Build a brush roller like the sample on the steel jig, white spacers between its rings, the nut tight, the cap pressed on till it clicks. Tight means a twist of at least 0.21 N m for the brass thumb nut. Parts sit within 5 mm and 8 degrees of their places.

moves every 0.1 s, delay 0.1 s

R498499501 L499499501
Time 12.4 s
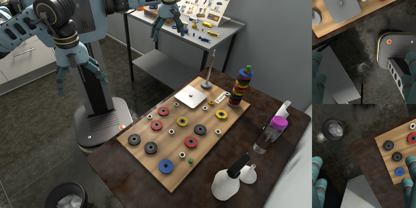C547 R442598366500600499594501535112t519434631i519566631m481566631r481434631e375573388 L512603454500600501407500464112t519566631i519434631m481434631r481566631e519581522

B502503505
B508511516
R501500501 B515521532
B521531546
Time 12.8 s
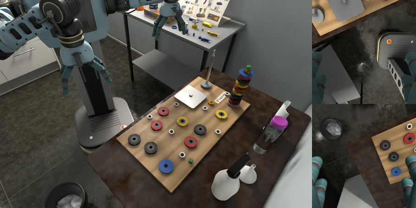C547 R448597367500600500592500538112t519434631i519566631m481566631r481434631e380573387 L516602457501600501408501461112t519566631i519434631m481434631r481566631e520581524

B526539558
B529544565
B530547568
B530546567
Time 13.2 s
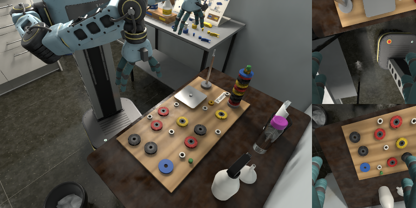C547 R486598372500600500585501552112t519434631i519566631m481566631r481434631e416573382 L538603472500600501415500447112t519566631i519434631m481434631r481566631e531581540

L497499501 B528542563
B524536554
B518528541
B512517526
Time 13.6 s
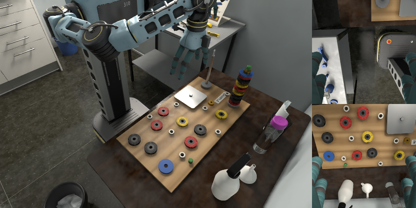C547 R528598388499600499574501568112t519434631i519566631m481566631r481434631e457573384 L561603496499600501427500432112t519566631i519434631m481434631r481566631e541581562

R495499499 B505507511
hold
hold
hold
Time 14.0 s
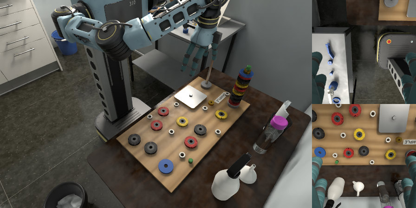C547 R537597393500600499571500571112t519434631i519566631m481566631r481434631e467573385 L564603502500600501430500428112t519566631i519434631m481434631r481566631e543581567

hold
hold
L499501498498502500500
L499504493494506501500
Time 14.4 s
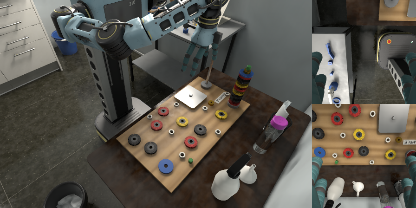C547 R538598393500600499571501571112t519434631i519566631m481566631r481434631e468573386 L565603503499600500430500428112t519566631i519434631m481434631r481566631e542581567

L502509487489511502500e495509503
L505515479482517502500e494517503
L507519471474523501500e490524505
L508521462468528498500e489531504
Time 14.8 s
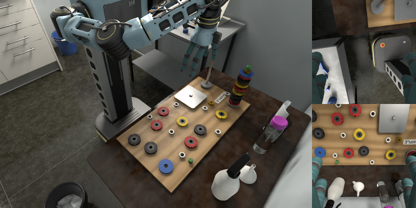C547 R537598393500600499571501571112t519434631i519566631m481566631r481434631e468573386 L566607496496599485420488441112t519566631i519434631m481434631r481566631e541584568

L508519454463530494500e489536501
L507515447460530490500e492540495
L506510443460528486500e494542491
L504505443462524484500e496540487
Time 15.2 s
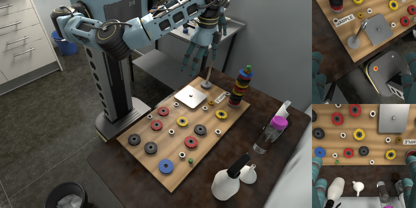C547 R537598393500600499571501571112t519434631i519566631m481566631r481434631e468573386 L569613481490587452405476477112t519566631i519434631m481434631r481566631e538595568

L501500448466519484500e497536486
L498497457472514485500e498530486
L497496469480509489500e498522489
L498497483488505493500
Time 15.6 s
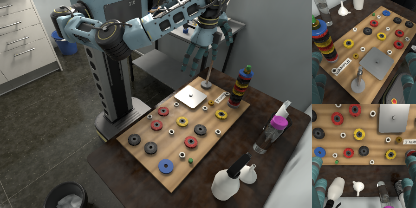C547 R537598393500600499571501571112t519434631i519566631m481566631r481434631e468573386 L570614460487561421401495512112t519566631i519434631m481434631r481566631e538607563

L498498493
hold
hold
hold
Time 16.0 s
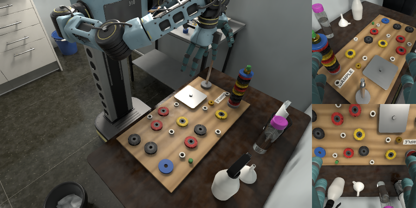C547 R537598393500600499571501571112t519434631i519566631m481566631r481434631e468573386 L570613457487555418401500515112t519566631i519434631m481434631r481566631e537611561

hold
hold
L497499500
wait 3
R499506497502507502500t500506500i500494500m500494500r500506500 L500511498500504500500t500494500i500506500m500506500r500494500
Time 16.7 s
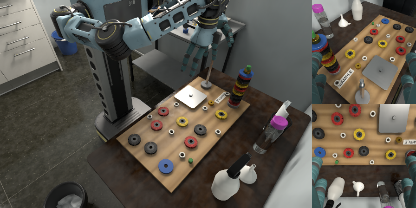C547 R537598393500600499571501571112t519434631i519566631m481566631r481434631e468573386 L570613457487555418401500515112t519566631i519434631m481434631r481566631e537611562

R499513495504513504500t500512500i500488500m500488500r500512500e502497502 L501524495500507500500t500488500i500512500m500512500r500488500
R500519493506518505500t500512500e502499502 L501534495500506500500t500488500i500512500m500512500r500488500
R501520492507519505500t500511500i500489500m500489500r500511500e501498502 L501536497t500489500i500511500m500511500r500489500
R500520492508520504500t500511500i500489500m500489500r500511500e502498501 L499532499t500489500i500511500m500511500r500489500
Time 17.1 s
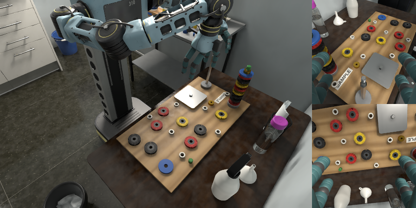C547 R538603391495600505581501559092t519446631i519555631m481555631r481445631e468573386 L570622455482555418402499522093t519554631i519445631m481445631r481555631e538611561

R500520491508520504500t500501500i500498500m500498500r500502500e500500501 L498527500t500496500i500504500m500504500r500496500
R500521491508521504500t500508500i500486500m500486500r500514500 L498517501t500496500i500504500m500504500r500496500
R501522491508521503500t500503500i500497500m500497500r500503500 L498507501500500500500t500496500i500504500m500504500r500496500
R500522491509520502500i500497499m500497499r500503499
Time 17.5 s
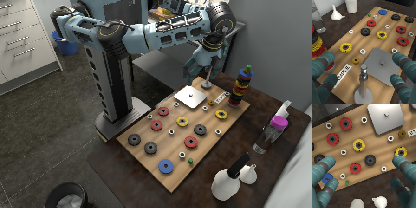C547 R538610389492598517593501536074t519455632i519545632m481545632r481455632e468573386 L570631455481555418402499522078t519546631i519452631m481452631r481548631e535614561

R500521490509520502500t500506499i500491499m500491499r500509499 L499499500t500496500i500504500m500504500r500496500
R500521490509520501500t500514499i500479498m500479498r500521498 Lt500496500i500504500m500504500r500496500
R500522490509521501500t500499500i500501500m500501500r500499500 Lt500496500i500504500m500504500r500496500
R500521490509521500500i500508500m500508500r500492500 Lt500496500i500504500m500504500r500496500
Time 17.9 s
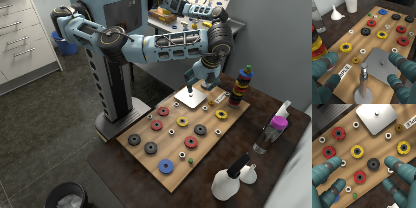C547 R539618385496595530599501511052t519465631i519532631m481532631r481468631e468578386 L570631455481555418402499522068t519541631i519457631m481457631r481543631e535615561

R499521490509521500500 L498498500t500496500i500504500m500504500r500496500
R499522490509520499500 L498490500t500495500i500504500m500504500r500496500
R499522489509520498500 L498482500t500495500i500504500m500504500r500496500
R498522489509521497500 L497474499t500495500i500505500m500505500r500495500
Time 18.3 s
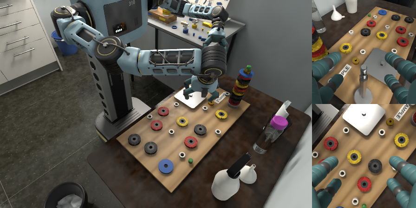C547 R540626382505591541599501485071t519456631i519543631m481543631r481457631e465584383 L570629455481555418402499522059t519536631i519461631m481461631r481539631e535614561

R498522489509521497500 L495472497t500495500i500505500m500505500r500495500
R498522489509521496500 L492478494t500495500i500505500m500505500r500495500
R498522489508520496500 L490488492t500495500i500505500m500505500r500495500
R497522489508520495500e475521487 L487496489500501500500t500494500i500505500m500505500r500495500
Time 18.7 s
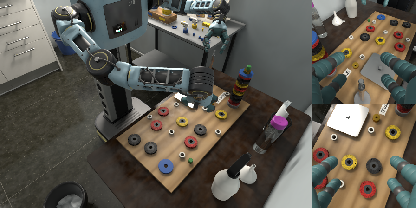C547 R540635378520586547592501460071t519456631i519544631m481544631r481456631e458592378 L569621454482555419402500522047t519530631i519466631m481466631r481534631e538612560

R497522489508520495500 L483500485t500494500i500505500m500505500r500495500
R497522489508521494500 L479501481t500494500i500506500m500506500r500494500
R497522489508521494500 L475501478t500494500i500506500m500506500r500494500e511489496
R496522490507521493500 L473501477499501500500t500494500i500506500m500506500r500494500
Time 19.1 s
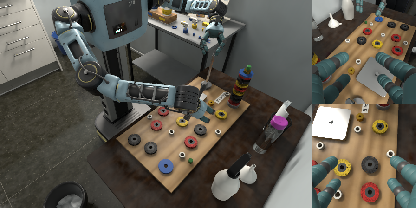C547 R540643374537579548578501438071t519456631i519544631m481544631r481456631e449600373 L563621448481555419403499522034t519522631i519472632m481472632r481528632e540610560

R496522490506520493500 L472500476t500494500i500506500m500506500r500494500
R496522490506520492500 L472500476t500494500i500506500m500506500r500494500
R496523489506520492500 L474500477500501500500t500494500i500506500m500506500r500494500
R496523490505521491500 L477499479t500494500i500506500m500506500r500494500
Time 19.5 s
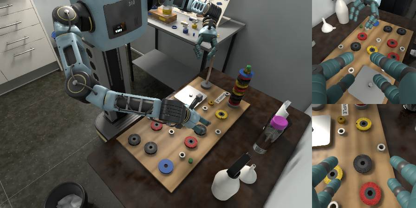C547 R540651370555572542560501420071t519456631i519544631m481544631r481456631e438608372 L553621439480555419403499523020t519515631i519479632m481479632r481521632e545606558

R496522490505521491500 L480499482t500494500i500506500m500506500r500494500
R496522491504521491500 L484499486t500494500i500506500m500506500r500494500
R496522491503520491500 L488499490t500494500i500506500m500506500r500494500
R496522492503519491500 L491499494i500506500m500506500r500494500
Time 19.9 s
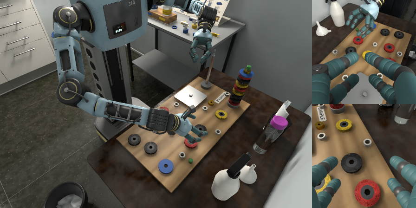C547 R540659366572563529537501407071t519456631i519544631m481544631r481456631e428616373 L547621432480555419403499524006t519508632i519486632m481486632r481514632e549605553

R496520492502518492500 L494499496i500506500m500506500r500494500
R497513495501512494500 L496499498i500506500m500506500r500494500
Re495502501 Lt500499499i500504499m500504499r500496499
R499501500500502499500 Lt500494497i500510496m500509496r500491496
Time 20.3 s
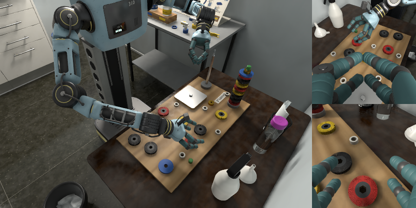C547 R539665363582556516519500402071t519456631i519544631m481544631r481456631e422621376 L545621431480555419403499524000t519505632i519491632m481492632r481508632e550607551

Lt500487493i500519490m500518490r500482490
Lt500480488i500529481m500527482r500473482
Lt500480488i500530480m500528481r500472481
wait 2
R499499501
L500500501
hold
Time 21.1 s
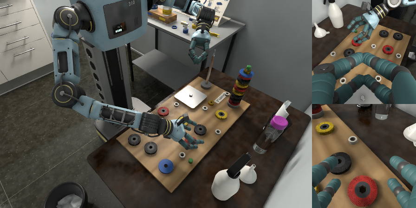C547 R539665363582555515518500402071t519456631i519544631m481544631r481456631e421621375 L545621431479555419403499524000t519503630i519493631m481495630r481505630e550607551

hold
hold
L499500500
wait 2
L499500500
L499500499
L499500499
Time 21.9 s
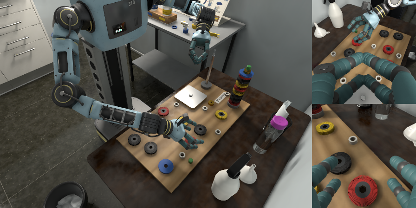C547 R539665363582555515518500402071t519456631i519544631m481544631r481456631e421621375 L545621431479555419403499524000t519503630i519493631m481495630r481505630e550607550

L499500499
hold
hold
L498501500
hold
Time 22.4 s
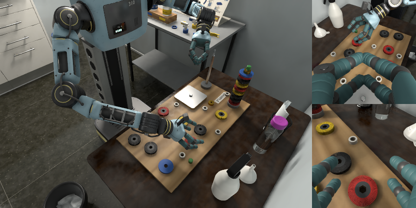C547 R539665363582555515518500402071t519456631i519544631m481544631r481456631e421621375 L545622430479555419403499524000t519503630i519493631m481495630r481505630e550608550

hold
hold
L499497500
L499495500
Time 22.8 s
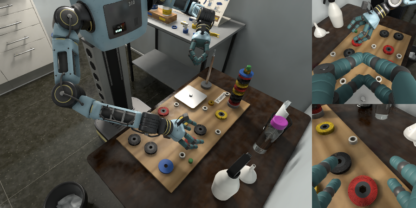C547 R539665363582555515518500402071t519456631i519544631m481544631r481456631e421621375 L545622430479555419403499524000t519503630i519493631m481495630r481505630e550608550

hold
L499497501
L499496501
L499495500
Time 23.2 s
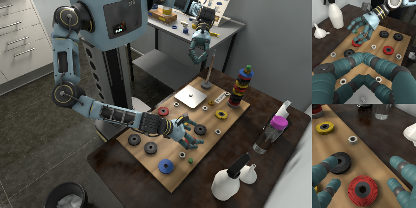C547 R539665363582555515518500402071t519456631i519544631m481544631r481456631e421621375 L545621430479555419403499524000t519503630i519493631m481495630r481505630e550608549

L499497500
L499501500
L499503501
L499504501
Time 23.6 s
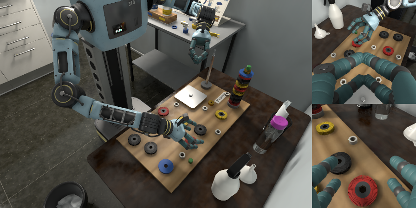C547 R539665363582555515518500402071t519456631i519544631m481544631r481456631e421621375 L545620430479555419403499524000t519503630i519493631m481495630r481505630e551608549

L500504502
L500505503
L501505503
L501504503
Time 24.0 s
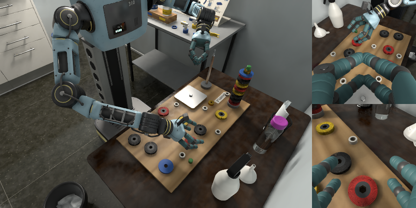C547 R539665363582555515518500402071t519456631i519544631m481544631r481456631e421621375 L545622430479555419403499524000t519503630i519493631m481495630r481505630e550608550

L501503503
hold
L499500501
hold
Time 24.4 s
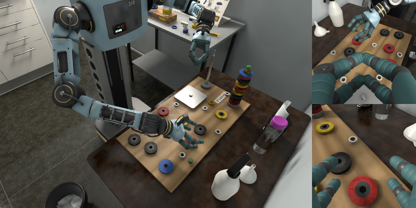C547 R539665363582555515518500402071t519456631i519544631m481544631r481456631e421621375 L546623431479555419403499524000t519503630i519493631m481495630r481505630e549607551

hold
L499498500
hold
L498498501
L498498502
L498497502
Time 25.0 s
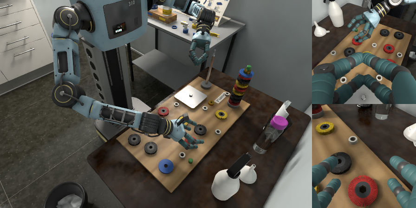C547 R539665363582555515518500402071t519456631i519544631m481544631r481456631e421621375 L545623431479555419403499524000t519503630i519493631m481495630r481505630e550607551

L499496501
hold
hold
hold
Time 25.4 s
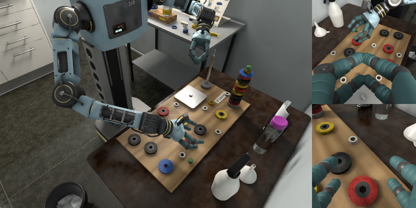C547 R539665363582555515518500402071t519456631i519544631m481544631r481456631e421621375 L545622431479555419403499524000t519503630i519493631m481495630r481505630e550607551

L499498500
L499497500
hold
L499498500
L499498499
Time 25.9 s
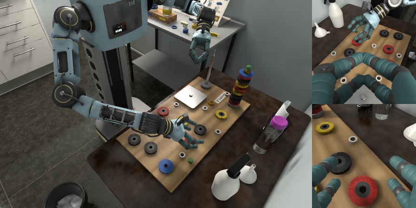C547 R539665363582555515518500402071t519456631i519544631m481544631r481456631e421621375 L545621431479555419403499524000t519503630i519493631m481495630r481505630e550607551

L499497499
L499499500
L499501501
L499503501
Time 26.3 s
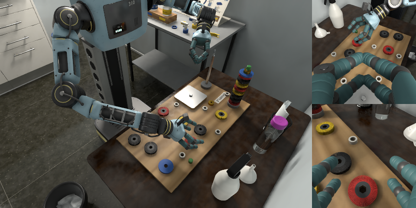C547 R539665363582555515518500402071t519456631i519544631m481544631r481456631e421621375 L545621431479555419403499524000t519503630i519493631m481495630r481505630e550607550

L499503500
L499504500
L499505501
L499505501
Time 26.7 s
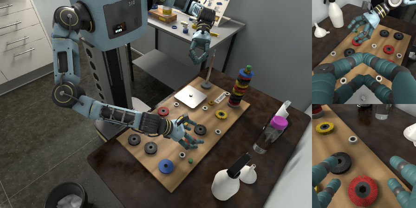C547 R539665363582555515518500402071t519456631i519544631m481544631r481456631e421621375 L545622431479555419403499524000t519503630i519493631m481495630r481505630e550608550

L499505502
hold
hold
hold
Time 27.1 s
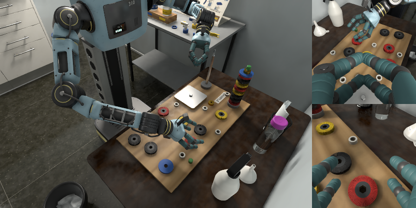C547 R539665363582555515518500402071t519456631i519544631m481544631r481456631e421621375 L545624431479555419403499524000t519503630i519493631m481495630r481505630e549608551

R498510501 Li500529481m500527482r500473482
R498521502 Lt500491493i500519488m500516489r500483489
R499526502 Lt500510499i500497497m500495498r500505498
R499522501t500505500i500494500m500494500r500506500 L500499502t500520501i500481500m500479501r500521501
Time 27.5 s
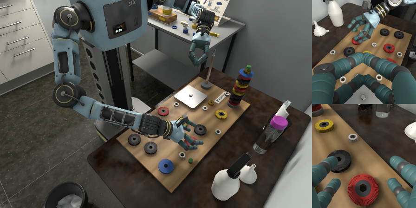C547 R539669364582555515518501402071t519456631i519544631m481544631r481456631e421622377 L545624431479555419403499524000t519503630i519493631m481495630r481505630e549608551

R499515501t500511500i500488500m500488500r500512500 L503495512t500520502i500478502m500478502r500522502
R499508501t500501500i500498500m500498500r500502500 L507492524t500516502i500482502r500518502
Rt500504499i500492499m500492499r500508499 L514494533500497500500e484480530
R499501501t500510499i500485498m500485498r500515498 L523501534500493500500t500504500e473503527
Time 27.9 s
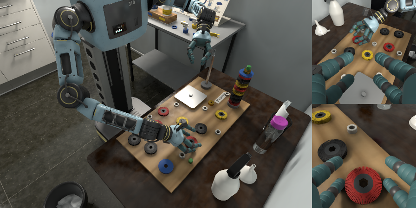C547 R539675364582555515518501402057t519463631i519537631m481537631r481463631e423625379 L547623435480555419403499524033t519524631i519476631m481475631r481524631e548603555

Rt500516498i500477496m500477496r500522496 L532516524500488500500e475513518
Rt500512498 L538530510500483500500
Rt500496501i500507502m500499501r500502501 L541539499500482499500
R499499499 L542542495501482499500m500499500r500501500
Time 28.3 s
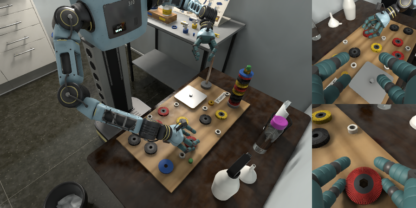C547 R539675364582555515518500402027t519476630i519519628m481533631r481466631e423625379 L557627443490554417401499512040t519528631i519472631m481472631r481528631e540605562

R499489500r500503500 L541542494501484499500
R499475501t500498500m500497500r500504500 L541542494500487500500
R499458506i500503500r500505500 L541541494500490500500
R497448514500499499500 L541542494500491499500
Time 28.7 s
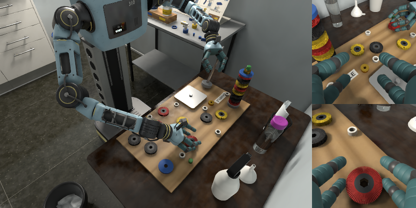C547 R539672364582555515518500402047t519468631i519531631m481535632r481465631e422624378 L573642441506555417400499492040t519528631i519472631m481472631r481528631e542607559

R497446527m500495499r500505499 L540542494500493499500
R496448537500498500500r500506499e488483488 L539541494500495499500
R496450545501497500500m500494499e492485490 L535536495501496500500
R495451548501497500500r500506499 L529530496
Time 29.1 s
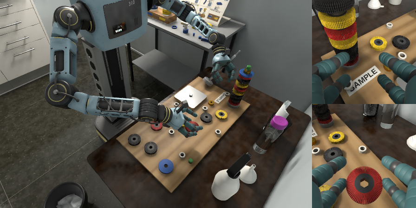C547 R538653372582555515518500402048t519468631i519532631m481535631r481466631e417618373 L588657439513554417401499484040t519528631i519472631m481471631r481529631e542618551

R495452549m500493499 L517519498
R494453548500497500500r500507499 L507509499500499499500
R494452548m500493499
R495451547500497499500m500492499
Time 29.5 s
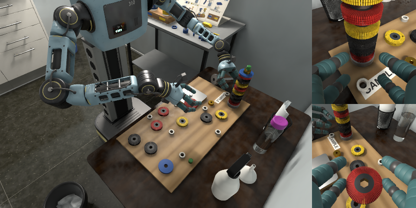C547 R537638387581555517520500402048t519468631i519532631m481534631r481466631e416614371 L596665438514555418402499482040t519528631i519472631m481471631r481529631e543623544

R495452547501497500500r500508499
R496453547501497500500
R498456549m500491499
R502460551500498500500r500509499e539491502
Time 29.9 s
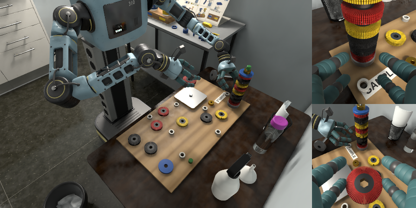C547 R535619406581555520524500403048t519468631i519532631m481534631r481466631e422612370 L596665438515555418402500482040t519528631i519472631m481471631r481529631e543623544

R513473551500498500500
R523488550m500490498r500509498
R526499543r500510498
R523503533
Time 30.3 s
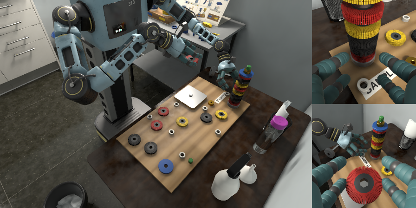C547 R539609424580556521526500403048t519468631i519532631m481534631r481466631e438611373 L596665438515555418402500482040t519528631i519472631m481471631r481529631e543623544

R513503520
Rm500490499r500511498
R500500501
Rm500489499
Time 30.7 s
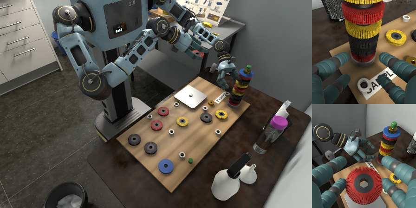C547 R545610433580556522526500403048t519468631i519532631m481533631r481466631e447612378 L596665438515555418402500482040t519528631i519472631m481471631r481529631e543623544

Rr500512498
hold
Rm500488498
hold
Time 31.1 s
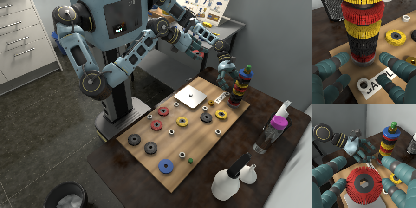C547 R546610433580555522526500403048t519468631i519532631m481534631r481467631e447612378 L596665438515555418402500482040t519528631i519472631m481471631r481529631e543623544

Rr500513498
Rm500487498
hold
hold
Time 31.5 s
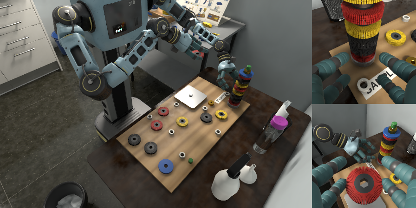C547 R546610433580555522526500403048t519468631i519532631m481533631r481467631e447612378 L596665438515555418402500482040t519528631i519472631m481471631r481529631e543623544

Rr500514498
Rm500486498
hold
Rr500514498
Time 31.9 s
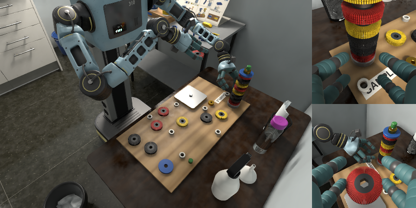C547 R546610433580555522526500403048t519468631i519532631m481533631r481467631e447612378 L596665438515555418402500482040t519528631i519472631m481471631r481529631e543623544

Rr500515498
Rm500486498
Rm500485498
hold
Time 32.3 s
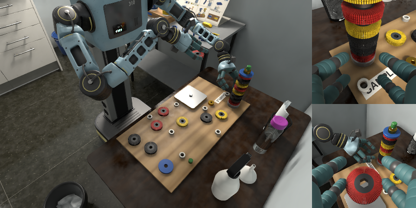C547 R546610433580555522526500403048t519468631i519532631m481533631r481467631e447612378 L596665438515555418402500482040t519528631i519472631m481471631r481529631e543623544

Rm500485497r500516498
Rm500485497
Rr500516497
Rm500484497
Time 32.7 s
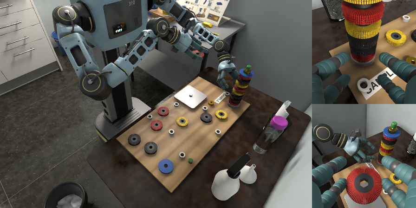C547 R546610433580555522526500403048t519468631i519532631m481533631r481467632e447612378 L596665438515555418402500482040t519528631i519472631m481471631r481529631e543623544

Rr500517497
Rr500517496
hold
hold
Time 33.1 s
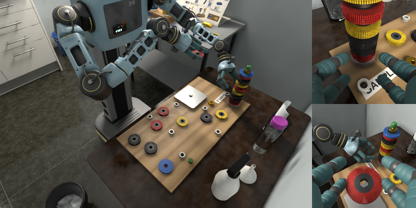C547 R546610433580555522526500403048t519468631i519532631m481533631r481467632e447612378 L596665438515555418402500482040t519528631i519472631m481471631r481529631e543623544

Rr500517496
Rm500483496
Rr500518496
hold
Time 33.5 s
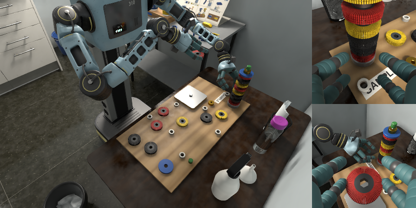C547 R546610433580555522526500403048t519468631i519532631m481533631r481467631e447612378 L596665438515555418402500482040t519528631i519472631m481471631r481529631e543623544

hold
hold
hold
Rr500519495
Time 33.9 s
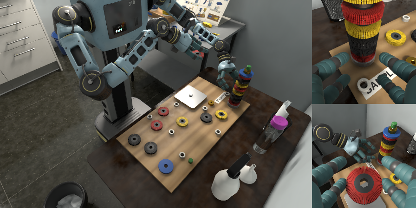C547 R546610433580555522526500403048t519468631i519532631m481533631r481467631e447612378 L596665438515555418402500482040t519528631i519472631m481471631r481529631e543623544

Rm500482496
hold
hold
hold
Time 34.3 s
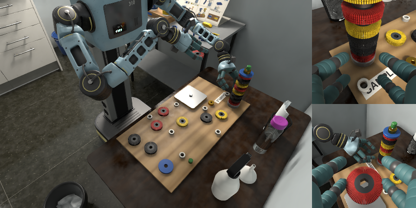C547 R546610433580555522526500403048t519468631i519532631m481533631r481467631e447612378 L596665438515555418402500482040t519528631i519472631m481471631r481529631e543623544

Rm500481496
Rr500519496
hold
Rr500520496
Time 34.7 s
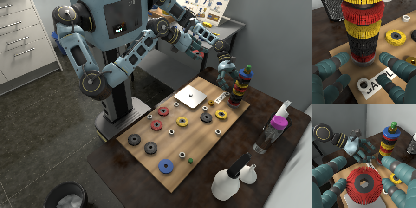C547 R546610433580555522526500403048t519468631i519532631m481533631r481467631e447612378 L596665438515555418402500482040t519528631i519472631m481471631r481529631e543623544

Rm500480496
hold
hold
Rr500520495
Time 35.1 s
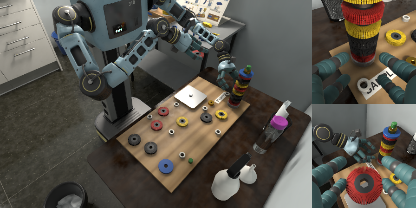C547 R546610433580555522526500403048t519468631i519532631m481533631r481467631e447612378 L596665438515555418402500482040t519528631i519472631m481471631r481529631e543623544

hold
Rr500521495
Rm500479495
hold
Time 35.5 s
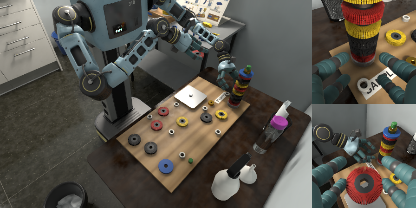C547 R546610433580555522526500403048t519468631i519532631m481533631r481467631e447612378 L596665438515555418402500482040t519528631i519472631m481471631r481529631e543623544

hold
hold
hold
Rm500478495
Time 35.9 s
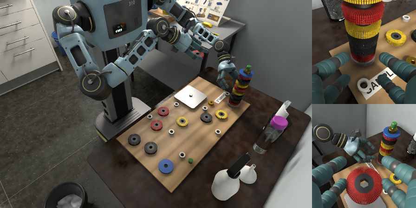C547 R546610433580555522526500403048t519468631i519532631m481533631r481467631e447612378 L596665438515555418402500482040t519528631i519472631m481471631r481529631e543623544

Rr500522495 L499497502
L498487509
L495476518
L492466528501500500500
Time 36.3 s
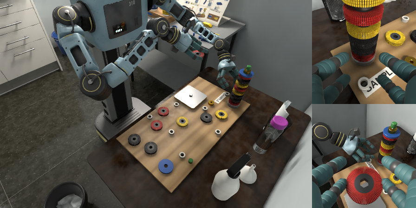C547 R546610433580555522526501403048t519468631i519532631m481533631r481467631e447612378 L596663440515555418402500482040t519528631i519472631m481471631r481529631e543622546

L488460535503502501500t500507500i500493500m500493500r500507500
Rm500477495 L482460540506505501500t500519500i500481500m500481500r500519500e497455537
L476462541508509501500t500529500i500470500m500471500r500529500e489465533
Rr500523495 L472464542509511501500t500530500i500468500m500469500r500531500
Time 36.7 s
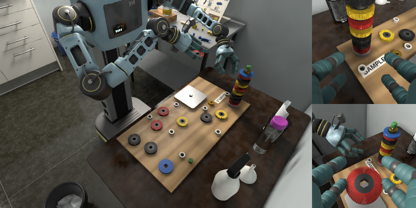C547 R546610433580555522526501403048t519468631i519532631m481533631r481467631e447612378 L592650453513559420401500484063t519541632i519461632m481461632r481539632e542608559

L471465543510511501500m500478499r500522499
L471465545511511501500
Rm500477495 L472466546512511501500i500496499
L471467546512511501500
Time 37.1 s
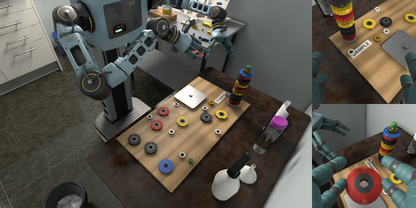C547 R546610433580555522526501403048t519468631i519532631m481533631r481467631e446612378 L581637469503568427400501497112t519566632i519434632m481435631r481565631e533605568

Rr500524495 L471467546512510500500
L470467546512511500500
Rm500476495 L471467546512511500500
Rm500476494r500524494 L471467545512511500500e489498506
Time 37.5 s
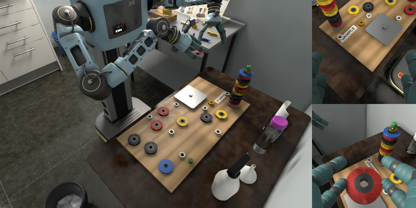C547 R546610433580555522526501403048t519468631i519532631m481533631r481467631e447612378 L571626486495578437400501509112t519566632i519434631m481434631r481566631e524608572

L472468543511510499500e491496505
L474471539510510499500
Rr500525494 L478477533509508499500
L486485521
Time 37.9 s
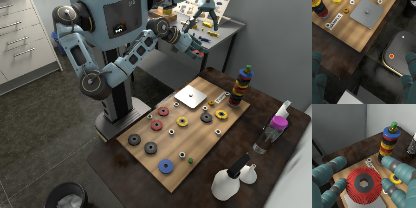C547 R546610433580555522526501403048t519468631i519532631m481533631r481467631e447612378 L562615501490585448402501521112t519566632i519434631m481434631r481566631e519608573

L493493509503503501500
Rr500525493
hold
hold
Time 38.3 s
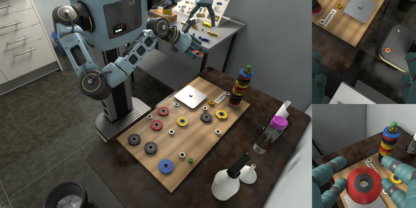C547 R546610433580555522526501403048t519468631i519532631m481533631r481467631e447612378 L559612505488587452403500524112t519566632i519434631m481434631r481566631e519607574

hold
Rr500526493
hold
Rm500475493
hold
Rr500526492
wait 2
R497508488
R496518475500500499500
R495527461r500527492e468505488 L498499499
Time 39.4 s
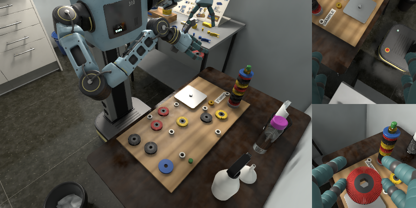C547 R545610432580555522526500403048t519468631i519532631m481533631r481467631e446612378 L559612505488587452403500525112t519566632i519434631m481434631r481566631e519607574

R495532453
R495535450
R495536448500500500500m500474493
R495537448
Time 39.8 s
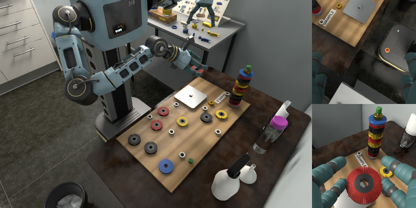C547 R544621416581555522526500403048t519468631i519532631m481533631r481467631e433614373 L559612504488587452403500525112t519566632i519434631m481434631r481566631e519607574

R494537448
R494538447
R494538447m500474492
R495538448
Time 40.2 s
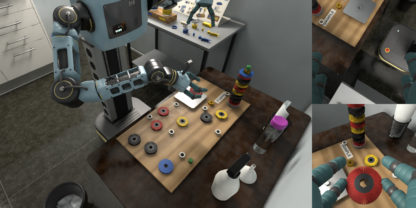C547 R543635398581555523527501404048t519468631i519532631m481533631r481467631e423615371 L559612504488587452403500525112t519566632i519434631m481434631r481566631e519607574

R495538449
R495539450
R496540453r500528491
R496541462
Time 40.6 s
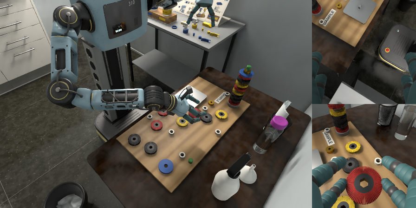C547 R541649379581555523527501404048t519468631i519532631m481532631r481467631e421616372 L559612504488587452403500525112t519566632i519434631m481434631r481566631e519607574

R497542473
R497541484
R498538492m500473492
R498533498
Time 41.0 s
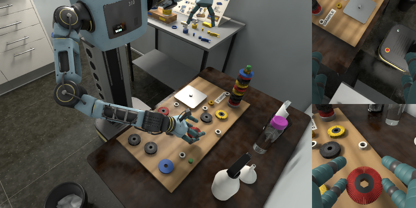C547 R541665367581555523527501404048t519468631i519532631m481533631r481468631e424621376 L559612504488587452403500525112t519566632i519434631m481434631r481566631e519607574

R499526499t500494500i500506500m500479494r500522494
R499516500t500488500i500512500m500486497r500515497
Rm500488498r500513497
Rm500489498r500510498
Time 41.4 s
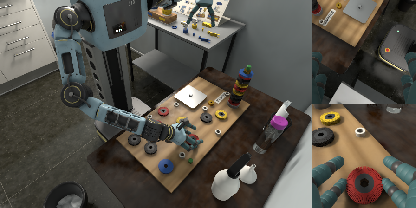C547 R541675367581555523526501404058t519463631i519537631m481533631r481468631e426625379 L559612504488587452403500525112t519566632i519434631m481434631r481566631e519607574

Rm500491499r500508498
Rm500493499r500506499
Rm500495499r500504499
Rm500497500r500503500
Rm500499500r500501500
Rm500501500r500499500
Rm500502500r500497500
Rm500504500r500495500
Rm500505500r500494500
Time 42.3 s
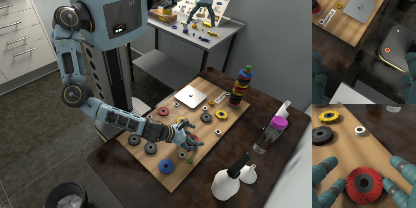C547 R541675367581555522526500403071t519456631i519544631m481535631r481465631e426625379 L559612504488587452403500525112t519566632i519434631m481434631r481566631e519607574

Rm500506500r500493500
Rm500506500r500493500
Rm500506500r500494500
Rm500505501r500495501
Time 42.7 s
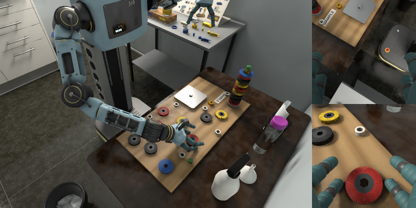C547 R541675367581555522526500403071t519456631i519544631m481540631r481459631e426625379 L559612504488587452403500525112t519566632i519434631m481434631r481566631e519607574

Rm500505501
R499498500r500497500e500497497
R499489500m500502500
R499478500m500500499r500501500
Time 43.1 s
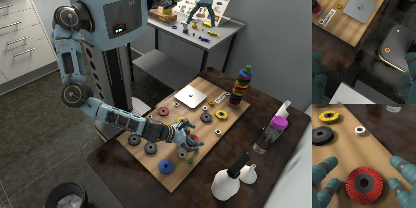C547 R541675367581555522526501403071t519456631i519544631m481546632r481454631e426624379 L559612504488587452403500525112t519566632i519434631m481434631r481566631e519607574

R498465500m500498499r500502500
R498459500
R499458500
R499464500
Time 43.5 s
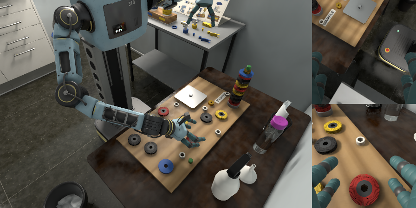C547 R540665366581555522526500403071t519456631i519544631m481545631r481455631e423620375 L559612504488587452403500525112t519566632i519434631m481434631r481566631e519607574

R499477501
hold
R499497500
R499499500
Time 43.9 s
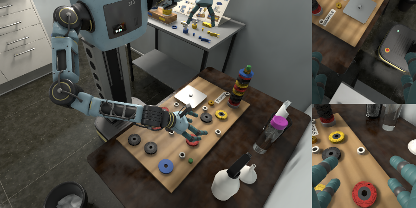C547 R540655367581555522526500403071t519456631i519544631m481544631r481455631e422617372 L559612504488587452403500525112t519566632i519434631m481434631r481566631e519607574

hold
hold
R499498501
R499495502502500498500
R498490502504501496500e496506504
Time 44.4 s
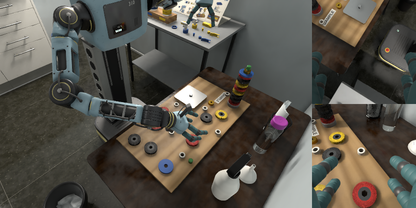C547 R540655367581555522526501403071t519456631i519544631m481544631r481455631e422617372 L559612504488587452403500525112t519566632i519434631m481434631r481566631e519607574

R495485502506501495500e492513508
R491480499507502493500e489518512
R486477493508504491500e485522516
R479475485508506490500e481524520
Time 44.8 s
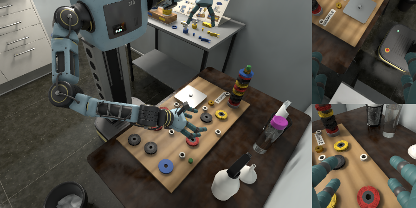C547 R539649367585547524525506403071t519456631i519544631m481544631r481455631e419620375 L559612504488587452403500525112t519566632i519434631m481434631r481566631e519607574

R469476475507509490500e477525523
R457478466506511491500e472525527
R444482457505514492500e468524530
R431487451503516494500e466522533
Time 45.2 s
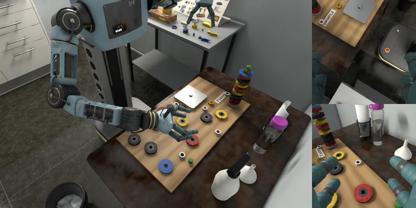C547 R527640357592535518515512402071t519456631i519544631m481544631r481455631e411629382 L559612504488587452403500525112t519566632i519434631m481434631r481566631e519607574

R419493449500517496500e463518534
R411497451498518499500e462513535
R406500455497518502500e463509534
R405501462496518505500e465504533
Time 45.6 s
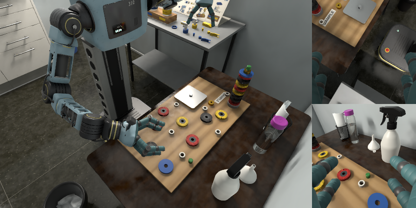C547 R498637339595531498494512401071t519456631i519544631m481544631r481455631e397635394 L559612504488587452403500525112t519566632i519434631m481434631r481566631e519607574

R409501469495517507500e467501530
R417499477495515508500e471498527
R430498484495512508500e476496522
R445498490496509507500e482496517
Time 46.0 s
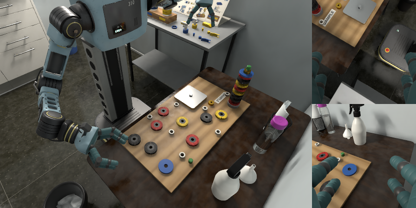C547 R466637328590538478474505404071t519456631i519544631m481544631r481455631e385636406 L559612504488587452403500525112t519566632i519434631m481434631r481566631e519607574

R463498494498506505500
R480499497499504503500
hold
hold
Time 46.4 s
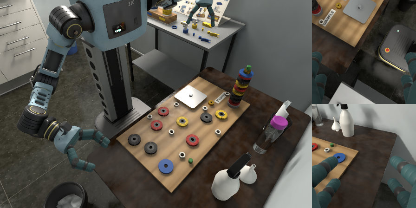C547 R454637326586542470467501406071t519456631i519544631m481544631r481455631e380635410 L559612504488587452403500525112t519566632i519434631m481434631r481566631e519607574

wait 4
R501500501
hold
hold
hold
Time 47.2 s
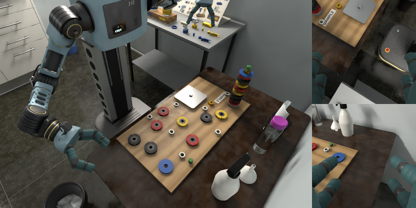C547 R454637326585542470466501406071t519456631i519544631m481544631r481455631e380635411 L559612504488587452403500525112t519566632i519434631m481434631r481566631e519607574

R499500500
B498500503
B492501510
B484501519
B477501528
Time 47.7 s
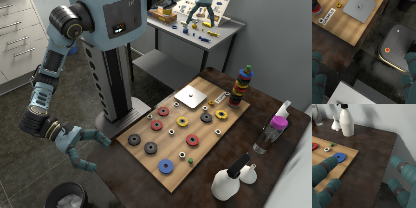C547 R455638326586543471467501405071t519456631i519544631m481544631r481455631e380635411 L558612506488587452403500523112t519566632i519434631m481434631r481566631e517607576

B470501538
B463501547
B456501554
B451502560
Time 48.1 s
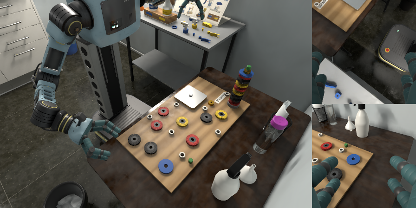C547 R462637336588543479476501403071t519456631i519544631m481544631r481455631e379635413 L548612525493587451401500514112t519566632i519434631m481434631r481566631e497607592

B447501566
B443501572
B440500576
B438500578
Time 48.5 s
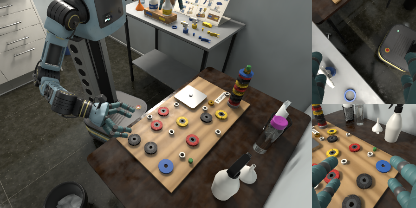C547 R476637361590543499498501400071t519456631i519544631m481544631r481455631e378635418 L518612564504587450400500492112t519566632i519434631m481434631r481566631e458607617

B436500579
B436501579
B437501578
B439500576
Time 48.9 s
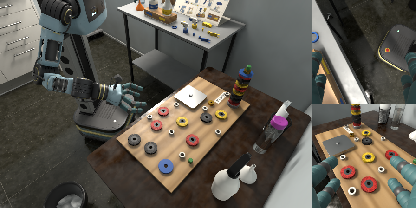C547 R484637391588543520522501403071t519456631i519544631m481544631r481455631e376635422 L476612598516587453405500468112t519566632i519434631m481434631r481566631e405607635

B442500573
B445501569
B449501563
B455501557
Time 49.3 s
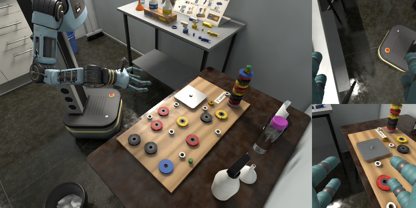C547 R484637419581542540544501410071t519456631i519544631m481544631r481455631e372635426 L430612620526587458415500448112t519566632i519434631m481434631r481566631e353607640

B461501549
B467501541
B474501532
B482501523
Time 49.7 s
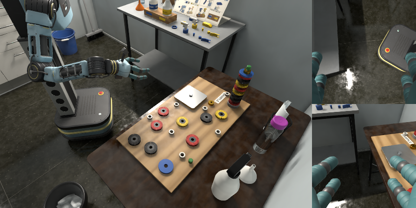C547 R481637439574542552557500418071t519456631i519544631m481544631r481455631e369635428 L396612628532587462424500435112t519566632i519434631m481434631r481566631e317607636

B489501514
hold
hold
hold
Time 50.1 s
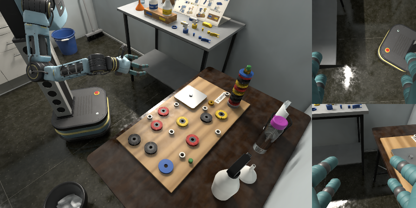C547 R479637445572542555561501421071t519456631i519544631m481544631r481455631e368635429 L386612630534587464427500432112t519566632i519434631m481434631r481566631e306607634

hold
hold
hold
R499501500 L499501500
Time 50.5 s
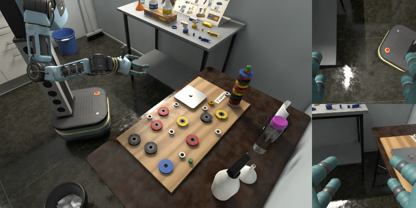C547 R480637445572542555561501421071t519456631i519544631m481544631r481455631e368635429 L386612630534587464427500432112t519566632i519434631m481434631r481566631e307607634

R500506500e500506500 L500506500e500506500
R500512500e500512500 L500512500e500512500
R500518500e500519500 L500518499e500519501
R499523500e500523500 L499523499e500523500
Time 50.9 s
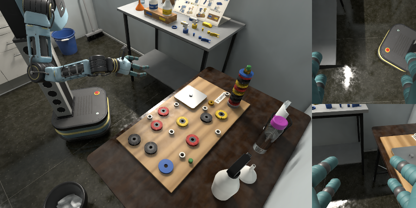C547 R480639445572542555561501421071t519456631i519544631m481544631r481455631e368637429 L386614630534587464427500432112t519566632i519434631m481434631r481566631e307609634

R499528499e499526501 L499528500e499526498
R499530499e499526502 L499530500e498527498
R500528500e500525501 L500527500e499526499
R500525500e500525500 L500525500e500525500
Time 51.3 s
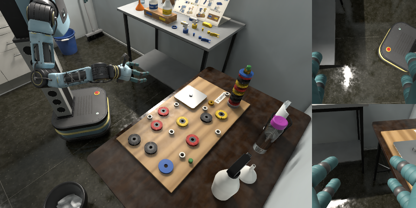C547 R480649445572542555561501421071t519456631i519544631m481544631r481455631e368646429 L386624630534587464427500432112t519566632i519434631m481434631r481566631e306618633

R500524500e500525500 L500524500e500525500
R499525499e500525500 L499525500e500525500
R499525500e500525500 L499525499e500525499
R499524500e500525500 L499524499e500525500
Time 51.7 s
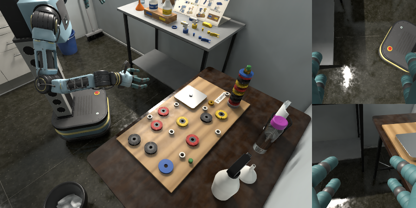C547 R480658445572542555561501421071t519456631i519544631m481544631r481455631e368655429 L387633630534587464427500432112t519566632i519434631m481434631r481566631e306627633

R500524500e500525500 L499524500e500525500
R500525499e500525500 L500525500e500525500
R500524499e500524499 L500524500e500524501
R499523500e500524499 L500523500e500524501
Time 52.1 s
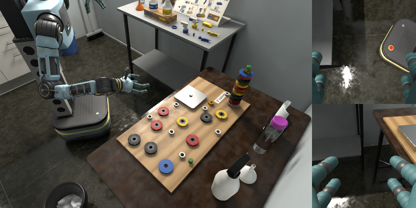C547 R480666445572542555561501421071t519456631i519544631m481544631r481455631e368664429 L386641630534587464427500432112t519566632i519434631m481434631r481566631e306636633

R499523500e500525500 L499523500e501525501
R499525500e500525500 L499524500e500526500
R500525500e500525500 L499525500e500525500
R500525500e500525500 L500525499e500525500
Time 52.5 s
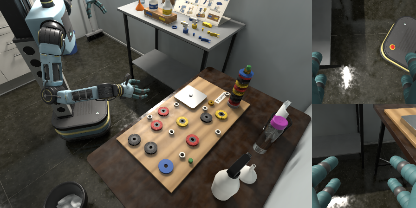C547 R480675445572542555561501421071t519456631i519544631m481544631r481455631e368673429 L386650630534587464427500432112t519566632i519434631m481434631r481566631e306645633

R500525500e500525500 L500525499e500525500
R500524500e500525500 L500524500e500525500
R500520500e501524499 L499520500e501523502
R499515499e501521498 L499515500e502520503
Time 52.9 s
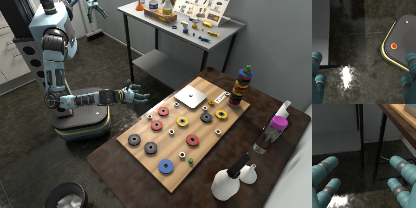C547 R480686445572542555561501421071t519456631i519544631m481544631r481455631e368682429 L387661630534587464427500432112t519566632i519434631m481434631r481566631e306654633

R499509499e501513498 L499509500e502513502
hold
hold
hold
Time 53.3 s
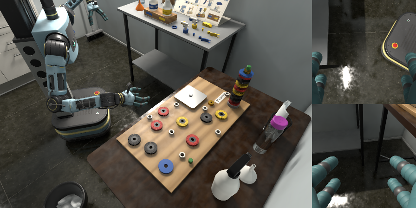C547 R480690444572543555561501421071t519456631i519544631m481544631r481455631e368688428 L386664630534587464427500432112t519566632i519434631m481434631r481566631e307660634

R500501500 L500501500
R500503500e500503500 L500503500e500503500
R500507500e500507500 L500507499e500506500
R499511500e500511500 L500511499e500511500
R499514500e500515500 L499514500e500515500
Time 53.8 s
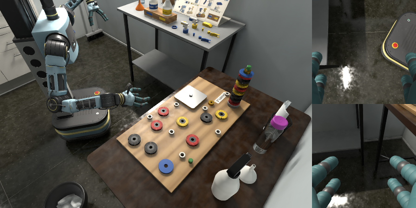C547 R480691445572542555561501421071t519456631i519544631m481544631r481455631e368689429 L386666630534587464427500432112t519566632i519434631m481434631r481566631e307661634

R500517500e500519500 L499518500e500518500
R500521500e500522500 L499521500e500522500
R500525500e500524501 L500525500e500524499
R499529500e499525502 L500528500e499526498
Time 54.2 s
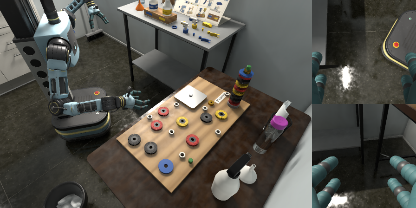C547 R480697445572542555561501421071t519456631i519544631m481544631r481455631e368695429 L386672630534587464427500432112t519566632i519434631m481434631r481566631e307667634

R500529500e499525502 L500529500e498526498
R500528500e499525501 L499527500e498525498
R500525499e500524500 L499525500e499524499
R499524499e500524500 L500524499e500524500
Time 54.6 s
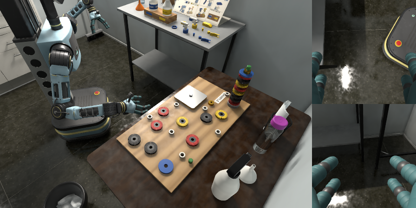C547 R480707445572542555561501421071t519456631i519544631m481544631r481455631e368704429 L386682630534587464427500432112t519566632i519434631m481434631r481566631e306676633

R499523500e500524500 L500524499e500524500
R500524500e500524500 L500524500e500524500
R500523500e500524500 L499523500e500524500
R500524500e500524500 L499524500e500524500
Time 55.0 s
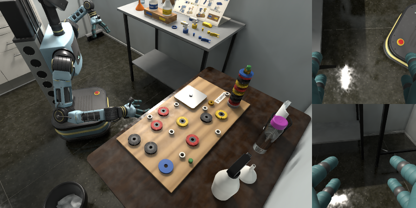C547 R480716445572542555561501421071t519456631i519544631m481544631r481455631e368713429 L386691630534587464427500432112t519566632i519434631m481434631r481566631e306685633

R499523500e500524500 L500523500e500524500
R499523500e500524500 L500523500e500524501
R500524500e500524500 L500524500e500524500
R500524500e500524500 L499524500e500524500
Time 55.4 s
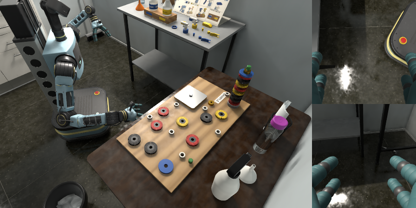C547 R480725445572542555561501421071t519456631i519544631m481544631r481455631e368721429 L386700630534587464427500432112t519566632i519434631m481434631r481566631e306694633

R500524499e500524500 L499524500e500524500
R500523499e500524500 L500523500e500524500
R500523500e500524500 L500523500e500524500
R500523500e500524500 L500523500e500524500
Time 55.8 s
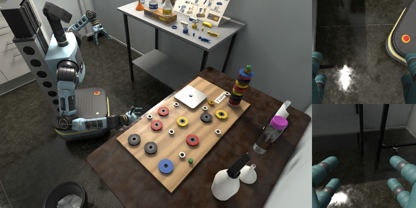C547 R480734444572542555561501421071t519456631i519544631m481544631r481455631e368730429 L386709630534587464427500432112t519566632i519434631m481434631r481566631e306702633

R499524500e500524500 L500523499e500524500
R499524500e500524500 L500523499e500524500
R500523500e500524499 L500523500e500524500
R500525500e500524500 L499525500e500525499
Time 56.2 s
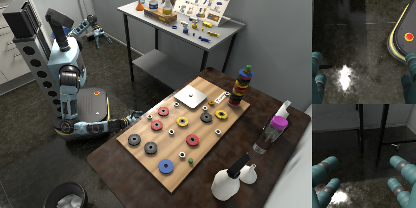C547 R480741445572542555561501421071t519456631i519544631m481544631r481455631e368739429 L386716630534587464427500432112t519566632i519434631m481434631r481566631e306711633

R500523500e500524499 L499523500e500524500
R499524500e500525500 L499524500e500524500
R500525500e500525500 L500525500e500525500
R500525500e500525500 L500525500e500525500
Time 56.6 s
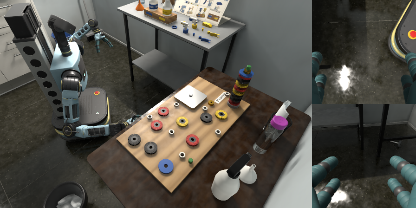C547 R480751445572542555561501421071t519456631i519544631m481544631r481455631e368748429 L386726630534587464427500432112t519566632i519434631m481434631r481566631e306720633

R500525500e500525500 L500525500e500525500
R499525500e500525500 L500525500e500525500
R499525499e500525500 L500525500e500525500
R500524499e500525500 L500524500e500525500
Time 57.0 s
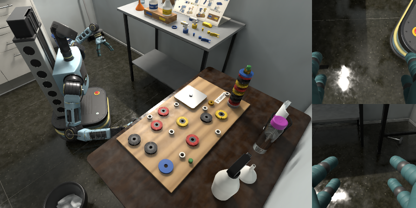C547 R480760445572542555561501421071t519456631i519544631m481544631r481455631e368757429 L386735630534587464427500432112t519566632i519434631m481434631r481566631e306729633

R500524500e500524500 L499524500e500525500
R500523500e500524500 L499523500e500524500
R500523500e500524500 L500524500e500524500
R500523500e500524500 L500524499e500524500
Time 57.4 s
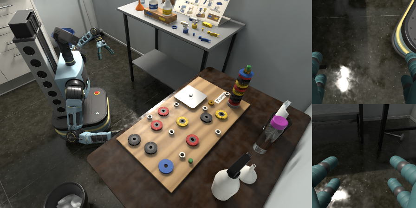C547 R480769445572542555561501421071t519456631i519544631m481544631r481455631e368766429 L386744630534587464427500432112t519566632i519434631m481434631r481566631e306738633

R500524500e500524500 L500524499e500524500
R500524500e500524500 L500523500e500524500
R500524500e500524500 L500523500e500524500
R500523500e500524500 L500523500e500524500
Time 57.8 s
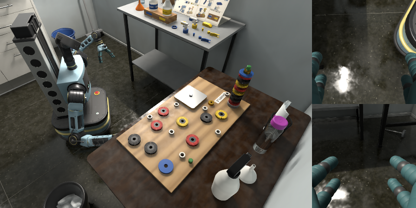C547 R480778445572542555561501421071t519456631i519544631m481544631r481455631e368774429 L386753630534587464427500432112t519566632i519434631m481434631r481566631e306747633

R500521500e500524499 L499522500e500523501
R500518500e501524498 L499519500e501523503
R499515500e501520498 L500515500e502519503
R499511500e500514499 L500511500e502513502
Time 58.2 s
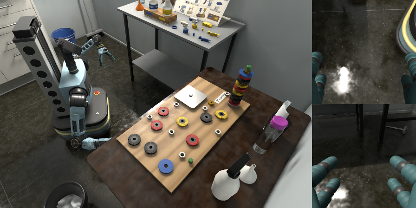C547 R480786445572543555561501421071t519456631i519544631m481544631r481455631e368783429 L386761630534587464427500432112t519566632i519434631m481434631r481566631e306755633

R500507500e500507500 L500507500e500507500
hold
hold
hold
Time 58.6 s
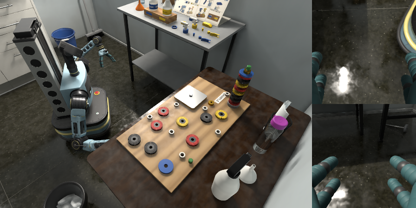C547 R480789445572542555561501421071t519456631i519544631m481544631r481455631e368787429 L386764630534587464427500432112t519566632i519434631m481434631r481566631e307759634

B501499500
B503497502
B508493506
B514488510
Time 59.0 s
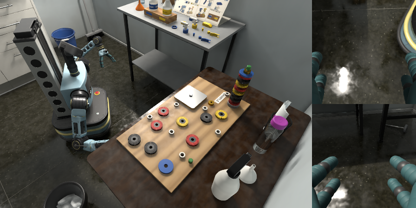C547 R481789445571542556561501421071t519456631i519544631m481544631r481455631e369787428 L387764629534587464427500431112t519566632i519434631m481434631r481566631e307759633

B520483513
B525478516
B529474519
B534471522
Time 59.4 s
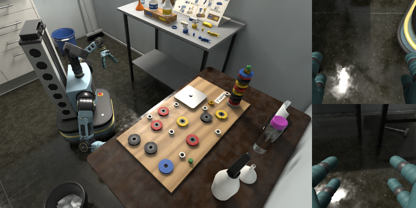C547 R496789445569542559565501424071t519456631i519544631m481544631r481455631e383787424 L393764625536587465430500428112t519566632i519434631m481434631r481566631e312759627

B538468524
B542465527
B545462529
B548459531
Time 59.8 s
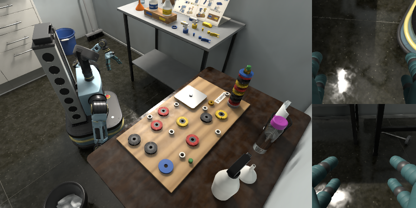C547 R522789447564542564570501429071t519456631i519544631m481544631r481455631e409787418 L405764619538587468436500423112t519566632i519434631m481434631r481566631e324759615

B551457532
B553456533
B553455534
B554455535
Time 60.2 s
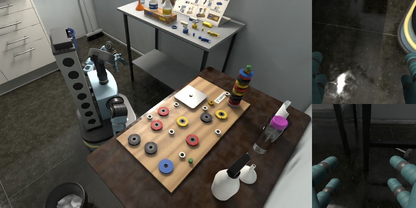C547 R551789451558542569576501435071t519456631i519544631m481544631r481455631e445787412 L420764613541587472443500418112t519566632i519434631m481434631r481566631e341759600

B554454535
B554455535
B553456534
B552457533
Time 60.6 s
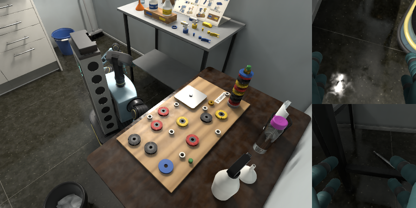C547 R590789462549542576584501445071t519456631i519544631m481544631r481455631e485787410 L440764606544587477453500411112t519566632i519434631m481434631r481566631e361759585

B549458531
B546461530
B543464528
B540466526
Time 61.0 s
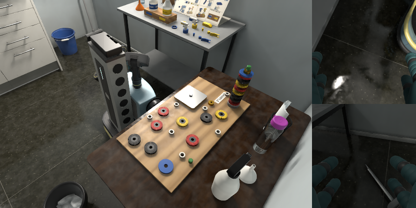C547 R619789473542543580588501453071t519456631i519544631m481544631r481455631e521787412 L457764603546587481462500407112t519566632i519434631m481434631r481566631e380759574

B536469523
B531473520
B526478517
B521482514
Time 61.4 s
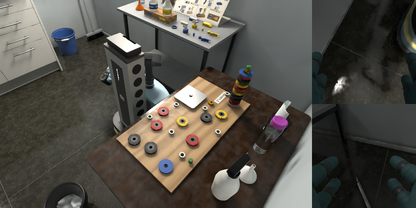C547 R640789483536543583591501459071t519456631i519544631m481544631r481455631e547787416 L469764601547587484468500405112t519566632i519434631m481434631r481566631e396759567

B516486510
B511490507
hold
hold
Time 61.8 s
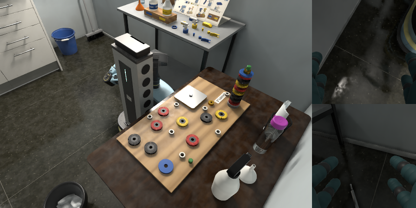C547 R648789488534543584592501462071t519456631i519544631m481544631r481455631e559787418 L474764601547587486471500404112t519566632i519434631m481434631r481566631e403759564

hold
hold
R500501500499500500500t500501500i500499500m500498500r500501500
R500505502495498502500t500512500i500489500m500487500r500512500
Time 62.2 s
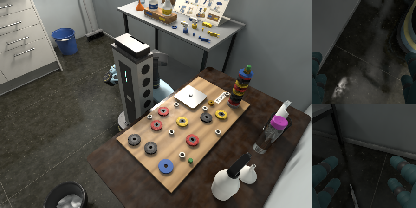C547 R648789488534543584592501462071t519456631i519544631m481544631r481455631e560787418 L474764601547587486471500404112t519566632i519434631m481434631r481566631e403759564

R500511504490497504500
R500516506486495506500t500512500i500489500m500488500r500512500
R499519507483494506500t500505500i500495500m500495500r500505500
R498520507481494507500t500504500i500495500m500495500r500505500
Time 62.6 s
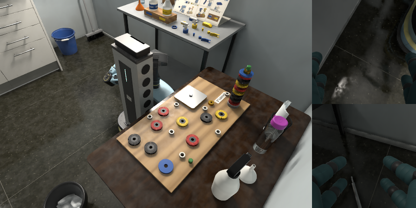C547 R648794490528554579594501466048t519469631i519533631m481532631r481467631e564784417 L474764601547587486471500404112t519566632i519434631m481434631r481566631e403759564

R498521506480494506500m500497500
R498522506479494506500t500506499i500490498m500491498r500510498
R498522506479494506500t500503499i500495499m500496499r500504499
R498522506479494505500t500499500i500499500m500501500r500501500
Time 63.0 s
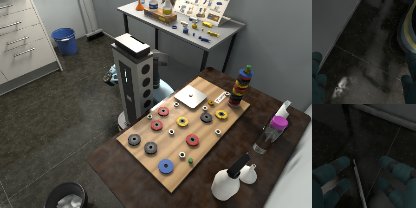C547 R647802492517574565596501474037t519474631i519527631m481526630r481473631e573778415 L474764601547587486471500404112t519566632i519434631m481434631r481566631e403759564

R498523506479494505500m500503501r500498501
R497523507479494504500
R497523506480494504500
R497523506480494504500i500501500r500499500
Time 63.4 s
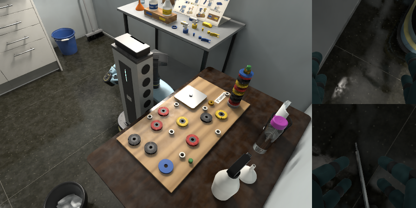C547 R646811494508590543598501481039t519472631i519527631m481528631r481473631e584772419 L474764601547587486471500404112t519566632i519434631m481434631r481566631e403759564

R497524506479494503500
R497524506479494502500
R497524506479493502500
R496524507480493502500
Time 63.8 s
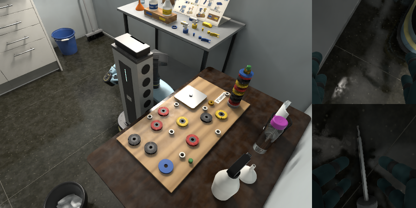C547 R645821496501598519599501488040t519472631i519528631m481528631r481472631e591771428 L474764601547587486471500404112t519566632i519434631m481434631r481566631e403759564

R496523507480494501500
R496521506481495500500
R497518505484495500500
R498511503489497500500
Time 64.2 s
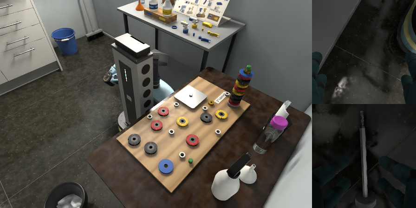C547 R643829497499600497600501495040t519472631i519528631m481528631r481472631e595773440 L474764601547587486471500404112t519566632i519434631m481434631r481566631e403759564

hold
hold
hold
hold
hold
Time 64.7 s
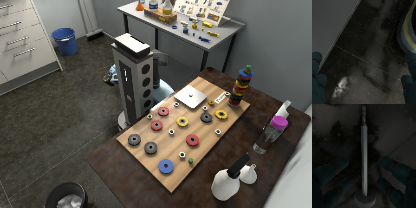C547 R643832498499599487600501498040t519472631i519528631m481528631r481472631e595773445 L474764601547587486471500404112t519566632i519434631m481434631r481566631e403759564

R501500500
hold
hold
R500499500
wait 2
R500512500t500502499i500496499m500497499r500504499
R500525500500499499500t500506499i500490498m500491498r500510498
R499534501t500503500i500494499m500495499r500506499
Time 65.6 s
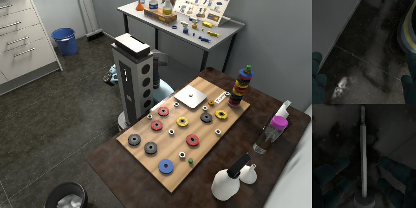C547 R643834498499599487600501498037t519473630i519526631m481527631r481473631e595773445 L474764601547587486471500404112t519566632i519434631m481434631r481566631e403759564

R499534501t500509499i500486497m500486497r500514497
R500528500501499500500t500498501i500504501m500504501r500496501
R499522500
R500517500i500509502m500508502
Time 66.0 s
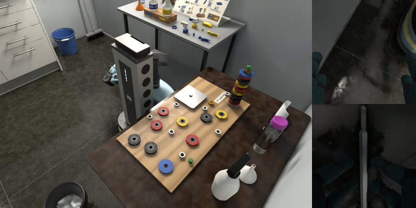C547 R643844498499599487600501499022t519479630i519517629m481518629r481483629e593776449 L474764601547587486471500404112t519566632i519434631m481434631r481566631e403759564

R500514500
R500509500
hold
hold
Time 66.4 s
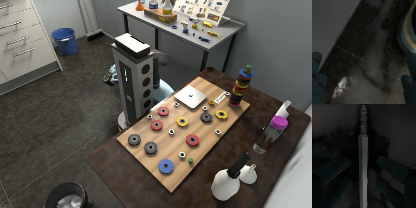C547 R643850498499599488600501499035t519474631i519526631m481525631r481475631e593777450 L474764601547587486471500404112t519566632i519434631m481434631r481566631e403759564

hold
Rt500505500i500495500m500495500r500505500
hold
Rt500505500i500495500m500495500
Rt500505500i500495500m500495500r500505500
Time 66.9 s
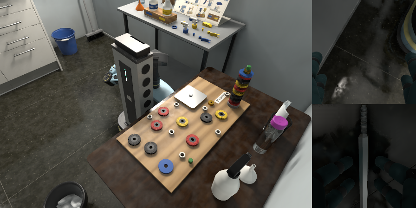C547 R643850498499599488600500499028t519478631i519522631m481522631r481478631e592778450 L474764601547587486471500404112t519566632i519434631m481434631r481566631e403759564

Rt500505500i500495500m500495500r500504500
Rt500505500i500495500m500495500r500504500
Rt500505500i500495500m500495500r500504500
Rt500505500i500495500m500495500r500504500
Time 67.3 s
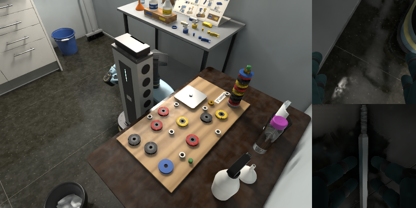C547 R643850498499599488600500499018t519483631i519517631m481517631r481482631e592778450 L474764601547587486471500404112t519566632i519434631m481434631r481566631e403759564

Rt500505500i500495500m500495500r500504500
Rt500503500i500495500m500495500r500504500
Rt500499500i500500499m500499500r500502500
Rt500510495i500485493m500486494r500514494
Rt500520490i500472484m500473485r500527485
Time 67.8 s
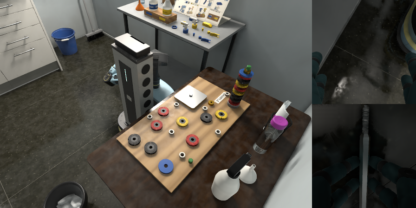C547 R643850498499599488600500499011t519487632i519514632m481513632r481486631e592778450 L474764601547587486471500404112t519566632i519434631m481434631r481566631e403759564

Rt500526485i500463475m500464475r500536476
Ri500464476r500534477
Rr500532479
R500496500t500523487m500464475
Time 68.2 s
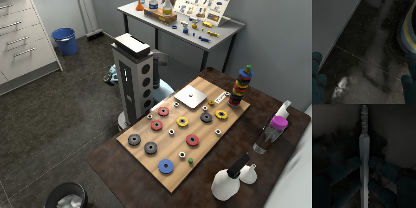C547 R643850498499599488600500499005t519490630i519512631m481512631r481490630e592778450 L474764601547587486471500404112t519566632i519434631m481434631r481566631e403759564

R500490500
R500483500
R500477500
R500473500
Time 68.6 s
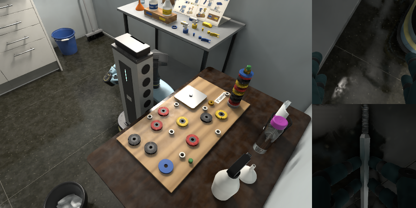C547 R643848498499599488600500499005t519490629i519512631m481511631r481490630e593777449 L474764601547587486471500404112t519566632i519434631m481434631r481566631e403759564

R501473500
R501479500
R500488500
hold
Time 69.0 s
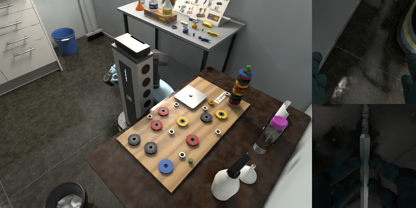C547 R643840498500599489600500499005t519490629i519512631m481511631r481490630e594775446 L474764601547587486471500404112t519566632i519434631m481434631r481566631e403759564

hold
Rt500522488m500464474
hold
R500493500500500500500
R500482499503500500500
R501468498508501500500
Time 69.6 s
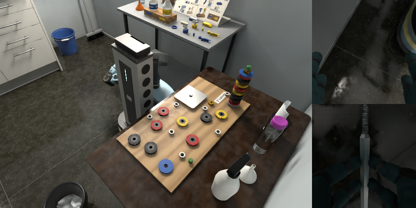C547 R643838498499599489600501499005t519490629i519512631m481511631r481490630e594775446 L474764601547587486471500404112t519566632i519434631m481434631r481566631e403759564

R501456496514501500500e501488468
R501450495519502500500
R501448494521502500500
R501449494521502500500
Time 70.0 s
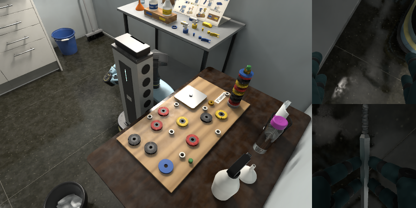C547 R643824497500600505600500498005t519490629i519512631m481511631r481490630e594772436 L474764601547587486471500404112t519566632i519434631m481434631r481566631e403759564

R501450493522502500500
R501451493522502499500t500521489m500463473r500531480
R500452492522502499500
R500454493522502499500
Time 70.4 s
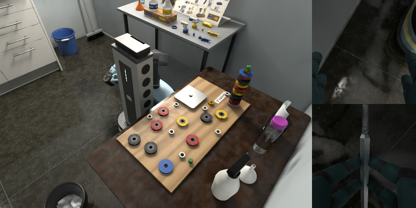C547 R644806496502594533600500495005t519490630i519512631m481511631r481490630e591767423 L474764601548587486471500404112t519566632i519434631m481434631r481566631e403759564

R500458492522502500500
R501461492522502499500
R501464491522502499500
R500466492522502498500
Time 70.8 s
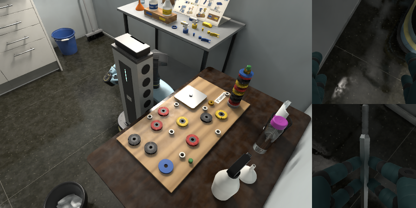C547 R644790494504581558600500492005t519490630i519512631m481511631r481490630e585769416 L474764601547587486471500404112t519566632i519434631m481434631r481566631e403759564

R500469491521502498500
R499471492521502498500
R500473492522502498500
R500474492522502498500
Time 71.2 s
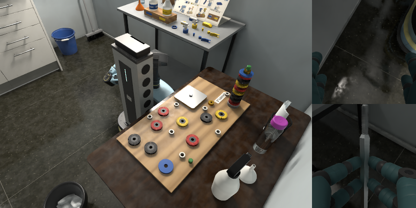C547 R644778491508562578599500490005t519490630i519512630m481511631r481490630e578775416 L474764601547587486471500404112t519566632i519434631m481434631r481566631e403759564

R500475493522502498500
R500475493522502497500
R500476493522502497500
R500476493522502497500
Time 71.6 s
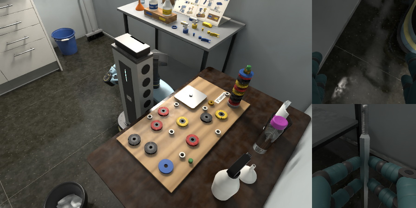C547 R644768489512537592599500487005t519490630i519512630m481511631r481490630e572782420 L474764601547587486471500404112t519566632i519434631m481434631r481566631e403759564

R500477494521501497500
R500479495519501497500
R500483496516501497500
R499488497512501498500i500464475m500463472
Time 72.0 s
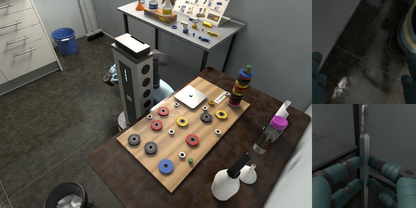C547 R644760487514512598599500485005t519490630i519512630m481511631r481490630e569788426 L474764601547587486471500404112t519566632i519434631m481434631r481566631e403759564

hold
hold
hold
hold
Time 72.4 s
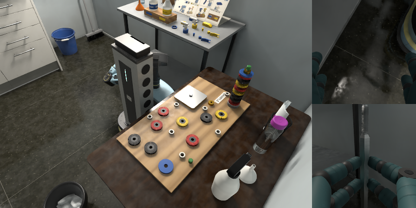C547 R644756486516501599599500484005t519490630i519512630m481511631r481490630e567790429 L474764601547587486471500404112t519566632i519434631m481434631r481566631e403759564

B499501499
B495504497
B489508494
B484513490
B479517486
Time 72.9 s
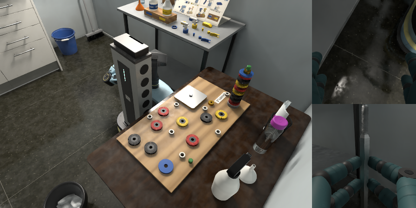C547 R641757484516501599599500484005t519490630i519512630m481511631r481490630e564790428 L472764601547587485470500405112t519566632i519434631m481434631r481566631e401759565

B474521483
B469525480
B464529477
B460532475
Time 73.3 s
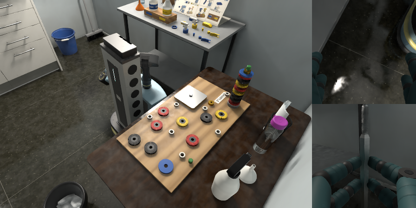C547 R627757476521501598598500479005t519490630i519512630m481511631r481490630e546790423 L464764601546587483465500406112t519566632i519434631m481434631r481566631e391759568

B457535472
B454538470
B451540468
Rt500521490m500463471 B449542467
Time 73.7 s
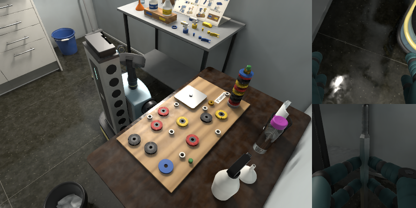C547 R601757463530501596596500470005t519490630i519512630m481511631r481490630e517790417 L449764601545587479458500409112t519566632i519434631m481434631r481566631e374759575

B447544466
B446545465
B446545464
B446545465
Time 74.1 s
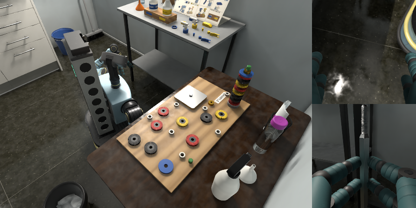C547 R568757450539501592592500461005t519490630i519511630m481511630r481489630e479790414 L431764604542587474448500414112t519566632i519434631m481434631r481566631e353759586

B446545465
B447545465
B448543466
R500499500 B450541468
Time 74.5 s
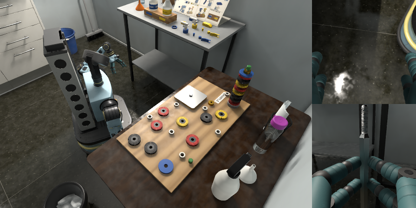C547 R532757441549501587587500451005t519490630i519511630m481511630r481489630e440790414 L413764609539587470439500421112t519566632i519434631m481434631r481566631e334759599

B453539470
B456536472
B459533474
B463530476
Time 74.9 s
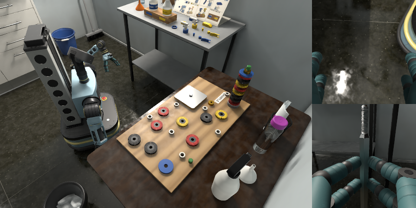C547 R504756436556501583583500444005t519490630i519511630m481511630r481489630e406790418 L400764614537587467433500426112t519566632i519434631m481434631r481566631e318759612

B467527479
B472523482
B477518485
B482514488
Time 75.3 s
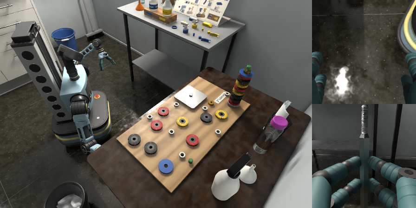C547 R478756434563501578578500437005t519490630i519511630m481511630r481489630e383790423 L388764619534587464427500431112t519566632i519434631m481434631r481566631e308759622

B487510492
B493506495
hold
hold
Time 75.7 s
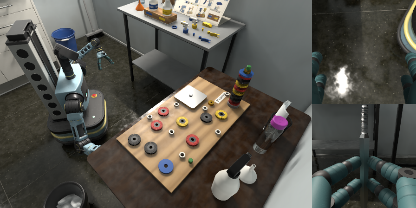C547 R469756434565501576576500435005t519490630i519511630m481511630r481489630e374790425 L384764621533587463425500433112t519566632i519434631m481434631r481566631e304759627

hold
hold
hold
R500497500 L500498500
R500494500e500495500 L500495500e500495500
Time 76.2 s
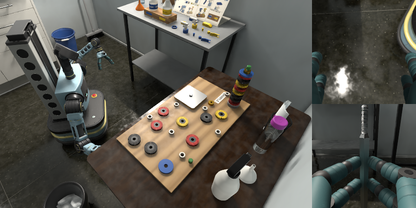C547 R469757434565501576576500435005t519490630i519511630m481511630r481489630e374790425 L384764621533587463425500433112t519566632i519434631m481434631r481566631e304759627

R499489500e500490500 L499490500e500490500
R499485500e499485500 L499485500e499485499
R499480500e500481500 L499481500e500481499
R500476500e500477500 L500476500e500477500
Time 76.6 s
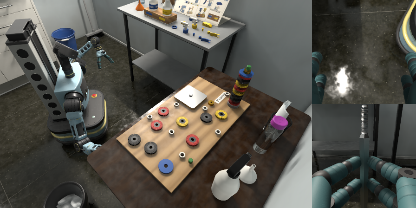C547 R469753434565501576576500435005t519490630i519511630m481511630r481489630e374787425 L384760621533587463425500433112t519566632i519434631m481434631r481566631e304756627

R500471500e501474499 L500472500e501474501
R500469500e501473498 L500470500e502473502
R499470500e501474499 L500471500e502474502
R499473500e501475500 L500473500e501475501
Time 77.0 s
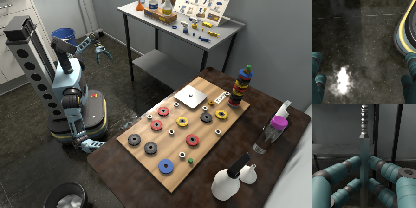C547 R469742434565501576576500435005t519490630i519511630m481511630r481489630e374778425 L384750621533587463425500433112t519566632i519434631m481434631r481566631e305747627

R500474500e500475500 L499475500e500475500
R500474500t500521489m500463470r500531481e500475500 L499475500e499475500
R500474500e500475500 L499475500e500475500
R499475500e500476501 L500476500e500475500
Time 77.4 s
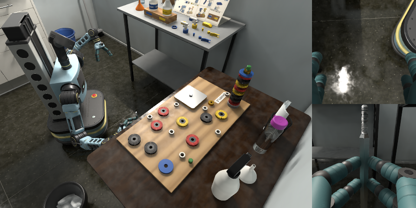C547 R469733434565501576576500435005t519490630i519511630m481510630r481489630e374769424 L384741621533587463425500433112t519566632i519434631m481434631r481566631e305738627

R499474500e500475500 L500475500e500475500
R499475500e500475500 L500475500e500475500
R500474500e500475500 L499474500e500475500
R500475500e500475500 L499475500e500476500
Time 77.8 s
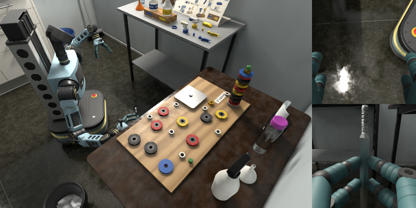C547 R469725434565501576576500435005t519490630i519511630m481510630r481489630e374760425 L384733621533587463425500433112t519566632i519434631m481434631r481566631e305729627

R500473500e501475500 L499474500e500475500
R499474500e500475500 L500475500e500475500
R499473500e500475500 L500474500e500475500
R499475500e500475500 L500476500e500475500
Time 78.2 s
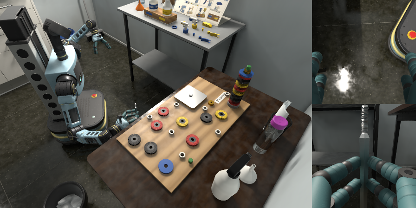C547 R469715434565501576576500435005t519490630i519511630m481510630r481489630e374751425 L384722621533587463425500433112t519566632i519434631m481434631r481566631e305720628

R499474500e500475500 L499475500e500475500
R499475500e500475500 L499476500e499476499
R500474500e500475500 L499475499e500475499
R500475500e500475500 L500475499e500475500
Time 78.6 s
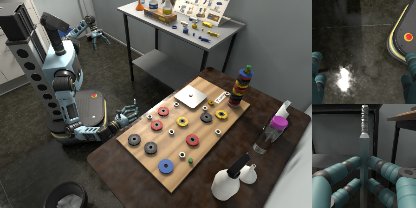C547 R469707434565501576576500435005t519490630i519511630m481510630r481489630e374742425 L384714621533587463425500433112t519566632i519434631m481434631r481566631e305710627

R500473500e501475500 L500474500e500475500
R499474500e500475500 L499475500e500475500
R499474500e500475500 L499475500e500475500
R499474500e500475500 L499475500e500475500
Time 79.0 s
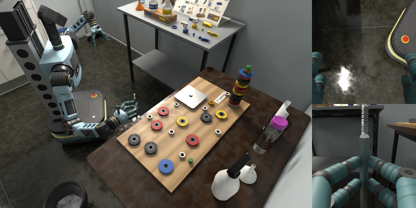C547 R469697434565501576576500435005t519490630i519511630m481510630r481489630e374732425 L384704621533587463425500433112t519566632i519434631m481434631r481566631e305701627

R499474500e500475500 L499475500e500475500
R499475500e500475500 L499475500e500475500
R499476500e500476500 L499476500e499476499
R500478500e500477501 L500479500e499477499
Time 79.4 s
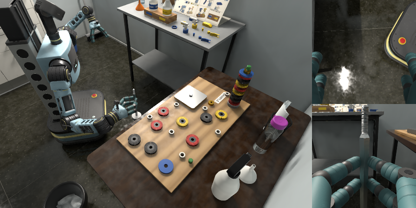C547 R469689434565501576576500435005t519490630i519511630m481510630r481489630e374723425 L384696621533587463425500433112t519566632i519434631m481434631r481566631e305692627

R500482500e499478502 L500483500e498479497
R499487500e499484502 L500488500e498484498
R499492500e499491501 L499492500e499491499
hold
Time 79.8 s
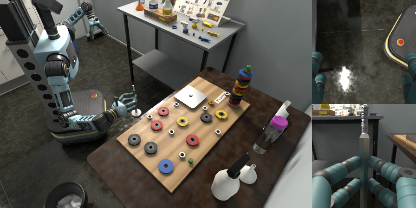C547 R469682434565501576576500435005t519490630i519511630m481510630r481489630e374716425 L384690621533587463425500433112t519566632i519434631m481434631r481566631e304685627

hold
hold
hold
R499496500 L499497500
R499492500e500494500 L499494500e500494500
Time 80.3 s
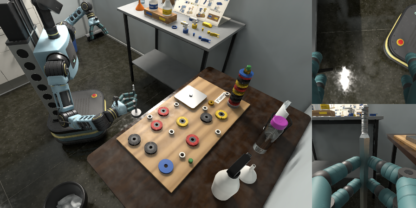C547 R469682434565501576576500435005t519490630i519511630m481510630r481489630e374715425 L384689621533587463425500433112t519566632i519434631m481434631r481566631e304684627

R499488500e500488500 L499489500e500489500
R499483500e500483500 L500484500e499483499
R499479500e500479500 L500480500e500479500
R499475500e501476500 L499476500e500476500
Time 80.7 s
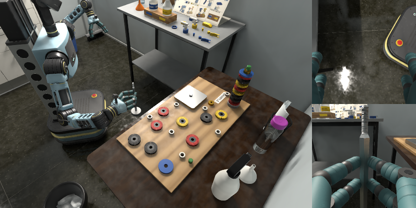C547 R469677434565501576576500435005t519490630i519511630m481510630r481489630e374712425 L384685621533587463425500433112t519566632i519434631m481434631r481566631e304681627

R499471500e501474499 L499472500e501474501
R500468500e502473498 L499469500e502473502
R500469499e501473498 L499470500e502473502
R499472500e501474499 L499473500e501474501
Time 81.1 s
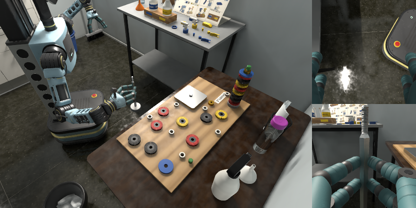C547 R469667434565501576576500435005t519490630i519511630m481510630r481489630e374702425 L384674621533587463425500433112t519566632i519434631m481434631r481566631e305671627

R499474500e500475500 L499474500e500475500
R499474500e500475500 L499475500e500475500
R499474500e500475500 L500474500e500475500
R499473500e500475500 L500474500e501475501
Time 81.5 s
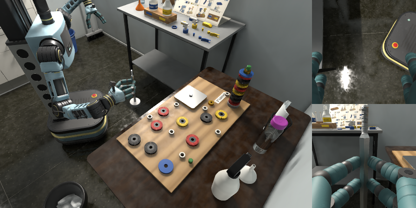C547 R469658434565501576576500435005t519490630i519511630m481510630r481489630e374693425 L384665621533587463425500433112t519566632i519434631m481434631r481566631e305662627

R499474500e500475500 L499475500e500475500
R499473500e501475500 L499474500e500475500
R499474500e500475500 L499475500e500475500
R499475500e500475500 L499475500e500475500
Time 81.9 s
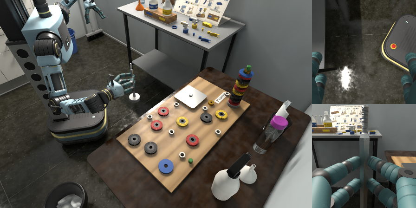C547 R469648434565501576576500435005t519490630i519511630m481510630r481489630e374684425 L384656621533587463425500433112t519566632i519434631m481434631r481566631e305653627

R499475500e500475500 L499475500e500475500
R499475500e500475500 L499475500e500475500
R499473500e501475500 L499474500e500475500
R499474500e501475500 L499475500e500475500
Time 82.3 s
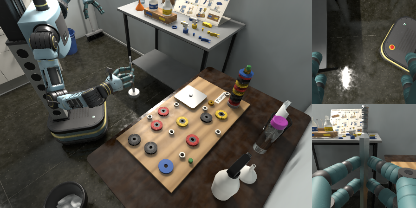C547 R469640434565501576576500435005t519490630i519511630m481510630r481489630e374675425 L384648621533587463425500433112t519566632i519434631m481434631r481566631e305644627

R499474500e501475500 L499475500e500475500
R499475500e500475500 L499476500e500476500
R499475500e500475500 L499476500e500476500
R499474500e500475500 L499475500e500476500
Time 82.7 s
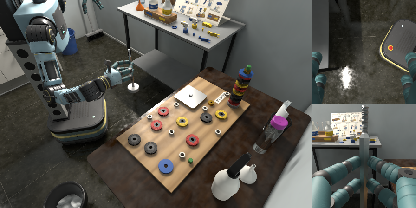C547 R469630434565501576576500435005t519490630i519511630m481510630r481489630e374666425 L384638621533587463425500433112t519566632i519434631m481434631r481566631e305635627

R499474500e500475500 L499475500e500475500
R499474500e500475500 L499474500e500475500
R499474500e500475500 L499474499e500475500
R499474500e500475500 L499475499e500475500
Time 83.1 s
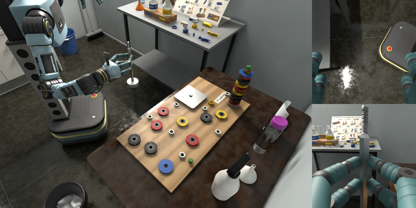C547 R469621434565501576576500435005t519490630i519511630m481510630r481489630e374657425 L384629621533587463425500433112t519566632i519434631m481434631r481566631e305626627

R499474499e500475500 L499476500e500475500
R499475499e500475500 L499476500e500475500
R499475500e500475500 L499476500e500475500
R499477500i500465476r500532479e500476501 L499477500e499476499
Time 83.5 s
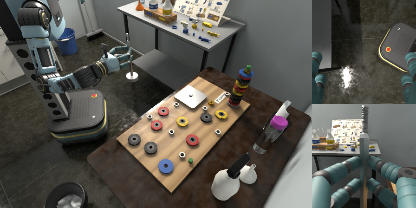C547 R469612434565501576576500435005t519490630i519511630m481510630r481489630e374648425 L384620621533587463425500433112t519566632i519434631m481434631r481566631e305617627

R499480500e499477502 L499481500e498477497
R499485500e499482502 L499486500e498482498
R499490500e499489501 L499491500e499489499
hold
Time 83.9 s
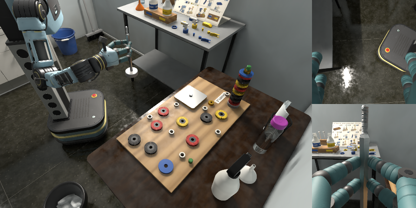C547 R469606434565501576576500435005t519490630i519511630m481510630r481489630e374640425 L384614621533587463425500433112t519566632i519434631m481434631r481566631e304609627

hold
hold
B501500499
B505500494
B513500485
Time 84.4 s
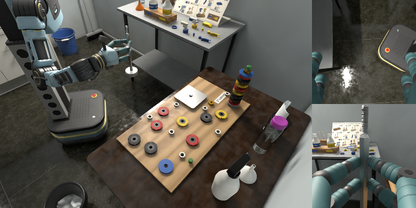C547 R469605434565501576576500435005t519490630i519511630m481510630r481489630e374639425 L384613621533587463425500433112t519566632i519434631m481434631r481566631e304608627

B521500476
B529500467
B536499459
B542499451
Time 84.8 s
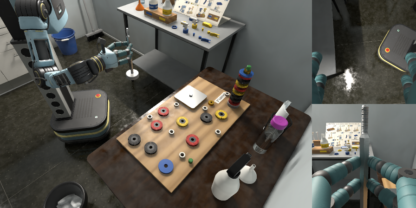C547 R471605428569501573573500431005t519490630i519511630m481510630r481489630e376639424 L396613619531587461422500438112t519566632i519434631m481434631r481566631e321608630

B548499444
B553498438
B558497433
B562497429
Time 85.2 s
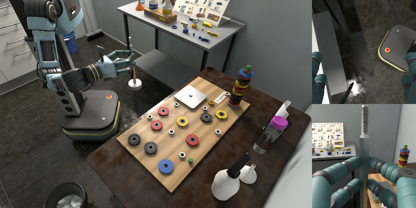C547 R475605408581501559559500419005t519490630i519511630m481510630r481489630e381639422 L437613610523587456412500453112t519566632i519434631m481434631r481566631e361608634

B564497426
B565497424
B566496423
B566496424
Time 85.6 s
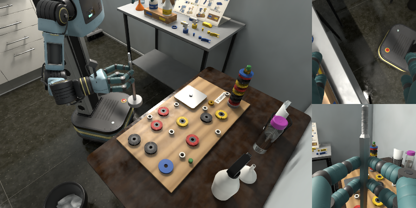C547 R476605382592501539539500408005t519490630i519511630m481510630r481489630e386639417 L484613588513587452403500474112t519566632i519434631m481434631r481566631e415608629

R499500499 B564497426
B562497428
B558497432
B554498437
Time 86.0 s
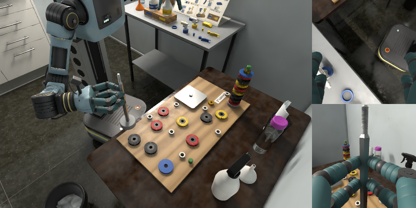C547 R470605357599501517517500401005t519490630i519511630m481510630r481489630e391639411 L525613555501587450400500497112t519566632i519434631m481434631r481566631e467608610

B549499443
B544499450
B537499458
B530499466
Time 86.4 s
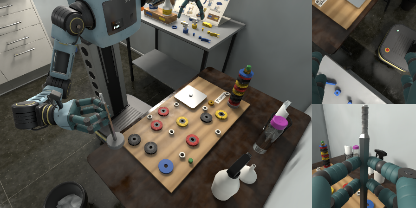C547 R462605338600501499499500400005t519490630i519511630m481510630r481489630e394639406 L551613523493587451401500515112t519566632i519434631m481434631r481566631e504608588

B522500474
B514500483
B506500492
hold
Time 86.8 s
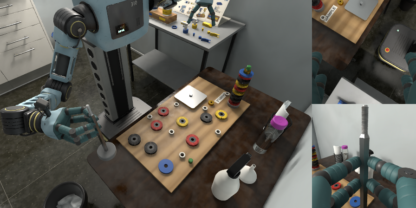C547 R457606330600501491491500400005t519490630i519511630m481510630r481489630e395639403 L561613507488587452403500523112t519566632i519434631m481434631r481566631e519608576

hold
hold
hold
hold
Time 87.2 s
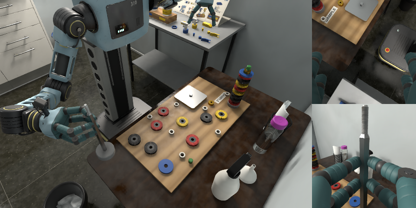C547 R456605330600501491491500400005t519490630i519511630m481510630r481489630e395639403 L561613507489587452403500523112t519566632i519434631m481434631r481566631e520608576

hold
hold
R508501513500499500500
R518505525500497500500
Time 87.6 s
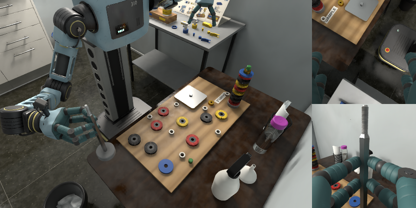C547 R456605330600501491491500400005t519490630i519511630m481510630r481489630e395639403 L561613507488587452403500523112t519566632i519434631m481434631r481566631e520608576

R526507536500495500500
R529508541500495500500
R531509544500494500500
R532509545500494500500
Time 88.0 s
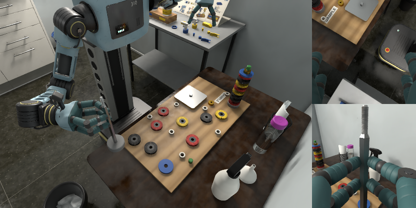C547 R465608341600502495495500400005t519490630i519511630m481510630r481489630e396642410 L561613507488587452403500523112t519566632i519434631m481434631r481566631e520608576

R533509546500493500500
R534509547500493500500
R534510547500493500500
R534510547500494500500
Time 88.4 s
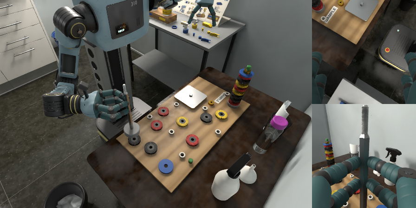C547 R477612357600502502502500400005t519490630i519511630m481510630r481489630e398645420 L561613507489587452403500523112t519566632i519434631m481434631r481566631e520608576

R534510547500494500500
R533509546500494500500
R533509546500493500500
R533510546500493500500
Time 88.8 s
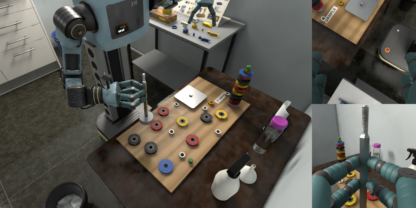C547 R490615374600502509509500400005t519490630i519511630m481510630r481488630e400647429 L561613507488587452403500523112t519566632i519434631m481434631r481566631e520608576

R533510546500493500500e509501520
R533511546500493500500
R533510545500494500500
R533510546500494500500
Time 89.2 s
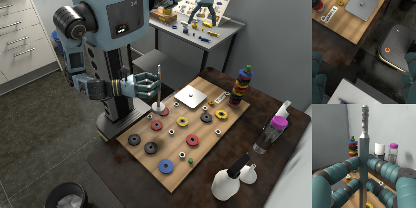C547 R500619389599502516516500401005t519490630i519511630m481510630r481488630e403647437 L561613507489587452403500523112t519566632i519434631m481434631r481566631e520608576

R533510546500494500500m500465472r500533478
R533510546500493500500
R533510546500493500500e515501512
R533510545500493501500e517501512
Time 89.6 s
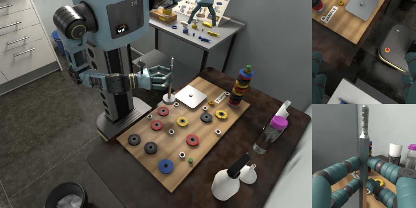C547 R515623408597502524524500403005t519489630i519511630m481510630r481488630e406647442 L561613507488587452403500523112t519566632i519434631m481434631r481566631e520608576

R536512543500494501500e520501511
R539514539500495501500e523500508
R542517533e526500506
R541518527499498500500e524502497
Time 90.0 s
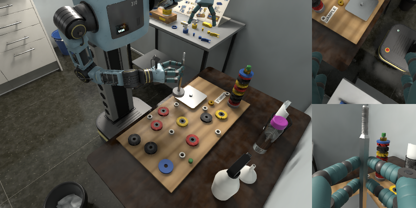C547 R528628423595503531531501405005t519489630i519511630m481509629r481488630e414647446 L561613507488587452403500523112t519566632i519434631m481434631r481566631e520608576

R536518520e519503488
R527515513
R515509507500499500500
R506504503
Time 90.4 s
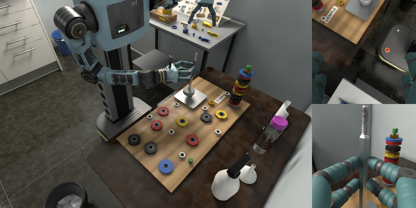C547 R542634431595503532532500405005t519489631i519511630m481509629r481488630e421648444 L561613507488587452403500523112t519566632i519434631m481434631r481566631e520608576

hold
hold
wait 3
R498499499
Ri500466477m500465474
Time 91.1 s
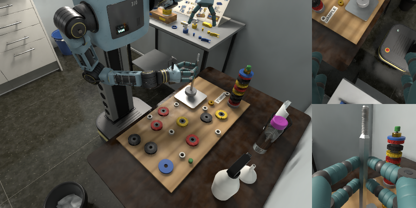C547 R544635432594503533533500406005t519489631i519511630m481509629r481488630e422648443 L561613507488587452403500523112t519566632i519434631m481434631r481566631e520608576

hold
hold
R499501499500501500500
R500503498
R501504498500502500500
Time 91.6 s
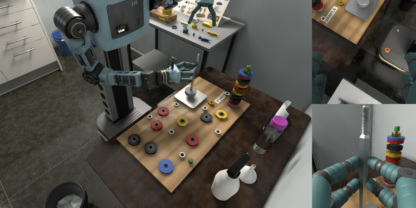C547 R543635432594503533533500406005t519489631i519511630m481509629r481488630e422648443 L561613507488587452403500523112t519566632i519434631m481434631r481566631e520608576

R501504498
R500505499
R499505499
R498504500
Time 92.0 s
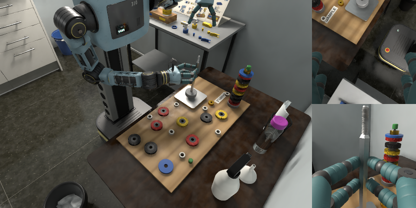C547 R544637431595503531531500405005t519489631i519511630m481509629r481488630e422648443 L561613507488587452403500523112t519566632i519434631m481434631r481566631e520608576

R498503500
R499503500
Rm500466474r500534477
R499500500
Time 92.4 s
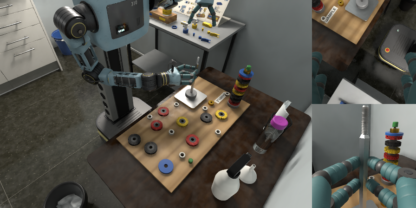C547 R544639431595503531531500405005t519489631i519511630m481509629r481488630e422648443 L561613507488587452403500523112t519566632i519434631m481434631r481566631e520608576

hold
hold
hold
R499500500t500521489i500467478m500466475r500533478
R499501500t500520490i500468479m500468477r500532479
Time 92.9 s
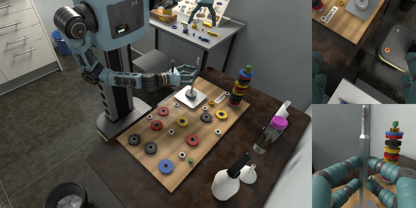C547 R544639431595503531531500405005t519489631i519511630m481509629r481488630e422648443 L561613507488587452403500523112t519566632i519434631m481434631r481566631e520608576

R499502500t500519491i500469480m500469478r500531480
R498503500t500514494i500476487m500475485r500524487
Rt500505498i500491496m500491496r500509496
Rt500499500i500501500m500501500r500499500
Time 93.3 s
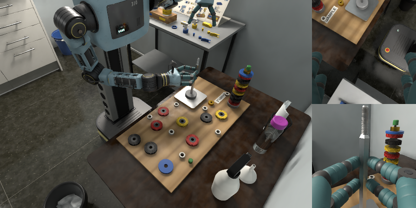C547 R544640431595503531531500405006t519489631i519511630m481510630r481488630e421648443 L561613507488587452403500523112t519566632i519434631m481434631r481566631e520608576

Rt500497500i500503500m500503500r500497500
Rt500496500i500505500m500504500r500496500
Rt500482499i500517500m500518500r500483500
Rt500480500i500519500m500520501r500480500
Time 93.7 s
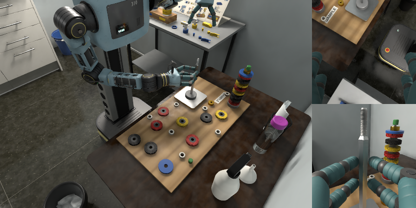C547 R544640431595503531531500405012t519486631i519514631m481513630r481485631e421648443 L561613507488587452403500523112t519566632i519434631m481434631r481566631e520608576

Rt500485500i500515500r500485500
Rt500494500r500494500
Rt500499500
hold
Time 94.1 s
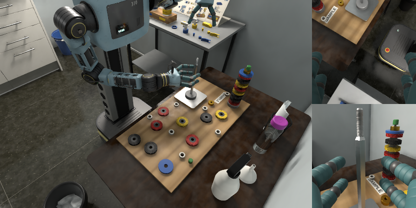C547 R544640431595503531531500405049t519467631i519532631m481531631r481467631e421648443 L561613507488587452403500523112t519566632i519434631m481434631r481566631e520608576

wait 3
R497499499
R487495496
R475490490
R465490478499501502500
R463493466499502504500
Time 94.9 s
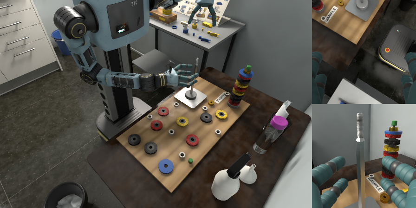C547 R540639430595503531531500405050t519467631i519533631m481532631r481467631e418648443 L561613507488587452403500523112t519566632i519434631m481434631r481566631e520608576

R472503454498504507500
R484512446498505510500e498502478
R493519440497506511500
R497522439497507512500t500505500i500496500m500496500r500504500
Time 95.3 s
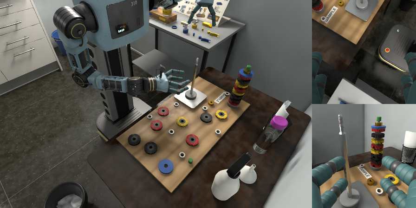C547 R530638417596510528528500404050t519467631i519533631m481532631r481467631e412648437 L561613507488587452403500523112t519566632i519434631m481434631r481566631e520608576

R497521439497508512500t500506499i500492499m500492499r500509499
R496521439497508512500t500504500i500496500m500497500r500504500
R496521440498508512500t500507499i500489498m500489498r500511498
R496521440498507512500t500500501i500501501m500501501r500499501
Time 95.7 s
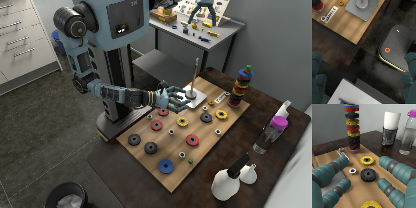C547 R529647393595526518519500402040t519472631i519528630m481528630r481473631e416649426 L561613507488587452403500523112t519566632i519434631m481434631r481566631e520608576

R496521440498507512500
R496521440498507512500r500495501
R496522440498508512500
R496522441499508513500i500501500m500501500
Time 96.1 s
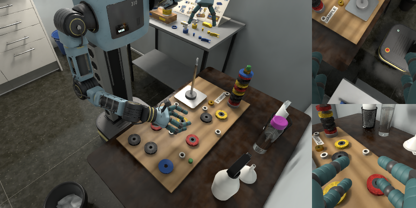C547 R528656371591540510511501401039t519472631i519527631m481527631r481473631e420647413 L561613507488587452403500523112t519566632i519434631m481434631r481566631e520608576

R497520447499507511500
R497516455499506510500
R498510472
R498504487
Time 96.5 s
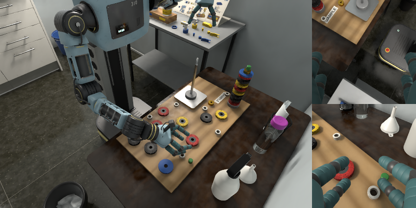C547 R527663351585552503503501400040t519472632i519528631m481528631r481472631e426643402 L561613507488587452403500523112t519566632i519434631m481434631r481566631e520608576

hold
hold
hold
hold
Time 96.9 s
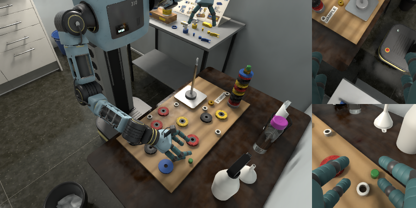C547 R527664347584555501501500400040t519472632i519528631m481528631r481472631e427642401 L561613507488587452403500523112t519566632i519434631m481434631r481566631e520608576

hold
R500500501
hold
hold
hold
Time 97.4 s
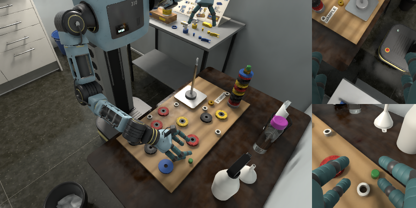C547 R527665348584555501501500400040t519472632i519528631m481528631r481472631e427642401 L561613507488587452403500523112t519566632i519434631m481434631r481566631e520608576

L502487508
L507476513499498500500
L520469507497493500500
L532472493495487501500
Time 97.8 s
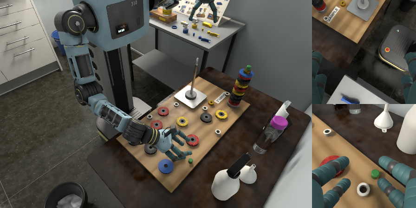C547 R527665348584555501501500400040t519472632i519528631m481528631r481472631e427642401 L563608510489586451402500521112t519566632i519434631m481434631r481566631e521607575

L539482474493483501500
L540493459492480500500
L539500453492479499500e519484496
L536503453492480499500e518482496
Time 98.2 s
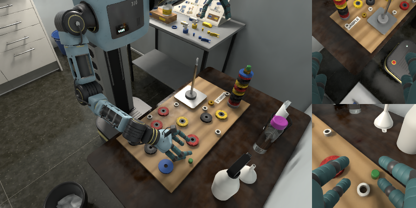C547 R527665348584555501501500400040t519472632i519528631m481528631r481472631e427642401 L576602502497583444400499504112t519566632i519434631m481434631r481566631e531601574

L530503461493484498500
L523502469494487498500
L513501482
L505500492
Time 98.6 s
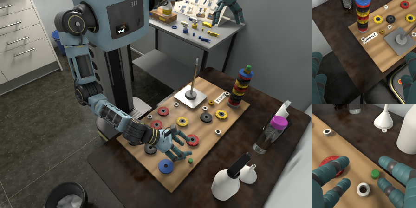C547 R527665348584555501501500400040t519472632i519528631m481528631r481472631e427642401 L589603486510578438402499482112t519566632i519434631m481434631r481566631e537595572

L500500498498498499500
L498499500499499499500
hold
L499499500
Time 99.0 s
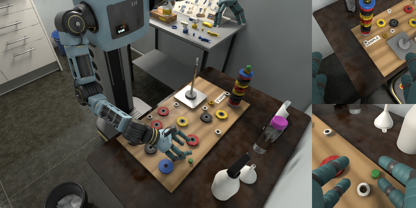C547 R527665348584555501501500400040t519472632i519528631m481528631r481472631e427642401 L590603485513577437402500480112t519566632i519434631m481434631r481566631e538595572

L499501499
L499503498499499501500
L500505497499498501500e501505498
L501508494498496502500e502508496
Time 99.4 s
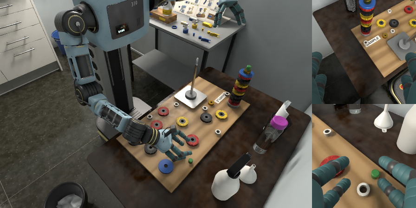C547 R527665348584555501501500400040t519472632i519528631m481528631r481472631e427642401 L590604485513577437402499479112t519566632i519434631m481434631r481566631e537595572

L501511491498495503500e502512495
L500515487497494504500e503513493
L499518483497493505500e503515493
L498520478496492506500e505519489
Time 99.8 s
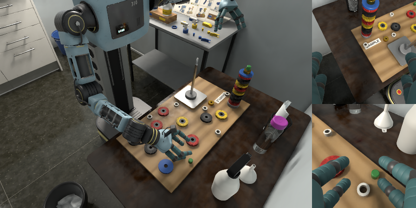C547 R527665348584555501501500400040t519472632i519528631m481528631r481472631e427642401 L591609481513576436404494473112t519566632i519434631m481434631r481566631e538599570

L496520472495493506500e506522486
L493519465494494506500e508523483
L489518457493494506500e510523479
L484516450492495506500e512524475
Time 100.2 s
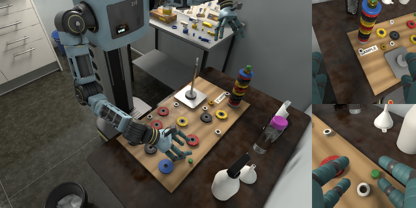C547 R527665348584555501501500400040t519472632i519528631m481528631r481472631e427642401 L590615472513573433407486466112t519566632i519434631m481434631r481566631e540606565

L478513444492497505500e514523471
L472508438491499504500e516521467
L465502433491502503500e518517463
L457497431491504502500e519513460
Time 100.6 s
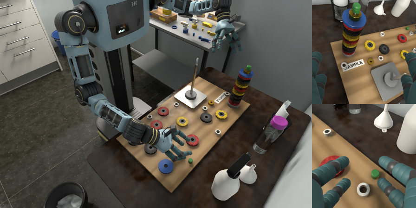C547 R527665348584555501501500400040t519472632i519528631m481528631r481472631e427642401 L582621449511567427410475464112t519566632i519434631m481434631r481566631e546613556

L449493431491505501500e520508458
L442489433491507499500e521503457
L436487437491509498500e522497456
L432487444491511496500e521490457
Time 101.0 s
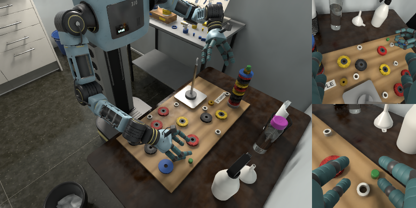C547 R527665348584555501501500400040t519472632i519528631m481528631r481472631e427642401 L564619424506560420408472472112t519566632i519434631m481434631r481566631e553617540

L430489453492512495500e520484459
L430492462493512494500e519479461
L431496471495513494500e518475464
L436501479496513493500e515471466
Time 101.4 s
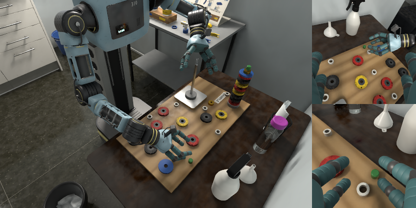C547 R527665348584555501501500400040t519472632i519528631m481528631r481472631e427642401 L539615406498553415404476487112t519566632i519434631m481434631r481566631e561612525

L442506487497513492500e513469470
L450510494498512492500e511468475
L458514499500511492500e509467477
L466516503501509492500e507468480
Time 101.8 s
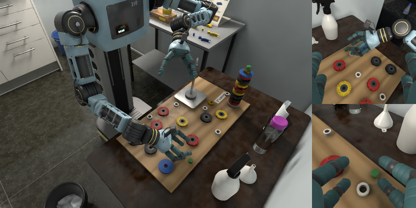C547 R527665347584555501501500400040t519472632i519528631m481528631r481472631e427642401 L519618401491550414401486502112t519566632i519434631m481434631r481566631e566602513

L474517506502508492500e505471484
L481517507502507493500e504473488
L487515507502506494500e503476491
L492513507502504496500e502480494
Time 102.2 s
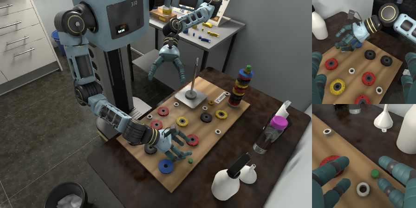C547 R527665347584554501501500400040t519472632i519528631m481528631r481472631e427642401 L510624403488553416401496512112t519566632i519434631m481434631r481566631e568591507

L495509506502503497500e501483495
L497506505e500487496
L498503503501501498500e500493497
hold
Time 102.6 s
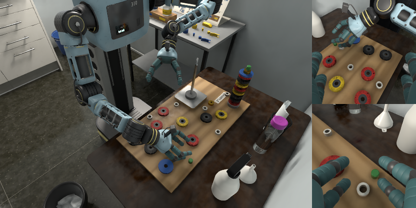C547 R527665348584554501501500400040t519472632i519528631m481528631r481472631e427642401 L508627405487555417401499515112t519566632i519434631m481434631r481566631e568585505

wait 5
L500500501
hold
hold
L499502501t500499500i500501500m500501500r500499500
L499513501t500488500i500512500m500512500r500488500e499519503
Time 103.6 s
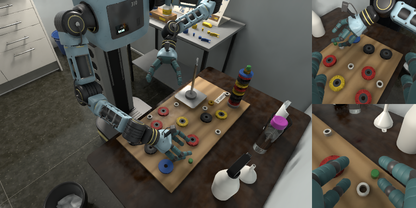C547 R527665347584554501501500400040t519472632i519528631m481528631r481472631e427642401 L508628405487555418401500515112t519566632i519434631m481434631r481566631e568585504

L499528501m500512500r500488500e497535506
L500543501t500490499i500511500m500511500r500489500e493546508
L500554501t500491499i500510499m500511499r500489499e489551511
L499559502t500490500i500511500m500510500r500490500e485551512
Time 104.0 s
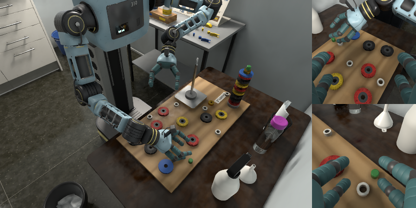C547 R527665347584555501501500400040t519472632i519528631m481528631r481472631e427642401 L508636405487555418401500515093t519554632i519445632m481446631r481555631e567595506

L499560502t500495501i500508501m500508501r500491501
L499555502t500497500i500503500m500504500r500496500e483540512
L499547502t500495500i500508500m500509500r500491500e484533510
L499530502t500486499i500521498m500521498r500479498
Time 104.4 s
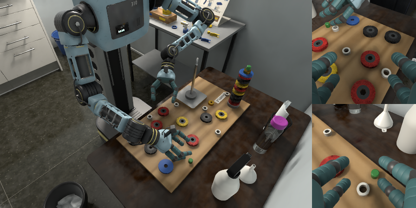C547 R527665347584555501501500400040t519472632i519528631m481528631r481472631e427642401 L508657405487555418401500515075t519546632i519455632m481455632r481545632e561611510

L500514502t500497500i500506500m500506500r500494500
Lt500504500i500495500m500494500r500507500
Li500489500m500488500r500512500
hold
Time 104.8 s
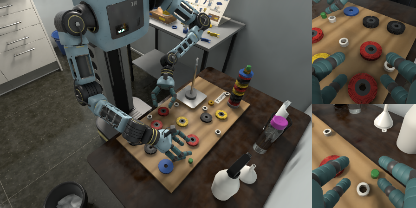C547 R527665347584554501501500400040t519472632i519528631m481528631r481472631e427642401 L508665405487555418401500515060t519540632i519464632m481464631r481536631e559617511

hold
hold
L500510501
L500521502
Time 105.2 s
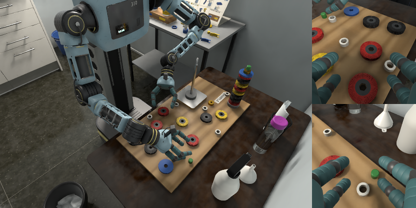C547 R527665347584554501501500400040t519472632i519528631m481528631r481472631e427642401 L508665405487555418401500515071t519544632i519457631m481456631r481543631e559617511

L500526503
L500523503t500495500i500506500m500506500r500494500
L500515502t500489500i500512500m500512500r500488500
L500509501t500489500i500511500r500489500
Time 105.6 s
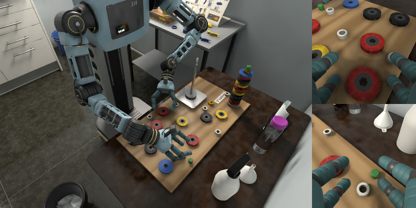C547 R527665347584555501501500400040t519472632i519528631m481528631r481472631e427642401 L508673406487555417401500515070t519543632i519457631m481457631r481543631e556621513

Lt500497500i500505500m500506500r500494500
L499501501t500497500i500503500m500503500r500497500
Lt500496499i500507499m500507499r500493499
Lt500490498i500514497m500515497r500485497
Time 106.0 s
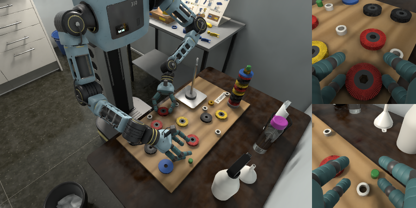C547 R527665347584554501501500400040t519472632i519528631m481528631r481472631e427642401 L508675406487555418401500515052t519534632i519466631m481466631r481534631e555622513

Lt500500499i500499500m500502500r500498500
L500498501t500503500i500496500
L500487501i500493501m500502500e501498503
L500473501m500503500e506492503
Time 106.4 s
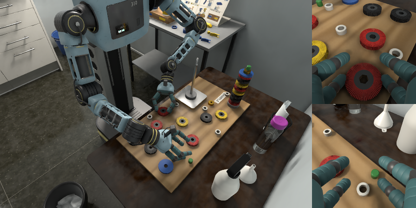C547 R527665347584554501501500400040t519472632i519528631m481528631r481472631e427642401 L508675406487555418401500515043t519530630i519471631m481466631r481534631e555622513

L501457503500501500500r500497500e513481502
L504446506500502500500m500504500e520470503
L509440511500504500500e524459509
L514438516500506500500m500504500r500496500e524451517
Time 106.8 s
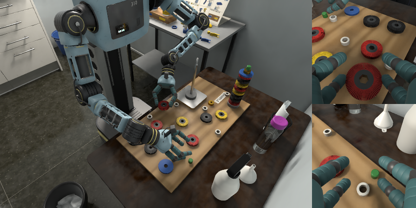C547 R527665347584554501501500400040t519472632i519528631m481528631r481472631e427642401 L509665407487555418401500516048t519532631i519468631m481466631r481534631e559616514

L516437520499508500500m500504500e521446524
L517438522499508500500m500505499e516444529
L518438523500508500500r500495499
L520439524501509500500
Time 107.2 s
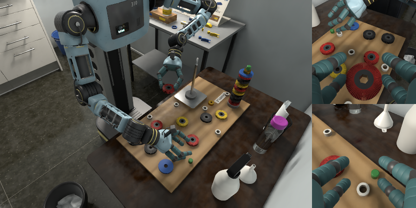C547 R527665348584554501501500400040t519472632i519528631m481528631r481472631e427642401 L514640413480555419403500524048t519532631i519468631m481467631r481534631e567598522

L523441526501510501500
L525444529500510501500m500505499r500494499
L530450534499512501500
L534459538499514500500m500506499
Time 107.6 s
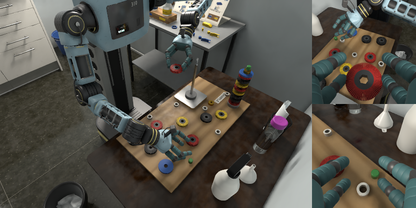C547 R527665347584554501501500400040t519472632i519528631m481528631r481472631e427642401 L523619423471556422406500535048t519532631i519468631m481467631r481533631e566580538

L541473533499516501500r500494499
L546486523499515501500
L542496504499511501500m500507500r500493499
L533502490
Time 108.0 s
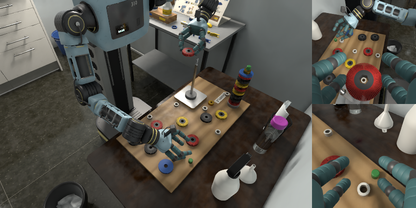C547 R527665348584554501501500400040t519472632i519528631m481528631r481472631e427642401 L536609435458555428413500550048t519532631i519468631m481467631r481533631e559579552

L519504488
L508502493
Lm500508499
Lr500492499
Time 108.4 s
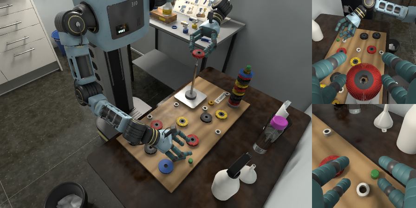C547 R527665347584555501501500400040t519472632i519528631m481528631r481472631e427642401 L545609432454555430416499555048t519532631i519468631m481467631r481533631e561580547

hold
R499502500 L499500500r500492500
R500511501 L498504498m500509499
R500521502 L496509496
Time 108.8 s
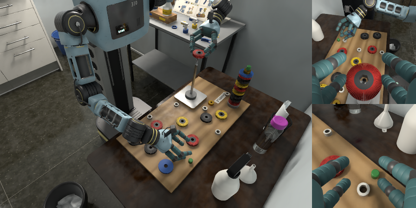C547 R527665348584555501501500400040t519472632i519528631m481528631r481472631e427642401 L546609432454555430416500554048t519532631i519468631m481467631r481533631e561580547

R500525502 L496514496r500491499
R500523501t500507500i500494500m500494500r500506500 L497517498
R499516501t500502499i500498499m500497499r500502499 L498522500m500509498
R499508501t500506498i500492498m500492498r500508498 L499527501
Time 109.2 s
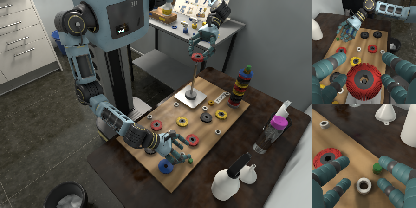C547 R528673348584554501501500400038t519473632i519527631m481527631r481472631e427642402 L545614431454555430416500554048t519532631i519468631m481467631r481533632e562581546

Rt500506500i500495500m500495500r500505500 L499533501r500490498e502505496
R499501500t500504501 L499538501e502506495
Rt500503501i500497501m500497501r500503501 L499547500e503509493
Rt500503500i500496500m500496500r500504500 L499555500m500510498r500490498
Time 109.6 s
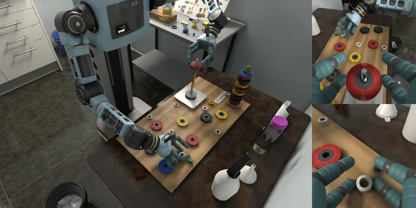C547 R528675348584554501501500400025t519480631i519521631m481521631r481479631e428642402 L545625431454555430416500554048t519532631i519468631m481467631r481533631e562583545

Rt500501500i500498500m500498500r500502500 L500560500
R500498500t500504499i500495499m500495499r500506499 L500561501
R499488500t500507498i500491497m500490497r500511497 L500559501r500489498
R499474501 L500555501m500510499
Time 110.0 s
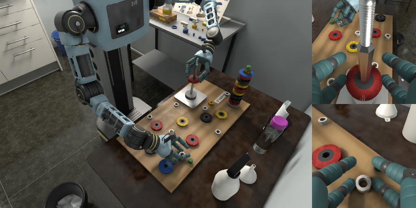C547 R528675348584555501501500400019t519483631i519518631m481519631r481480631e428642402 L545646431454554430416499555048t519532631i519468631m481467631r481533631e564589541

R499458508500500500500t500505499i500493498m500490497r500510497 L499546501
R500449517t500496501i500504502m500499500r500502500 L499535501t500506501i500494501m500503500r500495499
R501448531 L499521501t500512500i500488500m500496500r500502499e501507492
R502451543r500503500 Lm500494500r500505500
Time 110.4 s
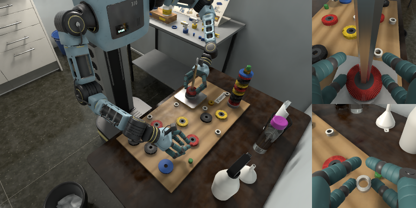C547 R528662350584555501501500400006t519488630i519511629m481517631r481481631e426642402 L545664431454554430416499555051t519534631i519467631m481467631r481533631e563597537

R502456551t500498501i500503501m500498500r500504500e499508518 L500502500t500506500m500493500r500506500
R502458554 L501499502m500493500r500507500
R502459555m500497500r500505499 L506496511m500494500r500507500
R502460555 L512491521
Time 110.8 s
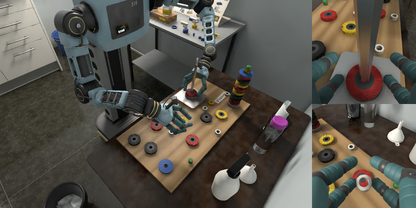C547 R528646367584555501501500400016t519484631i519516631m481519632r481481632e424645408 L545667431454555430416500554071t519544631i519457631m481460631r481539631e564598536

R502459555m500496499 L515484533500498500500
R502460555m500495499r500505498 L515480542500497500500
R501460555 L509476549500493500500m500499500
R501459555m500494498r500505498 L501475550500491500500
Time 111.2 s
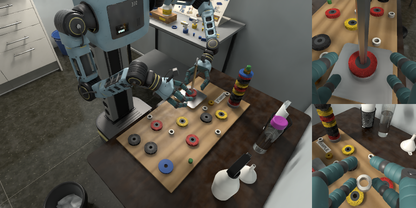C547 R529631387584555500501500400016t519484631i519516631m481519632r481482632e427646413 L550662441456555429415500552072t519544631i519456631m481457631r481543631e561593546

R501459554r500505498 L495477545500490500500
R502459553r500506498 L493481537500491500500
R505462554m500494498 L494488523500494501500
R509466555m500494498
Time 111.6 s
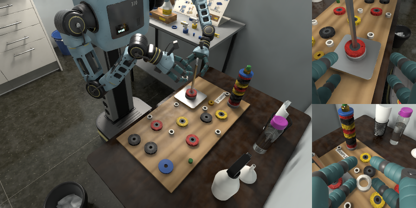C547 R530617407584555501501500400016t519484631i519516631m481518632r481482631e436646417 L550654458465555424409500542072t519544631i519456631m481456631r481544631e551583562

R521478553m500493498r500507498e535487504
R531491548e530486498
R533500538e523487495 L499499500
R528503528m500493497e517488490
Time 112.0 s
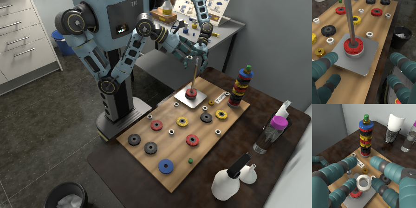C547 R537608426583555500501500400016t519484631i519516631m481518632r481482631e449641418 L550653461467555423408499539072t519544631i519456631m481456631r481544631e548582565

R517502516r500508497e510492491
Rm500493497e504496494
R501501501m500492498
Rr500508497
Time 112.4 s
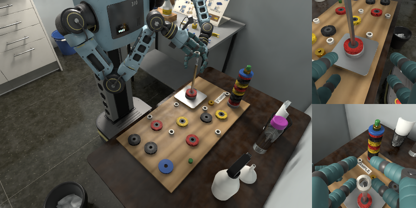C547 R545609433583555500501500400016t519484631i519516631m481518631r481482631e453638416 L550653461467555423408499540072t519544631i519456631m481456631r481544631e548582565

hold
Rr500509497 L499500500
Rm500491497
R500502499 L504501494
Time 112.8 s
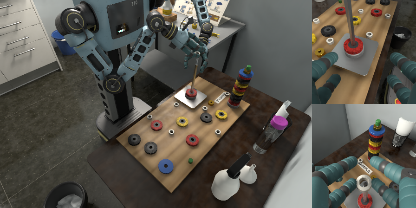C547 R545609433584555501501500400016t519484631i519516631m481518631r481482631e453638416 L550653461467555423408499540072t519544631i519456631m481456631r481544631e548582565

R502506497 L513503484
R503511496 L522505471
R502515497 L528507460
R500520499m500490497r500510497 L529508452500500499500
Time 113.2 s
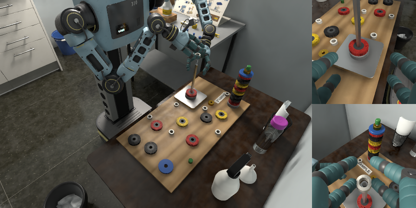C547 R546611433584555501501500400016t519484631i519516631m481518631r481482631e452639416 L554654456466555423408499540072t519544631i519456631m481456631r481544631e552585561

R498525500 L527510448e526521453
R498529500 L521510444e524519448
R498532500 L516510441
R498539500 L508510439
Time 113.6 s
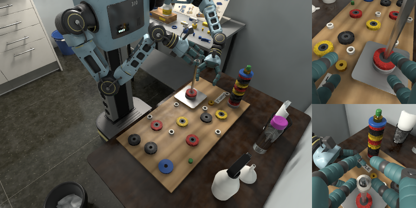C547 R546620432584555501501500400016t519484631i519516631m481517631r481482631e446642416 L564658437465555424409499541072t519544631i519456631m481456631r481544631e562592544

R499548500m500490497r500511497e472509499 L501510439
R499555500e470508499 L493510439
R498559499e471507500 L487510441e500518447
R498558500m500489496r500512496e474506503 L483509446500500499500e497516452
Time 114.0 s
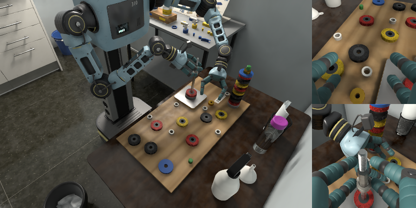C547 R547636432584555501501500400016t519484631i519516631m481517631r481482631e436645416 L566662415465555424409499541072t519544631i519456631m481456631r481544631e566599524

R498555500e479505503 L483508454e495513459
R498547500e484503503 L486505468e496507471
R498538500t500499500i500501500m500490497r500511496e489502502 Le498503485
R498525500t500488500i500512500m500502498r500499497 L496500495
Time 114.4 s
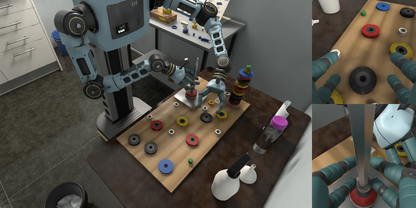C547 R547657432584555501501500400016t519484631i519516631m481517631r481482632e428647417 L560665398465555424409499541072t519544631i519456631m481456631r481544631e565604509

R498513500m500505498r500497497
R498505500i500510500m500507498r500496498
Rm500507500r500495499
R493498500m500507501r500493501
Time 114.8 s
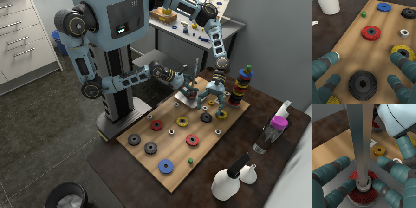C547 R546663432584555501501500400038t519472631i519526631m481521629r481480629e426648418 L560665397466555424409499541072t519544631i519456631m481456631r481544631e565604508

R483494500m500505502r500494502
R471491499r500495502
R461489498m500502501
R460494489500498500500
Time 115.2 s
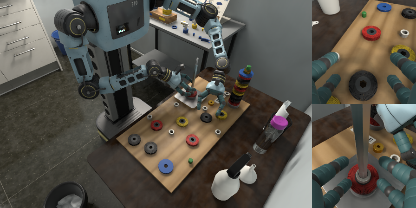C547 R541662432584555501501500400040t519472631i519528631m481528631r481473631e421648417 L560665397466555424409499541072t519544631i519456631m481456631r481544631e565604508

R465502477500495500500
R475509470500494500500e472485462
R485513469500494500500
R492511476500496500500
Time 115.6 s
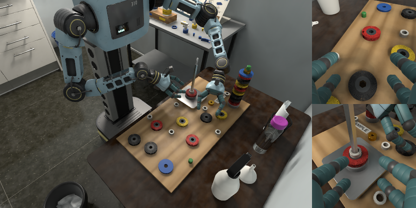C547 R529662426584555505506500400041t519472631i519528631m481528631r481472631e408645409 L560665397466555424409500541072t519544631i519456631m481456631r481544631e565604508

R496506487
R498502496500499500500
hold
hold
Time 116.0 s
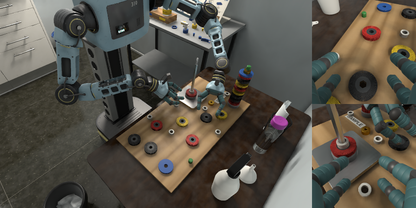C547 R527665420583555508510500400041t519472631i519528631m481528631r481472631e405642402 L560665397466555424409500541072t519544631i519456631m481456631r481544631e565604508

L500501500
R499499500 L500511500
L500521499
L500526499
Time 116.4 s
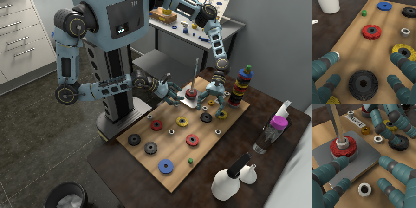C547 R527665420583555508510500400041t519472631i519528631m481528631r481472631e405642402 L560667397466555424409500541072t519544631i519456631m481456631r481544631e564604508

L500523499t500495500i500506500m500506500r500494500
L499515499t500489500i500512500m500512500r500488500
L499508500t500499500i500503500m500502500r500497500
Lt500495499i500510499m500509499r500490499
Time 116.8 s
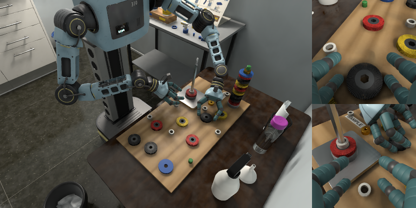C547 R527665419583555508510500400041t519472631i519528631m481528631r481472631e405642402 L560675396465555424409499541062t519539631i519461631m481461631r481539631e561610505

Lt500499500i500502500m500502500r500498500
Lt500492499i500509499m500510499r500491499
Lt500489498i500515497m500517497r500484497
Lt500487498i500519496m500521496r500480496
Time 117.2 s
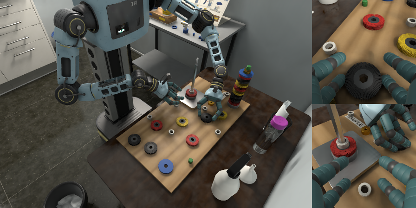C547 R527665420583555508510500400041t519472631i519528631m481528631r481472631e405642402 L560675396466555424409500541048t519533631i519469630m481466631r481533631e561611505

L499498500t500501501i500496501m500502500r500499501
L499487500
L499473500m500503500
L500456503500502500500t500503500e513472509
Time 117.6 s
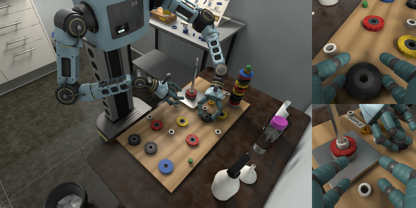C547 R527665419583555508510500400041t519472631i519528631m481528631r481472631e405642402 L560673396466555424409500541043t519530631i519471631m481466631r481534631e562610505

L501445507500505500500r500497500e514466512
L502438513500510500500m500504500e512466515
L502436519500514500500r500496499e510470514
L503436522500518500500m500504500r500495499e507474512
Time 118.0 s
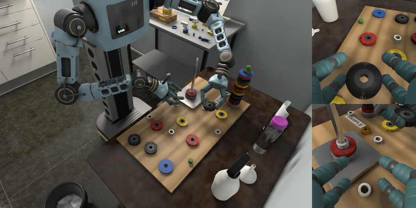C547 R527665419583555508510500400041t519472631i519528631m481528631r481472631e405641402 L561654399461555426412500547048t519532631i519468631m481466631r481534632e566599510

L503437524500520501500e505477508
L503438526500521501500m500505500r500495499e504478504
L503439528500522501500r500495499
L503443529500524500500
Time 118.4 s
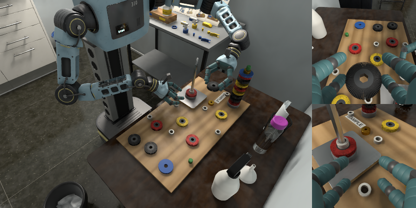C547 R527665420583555508510500400041t519472631i519528631m481528631r481472631e405642402 L561631408445555438425500566048t519532631i519468631m481466632r481534631e569590515

L503448530500525500500m500506499r500494499
L500455531500525500500
L494462532500524501500m500507499
L478475532500519501500e501490506
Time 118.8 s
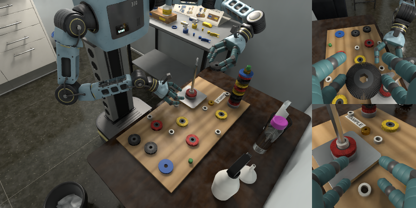C547 R527665420583555508510500400041t519472631i519528631m481528631r481472631e405642402 L562614420429555456447500585048t519532631i519468631m481466631r481533631e569584514

L463487532500513501500m500507499r500494500
L457496527500508500500r500493500
L462501521m500508498
L476502512
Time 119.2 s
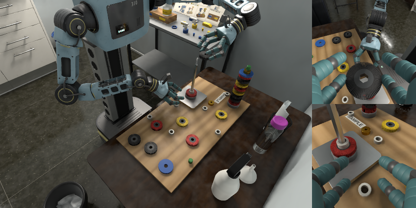C547 R527665420583555508510500400041t519472631i519528631m481528631r481472631e405641402 L550609430424555467460501592048t519532631i519468631m481467631r481533631e569581521

Lr500492499
Lm500508499
hold
hold
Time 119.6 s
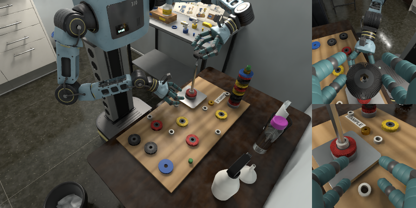C547 R527665419583555508510500400041t519472631i519528631m481528631r481472631e405641402 L546610432423555468461500592048t519532631i519468631m481467631r481534632e569582524

R499511500 L495504499500499500500r500491498
R500522500 L492509498
R500526500 L493514498m500509499r500490498
R499523500t500506500i500494500m500494500r500506500 L496518499500499500500
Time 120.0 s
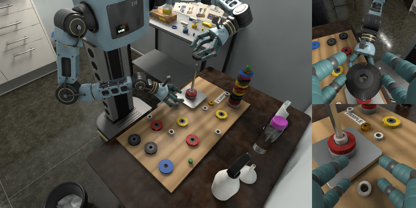C547 R527670419583555508510500400041t519472631i519528631m481528631r481472631e405642403 L544612432423555467461500592048t519532631i519468631m481467631r481533631e569582524

R499516500t500503500i500498500m500497500r500502500 L498523500
R499509501t500505498i500493498m500492498r500508498 L498529501m500510499e500507498
Rt500506500i500495500m500495500r500505500 L499537501e500509496
Rt500505500m500495500 L499546501r500490499
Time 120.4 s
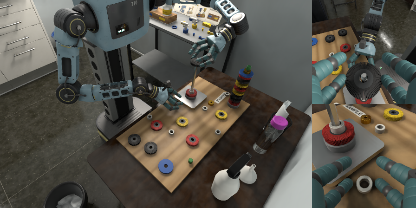C547 R527675420583555508510500400031t519477630i519524630m481523631r481476631e405642404 L544621432423555467460500592048t519532631i519468631m481467631r481533631e568585524

Ri500497501m500496501r500504501 L499555500m500511499
Rt500504500i500496500m500496500r500505500 L499561500
Rt500503500i500496500m500496500r500506500 L499563500
R499499499t500502499i500496499m500496498r500505498 L499561500e497521487
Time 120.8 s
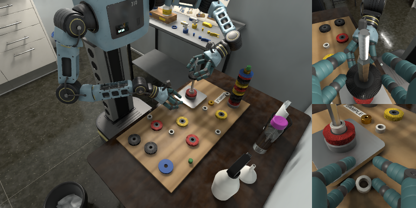C547 R527675420583555509510501400021t519482631i519519631m481519631r481479632e405642404 L544641432423555467460500592048t519532631i519468631m481467631r481533631e568591522

R499488499t500505498i500492497m500491497r500510497 L498551501m500511498r500489498
R499474500t500506498i500491497m500490497r500511496 L498538500t500506500i500494500m500505499r500495499
R499457502 L498522500t500512500i500488500m500497500r500503500
R499445503m500491497e509496489 L499510500m500495500r500505500
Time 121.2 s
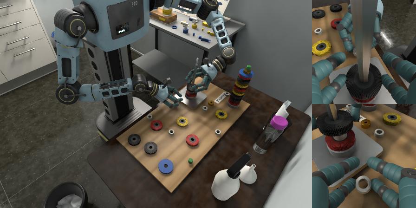C547 R527671419583555508510500400010t519487629i519512629m481517630r481481631e405642404 L544658432423554467460500592050t519533631i519467631m481467631r481533631e567599518

R499437504t500495502i500506503m500500501r500502500e515496487 Lm500494500r500506500
R500434505r500503500e521497488 L501500501m500493500r500507500
R500433507e528498491 L510495505m500493500r500506500
R500433508r500504500e535498492 L522491511500499500500r500505500
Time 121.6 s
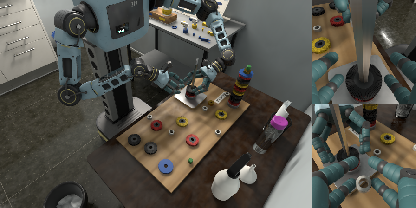C547 R527647421583555508510500400014t519484631i519514631m481518632r481481631e409641400 L544661432423555467460500592071t519544631i519456631m481460631r481540631e566600518

R500433509r500504500e541497492 L535488517500495500500
R501433509i500501500m500497499e549494492 L541489521500490500500
R503434510e557489493 L538494520500485500500
R508437512m500496498r500504499e563484495 L532499518500481500500
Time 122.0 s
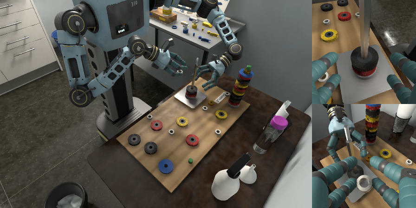C547 R527623424583555508510500400016t519484631i519516631m481519632r481482632e423640397 L557657438426555461453500588072t519544631i519456631m481456631r481544631e567597522

R523454516m500496498 L526503516500479500500
R538475519m500495498 L523504514500478500500t500494500i500506500m500505500r500494500
R542492518r500505498 L521504511500478500500t500487500i500512500m500511500r500488500
R536500515m500495499 L521505508500478500500i500512500m500511500r500488500
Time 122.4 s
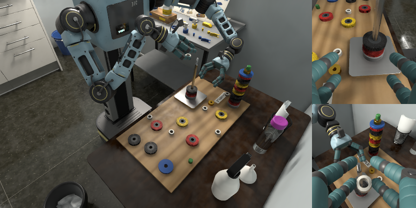C547 R537609430583555508510500400017t519483631i519516631m481518631r481482632e445635398 L567658443439555443432500573066t519541631i519459631m481458631r481541631e565596533

R521502509 L520505505500479500500t500494500i500511500m500511500r500489500
R509501504m500494499r500506498 L520505503500479500500t500497499i500506499m500505499r500494499
L520505500500479500500t500496500i500504500m500504500r500496500
R499500500m500494498 L520505499500478500500i500504499m500504499r500496499
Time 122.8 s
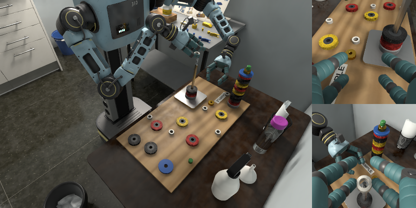C547 R545609433583555508510500400017t519483631i519516631m481518632r481482632e452633401 L576660444456555429415500552045t519531630i519470631m481469631r481530631e563595540

L520505497500478500500i500501500m500502500r500499500
Rm500493498 L520504495500478499500t500498499i500505499m500506499r500495499
L521505494500478499500t500500501i500499500m500500501r500501500e496505506
Rr500507497 L521504493500478499500t500501501i500499501e495508506
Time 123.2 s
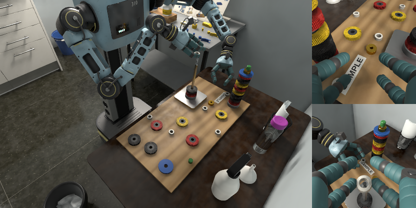C547 R545609433583555508510500400017t519483631i519516631m481518631r481482632e452633401 L584662443477555420404499527038t519528630i519473630m481473631r481526630e561595544

Rm500493498 L520505492500478500500r500502501
L519504491500479500500m500499500
Rm500492498 L517504491500481500500
L514503492500484499500
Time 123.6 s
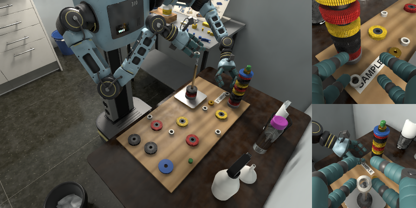C547 R545609433583555508510500400017t519483631i519516631m481518631r481482631e452633401 L593664440499555417400499501041t519529632i519472631m481472632r481528631e560597545

Rr500508498 L508502495500490499500
Rm500492497 L503499497
hold
hold
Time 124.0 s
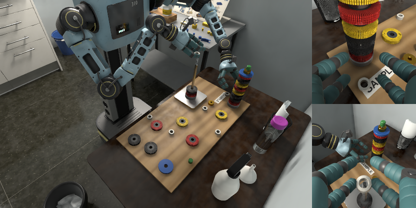C547 R545609433583555508510500400017t519483631i519516631m481517631r481482631e452633401 L596665438509555417401500489041t519529632i519472631m481472631r481528631e561597544

Rm500492497r500509497
hold
Rr500510497
hold
R498499499 L498500499
Rm500491497r500510497
hold
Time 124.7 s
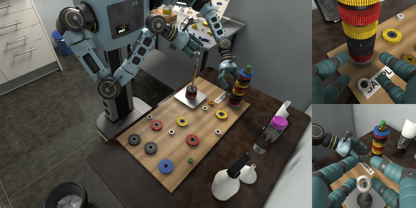C547 R545609433583555508510500400017t519483631i519516631m481517631r481482631e452633401 L596665438509555417401500489041t519529632i519472631m481472631r481528631e561597544

hold
R502504500r500511496
R505509500
R504515500
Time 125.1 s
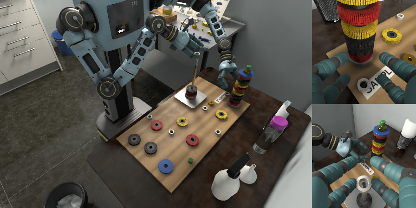C547 R546610433583555508510500400017t519483631i519516631m481517631r481482631e452633401 L596665438509555417401500489041t519529632i519472631m481472631r481528631e561597543

R501518501
R499523500m500490497
R499528500r500511496e483508499
R499535500r500512496
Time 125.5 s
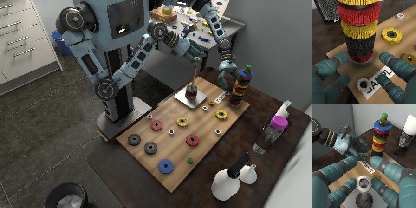C547 R547617433583555508510500400017t519483631i519516631m481517631r481483631e448635402 L596665438509555417401500489041t519529632i519472631m481472631r481528631e561597543

R498541500
R498550500
R498557500m500489497
R498560501e473510505
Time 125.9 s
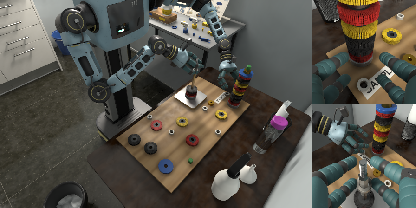C547 R547633433583555508510500400017t519483631i519516631m481518631r481483631e440639402 L596665438509555417401500489041t519529632i519472631m481472631r481528631e561597543

R498558500
R498548500
R498537500t500494500i500506500m500495497r500506497
R498522500t500488500i500512500m500502498r500498498
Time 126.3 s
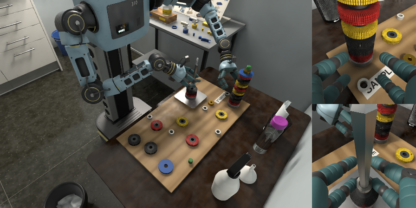C547 R547653433583555508510500400017t519483631i519517631m481518632r481483631e431643405 L596665438509555417401500489041t519529632i519472631m481472631r481528631e561597543

R499511500m500504498r500496498
Rm500505498r500494499
R497499499m500507500r500493500
R486494498m500507501r500493501
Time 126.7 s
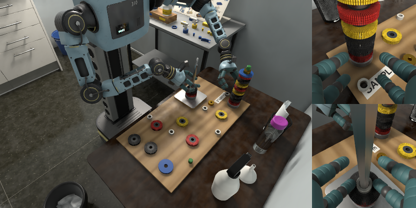C547 R547657433583555508510500400040t519472631i519528631m481522629r481478629e429644406 L596665438509555417401500489041t519529632i519472631m481472631r481528631e561597543

R472489496r500494501
R459487488r500496501e465495482
R452489477m500502501
R455495462
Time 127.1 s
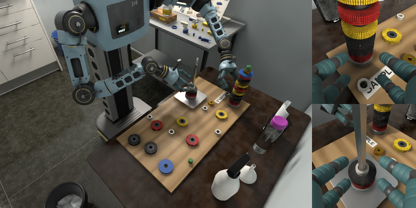C547 R536654430583555508510500400041t519472631i519528631m481527631r481472631e422643403 L596665438509555417401500489041t519529632i519472631m481472631r481528631e561597543

R462502452
R468507445 L499499500
R470509442t500494500i500506500m500506500r500494500
R471509441t500484500i500516500m500515500r500484500e464459467
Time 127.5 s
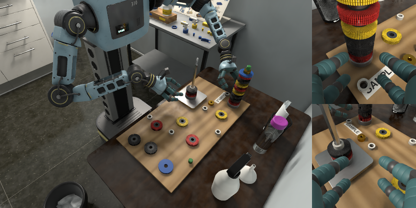C547 R523655413583555509510500401041t519471631i519528631m481529631r481471631e405636392 L596665438509555417401500489041t519529632i519472631m481472631r481528631e561597543

R471509442500500500500
R471509442t500491500
R471510443
R471510442500500500500
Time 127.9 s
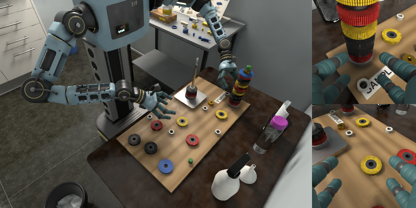C547 R513659392583555509510501401070t519456631i519543631m481542631r481457631e392620381 L596665438509555417401500489041t519529632i519472631m481472631r481528631e561597544

R471510442
R470510441
R470509442
R473508448
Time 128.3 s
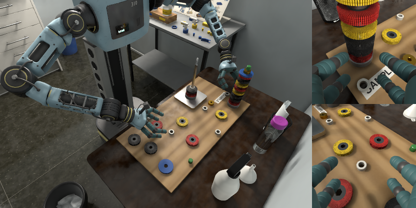C547 R502663371583555509510501401072t519456631i519544631m481543631r481456631e386605375 L596665438509555417401500489041t519529632i519472631m481472631r481528631e561597544

R478507457
R486504473
hold
hold
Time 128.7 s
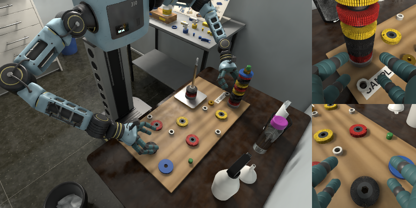C547 R495665356583555509510501401072t519456631i519544631m481543631r481456631e384603376 L596665438509555417401500489041t519529632i519472631m481472631r481528631e561597544

hold
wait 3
R500500501
hold
hold
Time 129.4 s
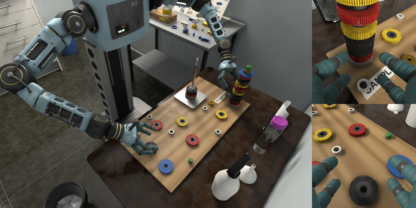C547 R495665356583555509510501401072t519456631i519544631m481543631r481456631e384603376 L596665438509555417401500489041t519529632i519472631m481472631r481528631e561597544

hold
R500510502
R500521502
R500526502
R500523501t500506500i500494500m500494500r500507500
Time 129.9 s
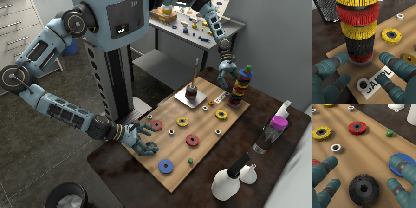C547 R495667357583555509510501401072t519456631i519544631m481543631r481456631e385606376 L596665438509555417401500489041t519529632i519472631m481472631r481528631e561597544

R500515501t500501500i500498500m500498500r500503500
R499508501t500506500i500491500m500491500r500510500
R499503501t500505500i500495500m500495500r500505500
Ri500495500r500505500
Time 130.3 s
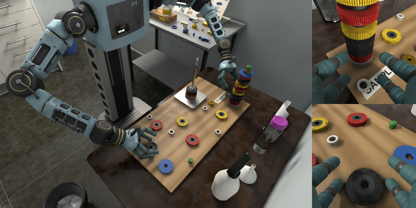C547 R496675357583555509510501401065t519459631i519540631m481540631r481460631e386611378 L596665438509555417401500489041t519529632i519472631m481472631r481528631e561597544

Rt500505500i500495500m500495500r500505500
Rt500504500r500504500
hold
R499498501t500502500i500498500m500495500
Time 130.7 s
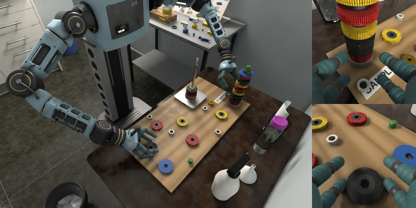C547 R496675357583555509510500401052t519466631i519534631m481537631r481467631e386611378 L596665438509555417401500489041t519529632i519472631m481472631r481528631e561597543

R500488501t500505499i500492499m500492499r500508499
R501474502t500510498i500485497m500485497r500516497
R503458507500499500500t500499500i500501500m500497500r500501500
R507448515500497500500
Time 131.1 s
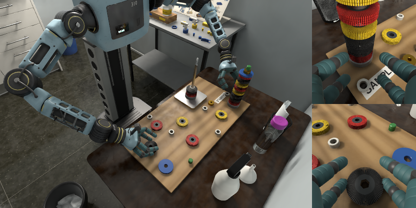C547 R496671357583555509510501401039t519472630i519527630m481534631r481468631e385608377 L596665437509555417401500489041t519529632i519472631m481472631r481528631e561597544

R514448527500494500500m500497500
R520453537500492500500
R525457544500491500500m500496499
R527459546500491499500m500495499r500502500
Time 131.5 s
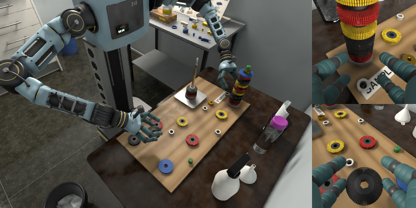C547 R500654365582555513516500401047t519468631i519532631m481534631r481466631e384599374 L596665438509555417401500489041t519529632i519472631m481472631r481528631e561597544

R527459547500490499500r500503500
R527459547501490500500
R526459547501490500500r500504500
R526460547500490500500m500496500
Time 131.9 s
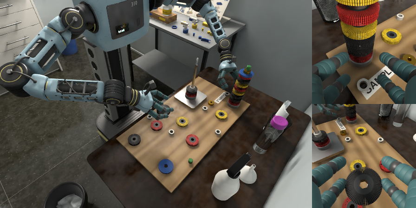C547 R510639382580555523527500404048t519468631i519532631m481533631r481466631e389600371 L596665438509555417401500489041t519529632i519472631m481472631r481528631e561597544

R526460547500490499500r500505500e538510490
R526459546500490499500m500495500
R526459546500491499500r500506499
R526460546500491500500
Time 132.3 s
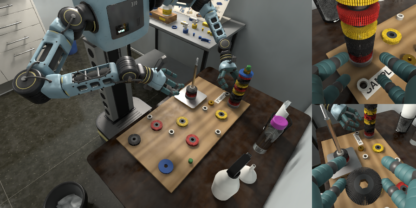C547 R519626397577555531537500407048t519468631i519532631m481533631r481466631e403604368 L596665438509555417401500489041t519529632i519472631m481472631r481528631e561597544

R528462547501491500500r500506499
R530467547501491500500m500494499r500506499
R535479547500494499500
R538491545500496499500r500506499
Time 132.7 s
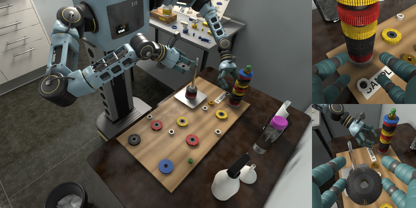C547 R530611416572556541549501413048t519468631i519532631m481533631r481467631e423606367 L596665438509555417401500489041t519529632i519472631m481472631r481528631e561597544

R535499539r500507499
R528502530
R516503518m500493499
hold
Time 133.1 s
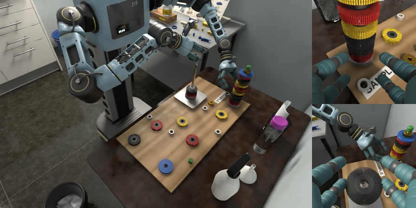C547 R542609430571556544552501415048t519468631i519532631m481533631r481467631e442607371 L596665438509555417401500489041t519529632i519472631m481472631r481528631e561597544

Rr500508499
hold
Rm500492499
hold
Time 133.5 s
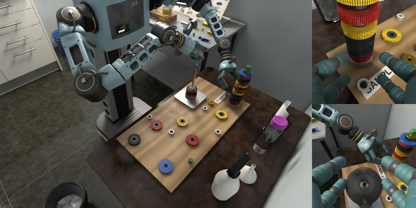C547 R545610433571555544552501414048t519468631i519532631m481533631r481467631e444607373 L596665438509555417401500489041t519529632i519472631m481472631r481528631e561597544

hold
R498499499
Rr500509499e499496498
Rm500491498
hold
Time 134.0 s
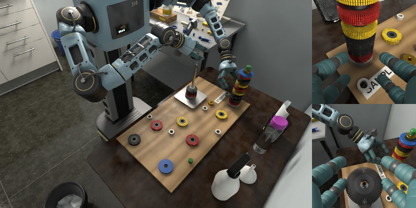C547 R545610433571555544552501414048t519468631i519532631m481533631r481467631e444607372 L596665438509555417401500489041t519529632i519472631m481472631r481528631e561597544

hold
R502503501 L499511500
R504508503r500510499 L499521499
R504513503m500491499 L499526498e495525492
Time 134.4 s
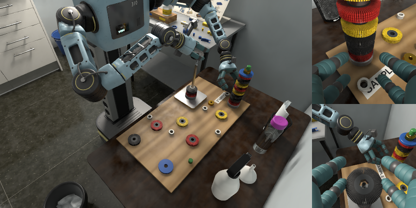C547 R545610433571555544552501414048t519468631i519532631m481533631r481467631e444607372 L596666438509555417401500489041t519529632i519472631m481472631r481528631e561598543

R501516502 L500523499t500493500i500506500m500507500r500494500e494524494
R499521501m500490499r500510498 L499516500t500497499i500503499m500503499r500497499
R498526500 L499508500t500494498i500508498m500508498r500492498
R498532500r500510498 L499503500t500494500i500505500m500505500r500495500
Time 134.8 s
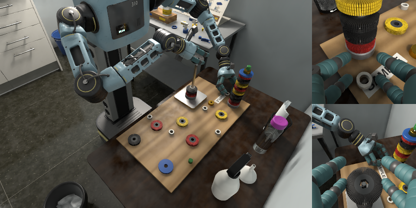C547 R547617434571555544552501414048t519468631i519532631m481533631r481467631e444609373 L596675437508555417401499490034t519525631i519475631m481475631r481525631e559605541

R498537500 Lt500496500
R499546500r500510498 Lt500497501i500503501m500503501r500497501
R499554499m500489498 Lt500496500i500504500m500505500r500496500
R499558499e489518509 Lt500498499i500502499m500503499r500498499
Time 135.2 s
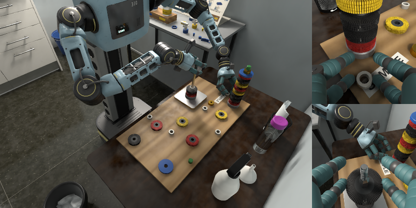C547 R547629434571555544552501415048t519468631i519532631m481533631r481468631e441615375 L596675437509555417401500489024t519520631i519480631m481478631r481521631e559606541

R499555499 L498499500t500495499i500508498m500509498r500492498
R499545500m500489498 L498490500t500494498i500510497m500511497r500489497
R498534500t500494500i500506500m500495499r500504499 L498477501m500510497
R497520500t500488500i500512500m500503500r500497500 L497460502500501500500
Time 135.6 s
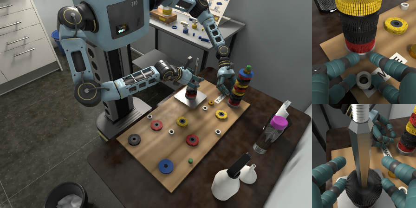C547 R547650433571555544552501415048t519468631i519532631m481533631r481467631e437622379 L596674437509555417401500489009t519513630i519488629m481482631r481518631e559605541

R498509500m500505500r500495500 L493450505500503500500t500504502i500494503m500501501r500499501
Rm500507501r500494500 L486446511500505500500i500493503
R497499499m500508500r500493500 L479446516500508500500m500502500r500498500
R489495494m500507500r500494500 L474448520500510500500
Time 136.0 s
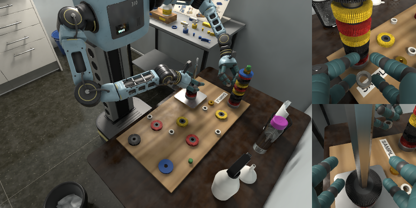C547 R547654433571555544552501415071t519456631i519543631m481538631r481462631e436623380 L593657440506555417400500493014t519516631i519485631m481481632r481519632e560595547

R478491488r500495500 L471449520500512500500m500503499r500497499
R467487479m500503500 L469449517499513500500m500504499
R460487472500501500500 L467449512499513501500r500496499
R457492465500502500500e453479481 L466449506500513501500
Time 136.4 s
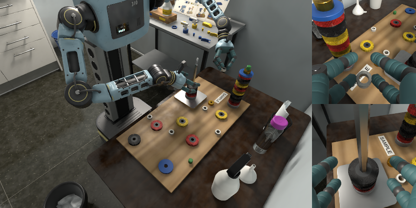C547 R539651428572555543551500414072t519456631i519544631m481543631r481456631e430622377 L583638447495555417400500506017t519517631i519484631m481482632r481518632e555585558

R458498461500502500500 L465449500500513501500m500504499
R459501457500502500500 L465450495500513500500r500495499
R461503455501503500500 L464451491500512500500m500505498r500495498
R461503456501503500500 L461455487500511500500
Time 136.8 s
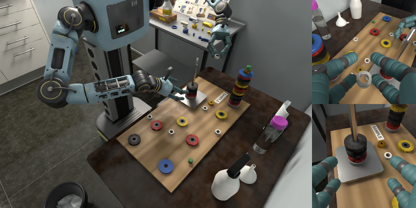C547 R524650414573555541549500413072t519456631i519544631m481544631r481456631e412614371 L571620447483555418402500521017t519517631i519484631m481482632r481518632e551580562

R462504457500503500500 L458461482500510500500r500494498
R465504462500503500500 L455475475499508501500
R471503468500503500500 L456489471m500506499
R481502480 L462499472
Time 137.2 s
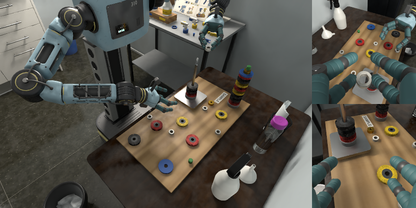C547 R511652399575555538545501411072t519456631i519544631m481544631r481456631e397605370 L555608439474555421405500531017t519517631i519484631m481482631r481518631e553580559

L470502478r500493498
L482502487m500506498
hold
L497500500m500507498
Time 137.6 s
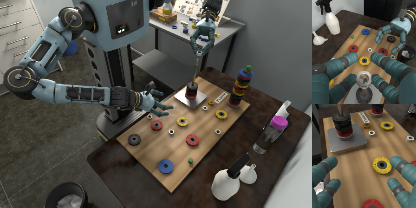C547 R507652395575555537544501410072t519456631i519544631m481544631r481456631e392603371 L546609432473555421405499532017t519517631i519484631m481482632r481518631e558584553

hold
Lm500507498r500492498
Lm500507497r500492497
hold
L500500501
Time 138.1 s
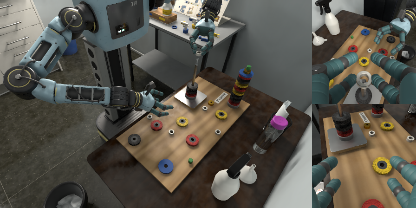C547 R507652395575555537544501410072t519456631i519544631m481544631r481456631e392603371 L546609432473555421405500532017t519517631i519484631m481482632r481518631e558584553

R500500501 L501500501m500508497r500492497
hold
hold
Lm500509498
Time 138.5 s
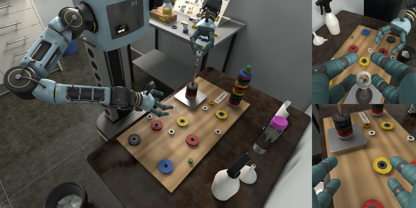C547 R508652395575555537544501410072t519456631i519544631m481544631r481456631e392603371 L546609432473555421405500532017t519517631i519484631m481482631r481517631e558584553

Lr500491498
hold
Lm500509497r500491497
R510501502500503500500 L497503499
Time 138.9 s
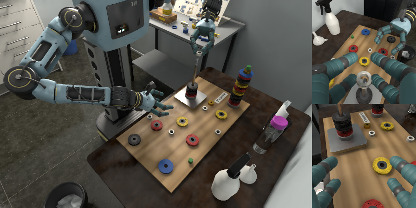C547 R508652395575555537544501410072t519456631i519544631m481544631r481456631e392603371 L546609432473555421405500532017t519517631i519484631m481483631r481518632e558584553

R525503503500506500500 L495508498e502500498
R541506505500510500500 L496513498r500490497e502500497
R552509506500513500500 L498516499m500510497
R559510508499515500500 L499520500
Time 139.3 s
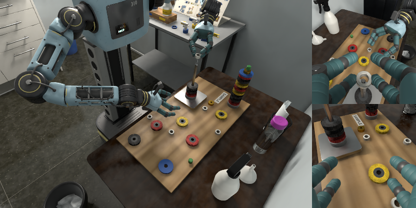C547 R515654396577555533539501408072t519456631i519544631m481544631r481456631e399607370 L545612431473555421405500532017t519517631i519484631m481483631r481517631e559584552

R562509508499516499500 L499525501
R562508507499517499500 L499529501
R561510508500517499500 L499532501r500489496
R562510508500517500500 L499539501m500510496
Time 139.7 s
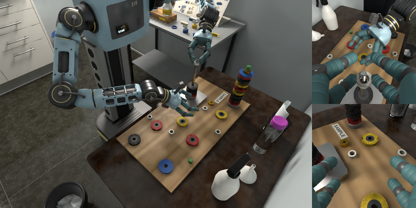C547 R541658399582555517520501402072t519456631i519544631m481544631r481456631e418620374 L545622431473554421405499532017t519517631i519484631m481483631r481518631e559586552

R562510508499517500500e560525538 L499548501
R562509507499517500500e561517541 L499552501
R561509507499517499500e561509545 L499552501
R557508507499516499500e557502545 L499544501m500511497r500489496
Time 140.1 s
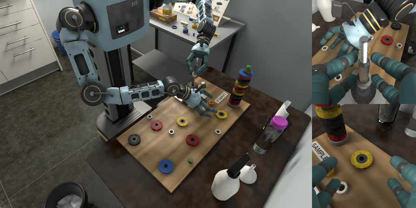C547 R564662401583555500500501400072t519456631i519544631m481544631r481456631e439630387 L545639431472554421405499532017t519517631i519484631m481483631r481517631e559590550

R550507507499514499500 L498535501t500502500i500497500m500509497r500491496
R533505505500510500500 L498522501t500512500i500488500m500498498r500502497
R516502503 L499511501i500488500m500496498r500504498
Lm500494498r500505498
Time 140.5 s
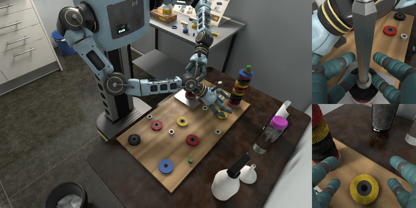C547 R580665402583555488485501401072t519456631i519544631m481544631r481456631e458629401 L545651431472554421405499532029t519523631i519478631m481481630r481519630e560595548

Lm500493500r500507500
L501496507m500493502r500507502
L506492519r500506502
L516490528501501499500m500497501
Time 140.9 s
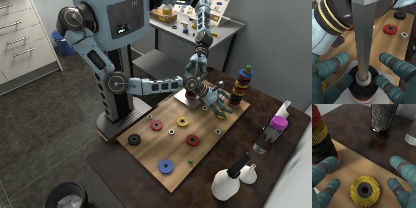C547 R581665402582555487484501401072t519456631i519544631m481544631r481456631e459629403 L545651433473555421405500532041t519528631i519472631m481474631r481526630e559595548

L528490532501502500500m500498500
L540496521500503500500
L549503506499505500500
L550509494499505500500
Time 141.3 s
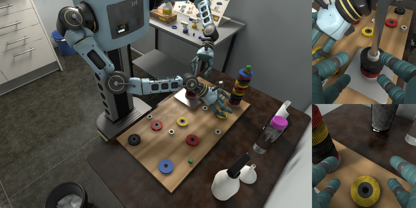C547 R581665403582555487484501401072t519456631i519544631m481544631r481456631e459629403 L557649442471555422406500534041t519529631i519471631m481472631r481528631e556589555

L545510490500504500500
L530508493500503500500
L514503497
hold
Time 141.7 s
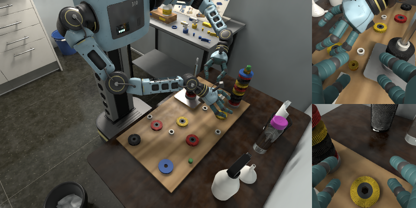C547 R581665402582555487484501401072t519456631i519544631m481544631r481456631e459629403 L571652440466554423408499540041t519529631i519471631m481471631r481528631e559595548

hold
hold
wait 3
R498498500 L499499499
hold
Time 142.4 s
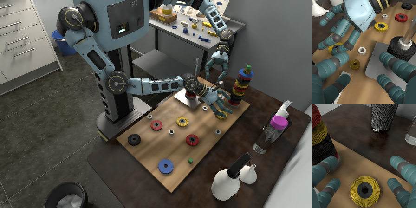C547 R581665403582555487484501401072t519456631i519544631m481544631r481456631e459629403 L572652440466555423408499540041t519529631i519471631m481471631r481528631e559596547

hold
hold
R498509499500505500500
R498519498500509500500
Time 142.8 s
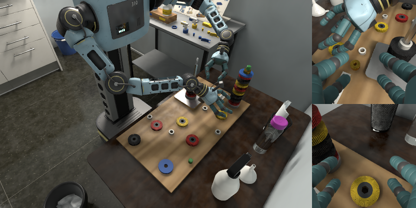C547 R581665402582555487484501401072t519456631i519544631m481544631r481456631e459629403 L572652439466555423408499540041t519529631i519471631m481471631r481528631e559596547

R499526499499508500500
R499526500t500506500i500494500m500494500r500506500
R499518500t500502500i500498500m500498500r500503500
R498510500t500506500i500491500m500491500r500510500
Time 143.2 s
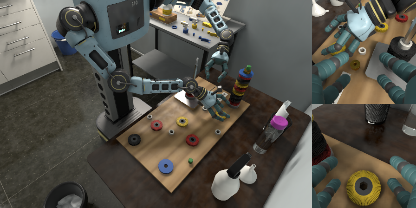C547 R581673402581555480476500403070t519457631i519543631m481543631r481457631e460631409 L572652439466555423408499540041t519529631i519471631m481471631r481528631e559596547

Rt500505500i500495500m500495500r500505500 L498499500
Rt500505500i500495500m500495500r500505500
Rt500505500i500495500m500495500r500505500
Rt500505500r500505500
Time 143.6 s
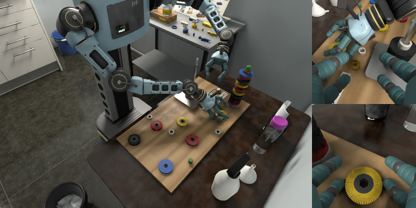C547 R581675402581555480476500403057t519463631i519537631m481537631r481462631e460631410 L572652440466555423408500540041t519529631i519471631m481471631r481528631e559596547

R499500499500500500500
R499498499m500498500r500505500
R499488499t500502500i500496500m500496500r500504500
R498473499t500507499i500489498m500488498r500511499e497498489
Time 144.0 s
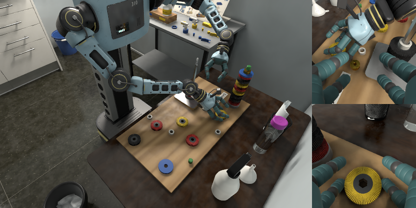C547 R581675402581555480476501403049t519468631i519533631m481533631r481464631e460631410 L572652440466555423408499540041t519529631i519471631m481471631r481528631e559596547

R494456501500498500500t500499500i500499500m500499500r500504500e492497481
R487445503500495500500t500498500i500503500m500499500r500505500e488497475
R478441506500491500500e481497470
R470442508500487500500r500505499e476496466
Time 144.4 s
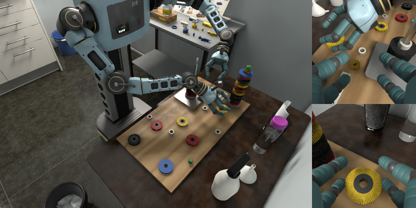C547 R580665402581555481477500403041t519470631i519528631m481533631r481465631e458631404 L572652439466555423408499540041t519529631i519471631m481471631r481528631e559596547

R465444511500484500500r500505499e474493464
R462445512500483500500m500497499r500506499e475489465
R461445512500482500500m500496499e477486466
R461446512500482500500e479483469
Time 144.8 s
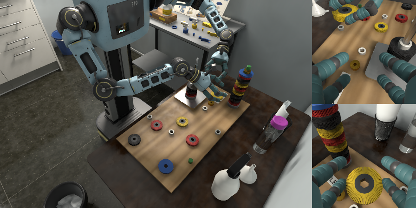C547 R569644405583555493492500400047t519468631i519532631m481534632r481466631e448629392 L572652439466555423408499540041t519529631i519471631m481471631r481528631e559596547

R460446512500482500500m500495499r500506500e481481471
R460446512501482500500m500494499
R461446514501482500500
R464449520500483500500m500493499
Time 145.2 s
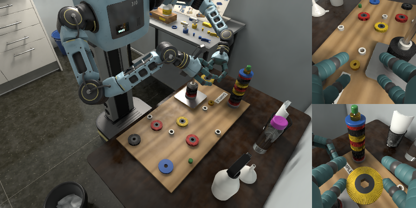C547 R553622410583555513516500401048t519468631i519532631m481535631r481467631e441623381 L572652439466555423408499540041t519529631i519471631m481471631r481528631e559596547

R475463534500486501500
R488480547500491501500r500507499
R498494550m500493500
R503500542m500492500
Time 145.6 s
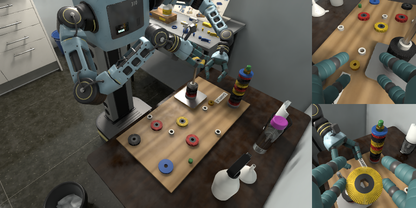C547 R544609419579555526531500405048t519468631i519532631m481534631r481467631e442618378 L572652439466555423408499540041t519529631i519471631m481471631r481528631e559596547

R502501526
hold
Rm500491499r500508498
hold
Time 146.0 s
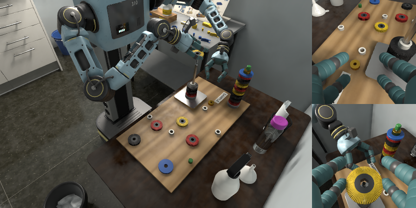C547 R545609433578555528533500406048t519468631i519532631m481534631r481467631e447619382 L572652440466555423408499540041t519529631i519471631m481471631r481528631e559596547

hold
R502503502500499499500r500509499 L495495487
R505508502500498499500m500490499 L490490473500499499500e507502485
R504512501 L485484458500498499500e511503475
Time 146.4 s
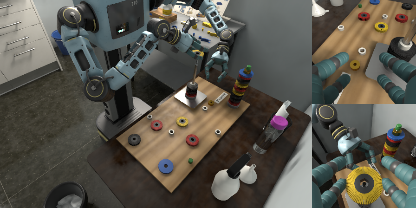C547 R545609433579555528534500406048t519468631i519532631m481534631r481467631e447619382 L571652438466555423408499540041t519529631i519471631m481471631r481528631e560596547

R501515500500499500500e495504500 L482482449500497500500
R499520500m500490498r500510499e492506500 L482482443500496500500
R499524500 L484483440500495500500
R499527500m500490498 L489487438500493500500
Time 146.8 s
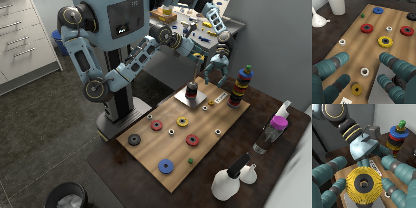C547 R547615433578555529535500406048t519468631i519532631m481533631r481466631e446621382 L566647421469555423407499537041t519529631i519471631m481471631r481528631e564598536

R499528500m500490498r500511498 L493491437500491500500
R498537500r500512498 L499498437500488499500
R499547500 L505505437499486499500
R499551500 L510512439499484499500e495499442
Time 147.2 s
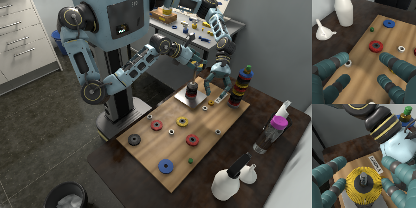C547 R547626433578555529535500406048t519468631i519532631m481533631r481466631e442626384 L564644398476555420404499528041t519529631i519471631m481471631r481528631e567599517

R499549500m500489498r500512498 L512519444500484499500e490500443
R498540500r500513498 L510532458500487499500e486509453
R498531500t500493500i500506500m500496499r500506499 L507544473500491499500e482522465
R499518500t500488500i500512500m500503500r500499500 L505546488e482528479
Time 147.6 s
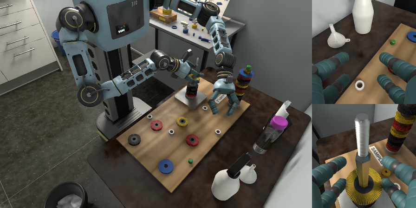C547 R547643433578555530535500406048t519468631i519532631m481533631r481466631e435631387 L568650378490555417401499511041t519529631i519471631m481471631r481528631e564600498

R499509500t500489500m500505500r500497500 L503540497e484526487
Rm500507500r500496500 L502526501
R497499500m500508500r500495500
R488495497m500507500r500493500
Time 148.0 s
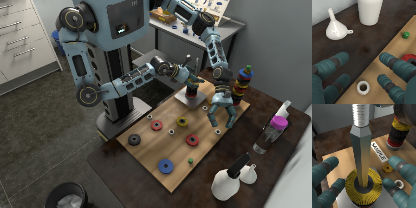C547 R547648433578555530535500406070t519457631i519543631m481537631r481464631e434632388 L570664375493555417400499507041t519529631i519471631m481471631r481528631e558609492

R477491491r500494500
R469490481
R467492470500499500500e464483476
R477501459500498500500
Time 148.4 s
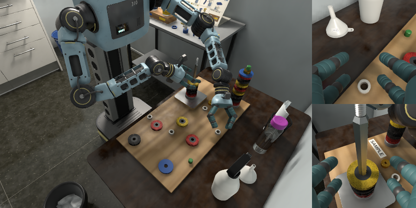C547 R540646430578555529535500406071t519456631i519544631m481543631r481457631e428631385 L570665375494555417400500507041t519529631i519471631m481471631r481528631e558609492

R490510450r500499500
R501516445501498500500
R505517443500498500500
R506519443500497500500
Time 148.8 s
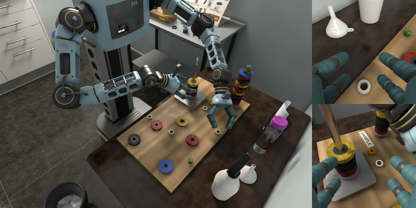C547 R535649413578555531537501407072t519456631i519544631m481544631r481456631e418623377 L570665375494555417400500507041t519529631i519471631m481471631r481528631e558609492

R506519443
R506519444500498500500
R505518444500498500500
R505517446499498500500
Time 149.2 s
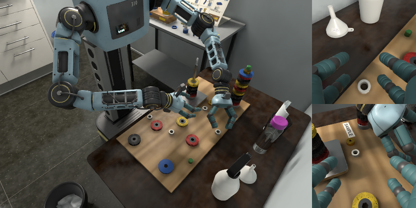C547 R537655395576555534540501408072t519456631i519544631m481544631r481456631e419620374 L570665375494555417400500507041t519529631i519471631m481471631r481528631e558609492

R506517448499498500500
R505516454
R504514461500499500500
R502508476
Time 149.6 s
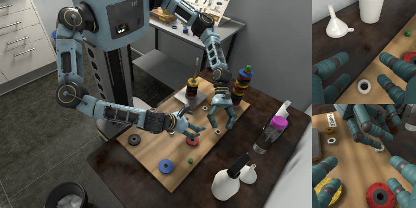C547 R540662373575555536543501410072t519456631i519544631m481544631r481456631e425621375 L570666374494555417400500507041t519529631i519471631m481471631r481528631e558609492

hold
R500500499499500500500
R500499501
hold
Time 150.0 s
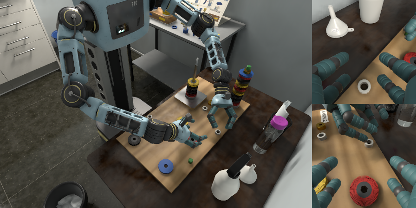C547 R540664366575555537544501410072t519456631i519544631m481544631r481456631e429621376 L570665374494555417400500507041t519529631i519471631m481471631r481528631e558609492

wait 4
R500500501 L499498501
hold
hold
hold
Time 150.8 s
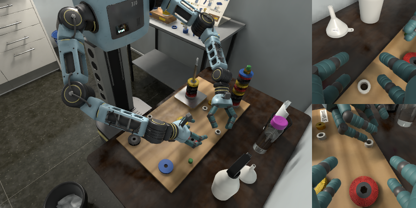C547 R541665366575555537544501410072t519456631i519544631m481544631r481456631e429621376 L570665374494555417400500507041t519529631i519471631m481471631r481528631e558609492

R499499501 L498510502
L498520502
L498525503
L499522503t500494500i500506500m500506500r500494500
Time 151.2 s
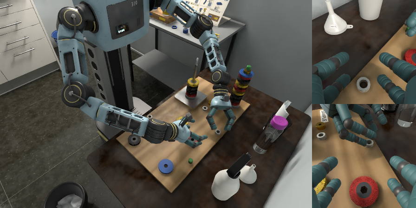C547 R541665367575555537544501410072t519456631i519544631m481544631r481456631e429621376 L569670375494555417400500507041t519529631i519471631m481471631r481528631e557611491

L499515502t500488500i500512500m500512500r500488500
L499508501t500496500i500503500m500503500r500497500
Lt500495498i500508498m500507498r500493498
L499501501t500496500i500505500m500504500r500496500
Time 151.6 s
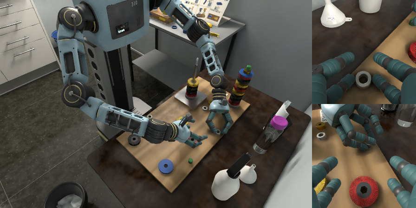C547 R541665366575555537544501410072t519456631i519544631m481544631r481456631e429621376 L569675375494555417400500507026t519521631i519478631m481478631r481521631e553616490

Lt500496499i500505499m500505499r500495499
Lt500495499i500507498m500507498r500492498
Lt500496498i500507497m500508497r500492497
L500497501t500495499i500507498m500509498r500490498
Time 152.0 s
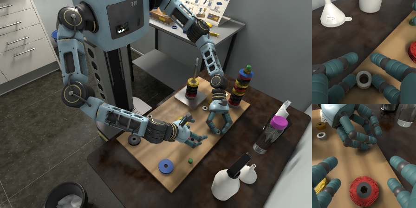C547 R540665367575555537544501410072t519456631i519544631m481544631r481456631e429621376 L569675375494555417400500507014t519515630i519485630m481482630r481518630e553616490

L500487501m500508498r500491498
L499473502
L498456507499501500500r500491497e524468514
L497446515499502500500t500505502i500493503m500501501r500499500e527462523
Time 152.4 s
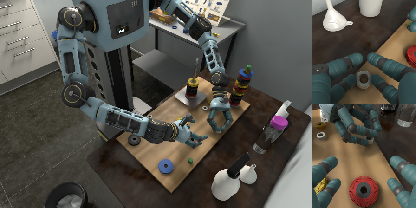C547 R541665366575555537544501410072t519456631i519544631m481544631r481456631e429621376 L569672375494555417400500507005t519512629i519490628m481482630r481518631e555613491

L496445528500504500500e526462534
L495447538500505500500m500502501
L494450546500506500500m500503500r500498500
L494452549500507501500m500504499r500497500
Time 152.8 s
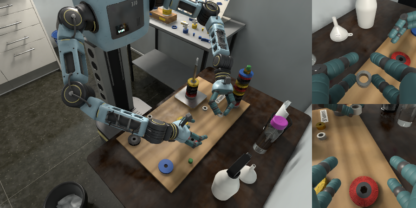C547 R541665367575555537544501410072t519456631i519544631m481544631r481456631e429621376 L569651385491555417401500511016t519516631i519484631m481481632r481518631e565599503

L494453549500507501500m500504499
L494453549500508501500m500504499r500496499
L495453549500508500500m500504499
L495454549500508500500m500505499r500495499
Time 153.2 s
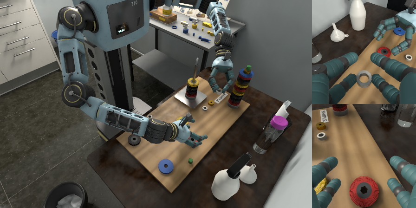C547 R541665367575555537544501410072t519456631i519544631m481544631r481456631e430621376 L567634403485555418402500518017t519516631i519484631m481482632r481518632e568592522

L495453549500508500500
L494453549500508500500r500495498
L491454548500508501500m500505498
L485458546501507501500r500494498
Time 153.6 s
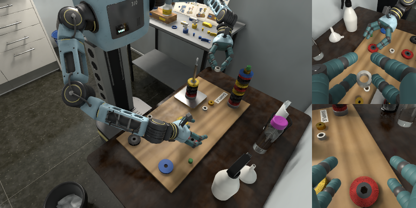C547 R541665367575555537544501410072t519456631i519544631m481544631r481456631e430621376 L565618421479555419403501526017t519516631i519484631m481482632r481518632e564586540

L470471534500506501500
L455486520m500506498r500494498
L451497508500503500500
L458501502r500493498
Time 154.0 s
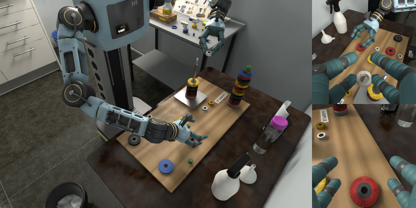C547 R541664367575555537544501410072t519456631i519544631m481544631r481456631e430621376 L554609432474555420405500531017t519516631i519484631m481482631r481518632e559582552

L473501500m500506498
hold
Lm500507498
Lr500492497
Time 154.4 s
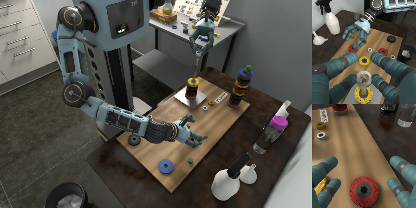C547 R541665367575555537544501410072t519456631i519544631m481544631r481456631e430621376 L545609432473555421405500532017t519516631i519484631m481482631r481518631e558582553

hold
Lm500507497
hold
L499500501m500508497
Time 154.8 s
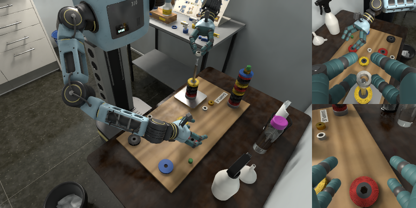C547 R541665367575555537544501410072t519456631i519544631m481544631r481456631e430621376 L545609432473555421405500532017t519516631i519484631m481482631r481517631e558582553

L499501500r500492497
hold
L499500500
Lr500491497
Lm500509498
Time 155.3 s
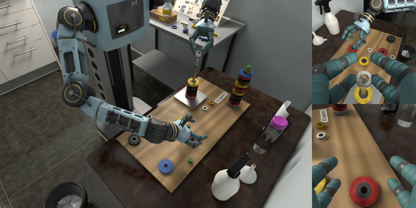C547 R541665367575555537544501410072t519456631i519544631m481544631r481456631e430621376 L545610432473555421405500532017t519516631i519484631m481482631r481517631e558582553

Lr500491498
R499505501 L499502500
R499517501 L499507498m500509497
R499525501 L498513497r500490497
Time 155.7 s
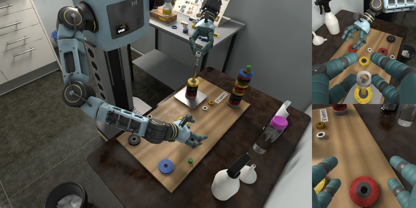C547 R541666367575555537544501410072t519456631i519544631m481544631r481456631e430621376 L545610432473555421405500532017t519516631i519484631m481482632r481518632e558582553

R499526500 L499518498m500510497
R500519500t500512500i500488500m500488500r500512500 L499522500
R499511500t500504500i500494500m500494500r500505500 L499525501
R499506501t500504500i500496500m500496500 L498531501
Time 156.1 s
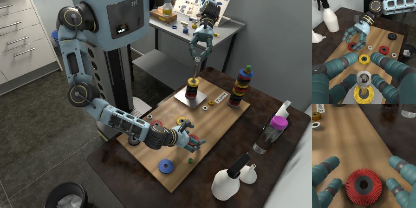C547 R541674367575555537544501410067t519458631i519542631m481542631r481458631e433624379 L545616431473555421405500532017t519516631i519484631m481483631r481518632e559583552

Rt500505500i500495500m500495500r500505500 L498539501m500510496
Rt500505500 L499545500r500489496e504507493
Rt500505500i500495500 L500551501
Rt500503500i500495500m500495500r500505500 L500547501
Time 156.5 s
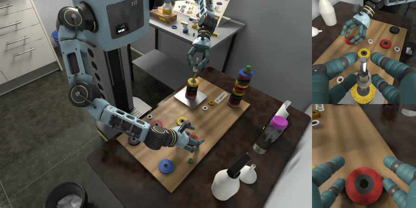C547 R541675367575555537544501410051t519466631i519534631m481535631r481465631e433624380 L545632431473554421405500533017t519516631i519484631m481483631r481518632e559586551

Rt500508499i500488498m500487498r500513498 L499539501
R499494500t500513497i500481495m500479495r500521495 L499527501t500512500i500488500m500496498r500503498
R499482500t500498500i500502500m500498500r500502500 L499514501m500494498r500506498
R499466503 L500505501m500493499r500507498
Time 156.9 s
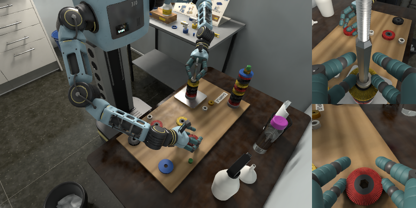C547 R541674367575555537544501410028t519476629i519521629m481533631r481467631e433624380 L545645431473555421405500533028t519522631i519479631m481481630r481518630e560590548

R498453508e484484484 Lm500493500r500507499
R497447517i500506501r500503500 L501497507m500493501r500507501
R496446528500498500500m500497500 L506493518m500495502r500505502
R495448538 L516492528
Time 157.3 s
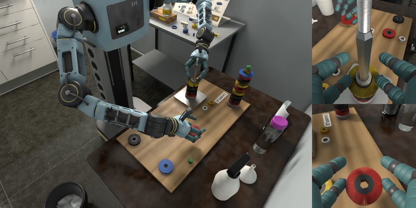C547 R540658370575555536543500410047t519468631i519531631m481534631r481466631e427620375 L546645433473555421405500532040t519528631i519472631m481474630r481526630e560590549

R495450543500497499500r500504499 L529494533500501500500r500502501
R495451545m500496499 L540503525500503500500
R495452545501497500500 L548514508500505500500
R495452544501497500500m500495499r500504499 L548522495500505500500
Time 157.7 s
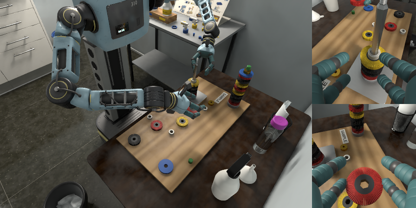C547 R539642383575555537545500411048t519468631i519532631m481534631r481467631e421614371 L555644442472555421406500533041t519528631i519472631m481472631r481528631e556586556

R495453543501497500500e503484492 L543523490500505500500
R494452544501497500500m500495500r500505500 L531517492
R493452545 L516508495
R495453546500497500500m500494500
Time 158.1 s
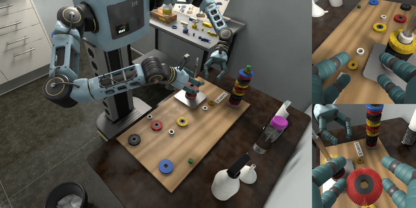C547 R537623401573555540548500412048t519468631i519532631m481533631r481467631e422609368 L571652440466554423408499540041t519528631i519472631m481471631r481528631e560592548

R498457547r500506499 L500500500
R506467550
R515482551501498499500m500494499
R521495548
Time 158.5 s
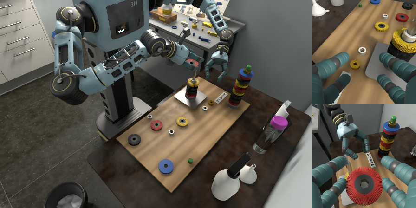C547 R538609419572556541549500413048t519468631i519532631m481533631r481467631e430604367 L572652440467555423408500539041t519528631i519472631m481471631r481528631e560593547

R521502541m500493499r500506499
R515503528
R507502515m500493499r500507499
hold
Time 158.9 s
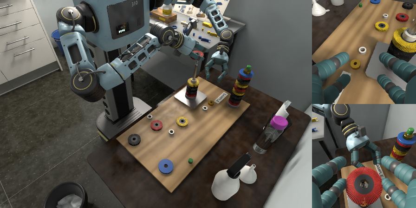C547 R545609432572555543551501414048t519468631i519532631m481533631r481467631e443606371 L572653440467555423408500539041t519528631i519472631m481471631r481528631e560593547

hold
Rr500508499
Rm500492498
hold
hold
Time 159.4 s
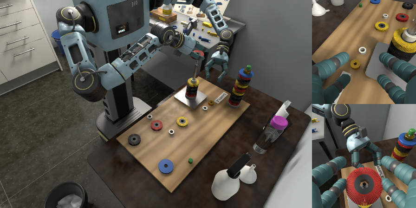C547 R545609433572555543551501414048t519468631i519532631m481533631r481467631e444606372 L572652440467555423408500539041t519528631i519472631m481471631r481528631e560593547

R498500499m500492499
Rr500509499
hold
Rm500491499
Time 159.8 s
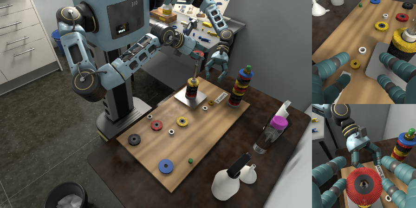C547 R545610432572555543551501414048t519468631i519532631m481533631r481467631e444606372 L572652440467555423408500539041t519528631i519472631m481471631r481528631e560593547

R498499500
Rr500509499
R499500500
R501504502r500510499
R503508504500499500500m500490499
R503512503
R501515502
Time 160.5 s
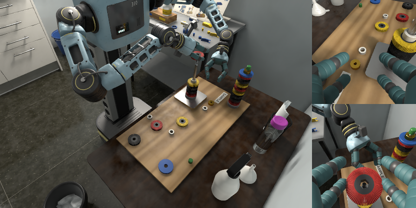C547 R546611433572555543551501414048t519468631i519532631m481533631r481467631e444607372 L572652440467555423408500539041t519528631i519472631m481471631r481528631e560593547

R499521500r500510499e495506501
R498527500
R498532500r500511499
R499537500m500489499
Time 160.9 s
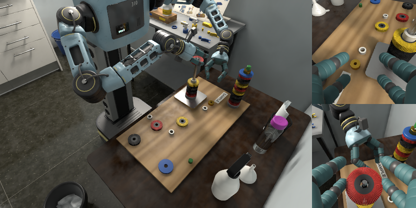C547 R547618434572555543551501414048t519468631i519532631m481533631r481467631e443609373 L572652440467555423408500539041t519528631i519472631m481471631r481528631e560593547

R499543500
R499546500
R498541500r500511498
R498532500t500494500i500506500m500495499r500505499
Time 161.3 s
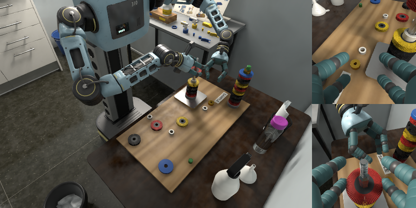C547 R547633433572555543551501414048t519468631i519532631m481533631r481467632e440616375 L572652440467555423408500539041t519528631i519472631m481471631r481528631e560593547

R498519500t500488500i500512500m500503500r500497499
R499509500m500505500r500495499
Rm500506500r500494500
R497499499m500507500r500493500
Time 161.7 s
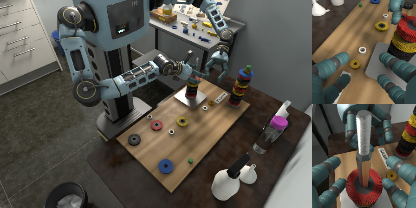C547 R547642434572555543551501414066t519458631i519541631m481535631r481465631e438619377 L572652440467555423408500539041t519528631i519472631m481471631r481528631e560593547

R487494493m500507500r500493500
R476490485e478490487
R465490474500504500500e463488483
R461494465500508500500
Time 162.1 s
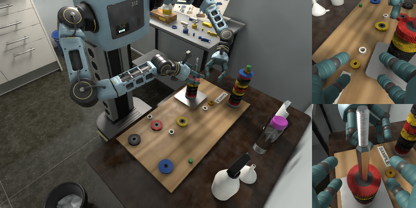C547 R543641431572555543551501414071t519456631i519543631m481543632r481458631e434618375 L572652440467555423408500539041t519528631i519472631m481471631r481528631e560593547

R466505459500514500500
R475515457500519500500
R482522457500521500500
R484524457500522500500t500506500i500494500m500495499r500506500
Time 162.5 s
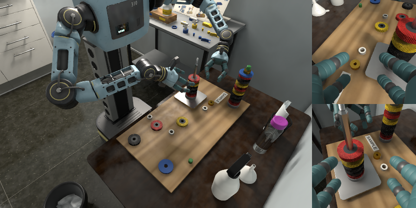C547 R532641419576555534540500409071t519456631i519544631m481544632r481457631e418616371 L572652440467555423408500539041t519528631i519472631m481471631r481528631e560593547

R484525457500523500500t500512500i500488500m500489499r500512500
R484525457500523500500t500512500i500488500m500489500r500512500
R485525457499523500500t500507500i500493500r500507500
R485524457499523500500t500504499i500494499m500493499r500506499
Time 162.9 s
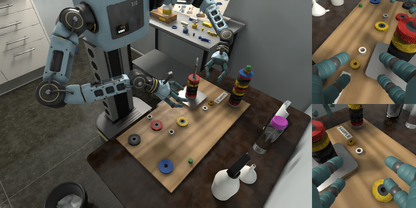C547 R526651401583555510511501401053t519466631i519535631m481536631r481465631e406620375 L572652440467555423408500539041t519528631i519472631m481471631r481528631e560593547

R485524457499524500500t500503500i500496500m500496500r500504500e485512515
R485524458499523500500t500504499i500494499m500494499r500506499
R486522462499521500500t500509499i500487498m500487498r500513498
R488519468500518500500t500502500i500496500m500496500r500504500
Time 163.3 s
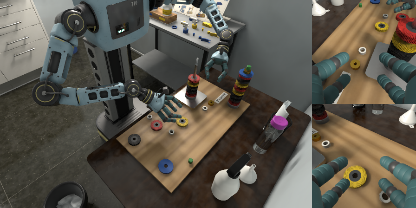C547 R521660385582555486483501401042t519471630i519529631m481529631r481471631e400623380 L572652440467555423408500539041t519528631i519472631m481471631r481528631e560593547

R492512480500512499500t500498501i500503501m500502501r500497501
R496505490
R498501497499502500500
Ri500502500m500502500
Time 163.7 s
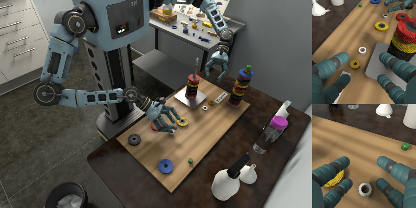C547 R518665376579555474468501405038t519472631i519527631m481526631r481473631e398627384 L572652440467555423408500539041t519528631i519472631m481471631r481528631e560593547

hold
hold
hold
R500499501
hold
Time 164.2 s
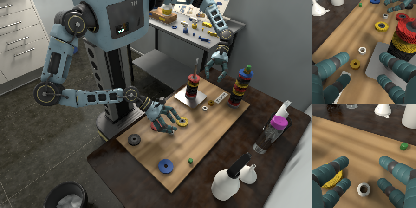C547 R518665376579555473467500406041t519472631i519529631m481528631r481472631e398627384 L572652440467555423408500539041t519528631i519472631m481471631r481528631e560593547

hold
hold
R499511500
R499521500
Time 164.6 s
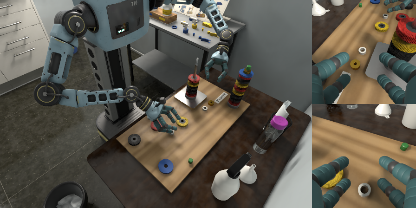C547 R518665376579555473467500406041t519472631i519529631m481528631r481472631e399627384 L572652440467555423408500539041t519528631i519472631m481471631r481528631e560593547

R499526500
R499523500t500506500i500494500m500494500r500506500
R499516500t500505500i500496500m500496500r500504500
R499509500t500504499i500493499m500493499r500507499
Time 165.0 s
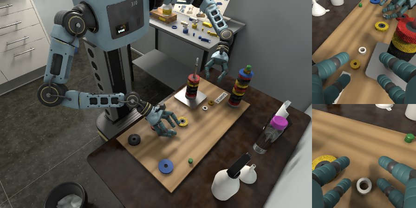C547 R518674376579555473467500406036t519474631i519526631m481526631r481474631e399630387 L572652440467555423408500539041t519528631i519472631m481471631r481528631e560593547

Rt500504500i500496500m500496500r500504500
Rt500504500i500495500m500496500r500505500
Rm500496500r500504500
R499500500t500504500i500496500m500496500r500505500
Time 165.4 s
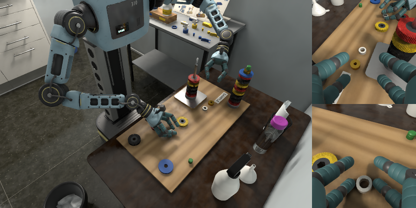C547 R518675376579555473467500406025t519479631i519521631m481521631r481479631e399631388 L572652440467555423408500539041t519528631i519472631m481471631r481528631e560593547

Rt500501500i500498500m500498500r500502500
R499498500t500504499i500494498m500494498r500507498
R499488500t500505498i500492497m500491497r500510497e500494493
R500475501
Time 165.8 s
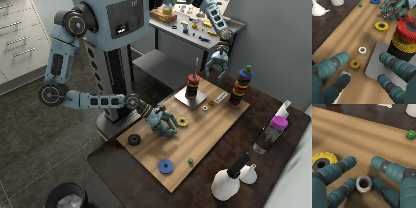C547 R518675376579555473467500406017t519483630i519516630m481518630r481481631e399631388 L572652440467555423408500539041t519528631i519472631m481471631r481528631e560593547

R501460505t500504499i500494498m500491497r500510497
R502450511500499500500t500502500
R504447522500498500500i500498500e506490488
R505448532500496500500
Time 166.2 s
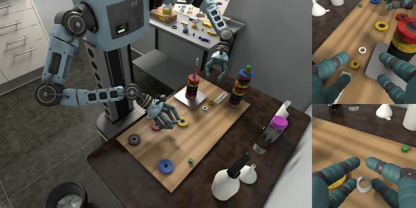C547 R519660378579555473468500405006t519488629i519510628m481518630r481482631e399627384 L572652440467555423408500539041t519528631i519472631m481471631r481528631e560593547

R507450539500496500500
R508451542500495500500t500496502i500507503m500499501r500501500
R509452543500495499500m500498501
R509452542500495499500r500502500e536506498
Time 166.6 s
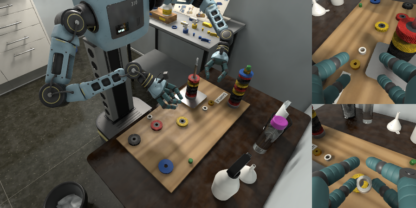C547 R521644390580555476472500404007t519487630i519510629m481518631r481482631e405627382 L572652440467555423408500539041t519528631i519472631m481471631r481528631e560593547

R508452542500495500500
R508452541501496500500m500496500r500503500
R507452542501495500500r500504499
R508452542500495500500m500496499e559497507
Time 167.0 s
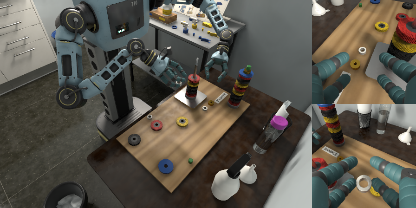C547 R525625407581555482478501403016t519484631i519516631m481518632r481481632e419629382 L572652440467555423408500539041t519528631i519472631m481471631r481528631e560593547

R512455543500496500500r500505499e564492510
R518460542500496500500m500495498e565488515
R529474539r500506499e558488519
R538488534e549489521
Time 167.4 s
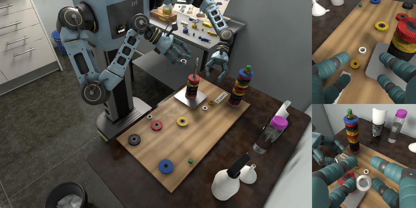C547 R529611421582555485482500402016t519484631i519516631m481518632r481481632e442627386 L572652440467555423408500539041t519528631i519472631m481471631r481528631e560593547

R538498527500499499500m500495498
R532502520r500507498
R519503511
Rr500507497
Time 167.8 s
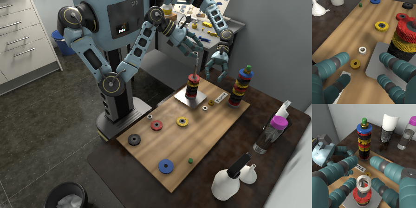C547 R544609432582555486483500401016t519484631i519516631m481518631r481482632e457624393 L572653440467555423408500539041t519528631i519472631m481471631r481528631e560593547

Rm500494498
Rr500508497
hold
Rm500493498
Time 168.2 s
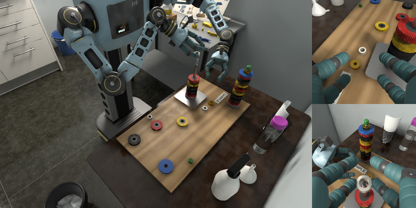C547 R545609433583555487484500401016t519484631i519516631m481518631r481482631e458624394 L572652440467555423408500539041t519528631i519472631m481471631r481528631e560593547

hold
Rr500508497
R498499499m500492497
hold
Rr500509497
hold
Rm500492497
hold
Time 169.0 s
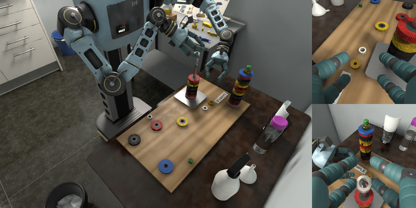C547 R545609433583555487484500401016t519484631i519516631m481518631r481482631e458624394 L572652440467555423408500539041t519528631i519472631m481471631r481528631e560593547

R500502500m500491497
R503506500m500491498r500510497
R504511499
R503514500
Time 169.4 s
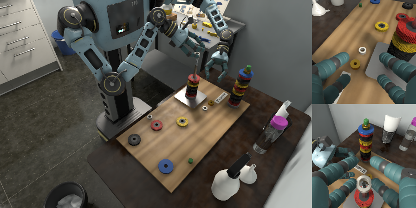C547 R546610433583555487484500401016t519484631i519516631m481518631r481482631e458624394 L572652440467555423408500539041t519528631i519472631m481471631r481528631e560593547

R500518500m500490497r500510497
R499523500
R499527500r500511497e487508497
R499530500
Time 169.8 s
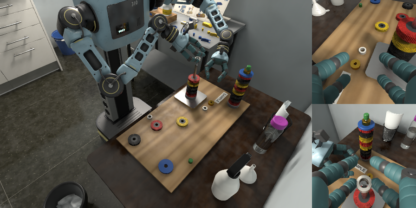C547 R547616432583555487484500401016t519484631i519516631m481518631r481482631e455627394 L572652440467555423408500539041t519528631i519472631m481471631r481528631e560593547

R499534500
R499541499m500489497r500511496
R499541499e482510500
R498535500
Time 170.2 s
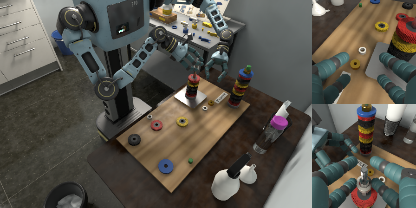C547 R547629432583555487484500401016t519484631i519516631m481518631r481483632e449631394 L572652440467555423408500539041t519528631i519472631m481471631r481528631e560593547

R498523500t500488500i500512500m500502498r500499497
R498513500m500504497r500497497
Rm500506498r500495498
Ri500505500m500506499r500494499
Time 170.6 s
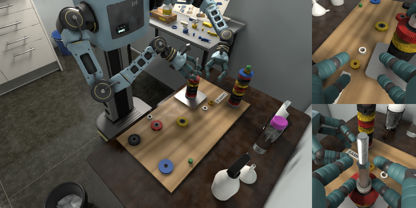C547 R547639432583555487484500401032t519475631i519524631m481519630r481481630e444633394 L572652440467555423408500539041t519528631i519472631m481471631r481528631e560593547

R492496501m500507501r500493501
R479491503r500494502
R464490501500499500500m500504501
R451493496500498500500m500502501e465500482
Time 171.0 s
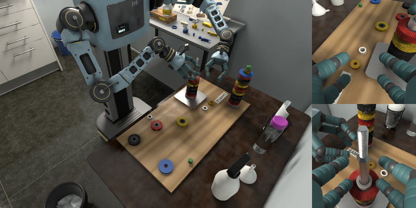C547 R544638433583555487484501401040t519472631i519528631m481526630r481474630e443633394 L572653440467555423408500539041t519528631i519472631m481471631r481528631e560593547

R446503485500496500500e449495474
R449516474500494500500e435487469
R453527466500493501500e426478470
R456532462500492501500e423468473
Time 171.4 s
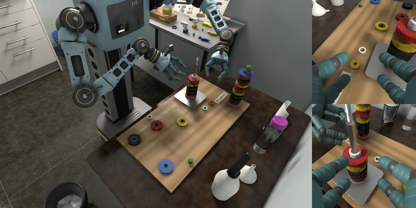C547 R527639428583554491488501401040t519472631i519528631m481528631r481472631e426632386 L572652440467555423408500539041t519528631i519472631m481471631r481528631e560593547

R456533461500492500500e426459478
R457533461500492500500
R456533462500492500500
R457533462500492500500
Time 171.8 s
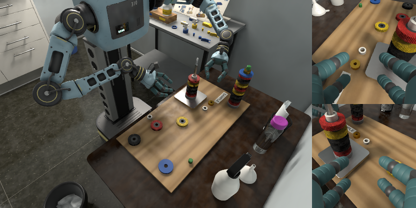C547 R511651415584554499498500400040t519472631i519528631m481528631r481472631e399619377 L572652440467555423408500539041t519528631i519472631m481471631r481528631e560593547

R459531464500493500500
R464527468500493500500
R473520477500495501500
R485511488
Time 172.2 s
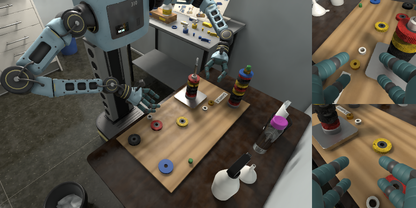C547 R497662402584554507508500400040t519472631i519528631m481528631r481472631e383604377 L572652440467555423408500539041t519528631i519472631m481471631r481528631e560593547

R494504496
hold
hold
hold
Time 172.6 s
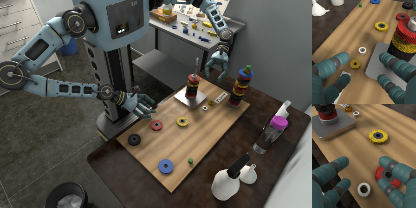C547 R493665399583555509510501400040t519472631i519528631m481528631r481472631e381601377 L572652440467555423408500539041t519528631i519472631m481471631r481528631e560593547

hold
hold
R500499501
hold
hold
R500500501
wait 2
L497489492500498500500t500506500i500494500m500494500r500506500
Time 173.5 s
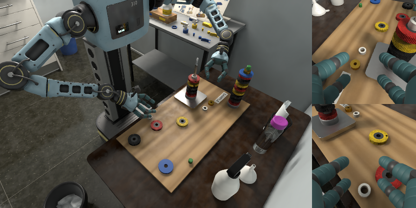C547 R493665399583555508510501400040t519472631i519528631m481528631r481472631e381601377 L572652440467555423408500539041t519528631i519472631m481471631r481528631e560593547

L493478482500495500500t500516500i500484500m500484500r500516500
L490466471500491500500m500485500
L488459465500489500500e507487490
L486454461500488500500
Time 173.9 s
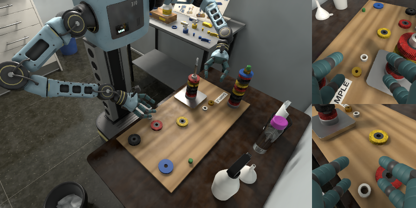C547 R493665399583555508510501400040t519472631i519528631m481528631r481472631e381601377 L570646434471555422406500534065t519541631i519460631m481460632r481540631e561592546

L485452460499488500500
L484451460499488500500
L483451459499487500500
L481453458500486500500
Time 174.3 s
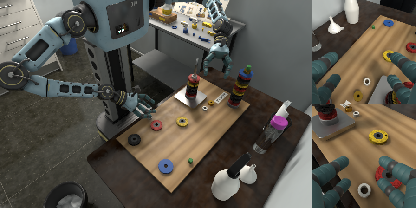C547 R493665399583555508510501400040t519472631i519528631m481528631r481472631e381601377 L566630419483555418402500520072t519544631i519456631m481456631r481544631e565586540

L479456456500485500500
L475463454500484500500
L470473453499483500500
L465494459499483500500
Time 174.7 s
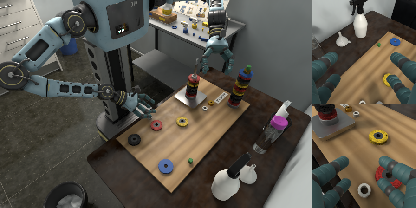C547 R493665399583555508510501400040t519472631i519528631m481528631r481472631e381601377 L559614403498556417400500503072t519544631i519456631m481456631r481544631e568580525

L461516468499483500500
L462537481499487500500e496526459
L465549492498490500500e493537470
L469556499499493500500e489553481
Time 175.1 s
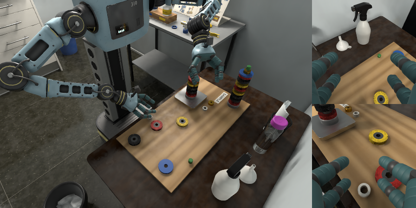C547 R493665399583555508510501400040t519472631i519528631m481528631r481472631e381601377 L546617390514556418401500484072t519544631i519456631m481456631r481544631e568583507

L472558502499494500500e483565487
L474559501500494500500e476571493
L477560501500495500500e470569498
L483561501500496500500e466565505
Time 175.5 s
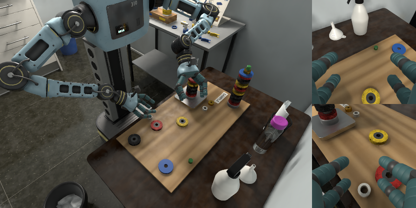C547 R493665399583555508510501400040t519472631i519528631m481528631r481472631e381601377 L537635390519555419403500477072t519544631i519456631m481456631r481544631e563604501

L489560502e467554510
L495553503e472540511
L499543503e478529510
L500526503e486517507
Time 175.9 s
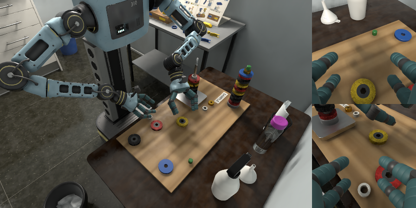C547 R493665399583555509510501400040t519472631i519528631m481528631r481472631e381601377 L531658389523555420404499472072t519544631i519456631m481456631r481544631e552624503

L500512502
L500503501
hold
hold
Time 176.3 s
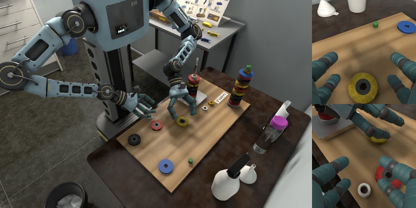C547 R493665399583555509510501400040t519472631i519528631m481528631r481472631e381601377 L531665389523555420404500472072t519544631i519456631m481456631r481544631e548628504

hold
hold
L501499502
hold
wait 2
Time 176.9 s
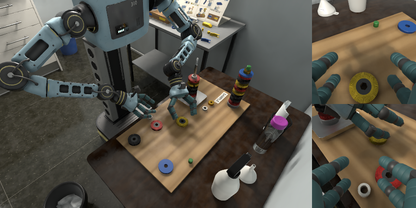C547 R493665399583555509510501400040t519472631i519528631m481528631r481472631e381601377 L531665390523555420404500472072t519544631i519456631m481456631r481544631e548628505

L500511501
L500522501
L499527501e484516504
L499524502t500494500i500506500m500505500r500494500
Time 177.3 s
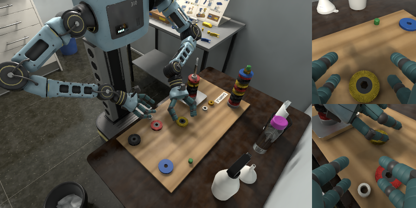C547 R493665399583555509510501400040t519472631i519528631m481528631r481472631e381601377 L532668390523555420404500472072t519544631i519456631m481456631r481544631e547629505

L500517502t500488500i500512500m500511500r500488500
L500509502m500511500
L500503501t500497500i500506500m500506500r500494500
Lt500492499i500513498m500514498r500487498
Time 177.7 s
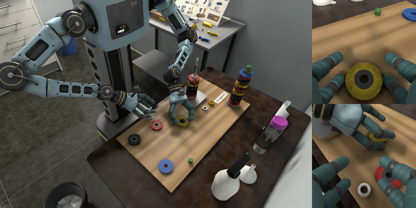C547 R493665399583555509510501400040t519472631i519528631m481528631r481472631e381601377 L531675390523555420404500472057t519536631i519463631m481462631r481537631e543633506

Lt500487498i500520496m500522496r500479496
Lt500486497i500519495m500522495r500479495
Lt500504501i500493501m500502500r500500501
L500499501m500502500
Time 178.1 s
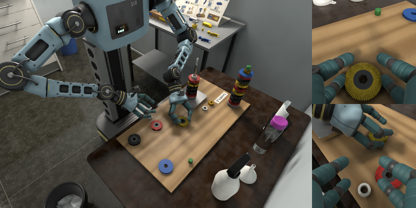C547 R493665399583555509510501400040t519472631i519528631m481528631r481472631e381601377 L531675390523555420404500472025t519523629i519482628m481466631r481532631e543633506

L500489501m500503500
L500476501m500504500r500499500
L501458502e514487499
L502447504500502500500t500501500m500504500e519482500
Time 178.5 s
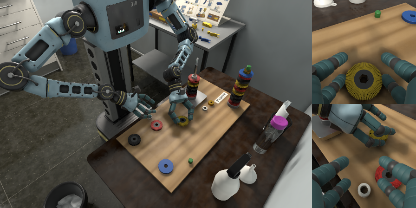C547 R493665399583555509510501400040t519472631i519528631m481528631r481472631e381601377 L531672390523555420404500472046t519531631i519469631m481466631r481534632e544633506

L504440507500504500500r500497499e524476502
L505437509500506500500m500504499r500496499e525473504
L506436511500507500500m500504499e526470506
L506436512500508500500m500505499r500495499e525469507
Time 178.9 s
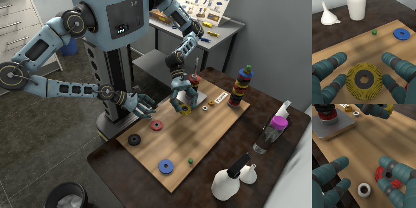C547 R493665399583555509510501400040t519472631i519528631m481528631r481472631e381601377 L533652392520555419403499476047t519532631i519468631m481467631r481534631e552625507

L507437514500509500500e524466509
L509437516500511500500r500495499
L512440521500514500500r500494499
L515444527500517500500
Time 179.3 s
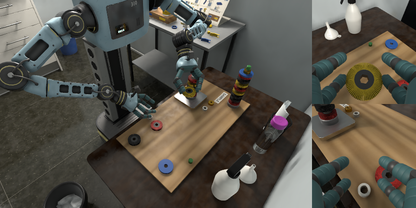C547 R493665399583555509510501400040t519472631i519528631m481528631r481472631e381601377 L534632396512555417401500485048t519532631i519468631m481467631r481534631e560613511

L518453531500520500500
L520464534500522500500m500506500r500494500
L520475534500523501500r500493500
L521484534500523501500
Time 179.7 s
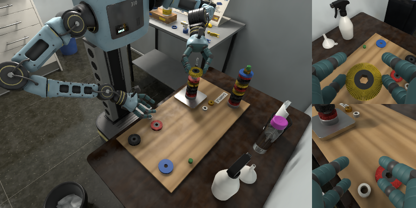C547 R493665399583555509510501400040t519472631i519528631m481528631r481472631e381601377 L540612407492556417400500510048t519532631i519468631m481467631r481534631e566600524

L522490534499522501500m500507499
L520493534499522500500
L516496536499522500500r500493499
L510498536500522500500
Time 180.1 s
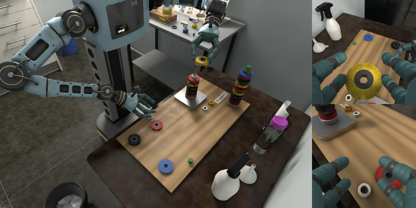C547 R493665399583555509510501400040t519472631i519528631m481528631r481472631e381601377 L547608419470555422407500536048t519532631i519468631m481467631r481533631e564595537

L498502533500517501500m500508499r500492499
L488505526500511501500
L486505516
Lm500508498
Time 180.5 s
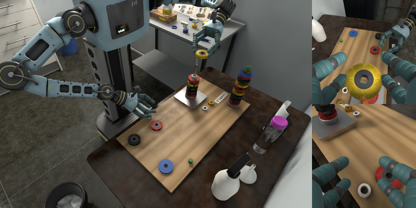C547 R493665399583555509510501400040t519472631i519528631m481528631r481472631e381601377 L547609431454555430417500555048t519532631i519468631m481467631r481533631e562593544

hold
Lm500509498r500491499
hold
hold
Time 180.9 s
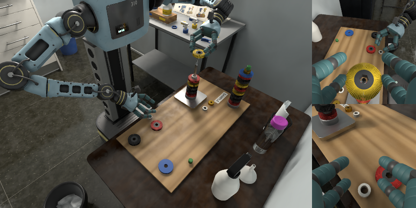C547 R493665399583555509510501400040t519472631i519528631m481528631r481472631e381601377 L546609432452555431418500557048t519532631i519468631m481467631r481533631e561593545

R499511501 L497503498500499500500r500491498
R499522500 L496508496
R499527500 L496512496500499500500m500509499r500490498
R499524500t500506500i500494500m500494500r500506500 L498515498
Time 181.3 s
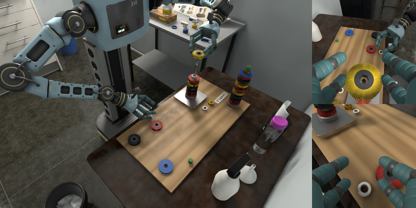C547 R493667399583555508510501400040t519472631i519528631m481528631r481472631e381603377 L545610432453555431417499556048t519532631i519468631m481467631r481533631e561593545

R499516501t500502500i500498500m500498500r500502500 L499519500m500510499
R499509501t500505499i500493499m500493499r500508499 L499523501
Rt500505500i500495500m500495500r500505500 L499525501
Rr500505500 L499526501r500490499
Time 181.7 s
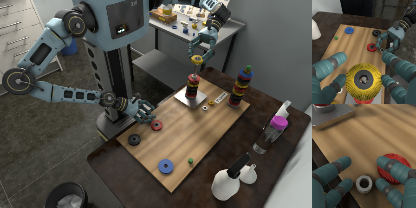C547 R493675399583555509510501400033t519475631i519525631m481525631r481475631e382608379 L545617431453555431417499556048t519532631i519468631m481467631r481533631e561595545

Rt500504500i500496500m500496500r500504500 L500532501m500511499
Rt500504500i500496500m500495500r500505500 L500537500e498508500
Ri500496500m500495500r500505500 L499535500r500489499e499506499
R500499500t500501500i500499500m500498500r500502500 L499527500t500506500i500494500m500505499r500495499e499506499
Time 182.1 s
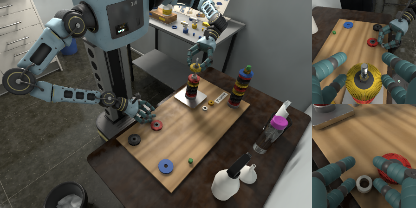C547 R493675399583555509510501400023t519481631i519520631m481522631r481479631e382608379 L545627431453555431417499556048t519532631i519468631m481467631r481533631e560598545

R499490500t500504499i500494498m500492498r500508498 L499516501t500512500i500488500m500497500r500503500
R500477501t500506498i500491497m500489496r500511496 L499508501m500495500r500505500
R504460502 Lm500494500r500507500
R510450503t500504499i500494498m500490497r500510497 L501500503m500493500r500507500
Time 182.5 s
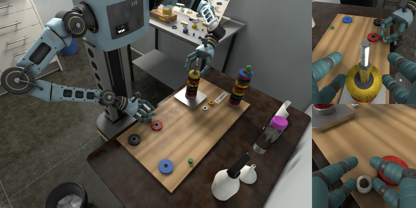C547 R493672399583555508510501400012t519486630i519514629m481518631r481482631e382606378 L545636431453555431417499556066t519542631i519459631m481465631r481535631e560599545

R520446505t500496502i500506503m500498501r500501501e510483487 L507495511m500493500r500507500
R529447508i500507503m500498500e519493486 L514492521
R535449511m500497500 L522496533500498500500
R537451514500499499500m500496499 L527505539500495500500
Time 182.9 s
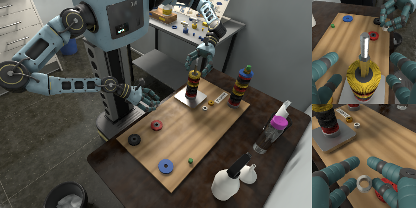C547 R500653400583555508509501400012t519485631i519513630m481519632r481482632e385599374 L547635434453555431417499556071t519544631i519457631m481457631r481543631e559597548

R536452518r500503499 L527523535500491500500
R534451521m500496499 L523538527500489500500
R530451525m500495499r500504498e548509488 L519544520500489500500
R527451529 L515539516500491499500
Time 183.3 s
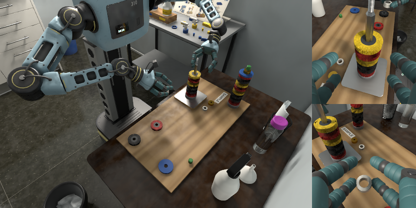C547 R512638405583555509510501401016t519484631i519516631m481519632r481481632e398603369 L555640445458555427413499549071t519544631i519456631m481456631r481544631e555590556

R523451533r500504498 L509525510501494499500
R521452535m500495498r500505498
R522456537m500494498
R527461536r500505499e569494507
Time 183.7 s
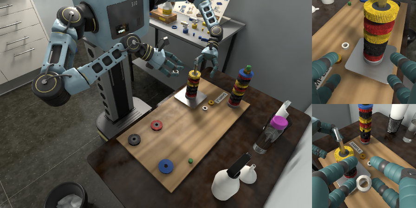C547 R523618417583555509510501401016t519484631i519516631m481518632r481482631e418605366 L561652450466555424408500540071t519544631i519456631m481456631r481544631e554590558

R537475532r500506499e566494512
R545490527m500494498e559497518
R543500521e546501519
R534503514m500493498e532501516 L499499500
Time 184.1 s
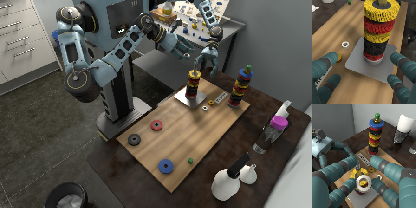C547 R536608429583555509510501401016t519484631i519516631m481518632r481482631e442604370 L561653450467555424408500540071t519544631i519456631m481456631r481544631e554590558

R519503508r500507498
R508502502
R501501500m500493497
Rr500508498
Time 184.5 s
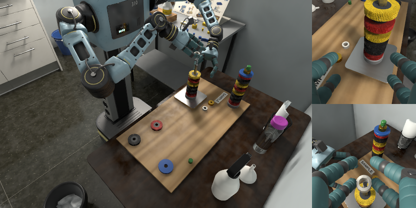C547 R545609433583555509510500401016t519484631i519516631m481518632r481482632e451604374 L561653450467555424408500540071t519544631i519456631m481456631r481544631e554590558

Rm500492497
hold
Rr500508497
R498499499
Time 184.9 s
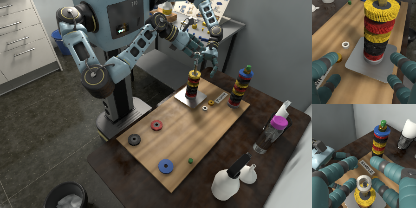C547 R545609433583555509510501401016t519484631i519516631m481518631r481482632e451604374 L561653450467555424408500540071t519544631i519456631m481456631r481544631e554590558

L498499499
R498499499m500491497r500509497
hold
hold
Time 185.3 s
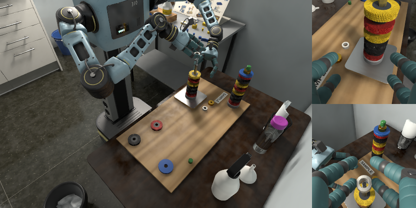C547 R545609433583555509510501401016t519484631i519516631m481518631r481482631e450604374 L561653450467555424408500540071t519544631i519456631m481456631r481544631e554590558

hold
R501505500m500490497
R504510501
R504515501r500510497
R501518500
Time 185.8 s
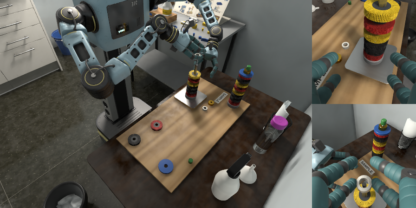C547 R546611433583555509510501401016t519484631i519516631m481518631r481482631e450605375 L561652450467555424408500540071t519544631i519456631m481456631r481544631e554590558

R499523499
R498527499m500489497e492511501
R498531499e491512502
R498535500r500510497e490514503
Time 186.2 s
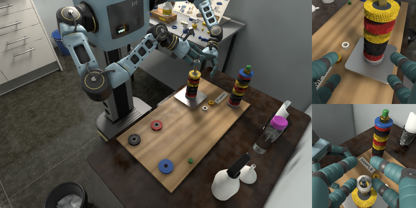C547 R547620433583555509510500401016t519484631i519516631m481518631r481483631e448609375 L561653450467555424408500540071t519544631i519456631m481456631r481544631e554590558

R498533500e491514504
R498528500t500494500i500506500m500494497r500505497
R498518500t500488500i500512500m500502498r500497498
R498509500t500489500m500505498r500495498
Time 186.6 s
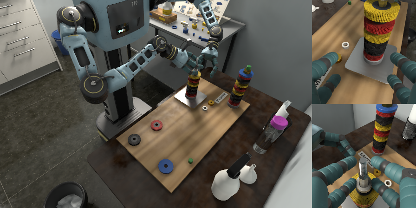C547 R546631433583555509510501401018t519483631i519517631m481518631r481482631e445614377 L561653450467555424408500540071t519544631i519456631m481456631r481544631e554590558

Rm500506499r500494499
R497499500m500507500r500493500
R487495499m500507501r500494501
R473491496i500501500r500495501
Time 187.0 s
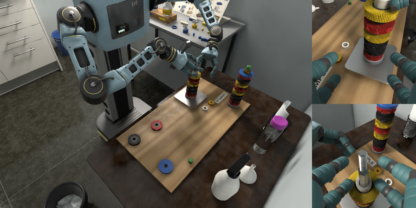C547 R546633433583555509510501401040t519472631i519528631m481523630r481476630e444615377 L561652450467555424408500540071t519544631i519456631m481456631r481544631e554590558

R459490490r500497501
R451493482e455491482
R451503472e442487481
R455513464e434484484
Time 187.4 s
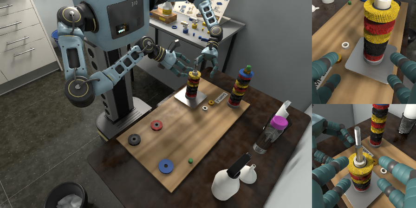C547 R532630428584554509510500401041t519472631i519528631m481528631r481472631e433614372 L561652450466555424408500540071t519544631i519456631m481456631r481544631e554590558

R459521459e431481490
R463523459e435481497
R474517472e453495505
R487508486e473513512
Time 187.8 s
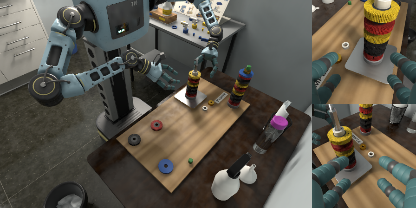C547 R519636416583554509510501401041t519472631i519528631m481528631r481472631e409608368 L561652450467555424408500540071t519544631i519456631m481456631r481544631e554590558

Re487528518
Re491534522
Re493536526
Re494537530
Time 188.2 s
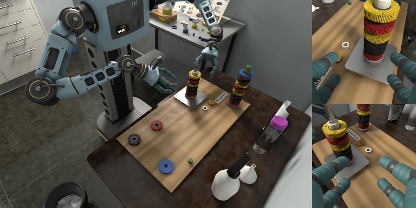C547 R516639412583555509511501401041t519472631i519528631m481528631r481472631e402615374 L561653450467555424408500540071t519544631i519456631m481456631r481544631e554591557

Re495538535
Re497539540
Re499539546
Re503539551
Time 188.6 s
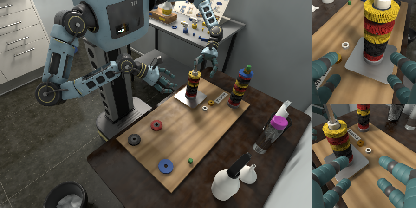C547 R516638412583555510511501401041t519472631i519528631m481528631r481472631e399628385 L561652450467555424408500540071t519544631i519456631m481456631r481544631e554590557

Re506537557
R498501499t500495500i500505500m500505500r500495500e508531559
R487508487t500484500i500516500m500516500r500484500e490514540
R475516472i500515500e469494515
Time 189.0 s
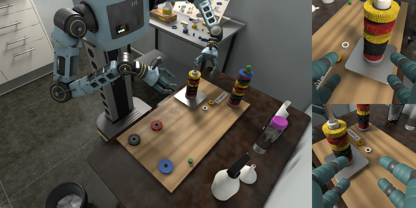C547 R515639412583555510511501401046t519469631i519531631m481530631r481469631e401641404 L561652450467555424408500540071t519544631i519456631m481456631r481544631e554591557

R465522460
R462525456
R462525456
R462524456
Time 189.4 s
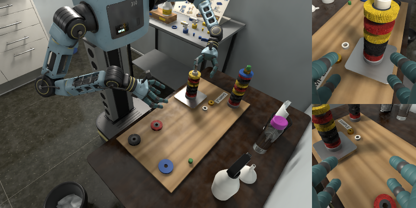C547 R504647398583555510511501401071t519456631i519543631m481543631r481456631e386636407 L561652450467555424408500540071t519544631i519456631m481456631r481544631e554591557

R463524457
R463525457e474474497
R463525457e481481501
R463524457e487488504
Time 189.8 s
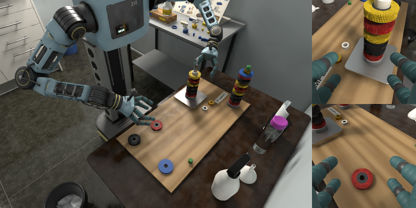C547 R490656382583554509511501401072t519456631i519544631m481544631r481456631e373625404 L561652450467555424408500540071t519544631i519456631m481456631r481544631e554591557

R465522461
R470519467
R480513479
hold
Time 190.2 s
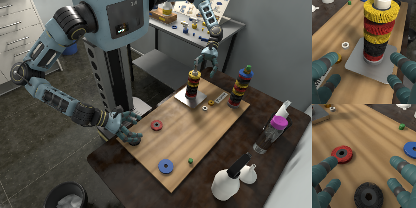C547 R478664368583554509511501401072t519456631i519544631m481544631r481456631e370622406 L561652450467555424408500540071t519544631i519456631m481456631r481544631e554591557

R497502498
hold
hold
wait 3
R500500502
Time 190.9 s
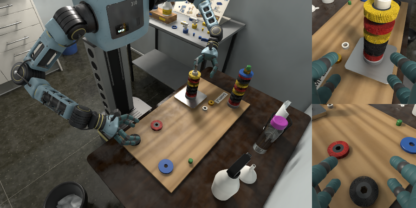C547 R477665367583555509510501401072t519456631i519544631m481544631r481456631e370622406 L561652450467555424408500540071t519544631i519456631m481456631r481544631e554591557

hold
R500500501
hold
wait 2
R499511500
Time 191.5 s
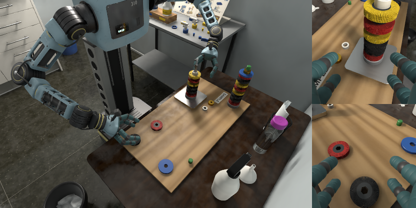C547 R477665367583555509510501401072t519456631i519544631m481544631r481456631e370622406 L561652450467555424408500540071t519544631i519456631m481456631r481544631e554591557

R499522500
R499526500
R499523500t500505500i500494500m500493500r500506500
R499516500t500511500i500488500m500488500r500512500
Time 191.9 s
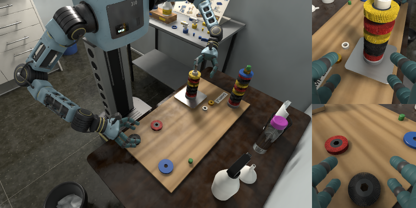C547 R477671367583554509510501401072t519456631i519544631m481544631r481456631e372625407 L561652450467555424408500540071t519544631i519456631m481456631r481544631e554591557

R499509500t500511500
Rt500503500i500494500m500494500r500507500
Rt500503500i500497500m500497500
Rt500504499i500494499m500493499r500507499
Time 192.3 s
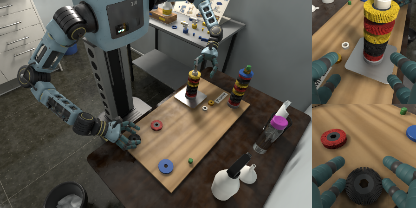C547 R477675367583554509510501401052t519465631i519533631m481534631r481465631e373626408 L561652450467555424408500540071t519544631i519456631m481456631r481544631e554590557

Rt500510498i500486497m500485497r500515497
Rt500513497i500481495m500479495r500521495
R499498501t500498501i500504501m500499501r500502501
R499489501m500499501r500501501
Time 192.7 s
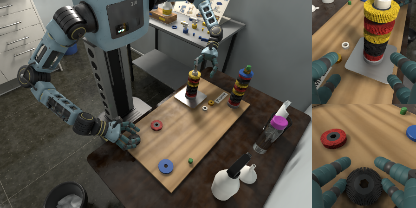C547 R477675367583555509510501401027t519476629i519519628m481533630r481467630e373626408 L561652450467555424408500540071t519544631i519456631m481456631r481544631e554591557

R500476501
R504461504500499500500t500497500
R510452510500498500500m500497500r500503500
R519451519500495500500
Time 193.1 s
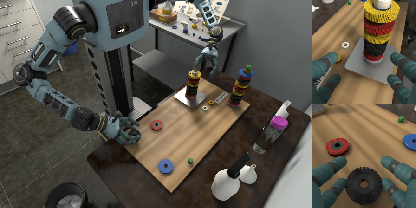C547 R478666368583555509511500401047t519468631i519531631m481534632r481466632e371623407 L561652450467555424408500540071t519544631i519456631m481456631r481544631e554591557

R527455528500493500500m500496500r500504500
R532459533500492499500
R534462535500491499500m500496499r500504499
R534462536500491499500m500495499r500505499
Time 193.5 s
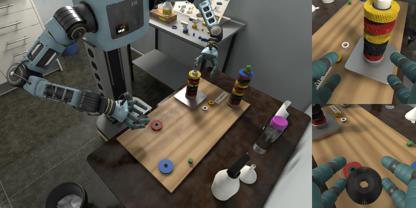C547 R488650377582555515518500402047t519468631i519532631m481534632r481466632e371619399 L561652450467555424408500540071t519544631i519456631m481456631r481544631e554591557

R535462537500491499500
R535462537500491499500
R536463537501490499500m500495499r500505499
R536463537501490500500
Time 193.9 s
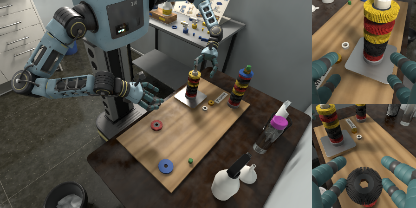C547 R501636391580555524529500404047t519468631i519532631m481533631r481467631e380620389 L561652450467555424408500540071t519544631i519456631m481456631r481544631e554590557

R536464537500490500500m500494499r500506499
R536463538500491499500
R535463538500491499500
R535462538500490499500
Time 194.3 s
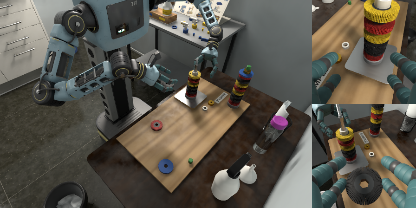C547 R514623404576555533539500408047t519468631i519532631m481533631r481467631e400625382 L561652450467555424408500540071t519544631i519456631m481456631r481544631e554590557

R535463537500490499500m500493499r500507499
R537466538500491499500
R539471539500492500500
R542482539
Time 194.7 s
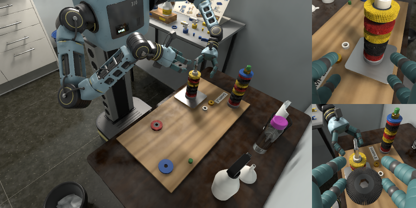C547 R526612416573555540548500413047t519468631i519532631m481533631r481467631e424626379 L561653450467555424408500540071t519544631i519456631m481456631r481544631e554590557

R543493537500497499500m500492499
R537501532
R529503524r500508499
R517502515
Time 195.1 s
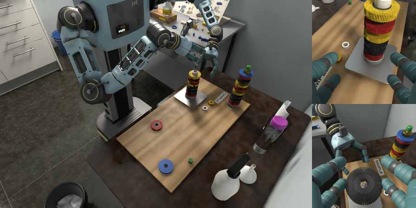C547 R542609430571555544553500415047t519468631i519532631m481533631r481467631e444623383 L561653450467555424408499540071t519544631i519456631m481456631r481544631e554590558

R507501507
hold
Rm500491499r500509499
hold
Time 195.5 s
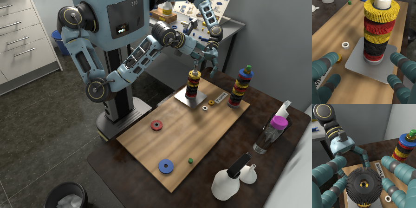C547 R545609433571555544553500415047t519468631i519532631m481533631r481467631e448623385 L561652450467555424408500540071t519544631i519456631m481456631r481544631e554590558

hold
hold
R498499500
R498499499m500490499
Rr500510499
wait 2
R501503502m500490498
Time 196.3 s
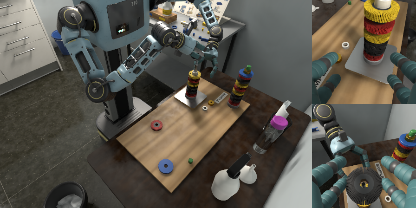C547 R545609432571555544553500415047t519468631i519532631m481533631r481467631e448623385 L561653450467555424408500540071t519544631i519456631m481456631r481544631e554590558

R503508504r500510498
R502513503
R500517502r500511498
R499522500m500489498
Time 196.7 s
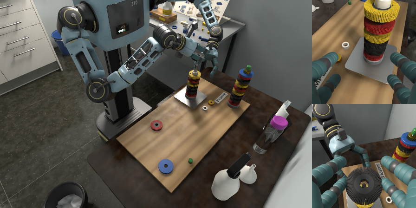C547 R547613433571555544553500415047t519468631i519532631m481533631r481467631e447624386 L561653450467555424408500540071t519544631i519456631m481456631r481544631e554590558

R498526500
R498528500
R498528500
R498527500r500511498
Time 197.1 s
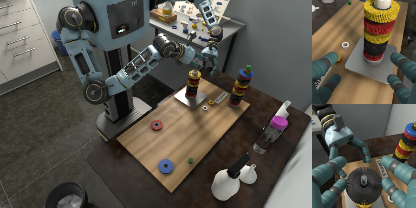C547 R546622433571555544553500415047t519468631i519532631m481533631r481467631e444628387 L561652450467555424408500540071t519544631i519456631m481456631r481544631e554590558

R498523500t500494500i500506500m500495499r500505499
R498516500t500488500i500512500m500503500r500497500
Rm500505500r500495500
R499503500m500506500r500494500
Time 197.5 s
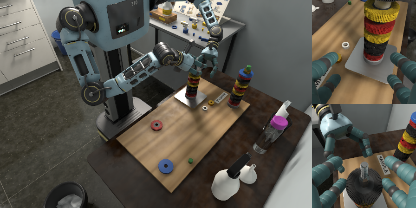C547 R546630433571555544553500415062t519460631i519539631m481535631r481466631e440631389 L561652450467555424408500540071t519544631i519456631m481456631r481544631e554590558

R497500499m500507500r500492500
R487496493m500507500r500493500
R474493485
R460490475
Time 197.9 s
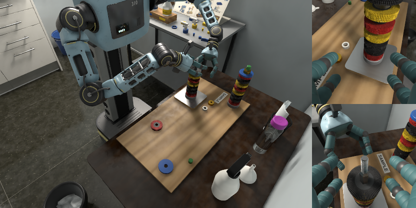C547 R545630433571555544553500415071t519456631i519543631m481541631r481459631e438631388 L561653450467555424408499540071t519544631i519456631m481456631r481544631e554590557

R454490468500501501500
R465500460498505505500r500499500
R483513455496508509500
R505526454495512512500
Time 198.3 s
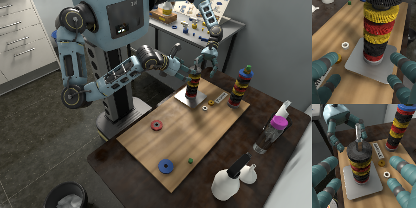C547 R530628420571557540549500413071t519456631i519543631m481544631r481456631e424629383 L561652450467555424408500540071t519544631i519456631m481456631r481544631e554590557

R521533457494514513500t500506500i500495500m500494500r500506500
R531538468494515515500t500512500i500488500m500488500r500512500
R536540480494516516500t500512500m500488500r500512500
R539540493494517516500t500512500i500488500m500488500r500512500
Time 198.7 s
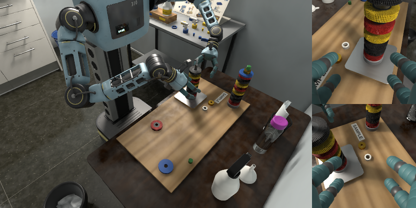C547 R537639406567569527536502407061t519462631i519539631m481539631r481461631e428627381 L561653450467555424408500540071t519544631i519456631m481456631r481544631e554590557

R542540504494517516500t500501500i500498500m500498500r500502500
R544539514495516516500t500506499i500491498m500491498r500509498
R544538521496516515500t500501500i500498500m500498500r500502500
R539534523497514513500t500507499i500490498m500491498r500509498
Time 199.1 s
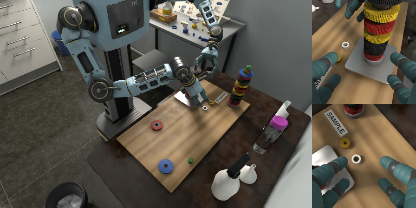C547 R554656406552585509515502401040t519472631i519528631m481528631r481472631e448626389 L561653450467555424408500540071t519544631i519456631m481456631r481544631e554590558

R532528521498512511500t500502501i500498501m500498501r500502501
R519516514t500504499i500493499m500493499r500507499
R508506507499504502500t500500501i500500501m500500501r500500501
Ri500501500m500501500r500499500
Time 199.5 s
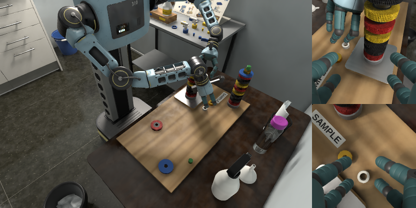C547 R564666412542591502502501400030t519476631i519523631m481523630r481477630e465622401 L561653450467555424408500540071t519544631i519456631m481456631r481544631e554590558

Rm500503501r500497501
Ri500502500
R500501500
R500509499500504500500e502499501
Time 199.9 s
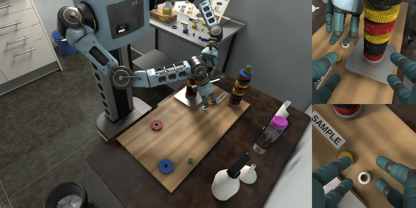C547 R565666413542591501501501400033t519475632i519525631m481525631r481475631e465622402 L561652450467555424408500540071t519544631i519456631m481456631r481544631e554590558

R499518497500508500500
R499524497500508500500
R499525499t500506500i500496501m500495500r500506500
R499519500i500496501
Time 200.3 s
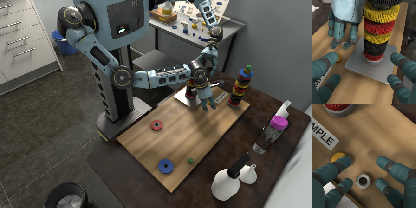C547 R565673412542591498493501400033t519475632i519525631m481525631r481475631e466622403 L561653450467555424408500540071t519544631i519456631m481456631r481544631e554590558

R499510500t500506500i500495500m500494500r500506500
Rt500504500i500494500m500495500r500505500
Rt500505498i500494498m500494498r500506498
R498503499t500508497i500489496m500489496r500512496
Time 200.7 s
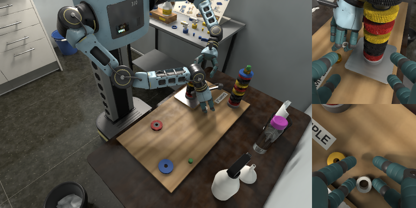C547 R565676412542591498493501400020t519483632i519519631m481519631r481480631e466623404 L561652450467555424408500540071t519544631i519456631m481456631r481544631e554590558

Rt500500499i500499500m500497500r500503500
R498502499t500497501
R498500499r500502501
R498491499r500503500
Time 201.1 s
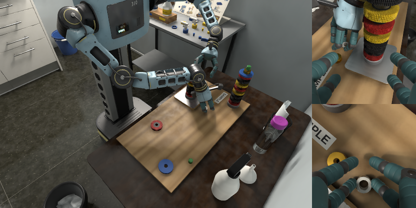C547 R565676412542591498493501400015t519484630i519516631m481518631r481482631e466623404 L561652450467555424408500540071t519544631i519456631m481456631r481544631e554590557

R498478499
R496460498m500497499r500504499
R492448497m500496499
R486443493500499500500r500504499e496489480
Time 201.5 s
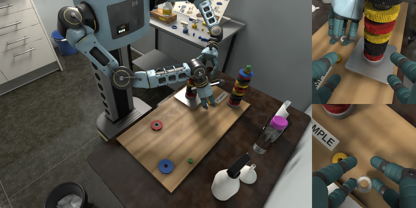C547 R564667411542591497493501400017t519483631i519517631m481519632r481482632e465623402 L561653450466555424408499540071t519544631i519456631m481456631r481544631e554590558

R480442489500498500500m500495499
R475442488500497501500r500505499
R472442489500497501500m500495499
R472442495500497501500m500495499r500505498
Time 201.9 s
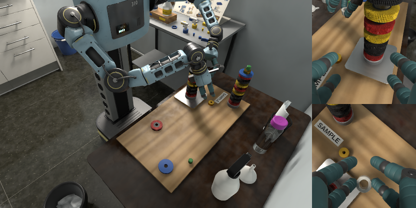C547 R557646408543591498495500400017t519483631i519517631m481518632r481482632e462620395 L561652450466555424408500540071t519544631i519456631m481456631r481544631e554590558

R473442501
R475442510500497501500m500494498r500506498e505483490
R476443516500497501500e509479492
R480445524500497501500m500493498e513470491
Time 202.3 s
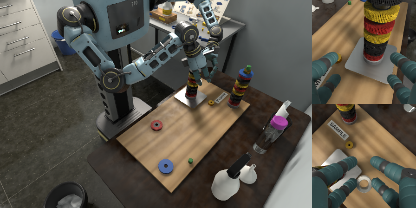C547 R548626409543590500498500400017t519483631i519517631m481518632r481482631e461616389 L561653450466555424408499540071t519544631i519456631m481456631r481544631e554590558

R486450531e515461490
R498467541500498501500m500493498r500506498e519459496
R509484547e523468509
R515497544m500493497r500507498
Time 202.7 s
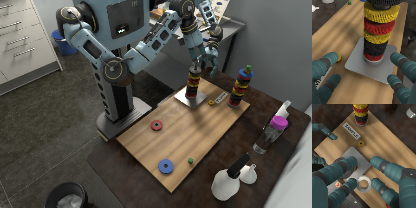C547 R545611419543590500500500400017t519483631i519517631m481518632r481482631e466604386 L561652450467555424408500540071t519544631i519456631m481456631r481544631e554590558

R514502536
R509502522m500492497
hold
hold
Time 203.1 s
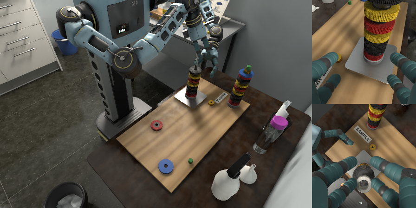C547 R550611432541591500501500400017t519483631i519517631m481518631r481482631e473599393 L561653450467555424408500540071t519544631i519456631m481456631r481544631e554590558

Rr500508497
Rm500492497
R498501500
R497506500m500491497
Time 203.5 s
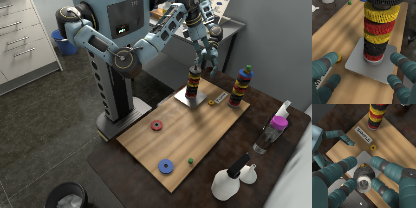C547 R550611433542591501501500400017t519483631i519517631m481518631r481482631e473599393 L561652450467555424408500540071t519544631i519456631m481456631r481544631e554590558

R496512499r500508497
R497518499
R497522499r500509497
R498525500
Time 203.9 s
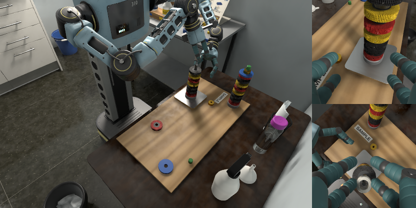C547 R550616433542591501501500400017t519483631i519517631m481518631r481482631e472601392 L561652450467555424408500540071t519544631i519456631m481456631r481544631e554590558

R498526500m500490497
R498526500
R498524499t500494500i500507500m500497498r500502498
R498517500t500488500i500512500m500504499r500495499
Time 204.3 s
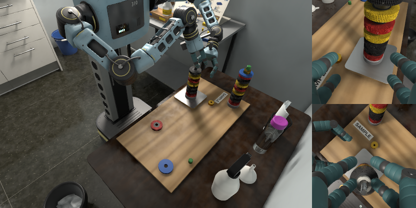C547 R550624433542591501501500400017t519483631i519517631m481517631r481482631e470606392 L561652450467555424408500540071t519544631i519456631m481456631r481544631e554590558

R498509500m500506499r500494499
Rm500507499r500493499
R497499500m500508500r500493500
R485495500m500506501r500495501
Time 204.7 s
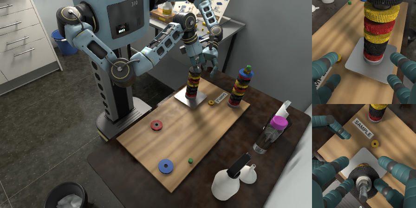C547 R549629433542591501501500400040t519472631i519528631m481523630r481476630e468609392 L561652450467555424408500540071t519544631i519456631m481456631r481544631e554590558

R471492499e487502486
R455489496r500498501
R446490490500500498500
R451499475500500495500
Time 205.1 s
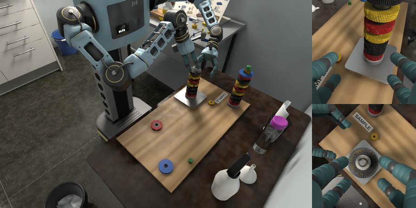C547 R538626432543590501501500400041t519471631i519528631m481528631r481472631e464610388 L561652450466555424408500540071t519544631i519456631m481456631r481544631e554590558

R462511459500500492500
R474520447500500490500
R481524441500500489500t500494500i500506500m500507500r500494500
R484525440500500488500t500483500i500518500m500518500r500482500
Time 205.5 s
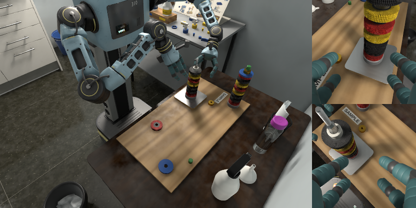C547 R527629420551586501501501400041t519471631i519528631m481528631r481471631e444616377 L561652450467555424408500540071t519544631i519456631m481456631r481544631e554590558

R484525440500500488500e427500488
R485526440499500487500i500512500r500488500e431494493
R486525440499500487500e437490497
R487526440500501487500e445488500
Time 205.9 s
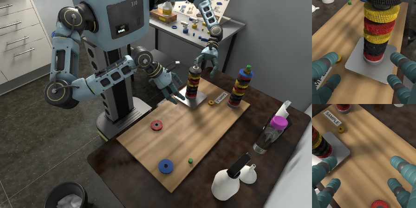C547 R522639395565576502502501400074t519455631i519545631m481545631r481455631e418617372 L561652450467555424408500540071t519544631i519456631m481456631r481544631e554590558

R487526440500501487500
R487527440500500487500
R486527440500500486500
R486527439500500486500
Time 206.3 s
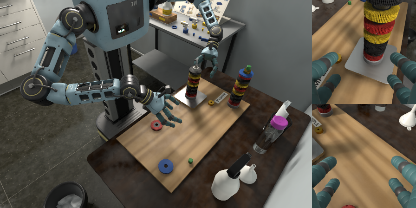C547 R518648374576565502502501400075t519454631i519546631m481546631r481454631e400612373 L561652450467555424408500540071t519544631i519456631m481456631r481544631e554590558

R486526439500501487500
R487526439500501487500
R487526440499502487500
R488524446499501488500
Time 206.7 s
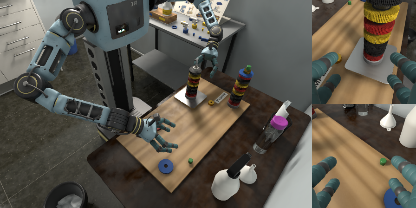C547 R513658352586552503503502400075t519454631i519546631m481546631r481454631e395611374 L561652450467555424408500540071t519544631i519456631m481456631r481544631e554590558

R489521455499501489500
R493514473
R497507489
hold
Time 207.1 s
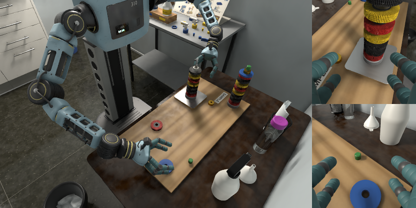C547 R510664337591541502502501400075t519454631i519546631m481546631r481454631e399621379 L561652450467555424408500540071t519544631i519456631m481456631r481544631e554590558

hold
hold
R500499501
hold
R501499501
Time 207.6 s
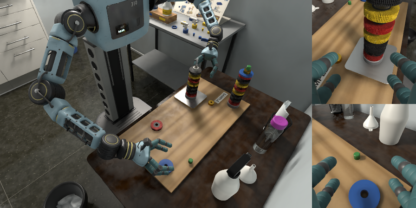C547 R510665336591541502502500400075t519454631i519546631m481546631r481454631e400622379 L561652450467555424408500540071t519544631i519456631m481456631r481544631e554590558

hold
R500499501
hold
hold
L495487497500499500500
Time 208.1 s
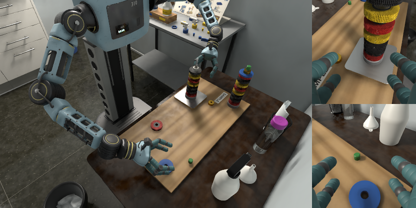C547 R510665337591541502502500400075t519454631i519546631m481546631r481454631e400622379 L561652450467555424408500540071t519544631i519456631m481456631r481544631e554590558

L492473493501498499500
L487458488502496499500
L484449483503496499500
L481444480504495498500
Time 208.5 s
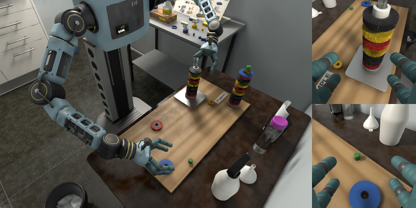C547 R510665337591541502502500400075t519454631i519546631m481546631r481454631e400622379 L558642447470557424407500537071t519544631i519456631m481456631r481544631e554587559

L478445477505494498500
L473448474506493498500
L470453470507492499500
L467462464508491498500e525527452
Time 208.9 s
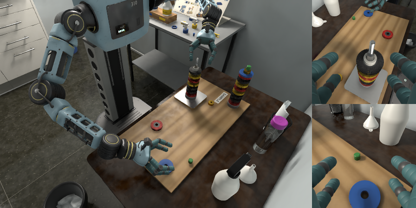C547 R510665337591541502502500400075t519454631i519546631m481546631r481454631e400622379 L551625439476562426405500531071t519544631i519456631m481456631r481544631e555586557

L464472459509489498500e528529434
L460485455509488498500
L459497454509487498500
L459511455510488498500
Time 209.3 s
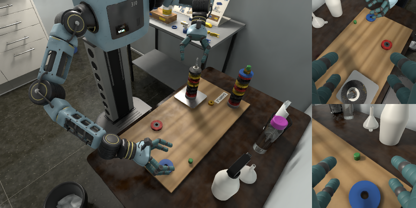C547 R510665337591541502501500400075t519454631i519546631m481546631r481454631e400622379 L537615423487572432402499517072t519544631i519456631m481456631r481544631e564596535

L460521457510489498500
L462530460509489499500
L464535462509490499500
L465538463509490500500
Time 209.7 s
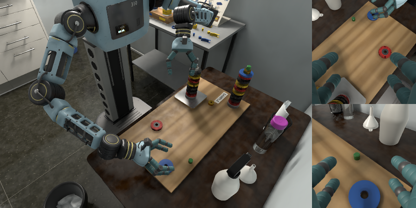C547 R510665336591541502502500400075t519454631i519546631m481546631r481454631e400622379 L524622407498580440400500503072t519544631i519456631m481456631r481544631e565602504

L465540463509490500500
L465540463508490501500e468509447
L465541463508491501500
L467543466508491501500
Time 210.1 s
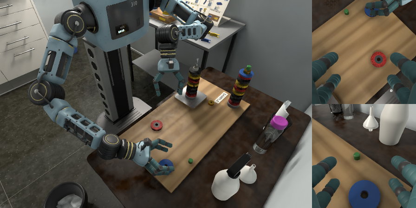C547 R510665336591541502502500400075t519454631i519546631m481546631r481454631e400622379 L511636393505586450400500491072t519544631i519456631m481456631r481544631e555607483

L470545470507492502500
L478551479505494502500
L487554489503496501500e478516491
L494551497
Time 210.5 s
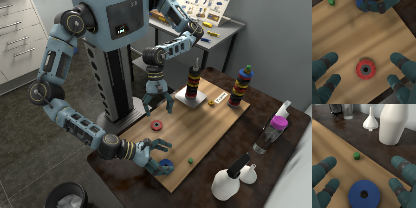C547 R510665336591541502502501400075t519454631i519546631m481546631r481454631e400622379 L502650383508590458402501482072t519544631i519456631m481456631r481544631e541610469

L498542501
L500527502
L500514503
hold
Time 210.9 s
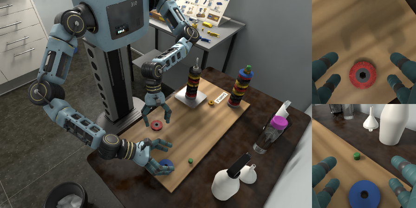C547 R510665336591541502502500400075t519454631i519546631m481546631r481454631e400622379 L501666382509591459402501480072t519544631i519456631m481456631r481544631e537615469

hold
hold
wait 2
L501500502
hold
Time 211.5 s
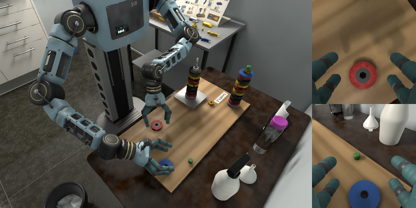C547 R510665336591541502502500400075t519454631i519546631m481546631r481454631e400622379 L501667382509591459402500480072t519544631i519456631m481456631r481544631e537616469

L501500502
hold
hold
hold
L500510501
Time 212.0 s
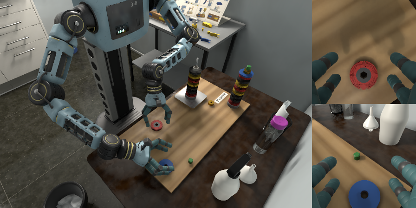C547 R510665336591541502502501400075t519454631i519546631m481546631r481454631e400622379 L501667382509591459402500480072t519544631i519456631m481456631r481544631e537616470

L500521502
L499525502
L500522502t500494500i500506500m500505500r500494500
L500514502t500488500i500512500m500511500r500488500
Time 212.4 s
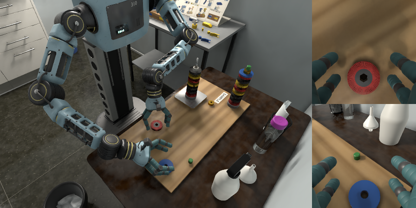C547 R510665336591541502502501400075t519454631i519546631m481546631r481454631e400622379 L501673382509591459402500480072t519544631i519456631m481456631r481544631e536618471

L500508502i500511500m500511500
Lt500497500i500507500m500506500r500494500
Lt500492499i500514498m500514498r500486498
Lt500487497i500520495m500521495r500479495
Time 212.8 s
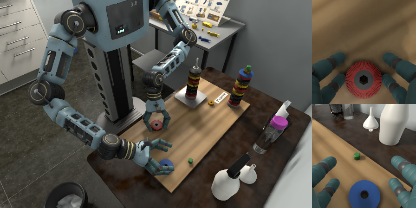C547 R510665337591541502502500400075t519454631i519546631m481546631r481454631e400622379 L501677382509591459402500480050t519534631i519467631m481464631r481535631e535620471

Lt500487497i500519495m500522495r500478495
Lt500505501i500492502m500502500r500498500
L500499501m500502500
L501489501e504493498
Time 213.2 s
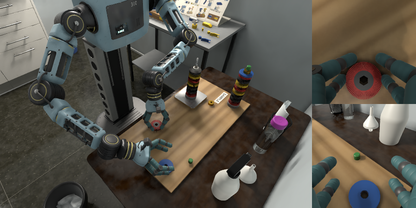C547 R510665336591541502502500400075t519454631i519546631m481546631r481454631e400622379 L501677382508591459402500480032t519526630i519479629m481466631r481534631e535620471

L501475502i500493501m500504500e508489498
L504458507500502500500r500496500e515484500
L507448514500503500500m500505500e521483505
L514446524500506500500m500506500r500495500e529483514
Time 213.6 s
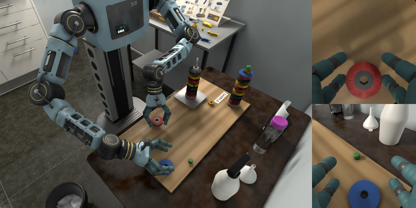C547 R510665336591541502502501400075t519454631i519546631m481546631r481454631e400622379 L502667384508591459402500481047t519532631i519469631m481465631r481534631e538617471

L519449534500508500500e534484523
L523453541501510500500r500494500e535484530
L524454544501510500500m500506499e533485534
L524455545501510500500r500493499e531483536
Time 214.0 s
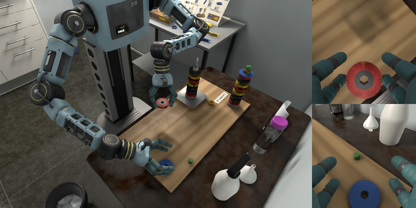C547 R510665336591541502502500400075t519454631i519546631m481546631r481454631e400622379 L508649396504590458400500491048t519532631i519468631m481466632r481534632e550611479

L524456545501510500500m500507499e528482537
L524456544501510500500r500492499e525480538
L525456544501510500500m500508499
L525456545501510500500r500492499
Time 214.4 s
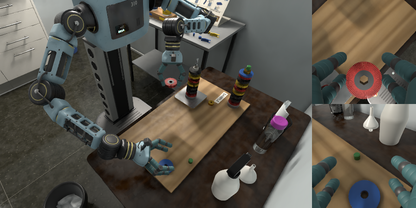C547 R510665336591541502502501400075t519454631i519546631m481546631r481454631e400622379 L516635409499590457400500502048t519532631i519468631m481466631r481534632e560605493

L525456545501511500500r500491499
L525456544501511500500m500509498
L527458541502510500500r500491498
L536468526502508500500r500490498
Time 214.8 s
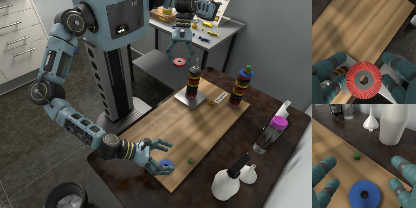C547 R510665337591541502502500400075t519454631i519546631m481546631r481454631e400622379 L526617427493590458401500517048t519532631i519468631m481466631r481534632e567597509

R500499501 L544481509501506500500m500509498
L544494494m500510498
L536501488
L522503491m500511499r500489498
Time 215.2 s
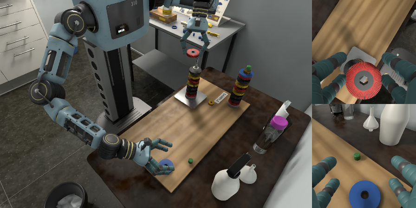C547 R510665337591541502502500400075t519454631i519546631m481546631r481454631e400622379 L541611430490591459403500523048t519532631i519468631m481466631r481534631e568594518

L509501496500500499500
hold
Lm500512499r500489498
hold
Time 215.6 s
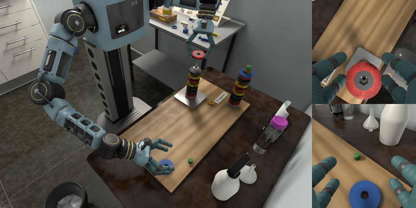C547 R510664337591541502502500400075t519454631i519546631m481546631r481454631e400621379 L544611428490591459403500524048t519532631i519468631m481466631r481533631e568594517

Lm500513498r500488498
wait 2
L499499500m500514498
hold
Lr500487498
hold
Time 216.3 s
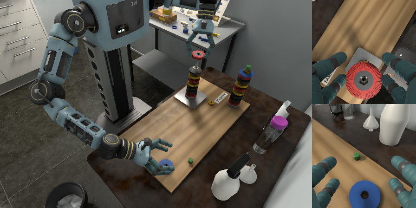C547 R510665337591541502502500400075t519454631i519546631m481546631r481454631e400621379 L544611427490591459403500523048t519532631i519468631m481466631r481533631e568594517

Lm500515497
hold
R499505501 L500502503r500486498
R498516501 L500507505500501500500m500515497
R498524501 L501512506
R499525501 L501515504m500516497r500485498
R499520501t500512500i500489500m500488500r500511500 L500519503
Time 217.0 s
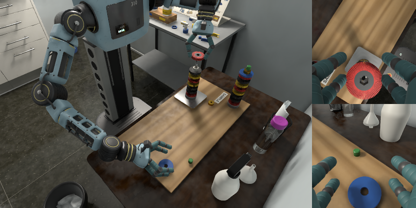C547 R510669336591541502502501400075t519454631i519546631m481546631r481454631e402624380 L544613428490591459403500524048t519532631i519468631m481467631r481534631e568595519

R499513501 L499524502
R499506500t500501500i500495500m500495500r500505500 L499525501r500484498
Rt500506499i500491499m500490499r500509499 L500523501r500484497
Rt500515498i500479496m500479496r500521496 L500517501t500512500i500488500m500504500r500496500
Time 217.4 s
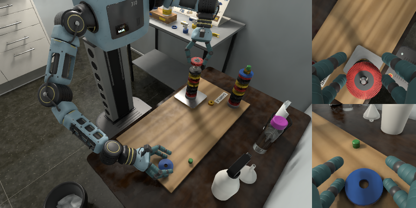C547 R510675337591541502502501400058t519464631i519537631m481537631r481463631e404627382 L545621429490591460403500524048t519532631i519468631m481467631r481534631e567598522

Rt500524495i500468491m500467491r500533491 L500510501m500502500r500499500
Rt500497501i500503500m500499500r500502500 Lm500500499r500501500
L499501501m500498500r500502500
R500493501i500518504 L500498506m500497500r500503500
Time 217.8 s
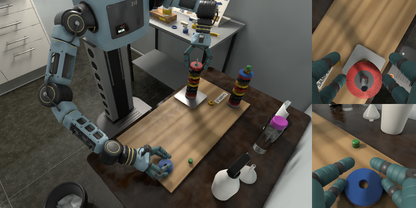C547 R510675337591541502502500400021t519479629i519516627m481534631r481465631e404627382 L545626429490591459403500524069t519543631i519458631m481466631r481535632e566599523

R500481501r500503500 L503494516m500496500r500504499
R501466505 L509488526m500493500r500506500
R502453512500499499500m500497500 L515481534500501500500m500493500r500506500
R506449525500497499500r500504500 L524475530500504500500r500505500
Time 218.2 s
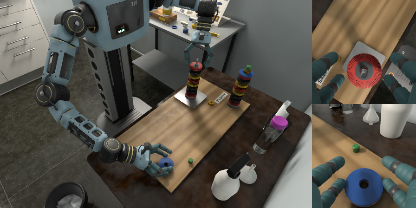C547 R510670337591542501501500400051t519466631i519533631m481536631r481464631e401624381 L546624433490591459403500524071t519544631i519457631m481461631r481539631e566598528

R509453537500495499500m500496500e482472487 L533470518500506500500
R512459547500494500500r500505500e486473487 L540468504501508500500
R513463552500493500500e490476489 L543468495501508500500e507490482
R513464554501492500500m500495500e495480491 L540470492500508500500
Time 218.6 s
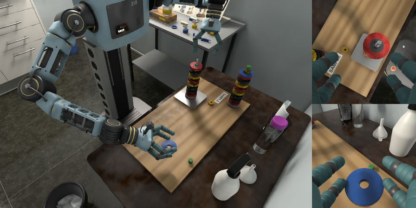C547 R513653348591541505505500400051t519466631i519533631m481536631r481464631e394614376 L557614441487591460405500530071t519544631i519457631m481457631r481543631e565593534

R513463554501492499500r500505499 L534473493500507500500
R513463555501492499500m500494500 L523480496500505500500
R513463555500492500500 L512489498
R513463556500493500500
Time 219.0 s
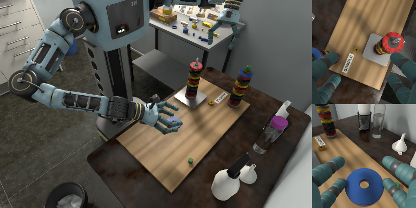C547 R518640367590541513514500401051t519466631i519533631m481536631r481465631e393607373 L570605438483591462408499539071t519544631i519457631m481457631r481544631e568589527

R513463556500493500500m500493499r500506500
R513462556500493499500
R513463555500493499500
R513464554500493500500m500493499r500507499
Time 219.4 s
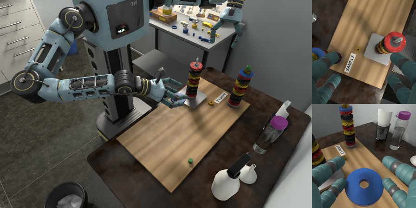C547 R523626388589541520522500403051t519466631i519533631m481535631r481465631e397607371 L571604438483591462408499539071t519544631i519457631m481457631r481544631e568589526

R513464554500493500500m500493499
R514465554501493500500
R516468555501493500500m500492499r500508499
R522476554500494499500e556511504
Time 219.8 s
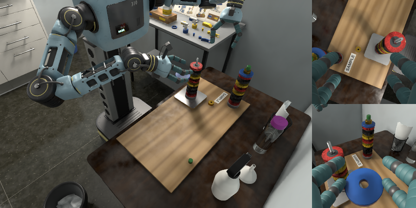C547 R527615405587541527529500404051t519466631i519533631m481535631r481465631e409612370 L571604438483591462408499539071t519544631i519457631m481457631r481544631e568589526

R530487552e560512510
R533497545
R531502537m500491499
R521504525r500509499
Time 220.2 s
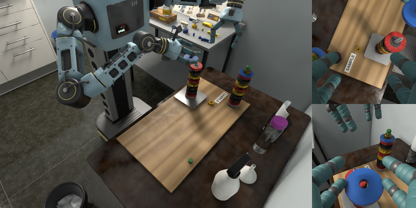C547 R538608426585541532535500406052t519466631i519533631m481535631r481465631e430616373 L571604438483591462408499539071t519544631i519457631m481457631r481544631e568589526

R510502513
R502501504
Rm500490498
R499500500
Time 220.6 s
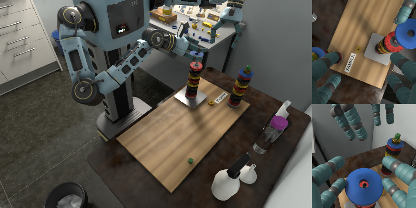C547 R544609432585541532535500406051t519466631i519533631m481535631r481465631e438618377 L571604438483591462408499539071t519544631i519457631m481457631r481544631e568589526

Rr500510499
R501501500
R504504500
R505507501
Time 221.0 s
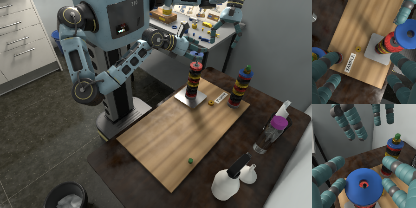C547 R544609432585541532535500406051t519466631i519533631m481535631r481465631e438619377 L571604438483591462408499539071t519544631i519457631m481457631r481544631e568589526

R503510501m500490499r500511499
R501514501
R500519500
R499521500m500489499r500511498
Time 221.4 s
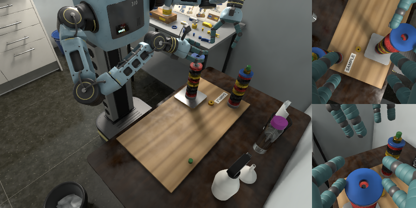C547 R546613433585541532535500406051t519466631i519533631m481535631r481465631e439620378 L571604438483591462408499539071t519544631i519457631m481457631r481544631e568589526

R498520499
R498516500t500488500i500513500m500502501r500498500
R498510500m500504500r500496500
Rm500505500r500494500
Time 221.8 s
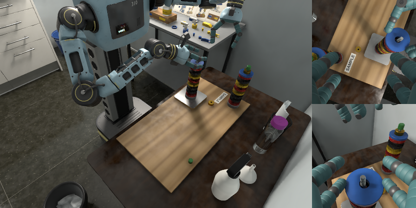C547 R546620432585541532535500406056t519463632i519536631m481536631r481465631e436623379 L571604438483591462408499539071t519544631i519457631m481457631r481544631e568589526

Rm500506500r500493500
R492497498m500507500r500493500
R480491493r500494500e485492489
R469490483500500501500
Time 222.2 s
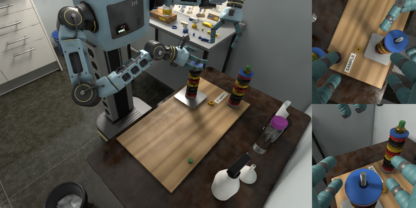C547 R545621432585541532535500406076t519454631i519546631m481542631r481458631e435623379 L571604438483591462408499539071t519544631i519457631m481457631r481544631e568589526

R464494470499501503500
R470504458499503505500m500501500
R483517450498505507500
R495527446498506508500 L499500500
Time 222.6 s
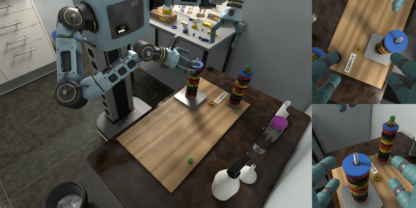C547 R534619423585544530534500406076t519454631i519546631m481545631r481455631e422618373 L571604438483591462408499539071t519544631i519457631m481457631r481544631e568589526

R501531444497507508500
R503532444497507508500t500511500i500488500m500489500r500512500
R503532444497507508500
R503532444498507509500t500511500i500488500m500489500r500512500e500492496
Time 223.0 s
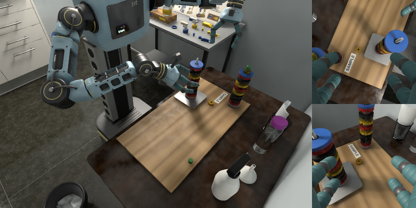C547 R534630403582552523526501403072t519456631i519544631m481544632r481456631e415615371 L571604438483591462408499539071t519544631i519457631m481457631r481544631e568589526

R503532444498507509500t500512500i500488500m500489500r500512500e503493496
R503532444498507509500t500502499i500497499m500497499r500503499
R503532444498507508500t500509498i500485497m500485497r500514497
R502532445498508508500t500505500i500495500m500494500r500505500
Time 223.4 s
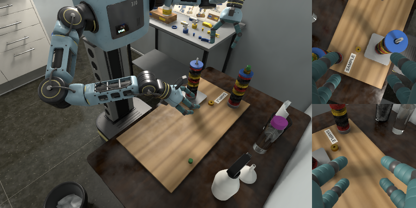C547 R535642382577562515518501402044t519470631i519531631m481531631r481470631e416612370 L571604438483591462408500539071t519544631i519457631m481457631r481544631e568589526

R502532445498508509500
R501531444498507509500t500505499i500492499m500492499r500508499
R501531444499507509500t500501500i500500501m500501500r500499500
R501529447499507508500t500499500
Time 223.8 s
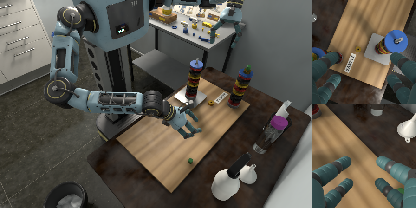C547 R536653364572569508511501401034t519475631i519525631m481525631r481476631e421613370 L571604438483591462408500539071t519544631i519457631m481457631r481544631e568589526

R501527453499507507500i500504501m500504501r500496501
R501520466499505506500
R500510482
R500503494
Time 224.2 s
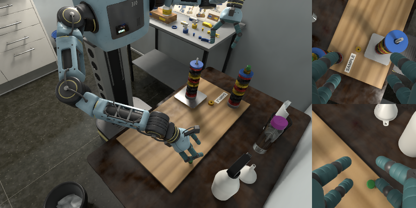C547 R537664344565576503502502400033t519475631i519525631m481525631r481475631e430613371 L571604438483591462408500539071t519544631i519457631m481457631r481544631e568589526

hold
hold
hold
L499511495499499500500t500488500i500511500m500512500r500489500
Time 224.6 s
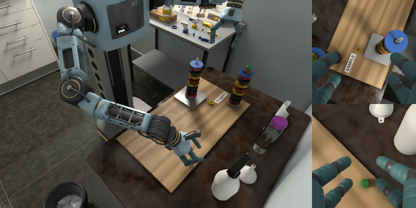C547 R537665342564577502501501400034t519475631i519525631m481525631r481475631e432613371 L571604438483591462408500539071t519544631i519457631m481457631r481544631e568589526

L499524489499497500500i500512500
L498539483498494500500t500490500r500489500
L498547480497491501500t500495499i500509499m500509499r500491499
L498550480495486501500t500498500i500503500m500502500r500497500
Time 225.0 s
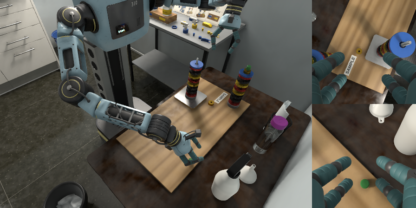C547 R537665342564577501501501400034t519475631i519525631m481525631r481475631e432613371 L571612434484590460407500536051t519533631i519466631m481467631r481534631e567592526

L499549481494483501500t500492499i500512498m500512498r500489498
L500543484493480500500t500500501i500499500m500499500r500501500
L499536487492480500500t500502500
L499529489492480500500
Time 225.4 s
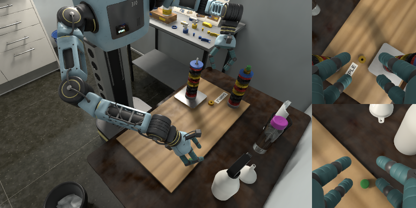C547 R537665342564577501501501400034t519475631i519525631m481525631r481475631e432613371 L571627428490588454402499521038t519528631i519474631m481474631r481527631e566599527

L499525491492480500500
L500524492493479500500
L500524492492479499500
L499527492492480498500
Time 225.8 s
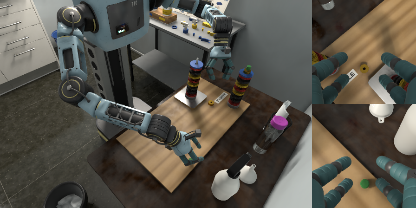C547 R537665342564577501501501400034t519475631i519525631m481525631r481475631e432613371 L572640423504583445400500492046t519531631i519469631m481469631r481531631e563604530

L499532493493481498500e494515499
L498541494494484498500
L499547496496488499500
L498546499
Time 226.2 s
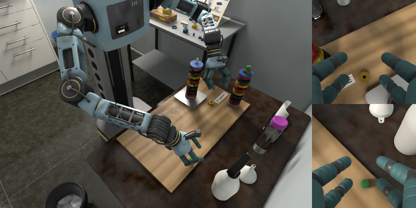C547 R537665342564577501501501400034t519475631i519525631m481525631r481475631e432613371 L572651420519578441405500469046t519532631i519469631m481469631r481531631e561609530

L499537500
L498523501
hold
hold
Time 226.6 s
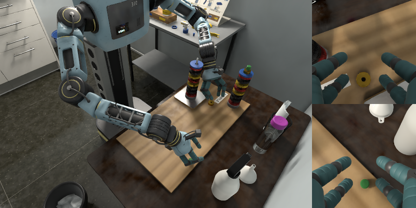C547 R537665342564577501501501400034t519475631i519525631m481525631r481475631e432613371 L572665419522577441407499464046t519532631i519469631m481469631r481531631e558615529

hold
hold
L501511500
L501521500
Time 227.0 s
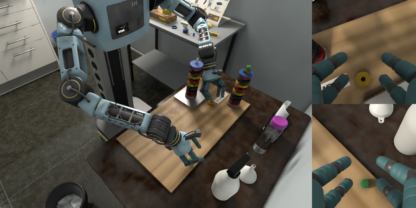C547 R537665342564577501501501400034t519475631i519525631m481525631r481475631e432613371 L572666419523577441407500464046t519532631i519469631m481469631r481531631e558615529

L500526500
L500522500t500494500i500506500m500506500r500494500
L499515500t500488500i500512500m500512500r500488500
L499508501t500488500i500512500m500512500r500488500
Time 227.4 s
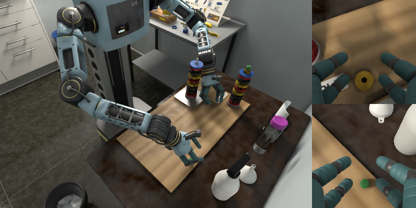C547 R537665342564577501501501400034t519475631i519525631m481525631r481475631e432613371 L572674419522577441407499464044t519530631i519470631m481470631r481530631e556618528

L499503501t500495500i500505500m500505500r500495500
Lt500494498i500509497m500510497r500490497
Lt500488496i500519493m500520493r500480493
Lt500482492i500528487m500530486r500470486
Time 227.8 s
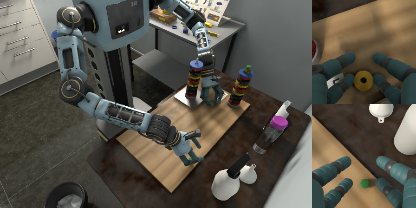C547 R537665342564577501501501400034t519475631i519525631m481525631r481475631e432613371 L572676419523577440407500464019t519518630i519483630m481480631r481520631e556619528

Lt500485493i500523488m500531485r500470485
L499499500t500492496i500513493m500530485r500470485
L499489500t500494497i500510494m500529486r500471486
L499476501i500510495m500528486e506490502
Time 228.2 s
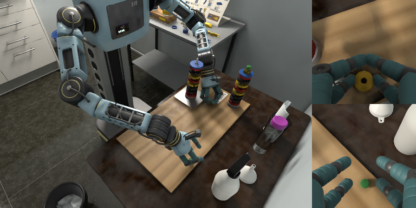C547 R537665342564577501501501400034t519475631i519525631m481525631r481475631e432613371 L572676419523577441407500464000t519508626i519497625m481481630r481519630e556619528

L501460504499502499500i500509495e510481507
L503449508500505499500m500528487r500472487
L505443514500510500500
L506440520500515500500
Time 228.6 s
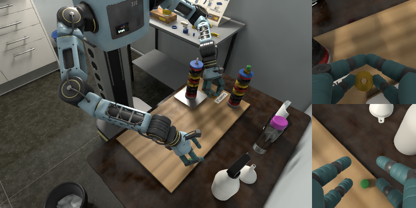C547 R537665342564577501501501400034t519475631i519525631m481525631r481475631e432613371 L573661421521577440405500467000t519508626i519497625m481481630r481519630e559614530

L505441525500519500500
L504440526500521500500m500527487
L499440524500522501500
L493440521500523501500
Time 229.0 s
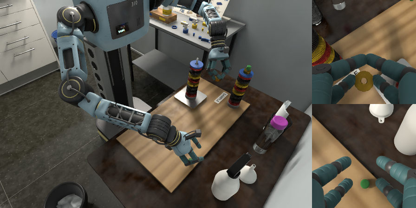C547 R537665342564577502501501400034t519475631i519525631m481525631r481475631e432613371 L574643428510577437401501486000t519508626i519497625m481481630r481519630e561601540

L484441517500523501500t500494498
L478442513500522500500
L470446509500521500500
L463452505500519500500t500495497i500508495r500473487
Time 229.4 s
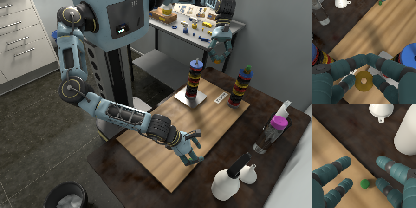C547 R537665342564577501501501400034t519475631i519525631m481525631r481475631e432613371 L570622435492577437401500513000t519508627i519497625m481481630r481519630e562593545

L455469496500514501500t500496497i500507496m500525488r500474488
L450486487500509501500t500496498i500506497m500524489r500476489e508502480
L453499483i500507496m500525488r500474488e507506479
L462503485t500494498i500509495m500527487r500472487
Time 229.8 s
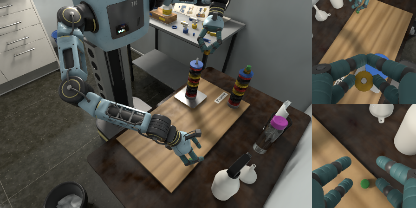C547 R537665342564577501501501400034t519475631i519525631m481525631r481475631e432613371 L552610433480577439405500531000t519509626i519497625m481481630r481519630e564592540

L476503492t500493497m500528486r500471486
hold
R499499501 Lt500494497m500527487r500472487
Li500508495r500473487
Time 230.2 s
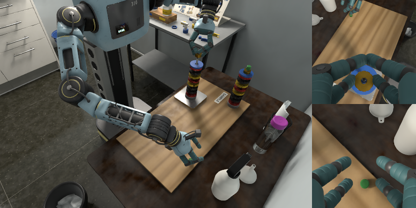C547 R537665342564577501501501400034t519475631i519525631m481525631r481475631e432613371 L545611430479577440405500532000t519508627i519497625m481481630r481519630e565593536

Lt500495498i500508496m500526488r500473488
L499499500r500474488
L499499499
Li500507496m500525488
L499500499
Lt500496498m500525489r500475489
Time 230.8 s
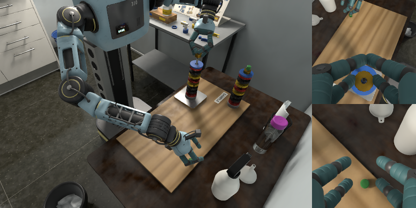C547 R537665342564577501501501400034t519475631i519525631m481525631r481475631e432613371 L545611430479577439405500532000t519509627i519497625m481481630r481519630e565593535

Lm500524489
Li500506497
hold
Li500507496m500525488r500474488
L499501500t500495498
L498504500
L498506500
L498506501
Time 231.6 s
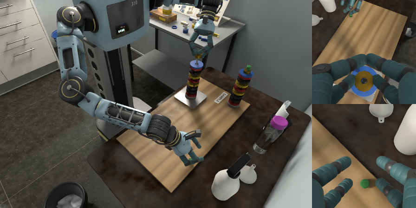C547 R537665342564577501501501400034t519475631i519525631m481525631r481475631e432613371 L545612429479577439405500532000t519509627i519497625m481481630r481519630e565594535

L498506501m500525489
L499506501r500475489
L499508501
L499510501
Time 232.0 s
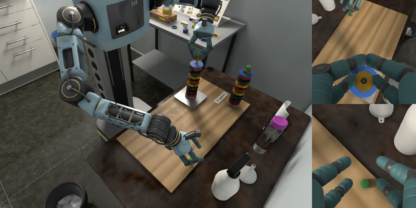C547 R537665342564577501501501400034t519475631i519525631m481525631r481475631e432613371 L544614429479577439405500532000t519509627i519497625m481481630r481519630e565594536

L499511501t500496498i500506497
L499510501m500524489
L499506501
L499503501
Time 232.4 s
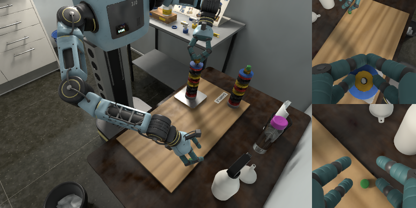C547 R537665342564577501501501400034t519475631i519525631m481525631r481475631e432613371 L544618429479577439405500532000t519509627i519497625m481481630r481519630e564595537

Lt500495498i500507496m500525489
Lr500474488
hold
Lr500475489
Lt500502500i500499500m500517493r500483493
Lt500513503i500484505m500501499r500499499
Lt500521504i500474506m500489501r500510501
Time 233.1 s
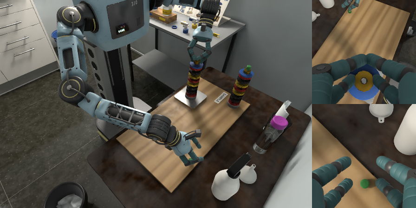C547 R537665342564577501501501400034t519475631i519525631m481525631r481475631e432613371 L544619429479577439405500532000t519509627i519497625m481481630r481519630e564595537

Lt500519503i500475505m500487500r500512500
Lm500487500r500511500
Lm500494500r500506500
Lm500499500r500502500
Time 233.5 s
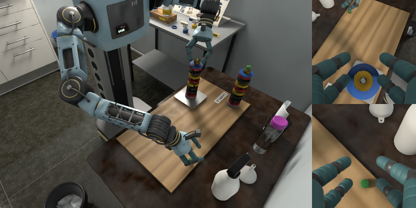C547 R537665342564577501501501400034t519475631i519525631m481525631r481475631e432613371 L544619429479577439405500532042t519530631i519472631m481470631r481530631e564595537

hold
hold
L499500500501499500500i500501500r500499500
L499500499505496498500i500500501
L499500499509491497500i500501500
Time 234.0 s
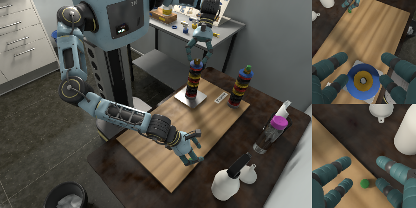C547 R537665342564577501501501400034t519475631i519525631m481525631r481475631e432613371 L544619429479577440405500532046t519531631i519469631m481468631r481531631e564596537

L499499498512487496500t500496500i500506499m500506499r500494499
L500500497514484497500t500500501i500501499m500500501r500499500
L500500497516482497500t500496500i500506499m500506500r500494500
L500500497517481498500t500501500i500498500m500499500r500502500
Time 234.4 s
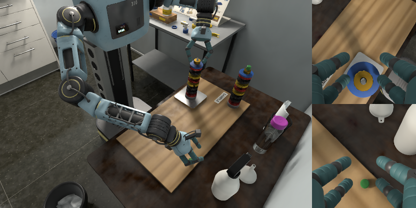C547 R537665342564577501501501400034t519475631i519525631m481525631r481475631e432613371 L545620429492586450401499516041t519530631i519472630m481471631r481528631e566596529

L501500498517479499500m500499500
L501501498517477500500t500501500m500498500r500503500
L502501499517473501500
L503501499517469503500t500499500i500501500m500501500r500499500e499491464
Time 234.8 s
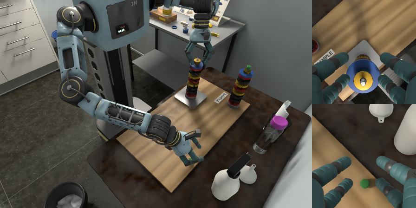C547 R537665342564577501501501400034t519475631i519525631m481525631r481475631e432613371 L546620428502594467400499492042t519530631i519471630m481471631r481529631e568594515

L504501500516464504500i500500501m500500501e500485472
L505501502513459505500m500500501e500477478
L506501504509455504500m500500501e501479489
L505500505505455503500m500500499e500488493
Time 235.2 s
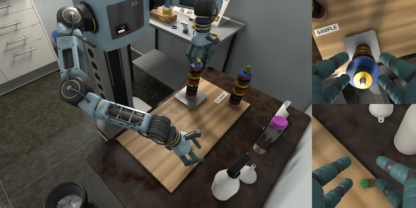C547 R537666342564577501501501400034t519475631i519525631m481525631r481475631e432613371 L548621429506599490417500445042t519529631i519471631m481471632r481529631e568589504

L503500504502469502500m500500499e500495497
L501500503500485501500
hold
L500499501500499500500
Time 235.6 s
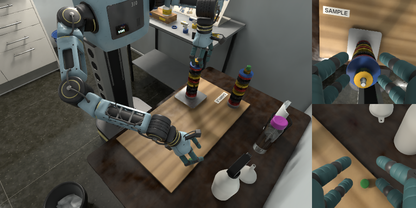C547 R537665342564577501501501400034t519475631i519525631m481525631r481475631e431613371 L549621430506600496440500420042t519529631i519471631m481471631r481529631e568586503

hold
hold
Li500501499
Lt500493498i500512497m500510498r500490498
L500499500t500497500i500503499m500503500r500497500
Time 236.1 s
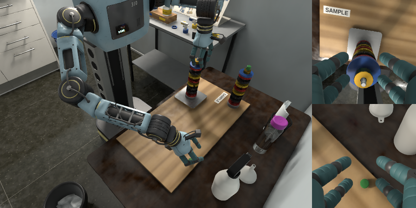C547 R537665342564577501501501400034t519475631i519525631m481525631r481475631e431613371 L549621430506600496441500419042t519529631i519471631m481471631r481529631e568586503

Lt500492498i500513497m500513497r500487497
Lt500498501i500502501m500502501r500498501
Lt500497501i500502501m500502501r500498501
L499500501t500498502i500501502m500497502r500504502
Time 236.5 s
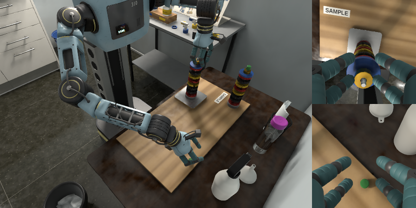C547 R537665342564577501501501400034t519475631i519525631m481525631r481475631e431613371 L549621430506600496441500419025t519522630i519481629m481478630r481520629e568586503

Lt500496501m500497501r500503501
L499500501500503500500t500497499i500505499m500506499r500494499
L498500499500516500500t500487495i500519492m500522492r500478492
L496499498500532500500t500499500i500500501m500505500r500496500
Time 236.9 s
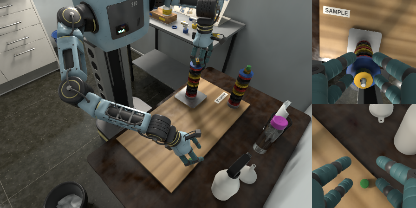C547 R537665342564577501501501400034t519475631i519525631m481525631r481475631e431613371 L549621430506600496440500420021t519519631i519482631m481477631r481522631e568586503

L493499497500549500500t500496499i500506498m500510497r500491497
L491499497500560500500t500492497i500512495m500521492r500479492
L490500498499566500500t500503501i500494502m500504500r500497500
L489499499499569500500m500504500e500499500
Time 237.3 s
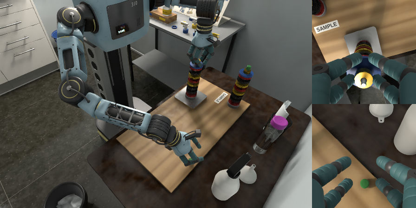C547 R537665342564577501501501400034t519475631i519525631m481525631r481475631e431613371 L547621428503600494408501461003t519511629i519492628m481480631r481520631e568586503

L489499502500569500500r500497500e500498499
L490500504500569500500m500506499r500495500e500500500
L491500506500569500500m500507499e500501500
L492500507500569500500r500494499
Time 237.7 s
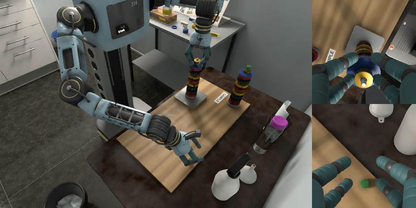C547 R537665342564577501501501400034t519475631i519525631m481525631r481475631e431613371 L544621428498600493406501535016t519517631i519484631m481479632r481521632e568586503

L494500509500569500500i500499500m500507498
L496500510500570500500m500508498r500493498e500496499
L498500511500570500500r500492498e501490502
L500500511501569500500m500508497e501490501
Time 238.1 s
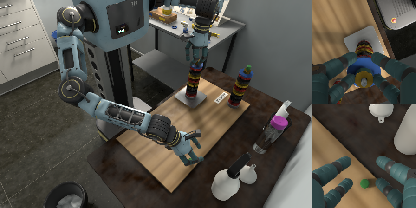C547 R537665342564577501501501400034t519475631i519525631m481525631r481475631e432613371 L541621431493600497477501597018t519517631i519483631m481480632r481521632e568586503

L502500511501569500500m500509497r500491497e501486501
L504500510501569500500r500490497e501488502
L506500508500569500500e501490501
L508500506500569500500m500510497r500489497e500490501
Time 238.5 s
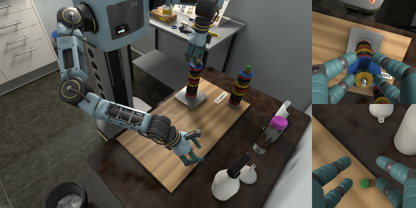C547 R537665342564577501501501400034t519475631i519525631m481525631r481475631e431613371 L541621435494600504559500580019t519517631i519482631m481480632r481520632e568581504

L509500504500569500500e500491501
L510500503501569500500m500511496r500488496
L510500501501569500500
L509500498500569500500m500512496
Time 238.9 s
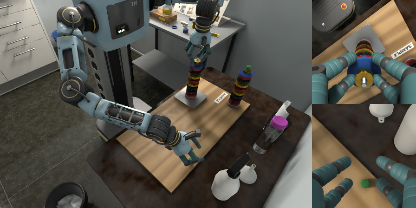C547 R537665342564577501501501400034t519475631i519525631m481525631r481475631e431613371 L545621437499600507600501507019t519517631i519482631m481480632r481520632e568579504

L508500496500569500500r500487495e500498500
L506500494500569499500
L505499493500569499500m500513496r500487495
L504499492500568499500r500486495
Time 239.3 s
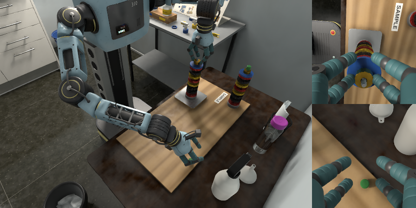C547 R537665342564577501501501400034t519475631i519525631m481525631r481475631e431613371 L548621436505600506570501428019t519517631i519482631m481480632r481520631e568578504

L502499492499561500500m500514495
L500500493499550500500t500507500i500493500m500508496r500492496
L499500496499531500500t500512500i500489500m500501497r500499497
L499499499500512499500i500490500m500500497r500500497
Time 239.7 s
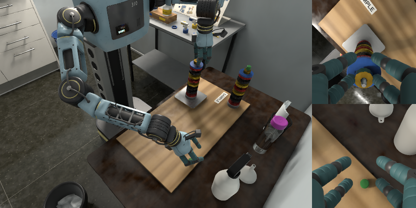C547 R537665342564577501501501400034t519475631i519525631m481525631r481475631e431613371 L550622432507600501500501400021t519519631i519481631m481480631r481520631e568579504

L499499503500489500500m500499498r500501498
L499499506500470500500i500497500m500498499r500502499e500498500
L498499508500453500500m500497500r500504500e500498500
L497499509500442500500m500495501r500506502e500497500
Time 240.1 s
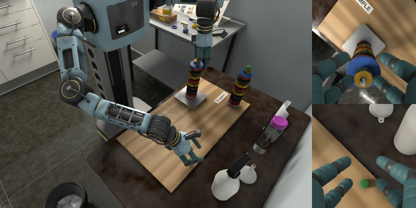C547 R537665342564577501501501400034t519475631i519525631m481525631r481475631e431613371 L550622432508600500498501400041t519529631i519472631m481478629r481521629e568579504

L495500509500437500500m500495502r500506502e500498500
L494500509500435500500m500496502
L492500507500434500500m500497501r500503501
L491499506500434500500
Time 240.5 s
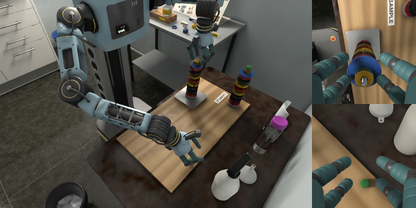C547 R537665342564577501501501400034t519475631i519525631m481525631r481475631e431613371 L549622435506600505564500423042t519529631i519471631m481473630r481527630e568578504

L490499504500434500500
Re502501501 L489499502500434500500e500499499
L489500499500434501500e500498500
L490500497500434501500e500498500
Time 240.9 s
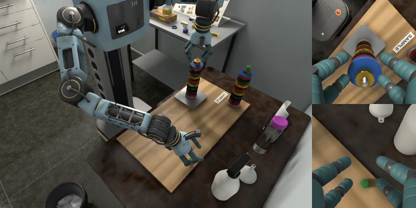C547 R537665342564577501501501400034t519475631i519525631m481525631r481475631e431613371 L545621437500600507600500506042t519529631i519471631m481471631r481529631e568579504

L492500496500434501500e500500500
L493499495500434500500e500499500
L495499493500434500500e500498500
L496500492500434500500
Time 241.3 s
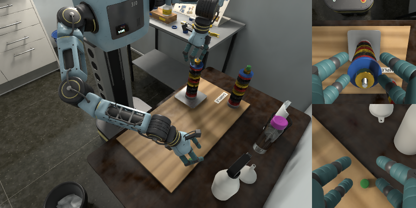C547 R537665342564577501501501400034t519475631i519525631m481525631r481475631e431613371 L542622435494600505563500578042t519529631i519471631m481471631r481529631e568578504

L498500491500434501500
L499500491499434500500
L501499491499434500500
L503499492499434500500e500496501
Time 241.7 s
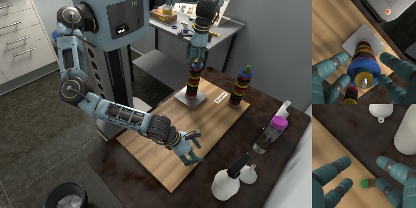C547 R537665342564577501501501400034t519475631i519525631m481525631r481475631e432613371 L541622432492600500495500600042t519529631i519471631m481471631r481529631e568578504

L505499493499434500500e500495501
L507500494500434500500e500494501
L508500496500434500500
L509500498499434500500
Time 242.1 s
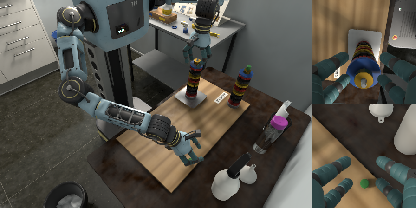C547 R537665342564577501501501400034t519475631i519525631m481525631r481475631e432613371 L543622428496600494417500555042t519529631i519471631m481471631r481529631e568576504

L509499500499434500500
L509499502499435500500
L508499504500442500500e500496501
L506499504500452499500t500495500i500506500m500506500r500494500e499494498
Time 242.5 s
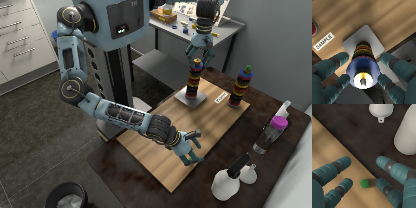C547 R537665342564577501501501400034t519475631i519525631m481525631r481475631e432613371 L546622428501600492401500486042t519529631i519471631m481471631r481529631e568576505

L503499503500468499500t500496500i500503500m500503500r500497500
L501499502500483500500t500493498i500512497m500512497r500488497
L500500502500493500500t500496500i500505500m500504500r500496500
Lt500496500i500504500m500504500r500496500
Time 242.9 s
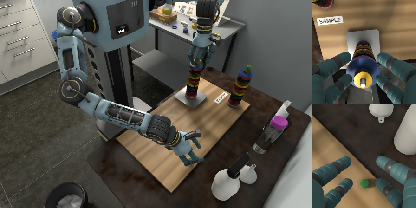C547 R537665342564577501501501400034t519475631i519525631m481525631r481475631e431613371 L548621429506600494424500435032t519525630i519476631m481476631r481524631e568574505

Lt500498501i500503501m500497501r500503501
Lt500497501
L499499500t500499500i500502500m500502500r500498500
Lt500489496i500516494m500519494r500481494
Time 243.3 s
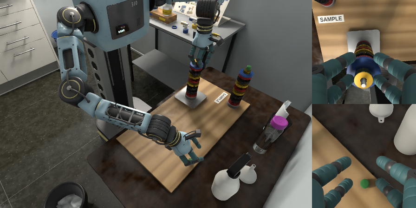C547 R537665342564577501501501400034t519475631i519525631m481525631r481475631e431613371 L549622429506600494425500434024t519521631i519481631m481477631r481522631e568574505

Lt500480491i500530485m500533485r500467485
Lt500478489i500533480m500538479r500463479
L498499501500507500500t500489495i500518489m500533483r500468483
L496499499500521500500t500509505i500485506m500502501r500499501
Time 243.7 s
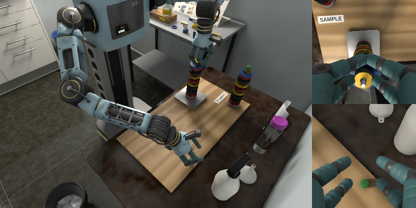C547 R537665342564577501501501400034t519475631i519525631m481525631r481475631e431613371 L549622429506600494425501434000t519508626i519497625m481480630r481518630e568574505

L494500498500538500500m500503501
L492500498500553500500
L490500499500561500500m500506499r500497500e500503499
L490500501500565500500e500503499
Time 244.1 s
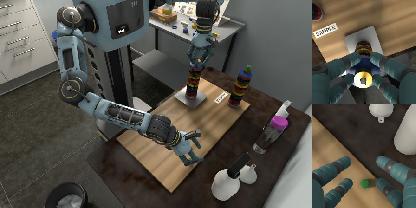C547 R537665342564577501501501400034t519475631i519525631m481525631r481475631e431613371 L547621428504600493408501460012t519515631i519488629m481479632r481520632e568575505

L490500503500566500500m500507499r500496500e500503499
L490500504500567501500r500495499e500503499
L491500506500567500500m500508498
L492501507500567500500m500508498r500494498
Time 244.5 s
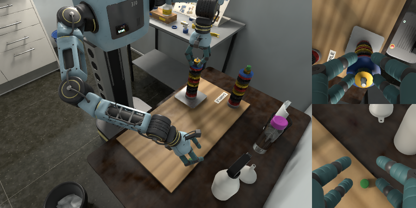C547 R537665342564577501501501400034t519475631i519525631m481525631r481475631e432613371 L543621428497600493412501548018t519517631i519483631m481479632r481520632e568576505

L494501509500567500500m500509497
L496500510500567501500r500493498
L498500511500566501500m500509497e500501500
L500500510500566500500m500509497r500492497
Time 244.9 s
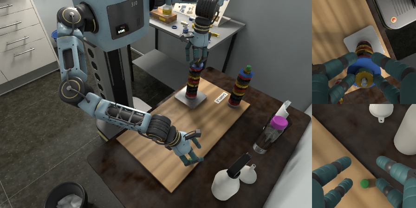C547 R537665342564577501501501400034t519475631i519525631m481525631r481475631e431613371 L541621431493600498478501598018t519517631i519483631m481480632r481521632e568578505

L502500510500566500500m500510497r500491497
L504500509501567500500r500490497
L506500508501567500500
L507500506500567499500r500489497
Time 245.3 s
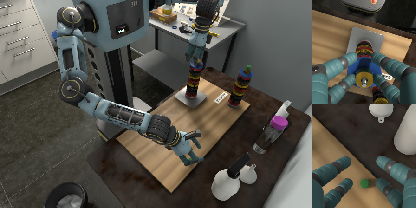C547 R537665342564577501501501400034t519475631i519525631m481525631r481475631e431613371 L541621434493600503548501588018t519517631i519483631m481481632r481521632e568579505

L508500505500566499500m500511496e500498500
L509500503500566500500r500488496
L509500501500567500500r500487496
L509500499500567500500m500511496
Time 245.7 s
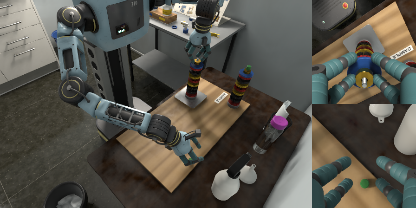C547 R537665342564577501501501400034t519475631i519525631m481525631r481475631e432613371 L544622437498600507597500523018t519517631i519483631m481481632r481521632e568579504

L508500497500567499500m500512496r500486496
L507500495500566499500e500499499
L506500493500566499500m500513496e500497500
L504500492500567500500r500485495
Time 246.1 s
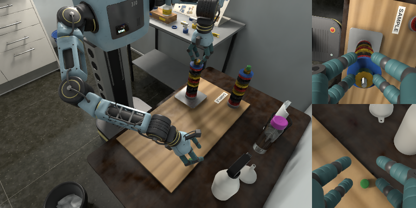C547 R537665342564577501501501400034t519475631i519525631m481525631r481475631e432613371 L548622436504600506576501435018t519517631i519483631m481480632r481520632e568579504

L503500492500563500500m500513495
L501500492499555500500m500514495
L500500495499541499500t500511500i500489501m500503497r500496497
L499500498499523499500t500512500i500488501m500501497r500499497
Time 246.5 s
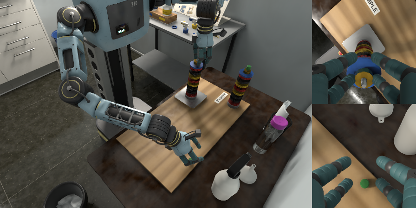C547 R537665342564577501501501400034t519475631i519525631m481525631r481475631e432613371 L550622433507600501507501400018t519517631i519483631m481480631r481520632e568579504

L499500501500502500500i500490500m500499497r500500497
L499499503500481500500m500499498r500501498
L499499506500463500500m500498499r500503499e500498500
L498499508500449500500i500499500m500497500r500506501e500498500
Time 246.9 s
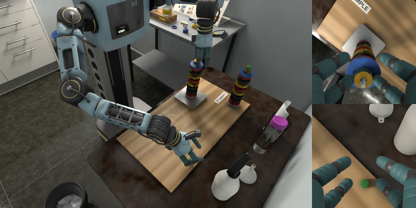C547 R537665342564577501501501400034t519475631i519525631m481525631r481475631e431613371 L550622432508600500496500400041t519529631i519472631m481478629r481521629e568580504

L496499509500440500500m500496501r500507502e500497500
L494499509500435500500m500495502r500506502
L492499508500434500500
L491500507500434500500
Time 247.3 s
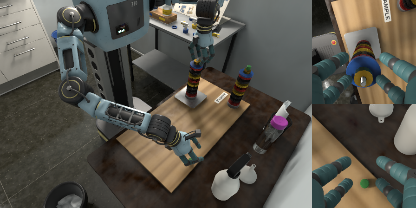C547 R537665342564577501501501400034t519475631i519525631m481525631r481475631e431613371 L549622435506600505562500421042t519529631i519471631m481474630r481527630e568579504

L491500505500434500500
Re502501501 L490500503500434500500e500499499
Re501497499 L490500501500434501500e500498499
L490499499500434501500m500499500e500499500
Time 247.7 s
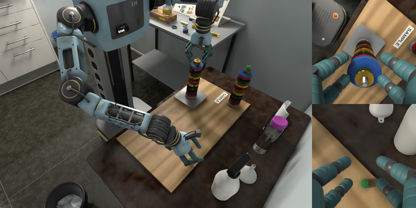C547 R537665342564577501501501400034t519475631i519525631m481525631r481475631e432613371 L545622437501600507600500493042t519529631i519471631m481472631r481529631e568579504

L491499497500434501500e500499500
L492499495500434501500
L493500494500434501500
L494500492500434500500
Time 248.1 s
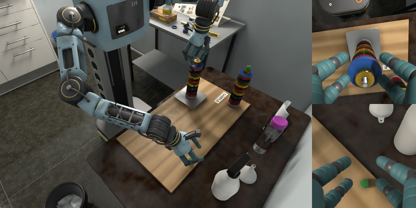C547 R537665342564577501501501400034t519475631i519525631m481525631r481475631e431612371 L542622436495600506579500561042t519529631i519471631m481471631r481529631e568579504

L496500492500434500500
L498499491500434500500e500495501
L501499491500434500500
L503499491499434500500
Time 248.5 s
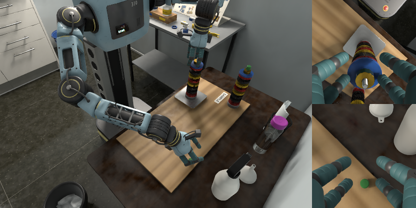C547 R537665342564577501501501400034t519475631i519525631m481525631r481475631e431612371 L541622432493600500508500600042t519529631i519471631m481471631r481529631e568578504

L504499493499434500500
L506500494499434500500
L507500496499434500500
L508499497499434500500e500496501
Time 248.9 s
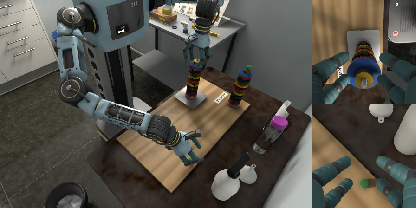C547 R537665342564577501501501400034t519475631i519525631m481525631r481475631e431613371 L542622429495600494425500566042t519529631i519471631m481471631r481529631e568577504

L509499499500434500500e500494501
L510499501500434500500e500494501
L509500502500437500500e500495501
L507500504500445500500
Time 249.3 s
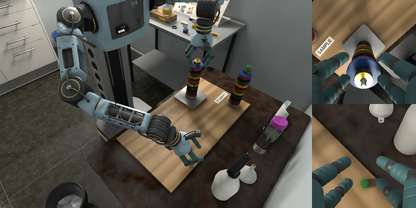C547 R537665342564577501501501400034t519475631i519525631m481525631r481475631e431612371 L546622428501600493401500489042t519529631i519471631m481471631r481529631e568576505

L504500504500458499500t500489500i500511500m500510500r500490500
L502499503500475499500t500494499i500509499m500508499r500492499
L500499502500488499500t500497500i500503500m500502500r500497500
L500499501t500495500i500505500m500504500r500496500
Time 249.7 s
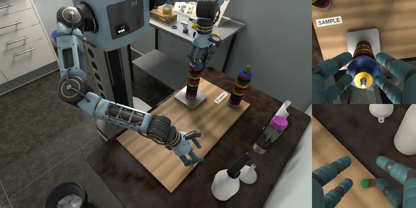C547 R537665342564577501501501400034t519475631i519525631m481525631r481475631e431612371 L548622429505600494422501437029t519522631i519478631m481477631r481523631e568575505

Lt500496500
Lt500495500r500496500
Lt500496498i500507497m500507498r500493498
Lt500488495i500519491m500520492r500480492
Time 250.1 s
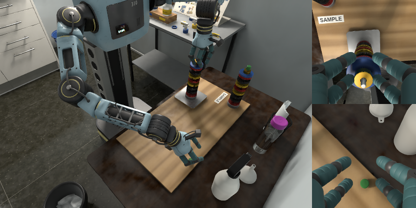C547 R537665342564577501501501400034t519475631i519525631m481525631r481475631e431612371 L549622429506600495425501434021t519519631i519482631m481478631r481520631e568575505

L498500500500507500500t500482492i500527486m500530486r500471486
L496500499500521500500t500487495i500520490m500527488r500473488
L494500498500537500500t500509504i500486506m500502501r500499501
L492500498500552501500m500503501
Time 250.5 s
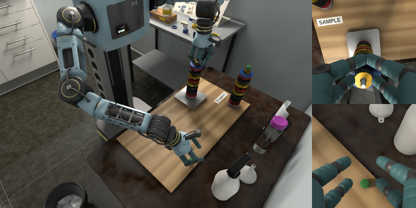C547 R537665342564577501501501400034t519475631i519525631m481525631r481475631e431612371 L548622429505600494419501442000t519508627i519497625m481480630r481518630e568575505

L490500499500561501500e500503499
L490500501500565500500m500505500r500497500e500502500
L490500502499566500500m500506499e500502500
L490500504500567500500m500507499r500496500
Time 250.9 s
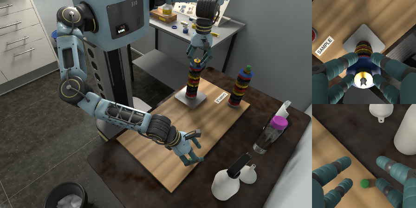C547 R537665342564577501501501400034t519475631i519525631m481525631r481475631e431612371 L545622428500600493400501509017t519517631i519483631m481479632r481520632e568576505

L491500506500567501500r500495499
L492500508500566501500m500507498
L494500509500566500500m500508498r500494498
L496500510500566500500r500493497e500503499
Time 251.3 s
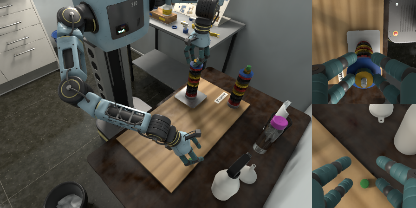C547 R537665342564577501501501400034t519475631i519525631m481525631r481475631e431612371 L542622429494600495440500580018t519517631i519483631m481480632r481521632e568578505

L498500510500567500500m500508497e500501499
L500500510500567500500m500509497r500492497e500501499
L502500510500567500500r500491497e500502499
L504500509501566500500e500501499
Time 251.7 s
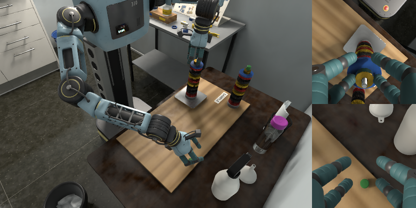C547 R537665342564577501501501400034t519475631i519525631m481525631r481475631e431612371 L541622433492600501519501598019t519517631i519483631m481481632r481521632e568578505

L506500508501566500500m500509497r500490497
L507500507500566500500r500489497
L508500505500567500500r500488497
L509500503500567499500m500510496
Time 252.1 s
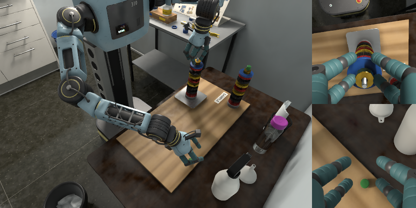C547 R537665342564577501501501400034t519475631i519525631m481525631r481475631e431612371 L543622436495600506586501552019t519517631i519482631m481481632r481521632e568579504

L509500500500567499500r500488496e500499499
L509499499500566499500r500487496e500498499
L508499497500566499500m500511496e500497500
L507499495500566499500m500512496r500487496e500500499
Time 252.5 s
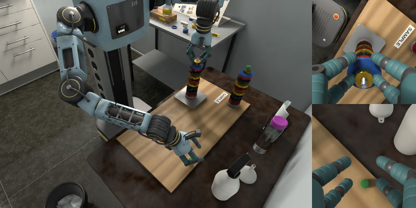C547 R537665342564577501501501400034t519475631i519525631m481525631r481475631e432612371 L547622437502600507596501471019t519517631i519482631m481480631r481520631e568579504

L506499493500567500500r500486496e500498500
L504500492500567500500m500513496
L503500492500563500500r500486496
L501500493499555499500
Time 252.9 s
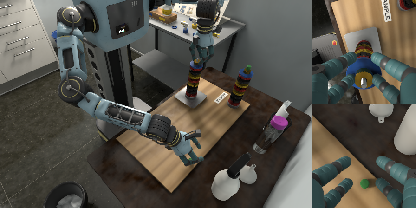C547 R537665342564577501501501400034t519475631i519525631m481525631r481475631e431612371 L549622435506600505552501414019t519517631i519482631m481480631r481520632e568579504

L500500495499541499500t500512500i500488500m500502497r500498497
L499500498499523500500m500500497r500500497
L499500501500502500500m500499497r500501497
L499499504500481500500i500496500m500498498r500502498
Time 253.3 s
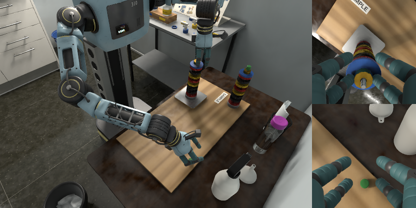C547 R537665342564577501501501400034t519475631i519525631m481525631r481475631e431612371 L550622432508600500491500400030t519523631i519477631m481479631r481520631e568579504

L498499507500463500500m500498499r500504499
L497499509500448500500m500496500r500506501e500499500
L496499510500439500500m500495502r500506502e500498500
L495499509500435500500m500495502r500505502e500499500
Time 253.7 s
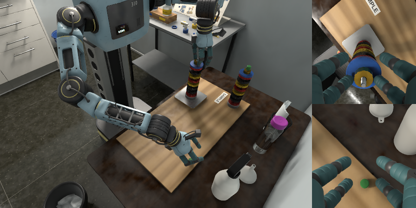C547 R537665342564577501501501400034t519475631i519525631m481525631r481475631e431612371 L550622433508600502518500402042t519529631i519471631m481477629r481523629e568580504

L493500508500434500500e499499497
L492500506500434500500m500498501e500501499
L491499504501434500500e500500499
L490499502500434501500e500501499
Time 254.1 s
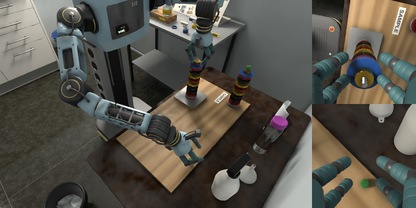C547 R537666342564577501501501400034t519475631i519525631m481525631r481475631e431612371 L547622436504600507589500454042t519529631i519471631m481471631r481528631e568579504

L489500501500434501500e499500497
L490500499500434500500e500501499
L491499497500434500500e500499500
L492499495500434501500
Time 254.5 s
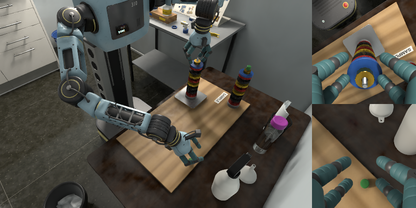C547 R537666342564577501501501400034t519475631i519525631m481525631r481475631e431613371 L544622437498600507597500525042t519529631i519471631m481471631r481528631e568579504

L493500494500434501500
L494500492500434501500
L496500492500434500500
L498499491500434500500e500495501
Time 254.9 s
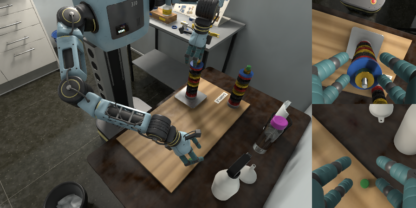C547 R537665342564577501501501400034t519475631i519525631m481525631r481475631e431612371 L541622434493600503547500588042t519529631i519471631m481471631r481528631e568579504

L500499491499434500500
L503499491499434500500
L505500493499434500500
L506500494500434500500
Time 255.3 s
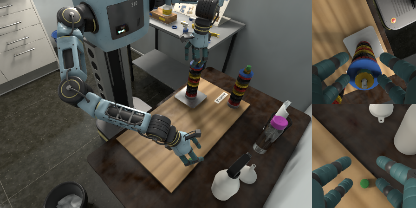C547 R537665342564577501501501400034t519475631i519525631m481525631r481475631e431612371 L541622430493600496457500590042t519529631i519471631m481471631r481528631e568578504

L507500495500434500500
L508499497499434500500e500496501
L509500499499434500500e500494502
L509500501500434500500e500495501
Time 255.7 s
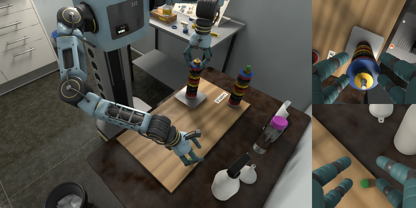C547 R537665342564577501501501400034t519475631i519525631m481525631r481475631e431612371 L544622428498600493404500529042t519529631i519471631m481471631r481528631e568577504

L508500503500438500500e500496501
L507499504500445499500
L505499504500458499500t500490500i500510500m500510500r500490500
L503499503500475500500t500489500i500511500m500512500r500489500
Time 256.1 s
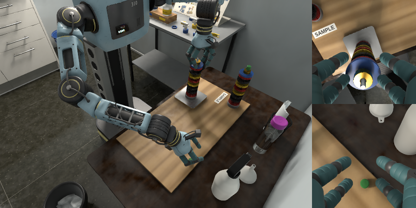C547 R537665342564577501501501400034t519475631i519525631m481525631r481475631e431612371 L548622428504600493412500453042t519529631i519471631m481471631r481528631e568575505

L501499502500488500500t500498500i500504500m500504500r500496500
Lt500491497i500516495m500516495r500484495
Lt500483493i500527487m500528487r500472487
Lt500476489i500535480m500537479r500463479
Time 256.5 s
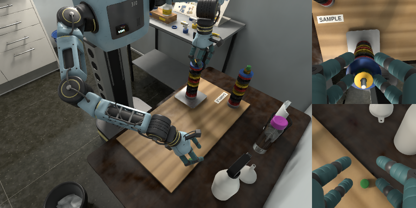C547 R537665342564577501501501400034t519475631i519525631m481525631r481475631e431612371 L549622429505600494425500434024t519521630i519481630m481479631r481520631e568575505

Lt500484492i500524485m500535480r500465480
Lt500493497i500511494m500531484r500470484
L498499500500507500500t500497499i500505498m500525488r500475488
L496499499500521500500t500498499i500503499m500523490r500478490
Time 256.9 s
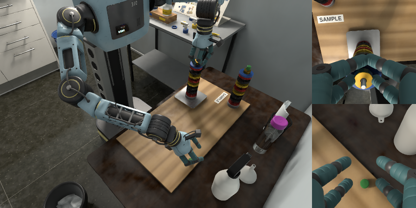C547 R537665342564577501501501400034t519475631i519525631m481525631r481475631e431612371 L549622429505600494425500434000t519508626i519498623m481481630r481518630e568575505

L494499498500538500500t500499500i500501500m500521492r500480492
L492499498500552500500t500500501i500500501m500519492r500482492e500502499
L490499499500561500500m500518493r500482493e500502499
L490499500500565500500t500500501i500499501m500517494r500484494e500502499
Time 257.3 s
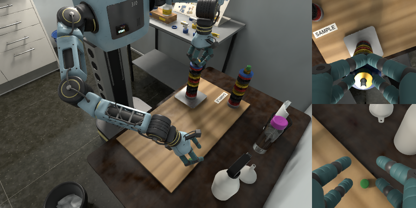C547 R537665342564577501501501400034t519475631i519525631m481525631r481475631e431612371 L547622428503600493405501469000t519510627i519497625m481480631r481519630e568576505

L490499502500566500500t500507504i500486506m500503501r500499501e500502499
L490499504500567500500t500507503
L491499506500567500500m500504500r500498500
L492500508500567501500r500496500
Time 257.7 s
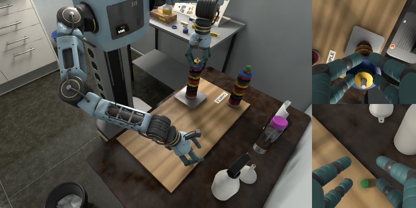C547 R537665342564577501501501400034t519475631i519525631m481525631r481475631e431612371 L544622428498600493408501539007t519514630i519491628m481479631r481520631e568576505

L494500509500566501500m500506499r500495499
L496500510500566500500e500504499
L498500510500566500500m500506499r500494499e500502499
L500500510500567500500m500507498r500493499e500501499
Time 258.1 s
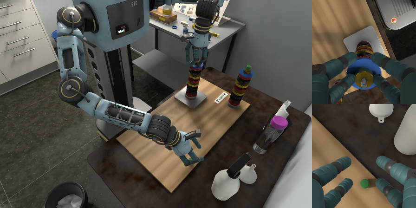C547 R537665342564577501501501400034t519475631i519525631m481525631r481475631e431612371 L541622431493600497467501594018t519517631i519483631m481480632r481521632e568579505

L502500510501567500500e500502498
L504500509501567500500m500507498r500492498e499501496
L506501508500567500500r500491497e500502499
L507501506500566500500m500508497e500502499
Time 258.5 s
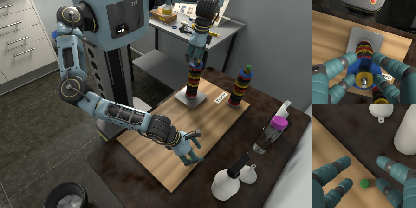C547 R537665342564577501501501400034t519475631i519525631m481525631r481475631e432612371 L541622435493600504557501582019t519517631i519483631m481480632r481521632e568579504

L508500505500566499500r500490497e500501499
L509500503500566499500m500509497e500501499
L509500501500567499500m500509497r500490497e500501499
L509500498500567500500r500489497e500500499
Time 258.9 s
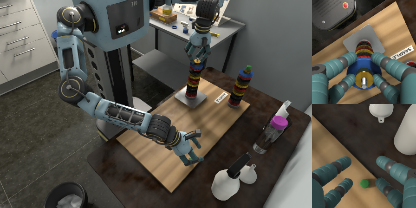C547 R537665342564577501501501400034t519475631i519525631m481525631r481475631e431612371 L544622437498600507597501523019t519517631i519483631m481480632r481520632e568579504

L508500497500567499500m500510497r500489496e500500499
L507500495500567499500r500488496e500500499
L506500494500566499500m500511496e499499497
L504499492500566499500r500488496e500500499
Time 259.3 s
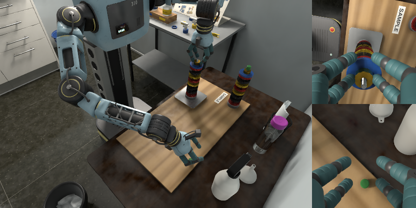C547 R537665342564577501501501400034t519475631i519525631m481525631r481475631e432612371 L548622436505600506576500435019t519517631i519483631m481480632r481520632e568579504

L502499492500563500500m500512496e500499500
L501499493500556500500r500487496
L500499495500541500500t500511500i500489500m500501497r500499497
L500499497499522499500t500512500i500488500m500499497r500501497
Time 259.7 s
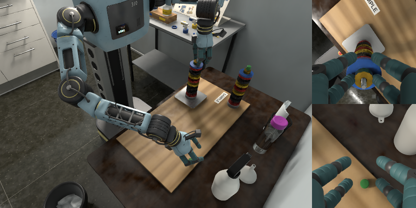C547 R537665342564577501501501400034t519475631i519525631m481525631r481475631e431612371 L550622433507600502515501401019t519517631i519483631m481480632r481520632e568579504

L499499500499502500500m500498497r500503497
L499499504499482500500m500497499r500504499
L499500507500463500500t500501500m500497499r500505500
L498500509500448500500m500495501r500506502
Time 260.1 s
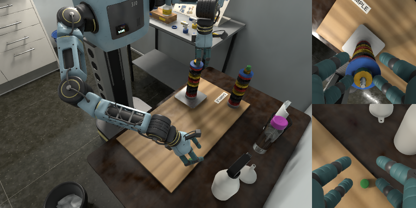C547 R537665342564577501501501400034t519475631i519525631m481525631r481475631e431612371 L550622432508600500496500400042t519529631i519471631m481477629r481522629e568579504

L496500510500439500500m500495502r500505502
L494499509500436500500e500500500
L492500508500434500500r500502501e500499499
L492500506501434500500e499498497
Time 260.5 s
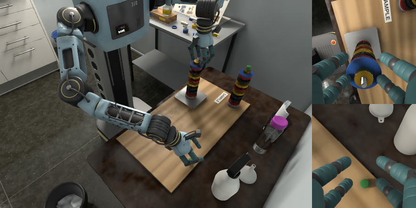C547 R537665342564577501501501400034t519475631i519525631m481525631r481475631e431612371 L549622435506600504562500422042t519529631i519471631m481472630r481528631e568580505

L491500505501434500500e500500499
L490499503500434501500e500501499
L490499500500434501500e499500498
L490499498500434500500e500500499
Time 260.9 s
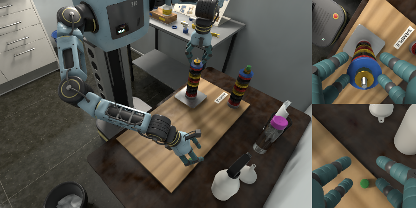C547 R537665342564577501501501400034t519475631i519525631m481525631r481475631e431612371 L545622437501600508600500493042t519529631i519471631m481471631r481529631e568579504

L491500497500434500500e500500500
L491499495500434500500e500499500
L493500494500434501500e500500500
L494500493500434501500e500500500
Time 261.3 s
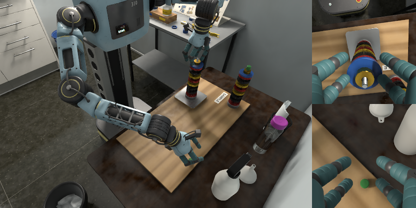C547 R537665342564577501501501400034t519475631i519525631m481525631r481475631e431612371 L542622435495600505572500569042t519529631i519471631m481471631r481529631e568579504

L496500492500434500500e500499500
L498499491499434500500e500497501
L500499491499434500500
L503499491499434500500
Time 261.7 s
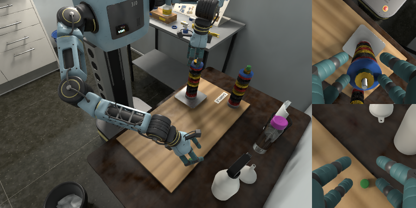C547 R537665342564577501501501400034t519475631i519525631m481525631r481475631e431612371 L541622432492600500497500600042t519529631i519471631m481471631r481529631e568578504

L505499492500434500500
L506500494500434500500
L507500495499434500500e500496501
L508500497499434500500e500494502
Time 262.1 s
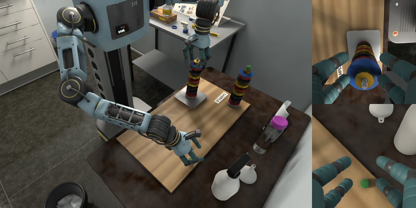C547 R537665342564577501501501400034t519475631i519525631m481525631r481475631e431612371 L543622428495600495424500565042t519529631i519471631m481471631r481529631e568578504

L509499499499434500500
L509499501500434500500
L509499503500437500500
L507500504500445499500
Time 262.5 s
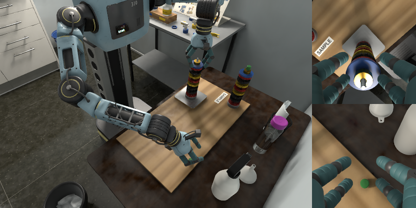C547 R537665342564577501501501400034t519475631i519525631m481525631r481475631e431612371 L546622428501600492401500488042t519529631i519471631m481471631r481529631e568576505

L505500504500458499500t500490500i500511500m500510500r500489500
L502499503500475500500t500495499i500509498m500508498r500491498
L501499502500488500500t500498500i500503500m500503500r500497500
Lt500496500i500505500m500504500r500495500
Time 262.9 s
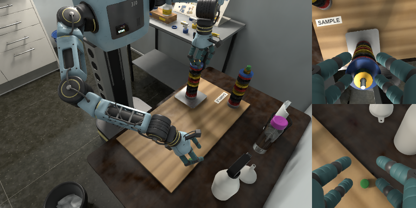C547 R537665342564577501501501400034t519475631i519525631m481525631r481475631e431612371 L548622429505600494423500437030t519523631i519477631m481477631r481523631e568576505

Lt500496501m500499501
Lt500496500
Lt500497499i500505498m500506498r500494498
Lt500488495i500519492m500521492r500480491
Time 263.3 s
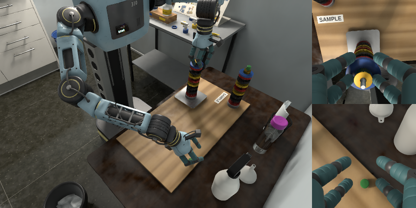C547 R537665342564577501501501400034t519475631i519525631m481525631r481475631e431612371 L549622429505600494425500434023t519520631i519481631m481477631r481520631e568576505

L499500500500506500500t500480491i500529484m500533484r500469483e500498500
L497500499500518500500t500482491i500527485m500534483r500467482
L495499499500533500500t500493497i500512494m500529487r500471486
L493499498500546500500t500497499i500506498m500525490r500476489
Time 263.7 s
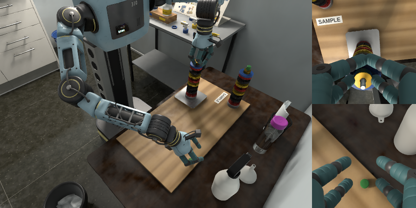C547 R537665342564577501501501400034t519475631i519525631m481525631r481475631e431612371 L548622429505600494422500437000t519508626i519498624m481480630r481518630e568575505

L492499499500554500500t500509505i500485507m500503501r500500501
L491499500499558500500e500502500
L491500502499559500500t500506503i500493505m500502500r500498500e500500501
L491500503500559500500t500494497i500511496m500515494r500484494
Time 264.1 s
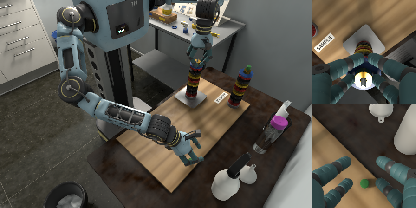C547 R537665342564577501501501400034t519475631i519525631m481525631r481475631e431612371 L546622428501600492400501499009t519515630i519489629m481479632r481520632e568577505

L491500504500559500500t500483492i500527486m500528487r500471486
L492500505500559500500t500477488i500533478m500537478r500461477
L494500507500559500500t500484491i500523483m500536479r500463478
L495500508500559500500t500486492i500521485m500535480r500464479
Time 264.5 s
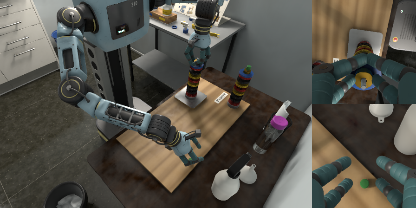C547 R537665342564577501501501400034t519475631i519525631m481525631r481475631e431612371 L542622429496600494426501567000t519509627i519498626m481481631r481518631e568578505

L496500508500556500500t500487493i500520486m500533481r500466480e500502499
L497500508501549500500i500519487m500533482r500466481e500500499
L498500506501536500500
L499500504500520500500
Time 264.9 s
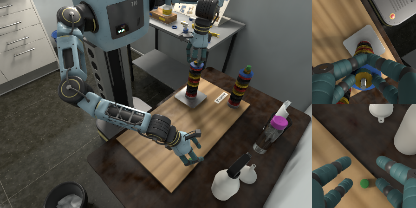C547 R537665342564577501501501400034t519475631i519525631m481525631r481475631e431612371 L541622431493600497479501598000t519508627i519498626m481481631r481518631e568578505

L499500502500508500500t500487494m500532483r500467482
hold
Li500519488
Lt500488494i500518488
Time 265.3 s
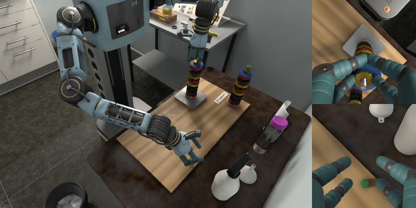C547 R537665342564577501501501400034t519475631i519525631m481525631r481475631e431612371 L541622432492600500504501600000t519509627i519498626m481481631r481518631e568579505

L500500501500507500500i500517489m500531484r500468483
L500500503500520500500
L501500505500535500500m500530485r500469484
L502500507500549500500t500489495i500517489
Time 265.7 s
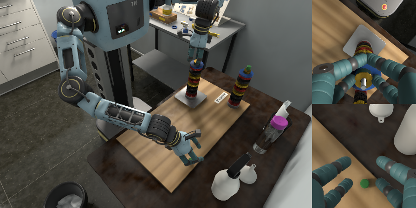C547 R537665342564577501501501400034t519475631i519525631m481525631r481475631e431612371 L541622433492600501519500598000t519509627i519498626m481481631r481518631e568579504

L503500508500554500500e500501500
L504500507500551500500e500500500
L503500505500539500500e500498500
L502500503500522500500e500500499
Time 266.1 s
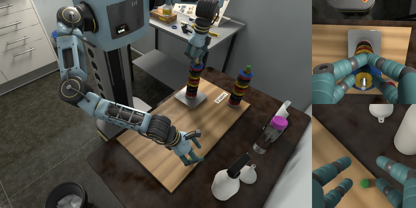C547 R537665342564577501501501400034t519475631i519525631m481525631r481475631e431612371 L542622435494600505568501573000t519509628i519498626m481481631r481518631e568579505

hold
hold
hold
L501500501500515500500
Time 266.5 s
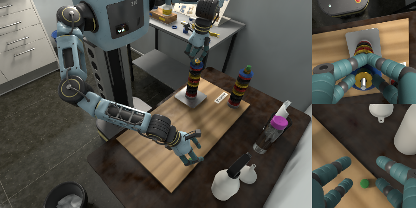C547 R537665342564577501501501400034t519475631i519525631m481525631r481475631e432612371 L543622436495600506581501559000t519509628i519498626m481481631r481518631e568579505

L503500502500530500500
L505500503500539500500
L505500502500539500500
L503500502500527500500
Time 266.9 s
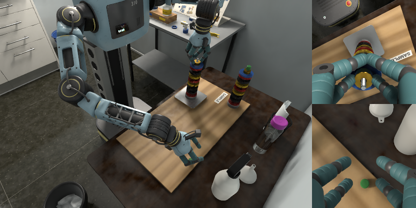C547 R537665342564577501501501400034t519475631i519525631m481525631r481475631e432612371 L544622437497600507596501527000t519509628i519498626m481481631r481518631e568580504

hold
L499500501500504499500
hold
hold
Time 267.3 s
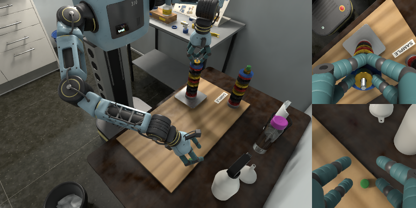C547 R537665342564577501501501400034t519475631i519525631m481525631r481475631e432612371 L545623437499600507599500510000t519509628i519498626m481481631r481518631e568580504

L502499501500515500500
L504499501500529500500
Re502500500 L505499500500539500500e500497499
L505499499500539500500
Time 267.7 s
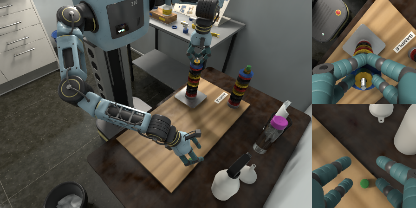C547 R537665342564577501501501400034t519475631i519525631m481525631r481475631e432612371 L546622437500600508599500488000t519509628i519498626m481481631r481518631e568580504

L503499499500528500500
L501499500m500530485
Lr500469484
hold
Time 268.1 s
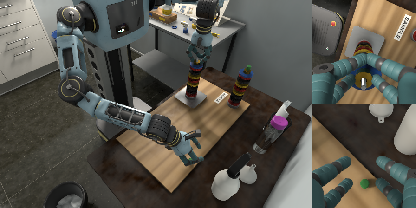C547 R537665342564577501501501400034t519475631i519525631m481525631r481475631e431612371 L547622437502600507591501460000t519509628i519498626m481480631r481518631e568579504

hold
L501499500500511500500
L502499499500520500500
L501499500500519500500
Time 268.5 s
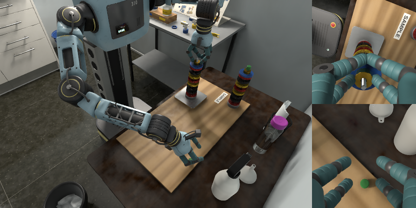C547 R537665342564577501501501400034t519475631i519525631m481525631r481475631e431612371 L547622437503600507588501453000t519509628i519498626m481480631r481518631e568579504

L500499500
hold
hold
hold
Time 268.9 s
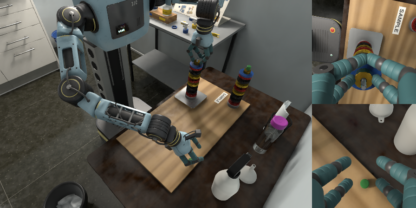C547 R537665342564577501501501400034t519475631i519525631m481525631r481475631e431612371 L548622436504600507582501443000t519509628i519498626m481480631r481519631e568579504

R500510500 L497499502500486500500t500492496i500512492m500525488r500473487
R500521500 L495499503500473500500t500494498i500509495m500522491r500477490
R500526500 L496499503500475500500t500496498i500507496m500519492r500480491
R500523501t500505500i500493500m500493500r500506500 Lt500497499i500506497m500518493r500481492
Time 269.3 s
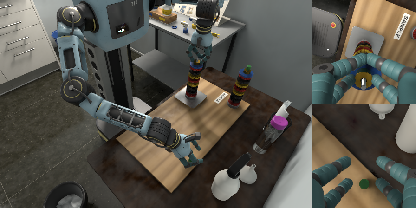C547 R537670342564577502501501400034t519475631i519525631m481525631r481475631e433613372 L547622437503600508592501461000t519509628i519498626m481480631r481518631e568580504

R499515501t500511500i500487500m500487500r500512500 Lt500502500i500498500m500511496r500488495
R499508501t500511500 Lt500513502i500483504m500499499r500502499
Rt500503499i500495498m500495498r500505498 Lt500520503i500473504m500490500r500511500
Rt500506498i500490496m500489496r500510497 L499498500t500518502i500475503m500489500r500512500
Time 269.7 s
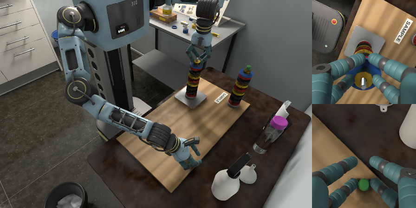C547 R537675341564577501501501400015t519484631i519515631m481517632r481484631e434615374 L547622437502600508594501467003t519513629i519494627m481479631r481520631e568580504

Rt500507497i500488495m500485494r500513495 L499489500r500511500e500489501
R499501501 L500478502t500504500r500505500e499478501
L501467511m500498500e499469510
L503464521e499471519
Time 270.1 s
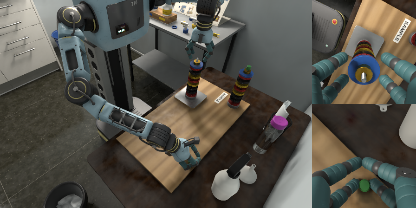C547 R537675341564577501501500400000t519491628i519505627m481515630r481486630e435616374 L547618437502600508594501467045t519531631i519470630m481469631r481531631e568576504

Ri500498499 L506470534
R499499502 L507480545500500500500
R499489502 L508488551
R499476503 L508491552
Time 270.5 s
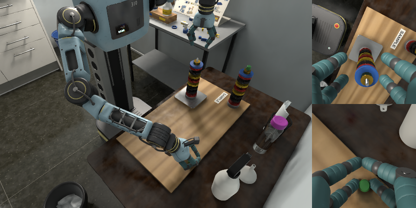C547 R537675342564577501501501400000t519491628i519504627m481515630r481486630e434616374 L549608450502600507594500467046t519531631i519469630m481469631r481531631e568569515

R499459507 L507492546
R498450515 L505494538
R498450528 L503496524
R498455539
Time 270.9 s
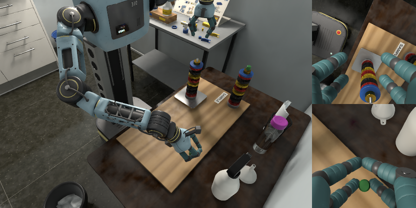C547 R537661345564577501501500400000t519491628i519504627m481515630r481486630e430612371 L551605465502600506594500467046t519531631i519469630m481469631r481531631e567571532

R498461548e487489493
R497463551
R497463553
R497464554
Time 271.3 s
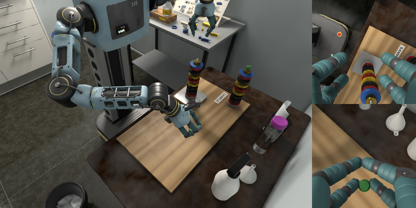C547 R536647362564577501501500400000t519491628i519504627m481515630r481486630e425608368 L552605467502600507594500467046t519531631i519469630m481469631r481531631e566571534

R498464553
R498464553
R498464554
R498463554
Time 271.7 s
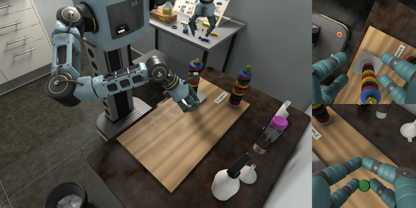C547 R536634380564577501501500400000t519491628i519504627m481514630r481486630e426606367 L552605467502600507594500467046t519531631i519469630m481469631r481531631e566571534

R498463554
R497463554e528489502
R497463554e531487503
R498464554
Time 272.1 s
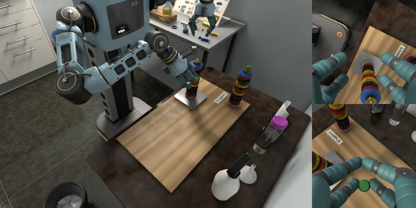C547 R535621400564577501501500400000t519491628i519504627m481514630r481486630e433604367 L552605467502600507594500467046t519531631i519469630m481469631r481531631e566571534

R502467554
R507472554
R518484551
R528496546
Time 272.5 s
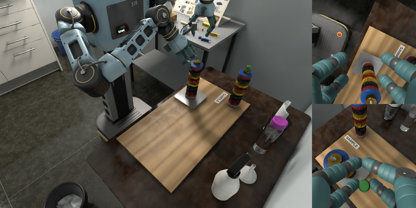C547 R537609419564577501501501400000t519491628i519504627m481514630r481486630e448599371 L552605467502600507594500467046t519531631i519469630m481469631r481531631e566571534

R530504537e537495524
R526507527
R515504515
R506502506500500499500
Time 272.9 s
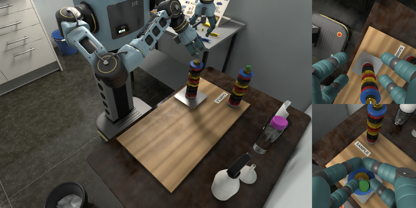C547 R547611432563578501501500400000t519491628i519504627m481514630r481486630e462597380 L552605467502600507594500467046t519531631i519469630m481469631r481531631e566571534

R500500501
hold
hold
hold
hold
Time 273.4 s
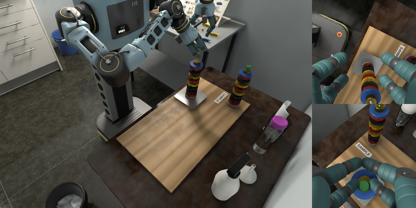C547 R548611433564577501501500400000t519491628i519504627m481514630r481486630e464597381 L552605467502600507594500467046t519531631i519469630m481469631r481531631e566571534

R498500499
hold
R498500499
hold
hold
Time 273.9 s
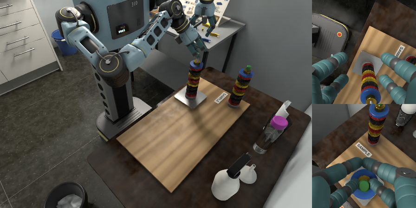C547 R548611433564577501501500400000t519491628i519504627m481514630r481486630e463597381 L552605467502600507594500467046t519531631i519469630m481469631r481531631e566571534

R500499500
R502499500
R502499500
hold
R499499500
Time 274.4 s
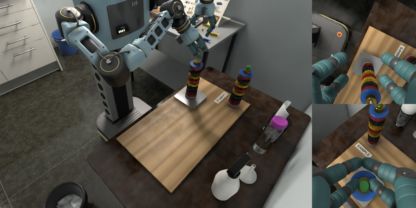C547 R549611433564577501501500400000t519491628i519504627m481514630r481486630e464597381 L552605467502600507594500467046t519531631i519469630m481469631r481531631e566571534

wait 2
R498502500t500501500m500488496r500511496
R498504500i500499500
R498505501r500510496
R498505501m500489496
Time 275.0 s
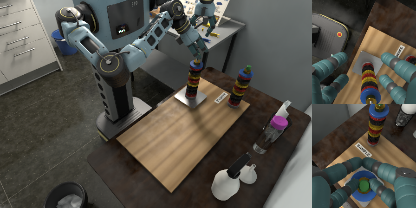C547 R549612433564577501501500400000t519491629i519505627m481514631r481486630e464597381 L552605467502600507594500467046t519531631i519469630m481469631r481531631e566571534

R499505500
R499504500
Ri500499499
Rt500501500
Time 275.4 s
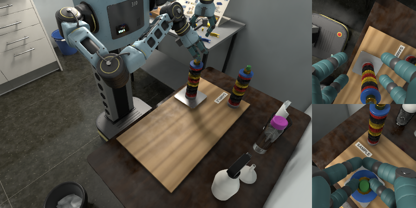C547 R549614433564577501501500400000t519491629i519505628m481514631r481486630e463598381 L552605467502600507594500467046t519531631i519469630m481469631r481531631e566571534

Rt500501500
Rt500500499
Rt500500499
R498500500t500502499i500496498m500486494r500513495
R498502500t500509496i500486492m500475487r500523488
R499503500t500513494i500482489m500471483r500528484
Rt500506497i500490494m500479489r500520490
Rt500493502i500509503m500499499r500501499
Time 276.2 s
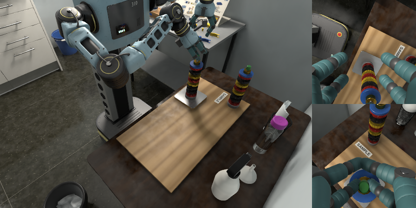C547 R549614433564577501501500400000t519493627i519501626m481511629r481489629e463599381 L552605467502600507594500467046t519531631i519469630m481469631r481531631e566571534

R498500500t500485503i500521506m500512502r500489502
Rt500486503i500522506m500513502r500487502
Rm500513502r500487502
Rm500506501r500494501
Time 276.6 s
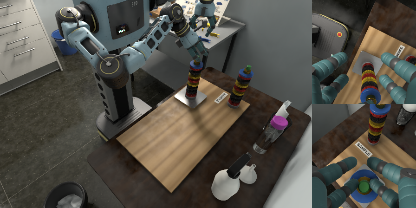C547 R549615433564577501501500400019t519481630i519516630m481518630r481482630e463599381 L552605467502600507594500467046t519531631i519469630m481469631r481531631e566571534

Rm500502500r500499500
Ri500501500
R497500500m500499500
R496501500
R496502500
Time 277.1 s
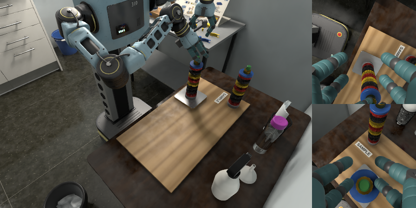C547 R549615433564577501501500400030t519477631i519523631m481524631r481477631e463599381 L552605467502600507594500467046t519531631i519469630m481469631r481531631e566571534

hold
hold
hold
Rt500504500i500495500m500495500r500505500
hold
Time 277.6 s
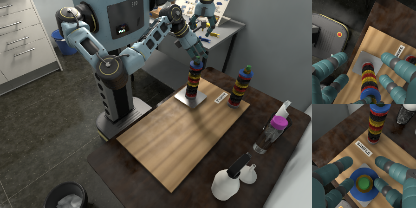C547 R548616433564577501501500400029t519477631i519523631m481523631r481477631e462599381 L552605467502600507594500467046t519531631i519469630m481469631r481531631e566571534

Rt500505500i500495500m500495500r500505500
Rt500505500i500495500m500495500r500505500
Rt500504500i500495500m500495500r500505500
Rt500505500i500495500m500495500r500505500
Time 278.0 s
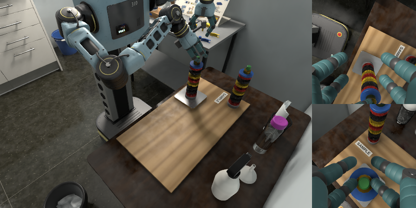C547 R548616433564577501501500400019t519483631i519517631m481517631r481482631e462599381 L552605467502600507594500467046t519531631i519469630m481469631r481531631e566571534

Rt500505500i500495500m500495500r500505500
Rt500505500i500495500m500500499r500500499
Rt500505500i500495500m500500499r500500499
Rt500505500i500495500
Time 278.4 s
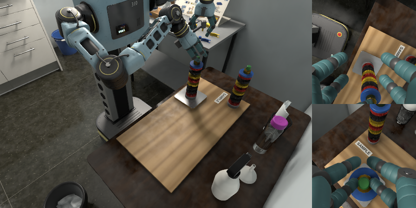C547 R548616433564577501501500400005t519489631i519511631m481516632r481484631e462599381 L552605467502600507594500467046t519531631i519469630m481469631r481531631e566571534

Rt500505500i500495500
Rt500504500i500495500r500500501
Rt500504498i500492496m500490497r500509497
Rt500512493i500480488m500478490r500522490
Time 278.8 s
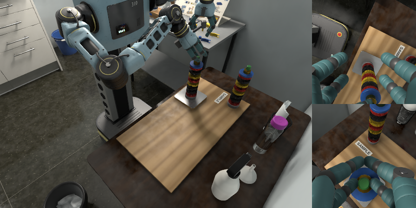C547 R548616433564577501501500400000t519494631i519507632m481516631r481484631e463599381 L552605467502600507594500467046t519531631i519469630m481469631r481531631e566571534

Rt500520487i500470478m500467481r500532481
R499501500t500521486i500469476m500466478r500534478
R499503500m500466478 L498499500
R499504499r500533479
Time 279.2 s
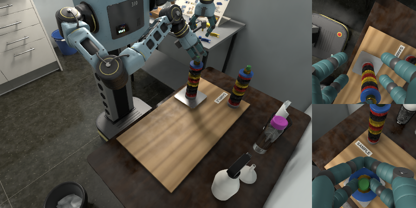C547 R548616433564577501501500400000t519495629i519505630m481513630r481487630e462600381 L552605467502600507594500467046t519531631i519469630m481469631r481531631e566571534

R498505499
R499506499i500470477
R499506499
hold
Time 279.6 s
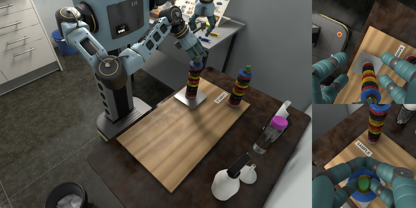C547 R548617433564577501501500400000t519495629i519505630m481513630r481487630e462600381 L552605467502600507594500467046t519531631i519469630m481469631r481531631e566571534

hold
Rt500515491i500476484m500473485r500526485
Rt500510495i500484490m500481491r500518491
R499503500t500507497i500488494m500486495r500513495
R499500500t500504498i500492496m500490496r500510496
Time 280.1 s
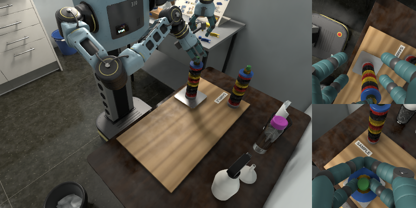C547 R548617433564577501501500400000t519495629i519505630m481513630r481486630e462600381 L552605467502600507594500467046t519531631i519469630m481469631r481531631e566571534

R499498500t500503499i500494498m500493498r500507498
R499496500t500502499i500496498m500495498r500505498
R499495500t500501500i500498499m500496499r500504499
R498494500t500501500i500498499m500497499r500503499
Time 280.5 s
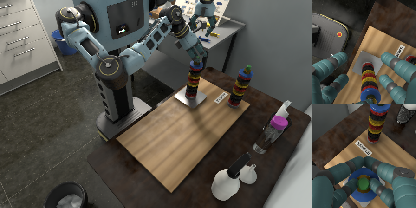C547 R548616433564577501501500400000t519494630i519506630m481514631r481485630e462600381 L552605467502600507594500467046t519531631i519469630m481469631r481531631e566571534

Ri500499499m500498499
Rt500501500r500503499
Rt500501500i500499500m500498499r500502500
Rt500500499i500499500
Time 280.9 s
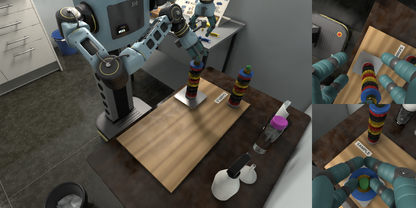C547 R548615433564577501501500400000t519493631i519507630m481515631r481484631e463599381 L552605467502600507594500467046t519531631i519469630m481469631r481531631e566571534

Rt500500499
R499499500t500499500i500500499m500498499r500502499
Rt500495501i500505500m500501500r500499499
Rt500486501i500514501m500508500r500493500
Rt500481501i500519501m500512500r500489500
Rt500485500i500516500r500490500
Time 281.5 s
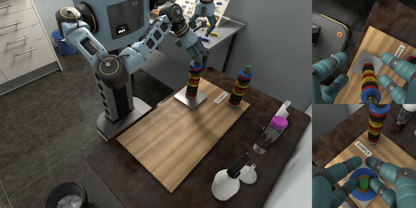C547 R548615433564577501501500400009t519487631i519512631m481517631r481482631e463599381 L552605467502600507594500467046t519531631i519469630m481469631r481531631e566571534

hold
hold
Ri500502500
hold
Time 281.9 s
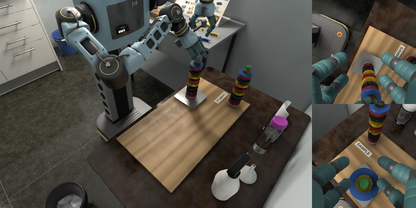C547 R548615433564577501501500400039t519472631i519528631m481528631r481472631e463599381 L552605467502600507594500467046t519531631i519469630m481469631r481531631e566571534

hold
R496499500
R487495500
R475491499e489497490
R464487499e484496486
R458485499
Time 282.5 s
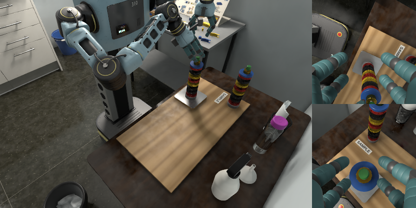C547 R543613432564577501501500400039t519472631i519528631m481528631r481472631e461599379 L552605467502600507594501467046t519531631i519469630m481469631r481531631e566571534

R461487500
R469489500
R481494500
R491497500
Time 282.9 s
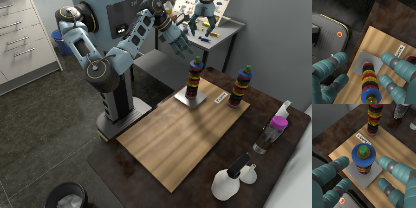C547 R530608432564577501501501400039t519472631i519528631m481528631r481472631e455598375 L552605467502600507594500467046t519531631i519469630m481469631r481531631e566571534

hold
hold
hold
hold
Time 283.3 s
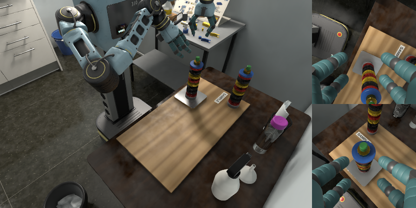C547 R529608432564577501501500400039t519472631i519528631m481528631r481472631e455598375 L552605467502600507594500467046t519531631i519469630m481469631r481531631e566571534

hold
hold
hold
hold
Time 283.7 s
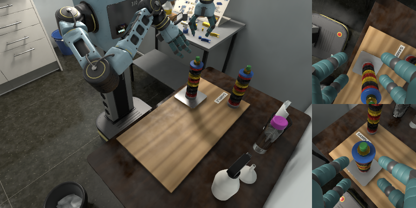C547 R529608432564577501501500400039t519472631i519528631m481528631r481472631e455598375 L552605467502600507594500467046t519531631i519469630m481469631r481531631e566571534

done
